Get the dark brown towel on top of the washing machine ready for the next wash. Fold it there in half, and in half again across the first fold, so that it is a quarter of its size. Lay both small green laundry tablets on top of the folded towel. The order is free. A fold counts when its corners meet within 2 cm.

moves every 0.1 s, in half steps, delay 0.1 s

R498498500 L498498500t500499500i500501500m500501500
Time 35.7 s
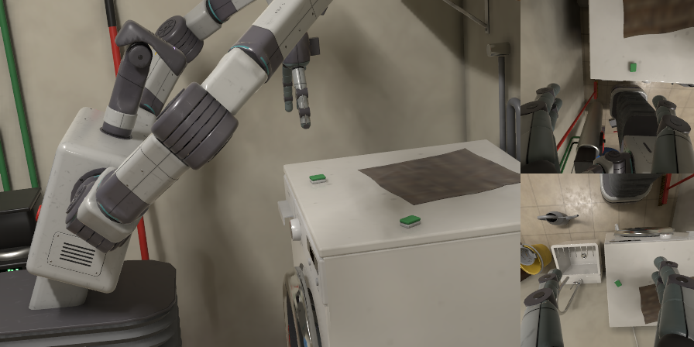C517 R510583617500600500491500600126t500425646i512574647m488574647e467567545 L516580745500600500509500400126t500575645i512426647m488426647e439565780

R504502504500496500500t500506500i500494500m500494500 L500502498500496500500t500494500i500506500m500506500
R511508511498488498500t500512500i500489500m500489500 L506508495500488500500t500488500i500512500m500512500
R524518520498480496500i500489500m500489500 L517518493500480500500t500488500i500512500m500512500e524514496
R535524531498472496500t500510499i500490499m500490499 L525528490500472500500t500490500i500511500m500511500e530518497
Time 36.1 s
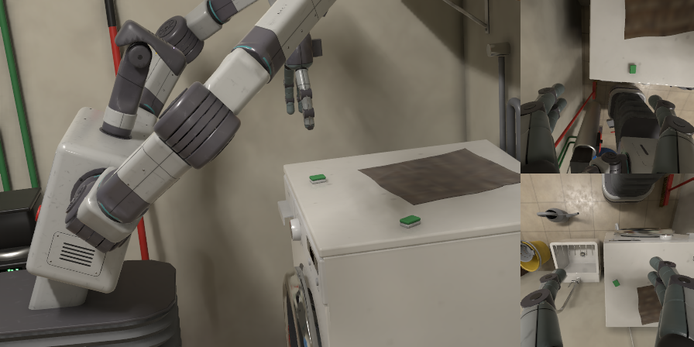C517 R512584619501600499486501599115t500433646i512565647m488565647e468568546 L517582745500600500514500401115t500567646i512435647m488435647e439565780

R543530538498468496500t500507500i500489500m500489500 L529536490500466500500t500493500i500511500m500511500
R545532540497464494500t500506500i500489500m500489500 L529534488500464500500t500495500i500511500m500511500
R545534538497464494500t500505500i500488500m500488500 L529536486500464500500t500495500i500511500m500511500
R543532538497464494500t500506500i500489500m500489500 L531536487500464498500t500494500i500511500m500511500
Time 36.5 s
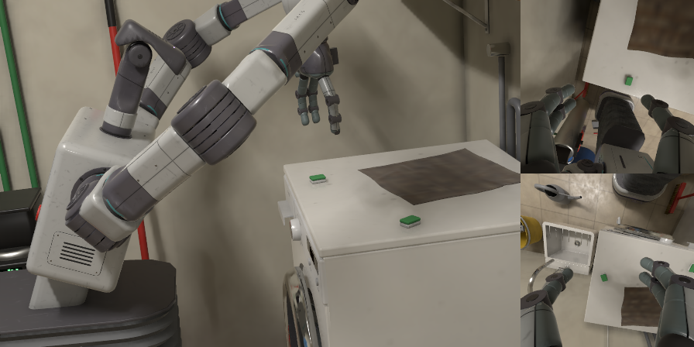C517 R522591627504600498462504593093t500442646i512553647m488553647e474568552 L524589743500600500538500407093t500558646i512448647m488448647e444567780

R545532538497464494500t500507500i500489500m500489500 L531536489500464498500t500493500i500511500m500511500
R545534540497462494500t500508500i500488500m500488500 L531536489500464500500t500492500i500511500m500511500
R545532540499464494500t500509500i500495500m500495500 L531536487500464500500t500491500i500505500m500505500
R547534538499464494500t500509500i500495500m500495500 L531536487500462500500t500491500i500505500m500505500
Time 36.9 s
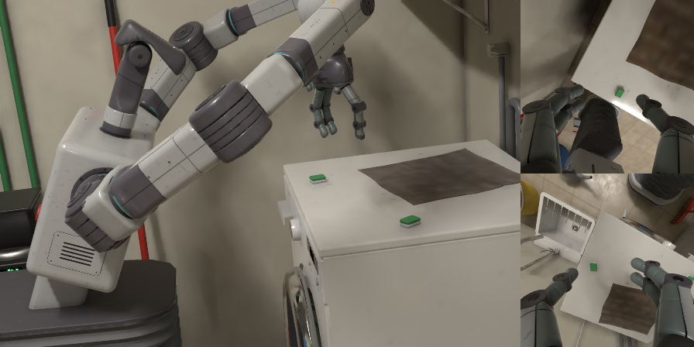C517 R532599635508600497440508579072t500450646i512540647m488540647e480570559 L531598740500600500560500420072t500550646i512460647m488460647e448569778

R545532536497464494500t500509500 L531534489500462498500t500491500e526504480
R545532538497464494500t500508500 L529536488500464498500t500492500
R545532538497464494500t500505499i500493499m500493499 L529536488500464498500t500495499i500507499m500507499
R545532540499464494500t500501500i500499500m500499500e523514542 L531536487500464500500t500499500i500501500m500501500
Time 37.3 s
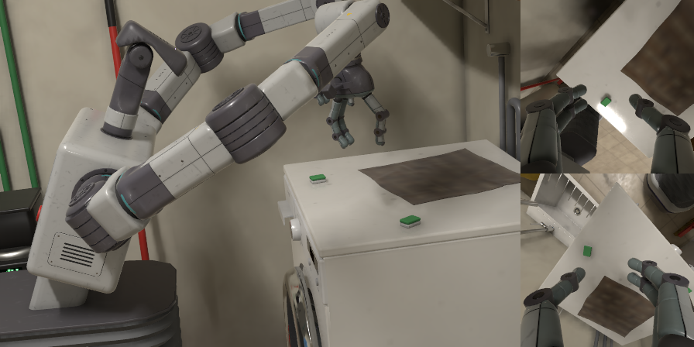C517 R542606643513599497422512561059t500461646i512537647m488537647e485574567 L538606738500600500579500439059t500539646i512463647m488463647e452570775

R545534538499464494500t500505499i500496499m500496499 L531536487500464500500t500495499i500504499m500504499
R545532538497464494500t500501500i500502500m500502500 L529536486500464500500t500499500i500498500m500498500
R545534538497462494500 L531536487500462498500i500498500m500498500
R547534540499462494500 L531536487500462498500
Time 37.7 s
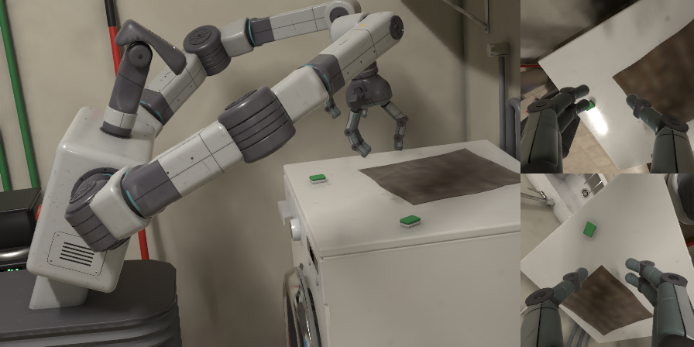C517 R552614652517599499409516538053t500464645i512534646m488534646e489576575 L544614736500600500593500462053t500536645i512466646m488466646e457572772

R547534538499464494500 L531536487500464500500e538526477
R545532538497464492500 L529536488500464500500e540530477
R545532538497464492500 L531536489500462500500
R545532536497464494500 L531536489500464498500
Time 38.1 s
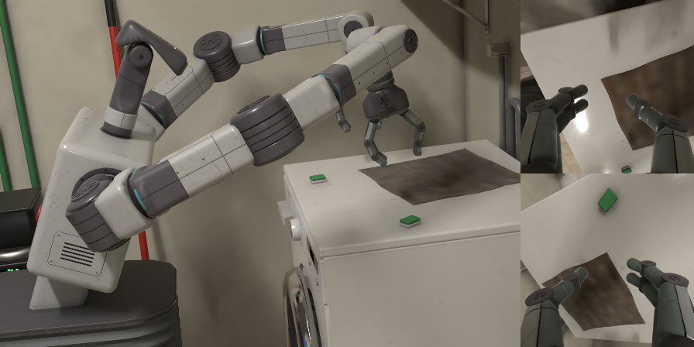C517 R562621660521598501403520512055t500463645i512535646m488535646e493581584 L552622733499600500599501488055t500537646i512464646m488464646e463575768

R545530538499464494500 L531534487500464498500
R543532538499464494500 L529534486500464500500
R541530534499466494500 L527532486500466500500
R538528529499470494500 L525530488502470498500
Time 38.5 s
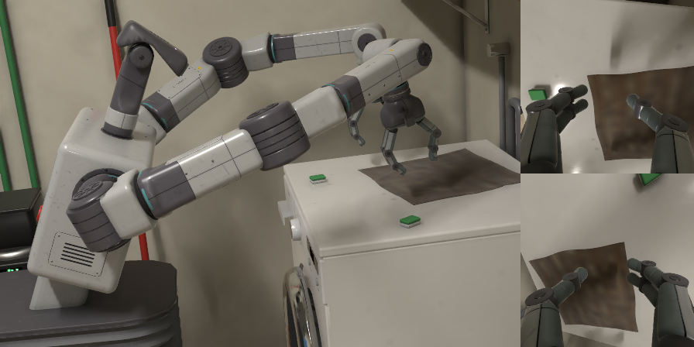C517 R572629669523597505404523486055t500463645i512535646m488535646e496587595 L559630731499600500599501515055t500537646i512464646m488464646e469579764

R528520522498476496500 L519522492502476498500
R517512515498484496500 L510512495500484500500
R507502507500492496500 L502504496500492500500
R500500500500496498500 L498500496
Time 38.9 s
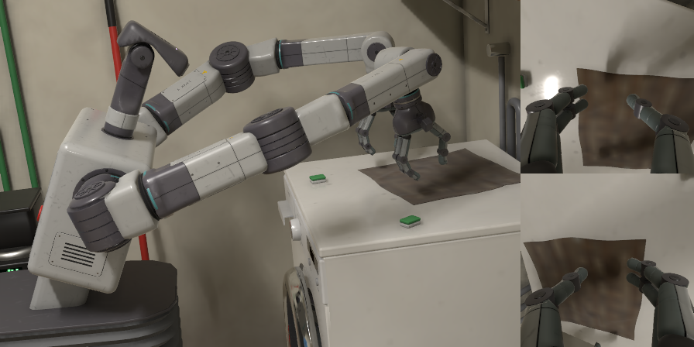C517 R578633674524597508408525471055t500463645i512535646m488535646e497591603 L563635730499600500595501530055t500537646i512464646m488464646e472582760

R498498496
hold
hold
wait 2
L494494497
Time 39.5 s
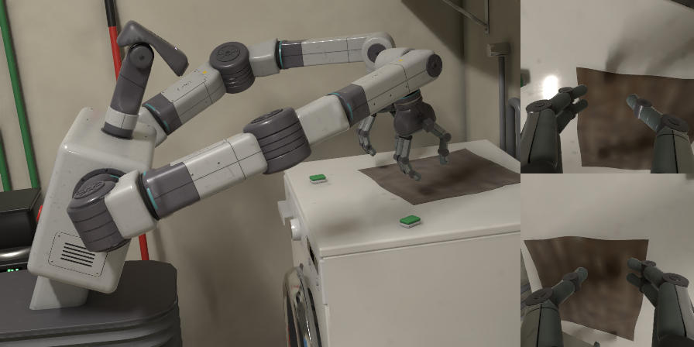C517 R579633674524597508408526470055t500463645i512535646m488535646e497591604 L563635730500600500595500530055t500537646i512464646m488464646e473582760

L494492497
hold
hold
hold
R496520498 L498520496
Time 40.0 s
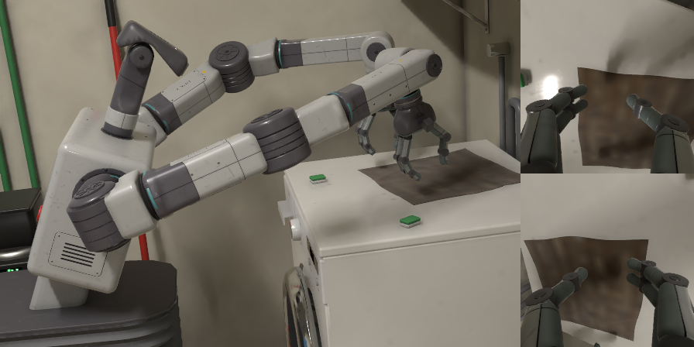C517 R579633674525597508408526470055t500463645i512535646m488535646e497591604 L562635730500600500595500530055t500537646i512464646m488464646e472582760

R496540498 L498542496
R498546496 L500550498
R498536498 L500536498
R496524498500502500500 L498524498
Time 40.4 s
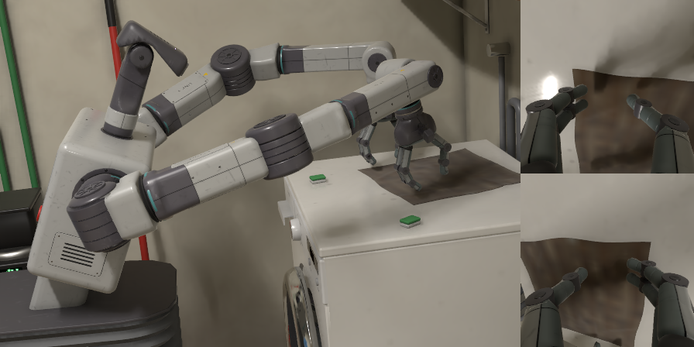C517 R579640673524597508408526470055t500463645i512535646m488535646e498594602 L563642729499600500595500530055t500537646i512464646m488464646e473584761

R496516498 L496518498
R496508496 L496508500
hold
hold
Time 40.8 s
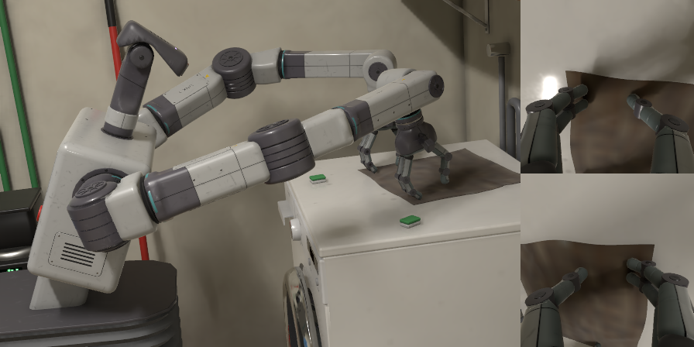C517 R579644674524597508408526471055t500463645i512535646m488535646e498596601 L563646729500600500595500530055t500537646i512465646m488465646e473586762

R498500498
R496500498i500502501m500502501 Li500499500
R482500494500504500500 L490502497500504500500m500499501
R469500489500508498500 L484500495500508500500
R455500486500512498500 L476500494500512500500
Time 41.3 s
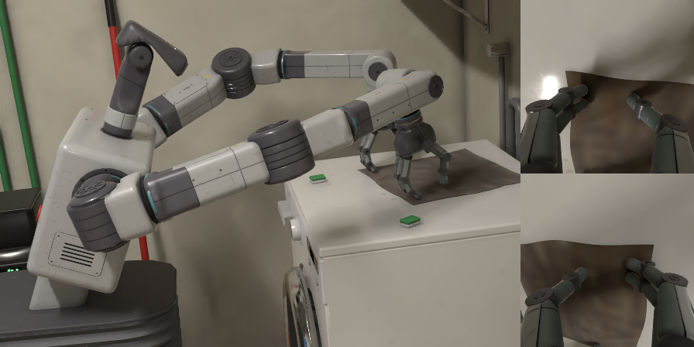C517 R578644673524597507407525472054t500463645i512534646m488534646e498596600 L562646729500600500596500529055t500537645i512465646m488465646e473586762

R447500485500514500500m500504500 L475500492500514498500m500498501
R443500485500514500500i500504500e495486461 L473502492500516498500m500497501
R443500485500514500500e495484467 L473502492500516500500
R445500487500514500500i500505501m500504501 L475502490502516500500m500496501
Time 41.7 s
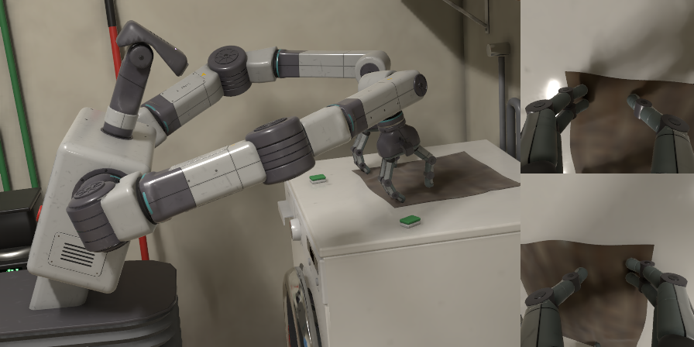C517 R568644671526597505405526481054t500463645i512534646m488535646e498592591 L558646728500600500598500520055t500537645i512464646m488466647e470585766

R443502487500516502500 L475502490502516500500i500499501
R445502487500516502500 L475502490500514500500m500495500
R443502487500516500500 L475502490500516500500
R445502487500516500500 L475502490500516500500i500499500m500495500
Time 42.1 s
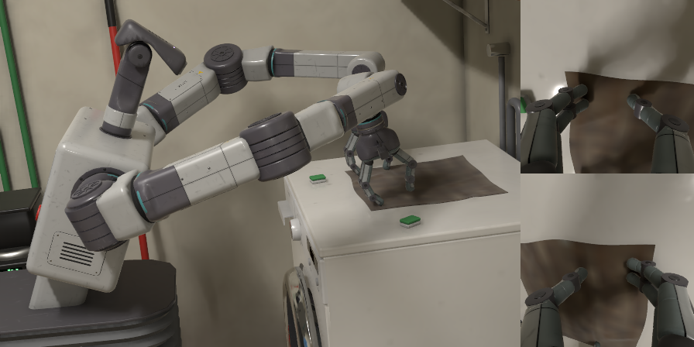C517 R557644668526597503404526491055t500463645i512536647m488536647e496588584 L553646726500600500600500510055t500537645i512465647m488465647e468584768

R445502487500516500500 L475502490500516500500
R451502490498514500500 L479502490500514500500
R460498493498510500500i500505500 L483496492500510500500i500497500
R478474496 L490474495500506500500m500499501e501490492
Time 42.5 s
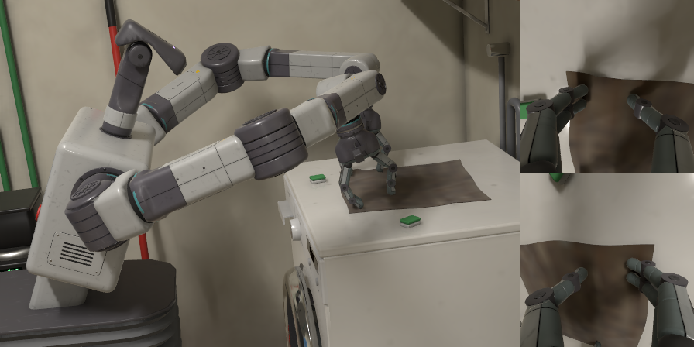C517 R546644666526596500404526502055t500463645i512535647m488536647e494586579 L549646724500600500600500499056t500537645i512465646m488462646e466583770

R496450496500502502500 L500448498
R527442492501500510500i500499500m500500499 L526438496i500500501m500502500
R555456489502500520500i500497500m500498499 L552450496i500501500m500503499
R581482487502500528500 L575474496502500502500
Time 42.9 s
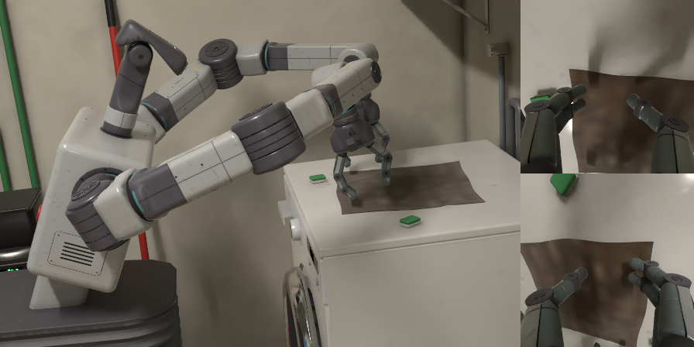C517 R546636665524597499403524504059t500463645i512539647m488538647e493583580 L550638724500600499600500496058t500537646i512463646m488461647e466580768

R589502488501500530500m500499500 L585490497m500502500
R579506489500500526500 L575496496
R559502489500500518500 L554494499500500500500
R531496493501500510500 L526492498
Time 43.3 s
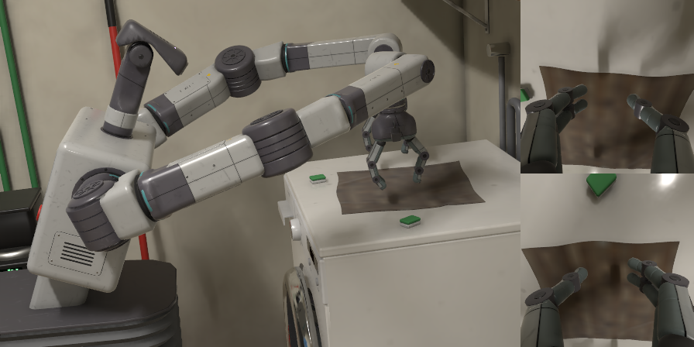C517 R563636663503600500400503504056t500463645i512537647m488536646e497590594 L567636723498600500600502496056t500537646i512464646m488464647e477585753

L506494499
hold
hold
R500522496 L498524498
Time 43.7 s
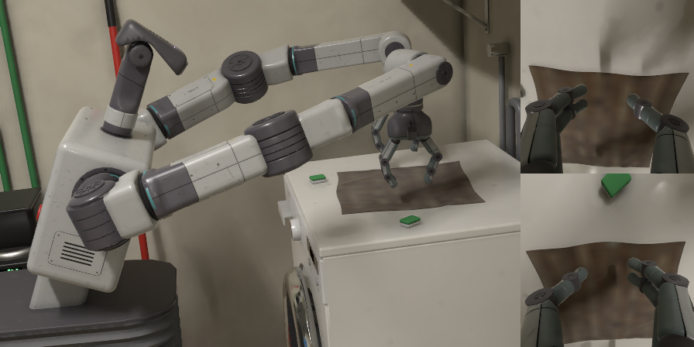C517 R567635662498600500400498504056t500463645i512537647m488536646e497592601 L571635723498600500600502496056t500537646i512464646m488464647e480587748

R500544496 L498544496
R500548496 L498550498
R498536498 L498536498500498500500
R496522498 L496522500
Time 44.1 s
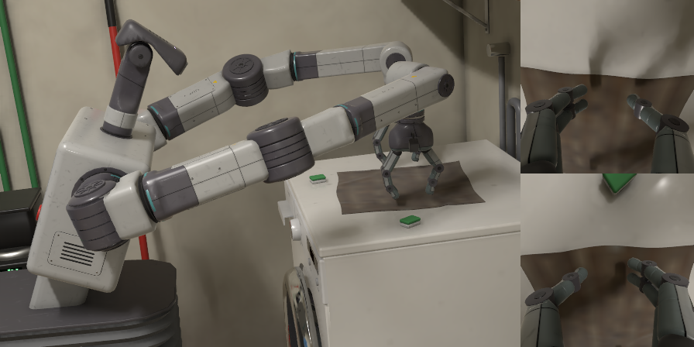C517 R568643662498600500400498504056t500463645i512537647m488536646e498595599 L571642723498600500600502496056t500537646i512464646m488464647e481589749

R494518497 L494516497
R496510498 L494510499
L496504500
hold
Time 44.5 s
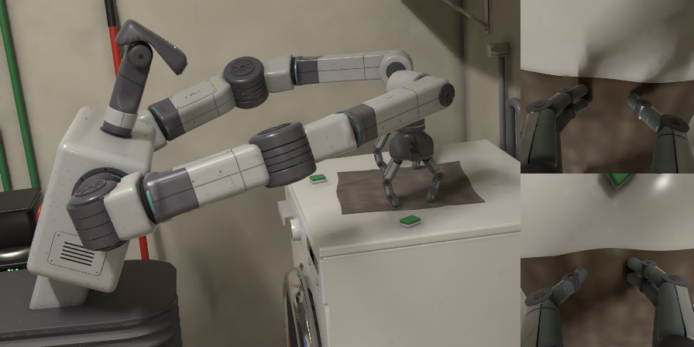C517 R568646662498600500400498504056t500463645i512537647m488536646e498596598 L571646723498600500600502497056t500537645i512464646m488464647e481591750

hold
Rt500505500i500495500m500495500 Lt500495500i500505500m500505500
hold
Rm500495500 Lm500505500
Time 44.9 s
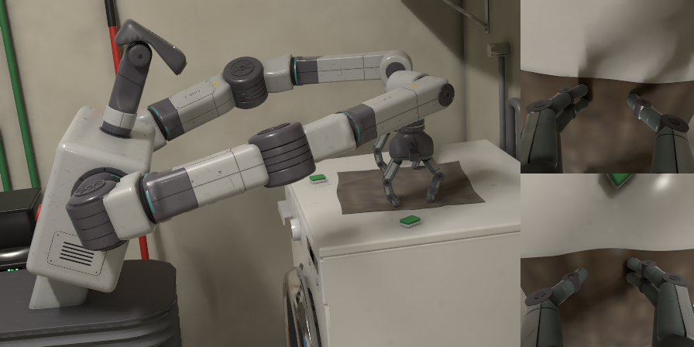C517 R568646662499600500400499504054t500464645i512535647m488535646e498597598 L571646723498600500600502497053t500536645i512466646m488466647e481591750

Rt500505500i500495500m500495500 Lt500495500i500505500m500505500
Ri500495500m500495500 Lt500495500i500505500m500505500
Rt500504500i500495500m500495500 Lt500495500m500505500
Rt500504500i500495500m500495500 Lt500495500i500505500m500505500
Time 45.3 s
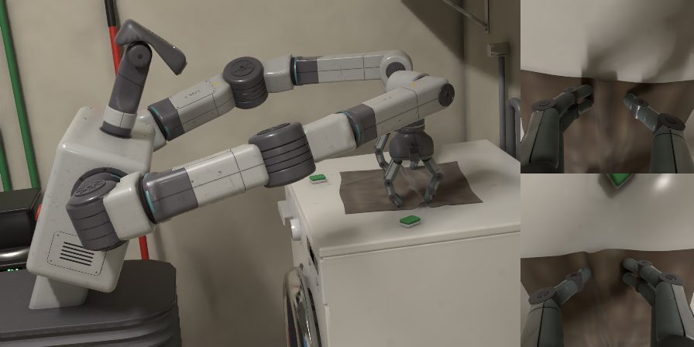C517 R568646662499600500400499504044t500468645i512530647m488529647e498597598 L571646723498600500600502497044t500532646i512471646m488471647e481591750

Rt500504500i500495500m500495500 Lt500495500i500505500m500505500
Rt500504500i500495500m500495500 Lt500495500m500505500
Rt500504500i500495500m500495500 Lt500495500i500505500m500505500
Rt500504500i500495500m500495500 Lt500495500i500504500m500505500
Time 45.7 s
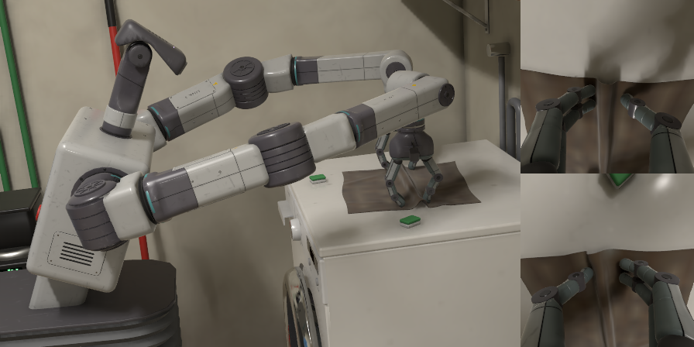C517 R568646662499600500400499504036t500472645i512525646m488524646e498597598 L571646723498600500600502497034t500527646i512476646m488476647e481591750

Rt500504500i500495500m500495500 Lt500495500i500504500m500505500
Rt500504500i500495500m500495500 Lt500495500i500504500m500505500
Rt500504500i500495500m500495500 Lt500495500i500504500m500505500
Ri500496500m500495500 Lt500495500i500504500m500505500
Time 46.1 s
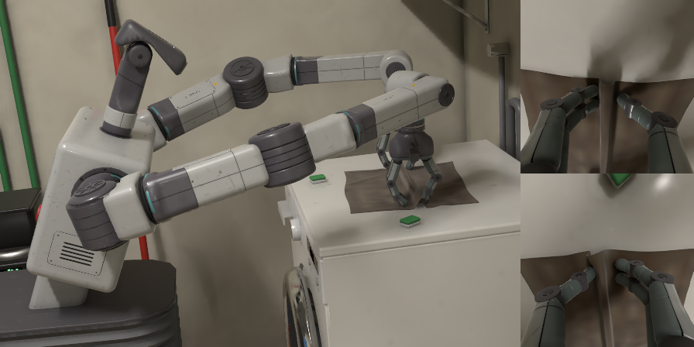C517 R568646662499600500400499504026t500476645i512519646m488519646e498597598 L571646723498600500600502497024t500522645i512481646m488482647e481591750

Rt500503500i500496500m500496500 Lt500495500i500504500m500505500
Rt500503500i500496500m500496500 Lt500495500i500504500m500505500
Ri500496500m500496500 Lt500495500i500504500m500505500
Rt500503501i500496500m500496500 Lt500495500i500504500m500505500
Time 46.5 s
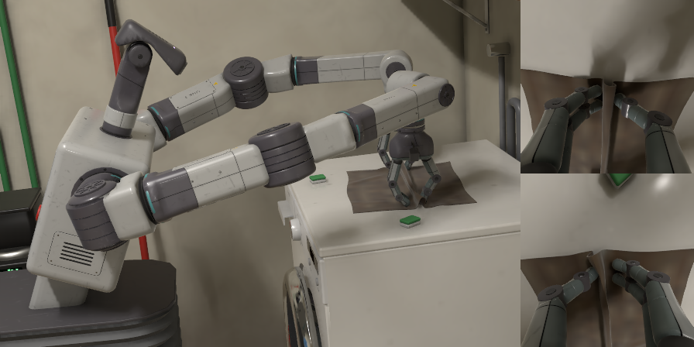C517 R568646662498600500400498504017t500479645i512515646m488514646e498597598 L571646723498600500600502497013t500517645i512485646m488487647e481591750

Rt500503501i500496500m500496500 Lt500495500i500504500m500505500
Rt500503501i500496501m500496501 Lt500495500i500504500m500505500
Rt500504500i500496500m500496500 Lt500495500i500504500m500505500
Rt500504500i500495500m500495500 Lt500495500i500504500m500505500
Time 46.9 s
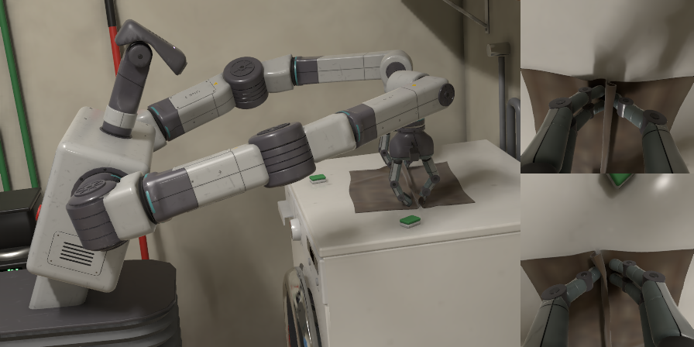C517 R568646662499600500400499504010t500483645i512510647m488509647e498597598 L571646723498600500600502497003t500511645i512490646m488493647e481591750

Rt500504500i500495500m500495500 Lt500495500i500504500m500505500
Rt500504500i500495500m500495500 Lt500495500i500504500m500505500
Rt500504500i500495500m500495500 Lt500494499i500505500
Rt500504500i500495500m500495500 Lt500499499i500505500m500502499
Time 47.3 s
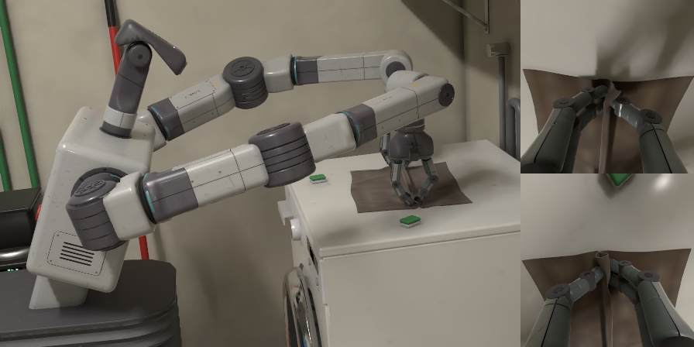C517 R568646662498600500400498504000t500487645i512505647m488504647e498597598 L571646723498600500600502497000t500508646i512493647m488495648e481591750

Rt500504500 Li500506500
Rt500504498i500497498m500496498 Lt500493497i500505498m500506497
Rt500514493i500489494m500488494 Lt500483492i500511494m500513494
Rt500523488i500482490m500481490 Lt500474486i500517490m500519490
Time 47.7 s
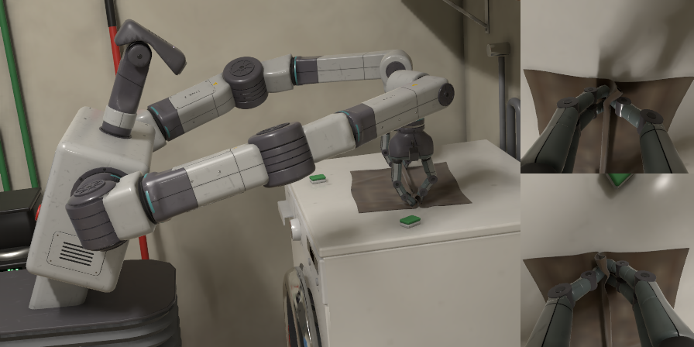C517 R568646662498600500400498504000t500488645i512502647m488503647e498597599 L571646723498600500600502497000t500509646i512495647m488496647e481591750

Rt500525486i500481490m500480489 Lt500472484i500520489m500522489
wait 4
Lm500521488
R498494496500500498500 L498494500500500496500
R500478496503500492500 L500478500501500492500
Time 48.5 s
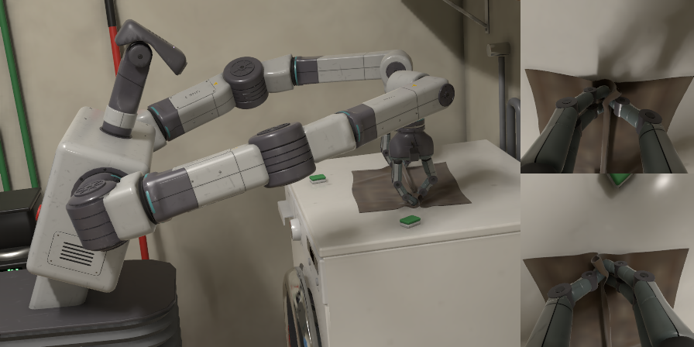C517 R568646662498600501400498504000t500489645i512500646m488502646e498597598 L571646723498600500600502497000t500508646i512495647m488497647e481591750

R504452496505500484500 L504450500501500484500
R508422495510500477500 L508418499500500474500
R517406493510500473500 L516404499501500470500
R531402495510500475500 L530402499500500474500e496470476
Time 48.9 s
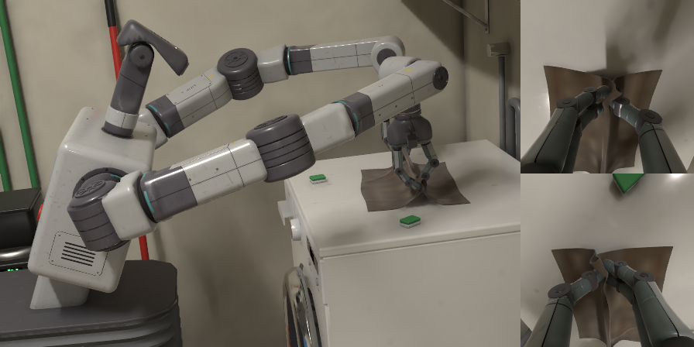C517 R570635662511599505401511504000t500489645i512500646m488502646e497592593 L573635723512599500599488497000t500507646i512495647m488497647e477585754

R547410496510500479500 L544410498502500478500
R557414495508500483500 L554414497500500480500
R551428494505500484500 L550428498500500482500
R536442497505500486500 L538442499501500486500
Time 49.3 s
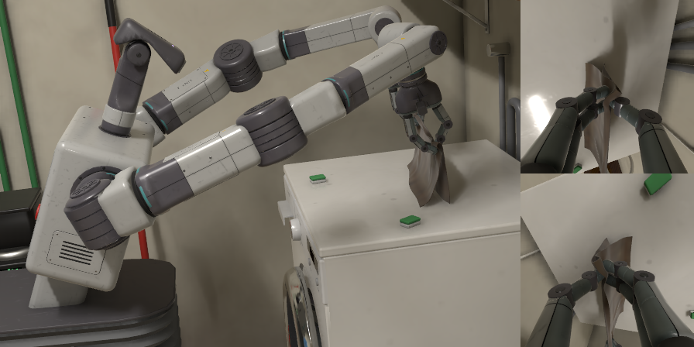C517 R580617661525596511403524505000t500490645i512500646m488502646e495585595 L583616722527596500596473497000t500507646i512495647m488497647e477579748

R520460498 L520460498501500490500
R506480497 L504482498
R498494498500500498500
hold
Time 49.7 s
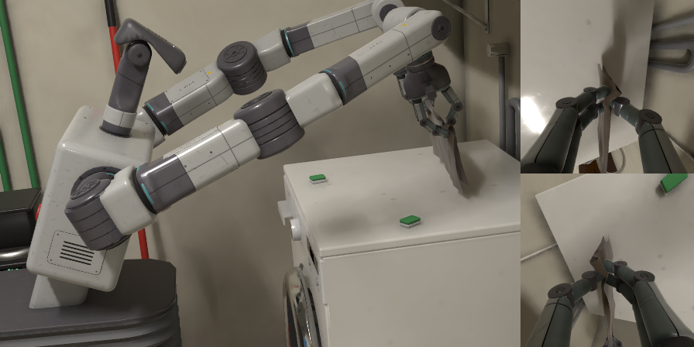C517 R585610661529595513404529505000t500490645i512500646m488502646e494583602 L588610722532595500595468496000t500507646i512495647m488497647e479580740

hold
hold
hold
hold
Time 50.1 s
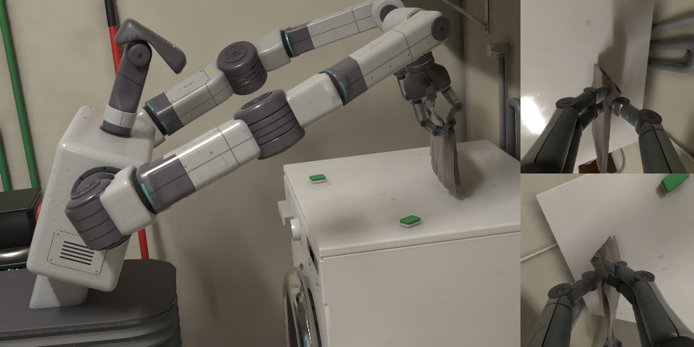C517 R585610661530595513405529505000t500490645i512500646m488502646e494583601 L588610722532595500595468496000t500507646i512495647m488497647e479580740

L494498499
hold
hold
hold
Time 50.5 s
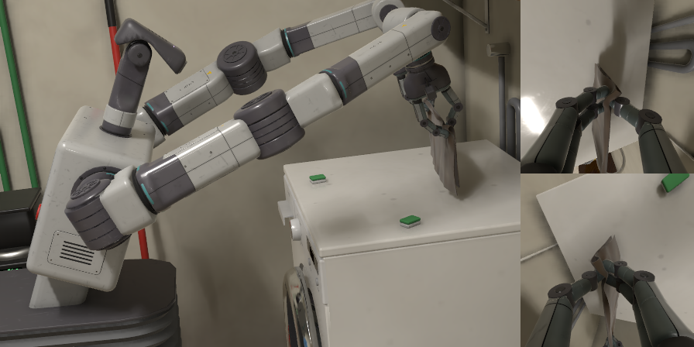C517 R585610661530595513405529505000t500490645i512500646m488502646e494583601 L588610722532595500595468496000t500507646i512495647m488497647e479580740

hold
hold
hold
hold
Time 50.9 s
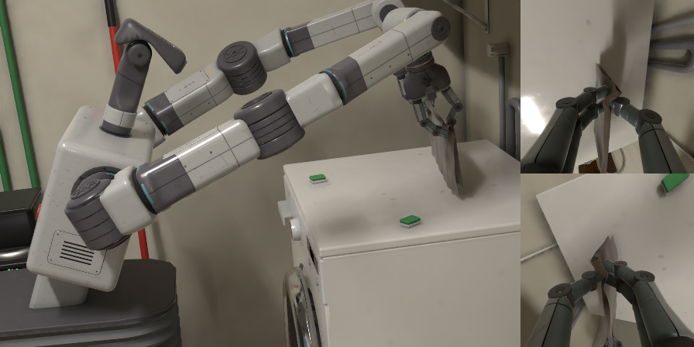C517 R585610661530595513405529505000t500490645i512500646m488502646e494583601 L588610722532595500595468496000t500507646i512495647m488497647e479580740

hold
hold
hold
hold
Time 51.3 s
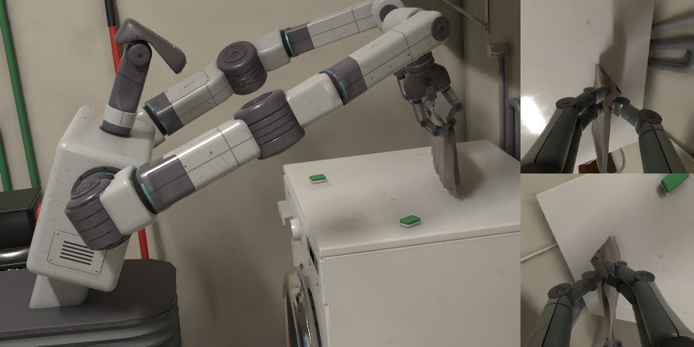C517 R585610661530595513405529505000t500490645i512500646m488502646e494583601 L588610722532595500595468496000t500507646i512495647m488497647e479580740

hold
hold
R476506498 L478508500
R456518498 L456518502
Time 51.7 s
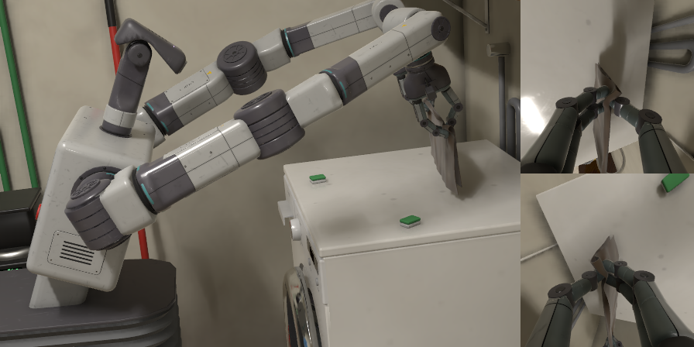C517 R585611661530595513405529505000t500490645i512500646m488502646e494583601 L588610722532595500595468496000t500507646i512495647m488497647e479580740

R438532499497502506500 L438532503499500506500
R432544500495500512500 L430544502501500514500
R434560502494500518500 L432558502500500520500
R440564501492500521500 L438562503500500522500
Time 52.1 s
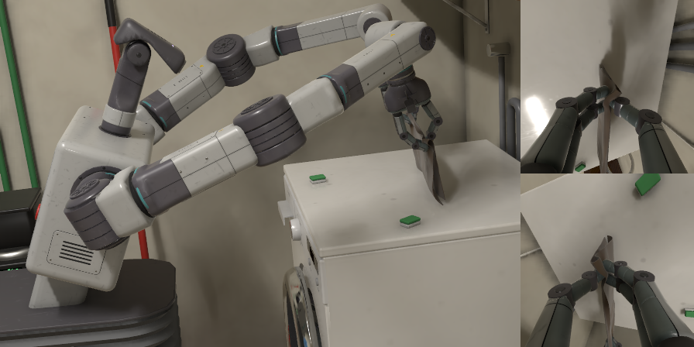C517 R573618662525596511403525505000t500490645i512500646m488502646e494583589 L576618723527596501596473496000t500507646i512495647m488497647e473576754

R440564501490500523500 L440564503500500524500
R438562501490500523500e508522505 L438562503500500526500e501520512
R438562501492500523500 L436562501500500526500e503520512
R442558499492500523500 L440558501500500524500e505524512
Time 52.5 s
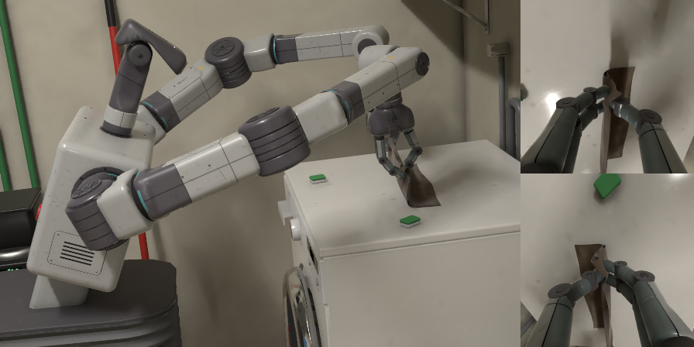C517 R560632662510599504401510504000t500490645i512500646m488502646e495587586 L564632723511599501599489496000t500507646i512495647m488497647e470579761

R446550499492500517500 L446552501498500520500e503522514
R452542500495500512500 L452542502499500514500
R458528500 L456528502
R464520499t500524487 L462520501t500474485i500519490m500520489
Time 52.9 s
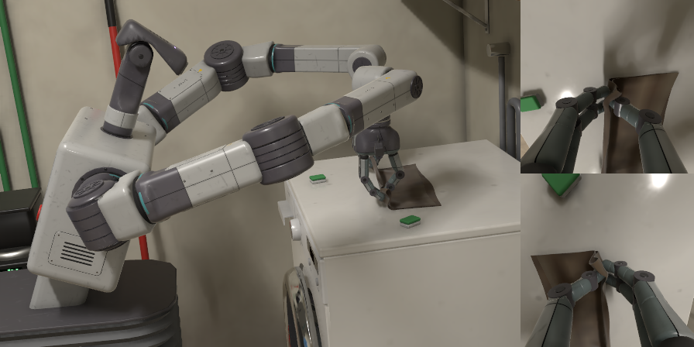C517 R550643663499600500400499503000t500490645i512500646m488502646e497590585 L553642723499600500600501496000t500507646i512495647m488497647e469581766

R472510498t500513493i500496496m500493495 L472510500t500486491i500507494m500508494
R480504498t500491499i500519501m500516500 L480502500t500510499i500486500m500485500
R486498499t500475500i500529501m500532500 L484498501t500525500i500471500m500475500
R488498499t500471501i500536501m500532500 L486498501t500527501i500471501m500468500
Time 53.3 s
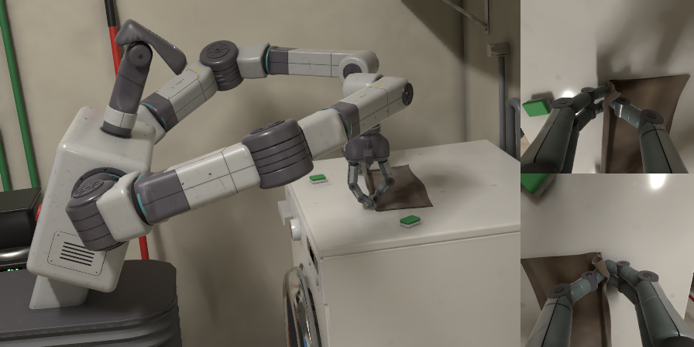C517 R545645663499600500400499504002t500488643i512507645m488507646e496591582 L548645724499600500600501496001t500509644i512490646m488492646e466582770

R486496499t500479501i500524500m500524500 L486498499t500524500i500478500m500476500
R484496499i500513500m500511500 L486496499t500512500i500490500
R486496499t500498500i500504500m500504500 L486496499t500505500m500495500
R486498499 L486496497i500499500
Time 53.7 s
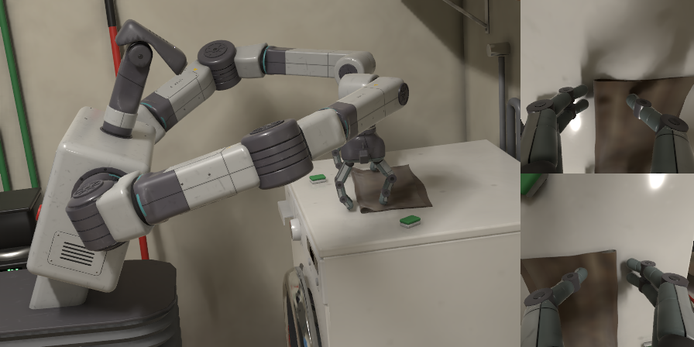C517 R542645663499600500400499504056t500463645i512535646m488536646e496591580 L546645724499600500600501496055t500537646i512465647m488465647e464582772

R486498499 L486496499
R486496499 L486496499
R486496499 L484496499
R486492499 L486492499
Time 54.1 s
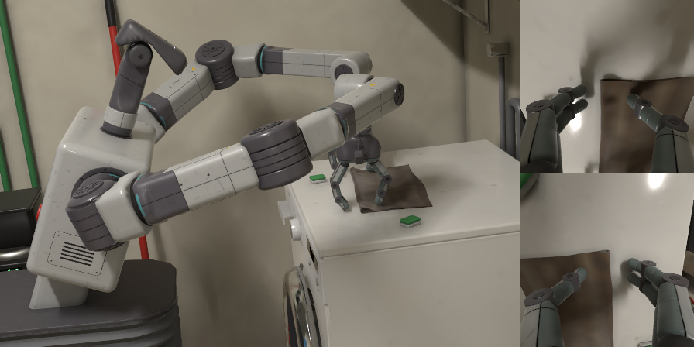C517 R540645663499600500400499504056t500462645i512536646m488536646e496591579 L543645724499600500600501496056t500537646i512464647m488464647e463581773

R487470491 L490468499
R486442479 L496444496500498500500
R479420458 L503432486500492500500e508476473
R471418437 L508436479502486502500
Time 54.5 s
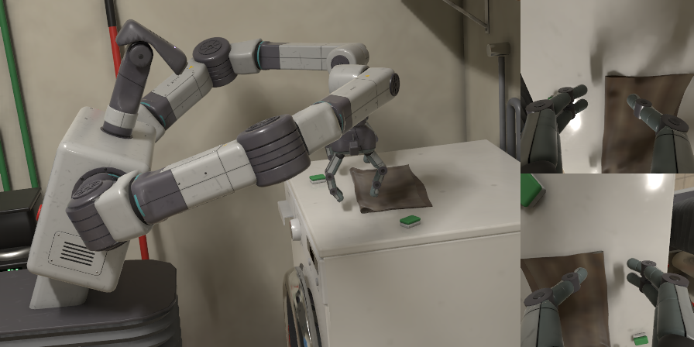C517 R537638660499600500400499504056t500462645i512536646m488536646e495588577 L542638724499600500600501497056t500537646i512464647m488464647e461580774

R463436415e472478429 L510456477502476500500
R456462400 L508476479500466500500
R453476394 L508488481500462500500
R451478391 L510492479500462500500
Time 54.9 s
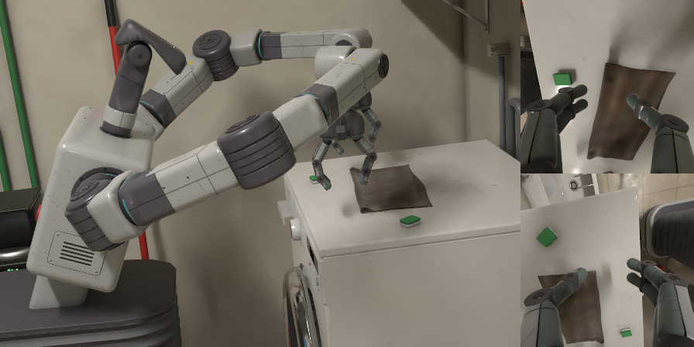C517 R528626640499600501400499504056t500463645i512536646m488536646e486584557 L544630719498600500598502520056t500537646i512464647m488464647e464575767

R451478391498500500500 L512494475500462500500
R453478396 L510494475500464500500e522510476
R453478396e441514421 L510496475500462500500e526516476
R454480402500500500500 L510496475500462500500e522512476
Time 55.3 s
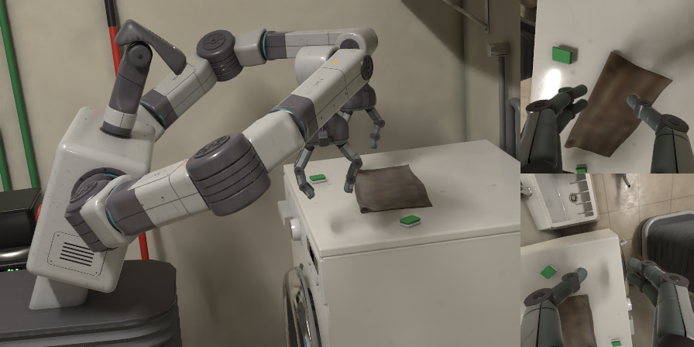C517 R520623620500600500400500504056t500463645i512536646m488536646e477586542 L547629714498600499591502542056t500537646i512464647m488464647e466574764

R464482425 L510496475500462498500e522506472
R473488445 L510496475500462498500
R486494475 L512498475500464500500
L514496477500464500500
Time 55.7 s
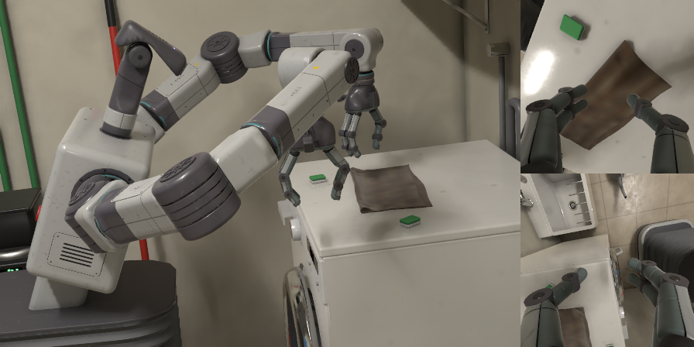C517 R513620606500600501400500504056t500463645i512536646m488536646e466590530 L550629709499600499576502565056t500537646i512464647m488464647e469575760

L512496477500462500500
R498496502 L510496475500462500500
L510496475500462500500
L510496477500464498500
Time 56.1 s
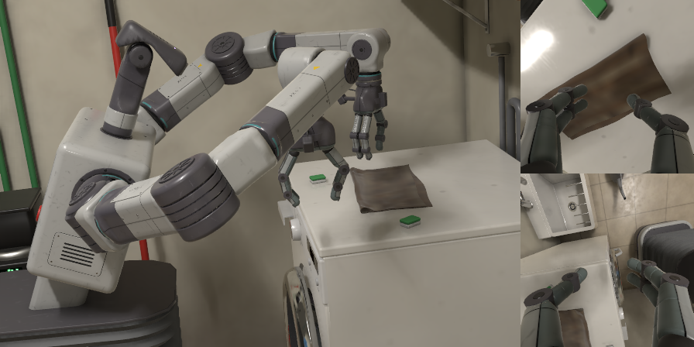C517 R513620605500600500400500503056t500462645i512536646m488536646e466590529 L553629703498600499555502583056t500537646i512464647m488464647e472575754

L510496477500464498500
L510496475498462500500
L512496475498462500500
L512498477500462500500
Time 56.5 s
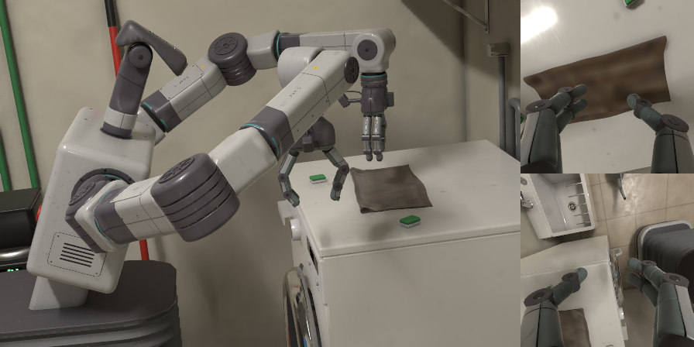C517 R513620605500600500400500504056t500463645i512536646m488536646e466590529 L555628698499600498531502595056t500537646i512464647m488464647e474575749

L510496477500466498500
L508496481500470498500
L505496486500478500500
L503498492500486500500
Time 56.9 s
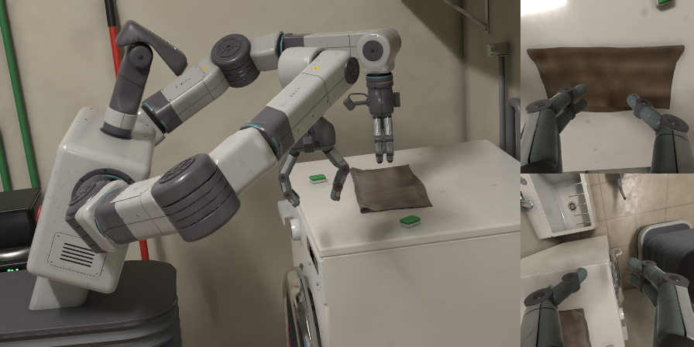C517 R513620605500600500400500504056t500463645i512536646m488536646e466590529 L558628693500600498508502600056t500537646i512464647m488464647e476576743

hold
L498496500500498500500
L496496502
hold
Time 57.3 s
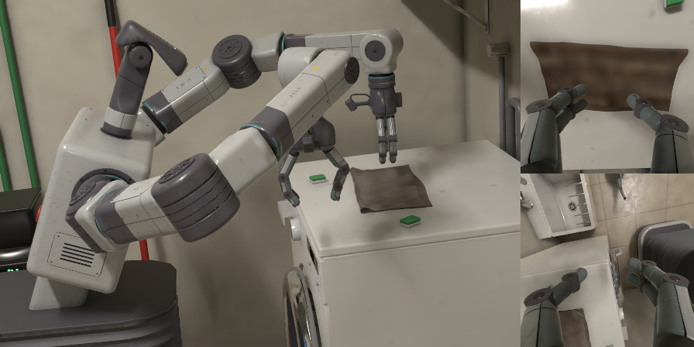C517 R513620605500600500400500504056t500462645i512536646m488536646e466590529 L559628692499600499503502600056t500537646i512464647m488464647e477576742

hold
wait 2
R496494502 L498498504
L497498506
hold
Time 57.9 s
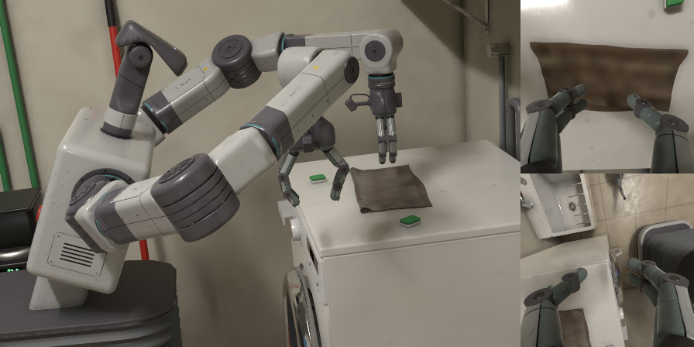C517 R513620605500600500400500504056t500463645i512536646m488536646e466590529 L559628692499600499504502600056t500537646i512464647m488464647e477576742

R498496504
hold
R498496502
L498508502
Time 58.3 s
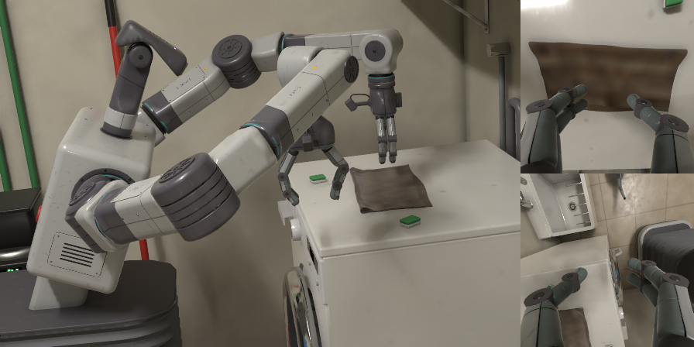C517 R513620605500600500400500504056t500463645i512536646m488536646e466590529 L559628693499600498504502600056t500537646i512464647m488464647e477576742

L500528504e506512497
L503550506
L505560506
L506558504500498498500
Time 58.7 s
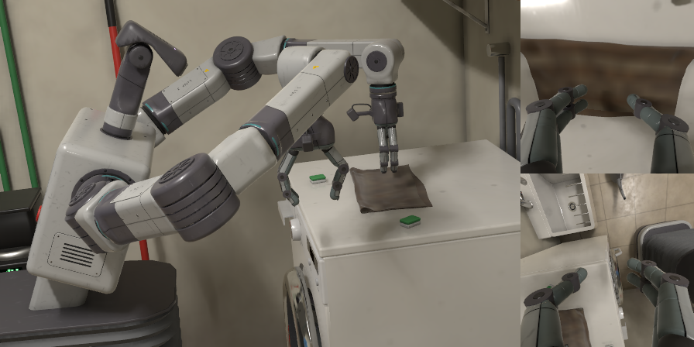C517 R513620605500600500400500504056t500463645i512536646m488536646e466590529 L559636693499600499504501600056t500537646i512464647m488464647e477577742

L502542502
L500528502
L498518504498500500500
L498514502
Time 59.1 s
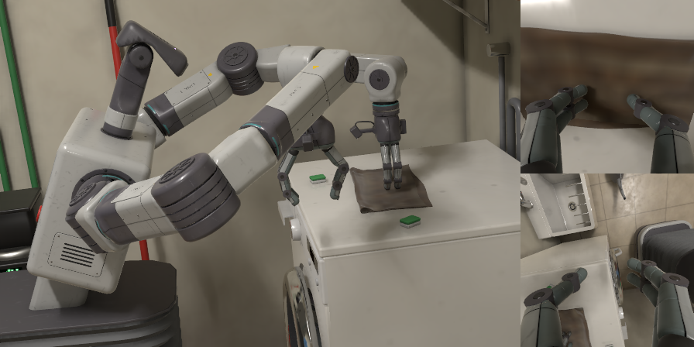C517 R513619605500600500400500504056t500462645i512536646m488536646e466590529 L561645694500600499503501600056t500537646i512464647m488464647e479581744

L498506502
hold
hold
Lt500495500i500505500m500505500
hold
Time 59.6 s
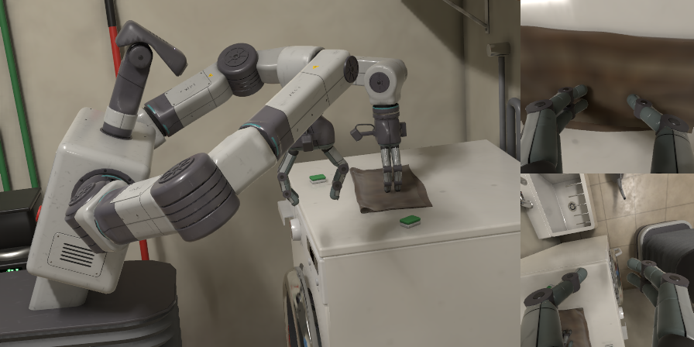C517 R513620605500600500400500504056t500463645i512536646m488536646e466590529 L561646694500600498503502600056t500537646i512464647m488464647e479582744

Lt500495500i500505500m500505500
Lt500495500i500505500m500505500
Lt500495500i500505500m500505500
Lt500495500i500505500m500505500
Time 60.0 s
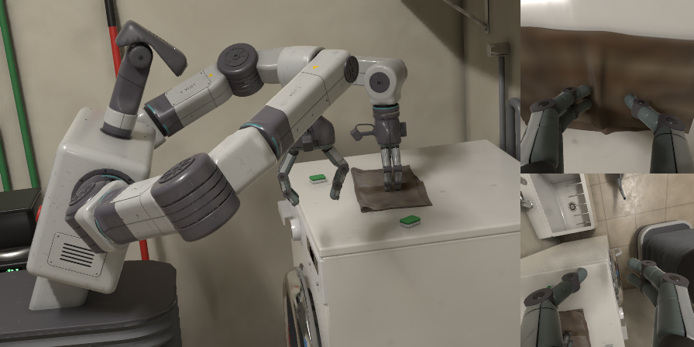C517 R513620605500600500400500504056t500462645i512536646m488536646e466590529 L561646694500600498503502600045t500532646i512470647m488470647e479582744

Lt500495500i500505500m500505500
Lt500495500i500505500m500505500
Lt500495500i500505500m500505500
Lt500495500i500505500m500505500
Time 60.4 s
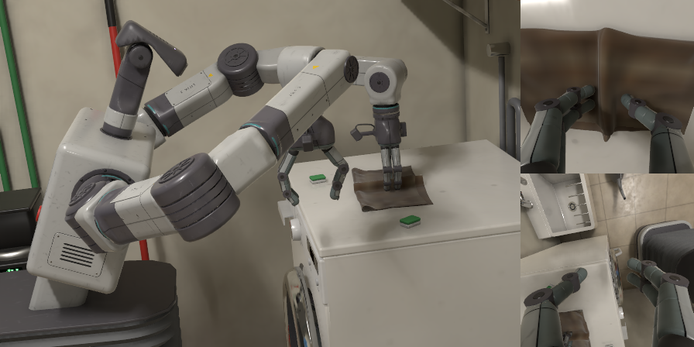C517 R513620605500600500400500504056t500463645i512536646m488536646e466590529 L561646694500600498503502600036t500528646i512475647m488475647e479582744

Lt500495500i500505500m500505500
Lt500495500i500505500m500505500
Lt500495500i500505500m500505500
Lt500495500i500505500m500505500
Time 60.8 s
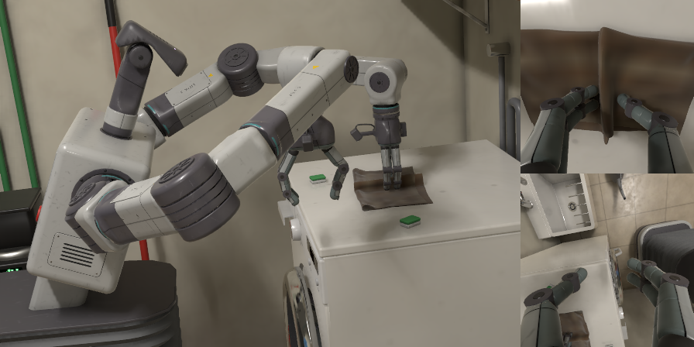C517 R513620605500600500400500504056t500463645i512536646m488536646e466590529 L561646694500600498503502600025t500522645i512480647m488481647e479582744

Lt500495500i500505500m500505500
Lt500495500i500505500m500505500
Lt500495500i500506500m500505500
Lt500496500i500506500m500505500
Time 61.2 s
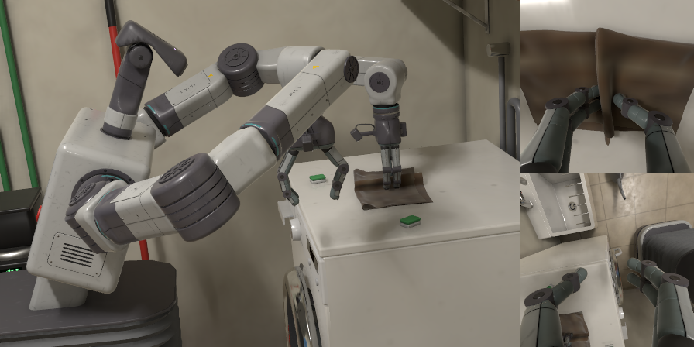C517 R513620605500600500400500504056t500462645i512536646m488536646e466590529 L561646694500600498503502600014t500517645i512486647m488486647e479582744

Lt500496500i500506500m500505500
Lt500496500i500506500m500505500
Lt500496500i500506500m500505500
Lt500496500i500506500m500505500
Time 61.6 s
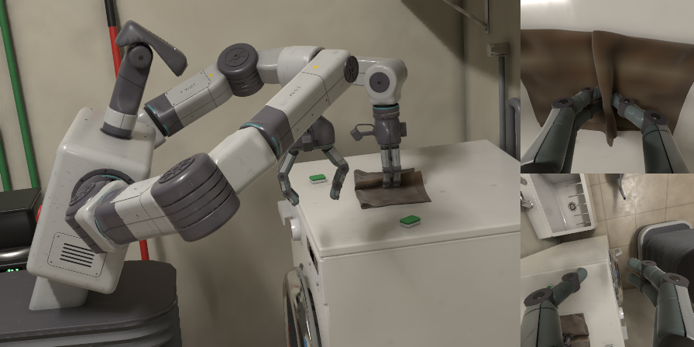C517 R513619605500600500400500504056t500463645i512536646m488536646e466590529 L561646694500600498503502600003t500512645i512492647m488492647e479582744

Lt500496500i500506500m500505500
Lt500495500i500506500m500506500
Lt500496498i500505498m500504498
Lt500485493i500513494m500512494
Lt500475487i500520489m500519490
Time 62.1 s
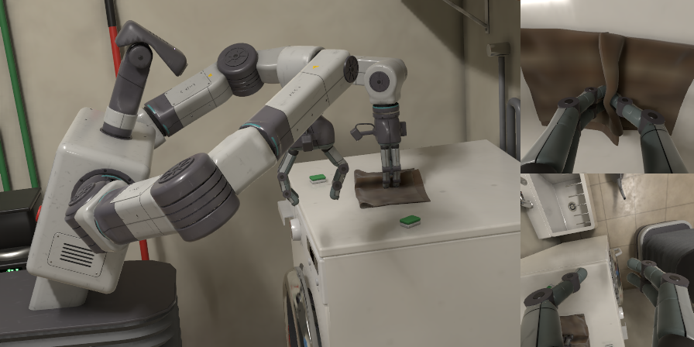C517 R513619605500600500400500504056t500463645i512536646m488536646e466590529 L561646694500600498503502600000t500511647i512495648m488495648e479582744

Lt500472485i500522488m500522489
L496502502t500473485m500521489
hold
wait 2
L496488504
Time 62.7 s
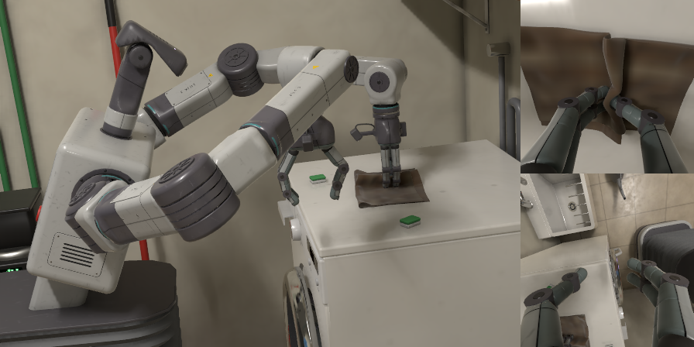C517 R513620605500600500400500504056t500462645i512536646m488536646e466590529 L561646694500600498503502600000t500510646i512496647m488496647e479582744

L496470504
L497442506
L497420508
L497404512
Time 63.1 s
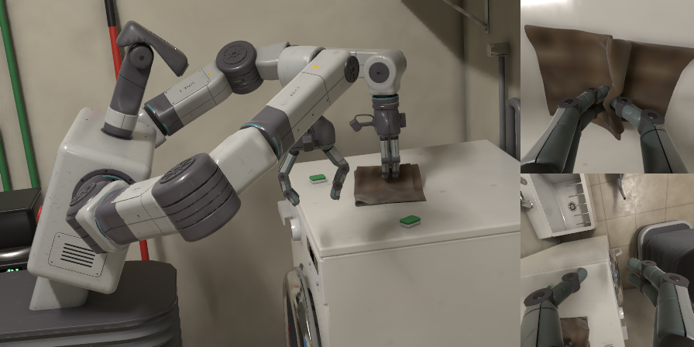C517 R513620605500600500400500504056t500462645i512536646m488536646e466590529 L561638694500600498503502600000t500510646i512497647m488496647e478580744

L497402516
L498406520
L498414522
L498428520
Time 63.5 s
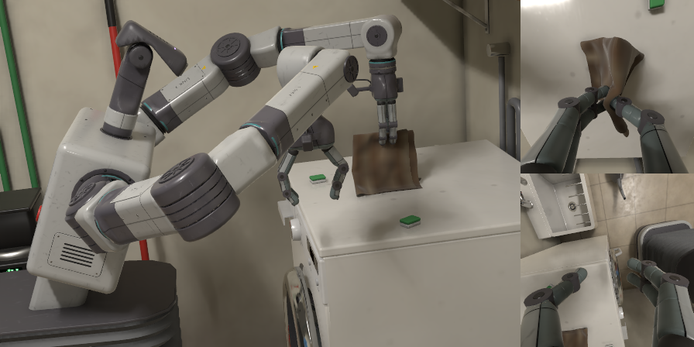C517 R513619605500600500400500504056t500463645i512536646m488536646e466590529 L561619697500600498503502600000t500510646i512497647m488496647e476575741

L497446516
L495470508502502500500
L496488504
hold
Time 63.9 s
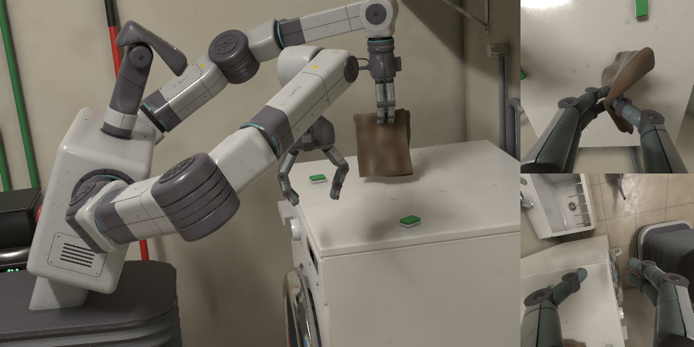C517 R513619605500600500400500504056t500463645i512536646m488536646e466590529 L561610700500600498504502600000t500510646i512497647m488496647e476572739

hold
hold
hold
hold
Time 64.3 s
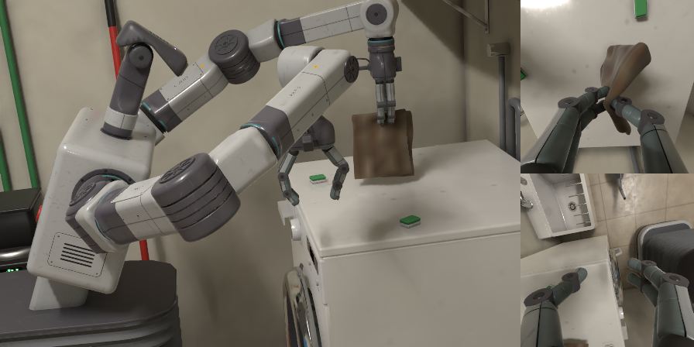C517 R513620605500600500400500504056t500462645i512536646m488536646e466590529 L561610700500600499504501600000t500510646i512497647m488496647e476572738

hold
hold
hold
hold
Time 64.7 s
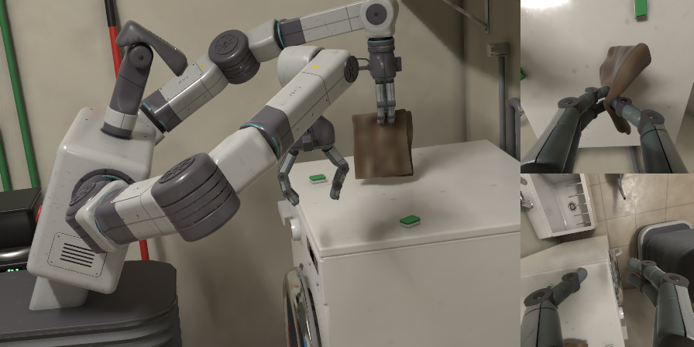C517 R513619605500600500400500504056t500463645i512536646m488536646e466590529 L561610700500600499504501600000t500510646i512497647m488496647e476572738

hold
hold
hold
hold
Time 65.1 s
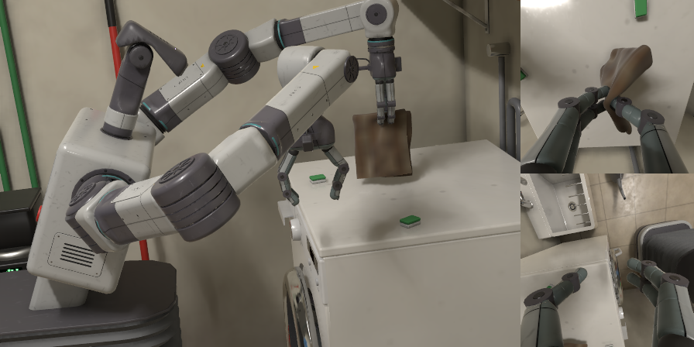C517 R513619605500600500400500504056t500463645i512536646m488536646e466590529 L561610700500600499504501600000t500510646i512497647m488496647e476572738

hold
hold
hold
hold
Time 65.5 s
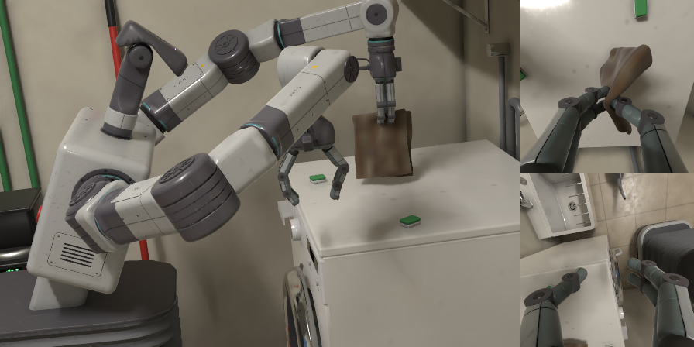C517 R513620605500600500400500504056t500462645i512536646m488536646e466590529 L561610700500600499504501600000t500510646i512497647m488496647e476572738

hold
hold
L495508484
L495520463
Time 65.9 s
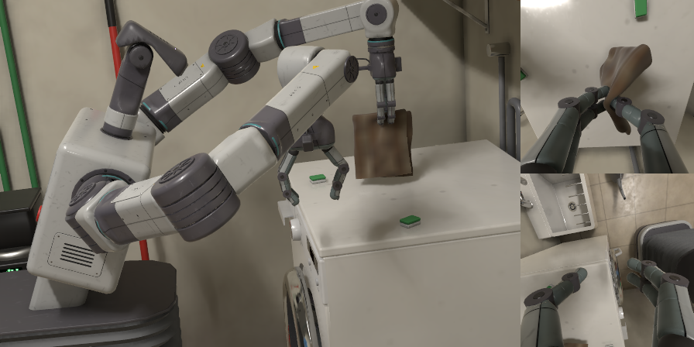C517 R513619605500600500400500504056t500462645i512536646m488536646e466590529 L561610699500600499503501600000t500510646i512497647m488496647e476572738

L495536443
L495546435e515518467
L493554437e519522467
L493558439e517524469
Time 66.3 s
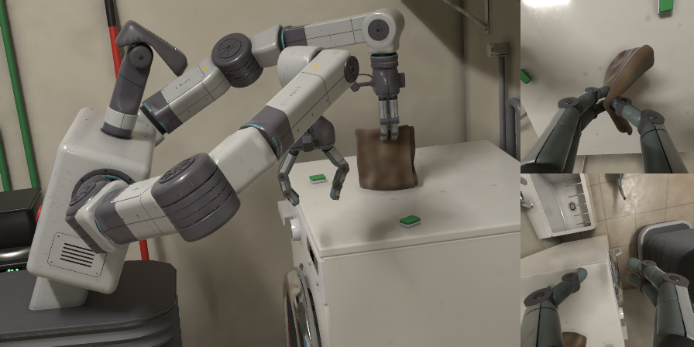C517 R513620605500600500400500504056t500462645i512536646m488536646e466590529 L560618688500600499504501600000t500510646i512497647m488496647e478574734

L495560443
L495562441
L495560441
L495558441
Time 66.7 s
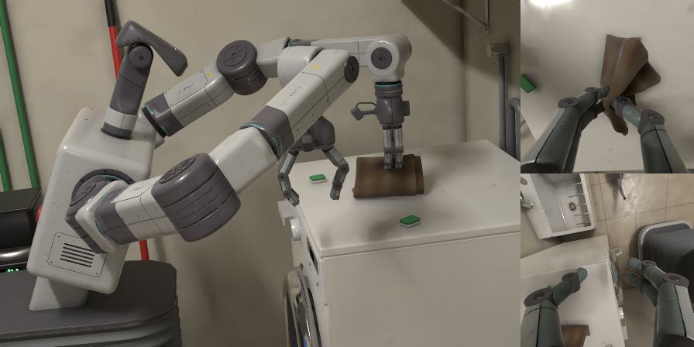C517 R513620605500600500400500504056t500463645i512536646m488536646e466590529 L560632675499600499503501600000t500510646i512497647m488496647e480578729

L494550449
L496540455
L495528461
L497518470t500474485m500520489
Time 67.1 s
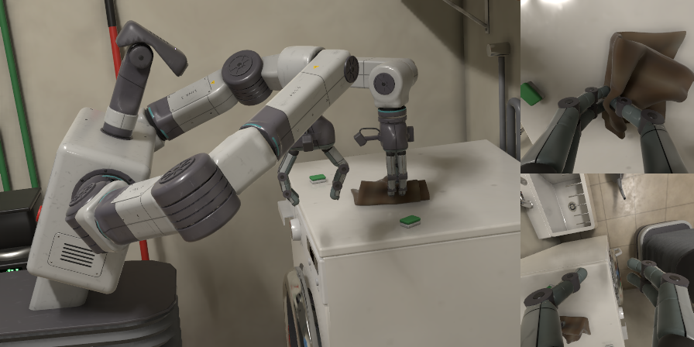C517 R513620605500600500400500504056t500463645i512536646m488536646e466590529 L560642664499600499504501600000t500510646i512497647m488496647e483583723

L496510478t500484491i500511493m500510494
L495502486t500504498i500490499m500490499
L497496490t500519499i500476499m500482499
L497496492t500522500i500476500m500475500
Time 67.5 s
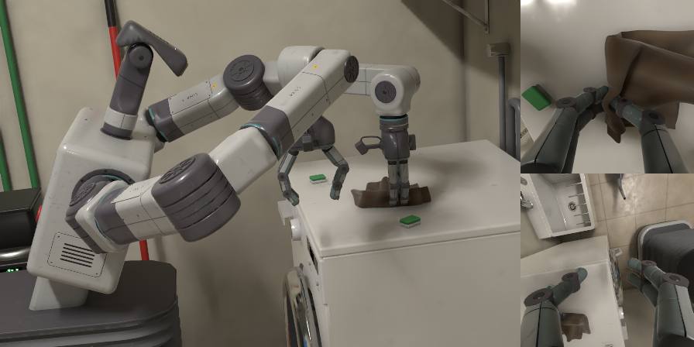C517 R513620605500600500400500504056t500463645i512536646m488536646e466590529 L559644659500600499504501600000t500510644i512493646m488493646e484585718

L497498492i500480500m500479501
L495498490t500508500i500491500m500488500
L495498490t500502500m500496500
L495496490
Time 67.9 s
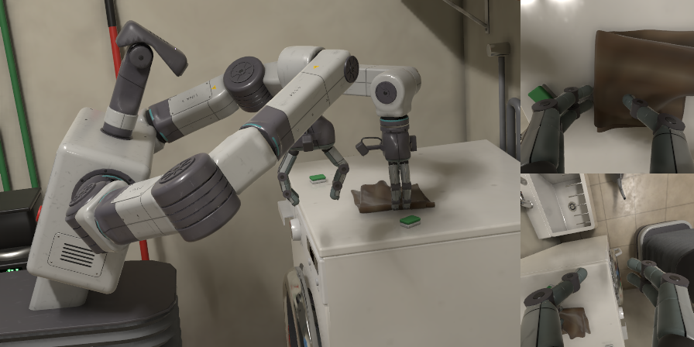C517 R513620605500600500400500504056t500462645i512536646m488536646e466590529 L559644657500600499504501600043t500531645i512471646m488471646e484586716

L497496492
L497498492
L497498490t500499500
L497494490
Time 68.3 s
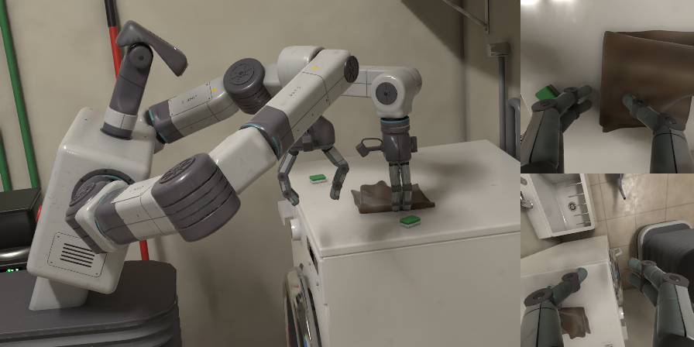C517 R513620605500600500400500504056t500462645i512536646m488536646e466590529 L559644654500600499504501600043t500531645i512471646m488471646e484586714

L496474496
L496450500
L496428502
L496420498
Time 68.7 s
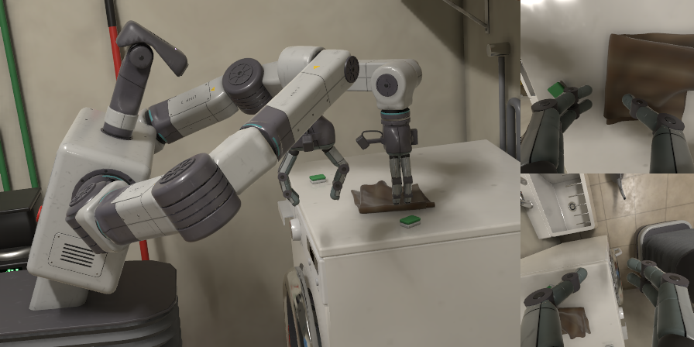C517 R513620605500600500400500504056t500462645i512536646m488536646e466590529 L559638653500600499503501600042t500530645i512471646m488471646e484586712

L498428498
L498448496
L496472500
hold
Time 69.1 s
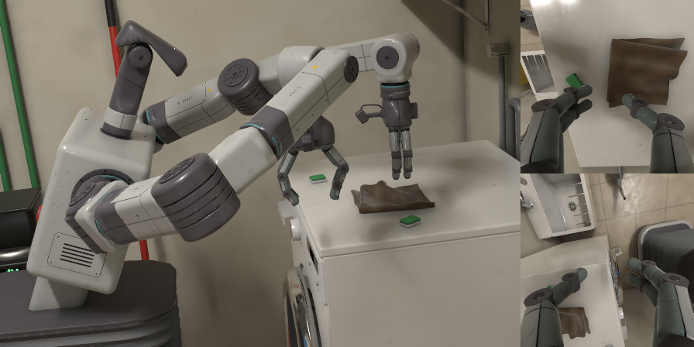C517 R513620605500600500400500504056t500462645i512536646m488536646e466590529 L560625652500600498504502600042t500530645i512471646m488471646e482585705

hold
hold
hold
hold
L495500510500508500500t500506500i500494500m500494500
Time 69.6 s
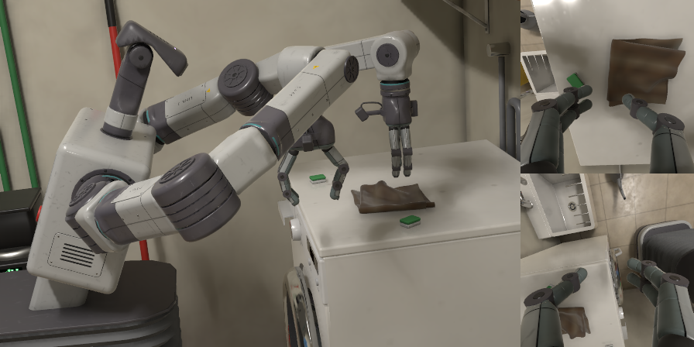C517 R513620605500600500400500504056t500462645i512536646m488536646e466590529 L560624652500600499504501600042t500530645i512471646m488471646e482585704

L495502516500516500500t500508500i500492500m500492500
L494502524498524500500
L493502530498532500500
L493504532500536500500
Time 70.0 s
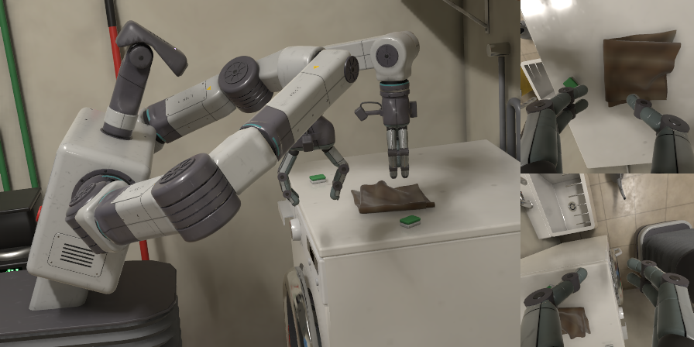C517 R513620605500600500400500504056t500462645i512536646m488536646e466590529 L560625655499600498517502599056t500537645i512464646m488464646e482584707

L491504531500538498500
L493504532500538498500
L493504532500538500500
L493506532500538500500e504502518
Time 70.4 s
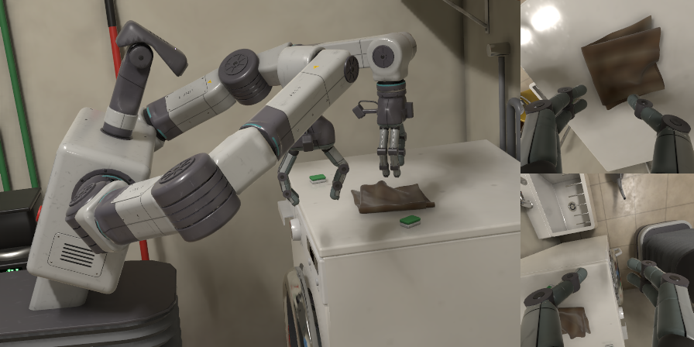C517 R513619605500600500400500504056t500463645i512536646m488536646e466590529 L559627662500600499546501589058t500538645i512463646m488463646e482581717

Re504498504 L495504532500536500500e502498518
L493500532500536498500
L493514530502538500500
L499500530500538500500
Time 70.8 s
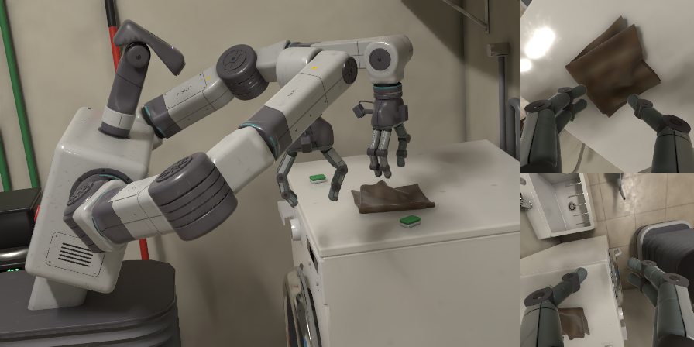C517 R513620605500600500400500504056t500463645i512536646m488536646e466589529 L558629667499600499565501576058t500538645i512463646m488463646e482580721

L493500532500538500500
R494496501 L491504533500538500500
L493502530500536500500
L495504530500538500500
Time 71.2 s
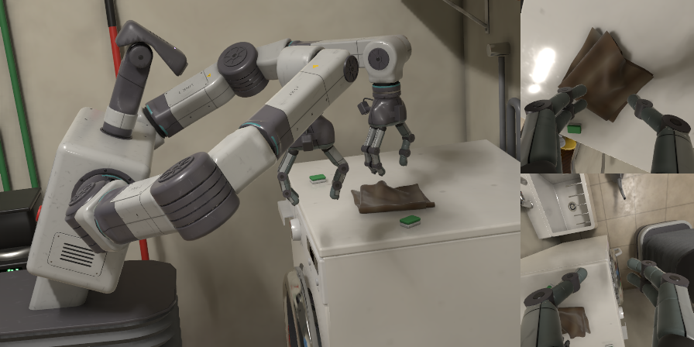C517 R513619605500600500400500504056t500463645i512536646m488536646e466589529 L558629673499600499584501555058t500538645i512463646m488463646e481579727

L495506530500538500500
L495506532500538498500
L495504530500536498500
L494506526500538500500
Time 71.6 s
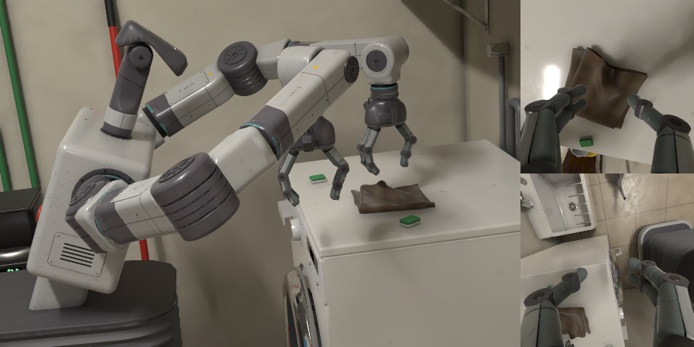C517 R513620605500600500400500504056t500463645i512536646m488536646e465589529 L558631679500600500595500530058t500538645i512463646m488463646e480579733

L496512524500536500500
L496532522500526500500
L496548520500516500500
L497552514502508500500
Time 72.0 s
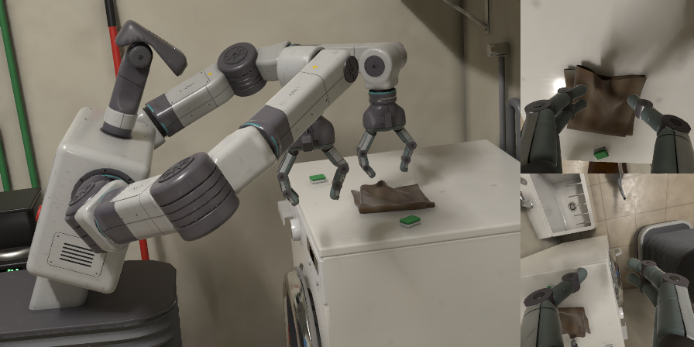C517 R513619605500600500400500504056t500463645i512536646m488536646e465589529 L558636683500600500600500508058t500538645i512463646m488463646e480580738

L497540508
L496530502
L496522502
hold
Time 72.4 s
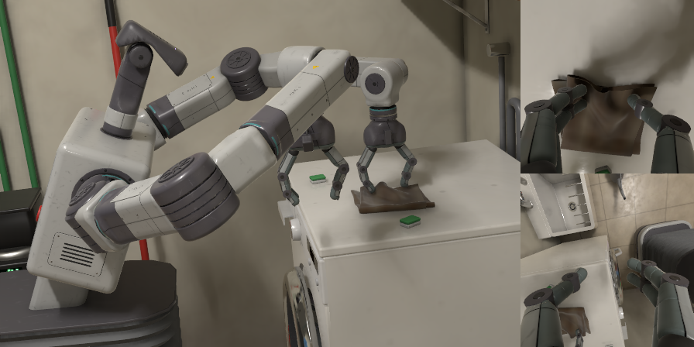C517 R513619605500600500400500504056t500463645i512536646m488536646e465589529 L557645684500600501600500506058t500538645i512463646m488463646e481584741

L498502502
hold
Li500499501
L498496502t500501501
L498476502i500499501
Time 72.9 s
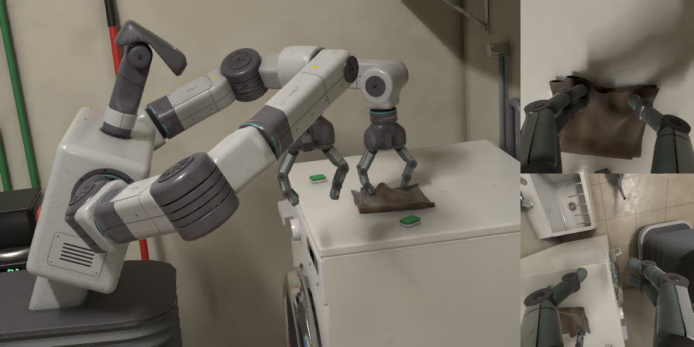C517 R513620605500600500400500504056t500463645i512536646m488536646e465589529 L558646684500600501600500506058t500538645i512463646m488463646e481584741

L496454500498498498500t500497500i500502500m500502500e499486488
Re506500504 L497446494498490498500t500495500i500505500m500505500e498482482
L495452486500478498500t500495500
L496478480502468500500t500495500i500505500m500505500
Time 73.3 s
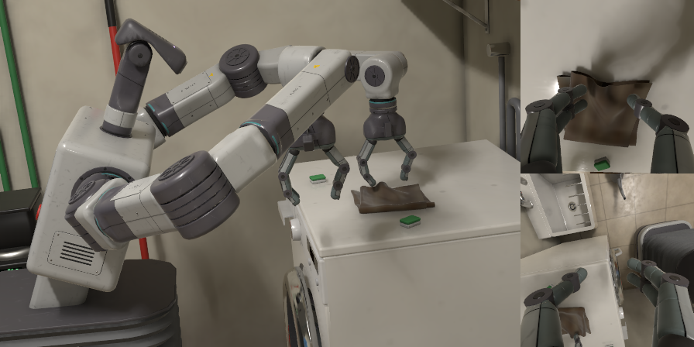C517 R513619605500600500400500503056t500462645i512536646m488536646e465589529 L558638684501600500600499509055t500536645i512464647m488464646e480581740

L500486478502464498500t500499500i500501500m500501500
L498494478502462498500t500489498i500508499m500508499
L496496480500460498500t500498500i500503500m500502500
L496498478500460498500t500493499i500506499m500505500
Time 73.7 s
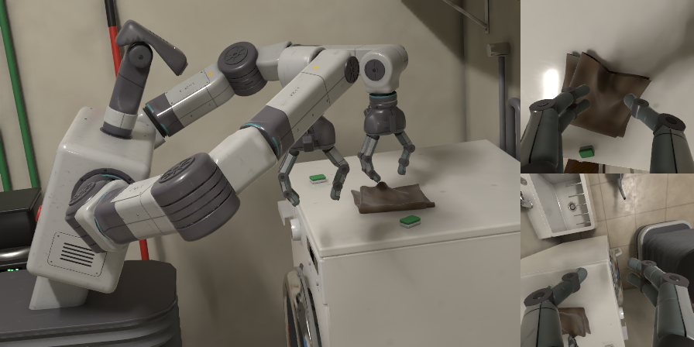C517 R513620605500600500400500504056t500463645i512536646m488536646e466589529 L558636679501600502594499533046t500532645i512469647m488469646e480579735

L498498478502460498500t500503501i500499501m500499501
L498498476502462498500i500499500
L496498476502462498500
L496498478500462498500i500499500m500499500
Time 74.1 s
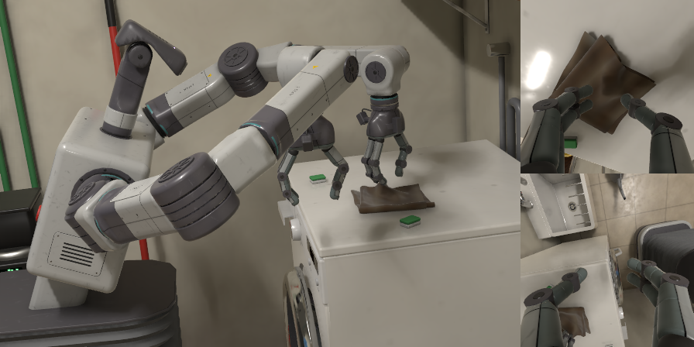C517 R513619605500600500400500504056t500463645i512536646m488536646e466589529 L558636674501600503581497559040t500529645i512472647m488471647e481579730

L496496476500460498500
L496498478502460498500
L496498476502460498500
L498498478502462498500
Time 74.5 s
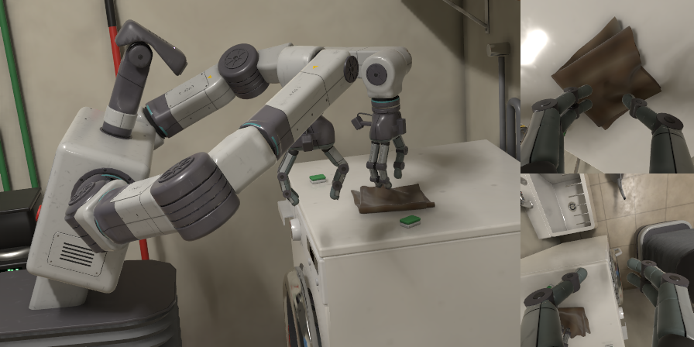C517 R513619605500600500400500504056t500463645i512536646m488536646e466589529 L557636669501600505561496579043t500530646i512471647m488471647e481579724

L498498478500462498500
L496498476500460498500
L496498478502460498500
L496500478502462498500
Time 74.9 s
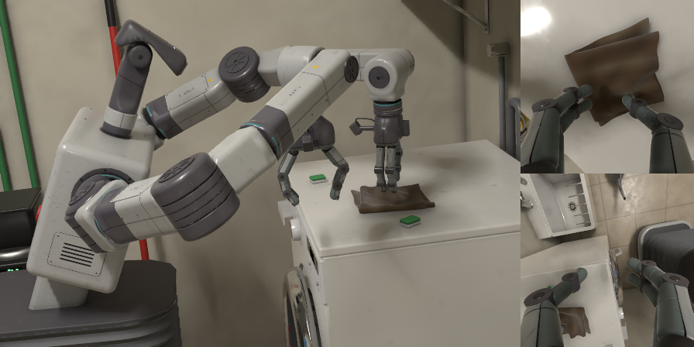C517 R513620605500600500400500504056t500463645i512536646m488536646e466589529 L558636663501600506536494593043t500530646i512471647m488471647e482580719

L498502480502462498500
L498510480500466498500
L496522482500472498500
L497532492500484498500
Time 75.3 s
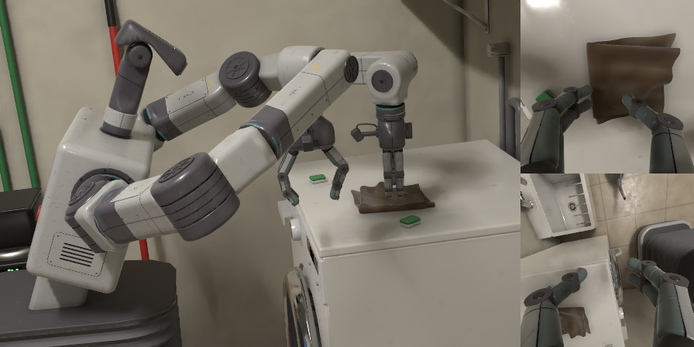C517 R513620605500600500400500504056t500463645i512536646m488536646e466589529 L558637658500600508510492599043t500530646i512471647m488471647e482583713

L496538500
L496534504
L496524502500500500500
L498510502
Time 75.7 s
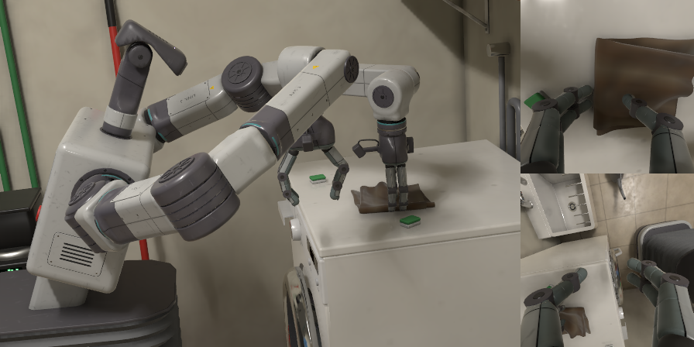C517 R513620605500600500400500504056t500462645i512536646m488536646e466589529 L557645657500600508503492600043t500530646i512471647m488471647e483585713

hold
hold
Li500498500
Lt500497500i500502501m500502501
Lt500495500i500504501m500504501
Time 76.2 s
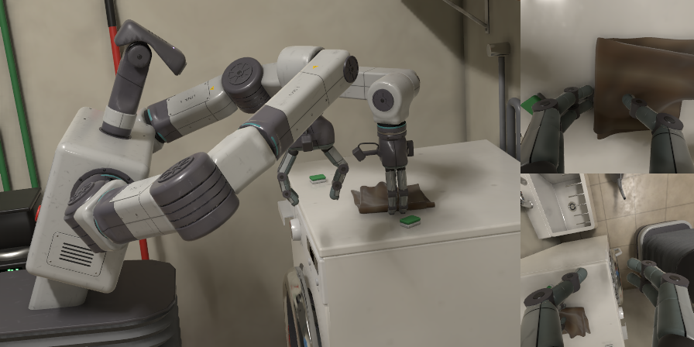C517 R513620605500600500400500504056t500462645i512536646m488536646e466589529 L557646657500600507503493600042t500530646i512472646m488471646e484586713

Lt500495500
Lt500495500i500505500m500505500
L497504506t500495500i500506500m500506500
Lt500495500i500506500m500506500
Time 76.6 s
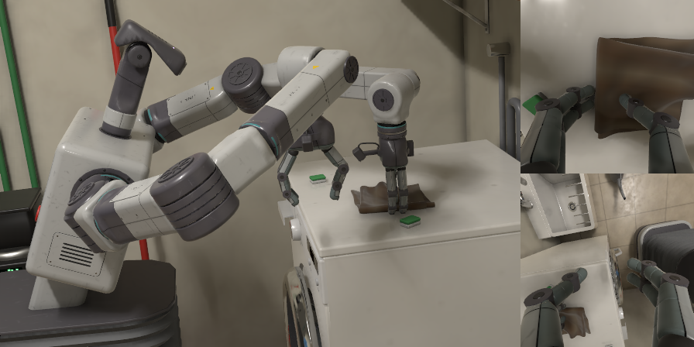C517 R513620605500600500400500504056t500463645i512536646m488536646e466589529 L557646656500600507503493600034t500525646i512474647m488474647e484586713

Lt500495500i500506500m500505500
Lt500495500i500506500m500505500
Lt500494500i500505500m500505500
Lt500494500i500505500m500505500
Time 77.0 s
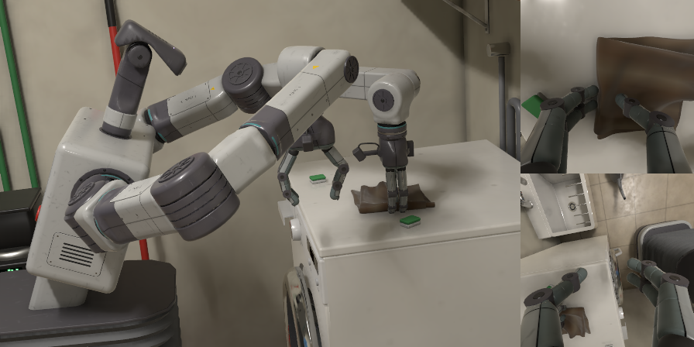C517 R513620605500600500400500504056t500463645i512536646m488536646e466589529 L557646657500600507503493600023t500520646i512480647m488479647e484586713

Lt500494500i500505500m500505500
Lt500494500i500505500m500505500
Lt500494500i500505500m500505500
Lt500494500i500505500m500505500
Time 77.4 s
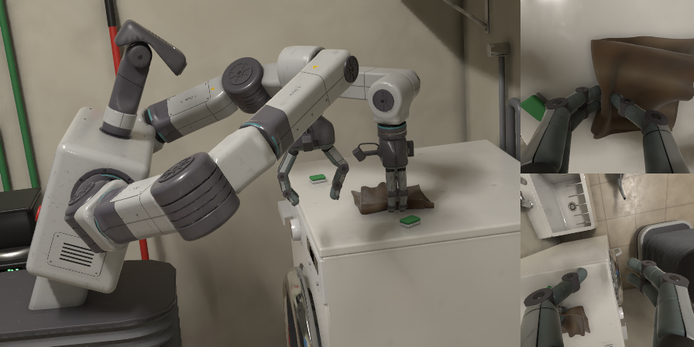C517 R513619605500600500400500503056t500463645i512536646m488536646e466589529 L558646657500600508503492600011t500513646i512486647m488485647e484586713

L496502502t500494500i500505500m500505500
Lt500499500i500505500m500506500
Lt500500499i500506499m500506499
Li500507499m500507499
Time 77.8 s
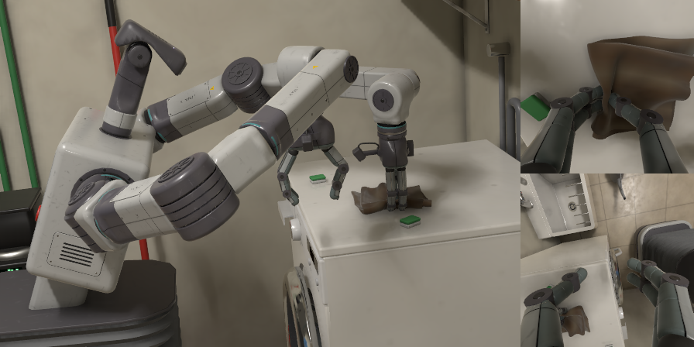C517 R513619605500600500400500504056t500463645i512536646m488536646e466589529 L557646657500600508503492600003t500510647i512490647m488488647e484586713

Lm500507499
Li500506499m500507499
Li500506499m500507499
Lt500498499i500506499m500507499
Lt500493497i500505497m500506497
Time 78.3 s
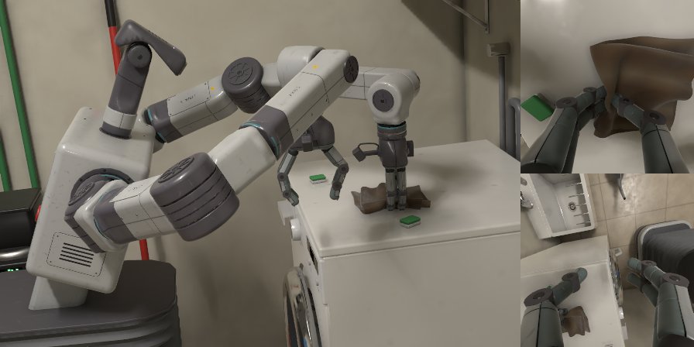C517 R513619605500600500400500504056t500463645i512536646m488536646e466589529 L557646657500600508503492600002t500514646i512495648m488494648e484586712

Lt500483493i500512494m500513494
Lt500474487i500518490m500519490
Lt500473485i500520489m500520489
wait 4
L497486510
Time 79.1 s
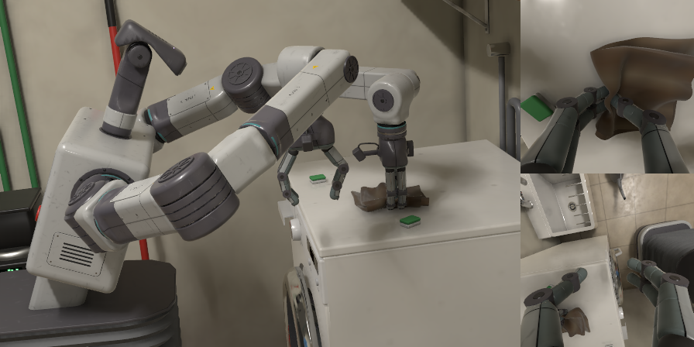C517 R513619605500600500400500504056t500463645i512536646m488536646e466589529 L557646657500600508503492600000t500511646i512496646m488496647e484586712

L498466518
L498438528
L497416536
L496400544500510500500
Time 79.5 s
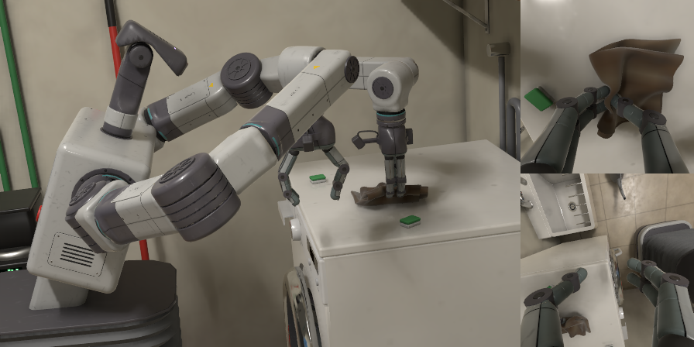C517 R513620605500600500400500504056t500463645i512536646m488536646e466589529 L558638661500600508503492600000t500511646i512496646m488496647e483583714

L498398550502520498500
L498402552502528498500
L500406552502530498500
L502432542502532498500
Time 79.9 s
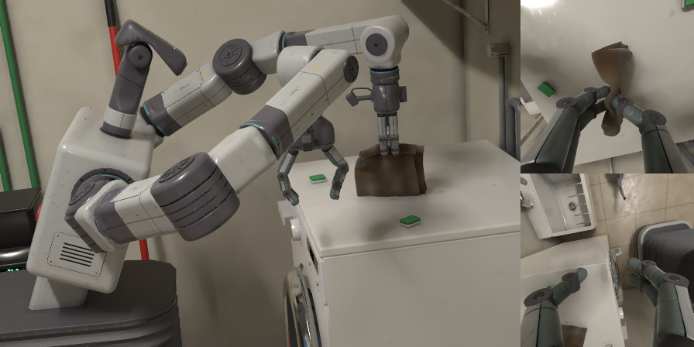C517 R513619605500600500400500504056t500462645i512536646m488536646e466589529 L558617671502600509518491598000t500511645i512496646m488496647e479575718

L508460529504536498500
L508482519504538498500
L505492512504536498500
L503494510502536498500
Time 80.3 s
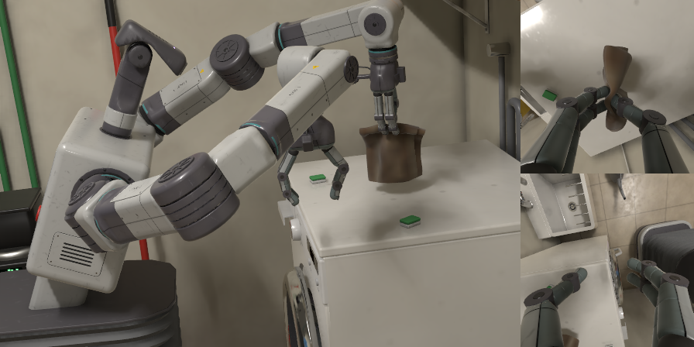C517 R513620605500600500400500504056t500463645i512536646m488536646e466589529 L560610676506599510542489590000t500511645i512496646m488496646e478573719

L503494510502538498500
L507494513502538496500
L507496513502538496500
L507496511502536498500
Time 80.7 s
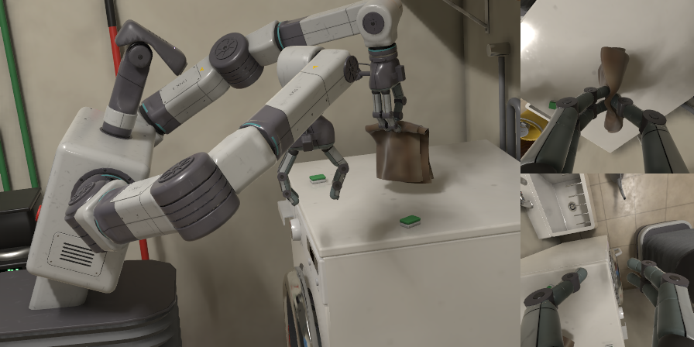C517 R513619605500600500400500504056t500463645i512536646m488536646e466589529 L562609678510599509564486576000t500511645i512496646m488496646e478572721

L507498511504536498500
L509498511504538496500
L507496511502538496500
L505496512502536498500
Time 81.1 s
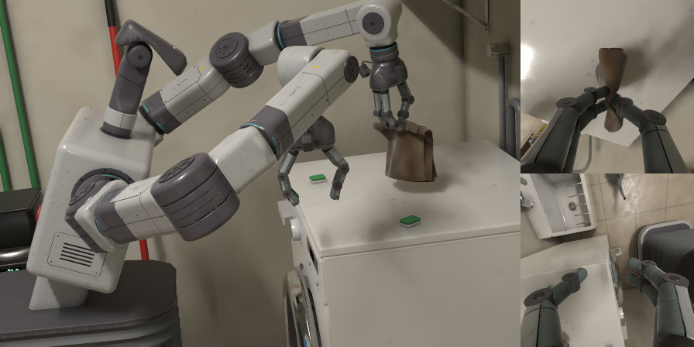C517 R513620605500600500400500504056t500463645i512536646m488536646e466589529 L565609679514599509582483555000t500511645i512496646m488496646e478572723

L507496513502536498500
L509498511502538498500
L507496511502536498500
L507496511502536498500
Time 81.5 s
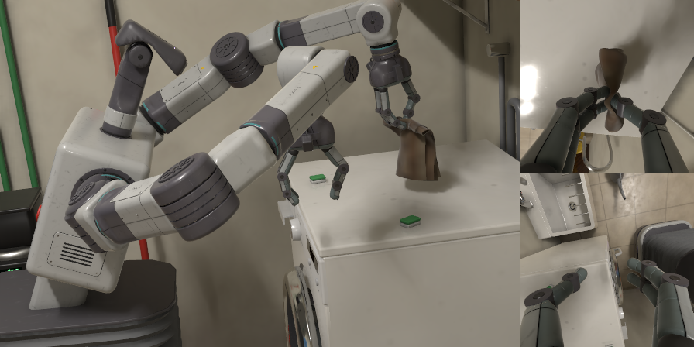C517 R513619605500600500400500504056t500463645i512536646m488536646e466589529 L567609681517598506593482532000t500511645i512496646m488496646e478572726

L507496511502538496500
L507498511502534496500
L505498512502530498500
L503498508502522498500
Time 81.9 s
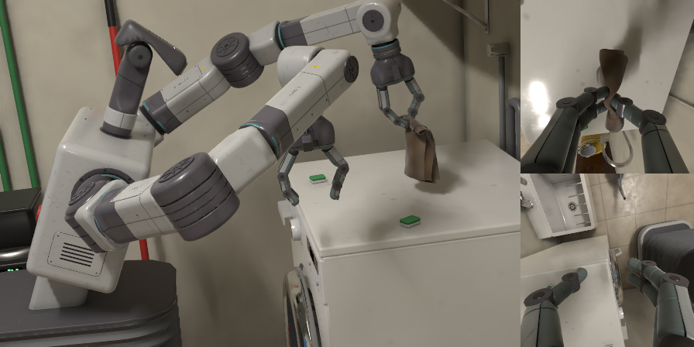C517 R513619605500600500400500504056t500463645i512536646m488536646e466589529 L569608683520598503598480507000t500511645i512496646m488497646e478573728

L501496506500516498500
L498496502500508500500
hold
hold
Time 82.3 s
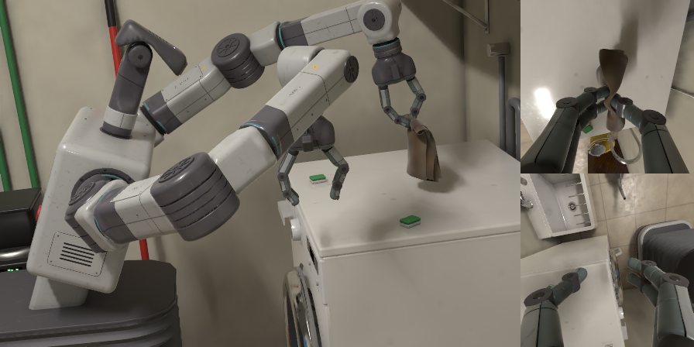C517 R513619605500600500400500504056t500463645i512536646m488536646e466589529 L570608684520598502598480497000t500511645i512496646m488497646e478573729

hold
hold
hold
hold
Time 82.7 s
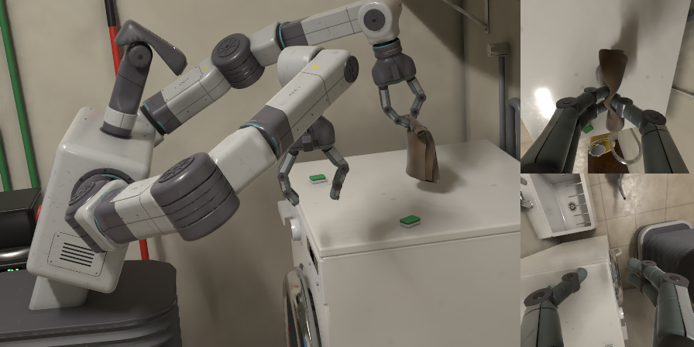C517 R513620605500600500400500504056t500463645i512536646m488536646e466589529 L570608684520598502598480497000t500511645i512496646m488497646e478574729

hold
hold
hold
hold
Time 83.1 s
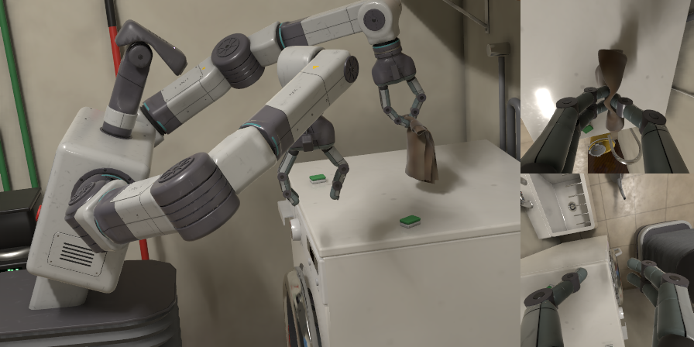C517 R513620605500600500400500504056t500463645i512536646m488536646e466589529 L570608684520598502598480497000t500511645i512496646m488497646e478574729

hold
hold
hold
hold
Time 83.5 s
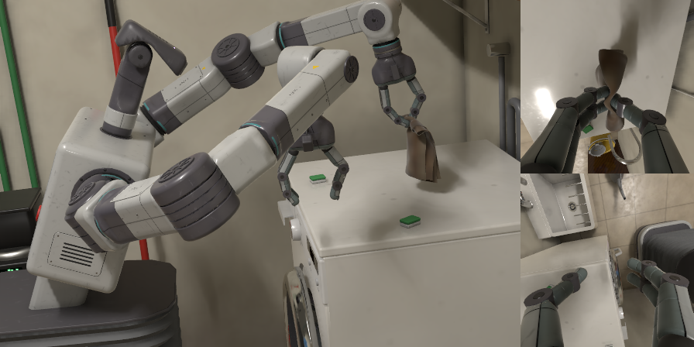C517 R513620605500600500400500504056t500463645i512536646m488536646e466589529 L570608684520598502598480497000t500511645i512496646m488497646e478574729

hold
hold
hold
hold
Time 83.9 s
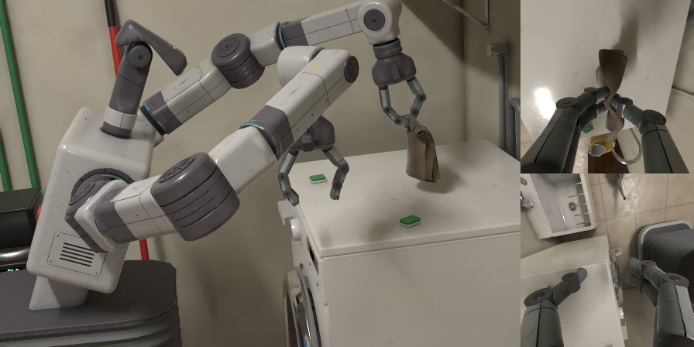C517 R513620605500600500400500504056t500463645i512536646m488536646e466589529 L570608684520598502598480497000t500511645i512496646m488497646e478574729

hold
hold
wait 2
L490518503
L480540504
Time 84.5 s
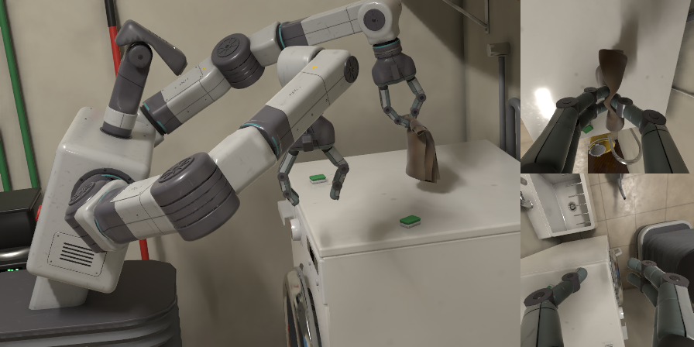C517 R513620605500600500400500504056t500463645i512536646m488536646e466589529 L570608684520598502598480497000t500511645i512496646m488497646e478574729

L463554505500500504500e497504538
L451554504499500510500
L442550503499500516500
L435546505498500518500
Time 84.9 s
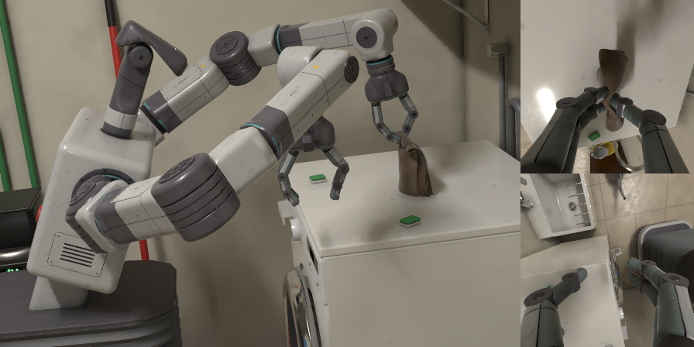C517 R513620605500600500400500504056t500463645i512536646m488536646e466590529 L562620684516599502599484497000t500511645i512496646m488497646e476573739

L433544504498500520500
L433542504498500520500
L433544504498500520500
L435544505500500520500
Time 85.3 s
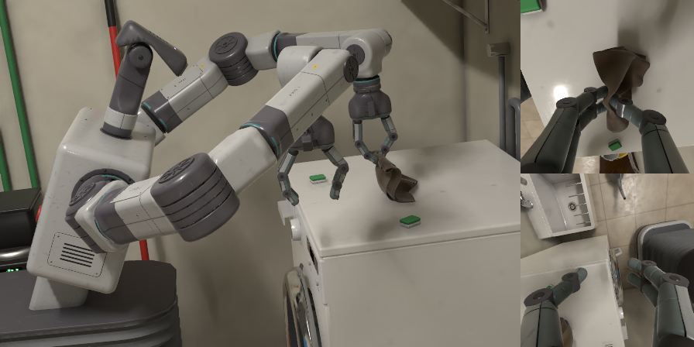C517 R513619605500600500400500504056t500463645i512536646m488536646e466590529 L550629684504600501600496498000t500511645i512496646m488497646e475575745

L435544505500500520500
L436542503498500520500e500514518
L448536504499500516500e501514516
L460530503499502510500
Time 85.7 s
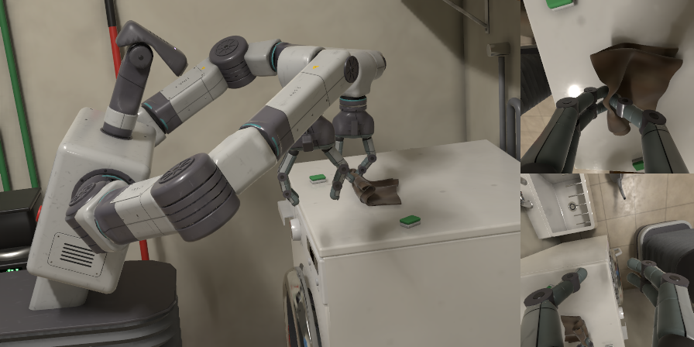C517 R513620605500600500400500504056t500463645i512536646m488536646e466590529 L537638685491600501600509498000t500511645i512496646m488497646e475577751

L472528502
L482522502500500502500t500475486i500519490m500518490
L488512503t500485492i500509495m500508495
L490502501t500505498i500489499m500489499
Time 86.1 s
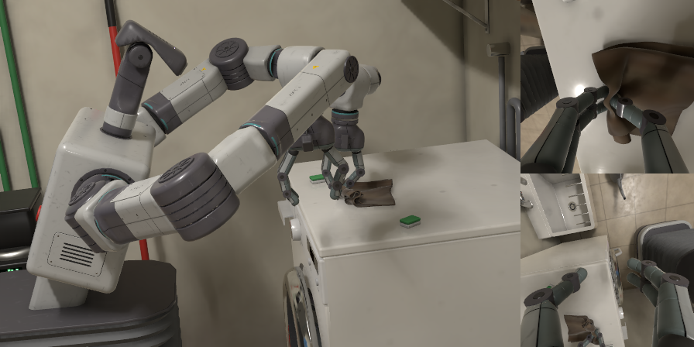C517 R513620605500600500400500504056t500463645i512536646m488536646e466590529 L531645685486599501599514497000t500511645i512496646m488496646e474579754

L490496501t500519500i500481500m500481500
L490496501t500522501i500478500m500474501
L490496501t500518502i500480501m500479501
L490496501t500510501m500488501
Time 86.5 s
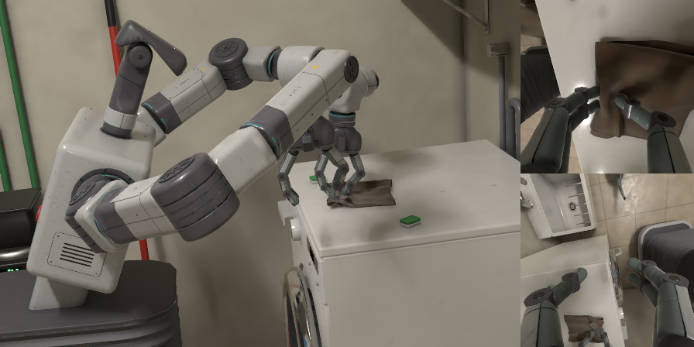C517 R513620605500600500400500504056t500463645i512536646m488536646e466590529 L529645685486599501599514497026t500524645i512481646m488481646e474579755

L492498503t500506500i500495500m500496500
L492498503t500505500
L490498501
L490496501t500502501
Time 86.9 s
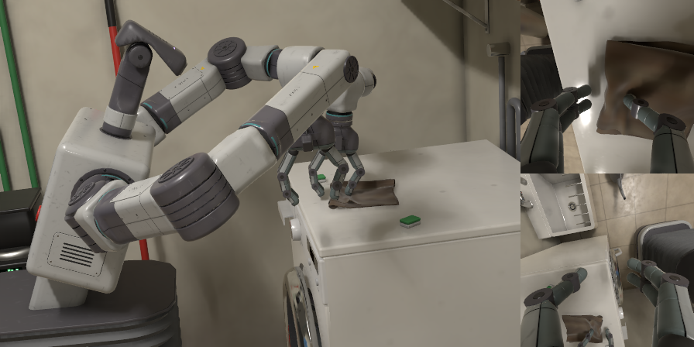C517 R513620605500600500400500504056t500463645i512536646m488536646e466590529 L528645685486599501599514497045t500532645i512470646m488470647e473579756

L490496501
L490498501t500499501
L490498501t500498500
L492498503
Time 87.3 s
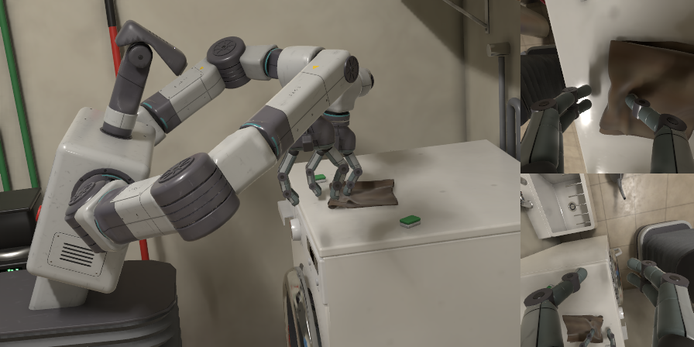C517 R513620605500600500400500504056t500463645i512536646m488536646e466590529 L526644685486599501599514497048t500535646i512470646m488470647e473578756

L494498503t500498500
Lt500498500
Lt500497500
hold
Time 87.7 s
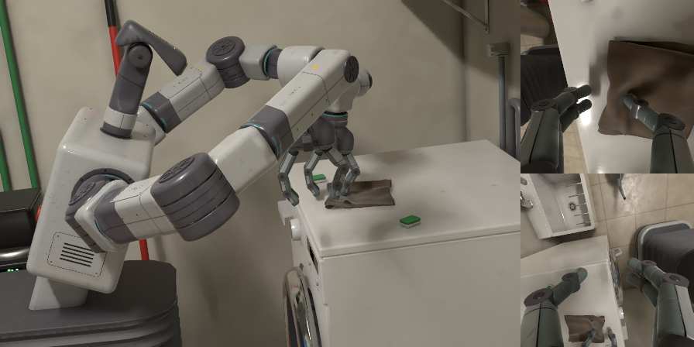C517 R513620605500600500400500504056t500463645i512536646m488536646e466590529 L525644685486599501599514497044t500531646i512470646m488470647e472578757

Rt500502500i500497500m500497500 L498494500
R503500508500494500500t500505500i500495500m500495500 L498474502
R511502517498486500500 L503456506
R518506526498476500500t500504500i500495500m500495500 L528458528499508494500
R523508532498470500500t500501500i500499500m500499500 L554472555499516490500t500501500
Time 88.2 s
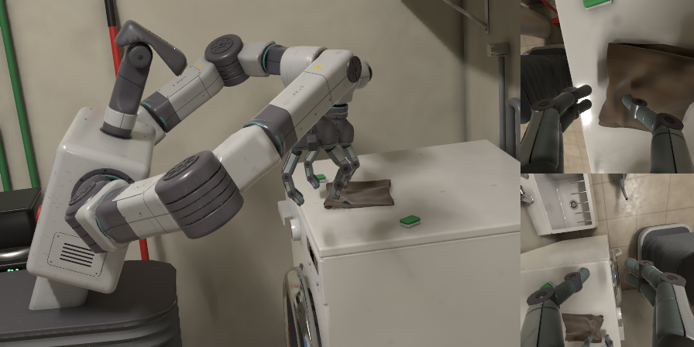C517 R515620608500600500400500494047t500467645i512531647m488532646e468589532 L528638687488599501599512495044t500531646i512470646m488470647e471577757

R527510536498466502500t500507499i500494499m500495499 L570488572497522488500e499510512
R529510539500464502500t500502500i500499500m500498500 L574498575497522488500
R529510539500462500500t500505499i500496499m500496499 L574504575499522486500
R527508538500462500500t500499501i500501501m500500501 L565510562499520486500
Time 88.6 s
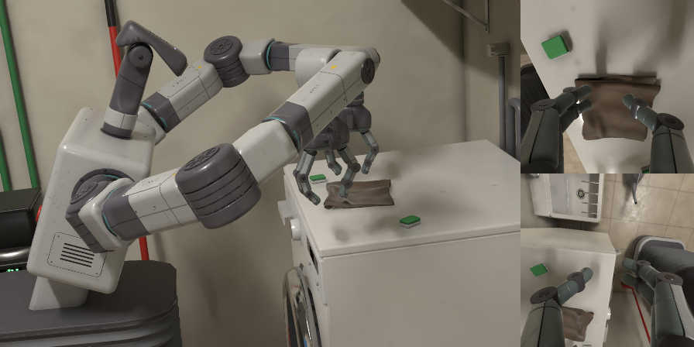C517 R521623615498600499404498472041t500471645i512528646m488529646e474589537 L541637700495600500598505482044t500531646i512470646m488470647e471578760

R527510538498462500500e532492543 L541522538
R529512537498464500500 L515534513500504496500
R529510537500464500500 L500534498
R527510536500464500500 L496526496
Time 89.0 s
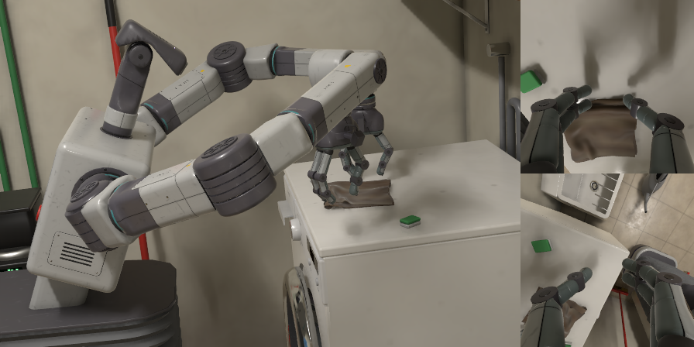C517 R527625622498600497415497447042t500470646i512529647m488529647e480587544 L549643707500600500597500474044t500531646i512470646m488470647e471582762

R529510537500464500500 L496512498
R529510537498462500500
R529510537498462500500
R527510538500462500500
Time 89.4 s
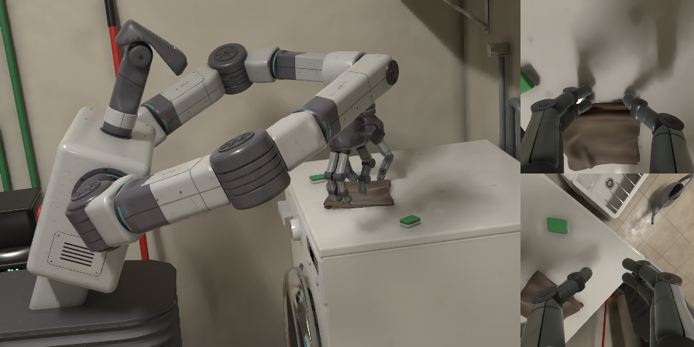C517 R534628630498600496432496427042t500470646i512529647m488529647e485588552 L549646706500600500597500474044t500531646i512470646m488470647e472583762

R527510538500464500500 L498498500
R529512537500464500500
R529512537498464500500
R529510537498464500500
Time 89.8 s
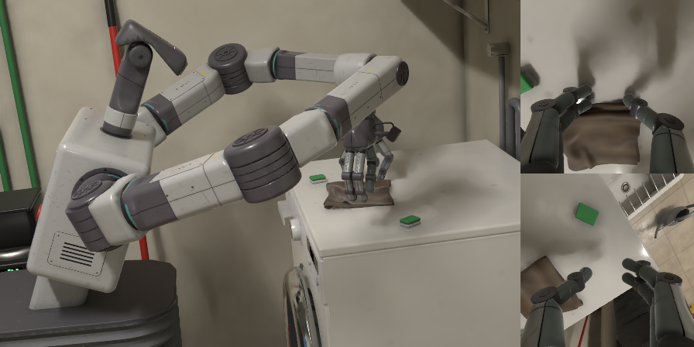C517 R540631638499600495454495411042t500470646i512529647m488529647e490589561 L549646706500600500597500474044t500531646i512470646m488470647e472583762

R527510536500464500500
R527510534500462500500
R529510535500462500500
R529510537498464500500
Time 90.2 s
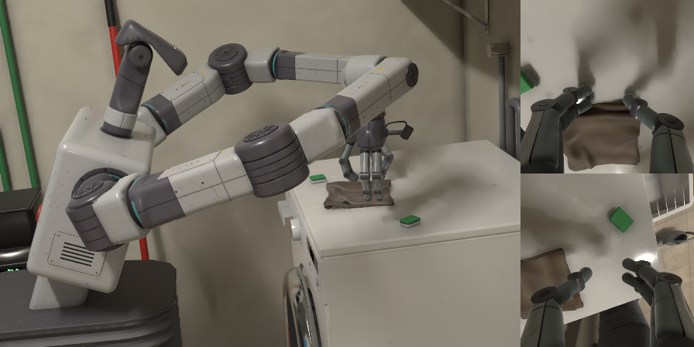C517 R547634645499600494479494402042t500470646i512529647m488529647e494591571 L549646706500600500597500474044t500531646i512470646m488470647e472583762

R529512537498464500500
R527510536500464500500
R523508532500468500500
R520506526500472500500
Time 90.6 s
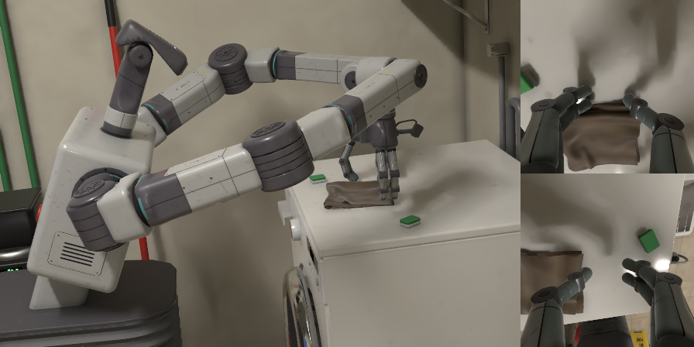C517 R553637653500600493505493400042t500470646i512529647m488529647e497592581 L549646706500600500597500474044t500531646i512470646m488470647e472583762

R514504519500478500500
R509502511500486498500
R504500504
hold
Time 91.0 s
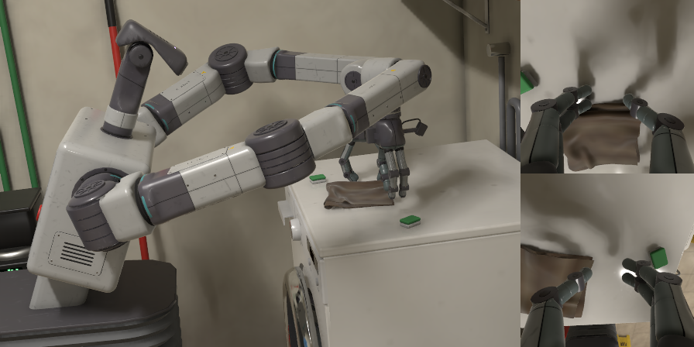C517 R556638657501600493519493402042t500470646i512529647m488529647e497593587 L549646706500600500597500474044t500531646i512470646m488470647e472583762

R496498500500500500500
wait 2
R498496498
L498496498
L500496496
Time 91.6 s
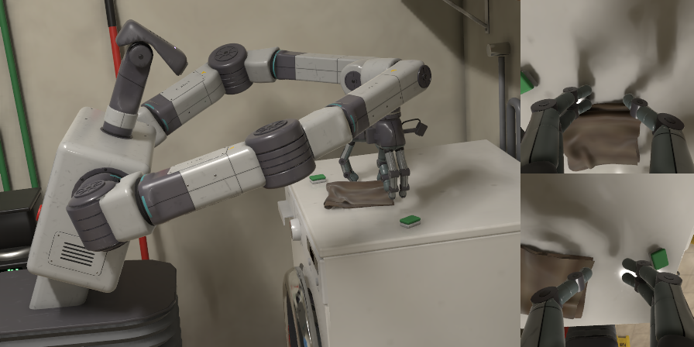C517 R556638657501600493519493402042t500470646i512529647m488529647e498593587 L549646706500600500597500474044t500531646i512470646m488470647e472583762

hold
L498496498
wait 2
R496514496
R497528494
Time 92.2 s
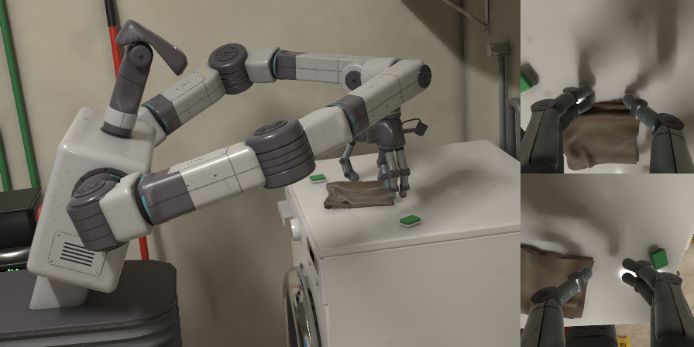C517 R556638657501600493519493402042t500470646i512529647m488529647e498593587 L549646706500600500597500474044t500531646i512470646m488470647e472583762

R497532494
R496522498
R496516498
R496512498
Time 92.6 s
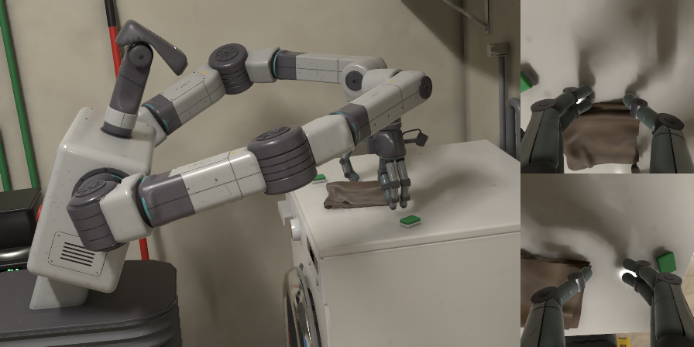C517 R556644656501600493519493402042t500470646i512529647m488529647e498595586 L549646706500600500597500474044t500531646i512470646m488470647e472583762

R498506498
R498502500
R498502502
R499502506
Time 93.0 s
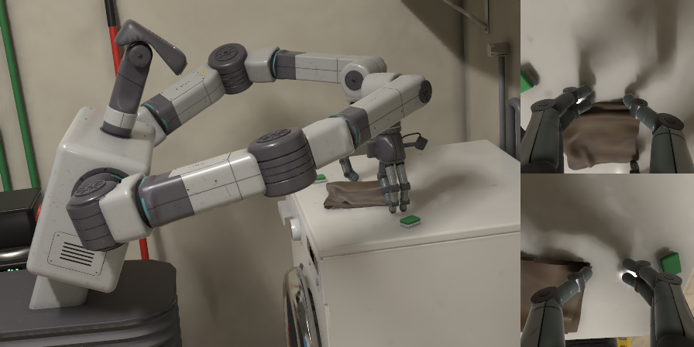C517 R556645656501600493519493402042t500470645i512529647m488529647e498596585 L549646706500600500597500474044t500531646i512470646m488470647e472583762

R499502510
R499502512
R497502512t500497501
R497500512
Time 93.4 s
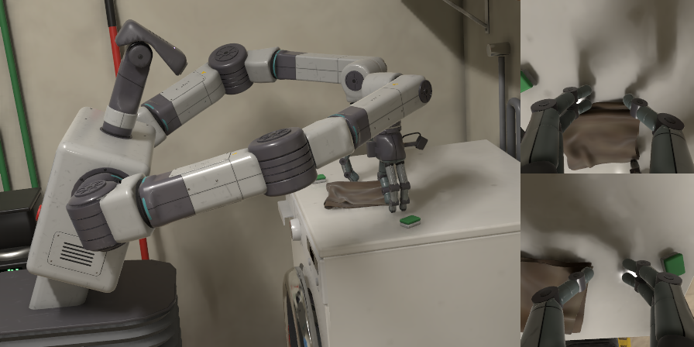C517 R556646658501600493519493402040t500472645i512529647m488529647e498596587 L549646706500600500597500474044t500531646i512470646m488470647e472583762

R497492506t500496501
R498484500t500495501
R501476494
R503470486t500499500
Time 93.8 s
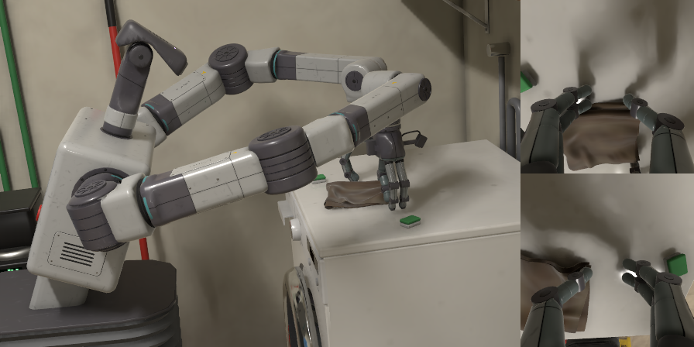C517 R556645660501600493519493402042t500469646i512529647m488529647e498596589 L549646706500600500597500474044t500531646i512470646m488470647e472583762

R506468478t500501500
R506470476t500502500e496488500
R504480482
R501490492
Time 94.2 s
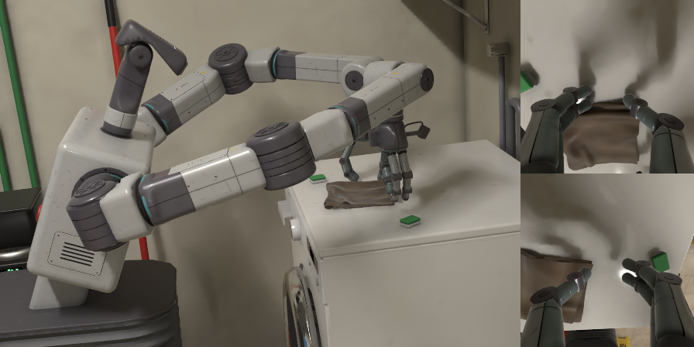C517 R558639656501600493519493402043t500469646i512529647m488529647e498593588 L549646706500600500597500474044t500531646i512470646m488470647e472583762

hold
hold
hold
hold
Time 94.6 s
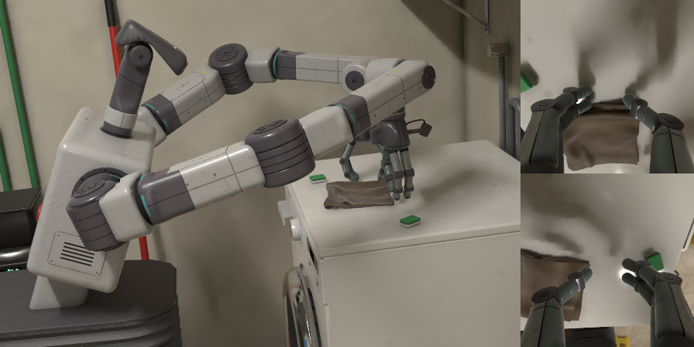C517 R558638655501600493519493402042t500470646i512529647m488529647e497592587 L549646706500600500597500474044t500531646i512470646m488470647e472583762

hold
R496498498
hold
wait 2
R494498503504506500500t500506500i500494500m500494500
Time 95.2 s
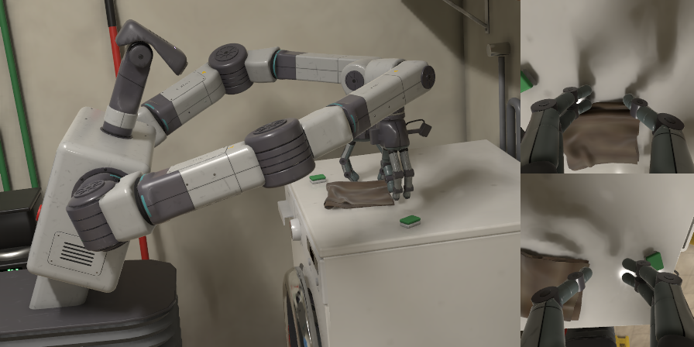C517 R558638655501600493519493402042t500470646i512529647m488529647e497592587 L549646706500600500597500474044t500531646i512470646m488470647e472583762

R491498509508512501500t500512500i500488500m500488500
R489500513510516499500t500513500i500487500m500487500
R489500513510516499500t500513500i500487500m500487500
R489500513510516501500t500504499i500496499m500496499
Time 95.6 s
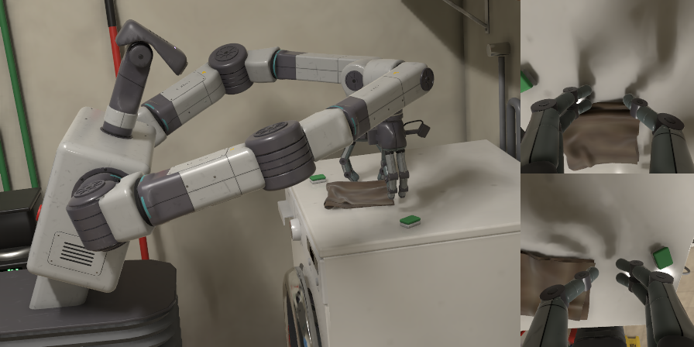C517 R557639658501600498510498401020t500481646i512518647m488518647e497593586 L549646706500600500597500474044t500531646i512470646m488470647e472583762

R491500513510516501500t500512495i500490496m500490496
R489500513510514499500t500503500i500496500m500496500
R489500513510514499500t500509497i500493498m500493498
R489500513512516499500t500513494i500489496m500489496
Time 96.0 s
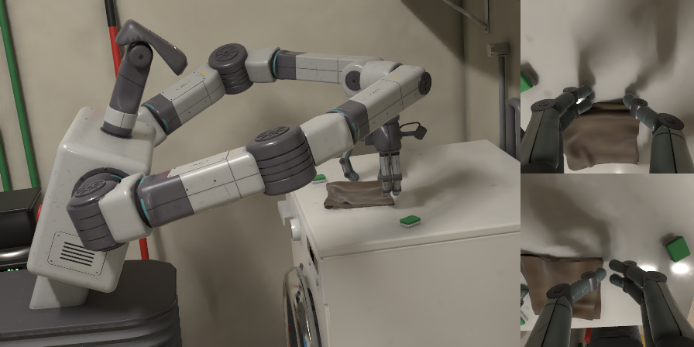C517 R555639661501600505499505400003t500490644i512510646m488510646e498595584 L549646706500600500597500474044t500531646i512470646m488470647e472583762

R489502513512516501500t500500501i500499500m500499500
R489502513510516501500t500503499i500496499m500497499
R489500515510516501500t500492504i500505503m500505503
R491502513510514499500
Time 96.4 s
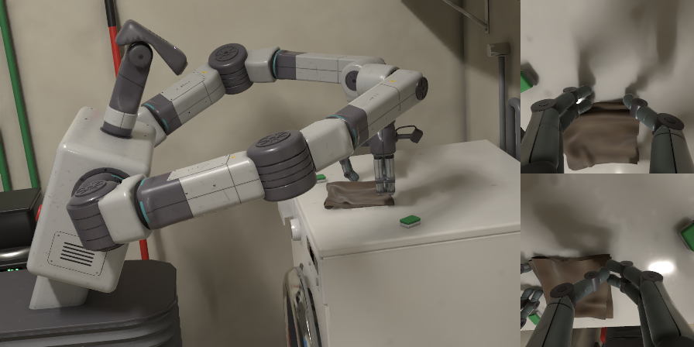C517 R553640664502599512488512402000t500495643i512506645m488506644e498596581 L549646706500600500597500474044t500531646i512470646m488470647e472583762

R491506509508512499500
R494514505
R496520502
R498522500
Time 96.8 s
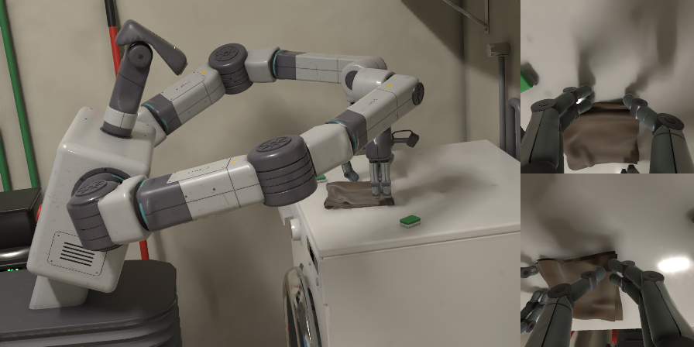C517 R552642666503599517481517403004t500489645i512510647m488510647e498598579 L549646706500600500597500474044t500531646i512470646m488470647e472583762

R498516500
hold
R496500500
R498500502m500501500
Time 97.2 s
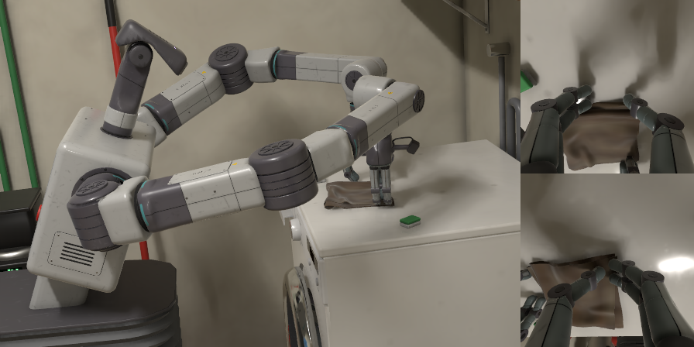C517 R552645666503599517481517403004t500488645i512510647m488510646e498600578 L549646706500600500597500474044t500531646i512470646m488470647e472583762

R499500506i500501500
R499500510
R499500512
R499498510m500502501
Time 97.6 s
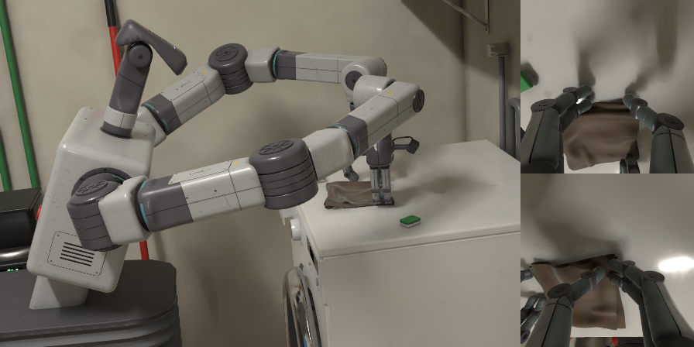C517 R552646668503599517481517403004t500488645i512510646m488510646e498600580 L549646706500600500597500474044t500531646i512470646m488470647e472583762

R499498508
R497500506
hold
Ri500501501
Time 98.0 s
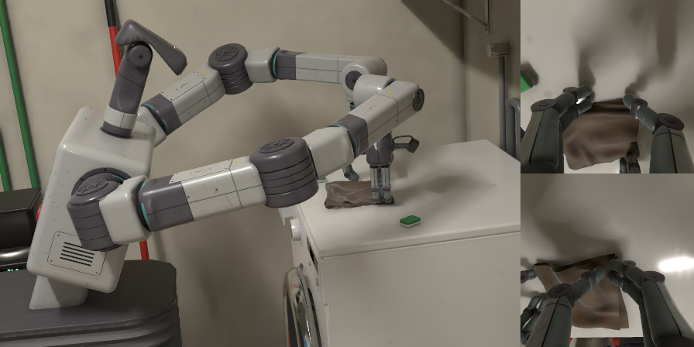C517 R553645669503599517481517403005t500488645i512510646m488510646e498600581 L549646706500600500597500474044t500531646i512470646m488470647e472583762

hold
R498498500
R498490500
R498482500t500497500i500505500m500505501
R502478498500498500500t500491500i500510500m500510500
R506480497498492500500t500486500i500514500m500514500
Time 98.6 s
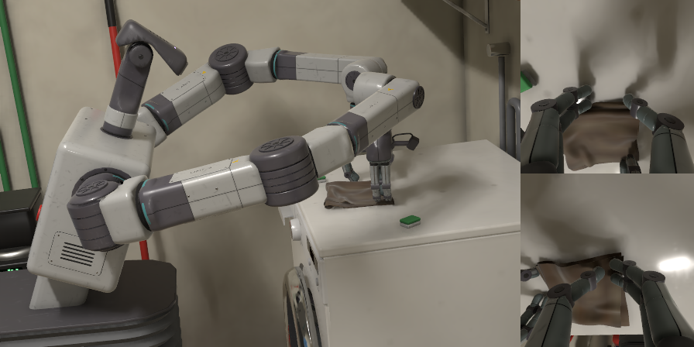C517 R553644669503599517481517403009t500487645i512512647m488513647e498599582 L549646706500600500597500474044t500531646i512470646m488470647e472583762

R517488493494484499500t500484500i500515500m500515500
R529492490490478499500t500489500
R535494491486474501500
R537492489486470501500
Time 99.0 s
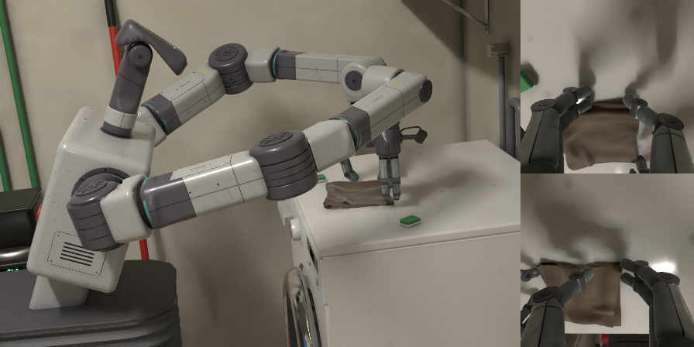C517 R558642668501599512493512401039t500471645i512528647m488528647e499598586 L549646706500600500597500474044t500531646i512470646m488470647e472583762

R535492489486470499500
R531492489488474499500
R525494492490480499500
R517494493492484499500
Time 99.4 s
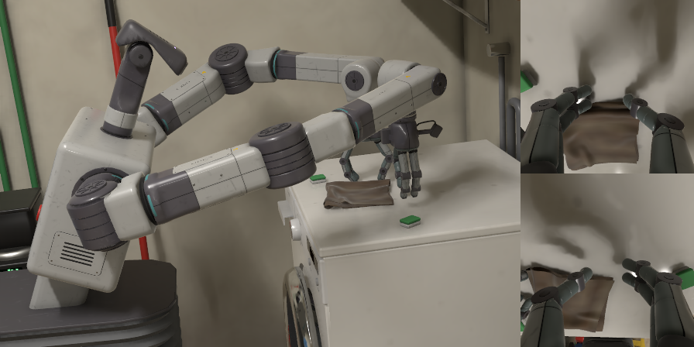C517 R565641666499600502513503401042t500470645i512529647m488529647e499597598 L549646706500600500597500474044t500531646i512470646m488470647e472583762

R506496495
hold
R496498498500500498500
hold
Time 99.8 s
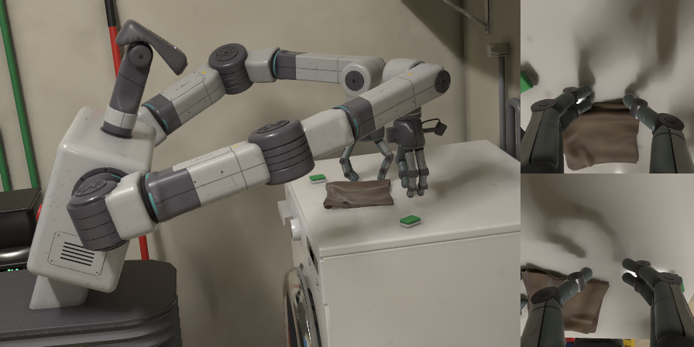C517 R567641665499600500519500402042t500470645i512529647m488529647e498596602 L549646706500600500597500474044t500531646i512470646m488470647e472583762

hold
R490498497504506500500t500503500i500497500m500496500 L498476500
R482498498506512501500t500508500i500491500m500490500 L496458498498500502500
R476496498508516499500t500512500i500487500m500487500 L496456482490498505500
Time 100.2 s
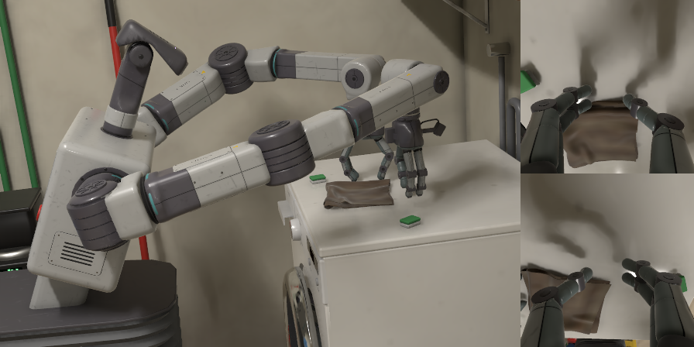C517 R566641666500600501516501401039t500471645i512528647m488528647e498596601 L549643706500600500597500474044t500531646i512470646m488470647e472583762

R474496500508516499500t500512500i500487500m500487500 L495470467479496510500
R478498498508516501500t500512500i500488499m500492499 L496486457473494514500
R478500500506516501500t500506498i500494498m500493498 L498496452471492514500
R478498500506516501500t500501500i500498500m500497500 L496502450471492514500
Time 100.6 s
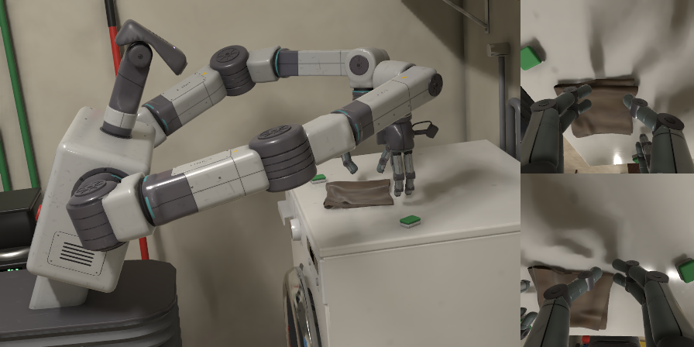C517 R562641666501600506505506400011t500485646i512513647m488515647e499597593 L548638699493599485597504477044t500531646i512470646m488470647e473584761

R476496500508514501500t500502499i500499499m500498499 L494500451471494514500
R476496500508516501500t500511496i500492497m500492497 L493506461477496512500
R476498500508516501500t500501500i500499500m500498500 L496510476483496507500
R476498500508514501500t500502500i500498500m500497500 L497518488e508518497
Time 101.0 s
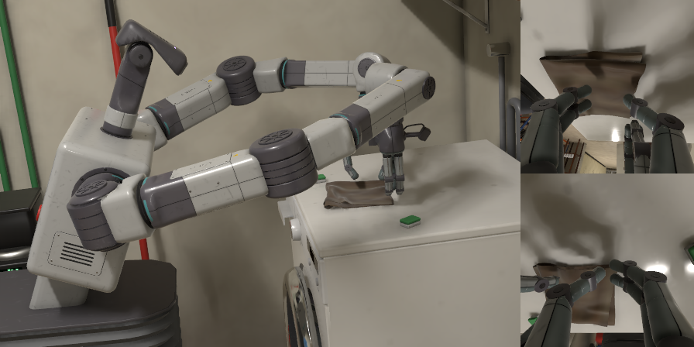C517 R558641666502599511493511401000t500491643i512509645m488509645e499597587 L548640690485593468598509480044t500531646i512470646m488470647e476591760

R476498500508514501500t500508497i500493498m500492498e498502480 L496524496e508512497
R478498500506514501500t500500501i500501500m500500501 L496522498500500500500
R480494498506514501500t500506498i500496499m500495498 L498516500
R486498499504508500500t500494503i500505502m500505502
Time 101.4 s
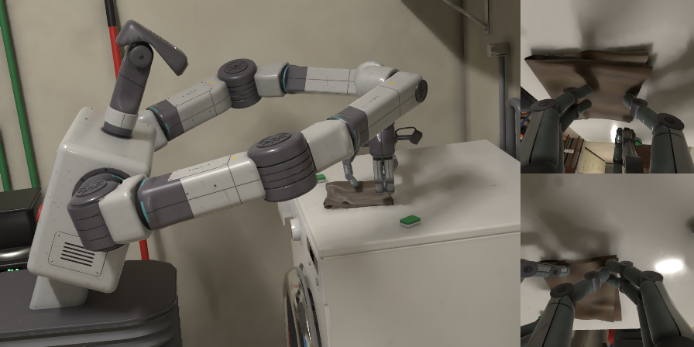C517 R553641667503599516483516403000t500494643i512507644m488506645e498597581 L548644689485592465598509481044t500531646i512470646m488470647e476593761

R494498499 L498502500
hold
Rt500497501
hold
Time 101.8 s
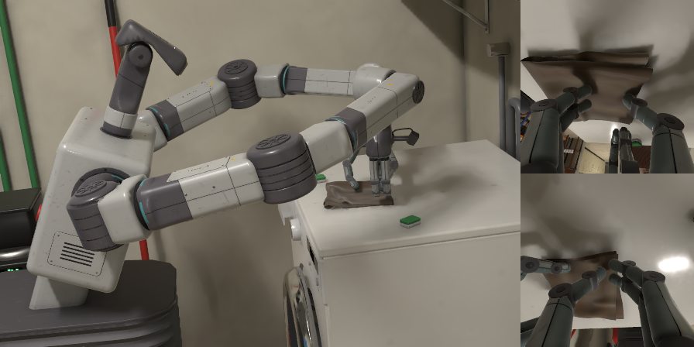C517 R552641667503599517481517403004t500489645i512510646m488510647e498597580 L548645689485592465598508481044t500531645i512470646m488470647e476593761

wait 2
R500496498
Lt500501500
hold
R498498500
hold
R498504500
R498514498
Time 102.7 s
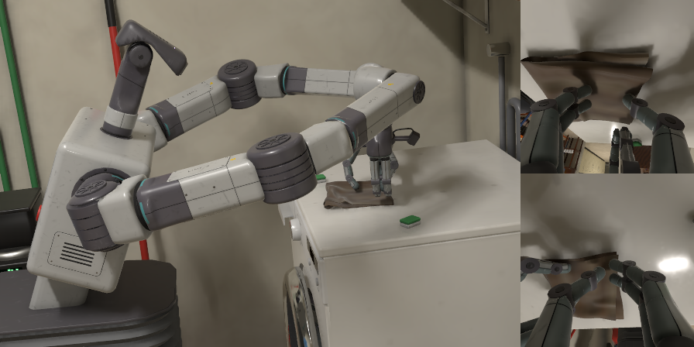C517 R553641667503599517481517403004t500489645i512511646m488510647e498597580 L548645689485592465598508481044t500531645i512470646m488470647e476593761

R496522498
R496520498
R498512500
R498504500 Lt500502501
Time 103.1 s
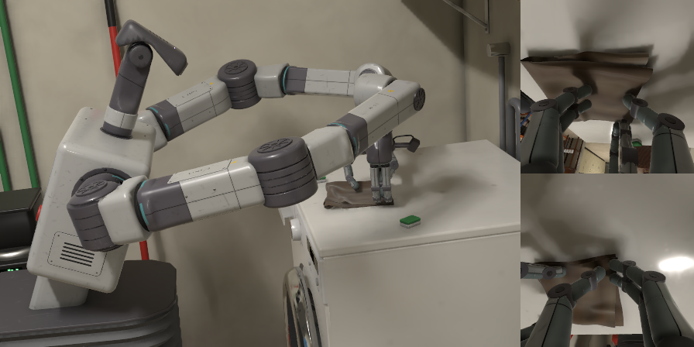C517 R552645667503598517481517403004t500489645i512511646m488510647e498599579 L548645689485592465598508481044t500531645i512470646m488470647e476593761

R498500502m500501500
R500500504
R499500508i500500501
R499500510
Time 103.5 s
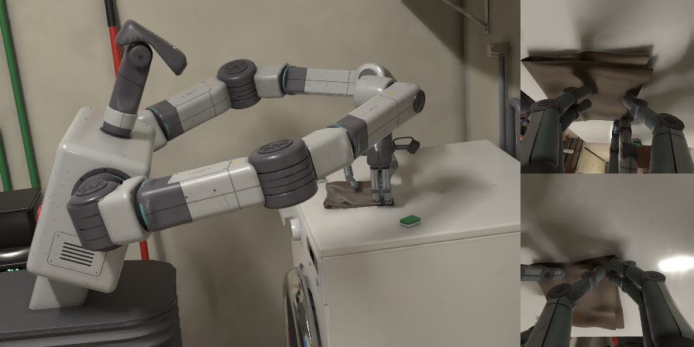C517 R553645667503598517481517403004t500489645i512511646m488510646e498599579 L548645689485592465598508481044t500531646i512470646m488470647e476593761

R499498512m500502501
R499500510
R499500508
hold
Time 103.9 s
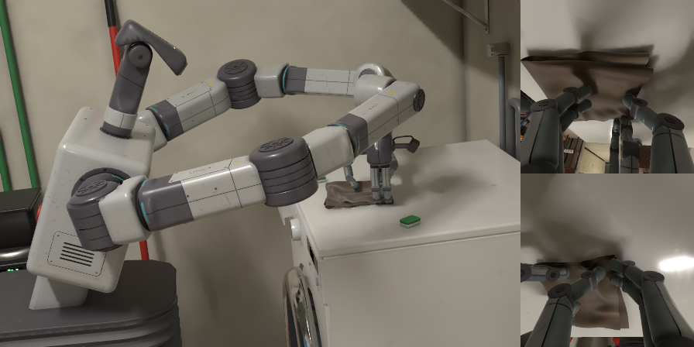C517 R553645669503599517481517403004t500489645i512510647m488510646e498599582 L548645689485592465598508481044t500531646i512470646m488470647e476593761

hold
hold
Ri500501501
L497488506
Rm500502501 L497466516
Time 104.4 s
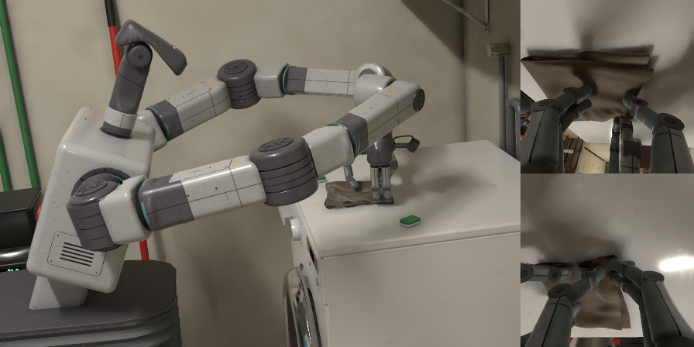C517 R553645670503599517481517403004t500489645i512510647m488510646e499599582 L548645689485592465598508481044t500531646i512470646m488470647e476593761

Ri500502500 L499458540502504500500t500501500
L502470572508508497500t500499499
L505494583510510497500
L504510567508510497500t500499500
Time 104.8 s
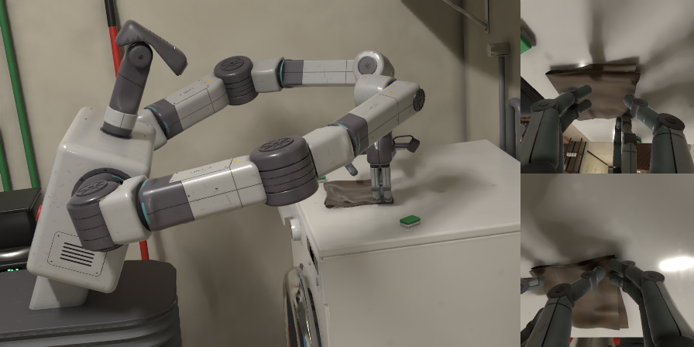C517 R553645670503599517481517403005t500489645i512510646m488510646e499599582 L548639700485594469597508477045t500532646i512470646m488470647e474591764

R498500500498500500500t500494500i500508501m500508501 L501522540
R498500502494500501500t500489500i500515500m500516501 L499530514
R499500506492500501500t500484500i500523500m500524500 L498524500502500500500
R499500506492500501500t500482500i500528499m500530499 L498512496
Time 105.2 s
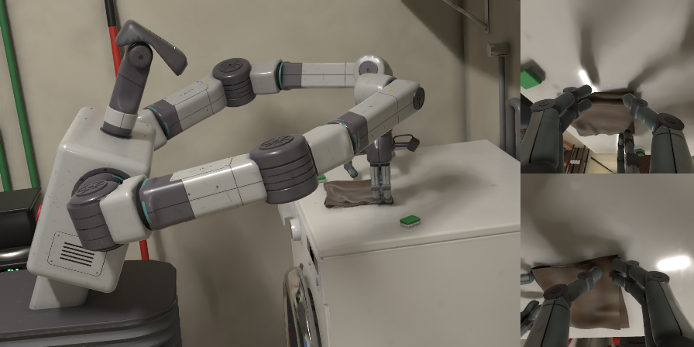C517 R553645671502599514481515403018t500482645i512518646m488516646e499599584 L549644707485595471596508474044t500531646i512470646m488470647e473593767

R500500504t500481500i500531497m500534498
R500500504496500500500t500481500i500532496m500534496
R500502504496500500500t500481500i500532495m500533495 Lt500501500
R499502506496500502500t500481500i500530495m500531494
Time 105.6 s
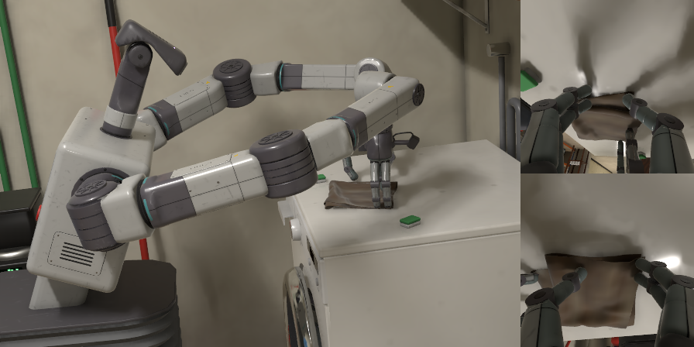C517 R553645672502599510481510402075t500459646i512552644m488551644e499598588 L549645707485595472596508474043t500530646i512470646m488470647e473593767

R500500504i500521496m500523495
R497498506498500500500i500503501m500508499
R500496504i500487505m500488505 Lt500502500
R500496504498500500500i500482506m500481507
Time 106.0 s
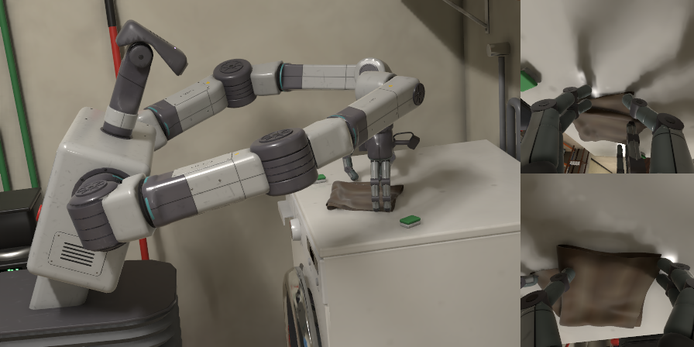C517 R554646673501600508481508402113t500444646i512573641m488576640e499598591 L549645707485595472596508474043t500530645i512470646m488470647e473593767

R500498504498500500500t500501500i500488505m500485506 Lt500502500
R497498506498500500500t500511501i500486504m500485504
R499498506498500500500t500521500i500481503m500482503
R499500506t500527498i500476502m500478501
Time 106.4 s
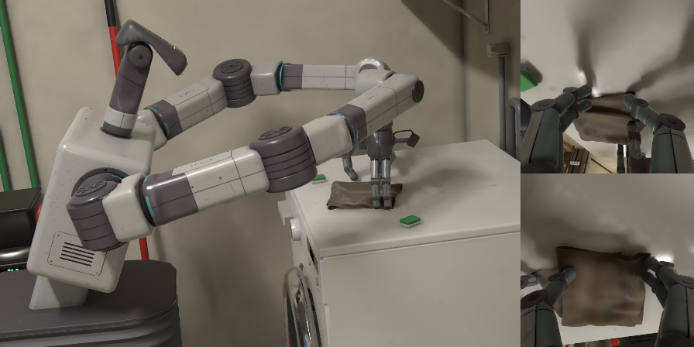C517 R554645675501600506481506402091t500449646i512558647m488556647e499597594 L549645707485595472596508474045t500532645i512470646m488470647e473593767

R499502506500500500500
R500502504t500510498i500488499m500490499
R500500504500500500500t500474501i500516499m500516499
R500500504i500522498m500518499 Lt500500501
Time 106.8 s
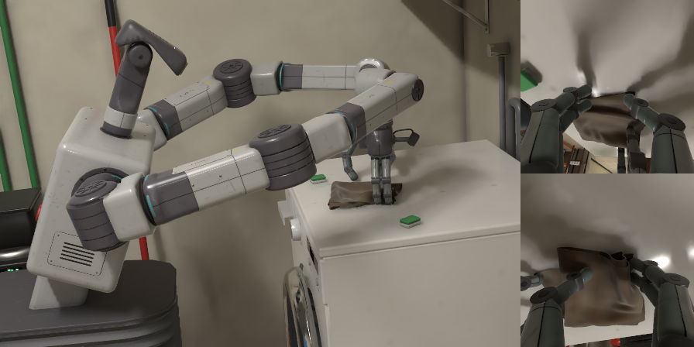C517 R554645676501600505480505402050t500471644i512539647m488538647e499597596 L549645707485595472596508474045t500532645i512470646m488470647e473593767

R497500506500500500500i500524497
R498500504i500516497
R500498504i500509498
R500498504500500500500i500501500
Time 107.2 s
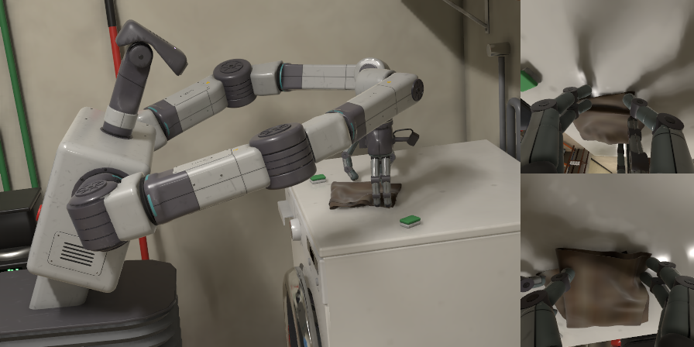C517 R554646677501600504480505402099t500443646i512563645m488555647e499597598 L549645707485595472596508474044t500531646i512470646m488470647e473593767

R497498506i500493501
R498498504i500491502
R500496504500500500500
R500496504
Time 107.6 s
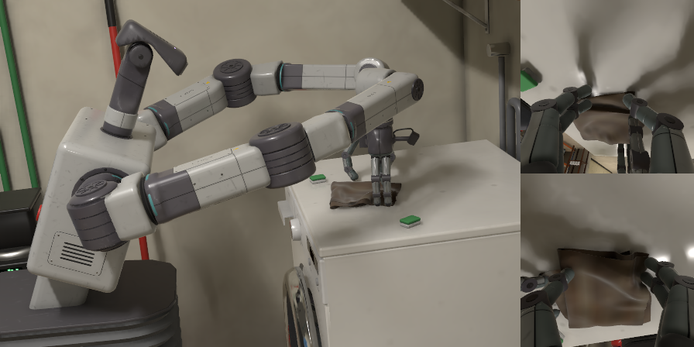C517 R555646679501600504480504402097t500443646i512559646m488556646e499597600 L549645707485595472596508474044t500531646i512470646m488470647e473593767

R499498506 Lt500500499
R498498504500500500500
R498498504
R500498504
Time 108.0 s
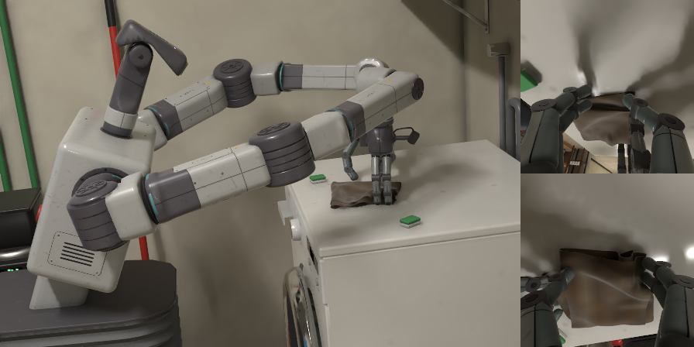C517 R555646680501600504481504402096t500443646i512557646m488556646e498597602 L549645707485595472596508474044t500531645i512470646m488470647e473593767

R500498504500500500500
R498498504i500499500
R498498504
Lt500500501
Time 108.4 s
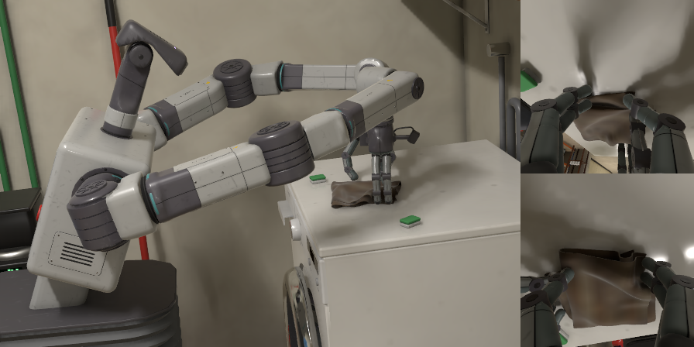C517 R555646681500600503481504402096t500443646i512557646m488556646e498597604 L549645707485595472596508474044t500531645i512470646m488470647e473593767

R498498498500500500500
hold
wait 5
R496482496 L496482502
R497464494 L495464508e503488490
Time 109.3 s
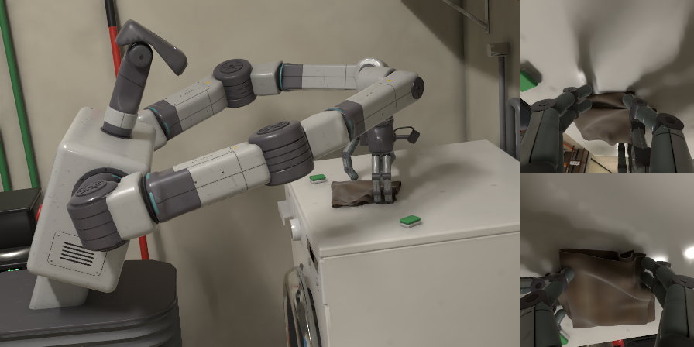C517 R555646682500600503481503402096t500443646i512556646m488556646e498597604 L549645707485595472596508474044t500531646i512470646m488470647e473593767

R497444488 L488444521e490480501
R498438482 L477436534e485478511
R500440476 L470436548
R500446474 L470440552
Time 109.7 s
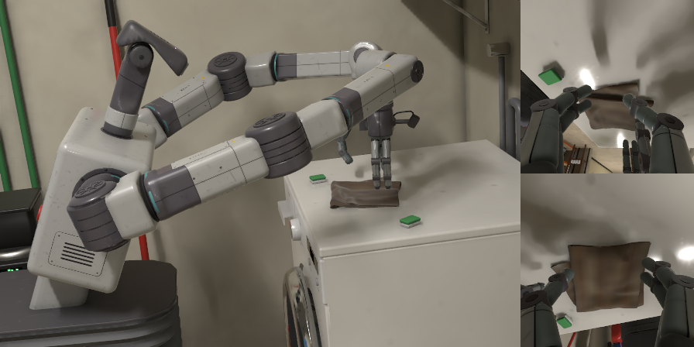C517 R555635679501600503481503402096t500443646i512556646m488556646e497593604 L546634713485595472596508474044t500531646i512470646m488470647e470589769

R500458476 L474450544
R498468482 L479464530
R497482490 L487480515
L494492503
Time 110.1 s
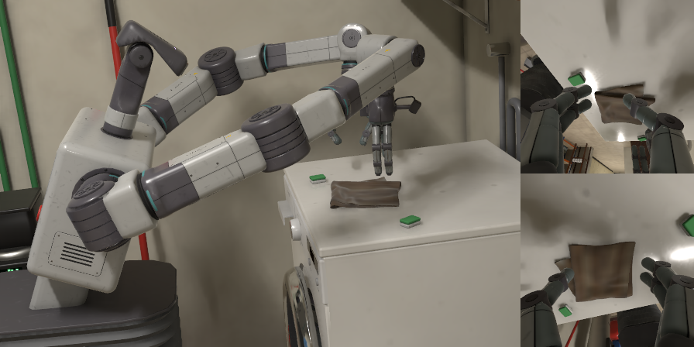C517 R556627675501600504481504402096t500443646i512556646m488556646e496589602 L541626722485595472596508474044t500531646i512470646m488470647e464586775

hold
hold
R503508510498510500500t500502499i500497500m500497500 L495496510
R510520527494518501500t500508499i500491500m500491500 L492496521
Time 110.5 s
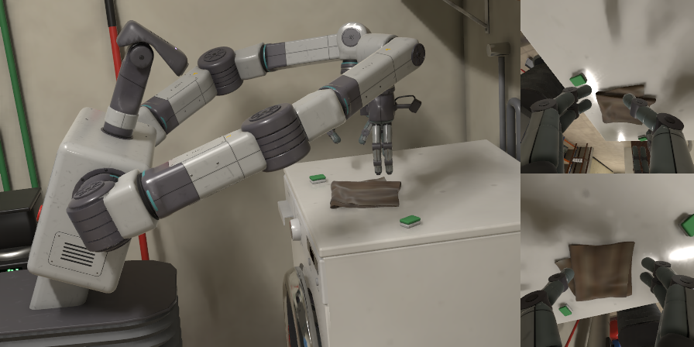C517 R556627675500600503480503402096t500443646i512556646m488556646e496589602 L541626722485595472596508474044t500531646i512470646m488470647e464586775

R516532546492526503500t500511500i500487500m500487500 L491496535
R518536550492530503500t500510500i500487500m500487500 L489498539
R513532541492526501500t500507500i500488500m500488500 L489496533
R506520525494518499500t500504500i500488500m500488500 L492496521
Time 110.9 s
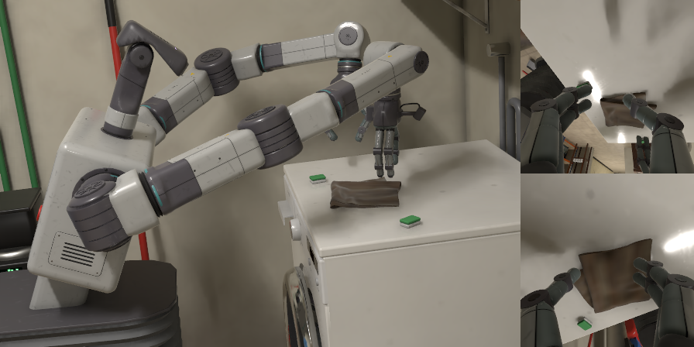C517 R560634685498600498462497408072t500454645i512543646m488543646e494593619 L540626729485595472596508474044t500531646i512470646m488470647e461587778

R499508506t500505500i500488500m500488500 L495496510
Rt500506500i500488500m500488500
Rt500510500i500495500m500495500
R491500493t500512500i500495500m500495500
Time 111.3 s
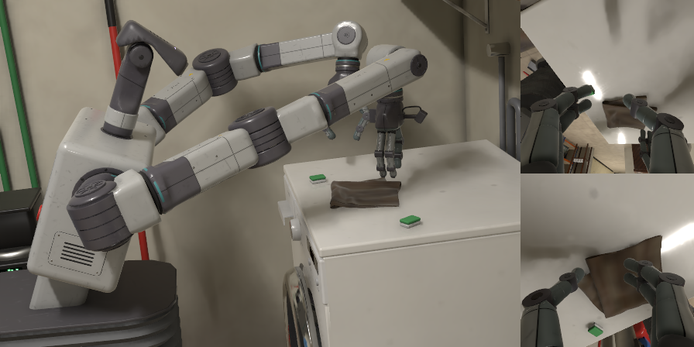C517 R561636687498600496457495410053t500459645i512530647m488530647e488597633 L539625731485595472596508474044t500531646i512470646m488470647e460587779

Rt500512500i500497500m500497500
Rt500504499i500494499m500494499
Rt500501500i500499500m500498500
Rt500503500i500498500m500498500
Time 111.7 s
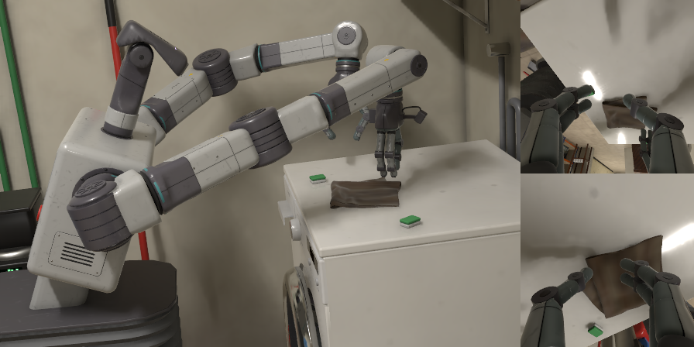C517 R561636687498600496457495410038t500470645i512525646m488525646e489597633 L539626732485595472596508474044t500531646i512470646m488470647e460587779

Rt500512497i500493498m500493498 L498496496
Rt500501500i500501500m500501500 L498494496
Rt500499501
L496496496
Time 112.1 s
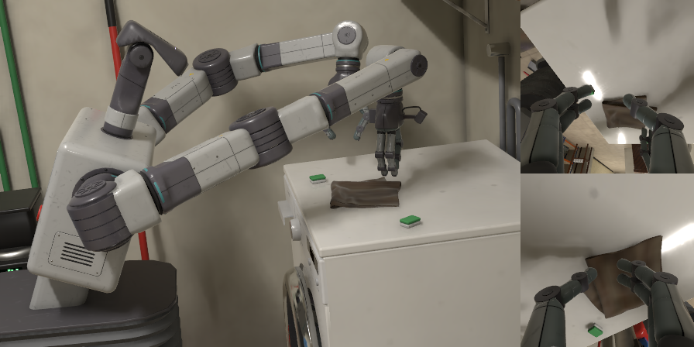C517 R561636687498600496457495410030t500476644i512523646m488523646e489597632 L540625731485595472596508474044t500531646i512470646m488470647e460587779

hold
hold
R491498493 L498496500
R491494493 L498492500
Re508512495 L496492498e510510495
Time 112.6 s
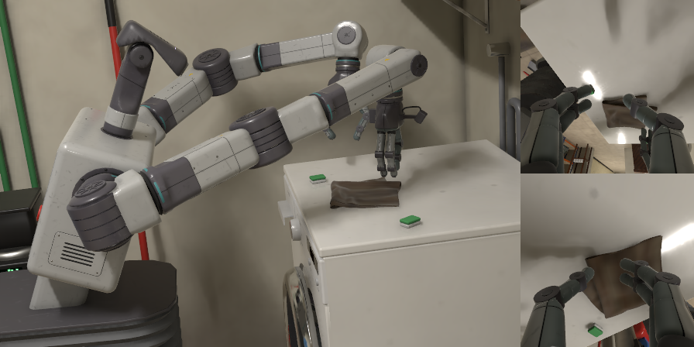C517 R561636687498600496457495410036t500473646i512526646m488526646e489597632 L539625731485595472596508474044t500531646i512470646m488470647e460587779

Re519518484 Le512522497
R493502493500502500500e524526482 Le518536500
Re519528492 Le518536500
R492494495e516530497 L496492498e518536498
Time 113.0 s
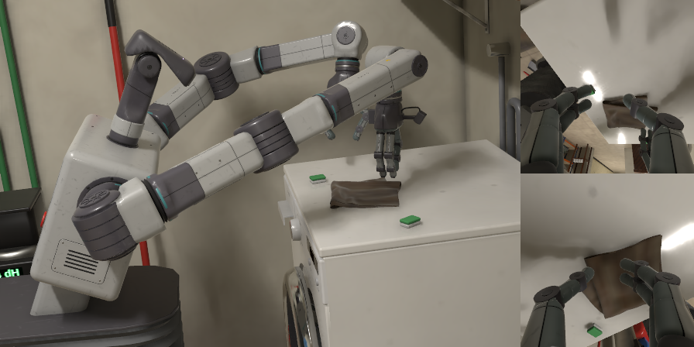C517 R561636687498600496456495410036t500473646i512526646m488526646e494600627 L540626731485595472596508474044t500531646i512470646m488470647e462592780

Re514530503 L494494497e518532498
R492496495 L496494498e516526495
L496498498e515514493
L498498498e513508493
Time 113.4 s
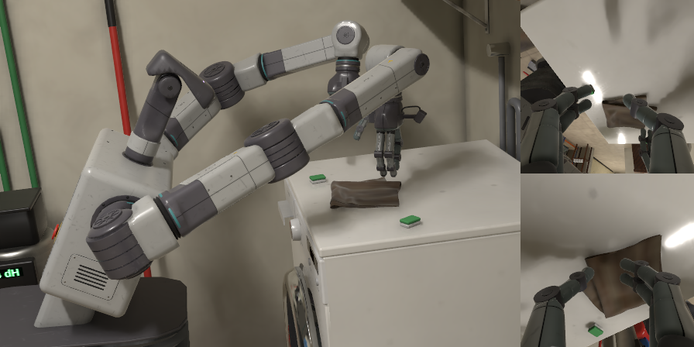C517 R561636687498600496456496410036t500473646i512526646m488526646e496603626 L539625731485595472596508474044t500531646i512470646m488470647e463597780

hold
hold
hold
hold
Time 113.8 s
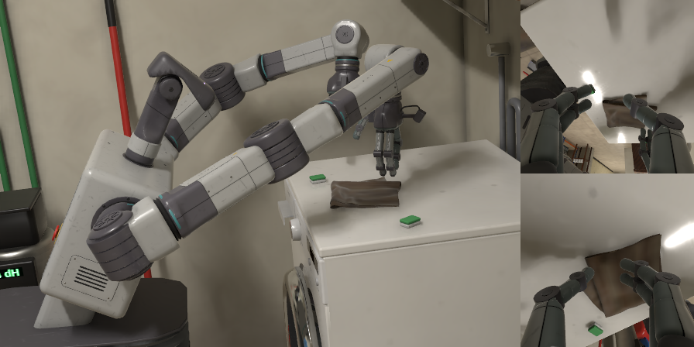C517 R561636687498600496456496410036t500473646i512526646m488526646e496603626 L539625731485595472596508474044t500531646i512470646m488470647e463597780

R496522496 L498498498
R496542498
R498546498502502500500
R498534498
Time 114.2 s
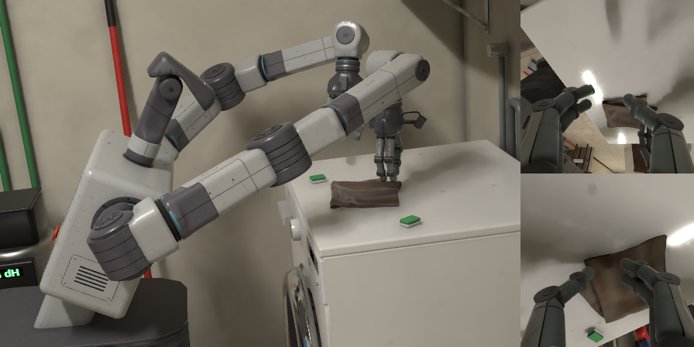C517 R561640687498600496456496410036t500473646i512526646m488526646e497604624 L539625731485595472596508474044t500531646i512470646m488470647e463597780

R496514496
R496502496
hold
hold
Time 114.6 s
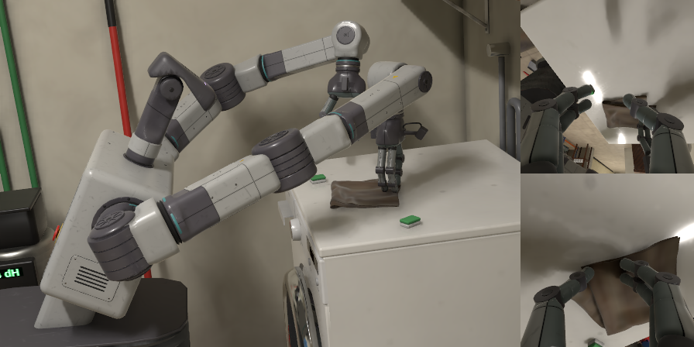C517 R561645688498600497456496411036t500473646i512526646m488526646e499606622 L539625731485595472596508474044t500531646i512470646m488470647e463597780

hold
hold
R494504496498500500500
R494508497
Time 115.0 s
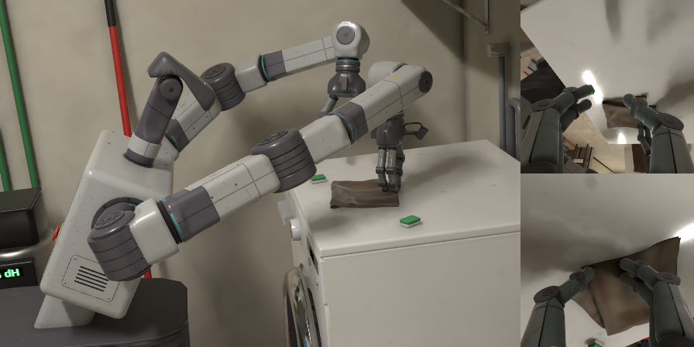C517 R561645688498600497456496410036t500473646i512526646m488526646e499606622 L539625731485595472596508474044t500531646i512470646m488470647e463597780

R494506497
hold
hold
hold
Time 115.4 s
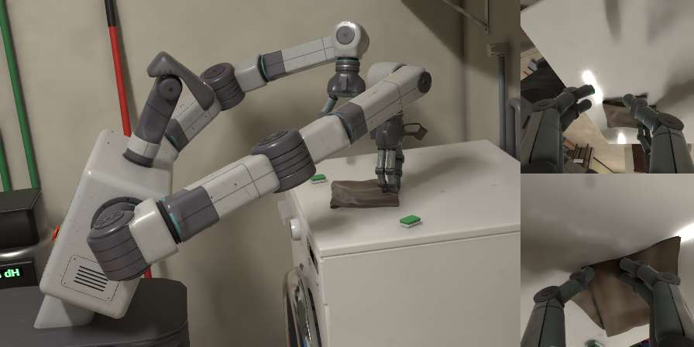C517 R561646688498600496456496411036t500473645i512526646m488526646e499606622 L539625731485595472596508474044t500531646i512470646m488470647e463597780

R495504494498500502500t500503500i500498500m500498500 L498496498
R493504491t500505500i500496500m500496500
R493504489496500502500
R493504489t500505500i500496500m500496500
R493504489496500502500t500504500i500496500m500496500
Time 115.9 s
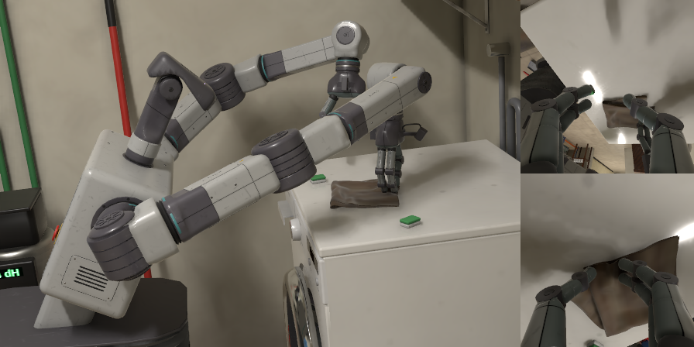C517 R561646687498600495455495411029t500477645i512523646m488523646e499606621 L539625731485595472596508474044t500531646i512470646m488470647e464597780

R493504489t500504500i500496500m500496500
R493504489t500504501i500496501m500496501
R493502489t500503501i500496501m500496501
R493502487t500503500i500496500m500496500
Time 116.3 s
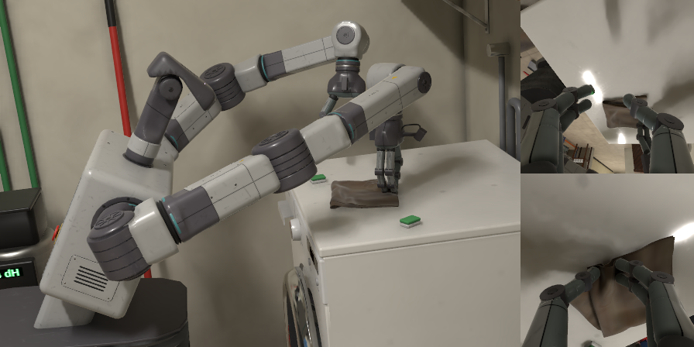C517 R560646686497600494456493411020t500482645i512519646m488518646e499606620 L539625731485595472596508474044t500531646i512470646m488470647e464597780

R493504489498500502500t500504500i500495500m500495500
R495504490496500504500t500504500i500494500m500495500
Rm500495500
R495502494t500503501i500495500m500495500
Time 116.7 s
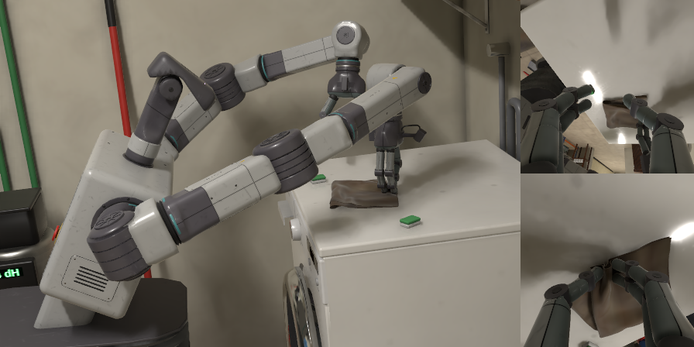C517 R560646684496600493456492411009t500487645i512513647m488513647e500606619 L539625731485595472596508474044t500531646i512470646m488470647e464597780

Rt500503501i500494500m500495500
Rt500503501m500495500
Rt500504501i500494500m500495500
Rt500505500i500493499m500494499
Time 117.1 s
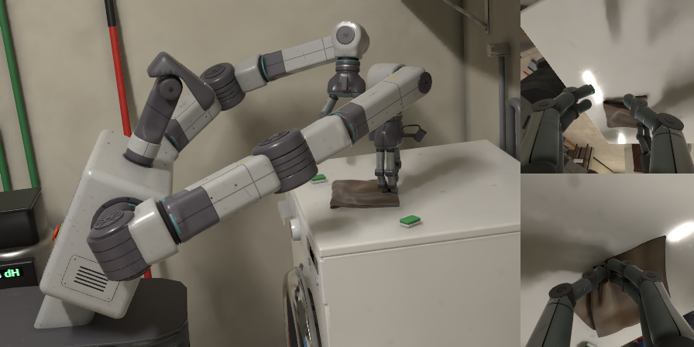C517 R559646684496600492456491411001t500490646i512508648m488508647e500606619 L539625731485595472596508474044t500531646i512470646m488470647e464597780

Rt500500499i500493499m500493499
Rt500500499i500492498m500493499
Rt500502499i500496498m500495499
Rt500511496i500492496m500494497
R498498498t500520491i500485492m500487493
R496488498t500528485i500478488m500481489
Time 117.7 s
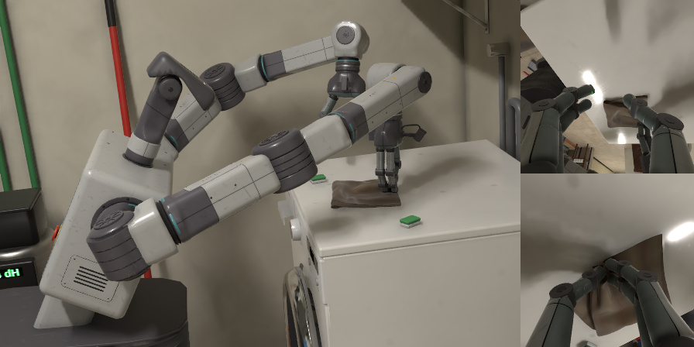C517 R559646684496600492456491411000t500490646i512506648m488505647e499606620 L539625731485595472596508474044t500531646i512470646m488470647e464597780

R494476497500498500500m500480489
R490468499
R488464499500496500500t500525485
R488468499500494500500
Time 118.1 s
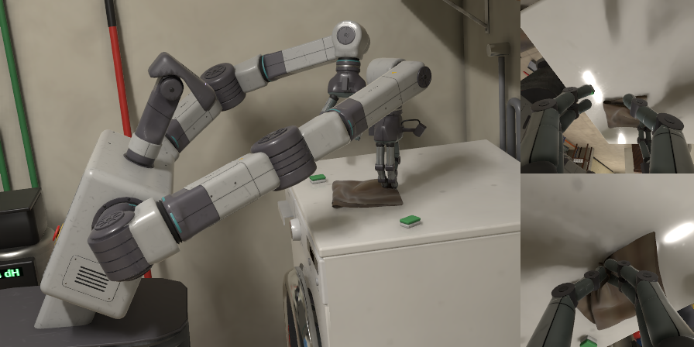C517 R559642684495600492457491410000t500492646i512505647m488505647e498604621 L539625731485595472596508474044t500531646i512470646m488470647e463597780

R490478499
R494490497
hold
hold
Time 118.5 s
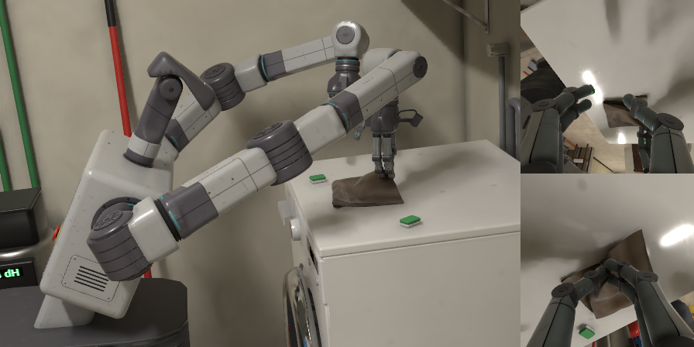C517 R558637685496600492459491409000t500492645i512505647m488505647e497603623 L539625731485595472596508474044t500531646i512470646m488470647e463597780

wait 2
R494498496
hold
R494498496
hold
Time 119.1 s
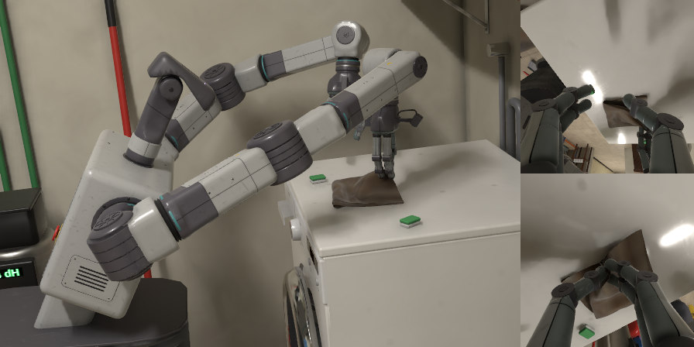C517 R558637685496600492459491409000t500492645i512505647m488505647e497602623 L539625731485595472596508474044t500531646i512470646m488470647e463597780

hold
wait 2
R492500501500496500500
R487500507500492500500
R483502513500486500500
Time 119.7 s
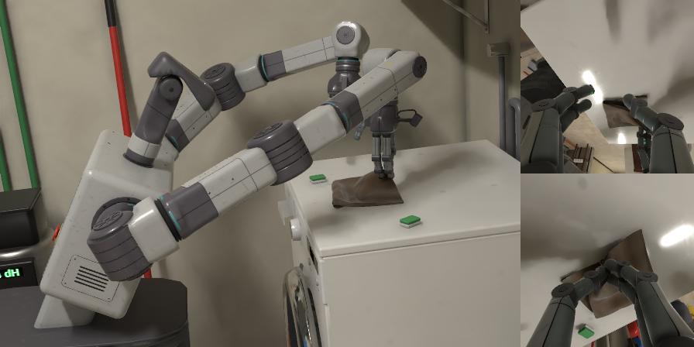C517 R557638686496600491461490408000t500492645i512505647m488505647e497602623 L539625731485595472596508474044t500531646i512470646m488470647e463597780

R483500515500484500500
R483500517500484500500
R483500517500484498500
R483502513500486498500
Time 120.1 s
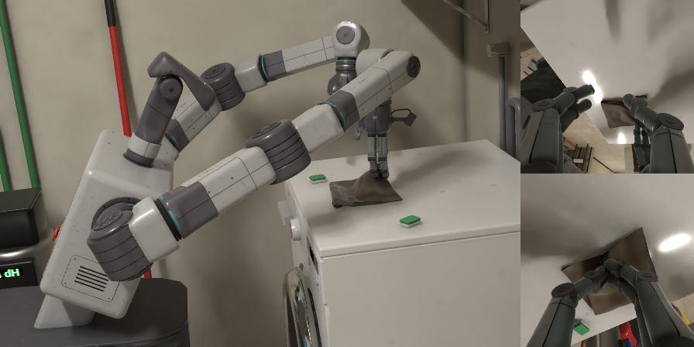C517 R555638689497600491471490405000t500492645i512505647m488505647e496602625 L539625731485595472596508474044t500531646i512470646m488470647e463597780

R487500507500490500500
hold
R494498499502498500500
hold
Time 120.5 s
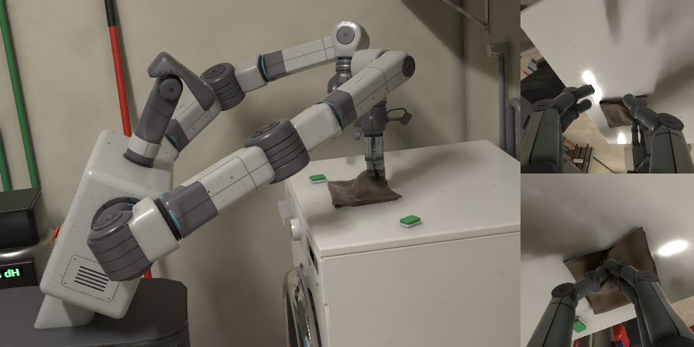C517 R553638691497600490477490403000t500492645i512504647m488505647e496602625 L539625731485595472596508474044t500531646i512470646m488470647e463597780

R496498496
R496498496500500500500
hold
hold
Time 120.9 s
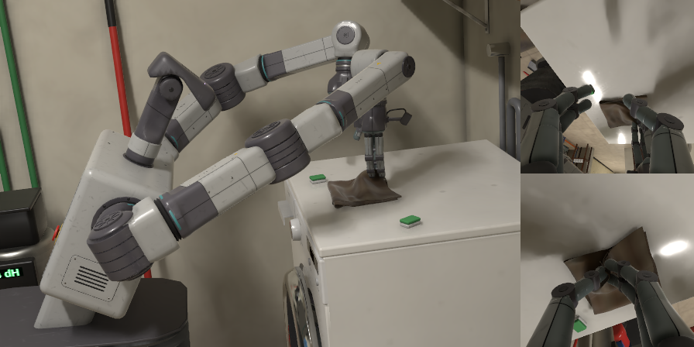C517 R553638691498600491477491403000t500492645i512504647m488505647e496602625 L539625731485595472596508474044t500531646i512470646m488470647e463597780

R494506499
R494514501
R494518503
R496516504500498500500
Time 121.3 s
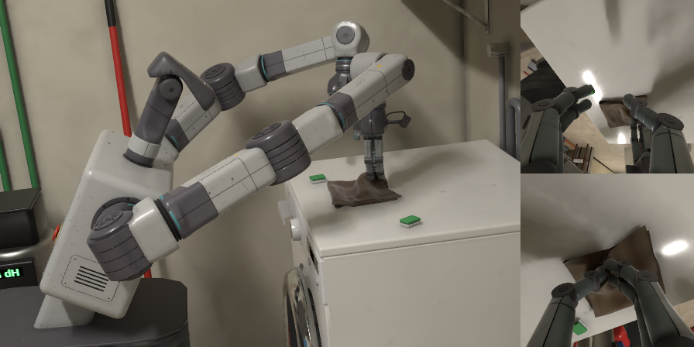C517 R553641692497600491477491403000t500492645i512504647m488505647e497603625 L539625731485595472596508474044t500531646i512470646m488470647e463597780

R498516504
R498514504500498500500
R496508500500498500500
R496502498
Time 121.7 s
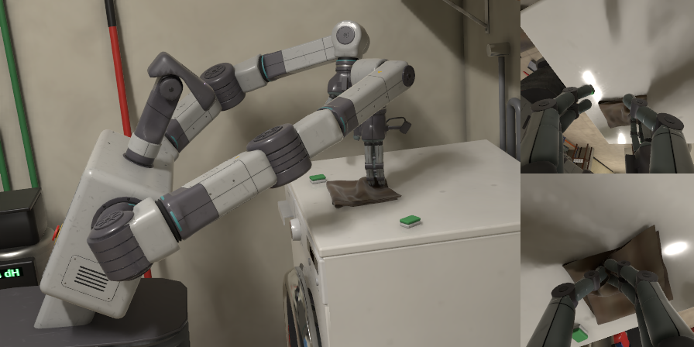C517 R553644694497600491478490403000t500492645i512504647m488505647e497605626 L539625731485595472596508474044t500531646i512470646m488470647e463597780

hold
hold
hold
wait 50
Re501520512
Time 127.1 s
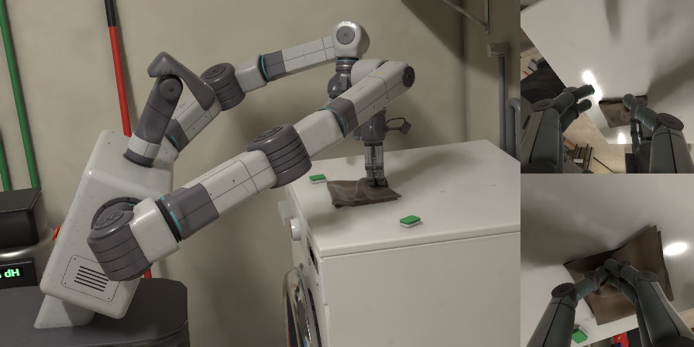C517 R553644694497600491479490403000t500492645i512504647m488505647e497605626 L539625731485595472596508474044t500531646i512470646m488470647e463597780

R498498496
R504500496
R506496499
R506498499
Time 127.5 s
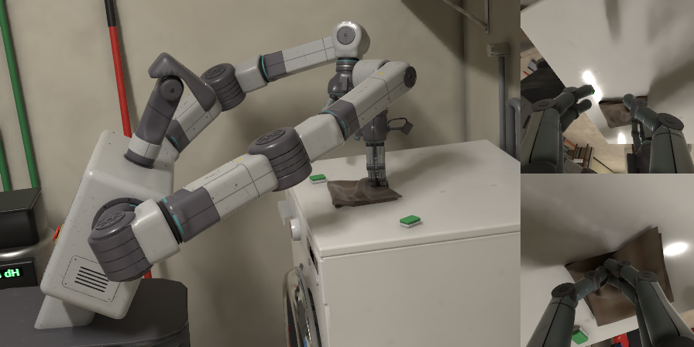C517 R554644694497600491479490403000t500492645i512504647m488505647e497607627 L539625731485595472596508474044t500531646i512470646m488470647e464598780

R506498499
hold
hold
hold
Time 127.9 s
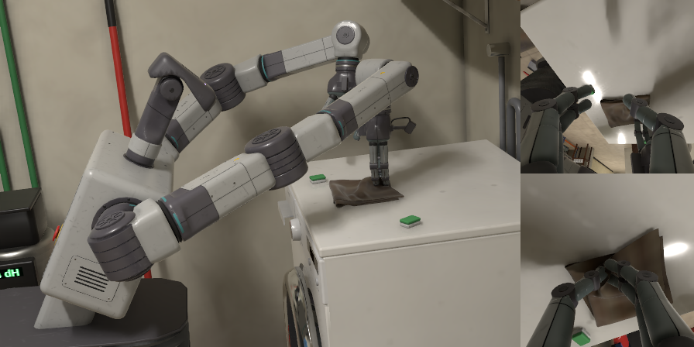C517 R555644694497600491479490403000t500492645i512504647m488505647e495607631 L539625731485595472596508474044t500531646i512470646m488470647e464597780

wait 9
R493492491500504500500
R491484489500508500500
R489480489500510498500
R487482489500514498500
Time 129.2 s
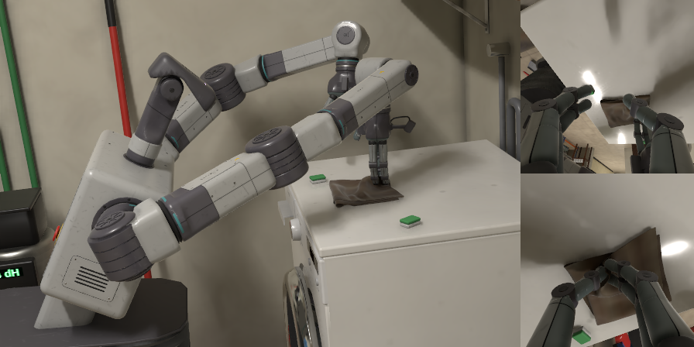C517 R555643693497600491475490404000t500492645i512504647m488505647e496606629 L539625731485595472596508474044t500531646i512470646m488470647e464598780

R485486487500518500500e504510494
R485490485502520500500
R483492485502522502500
R483492487500522500500
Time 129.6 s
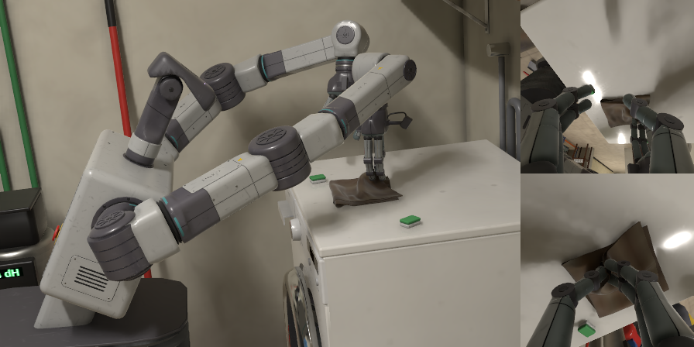C517 R553640692497600491465491407000t500492645i512504647m488505647e498606625 L539625731485595472596508474044t500531646i512470646m488470647e463597780

R485492491500516500500
R489494493500510500500
hold
R496498496500502500500
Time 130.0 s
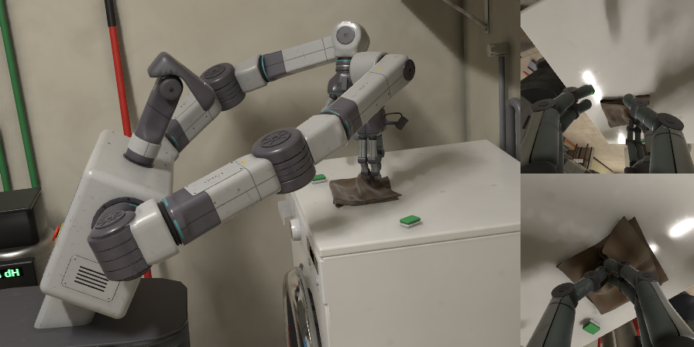C517 R551639690495600492454491412000t500492645i512504647m488505647e499606621 L539625731485595472596508474044t500531646i512470646m488470647e463597780

hold
hold
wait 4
R496500498500494500500
R498502500500488500500
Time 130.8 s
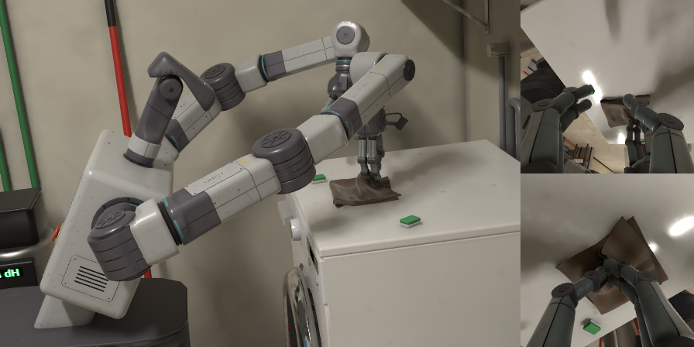C517 R551639690495600492453491412000t500492645i512504647m488505647e499606621 L539625731485595472596508474044t500531646i512470646m488470647e463597780

R500506502500478500500
R500508504500472500500
R500508504500474500500
R502510502500480500500
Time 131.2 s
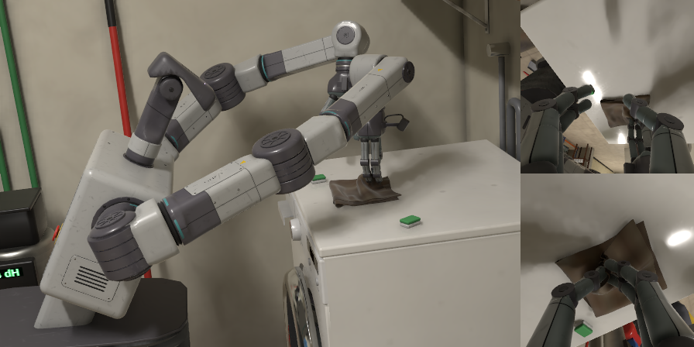C517 R551641691496600491468490406000t500492645i512504647m488505647e499607622 L539625731485595472596508474044t500531646i512470646m488470647e463597780

R502512502500484500500
R500514502500488500500
R498508502502494498500
hold
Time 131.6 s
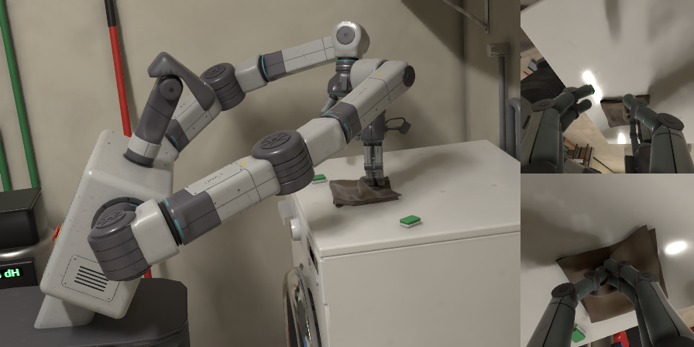C517 R552644692497599490478490403000t500492645i512504647m488505647e499608624 L539625731485595472596508474044t500531646i512470646m488470647e463597780

R496498496500500500500
hold
hold
hold
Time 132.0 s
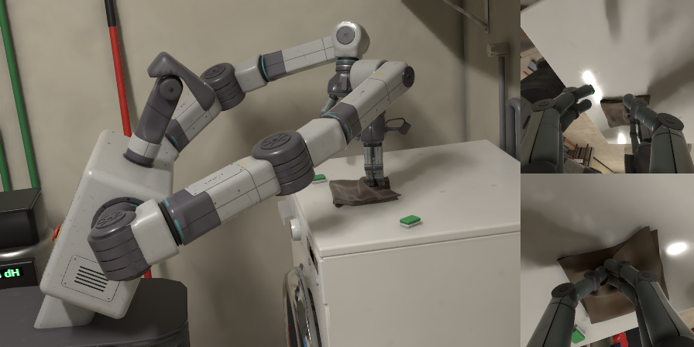C517 R552644692498600491479490403000t500492645i512504647m488505647e499608624 L539625731485595472596508474044t500531646i512470646m488470647e463597780

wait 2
R498500500
R498500502t500518489i500487492m500488492
R498500504t500499497i500505498m500505498
R498498504t500482500i500518500m500519500
R498498502t500478501i500521500m500522501
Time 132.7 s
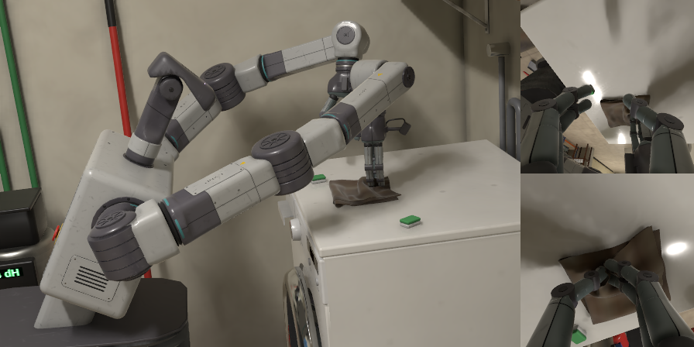C517 R552645693498600491478490403000t500492644i512506646m488506646e498608625 L539625731485595472596508474044t500531646i512470646m488470647e464597780

R498498502t500478501i500522500m500520501
R498498504t500490500i500514500m500510500
R498498504t500497500i500506500
R496498504t500501500i500500501
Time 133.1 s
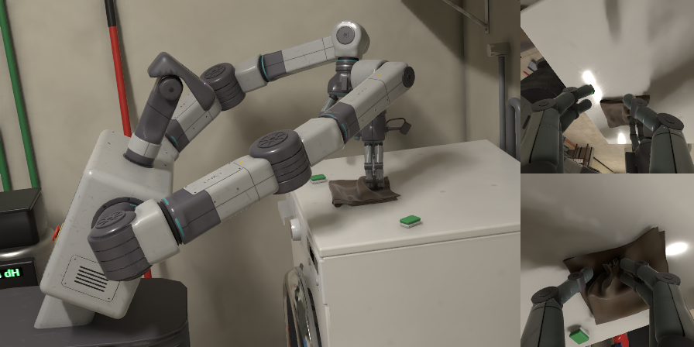C517 R553645695498600491479490403041t500470645i512528646m488528646e497608628 L539625731485595472596508474044t500531646i512470646m488470647e463597780

R498498502t500503500i500497500m500497500
Rt500508499i500493499m500493499
R496498500t500512497i500490498m500490498
Rt500508498i500493499
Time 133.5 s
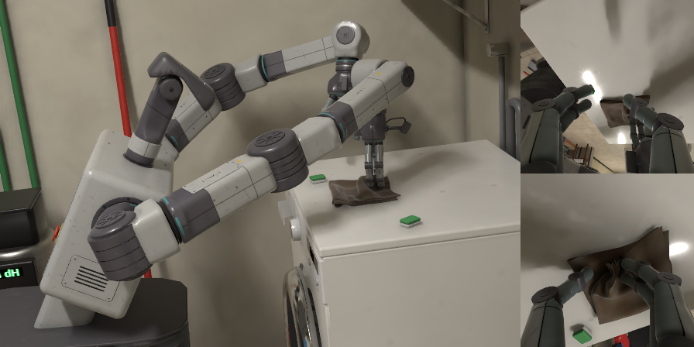C517 R553645696498600491479490403037t500473645i512527646m488526646e496608630 L539625731485595472596508474044t500531646i512470646m488470647e463597780

Rm500496500
Rt500492502i500505501m500506501
Rt500490503i500508502m500509502
Ri500507501
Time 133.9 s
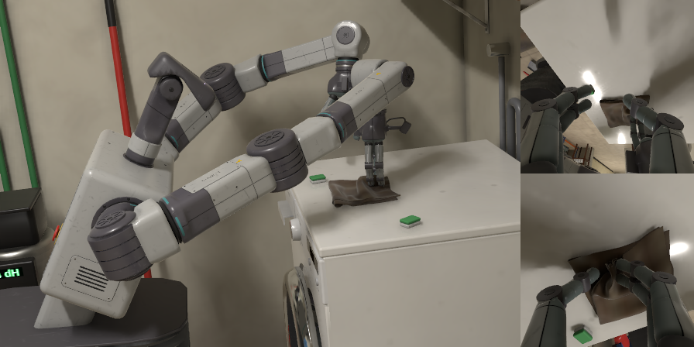C517 R553645696498600491479490403024t500479643i512521645m488520645e496608630 L539625731485595472596508474044t500531646i512470646m488470647e463597780

Rt500496501
hold
Rt500498500i500502500m500502500
R497490494504500500500i500503500m500502500
R495484492506500501500i500502500m500502500
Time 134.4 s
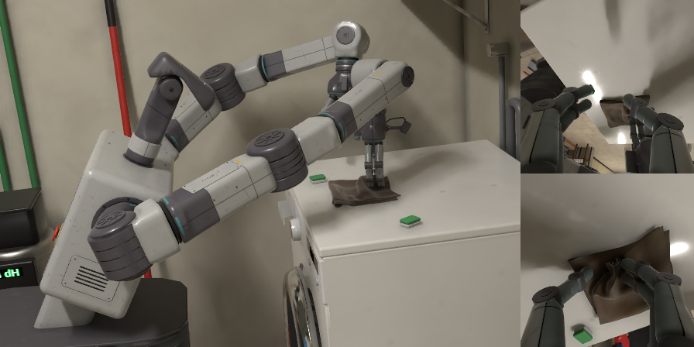C517 R553645696498600491479490403040t500471646i512528647m488528647e496608630 L539625731485595472596508474044t500531646i512470646m488470647e463597780

R495478490508500501500
R495476490508500501500
R497468488508500501500
R493464487508500501500
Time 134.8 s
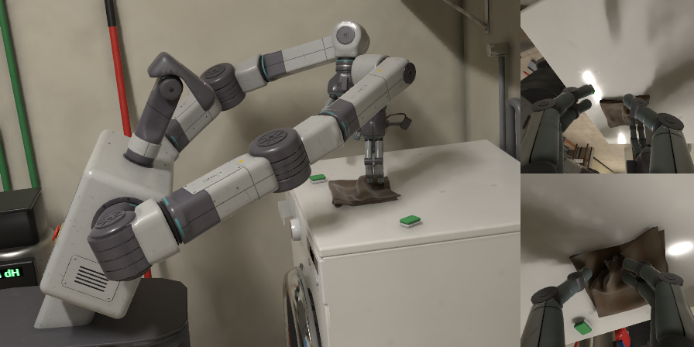C517 R553641695497600495479495402043t500469646i512530647m488530647e497607626 L539625731485595472596508474044t500531646i512470646m488470647e463597780

R493462485508500501500
R495468486506500501500
R495480492504500500500
R494492496
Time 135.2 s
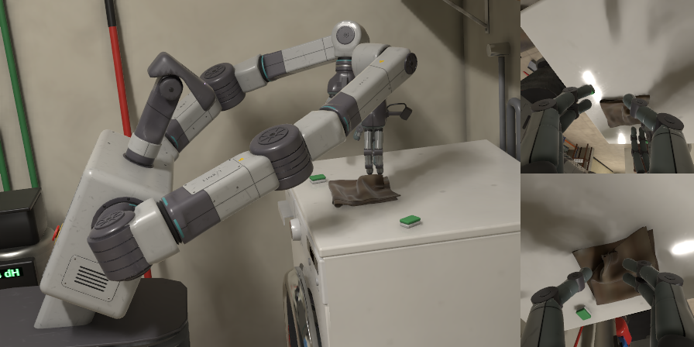C517 R553634693497600500479500402043t500469646i512530647m488530647e498604623 L539625731485595472596508474044t500531646i512470646m488470647e463597780

hold
hold
R497496494500490500500t500497500i500502500m500502500 Lt500502499i500497500m500498500
R497496490500480498500t500492500i500508500m500508500 Lt500508499i500492500m500492500
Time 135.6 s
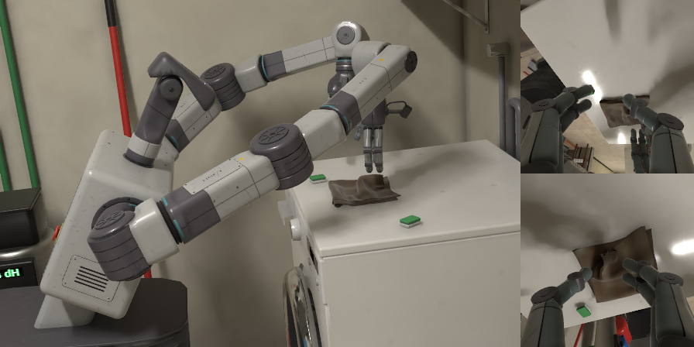C517 R553634693497600501479500402043t500469646i512530647m488530647e498604622 L539625731485595472596508474044t500531646i512470646m488470647e463597780

R499496486500470498500t500487500i500513500m500513500 Lt500513500i500486500m500487500
R499496486500464498500t500485500i500515500m500515500 Lt500517500i500483500m500483500
R499496486500462498500 Lt500514500i500486500m500486500
R499494484500462498500 Li500491500
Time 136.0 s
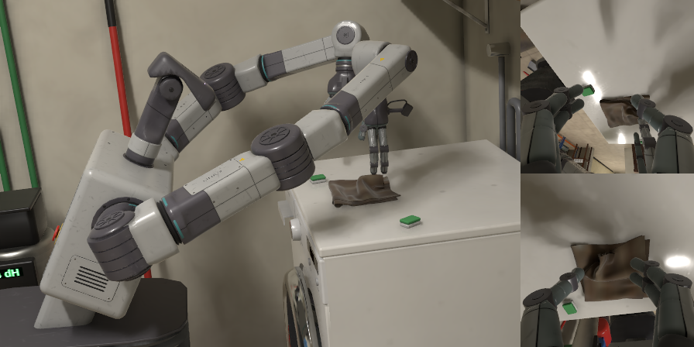C517 R553633691498600500501500400070t500456646i512543647m488543647e499604620 L539625731485595472596508474073t500546646i512456647m488456647e463597780

R499494484500462498500
R499496486500462496500
R499496488500472498500
R499496490500480498500
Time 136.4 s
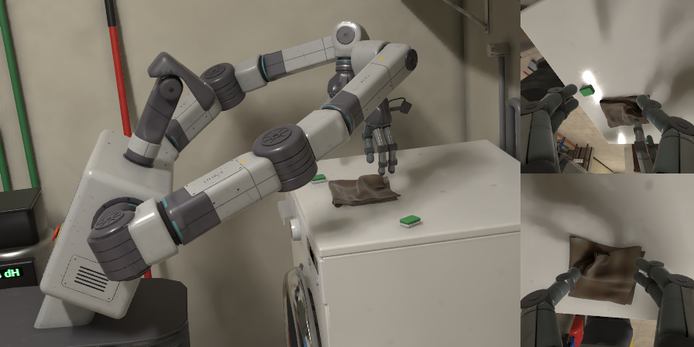C517 R554633688500600500528500404077t500452646i512546647m488546647e500604617 L539625731485595472596508474084t500551645i512450647m488450647e463597780

R497496494500488500500
hold
R496498498500500500500
hold
hold
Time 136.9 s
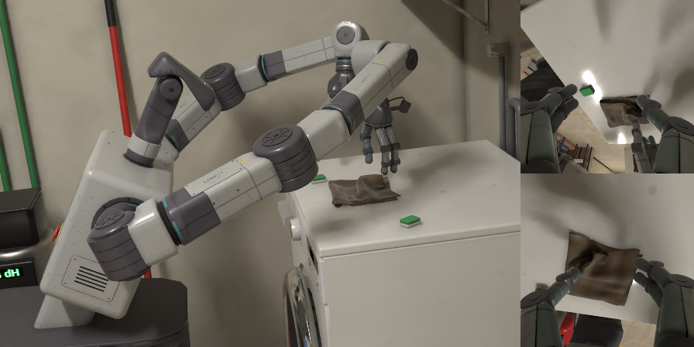C517 R554633688500600500534500406077t500452646i512546647m488546647e500604616 L539625731485595472596508474084t500551645i512450647m488450647e463597780

R492518499t500502500i500498500m500499500
R488536501t500507500i500495500m500495500
R488544497500498500500t500503500i500498500m500498500
R493534493t500508500i500494500m500494500
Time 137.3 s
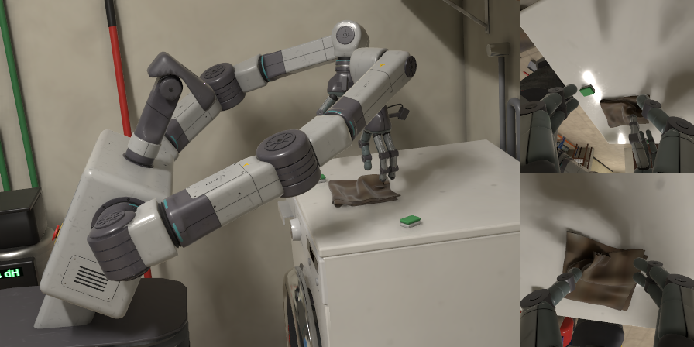C517 R553638688500600500534500406071t500456646i512544647m488544647e501606614 L539625731485595472596508474084t500551645i512450647m488450647e463597780

R497528494t500498500i500501500m500501500
R497524494
R497520494i500503500
R499516494
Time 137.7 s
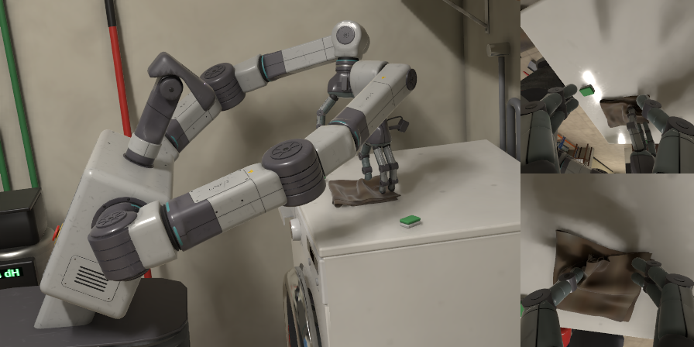C517 R552644687500600500535500406070t500456646i512543647m488543647e503609611 L539625731485595472596508474084t500551645i512450647m488450647e463597780

R498508496
hold
hold
Ri500501500m500501500
R498500498t500497499i500504500m500504499
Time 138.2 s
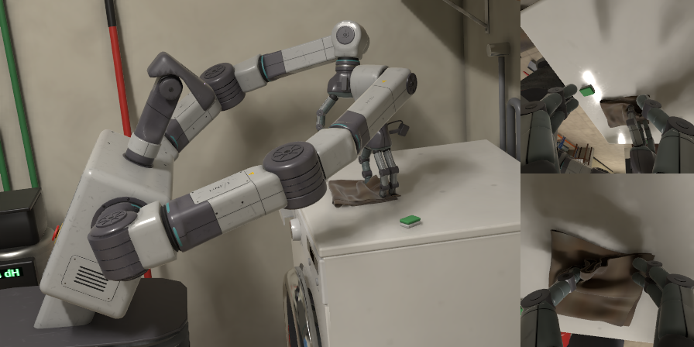C517 R552646687500600499535499406072t500455646i512544646m488544647e503610610 L539625731485595472596508474084t500551645i512450647m488450647e463597780

R498502500500502500500t500490499i500511500m500510499
R498502504500506500500t500482499i500518500m500518499
R498500504t500480498i500521499m500521499
R498500504502506500500t500483498i500518498m500518499
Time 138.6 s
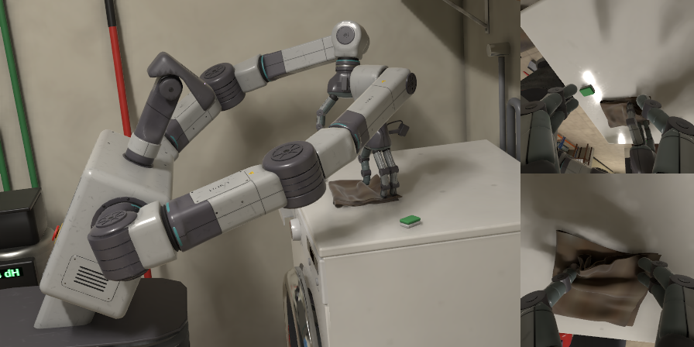C517 R552646688500600499533499406095t500443645i512555647m488555646e503610611 L539625731485595472596508474084t500551645i512450647m488450647e464597780

R498500504502506500500t500489498i500512498m500511499
R497498506t500501501
R497496506502504500500t500507502i500502500m500501500
R498496504502504500500i500498501m500497501
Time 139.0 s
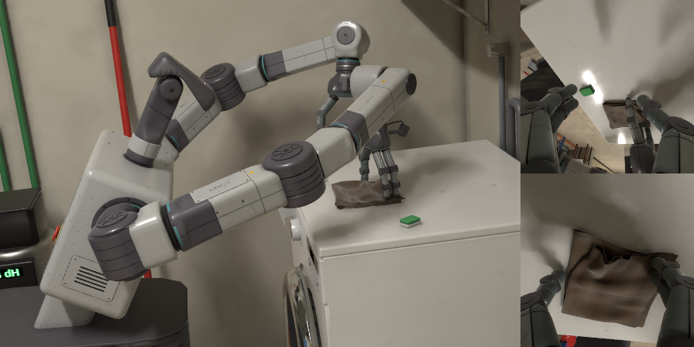C517 R552646689500600499530499405120t500432644i512570645m488570645e503610612 L539625731485595472596508474084t500551645i512450647m488450647e464597780

R498496504500504500500t500506502i500496502m500496502
R496498506500504500500t500515502i500485504m500486504
R496498504t500525501i500477504m500478504
R498498502502502500500t500527500i500475503m500476503
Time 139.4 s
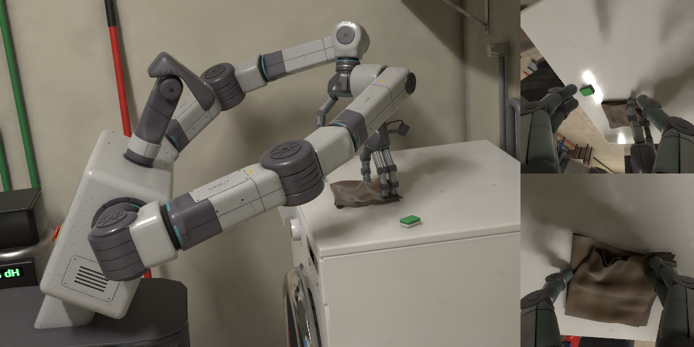C517 R552646691500600499527499404102t500445647i512564647m488564647e502610614 L539625731485595472596508474084t500551645i512450647m488450647e463597780

Ri500480502
Rt500510499i500486500m500487500
Rt500500499i500494499m500495499
Rt500495499i500499498m500499498
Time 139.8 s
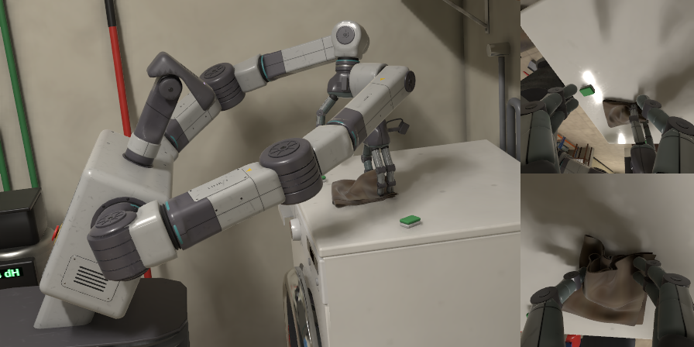C517 R552645691500600499526499404060t500467646i512544649m488545649e502610615 L539625731485595472596508474084t500551645i512450647m488450647e464597780

R496504500t500495499i500499498m500499498
Rt500505498i500491498m500491498
Rt500505499i500492499m500492499
Rt500503500i500494500
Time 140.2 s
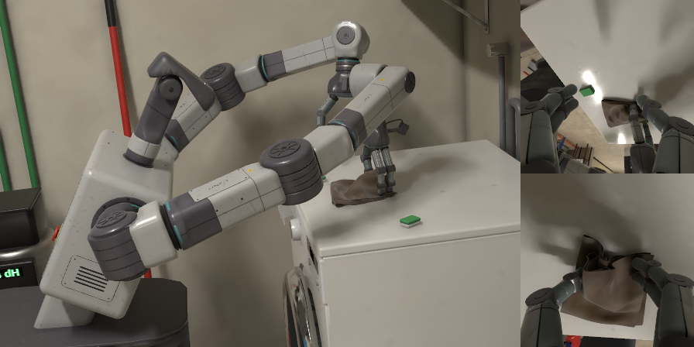C517 R552646691500600499526499404055t500467645i512539646m488540647e502610615 L539625731485595472596508474084t500551645i512450647m488450647e464597780

Rt500501500i500496500m500496500
hold
R498490498
R498478498
R496468498
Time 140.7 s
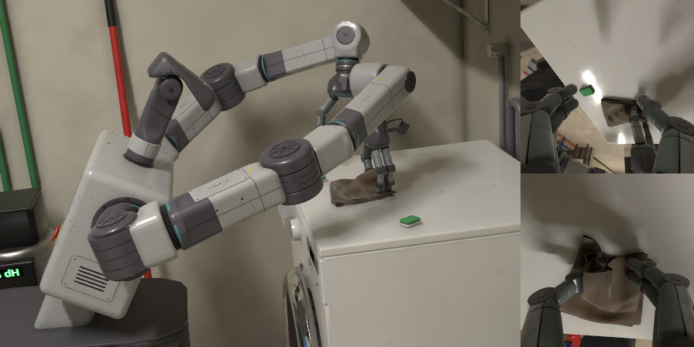C517 R552645691500600499526499404051t500468645i512535646m488537647e502610615 L539626731485595472596508474084t500551645i512450647m488450647e464597780

R497464494t500495501i500501501
R495456488504500500500t500489501i500507501m500505500
R496450482508500501500t500484501i500512501m500511500
R496450478510500501500t500482500i500516500m500516500
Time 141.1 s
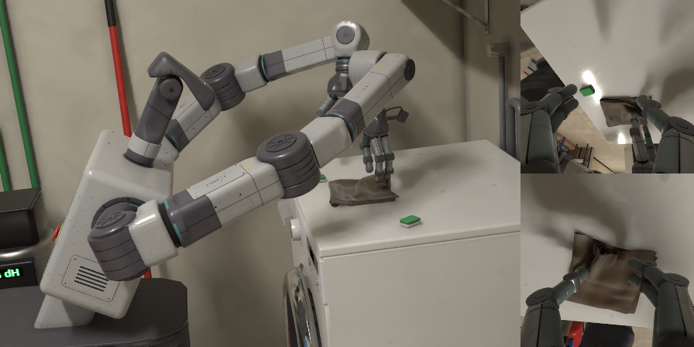C517 R552637690500600501526501404060t500461646i512538647m488538647e501607615 L539625731485595472596508474084t500551645i512450647m488450647e463597780

R496454480510500501500t500482500i500518500m500518500
R495472488t500485500i500515500m500515500
hold
Ri500504499
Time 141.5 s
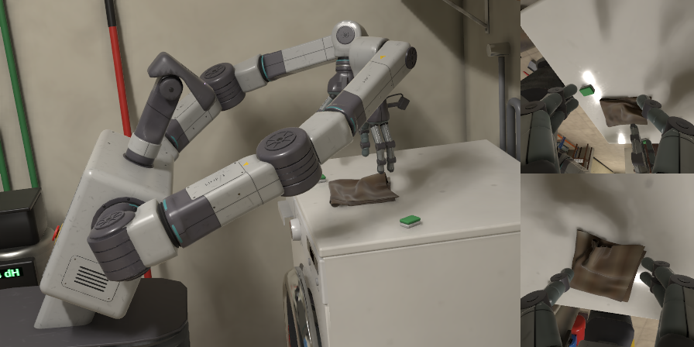C517 R552630687499600507526507404100t500441646i512558647m488558647e501604611 L539625731485595472596508474084t500551645i512450647m488450647e463597780

hold
hold
hold
R501496470502504500500t500508500i500495500m500496500 Lt500502500i500498500m500498500
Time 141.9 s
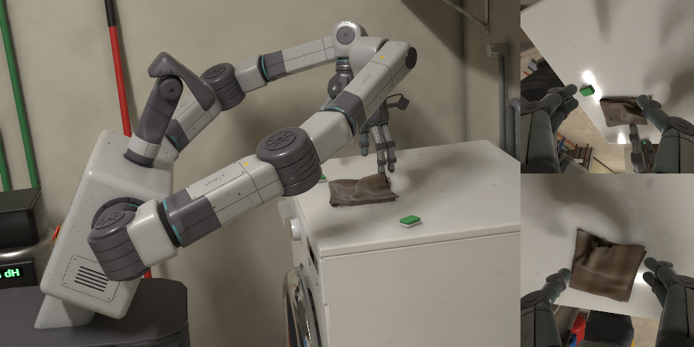C517 R552630687499600507526507404104t500438646i512560646m488560647e501604611 L539625731485595472596508474084t500551645i512450647m488450647e463597780

R503494442504506500500t500513499i500489500m500490499 L499498494
R509492412506508501500i500487500m500489499 L508498473508496503500
R509492398506510503500i500488500m500488500 L521500448516494505500
R509492394508512503500t500504500i500488500m500487500 L533502424523490510500
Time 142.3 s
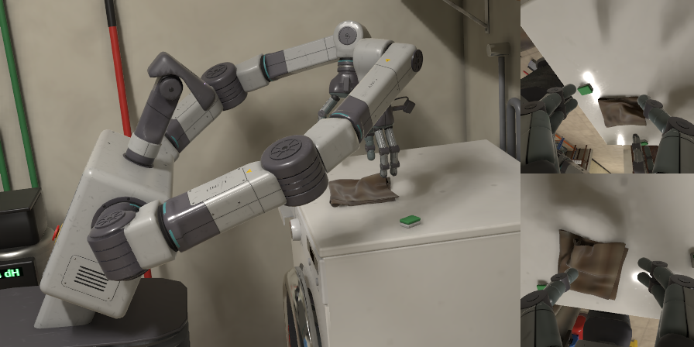C517 R553629675500600509522509403083t500450645i512549646m488551646e503605600 L541626728484595475597510476088t500553645i512448647m488449647e465597779

R509492398508510503500t500504500i500488500m500487500e499506416 L540506411529486513500
R507492420504508502500t500506500i500488500m500488500e491496437 L542506403531484513500
R503492442502506502500t500508500i500488500m500488500e493494461 L540506405529486511500
R498494472t500508500i500495500m500495500e497504484 L534516409525488510500
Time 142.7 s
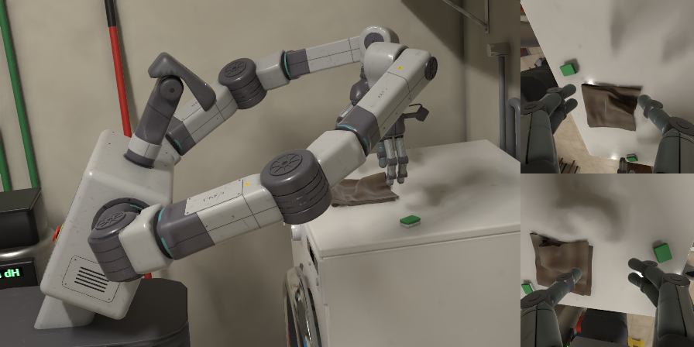C517 R556628656499599514515514402064t500455645i512536646m488536646e503606581 L549627710477597492597523489088t500553645i512448647m488448647e478593758

R499496490t500510500i500495500m500495500 L527530414519490508500
R500500500500500500500t500501500i500499500m500499500 L516538435512494503500
Rt500506499i500493499m500493499 L506534456
Rt500502500i500498500m500498500 L498520480
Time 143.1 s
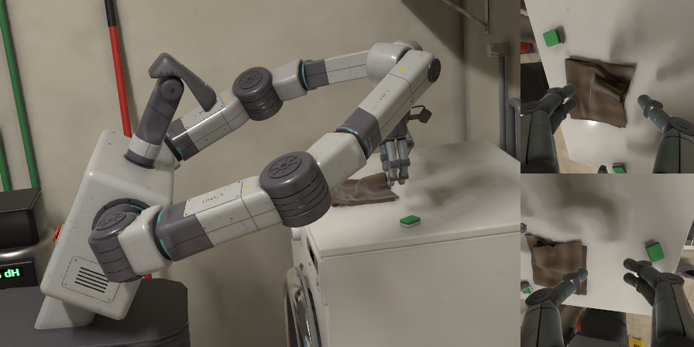C517 R556628654498599514514514402051t500463645i512531647m488531646e502606578 L555634695472596503596528497088t500553645i512448647m488448647e487595736

R494494501t500505500i500499500
Rt500504501
R498498500t500504500i500497500m500497500
Rt500512497i500491498m500490498
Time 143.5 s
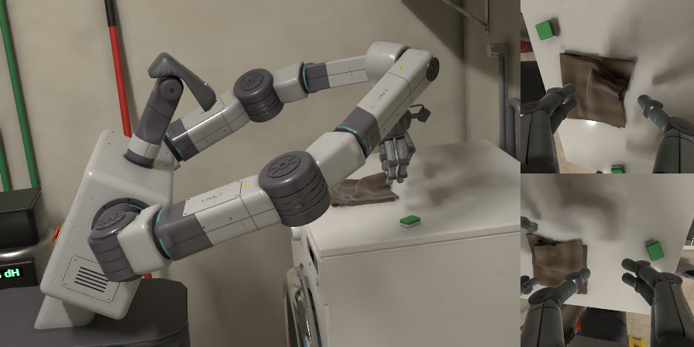C517 R556628654499599514514514402044t500468645i512528646m488529646e502606577 L555635693472596503596528497088t500553645i512448647m488448647e488596735

Rt500502500i500499500m500499500
R498496502t500499501i500503501m500503501
R500496504i500506501m500506501 L496496500
hold
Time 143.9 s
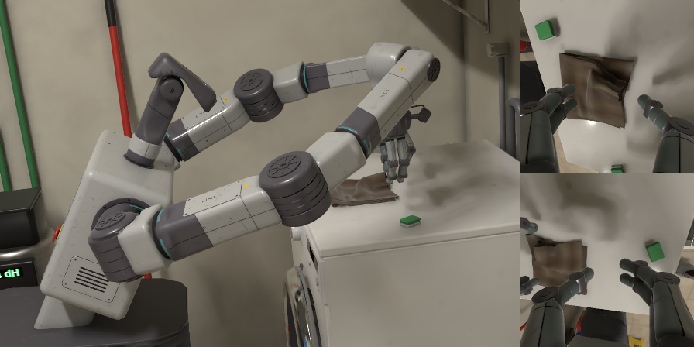C517 R556628654498599514514514402038t500471645i512526646m488527646e502606578 L555636693472596503596528497088t500553645i512448647m488448647e488596735

Rt500499500
hold
hold
L486506501
L476514500
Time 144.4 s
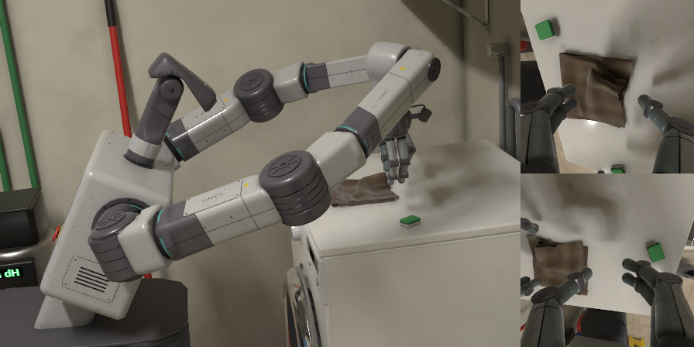C517 R556628654498599514514514402042t500470646i512529646m488529646e502606578 L555636693472596503596528497088t500553645i512448647m488448647e488596735

L470518499
L470516497
L474514498e495498514
L476510498e497500512
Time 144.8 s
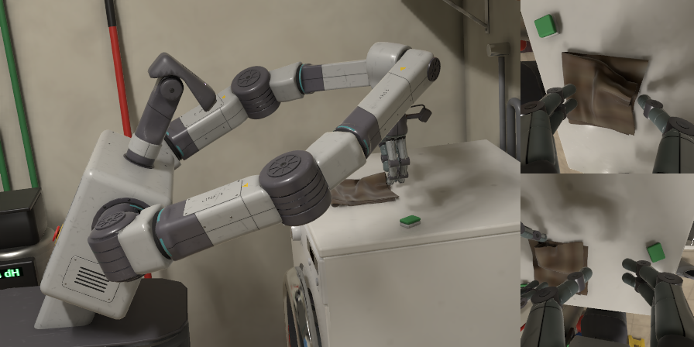C517 R556628654498599514514514402042t500470646i512529646m488529646e502606578 L549640692473596503596527497088t500553645i512448647m488448647e486596741

L478506500
L478504500
L486502501
hold
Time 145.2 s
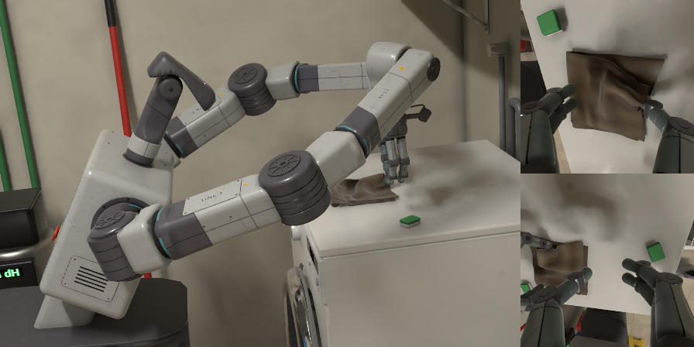C517 R556628654498599514514514402042t500470646i512529646m488529646e502606578 L545641692472596503596528497088t500553645i512448647m488448647e484594745

hold
L496496500
hold
L497496508
L499498514
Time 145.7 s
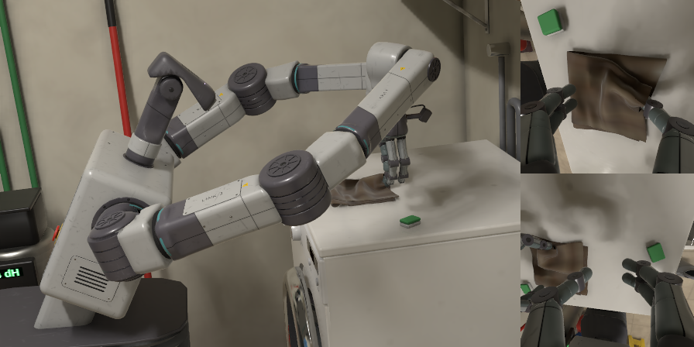C517 R556628654498599514514514402042t500470646i512529646m488529646e502606578 L545641692472596503596528497088t500553645i512448647m488448647e484594746

L498498518
L496498520
L498496520
L500496518
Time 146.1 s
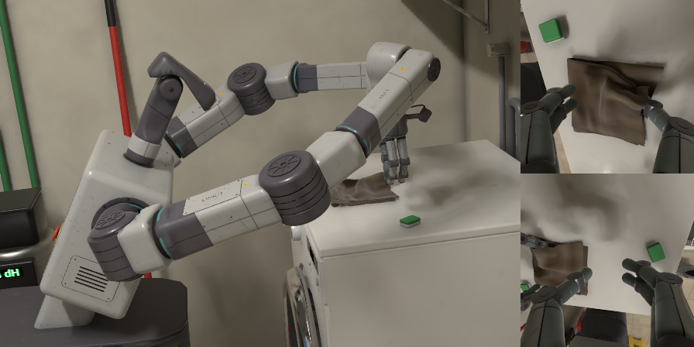C517 R556628654498599514514514402042t500470646i512529646m488529646e502606578 L545642696472596502596528497088t500553645i512448647m488448647e483594749

L501496516
L500498518
L500498518
L501498516
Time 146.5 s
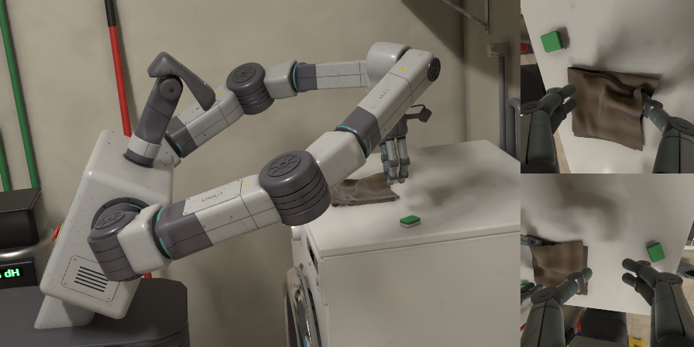C517 R556628654498599514514514402042t500470646i512529646m488529646e502606578 L546641699472596503596528497088t500553645i512448647m488448647e483595750

L499496510
hold
hold
hold
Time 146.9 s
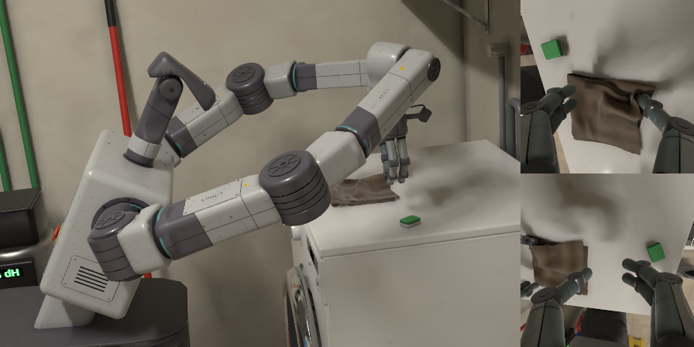C517 R556628654498599514514514402042t500470646i512529646m488529646e502606578 L546641702472596503596528497088t500553645i512448647m488448647e483595751

hold
hold
L498498502
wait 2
L496498500
hold
L496496502
L497496508
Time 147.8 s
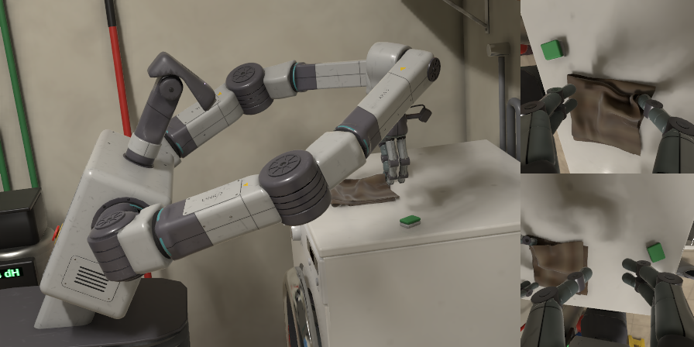C517 R556628654498599514514514402042t500470646i512529646m488529646e502606578 L546642702472596503596528497088t500553645i512448647m488448647e483595751

L497496514
L496494520
L498492520
L502488520
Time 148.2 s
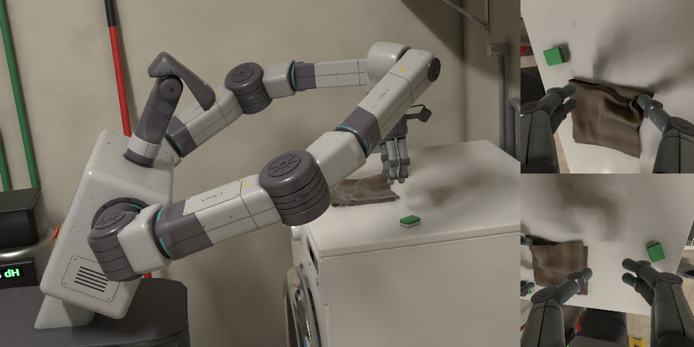C517 R556628654498599514514514402042t500470646i512529646m488529646e502606578 L546641705472596502596528497088t500553645i512448647m488448647e482595753

L508482521
L512474521
L514470521
L512466521
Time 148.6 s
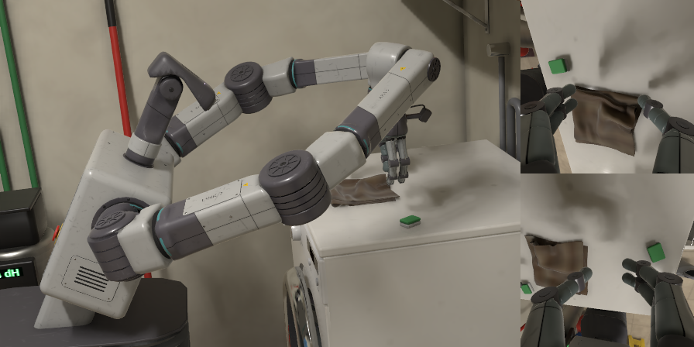C517 R556628654498599514514514402042t500470646i512529646m488529646e502606578 L549637709472596502596528497088t500553645i512448647m488448647e482594753

L510460521
L506456519
L503460514e504490472
L501474510e504492476
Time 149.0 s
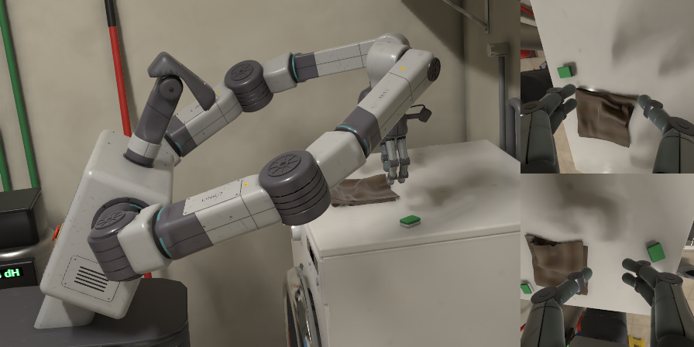C517 R556628654499599514514514402042t500470646i512529646m488529646e502606578 L551630714472596502596528497088t500553645i512448647m488448647e482593750

Le508498481
hold
hold
hold
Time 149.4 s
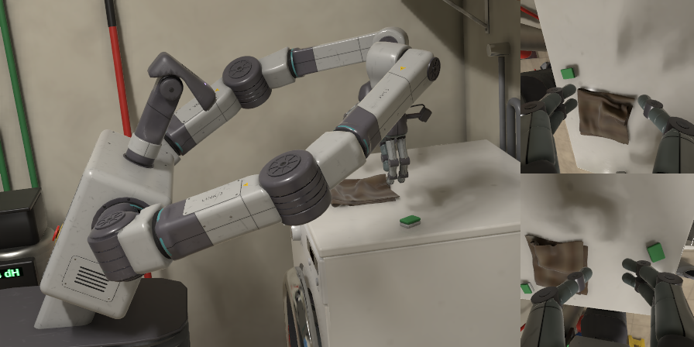C517 R556628654499599514514514402042t500470646i512529646m488529646e502606578 L552628715472596503596528497088t500553645i512448647m488448647e481590748

R498498500
L494498496500498496500t500493500i500505500m500505500
L493498489503492492500t500487500i500511500m500511500
L490498481505484486500i500512500m500512500
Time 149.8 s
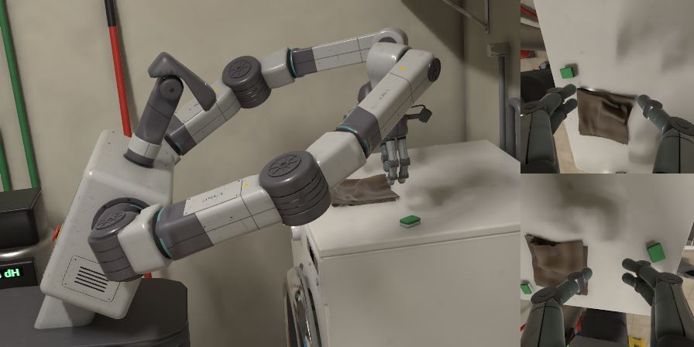C517 R556628654498599514514514402042t500470646i512529646m488529646e502606578 L551628714474596503596526498083t500550645i512450647m488450647e481590749

L486500473508478481500t500492500i500512500m500512500
L484502471508476477500t500496500i500505500m500505500
L485502469508474475500t500497500i500504500m500504500
L485502469506474474500t500499500
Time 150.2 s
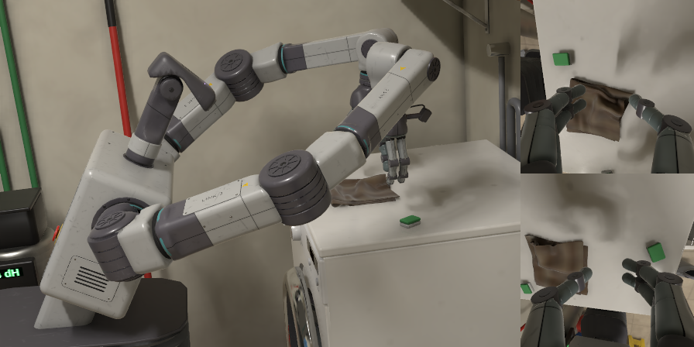C517 R556628654498599514514514402042t500470646i512529646m488529646e502606578 L550629709487599505598512515061t500540645i512462647m488462647e477586753

L485502467508472475500t500491499i500508499m500508499
L485502467508472475500t500498500i500502500m500502500e494496505
L485502467508474475500t500490499i500507499m500507499e501506506
L485502469508474475500t500503500i500497500m500497500e506508503
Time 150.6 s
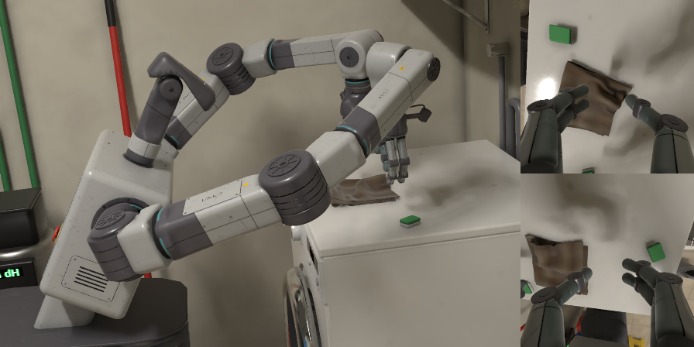C517 R556628654498599514514514402042t500470646i512529646m488529646e502606578 L547630702504599510594492534051t500535645i512466646m488467646e472582756

L487502469508474475500e506506497
L485502467508474475500e509506491
L487504467508474477500e509502485
L489504469508474477500e510498479
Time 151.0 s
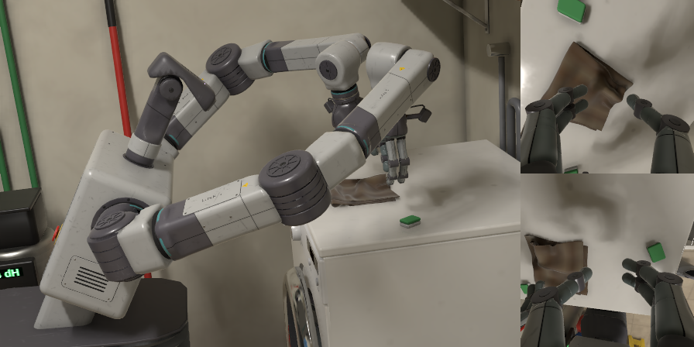C517 R556628654498599514514514402042t500470646i512529646m488529646e502606578 L545631696520596518583474550056t500537645i512464646m488464646e472583757

L488506473508474477500e512502481
L488516479506480480500e515510485
L493528485503490490500
L497534492500496496500
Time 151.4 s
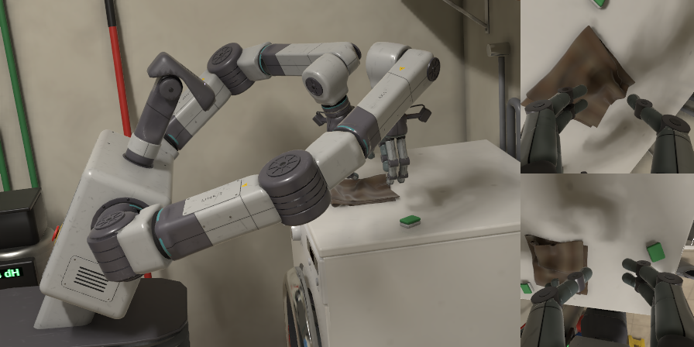C517 R556628654499599514514514402042t500470646i512529646m488529646e502606578 L544634691530592527569460560056t500537645i512464646m488464646e473582754

L500536498
L505530506
L513514513
L517500517
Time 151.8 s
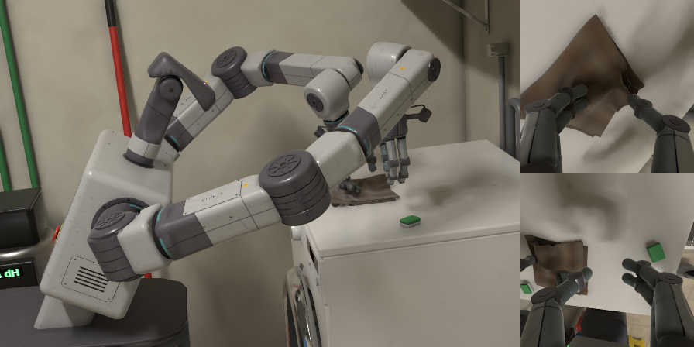C517 R556628654498599514514514402042t500470646i512529646m488529646e502606578 L545641691530591527568459561056t500537645i512464646m488464646e475585754

L518496520
L518498520
L519498518
L519498518
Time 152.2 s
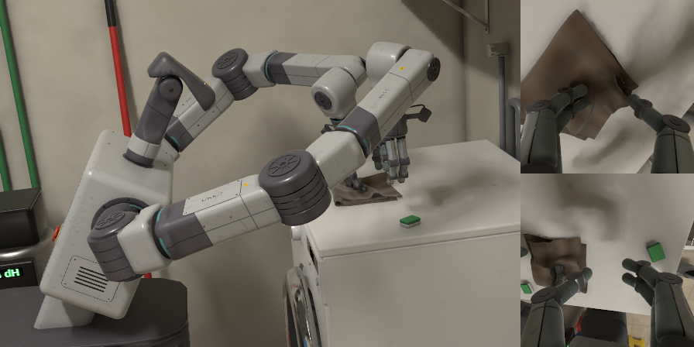C517 R556628654499599514514514402042t500470646i512529646m488529646e502606578 L550641695530592527568460561056t500537645i512464646m488464646e475586755

L517496517
L513496513
L505496506
hold
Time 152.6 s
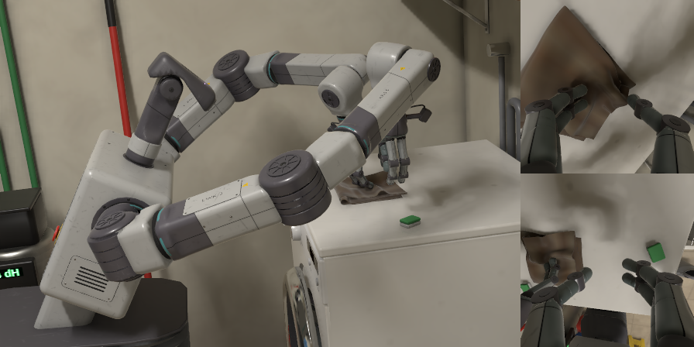C517 R556628654498599514514514402042t500470646i512529646m488529646e502606578 L553641698530592527568460561056t500537645i512464646m488464646e476587756

hold
hold
Rt500505500i500495500m500495500 L496480500
L496462500t500498500i500503500m500503500
Rt500505500 L496452498t500495500i500505500m500505500
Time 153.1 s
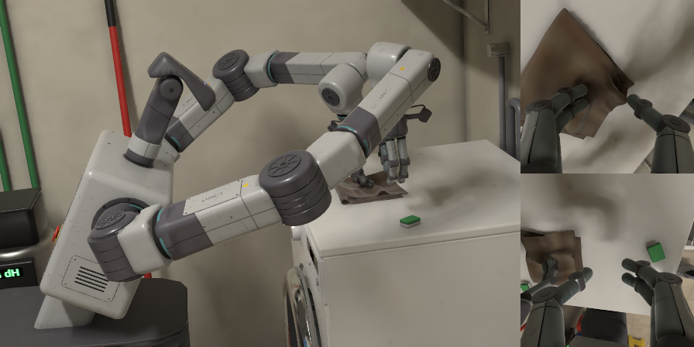C517 R556628654498599514514514402038t500472646i512527646m488527646e502606578 L552639698530591527568460561056t500537645i512464646m488464646e475587756

Rt500505500i500495500m500495500 L498454496500504500500
Rt500505500i500495500m500495500 L500468496500514500500t500496500i500505500m500505500
Rt500505500i500495500 L500484498498526498500t500496500i500504500m500505500
Rt500505500i500495500m500495500 L498494500496534498500t500496500i500505500m500505500
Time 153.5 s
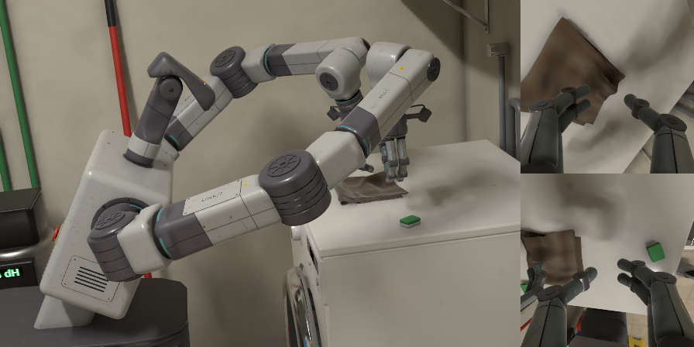C517 R556628654498599514514514402026t500478646i512521646m488521646e502606578 L553632697532591525572460556047t500533645i512469646m488469646e474584755

Rt500505500i500495500m500495500 L498494502494536497500t500496500i500504500m500505500
Rt500505500i500495500 L498494500494536496500t500496500i500504500m500505500e503534534
Rt500505500i500495500m500495500 L500494500496538496500t500496500i500504500m500504500
Rt500505500i500495500m500495500 L500496500496538498500t500496500i500504500m500504500
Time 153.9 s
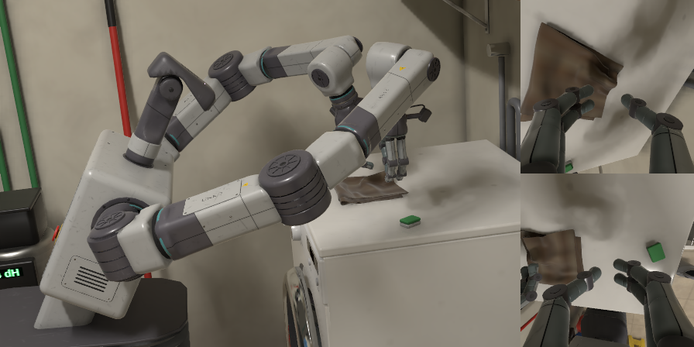C517 R556628654499599514514514402015t500484646i512516646m488517646e502606578 L553631697539591512583459537037t500528645i512474646m488475646e472588763

R496498500500502500500t500505500i500495500m500495500 L500496500496538498500t500496500i500504500m500504500
R490498499502508500500t500505500i500495500m500495500 L500496498494536497500t500496500i500504500m500504500
R486498501502516500500t500505500i500495500m500495500 L500496498494536497500t500496500i500504500m500504500
R480498500504526502500t500505500i500495500m500495500 L500496498496536498500t500496500i500504500m500504500
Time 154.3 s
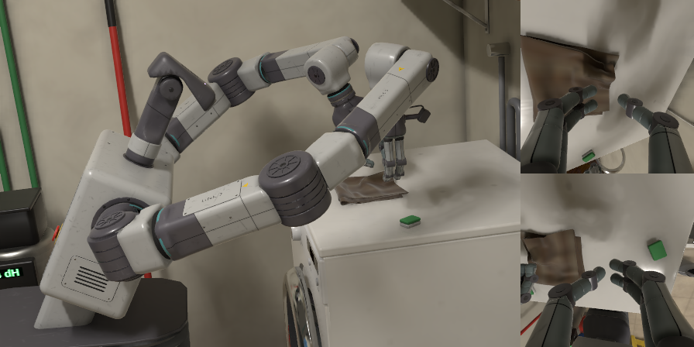C517 R555628655499599515510515402004t500490646i512510647m488511647e502606578 L554631696542591498590459515027t500523645i512478646m488479646e471593769

R474500502506532503500t500505500i500495500m500495500 L500496498496538498500t500496500i500504500m500504500
R472500500506534503500t500501500i500498500m500498500 L502496498496538498500t500496500i500504500m500504500
R472500500506536503500t500506497i500495498m500495498 L502496498494536497500t500496500i500504500m500504500
R470500501506538504500t500515493i500489495m500489495 L502496498494538497500t500496500i500504500m500504500
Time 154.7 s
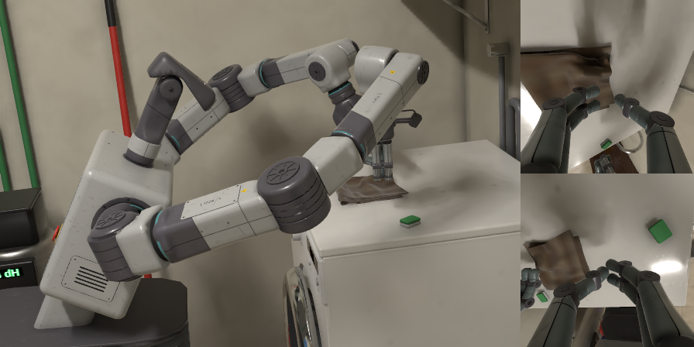C517 R550629655501598518487518402000t500494646i512506647m488507647e502607573 L554631696541590484590457491018t500518645i512483646m488484646e470598774

R472502502506536504500t500522487i500482491m500483491 L500496498494538497500t500496500i500504500m500504500
R470502501506536503500i500484492 L502498496496538496500t500496500i500504500m500504500
R472500502506536503500t500512493i500490495m500490495 L502498496496536496500t500496500i500504500m500504500e506520504
R474500502506536503500t500505497i500496498m500496498 L502496496496536498500t500496500i500504500m500504500
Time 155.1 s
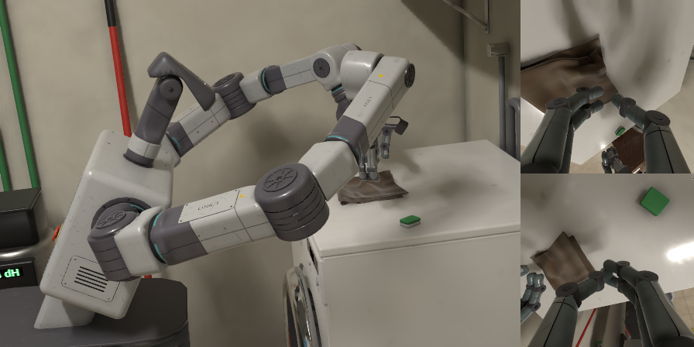C517 R545629656505598521462522410000t500499643i512503645m488503645e500608568 L555631695537588471584455469009t500514645i512487646m488488646e470604777

R475500506506536504500t500498501i500501501m500501501 L502496496494538497500t500496500i500504500m500505500
R476504518504530502500m500501501 L503500492494538497500t500496500i500504500m500505500
R477508534504524502500t500499500 L505500486494538497500t500496500i500504500m500505500
R487512563502514502500 L509502471496538498500t500496500i500504500
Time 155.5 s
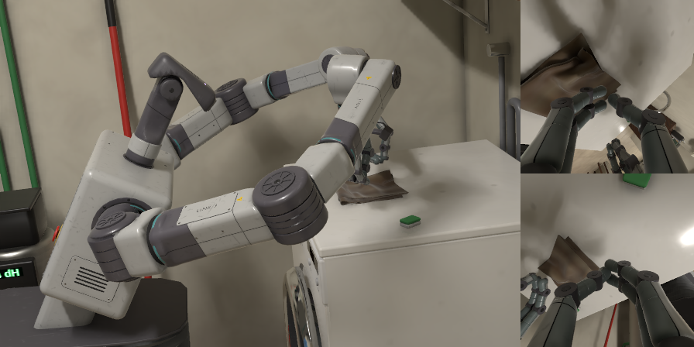C517 R540631658508597523441523422000t500497644i512505646m488505646e500609565 L556631693529586459572452449000t500509645i512491646m488493647e471608778

R495518582 L510504457496538498500t500499500i500501500
R499518578e516496568 L511508447496536498500t500492496i500507497m500507497
R499512558 L513508445494536496500t500483491i500513494m500514493
R497500530 L511508441494536496500t500478487i500518491m500519490
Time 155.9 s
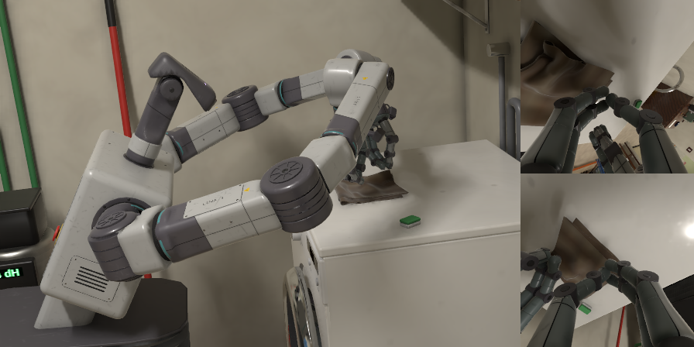C517 R540634675508597523438523425000t500496644i512504646m488505646e503607578 L559633683516584449552449432000t500504643i512497645m488497646e479612770

R497500508 L511506447496534498500t500485492i500512495m500513494
L510504457498526498500t500492496i500506497m500508496
L505504468498520498500t500499499i500501500m500502499
L499500484t500503501i500498501m500499501
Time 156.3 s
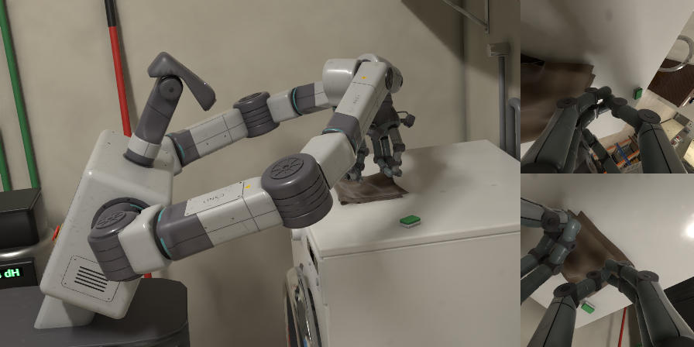C517 R540635676508597523438523425000t500496644i512504646m488505646e503607579 L561634674507583445538447424000t500503643i512498645m488498645e484614762

Lm500499500
Rt500501500 L498496500
hold
hold
hold
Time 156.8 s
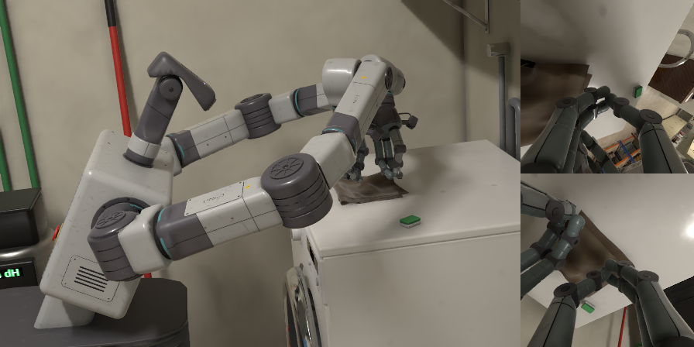C517 R540635676508597523438523425000t500496644i512504646m488505646e503607579 L561635673506583444536446424000t500505644i512496646m488497646e486615760

R498496498i500499499 Lm500501500
hold
R498496498m500499499
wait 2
R498512498m500499500 L498514500t500499500i500501500
R498526498t500502500 L496532500
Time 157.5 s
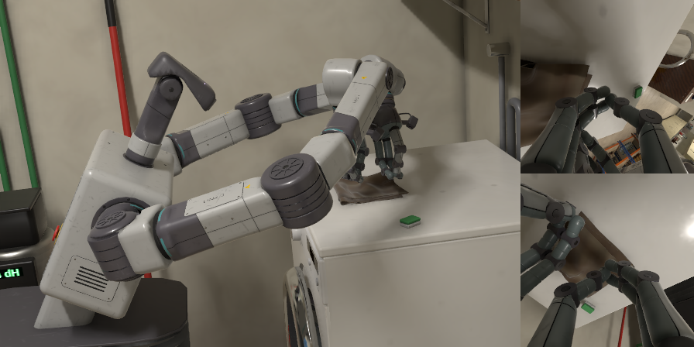C517 R540635676508597523438523425000t500496644i512504646m488505646e503608579 L561635673506583444536446424000t500505644i512496646m488497646e486615760

R498534500 L496540500
R498530500 L496534500
R498522500 L496524502
R498516498t500500499 L496518502
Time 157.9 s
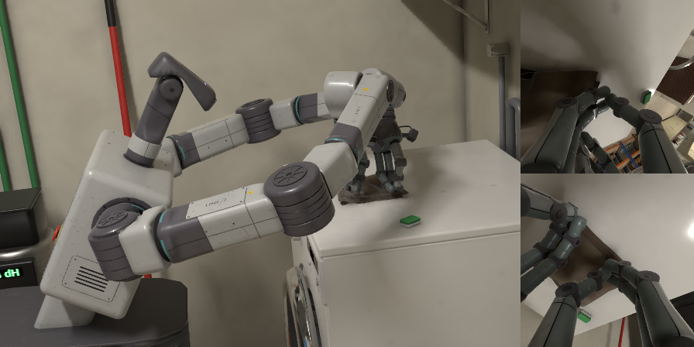C517 R540642676508597523438523425000t500497645i512505646m488505646e504611578 L560643673506583444536446424000t500505644i512496646m488497646e485618762

R498514498 L498514502
R498512498t500501499 L498512502
R498506500i500498500 Lt500491495i500507496m500508496
Rt500510495i500492496m500492496 L496502500t500482490i500513493m500515492
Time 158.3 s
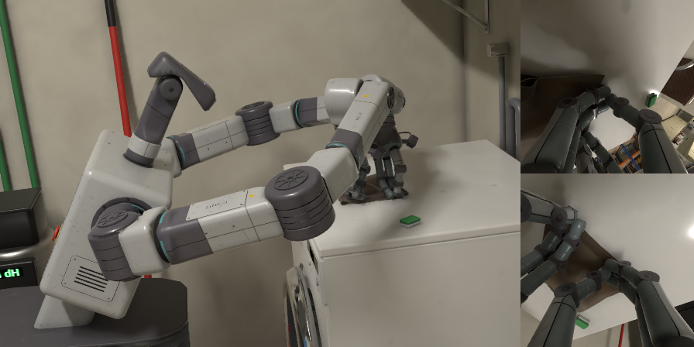C517 R540645676508597523438523425000t500496644i512505646m488505646e504612577 L560646674506583444536446424000t500505644i512497646m488497646e485620763

Rt500518490i500485493m500485493 Lt500478487i500515491m500518490
Rt500522486i500482490m500482490 Lt500480488
Rt500520487m500483491
Rt500519488
R494498499
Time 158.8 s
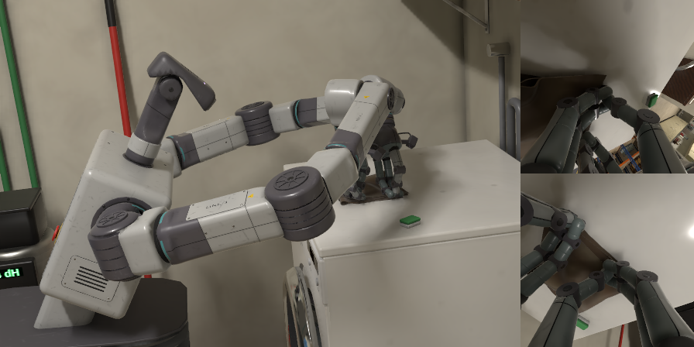C517 R540645676508597523438523425000t500500643i512502645m488502645e504613577 L560646674506583445536446424000t500501643i512499644m488499645e485620764

R488498497
R486498497
R486496497
R486496497
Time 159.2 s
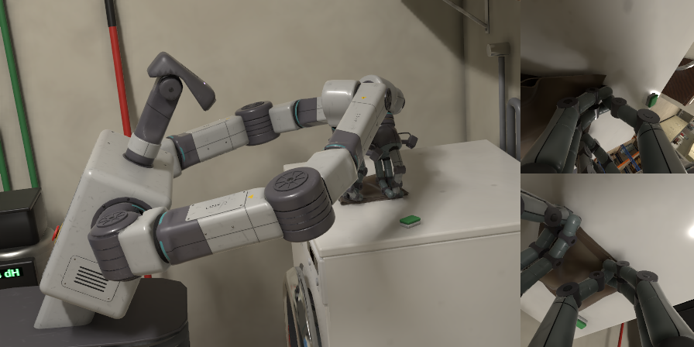C517 R538646676508597523438523425000t500500643i512502645m488502645e504613576 L560646674506583445536446424000t500501643i512499644m488499645e485620764

R488496497
hold
hold
hold
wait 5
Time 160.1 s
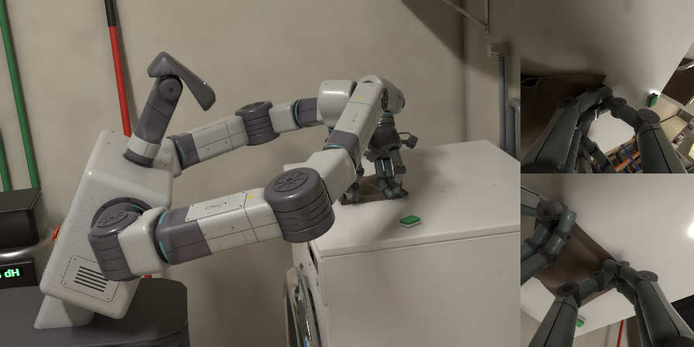C517 R536645675508597523438523425000t500500643i512502645m488502645e504613575 L560646674506583445536446424000t500501643i512499644m488499645e485620764

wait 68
L498494498502502500500
L498490498504502502500
L498490496512502505500
L498490496519502508500
L501492494527504508500
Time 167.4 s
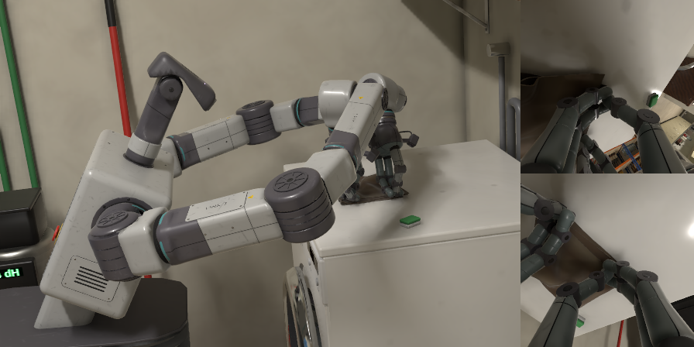C517 R537646675508597523438523425000t500500643i512502645m488502645e504613575 L560645674504585448536450421000t500501643i512499644m488499645e486619761

L501494494531506511500
L499496494533506511500
L498496496535506511500
L498496496533506511500t500484491i500512494m500514493
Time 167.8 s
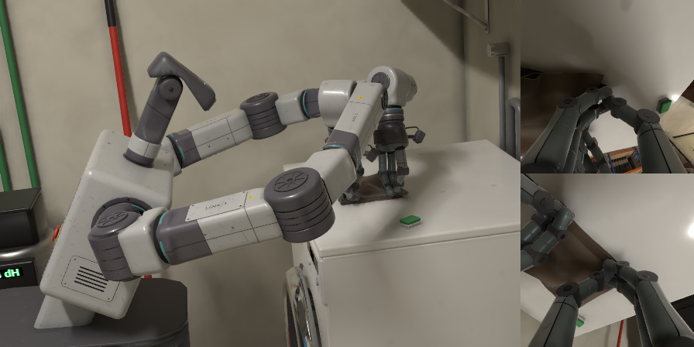C517 R536645675508597523438523425000t500500643i512502645m488502645e504613575 L560645673496594466536470412000t500501643i512499644m488499645e490612749

L498496496527504508500t500490494i500507496m500509495
L498498498520502506500t500497498i500502499m500504498
L498500498514502503500t500503500i500497501m500499500
L496500500t500503501i500497501m500498501
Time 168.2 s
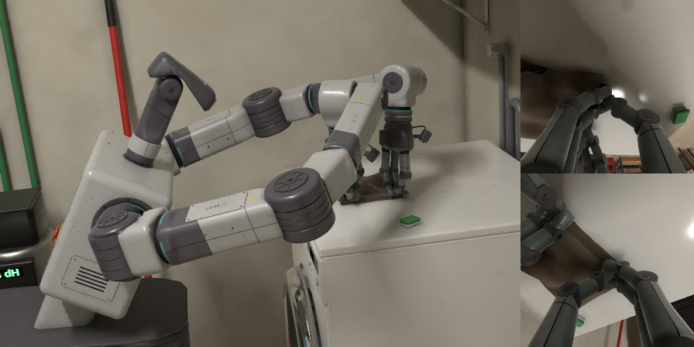C517 R536645675508597523438523425000t500500643i512502645m488502645e504613575 L561645673489598485535490407000t500502643i512498645m488499645e492607736

hold
L496496502500500500500m500499500
Lt500493496i500506498m500507497
Lt500484491i500513494m500514493
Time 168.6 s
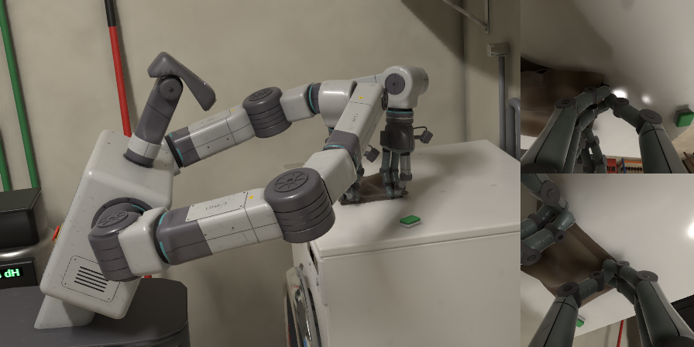C517 R536645675508597523438523425000t500500643i512502645m488502645e504613575 L560645673488599488534493406000t500505644i512496645m488497646e492607734

Lt500480487i500516491m500517490
Lt500481489m500516491
Li500514492
Lt500486491i500512494m500512493
L498498502t500492495i500507497m500508496
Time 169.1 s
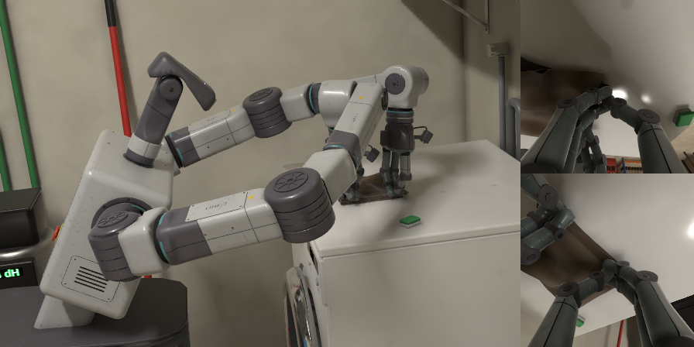C517 R536645675508597523438523425000t500500643i512502645m488502645e504613575 L561645673488599488534493406000t500502642i512498645m488499645e492607733

Lt500498499i500502500m500503499
Lt500504501i500497501m500498501
Lt500504501i500497501m500497501
Li500497501
Lt500499500i500499500m500501500
Lt500490495i500508496m500509496
Lt500482490i500515492m500515492
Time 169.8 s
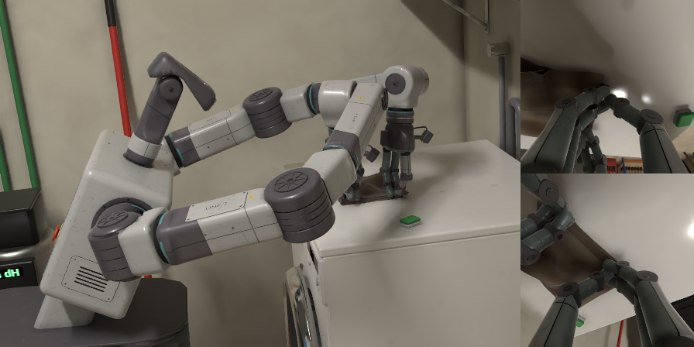C517 R536645675508597523438523425000t500500643i512502645m488502645e504613575 L561645673488599488534493406000t500504643i512496646m488497646e492607733

Lt500481488i500516491m500517490
Lt500482489i500515492m500516491
Lt500484490
Lt500485491i500513493m500513493
Lt500491495i500508496m500508496
Lt500497498i500503498m500503498
Lt500503501i500498501m500498501
Lt500505501i500497501m500497501
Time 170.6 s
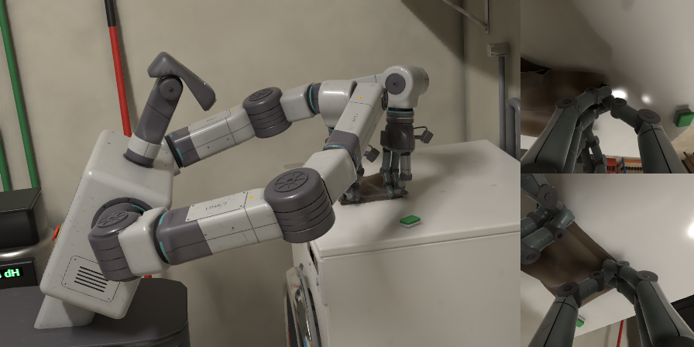C517 R536645675508597523438523425000t500500643i512502645m488502645e504613575 L561645673488599488534493406000t500501642i512497645m488499645e492607733

Li500498501
Lt500501501i500501500m500501500
Lt500491496i500508496m500509496
Lt500483491i500515492m500515492
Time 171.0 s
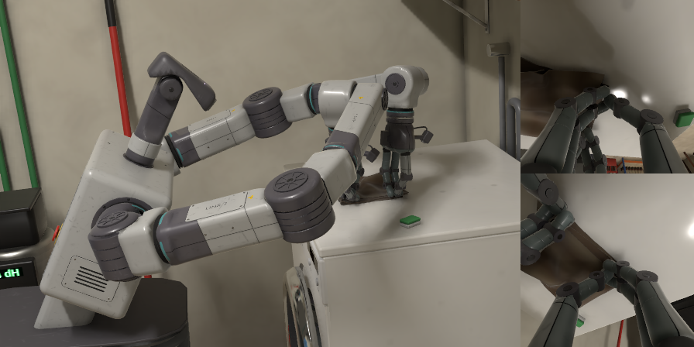C517 R536645675508597523438523425000t500500643i512502645m488502645e504613575 L561645673488599488534493406000t500504642i512496646m488498646e492607733

Lt500481489i500516491m500516491
Lt500483490i500515492m500516491
hold
Lt500489493i500511494m500511494
Lt500494497i500506497m500506497
Lt500501500i500501500m500501499
Lt500505502i500497501m500497501
Lt500505502i500498501
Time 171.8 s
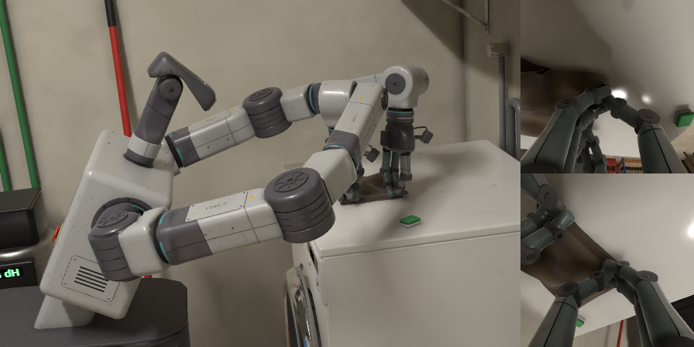C517 R536645675508597523438523425000t500500643i512502645m488502645e504613575 L561645673488599488534493406000t500501642i512497645m488498645e492607733

Lm500499501
Lt500495498i500506498m500506498
Lt500486493i500513494m500513494
Lt500481489i500517491m500517490
hold
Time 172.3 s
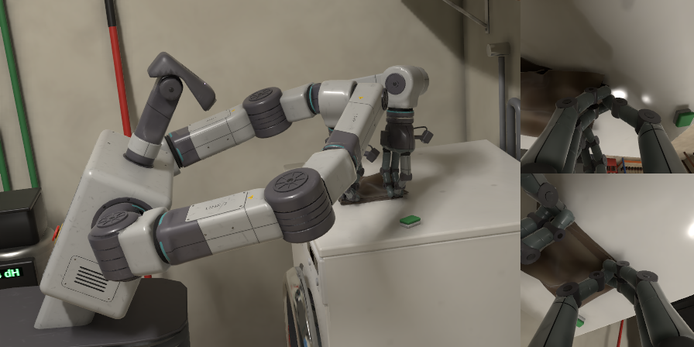C517 R536645675508597523438523425000t500500643i512502645m488502645e504613575 L561645673488599488534493406000t500501642i512497645m488499646e492607733

Lt500484490
Lt500486491i500513493m500513493
Lt500492495i500509496m500508496
Lt500498498i500504498m500503498
Lt500504501i500499500m500499500
Lt500505502i500497501m500497501
Lt500505502
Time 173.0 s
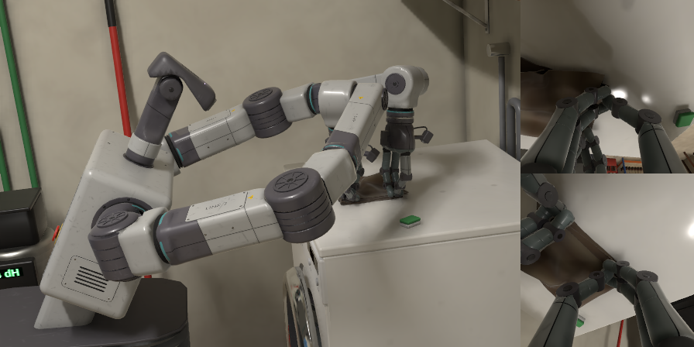C517 R536645675508597523438523425000t500500643i512502645m488502645e504613575 L561645673488599488534493406000t500502642i512497646m488498645e492607733

Lt500499500i500502499m500503499
Lt500490495i500510495m500510495
Lt500482489i500516491m500517491
Li500516491m500516491
Li500515492
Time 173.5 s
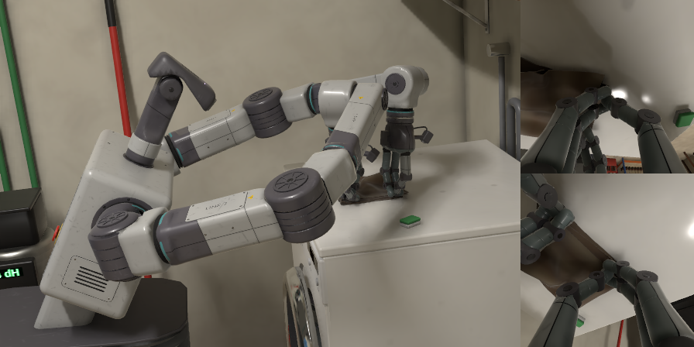C517 R536645675508597523438523425000t500500643i512502645m488502645e504613575 L561645673488599488534493406000t500500641i512498645m488499645e492607733

Lt500485491
Lt500488493i500511494m500512493
Lt500494497i500506497m500507497
Lt500499500i500501500m500502499
Lt500506502i500497501m500497501
Li500497501m500497501
Li500499501m500499501
Lt500494497i500506497m500507497
Lt500485492i500514493m500514492
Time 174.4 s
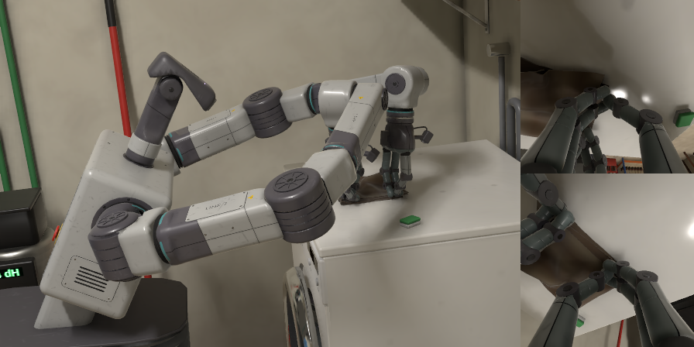C517 R536645675508597523438523425000t500500643i512502645m488502645e504613575 L561645673488599488534493406000t500503642i512496646m488498646e492607733

Lt500482490i500516491m500516491
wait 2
Lt500488493i500512494m500512493
Lt500494496i500507496m500507496
Lt500500499i500502499m500502499
R496498500 L498498498t500506502i500497501m500497501
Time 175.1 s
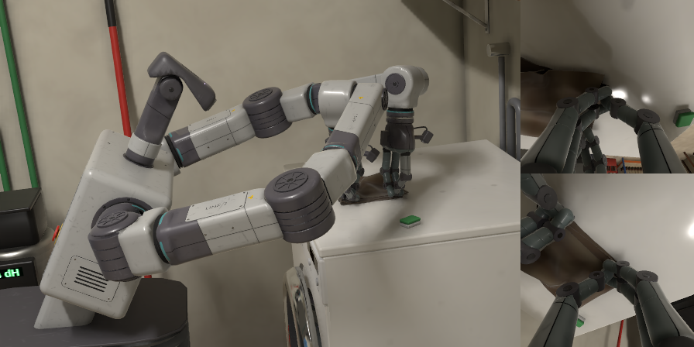C517 R536645675508597523438523425000t500500643i512502645m488502645e504613575 L561645673488599488534493406000t500499641i512498645m488499645e492607733

R496500500 L498500498i500497501
R498500500 L498504498t500505502m500498501
Rm500485492 L498506500t500502501i500501500m500501500
Lt500493497i500508496m500508496
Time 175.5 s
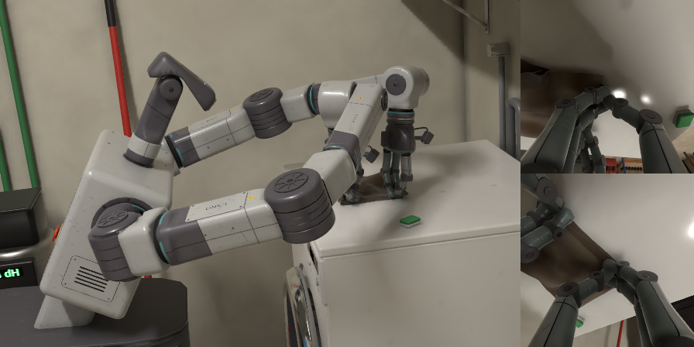C517 R536646675508597524438523425000t500500643i512502645m488502645e504613575 L561646672488599488534493406000t500502641i512496646m488498646e492607733

Lt500484492i500514493m500515492
Lt500483490i500515492m500516491
Lt500484491
hold
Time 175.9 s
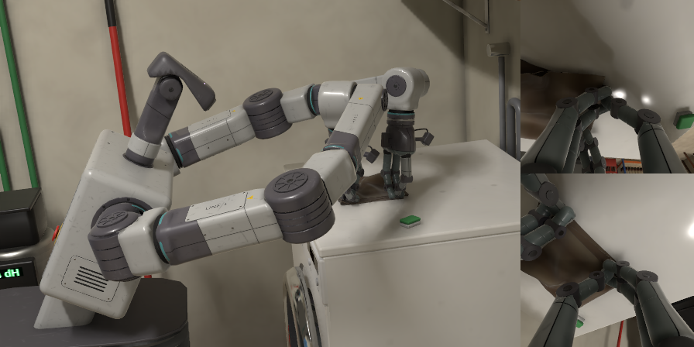C517 R536646675508597523438523425000t500500643i512502645m488502645e504613575 L561646672488599488534493406000t500499641i512499644m488500645e492608733

R494498499
R490498499 Lt500485491i500515492m500515491
R488496499
R488496499
R488498499
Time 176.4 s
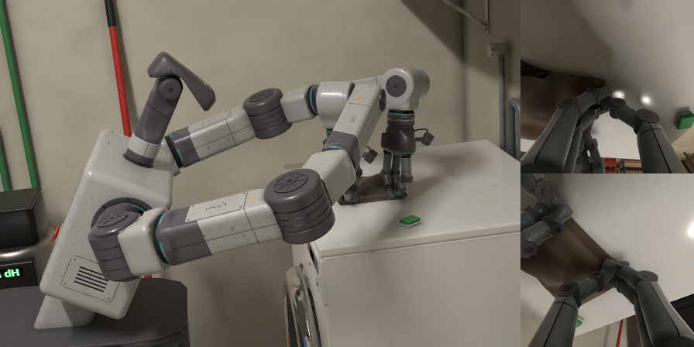C517 R535646675508597524438523425000t500500643i512502645m488502645e503613575 L561646672488599488534493406000t500499641i512499644m488500645e492608733

R488498499
R490498499
R494496499
hold
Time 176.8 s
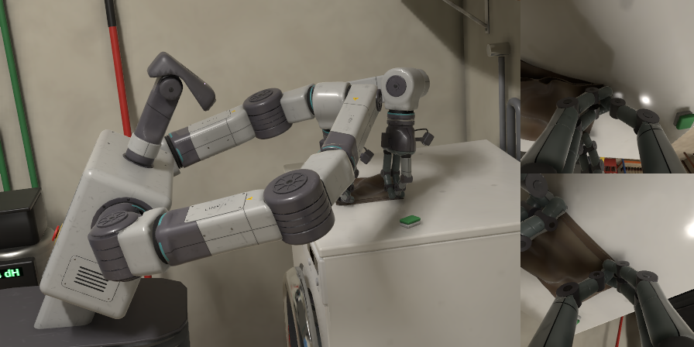C517 R533646675508597524438523425000t500500643i512502645m488502645e503613574 L561646672488599488534493406000t500499641i512499644m488500645e492608733

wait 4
R498498502
hold
hold
hold
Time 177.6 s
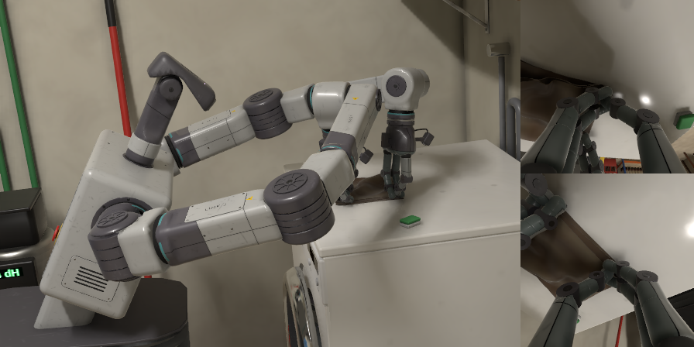C517 R533646675508597523438523425000t500500643i512502645m488502645e503613574 L561646672488599488534493406000t500499641i512499644m488500645e492608733

hold
R498484500 L498488500
R496470498t500518489i500485492 L496476500i500514493m500515492
R495460490t500508494i500493495m500493495 L496466502t500494496i500506496m500506496
R494458477t500490501i500509500m500509500 L495462510502500498500t500511502i500490500m500490500
R494450453t500483502i500514501m500514501 L494460526506500495500t500522504i500486501m500479501
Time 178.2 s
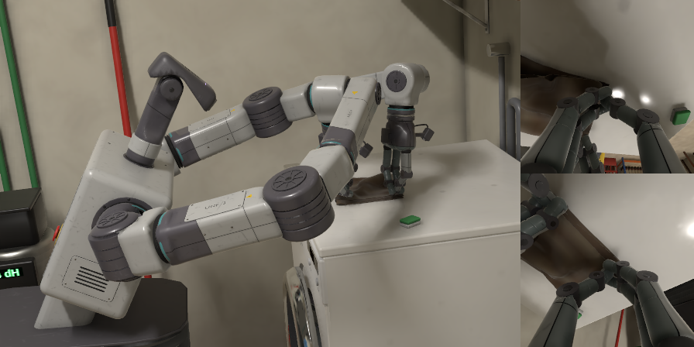C517 R533641674508597524438523425000t500500643i512502645m488502645e503611574 L561643673488599488534493406000t500499641i512498645m488500645e492606732

R492442431t500478503i500516502m500516502 L492454544509500491500t500523505i500484502m500481502
R491436417i500515502m500515502 L491446557511500487500t500519504i500484502m500484502e481464531
R489436415t500490501i500510501 L491444563513500487500m500492501
R490446429 L491452553511500489500
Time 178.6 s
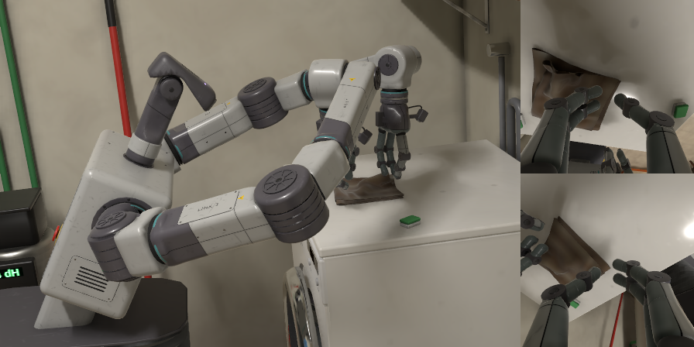C517 R532629659508597524438524425024t500478645i512519647m488519646e498608562 L560632682495600495534497406025t500522645i512481646m488480646e487597739

R494462451e484490473 L495466538507502493500
R498480476m500501500 L496482522504502496500
R499490492 L497490510502500498500
hold
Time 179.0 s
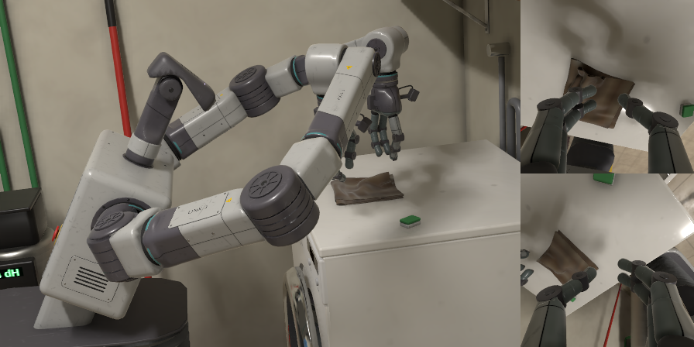C517 R531622650508597524438524425030t500476645i512523647m488523647e495606557 L560627689500600500533500406030t500524645i512477646m488477647e486595742

hold
R503504512498508502500t500497500i500502500m500503500 L497500508500508500500t500503500i500497500m500497500
R510510527494518503500t500492500i500508500m500508500 L498504518500518500500t500508500i500492500m500491500
R519518542492526505500t500487500i500513500m500513500 L501510530502528500500t500514500i500487500m500486500
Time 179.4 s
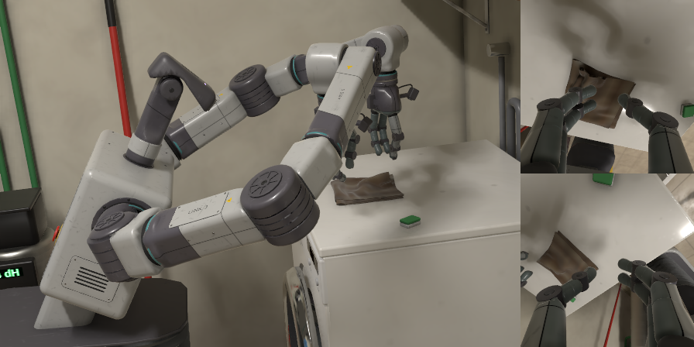C517 R531623651508597523437523426031t500476645i512523647m488523647e496606558 L560626689500600500531500405031t500525645i512476646m488477647e485595742

R524522548489532507500 L501512536502534500500t500517500i500483500m500483500
R526524552489536507500 L501512538502536500500t500513500m500487500
R525524554489536507500 L503512540500538500500
R526524552489536507500 L503512538500538500500
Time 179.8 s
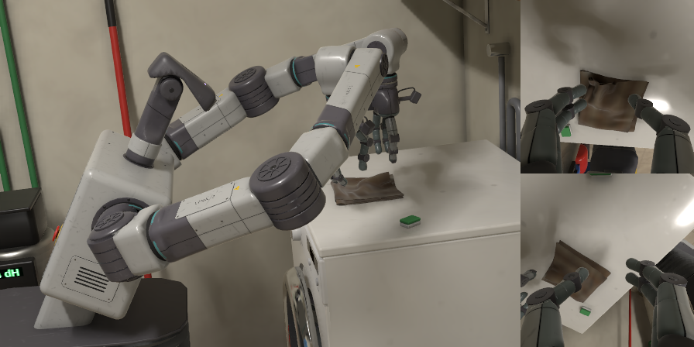C517 R536628660507599514421514440054t500464645i512535647m488535647e499603570 L561629696500600501509501400063t500541646i512461647m488461647e485596747

R526524552491536507500 L501512538502538498500
R526526552491536507500 L501512538502538498500i500499500
R526526550489534507500 L501512538502538500500
R520526544491530507500 L503512536502536500500
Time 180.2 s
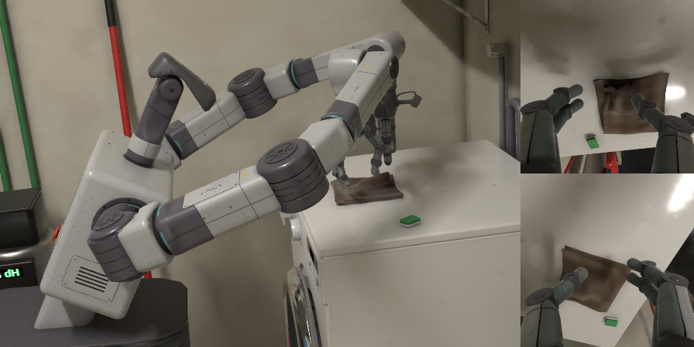C517 R542633671503600506408505462056t500463645i512536647m488536647e502602586 L561632704501600502481502402069t500544646i512458646m488458647e484598753

R515530537494526505500 L503512536502538500500
R508536525496514502500 L501510532502536500500
R503538514498504500500 L500514524502532500500
R499534506 L497524516500520500500
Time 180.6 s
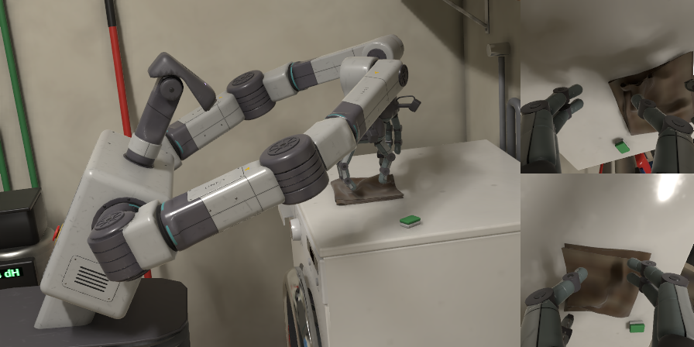C517 R546640679499600500402499479056t500463645i512536647m488536647e503604598 L563635712501600503456503410069t500544646i512457646m488457647e482600757

R498524502 L495536508500510500500
R496512500 L496534502
L496524496
L497520494
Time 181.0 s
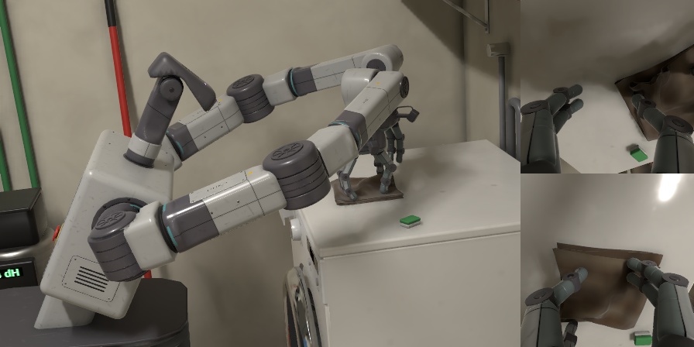C517 R546646680499600500402499479056t500463645i512536647m488536647e504606598 L562642715502600503447503415069t500544646i512457646m488457647e482603761

R498500498 L496518496
hold
L498500498
hold
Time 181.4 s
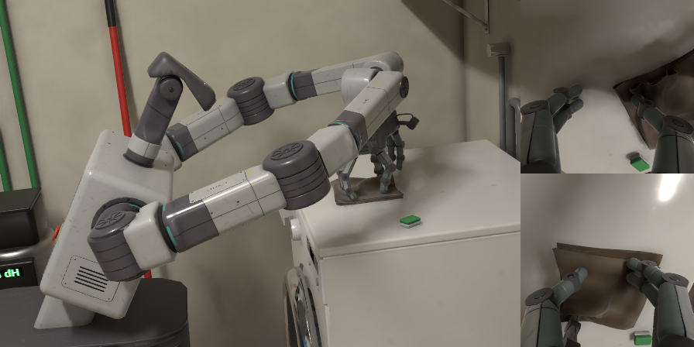C517 R546646680499600500402499479056t500463645i512536647m488536647e504606598 L562646714502600503447503415069t500544645i512457646m488457647e482605761

Lt500501500
L498500500
L500500504
L503502508
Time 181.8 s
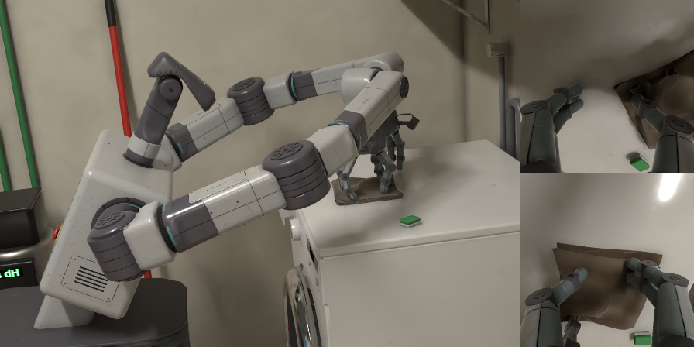C517 R546646680499600500402499479056t500463645i512536647m488536647e504606598 L562646714501600502447503415070t500544645i512457646m488457647e482605761

L507502513
L507502517502500498500
L507500517t500498500
Rt500501500 L507500517t500496500
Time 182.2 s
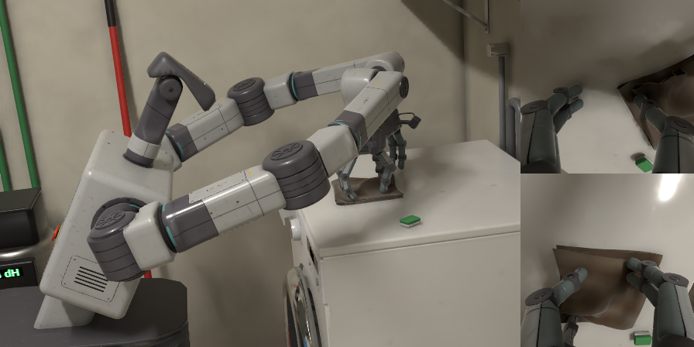C517 R546646680499600500402499479056t500463645i512536647m488536647e504606598 L564646717502600502447503415073t500548645i512457646m488457647e482605762

L505502510t500495500
hold
Lt500494501
hold
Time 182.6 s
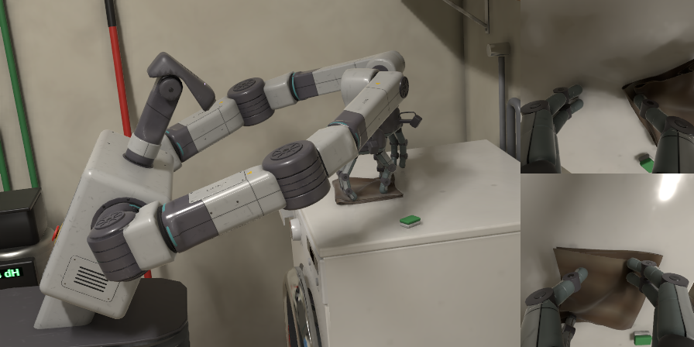C517 R546646680499600500402499479056t500463645i512536647m488536647e504606598 L565646718502600502447503415072t500547645i512457646m488457647e482605762

Rm500501500 L500500504t500493501
L499502506t500493500
L501502508t500493500
L501502510
Rt500500501 L501502510
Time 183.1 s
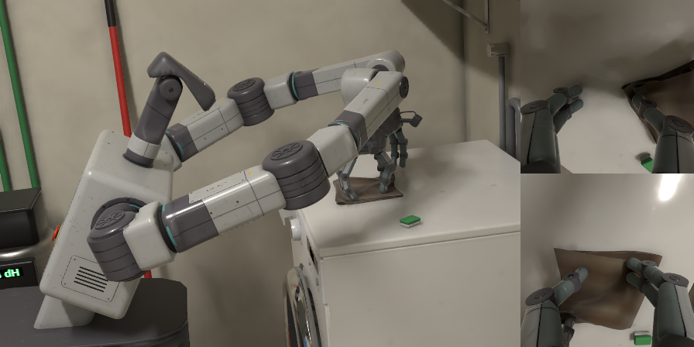C517 R546646680499600500402499479055t500463645i512536647m488535646e504606598 L565646719502600502447503415071t500545646i512457646m488457647e482605762

Lt500493500
Ri500501500 L499502506
Rt500499500m500502500 Lt500493499
hold
hold
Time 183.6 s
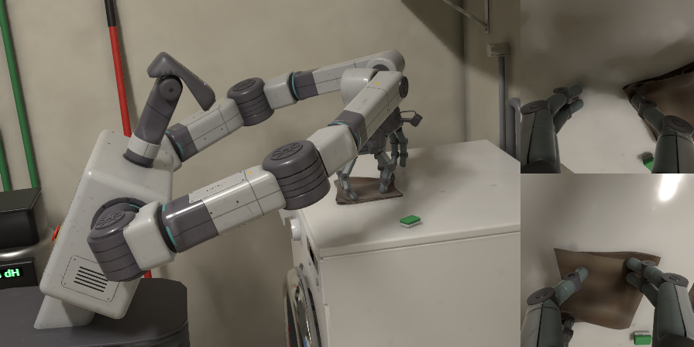C517 R546646680500600500402500479055t500463646i512536646m488536646e504606598 L565646720502600502447503415070t500544646i512457646m488457647e482605762

Rt500500499
Lt500496500
Lt500497500
Rm500501501
Ri500502501 L498488500
R498498498 L498470500t500495500i500502500m500501500
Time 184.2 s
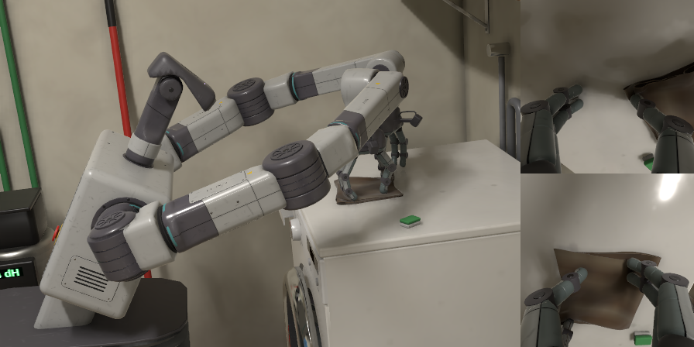C517 R546646680499600500402499479056t500463645i512536646m488536647e504606598 L565646720502600502447503415068t500542645i512457646m488457647e482605762

R498484496 L494448499t500492500i500507500m500507500e502476480
R496468496t500501500i500499500m500499500 L486434501t500489500i500512500m500512500
R499446488t500505501i500495500m500495500 L468440499500492500500t500495500i500512500m500512500
R502432478 L450458496500480500500t500495500i500505500m500505500
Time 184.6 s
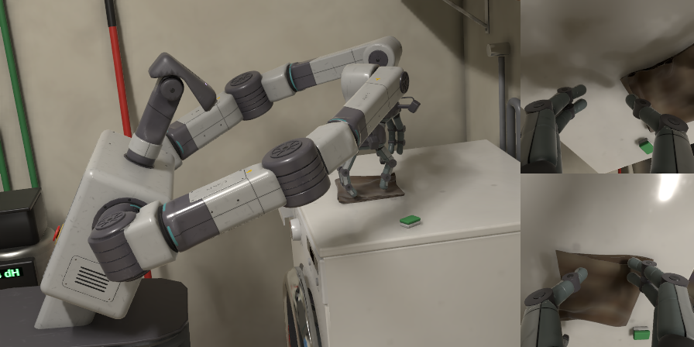C517 R546642680499600500402499479056t500463645i512537647m488536647e503605598 L564636721502600503448504415052t500533645i512465647m488465647e481601761

R509444467500512500500t500505500i500495499m500494499 L438480497498472500500t500500501
R509470461500526500500m500497499 L434494494498468502500t500494499i500503499m500504499
R512490457500534500500t500513497i500489498m500489498 L434502494498466502500t500499500i500501500m500502500
R514494453500536500500t500501500i500499500m500499500 L432502492498464502500t500496499i500503499m500504499
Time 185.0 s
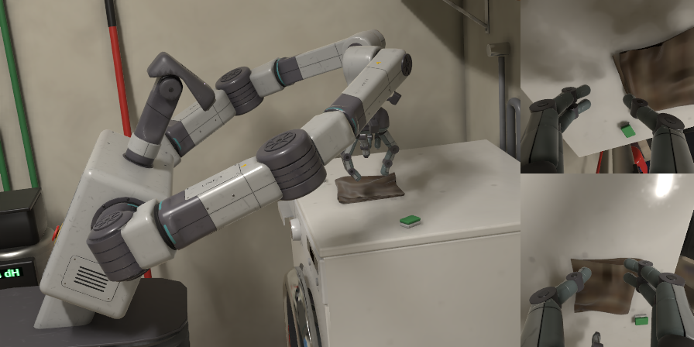C517 R548633673499600500400499491045t500469645i512531646m488530646e502601596 L551632720501600502466503406043t500530645i512469646m488470647e475599768

R512496451500536500500t500509498i500494499m500493499 L430500494498464502500t500501500i500501500m500501500
R512498451500536500500t500495501i500503501m500503501 L428500494498464502500
R512500451500536500500i500502501 L430502494500466502500e474500528
R514502451500536500500 L432502494500466502500
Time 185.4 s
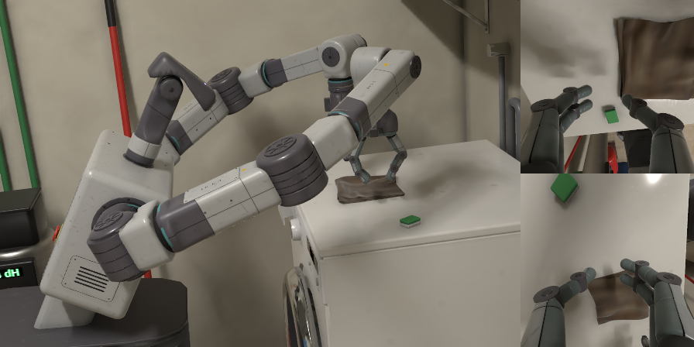C517 R551633663499600500401499517036t500474644i512527646m488526646e502601588 L537633719501600501491501400042t500530645i512471646m488471646e469600777

R514500451500536500500 L434502492498466502500
R512500451500536500500 L438502495498468502500
R514500451500536500500 L448500496498474500500
R514498451500536498500 L462498497500482500500
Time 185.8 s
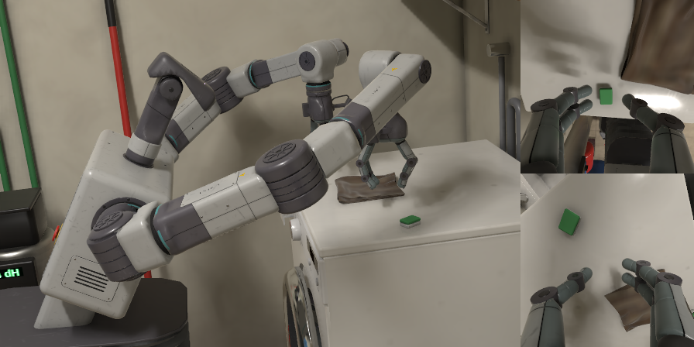C517 R554633654499600500409499542042t500470645i512529647m488529647e501602581 L524634718500600500515500401042t500530645i512471646m488471646e462600783

R512498449498538500500e492496475 L478498496500490502500
R512500449498538500500e494498477
R512500453500536500500
R514502453500534500500
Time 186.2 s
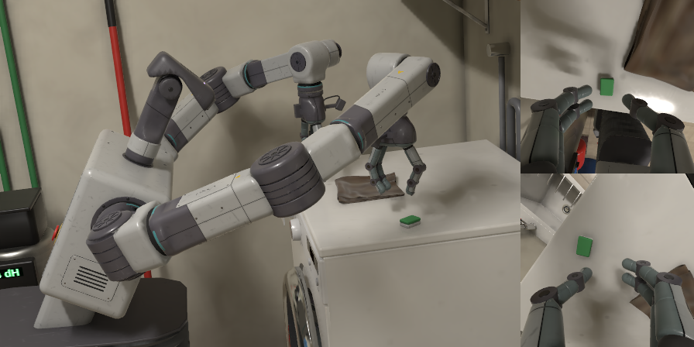C517 R557633643500600500424500565042t500470645i512529647m488529647e500601574 L520634718500600500521500402042t500530645i512471646m488471646e460600785

R514498455500534500500
R510498459500532500500
R507498466500526500500
R504498476500516500500
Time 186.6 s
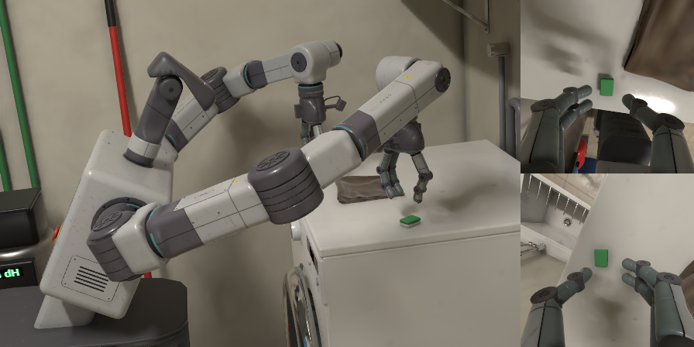C517 R560634635500600500441500581042t500470645i512529647m488529647e498602569 L521634718500600500521500402042t500530645i512471646m488471646e460601785

R501498488500508500500
R501498494
L498498500
hold
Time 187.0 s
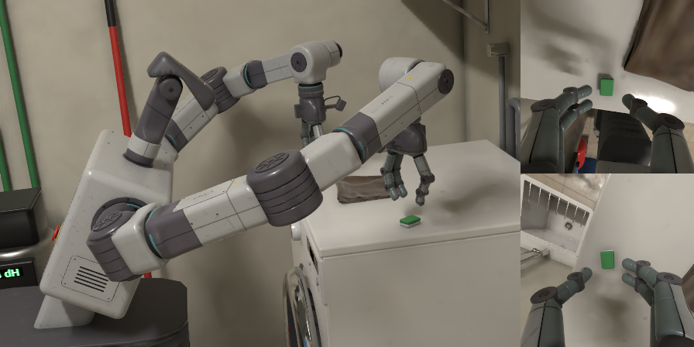C517 R561634632500600500446500584042t500470645i512529647m488529647e498602567 L521634718500600500521500402042t500530645i512471646m488471646e460601785

R496498500 L498498500
R496512498 L498512500
R498530498 L500528500
R498542498500498500500 L500540500
R498540500 L500538500500502498500
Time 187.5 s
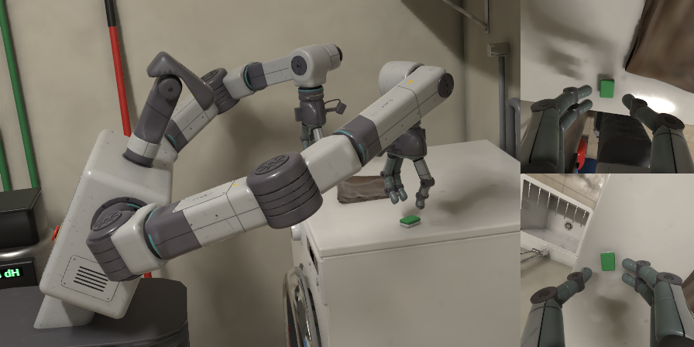C517 R561637632500600500445500584042t500470645i512529647m488529647e498603566 L521637718499600500521500402042t500530645i512471646m488471646e460602786

R498532498 L498532502
R496528498 L496526500e502506500
R496518498 L496518500
hold
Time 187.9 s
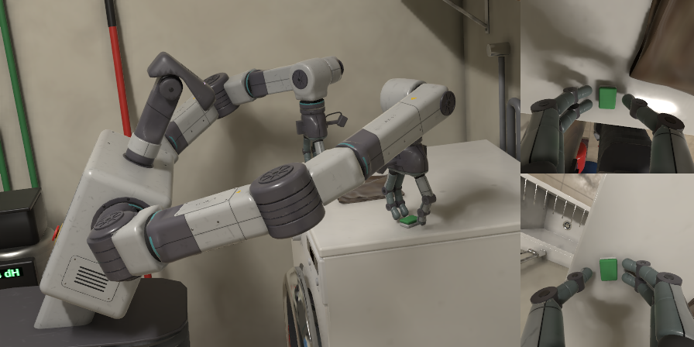C517 R561645632500600500445500583042t500470645i512529647m488529647e499607564 L521645718500600500520500402042t500530645i512471646m488471646e459604787

hold
R498496500t500501500i500498500m500498500 Lt500499500m500501500
Rt500504500i500495500m500495500 Lt500496500i500504500m500505500
hold
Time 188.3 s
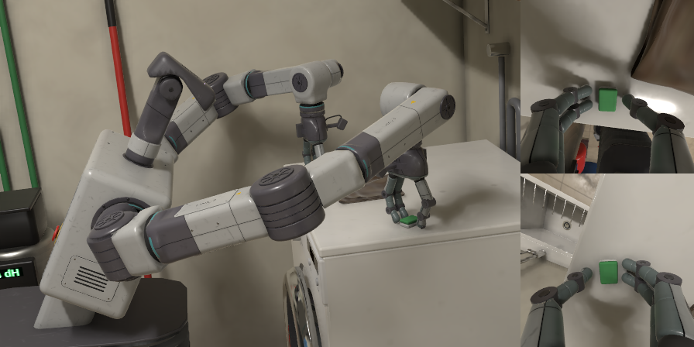C517 R561646632500600500445500583041t500470645i512528647m488528647e499607564 L521646718500600500520500402041t500530645i512471646m488472646e459604788

Rt500504500i500495500m500495500 Lt500496500m500505500
Rt500504500i500495500m500495500 Lt500496500i500504500m500505500
Rt500504500i500495500m500495500 Lt500496500m500504500
Rt500504500i500495500m500495500 Li500504500m500504500
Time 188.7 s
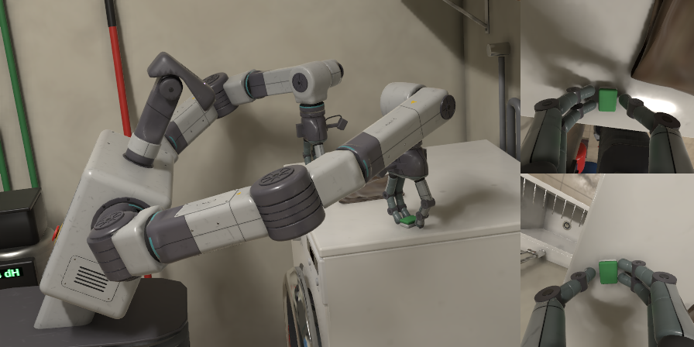C517 R561646632500600500445500583030t500475645i512522647m488522647e499607564 L521646718500600500520500402031t500525645i512475646m488478646e459604788

Rt500504500i500495500m500495500 Lt500496500i500504500m500504500
Rt500504500i500495500m500495500 Lm500504500
Rt500501500i500499500m500499500 Lt500496500i500504500m500505500
Rt500505498i500496498m500496498 Lt500501501i500504501m500499500
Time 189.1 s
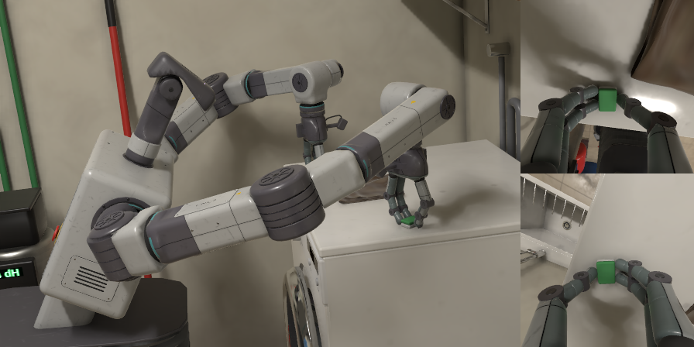C517 R561646632500600500445500583023t500478646i512518647m488518647e499607564 L521646718500600500520500402024t500521645i512479646m488481647e459604788

Rt500510496i500492497m500492497 Lm500499500
Rt500513495i500490496m500490496 Lt500496499i500501500m500504499
Lt500490497i500504498m500508498
Ri500490497m500490497 Lt500485494i500507496m500511496
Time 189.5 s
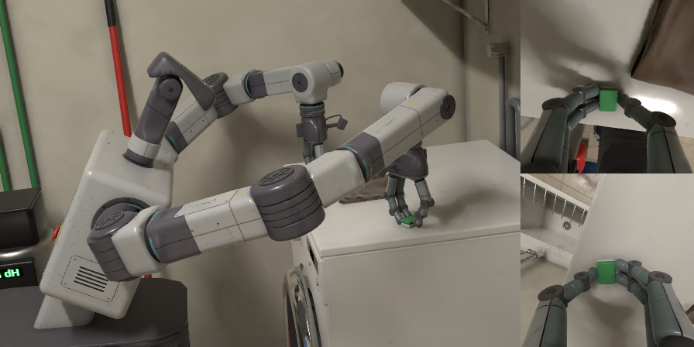C517 R561646632500600500445500583021t500479645i512518646m488518646e499607564 L521646718500600500520500402023t500522646i512481647m488481647e459604788

Lt500487495i500508497
Lt500487495i500509497m500511496
hold
hold
L502478498
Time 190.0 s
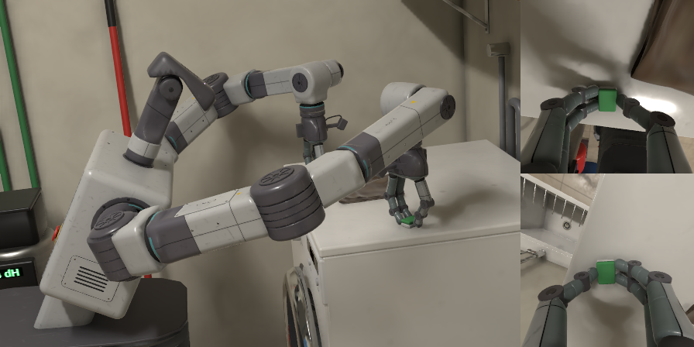C517 R561646632500600500445500583021t500479645i512517647m488517646e499607564 L521646718500600500520500402021t500520645i512481646m488482646e459604788

L506458495
L522438482
L539434469
L560454455
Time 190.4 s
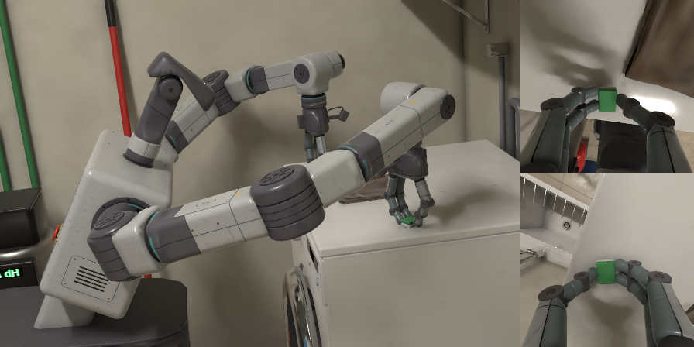C517 R561646632500600500445500583021t500479645i512517647m488517646e499607564 L523639717500600500520500402021t500520645i512481646m488482646e461602785

L577478446
L587494439e565486415
L585498439
L577510444
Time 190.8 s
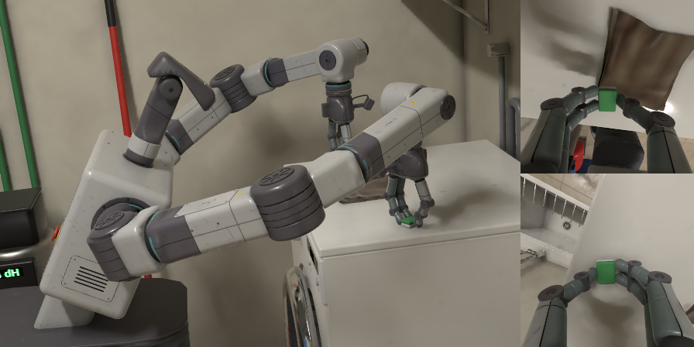C517 R561646632500600500445500583021t500479645i512517647m488517646e499607564 L538633706499600500520500402021t500520645i512481646m488482646e473597770

L570524452
L545538470
L521542484
L504540496
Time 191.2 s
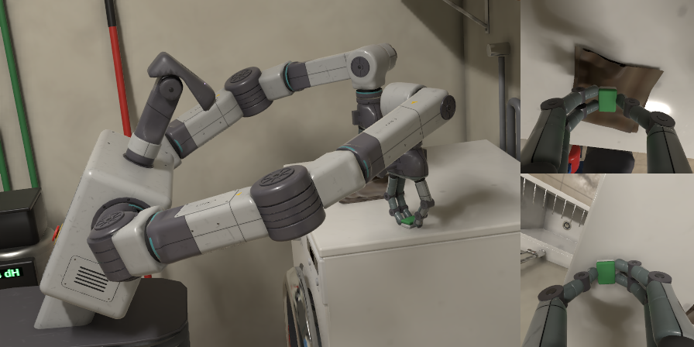C517 R561646632500600500445500583021t500479645i512517647m488517646e499607564 L553638696499600500520500402021t500520645i512481646m488482646e482598756

L498530502t500491497i500507498m500509498
L496516502t500497499i500502499m500503499
Lt500501500i500499500m500499500
Lt500501500m500499500
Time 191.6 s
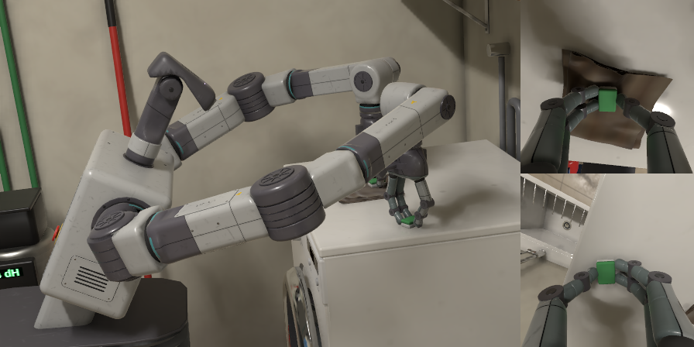C517 R561646632500600500445500583021t500479645i512517647m488517646e498607564 L553645696500600500520500402022t500520645i512481646m488482647e483601757

Lt500502500i500498500m500498500
Lt500502500i500497500m500498500
Lt500504500i500496500m500496500
Lm500495500
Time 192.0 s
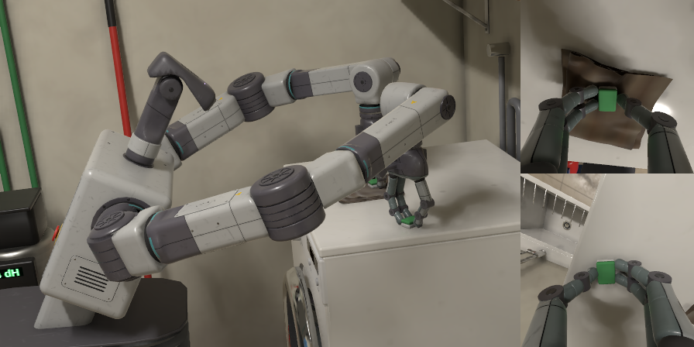C517 R561646632500600500445500583021t500479645i512517647m488517646e498607564 L553645696500600500520500402026t500522645i512479646m488479647e483601757

hold
Lt500502500i500498500
R498494502 L498494500
R496480506 L498474500
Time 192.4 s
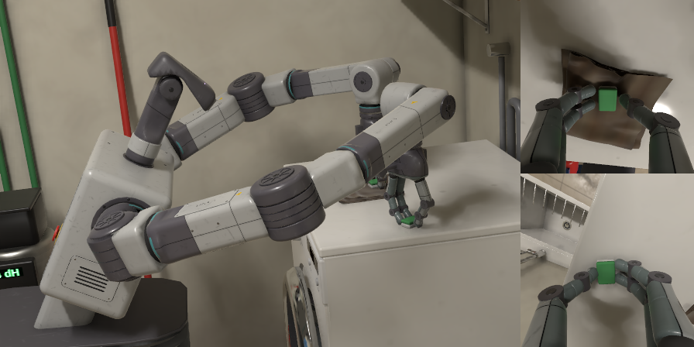C517 R561646632500600500445500583021t500479645i512517647m488517646e499607564 L553645696500600500520500402034t500526645i512475646m488475647e483601757

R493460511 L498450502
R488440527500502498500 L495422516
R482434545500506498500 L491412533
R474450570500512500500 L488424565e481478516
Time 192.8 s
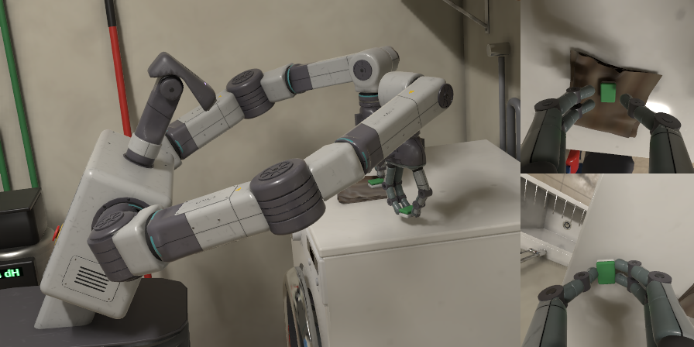C517 R560639634500600500445500584021t500479645i512517647m488517646e499604566 L553636697500600500520500402035t500527645i512474646m488475647e482598756

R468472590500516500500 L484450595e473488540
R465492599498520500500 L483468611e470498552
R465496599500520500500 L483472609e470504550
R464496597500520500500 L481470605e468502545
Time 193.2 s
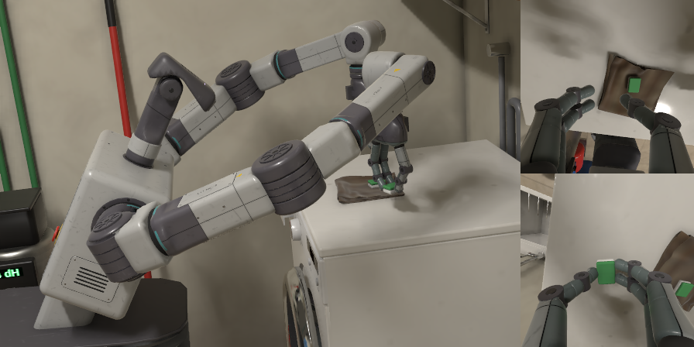C517 R555633652500600500454500589021t500479645i512517647m488517646e500600579 L551625714500600500520500402035t500527645i512474646m488475647e475594764

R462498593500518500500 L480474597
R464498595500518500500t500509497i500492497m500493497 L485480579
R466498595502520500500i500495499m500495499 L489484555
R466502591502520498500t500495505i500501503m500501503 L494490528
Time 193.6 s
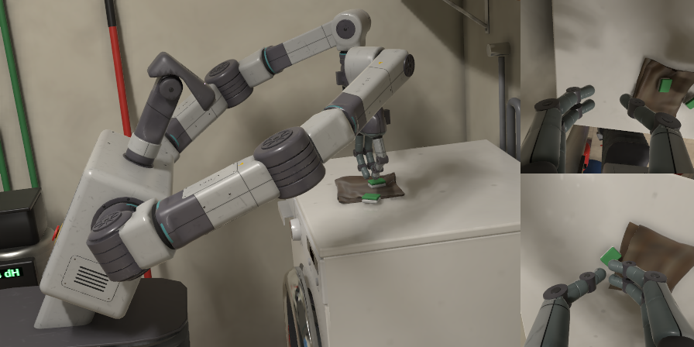C517 R547633672500600499467501594001t500490641i512508644m488508644e501599594 L548620735500600500520500402035t500527645i512474646m488475647e468595774

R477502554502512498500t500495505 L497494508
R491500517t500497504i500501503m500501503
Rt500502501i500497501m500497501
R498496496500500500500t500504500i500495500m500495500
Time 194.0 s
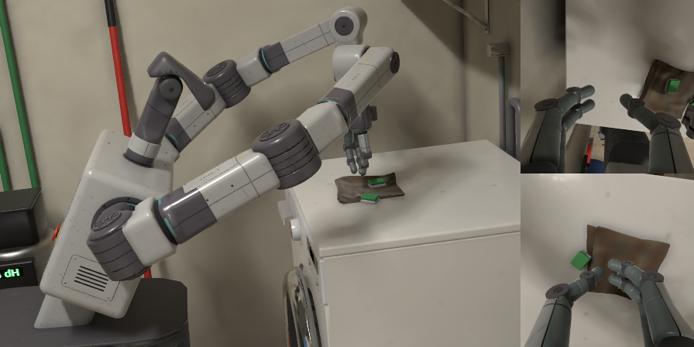C517 R543633685500600500476500597005t500487645i512509647m488509646e500598604 L547619739500600500520500402035t500527645i512474646m488475647e467595775

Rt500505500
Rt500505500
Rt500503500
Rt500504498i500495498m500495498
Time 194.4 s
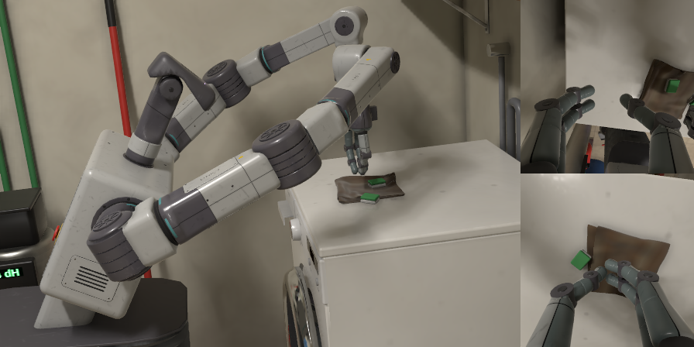C517 R543633685500600499476501597000t500492645i512505647m488505647e500598604 L547619739500600500520500402035t500527645i512474646m488475647e467595775

R498498496500502500500t500504497
R499500490502510500500t500497499i500504499m500503499
R499502484502520500500t500485501i500514501m500514501
R502502476504528498500t500482501i500521501m500521501
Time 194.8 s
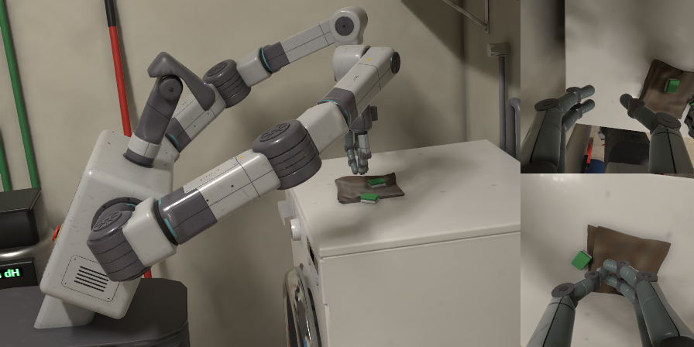C517 R543634684500600500479500598000t500493644i512503646m488503646e500598603 L547619739500600500520500402035t500527645i512474646m488475647e467595775

R500504474504534498500t500483501i500519501m500520501
R502504472506536501500
R502504472506536501500i500506500
R502504472506536501500
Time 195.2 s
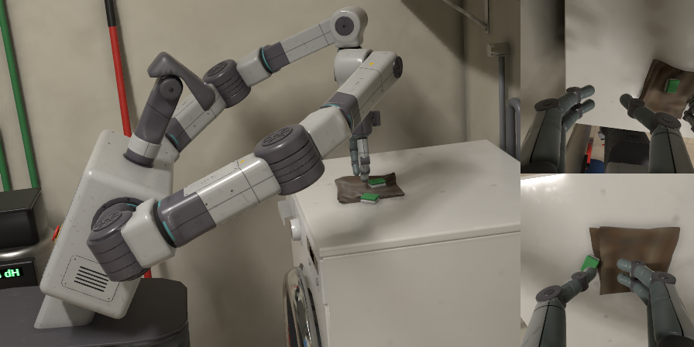C517 R544635680501600503501497600032t500475645i512523647m488524647e501599597 L547619738500600500520500402035t500527645i512474646m488475647e467595775

R502504472504536498500
R502506472504536500500
R502504476504532500500
R500502482504524500500
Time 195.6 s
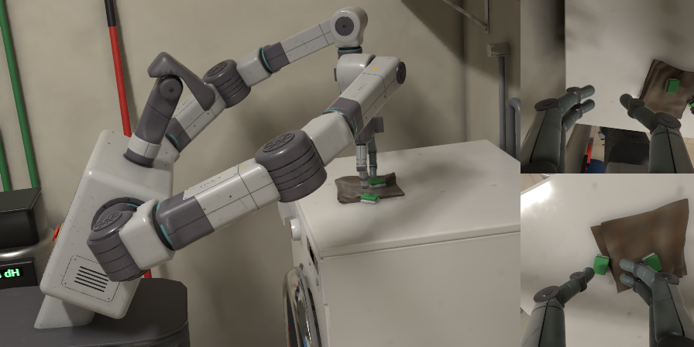C517 R545636674502600506527494596036t500473645i512526647m488526647e502600589 L547619738500600500520500402035t500527645i512474646m488475647e467595775

R499500486502516500500
R499498492500508500500
R498498496
hold
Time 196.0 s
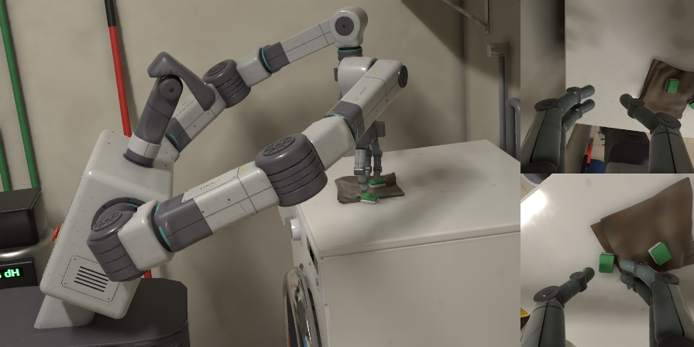C517 R546637672503600507540493591036t500473645i512526647m488526647e501600586 L547619738500600500520500402035t500527645i512474646m488475647e467595775

hold
hold
hold
R498496496
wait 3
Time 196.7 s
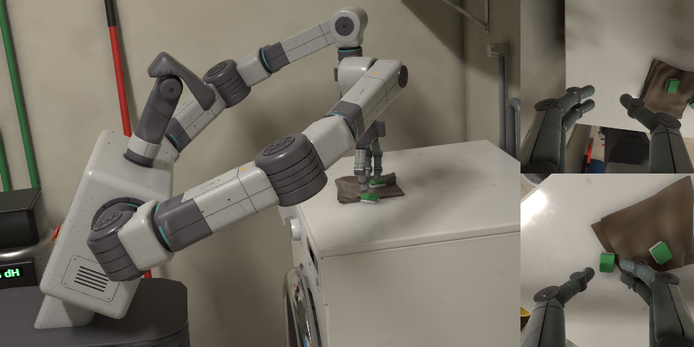C517 R546637671503600507540493591036t500473645i512526647m488526647e501600586 L547619738500600500520500402035t500527645i512474646m488475647e467595775

R496516498
R496534498
R498540496
R500532496
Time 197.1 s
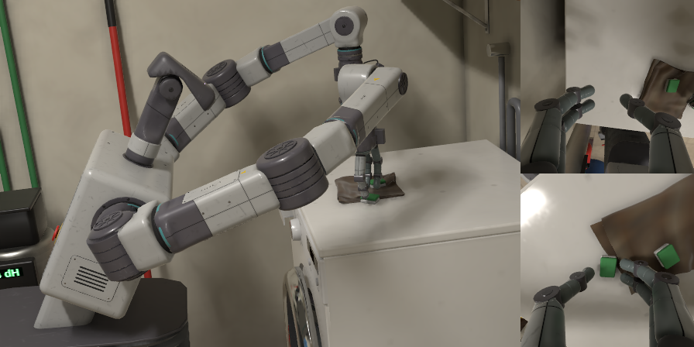C517 R545643671503600507540493591036t500473645i512526647m488526647e502603584 L547619739500600500520500402035t500527645i512474646m488475647e467595775

R498518498
R496506498
hold
Rt500503500i500497500m500497500
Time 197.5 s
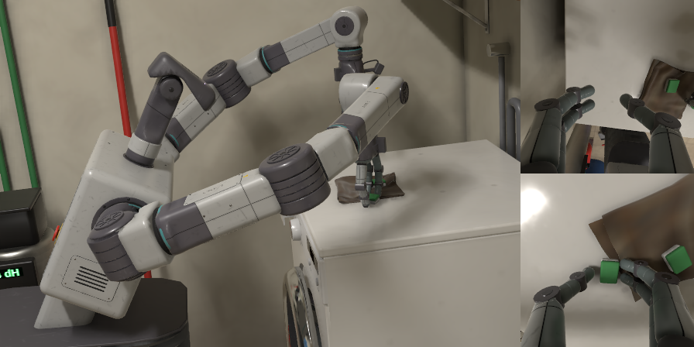C517 R545646671503600507540493591036t500473645i512526647m488526647e503604584 L547619738500600500520500402035t500527645i512474646m488475647e467595775

Rt500505500i500495500m500495500
Rt500505500i500495500m500495500
Rt500505500i500495500m500495500
Rt500505500i500494500m500495500
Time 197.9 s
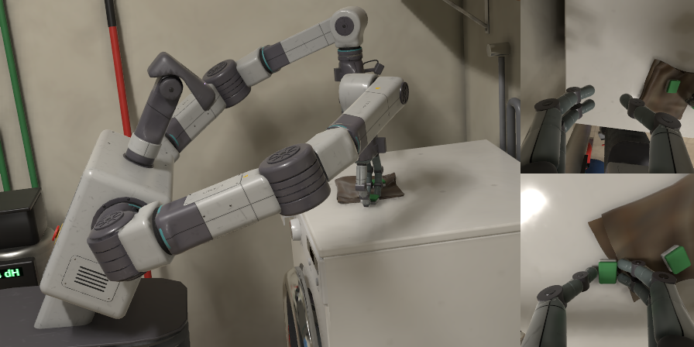C517 R545646671503600507540493591027t500478645i512522647m488522647e503604584 L547619739500600500520500402035t500527645i512474646m488475647e467595775

Rt500505500i500494500m500495500
Rt500500499i500499500m500498500
Rt500507498i500494498m500495499
Rt500513495i500489496m500490496
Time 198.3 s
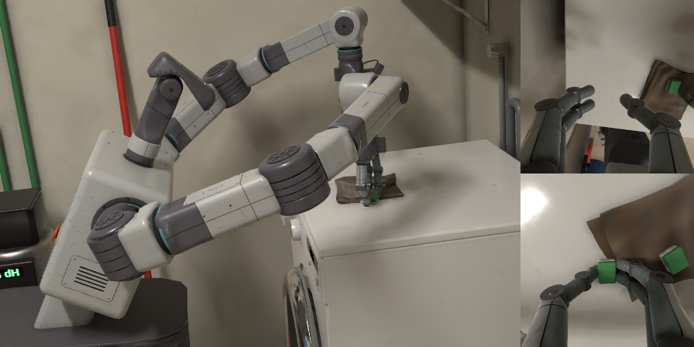C517 R545646671503600507540493591024t500479646i512520647m488519647e503604584 L547619739500600500520500402035t500527645i512474646m488475647e467595775

Rt500518494i500486495m500487495
hold
hold
R498486498
R498474498
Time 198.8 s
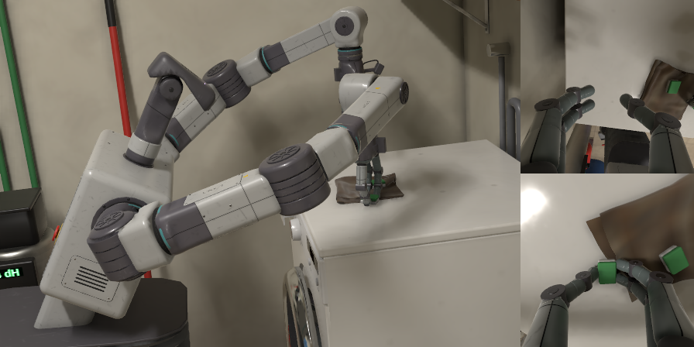C517 R545646671503600507540493591020t500481645i512519647m488518646e503604584 L547619738500600500520500402035t500527645i512474646m488475647e467595775

R498464500
R498466500
R496476498
hold
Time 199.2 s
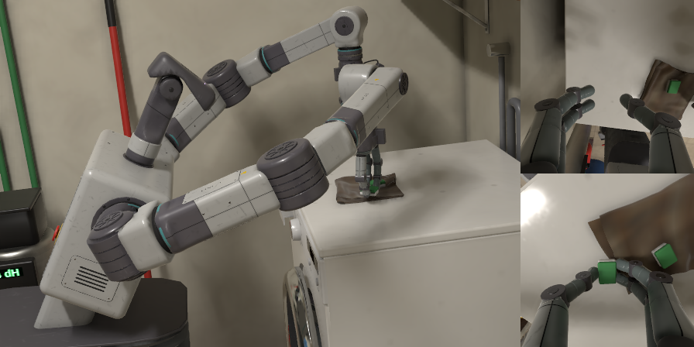C517 R545640671503600507540493592020t500481645i512519647m488518646e502602585 L547619738500600500520500402035t500527645i512474646m488475647e467595775

hold
hold
R495494510500492500500
R492488523498484500500
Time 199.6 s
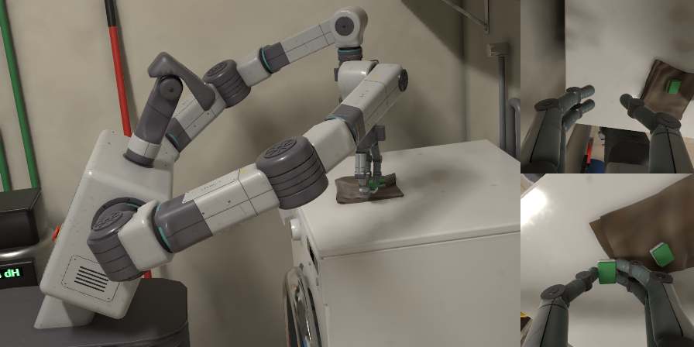C517 R545639671503600507540493592020t500481645i512519647m488518646e502601585 L547619739500600500520500402035t500527645i512474646m488475647e467595775

R487486539496474500500
R482488549494468499500
R479494552494464501500
R481498553494462501500
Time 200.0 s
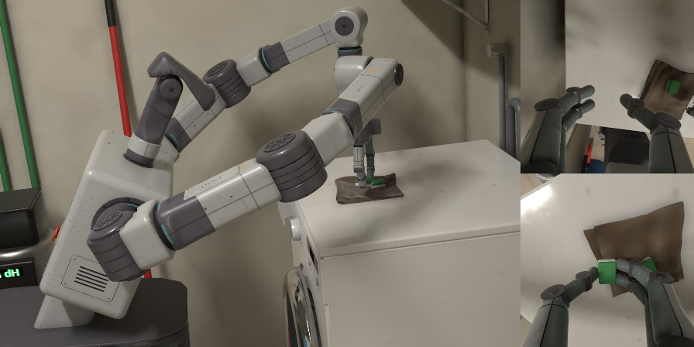C517 R543637679502600504524495597020t500481645i512519647m488518646e502600593 L547619739500600500520500402035t500527645i512474646m488475647e467595775

R484504543496466502500
R487508533496472500500
R490514523498482500500
R493520513
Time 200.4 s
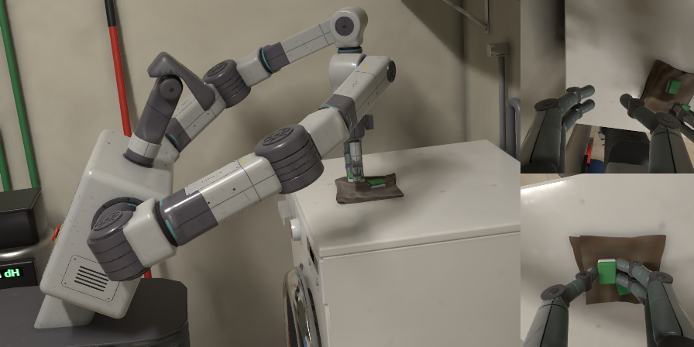C517 R540638688500600501500499600020t500481645i512519647m488518646e501601604 L547619739500600500520500402035t500527645i512474646m488475647e467595775

R496526506
R498528502t500512496i500490497m500491497
R498518500t500504499i500497499m500497499
Rt500499500i500501500m500501500
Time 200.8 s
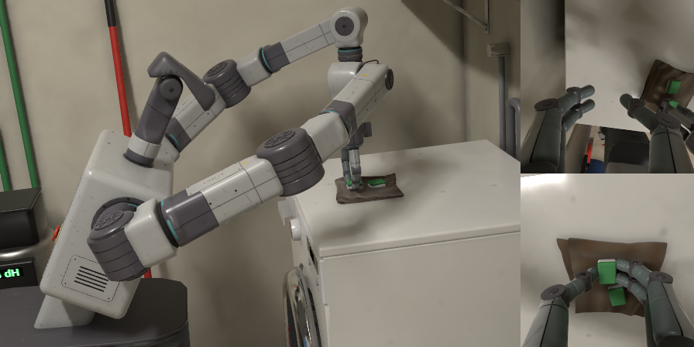C517 R540644691500600500497500600021t500481646i512519647m488518647e502603606 L547619738500600500520500402035t500527645i512474646m488475647e467595775

Rt500499500m500501500
Rt500498500i500502500m500502500
Rt500498500i500502500m500502500
Rt500495500i500505500m500505500
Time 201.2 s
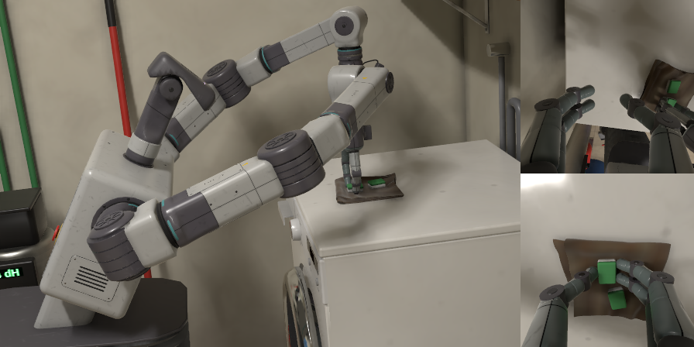C517 R540645691500600500497500600025t500479646i512521647m488520647e502603605 L547619739500600500520500402035t500527645i512474646m488475647e467595775

Ri500504500
hold
hold
R496492498
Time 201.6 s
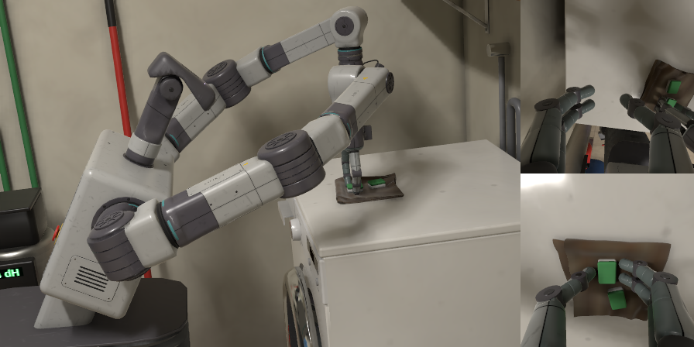C517 R540645691500600500497500600033t500474646i512525647m488525647e502603605 L547619739500600500520500402035t500527645i512474646m488475647e467595775

R496476498
R496452496
R491428487
R482414474
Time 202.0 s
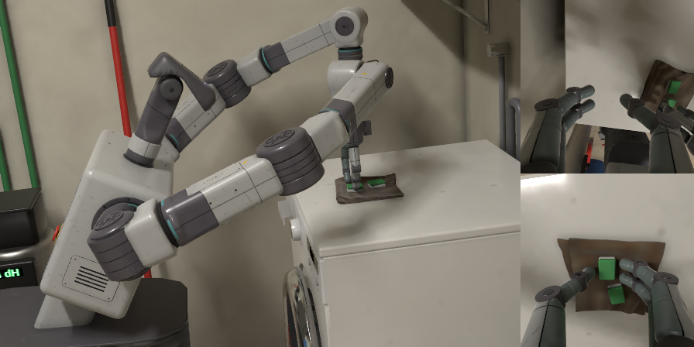C517 R540641691500600500497500600034t500474646i512525647m488525647e501602606 L547619738500600500520500402035t500527645i512474646m488475647e467595775

R466428449
R452448426e491466423
R444466409e488466407
R440472407e486478404
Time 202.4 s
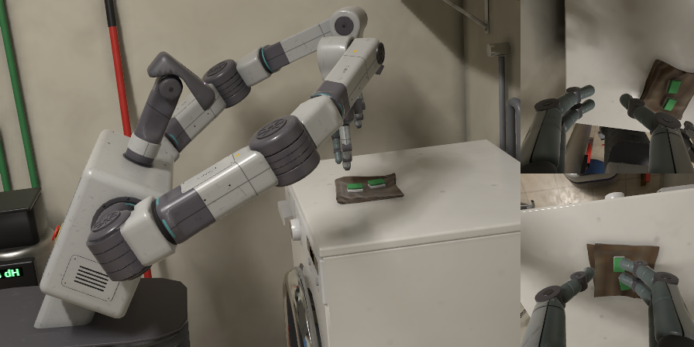C517 R534627682500600500497500600034t500474646i512525647m488525647e499594597 L547619739500600500520500402035t500527645i512474646m488475647e467595775

R440478409
R440478409
R441478413
R445478417
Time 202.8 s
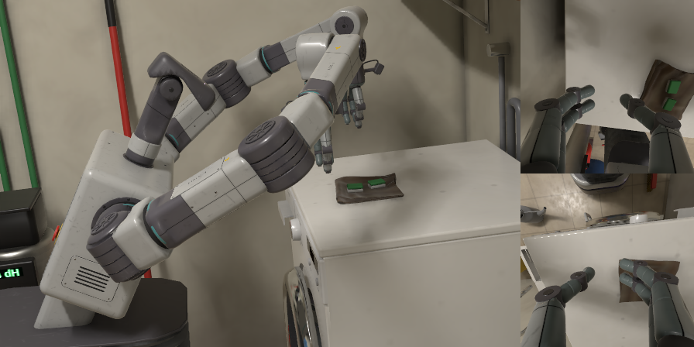C517 R522622663501600501497499600034t500474646i512525647m488525647e495591576 L547619738500600500520500402035t500527645i512474646m488475647e467595775

R455482434
R470488453
R484494475 L498498500
R493496491
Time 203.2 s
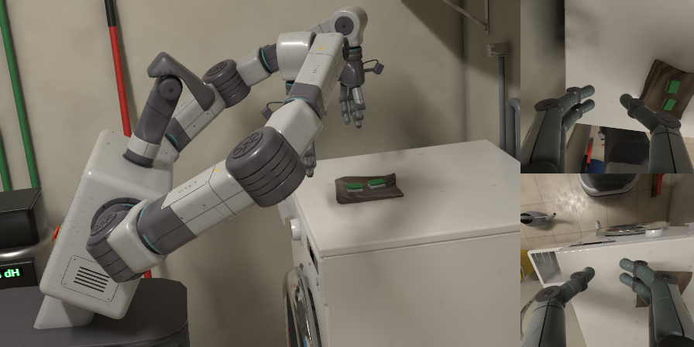C517 R513619649500600501497499600034t500474646i512525647m488525647e491591562 L547619738500600500520500402035t500527645i512474646m488475647e467595775

hold
hold
hold
hold
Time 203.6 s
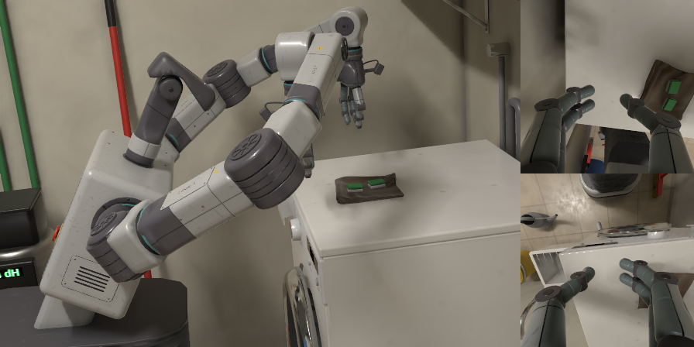C517 R512619648500600500497500600034t500474646i512525647m488525647e491591562 L547619739500600500520500402035t500527645i512474646m488475647e467595775

hold
hold
hold
hold
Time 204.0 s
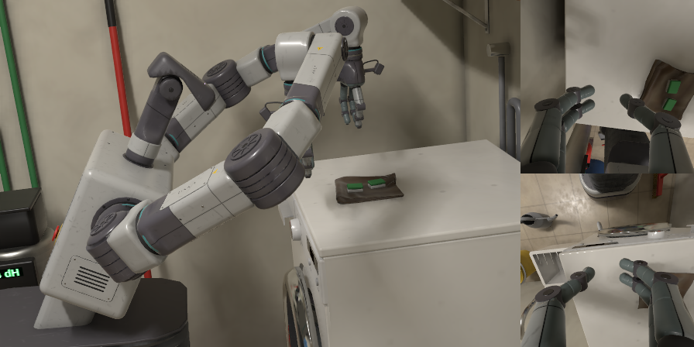C517 R512619648500600500497500600034t500474646i512525647m488525647e491591562 L547619738500600500520500402035t500527645i512474646m488475647e467595775

hold
hold
hold
hold
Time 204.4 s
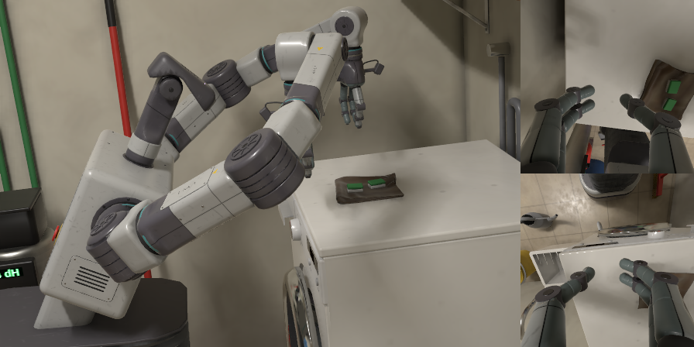C517 R512619648500600500497500600034t500474646i512525647m488525647e491591562 L547619738500600500520500402035t500527645i512474646m488475647e467595775

done
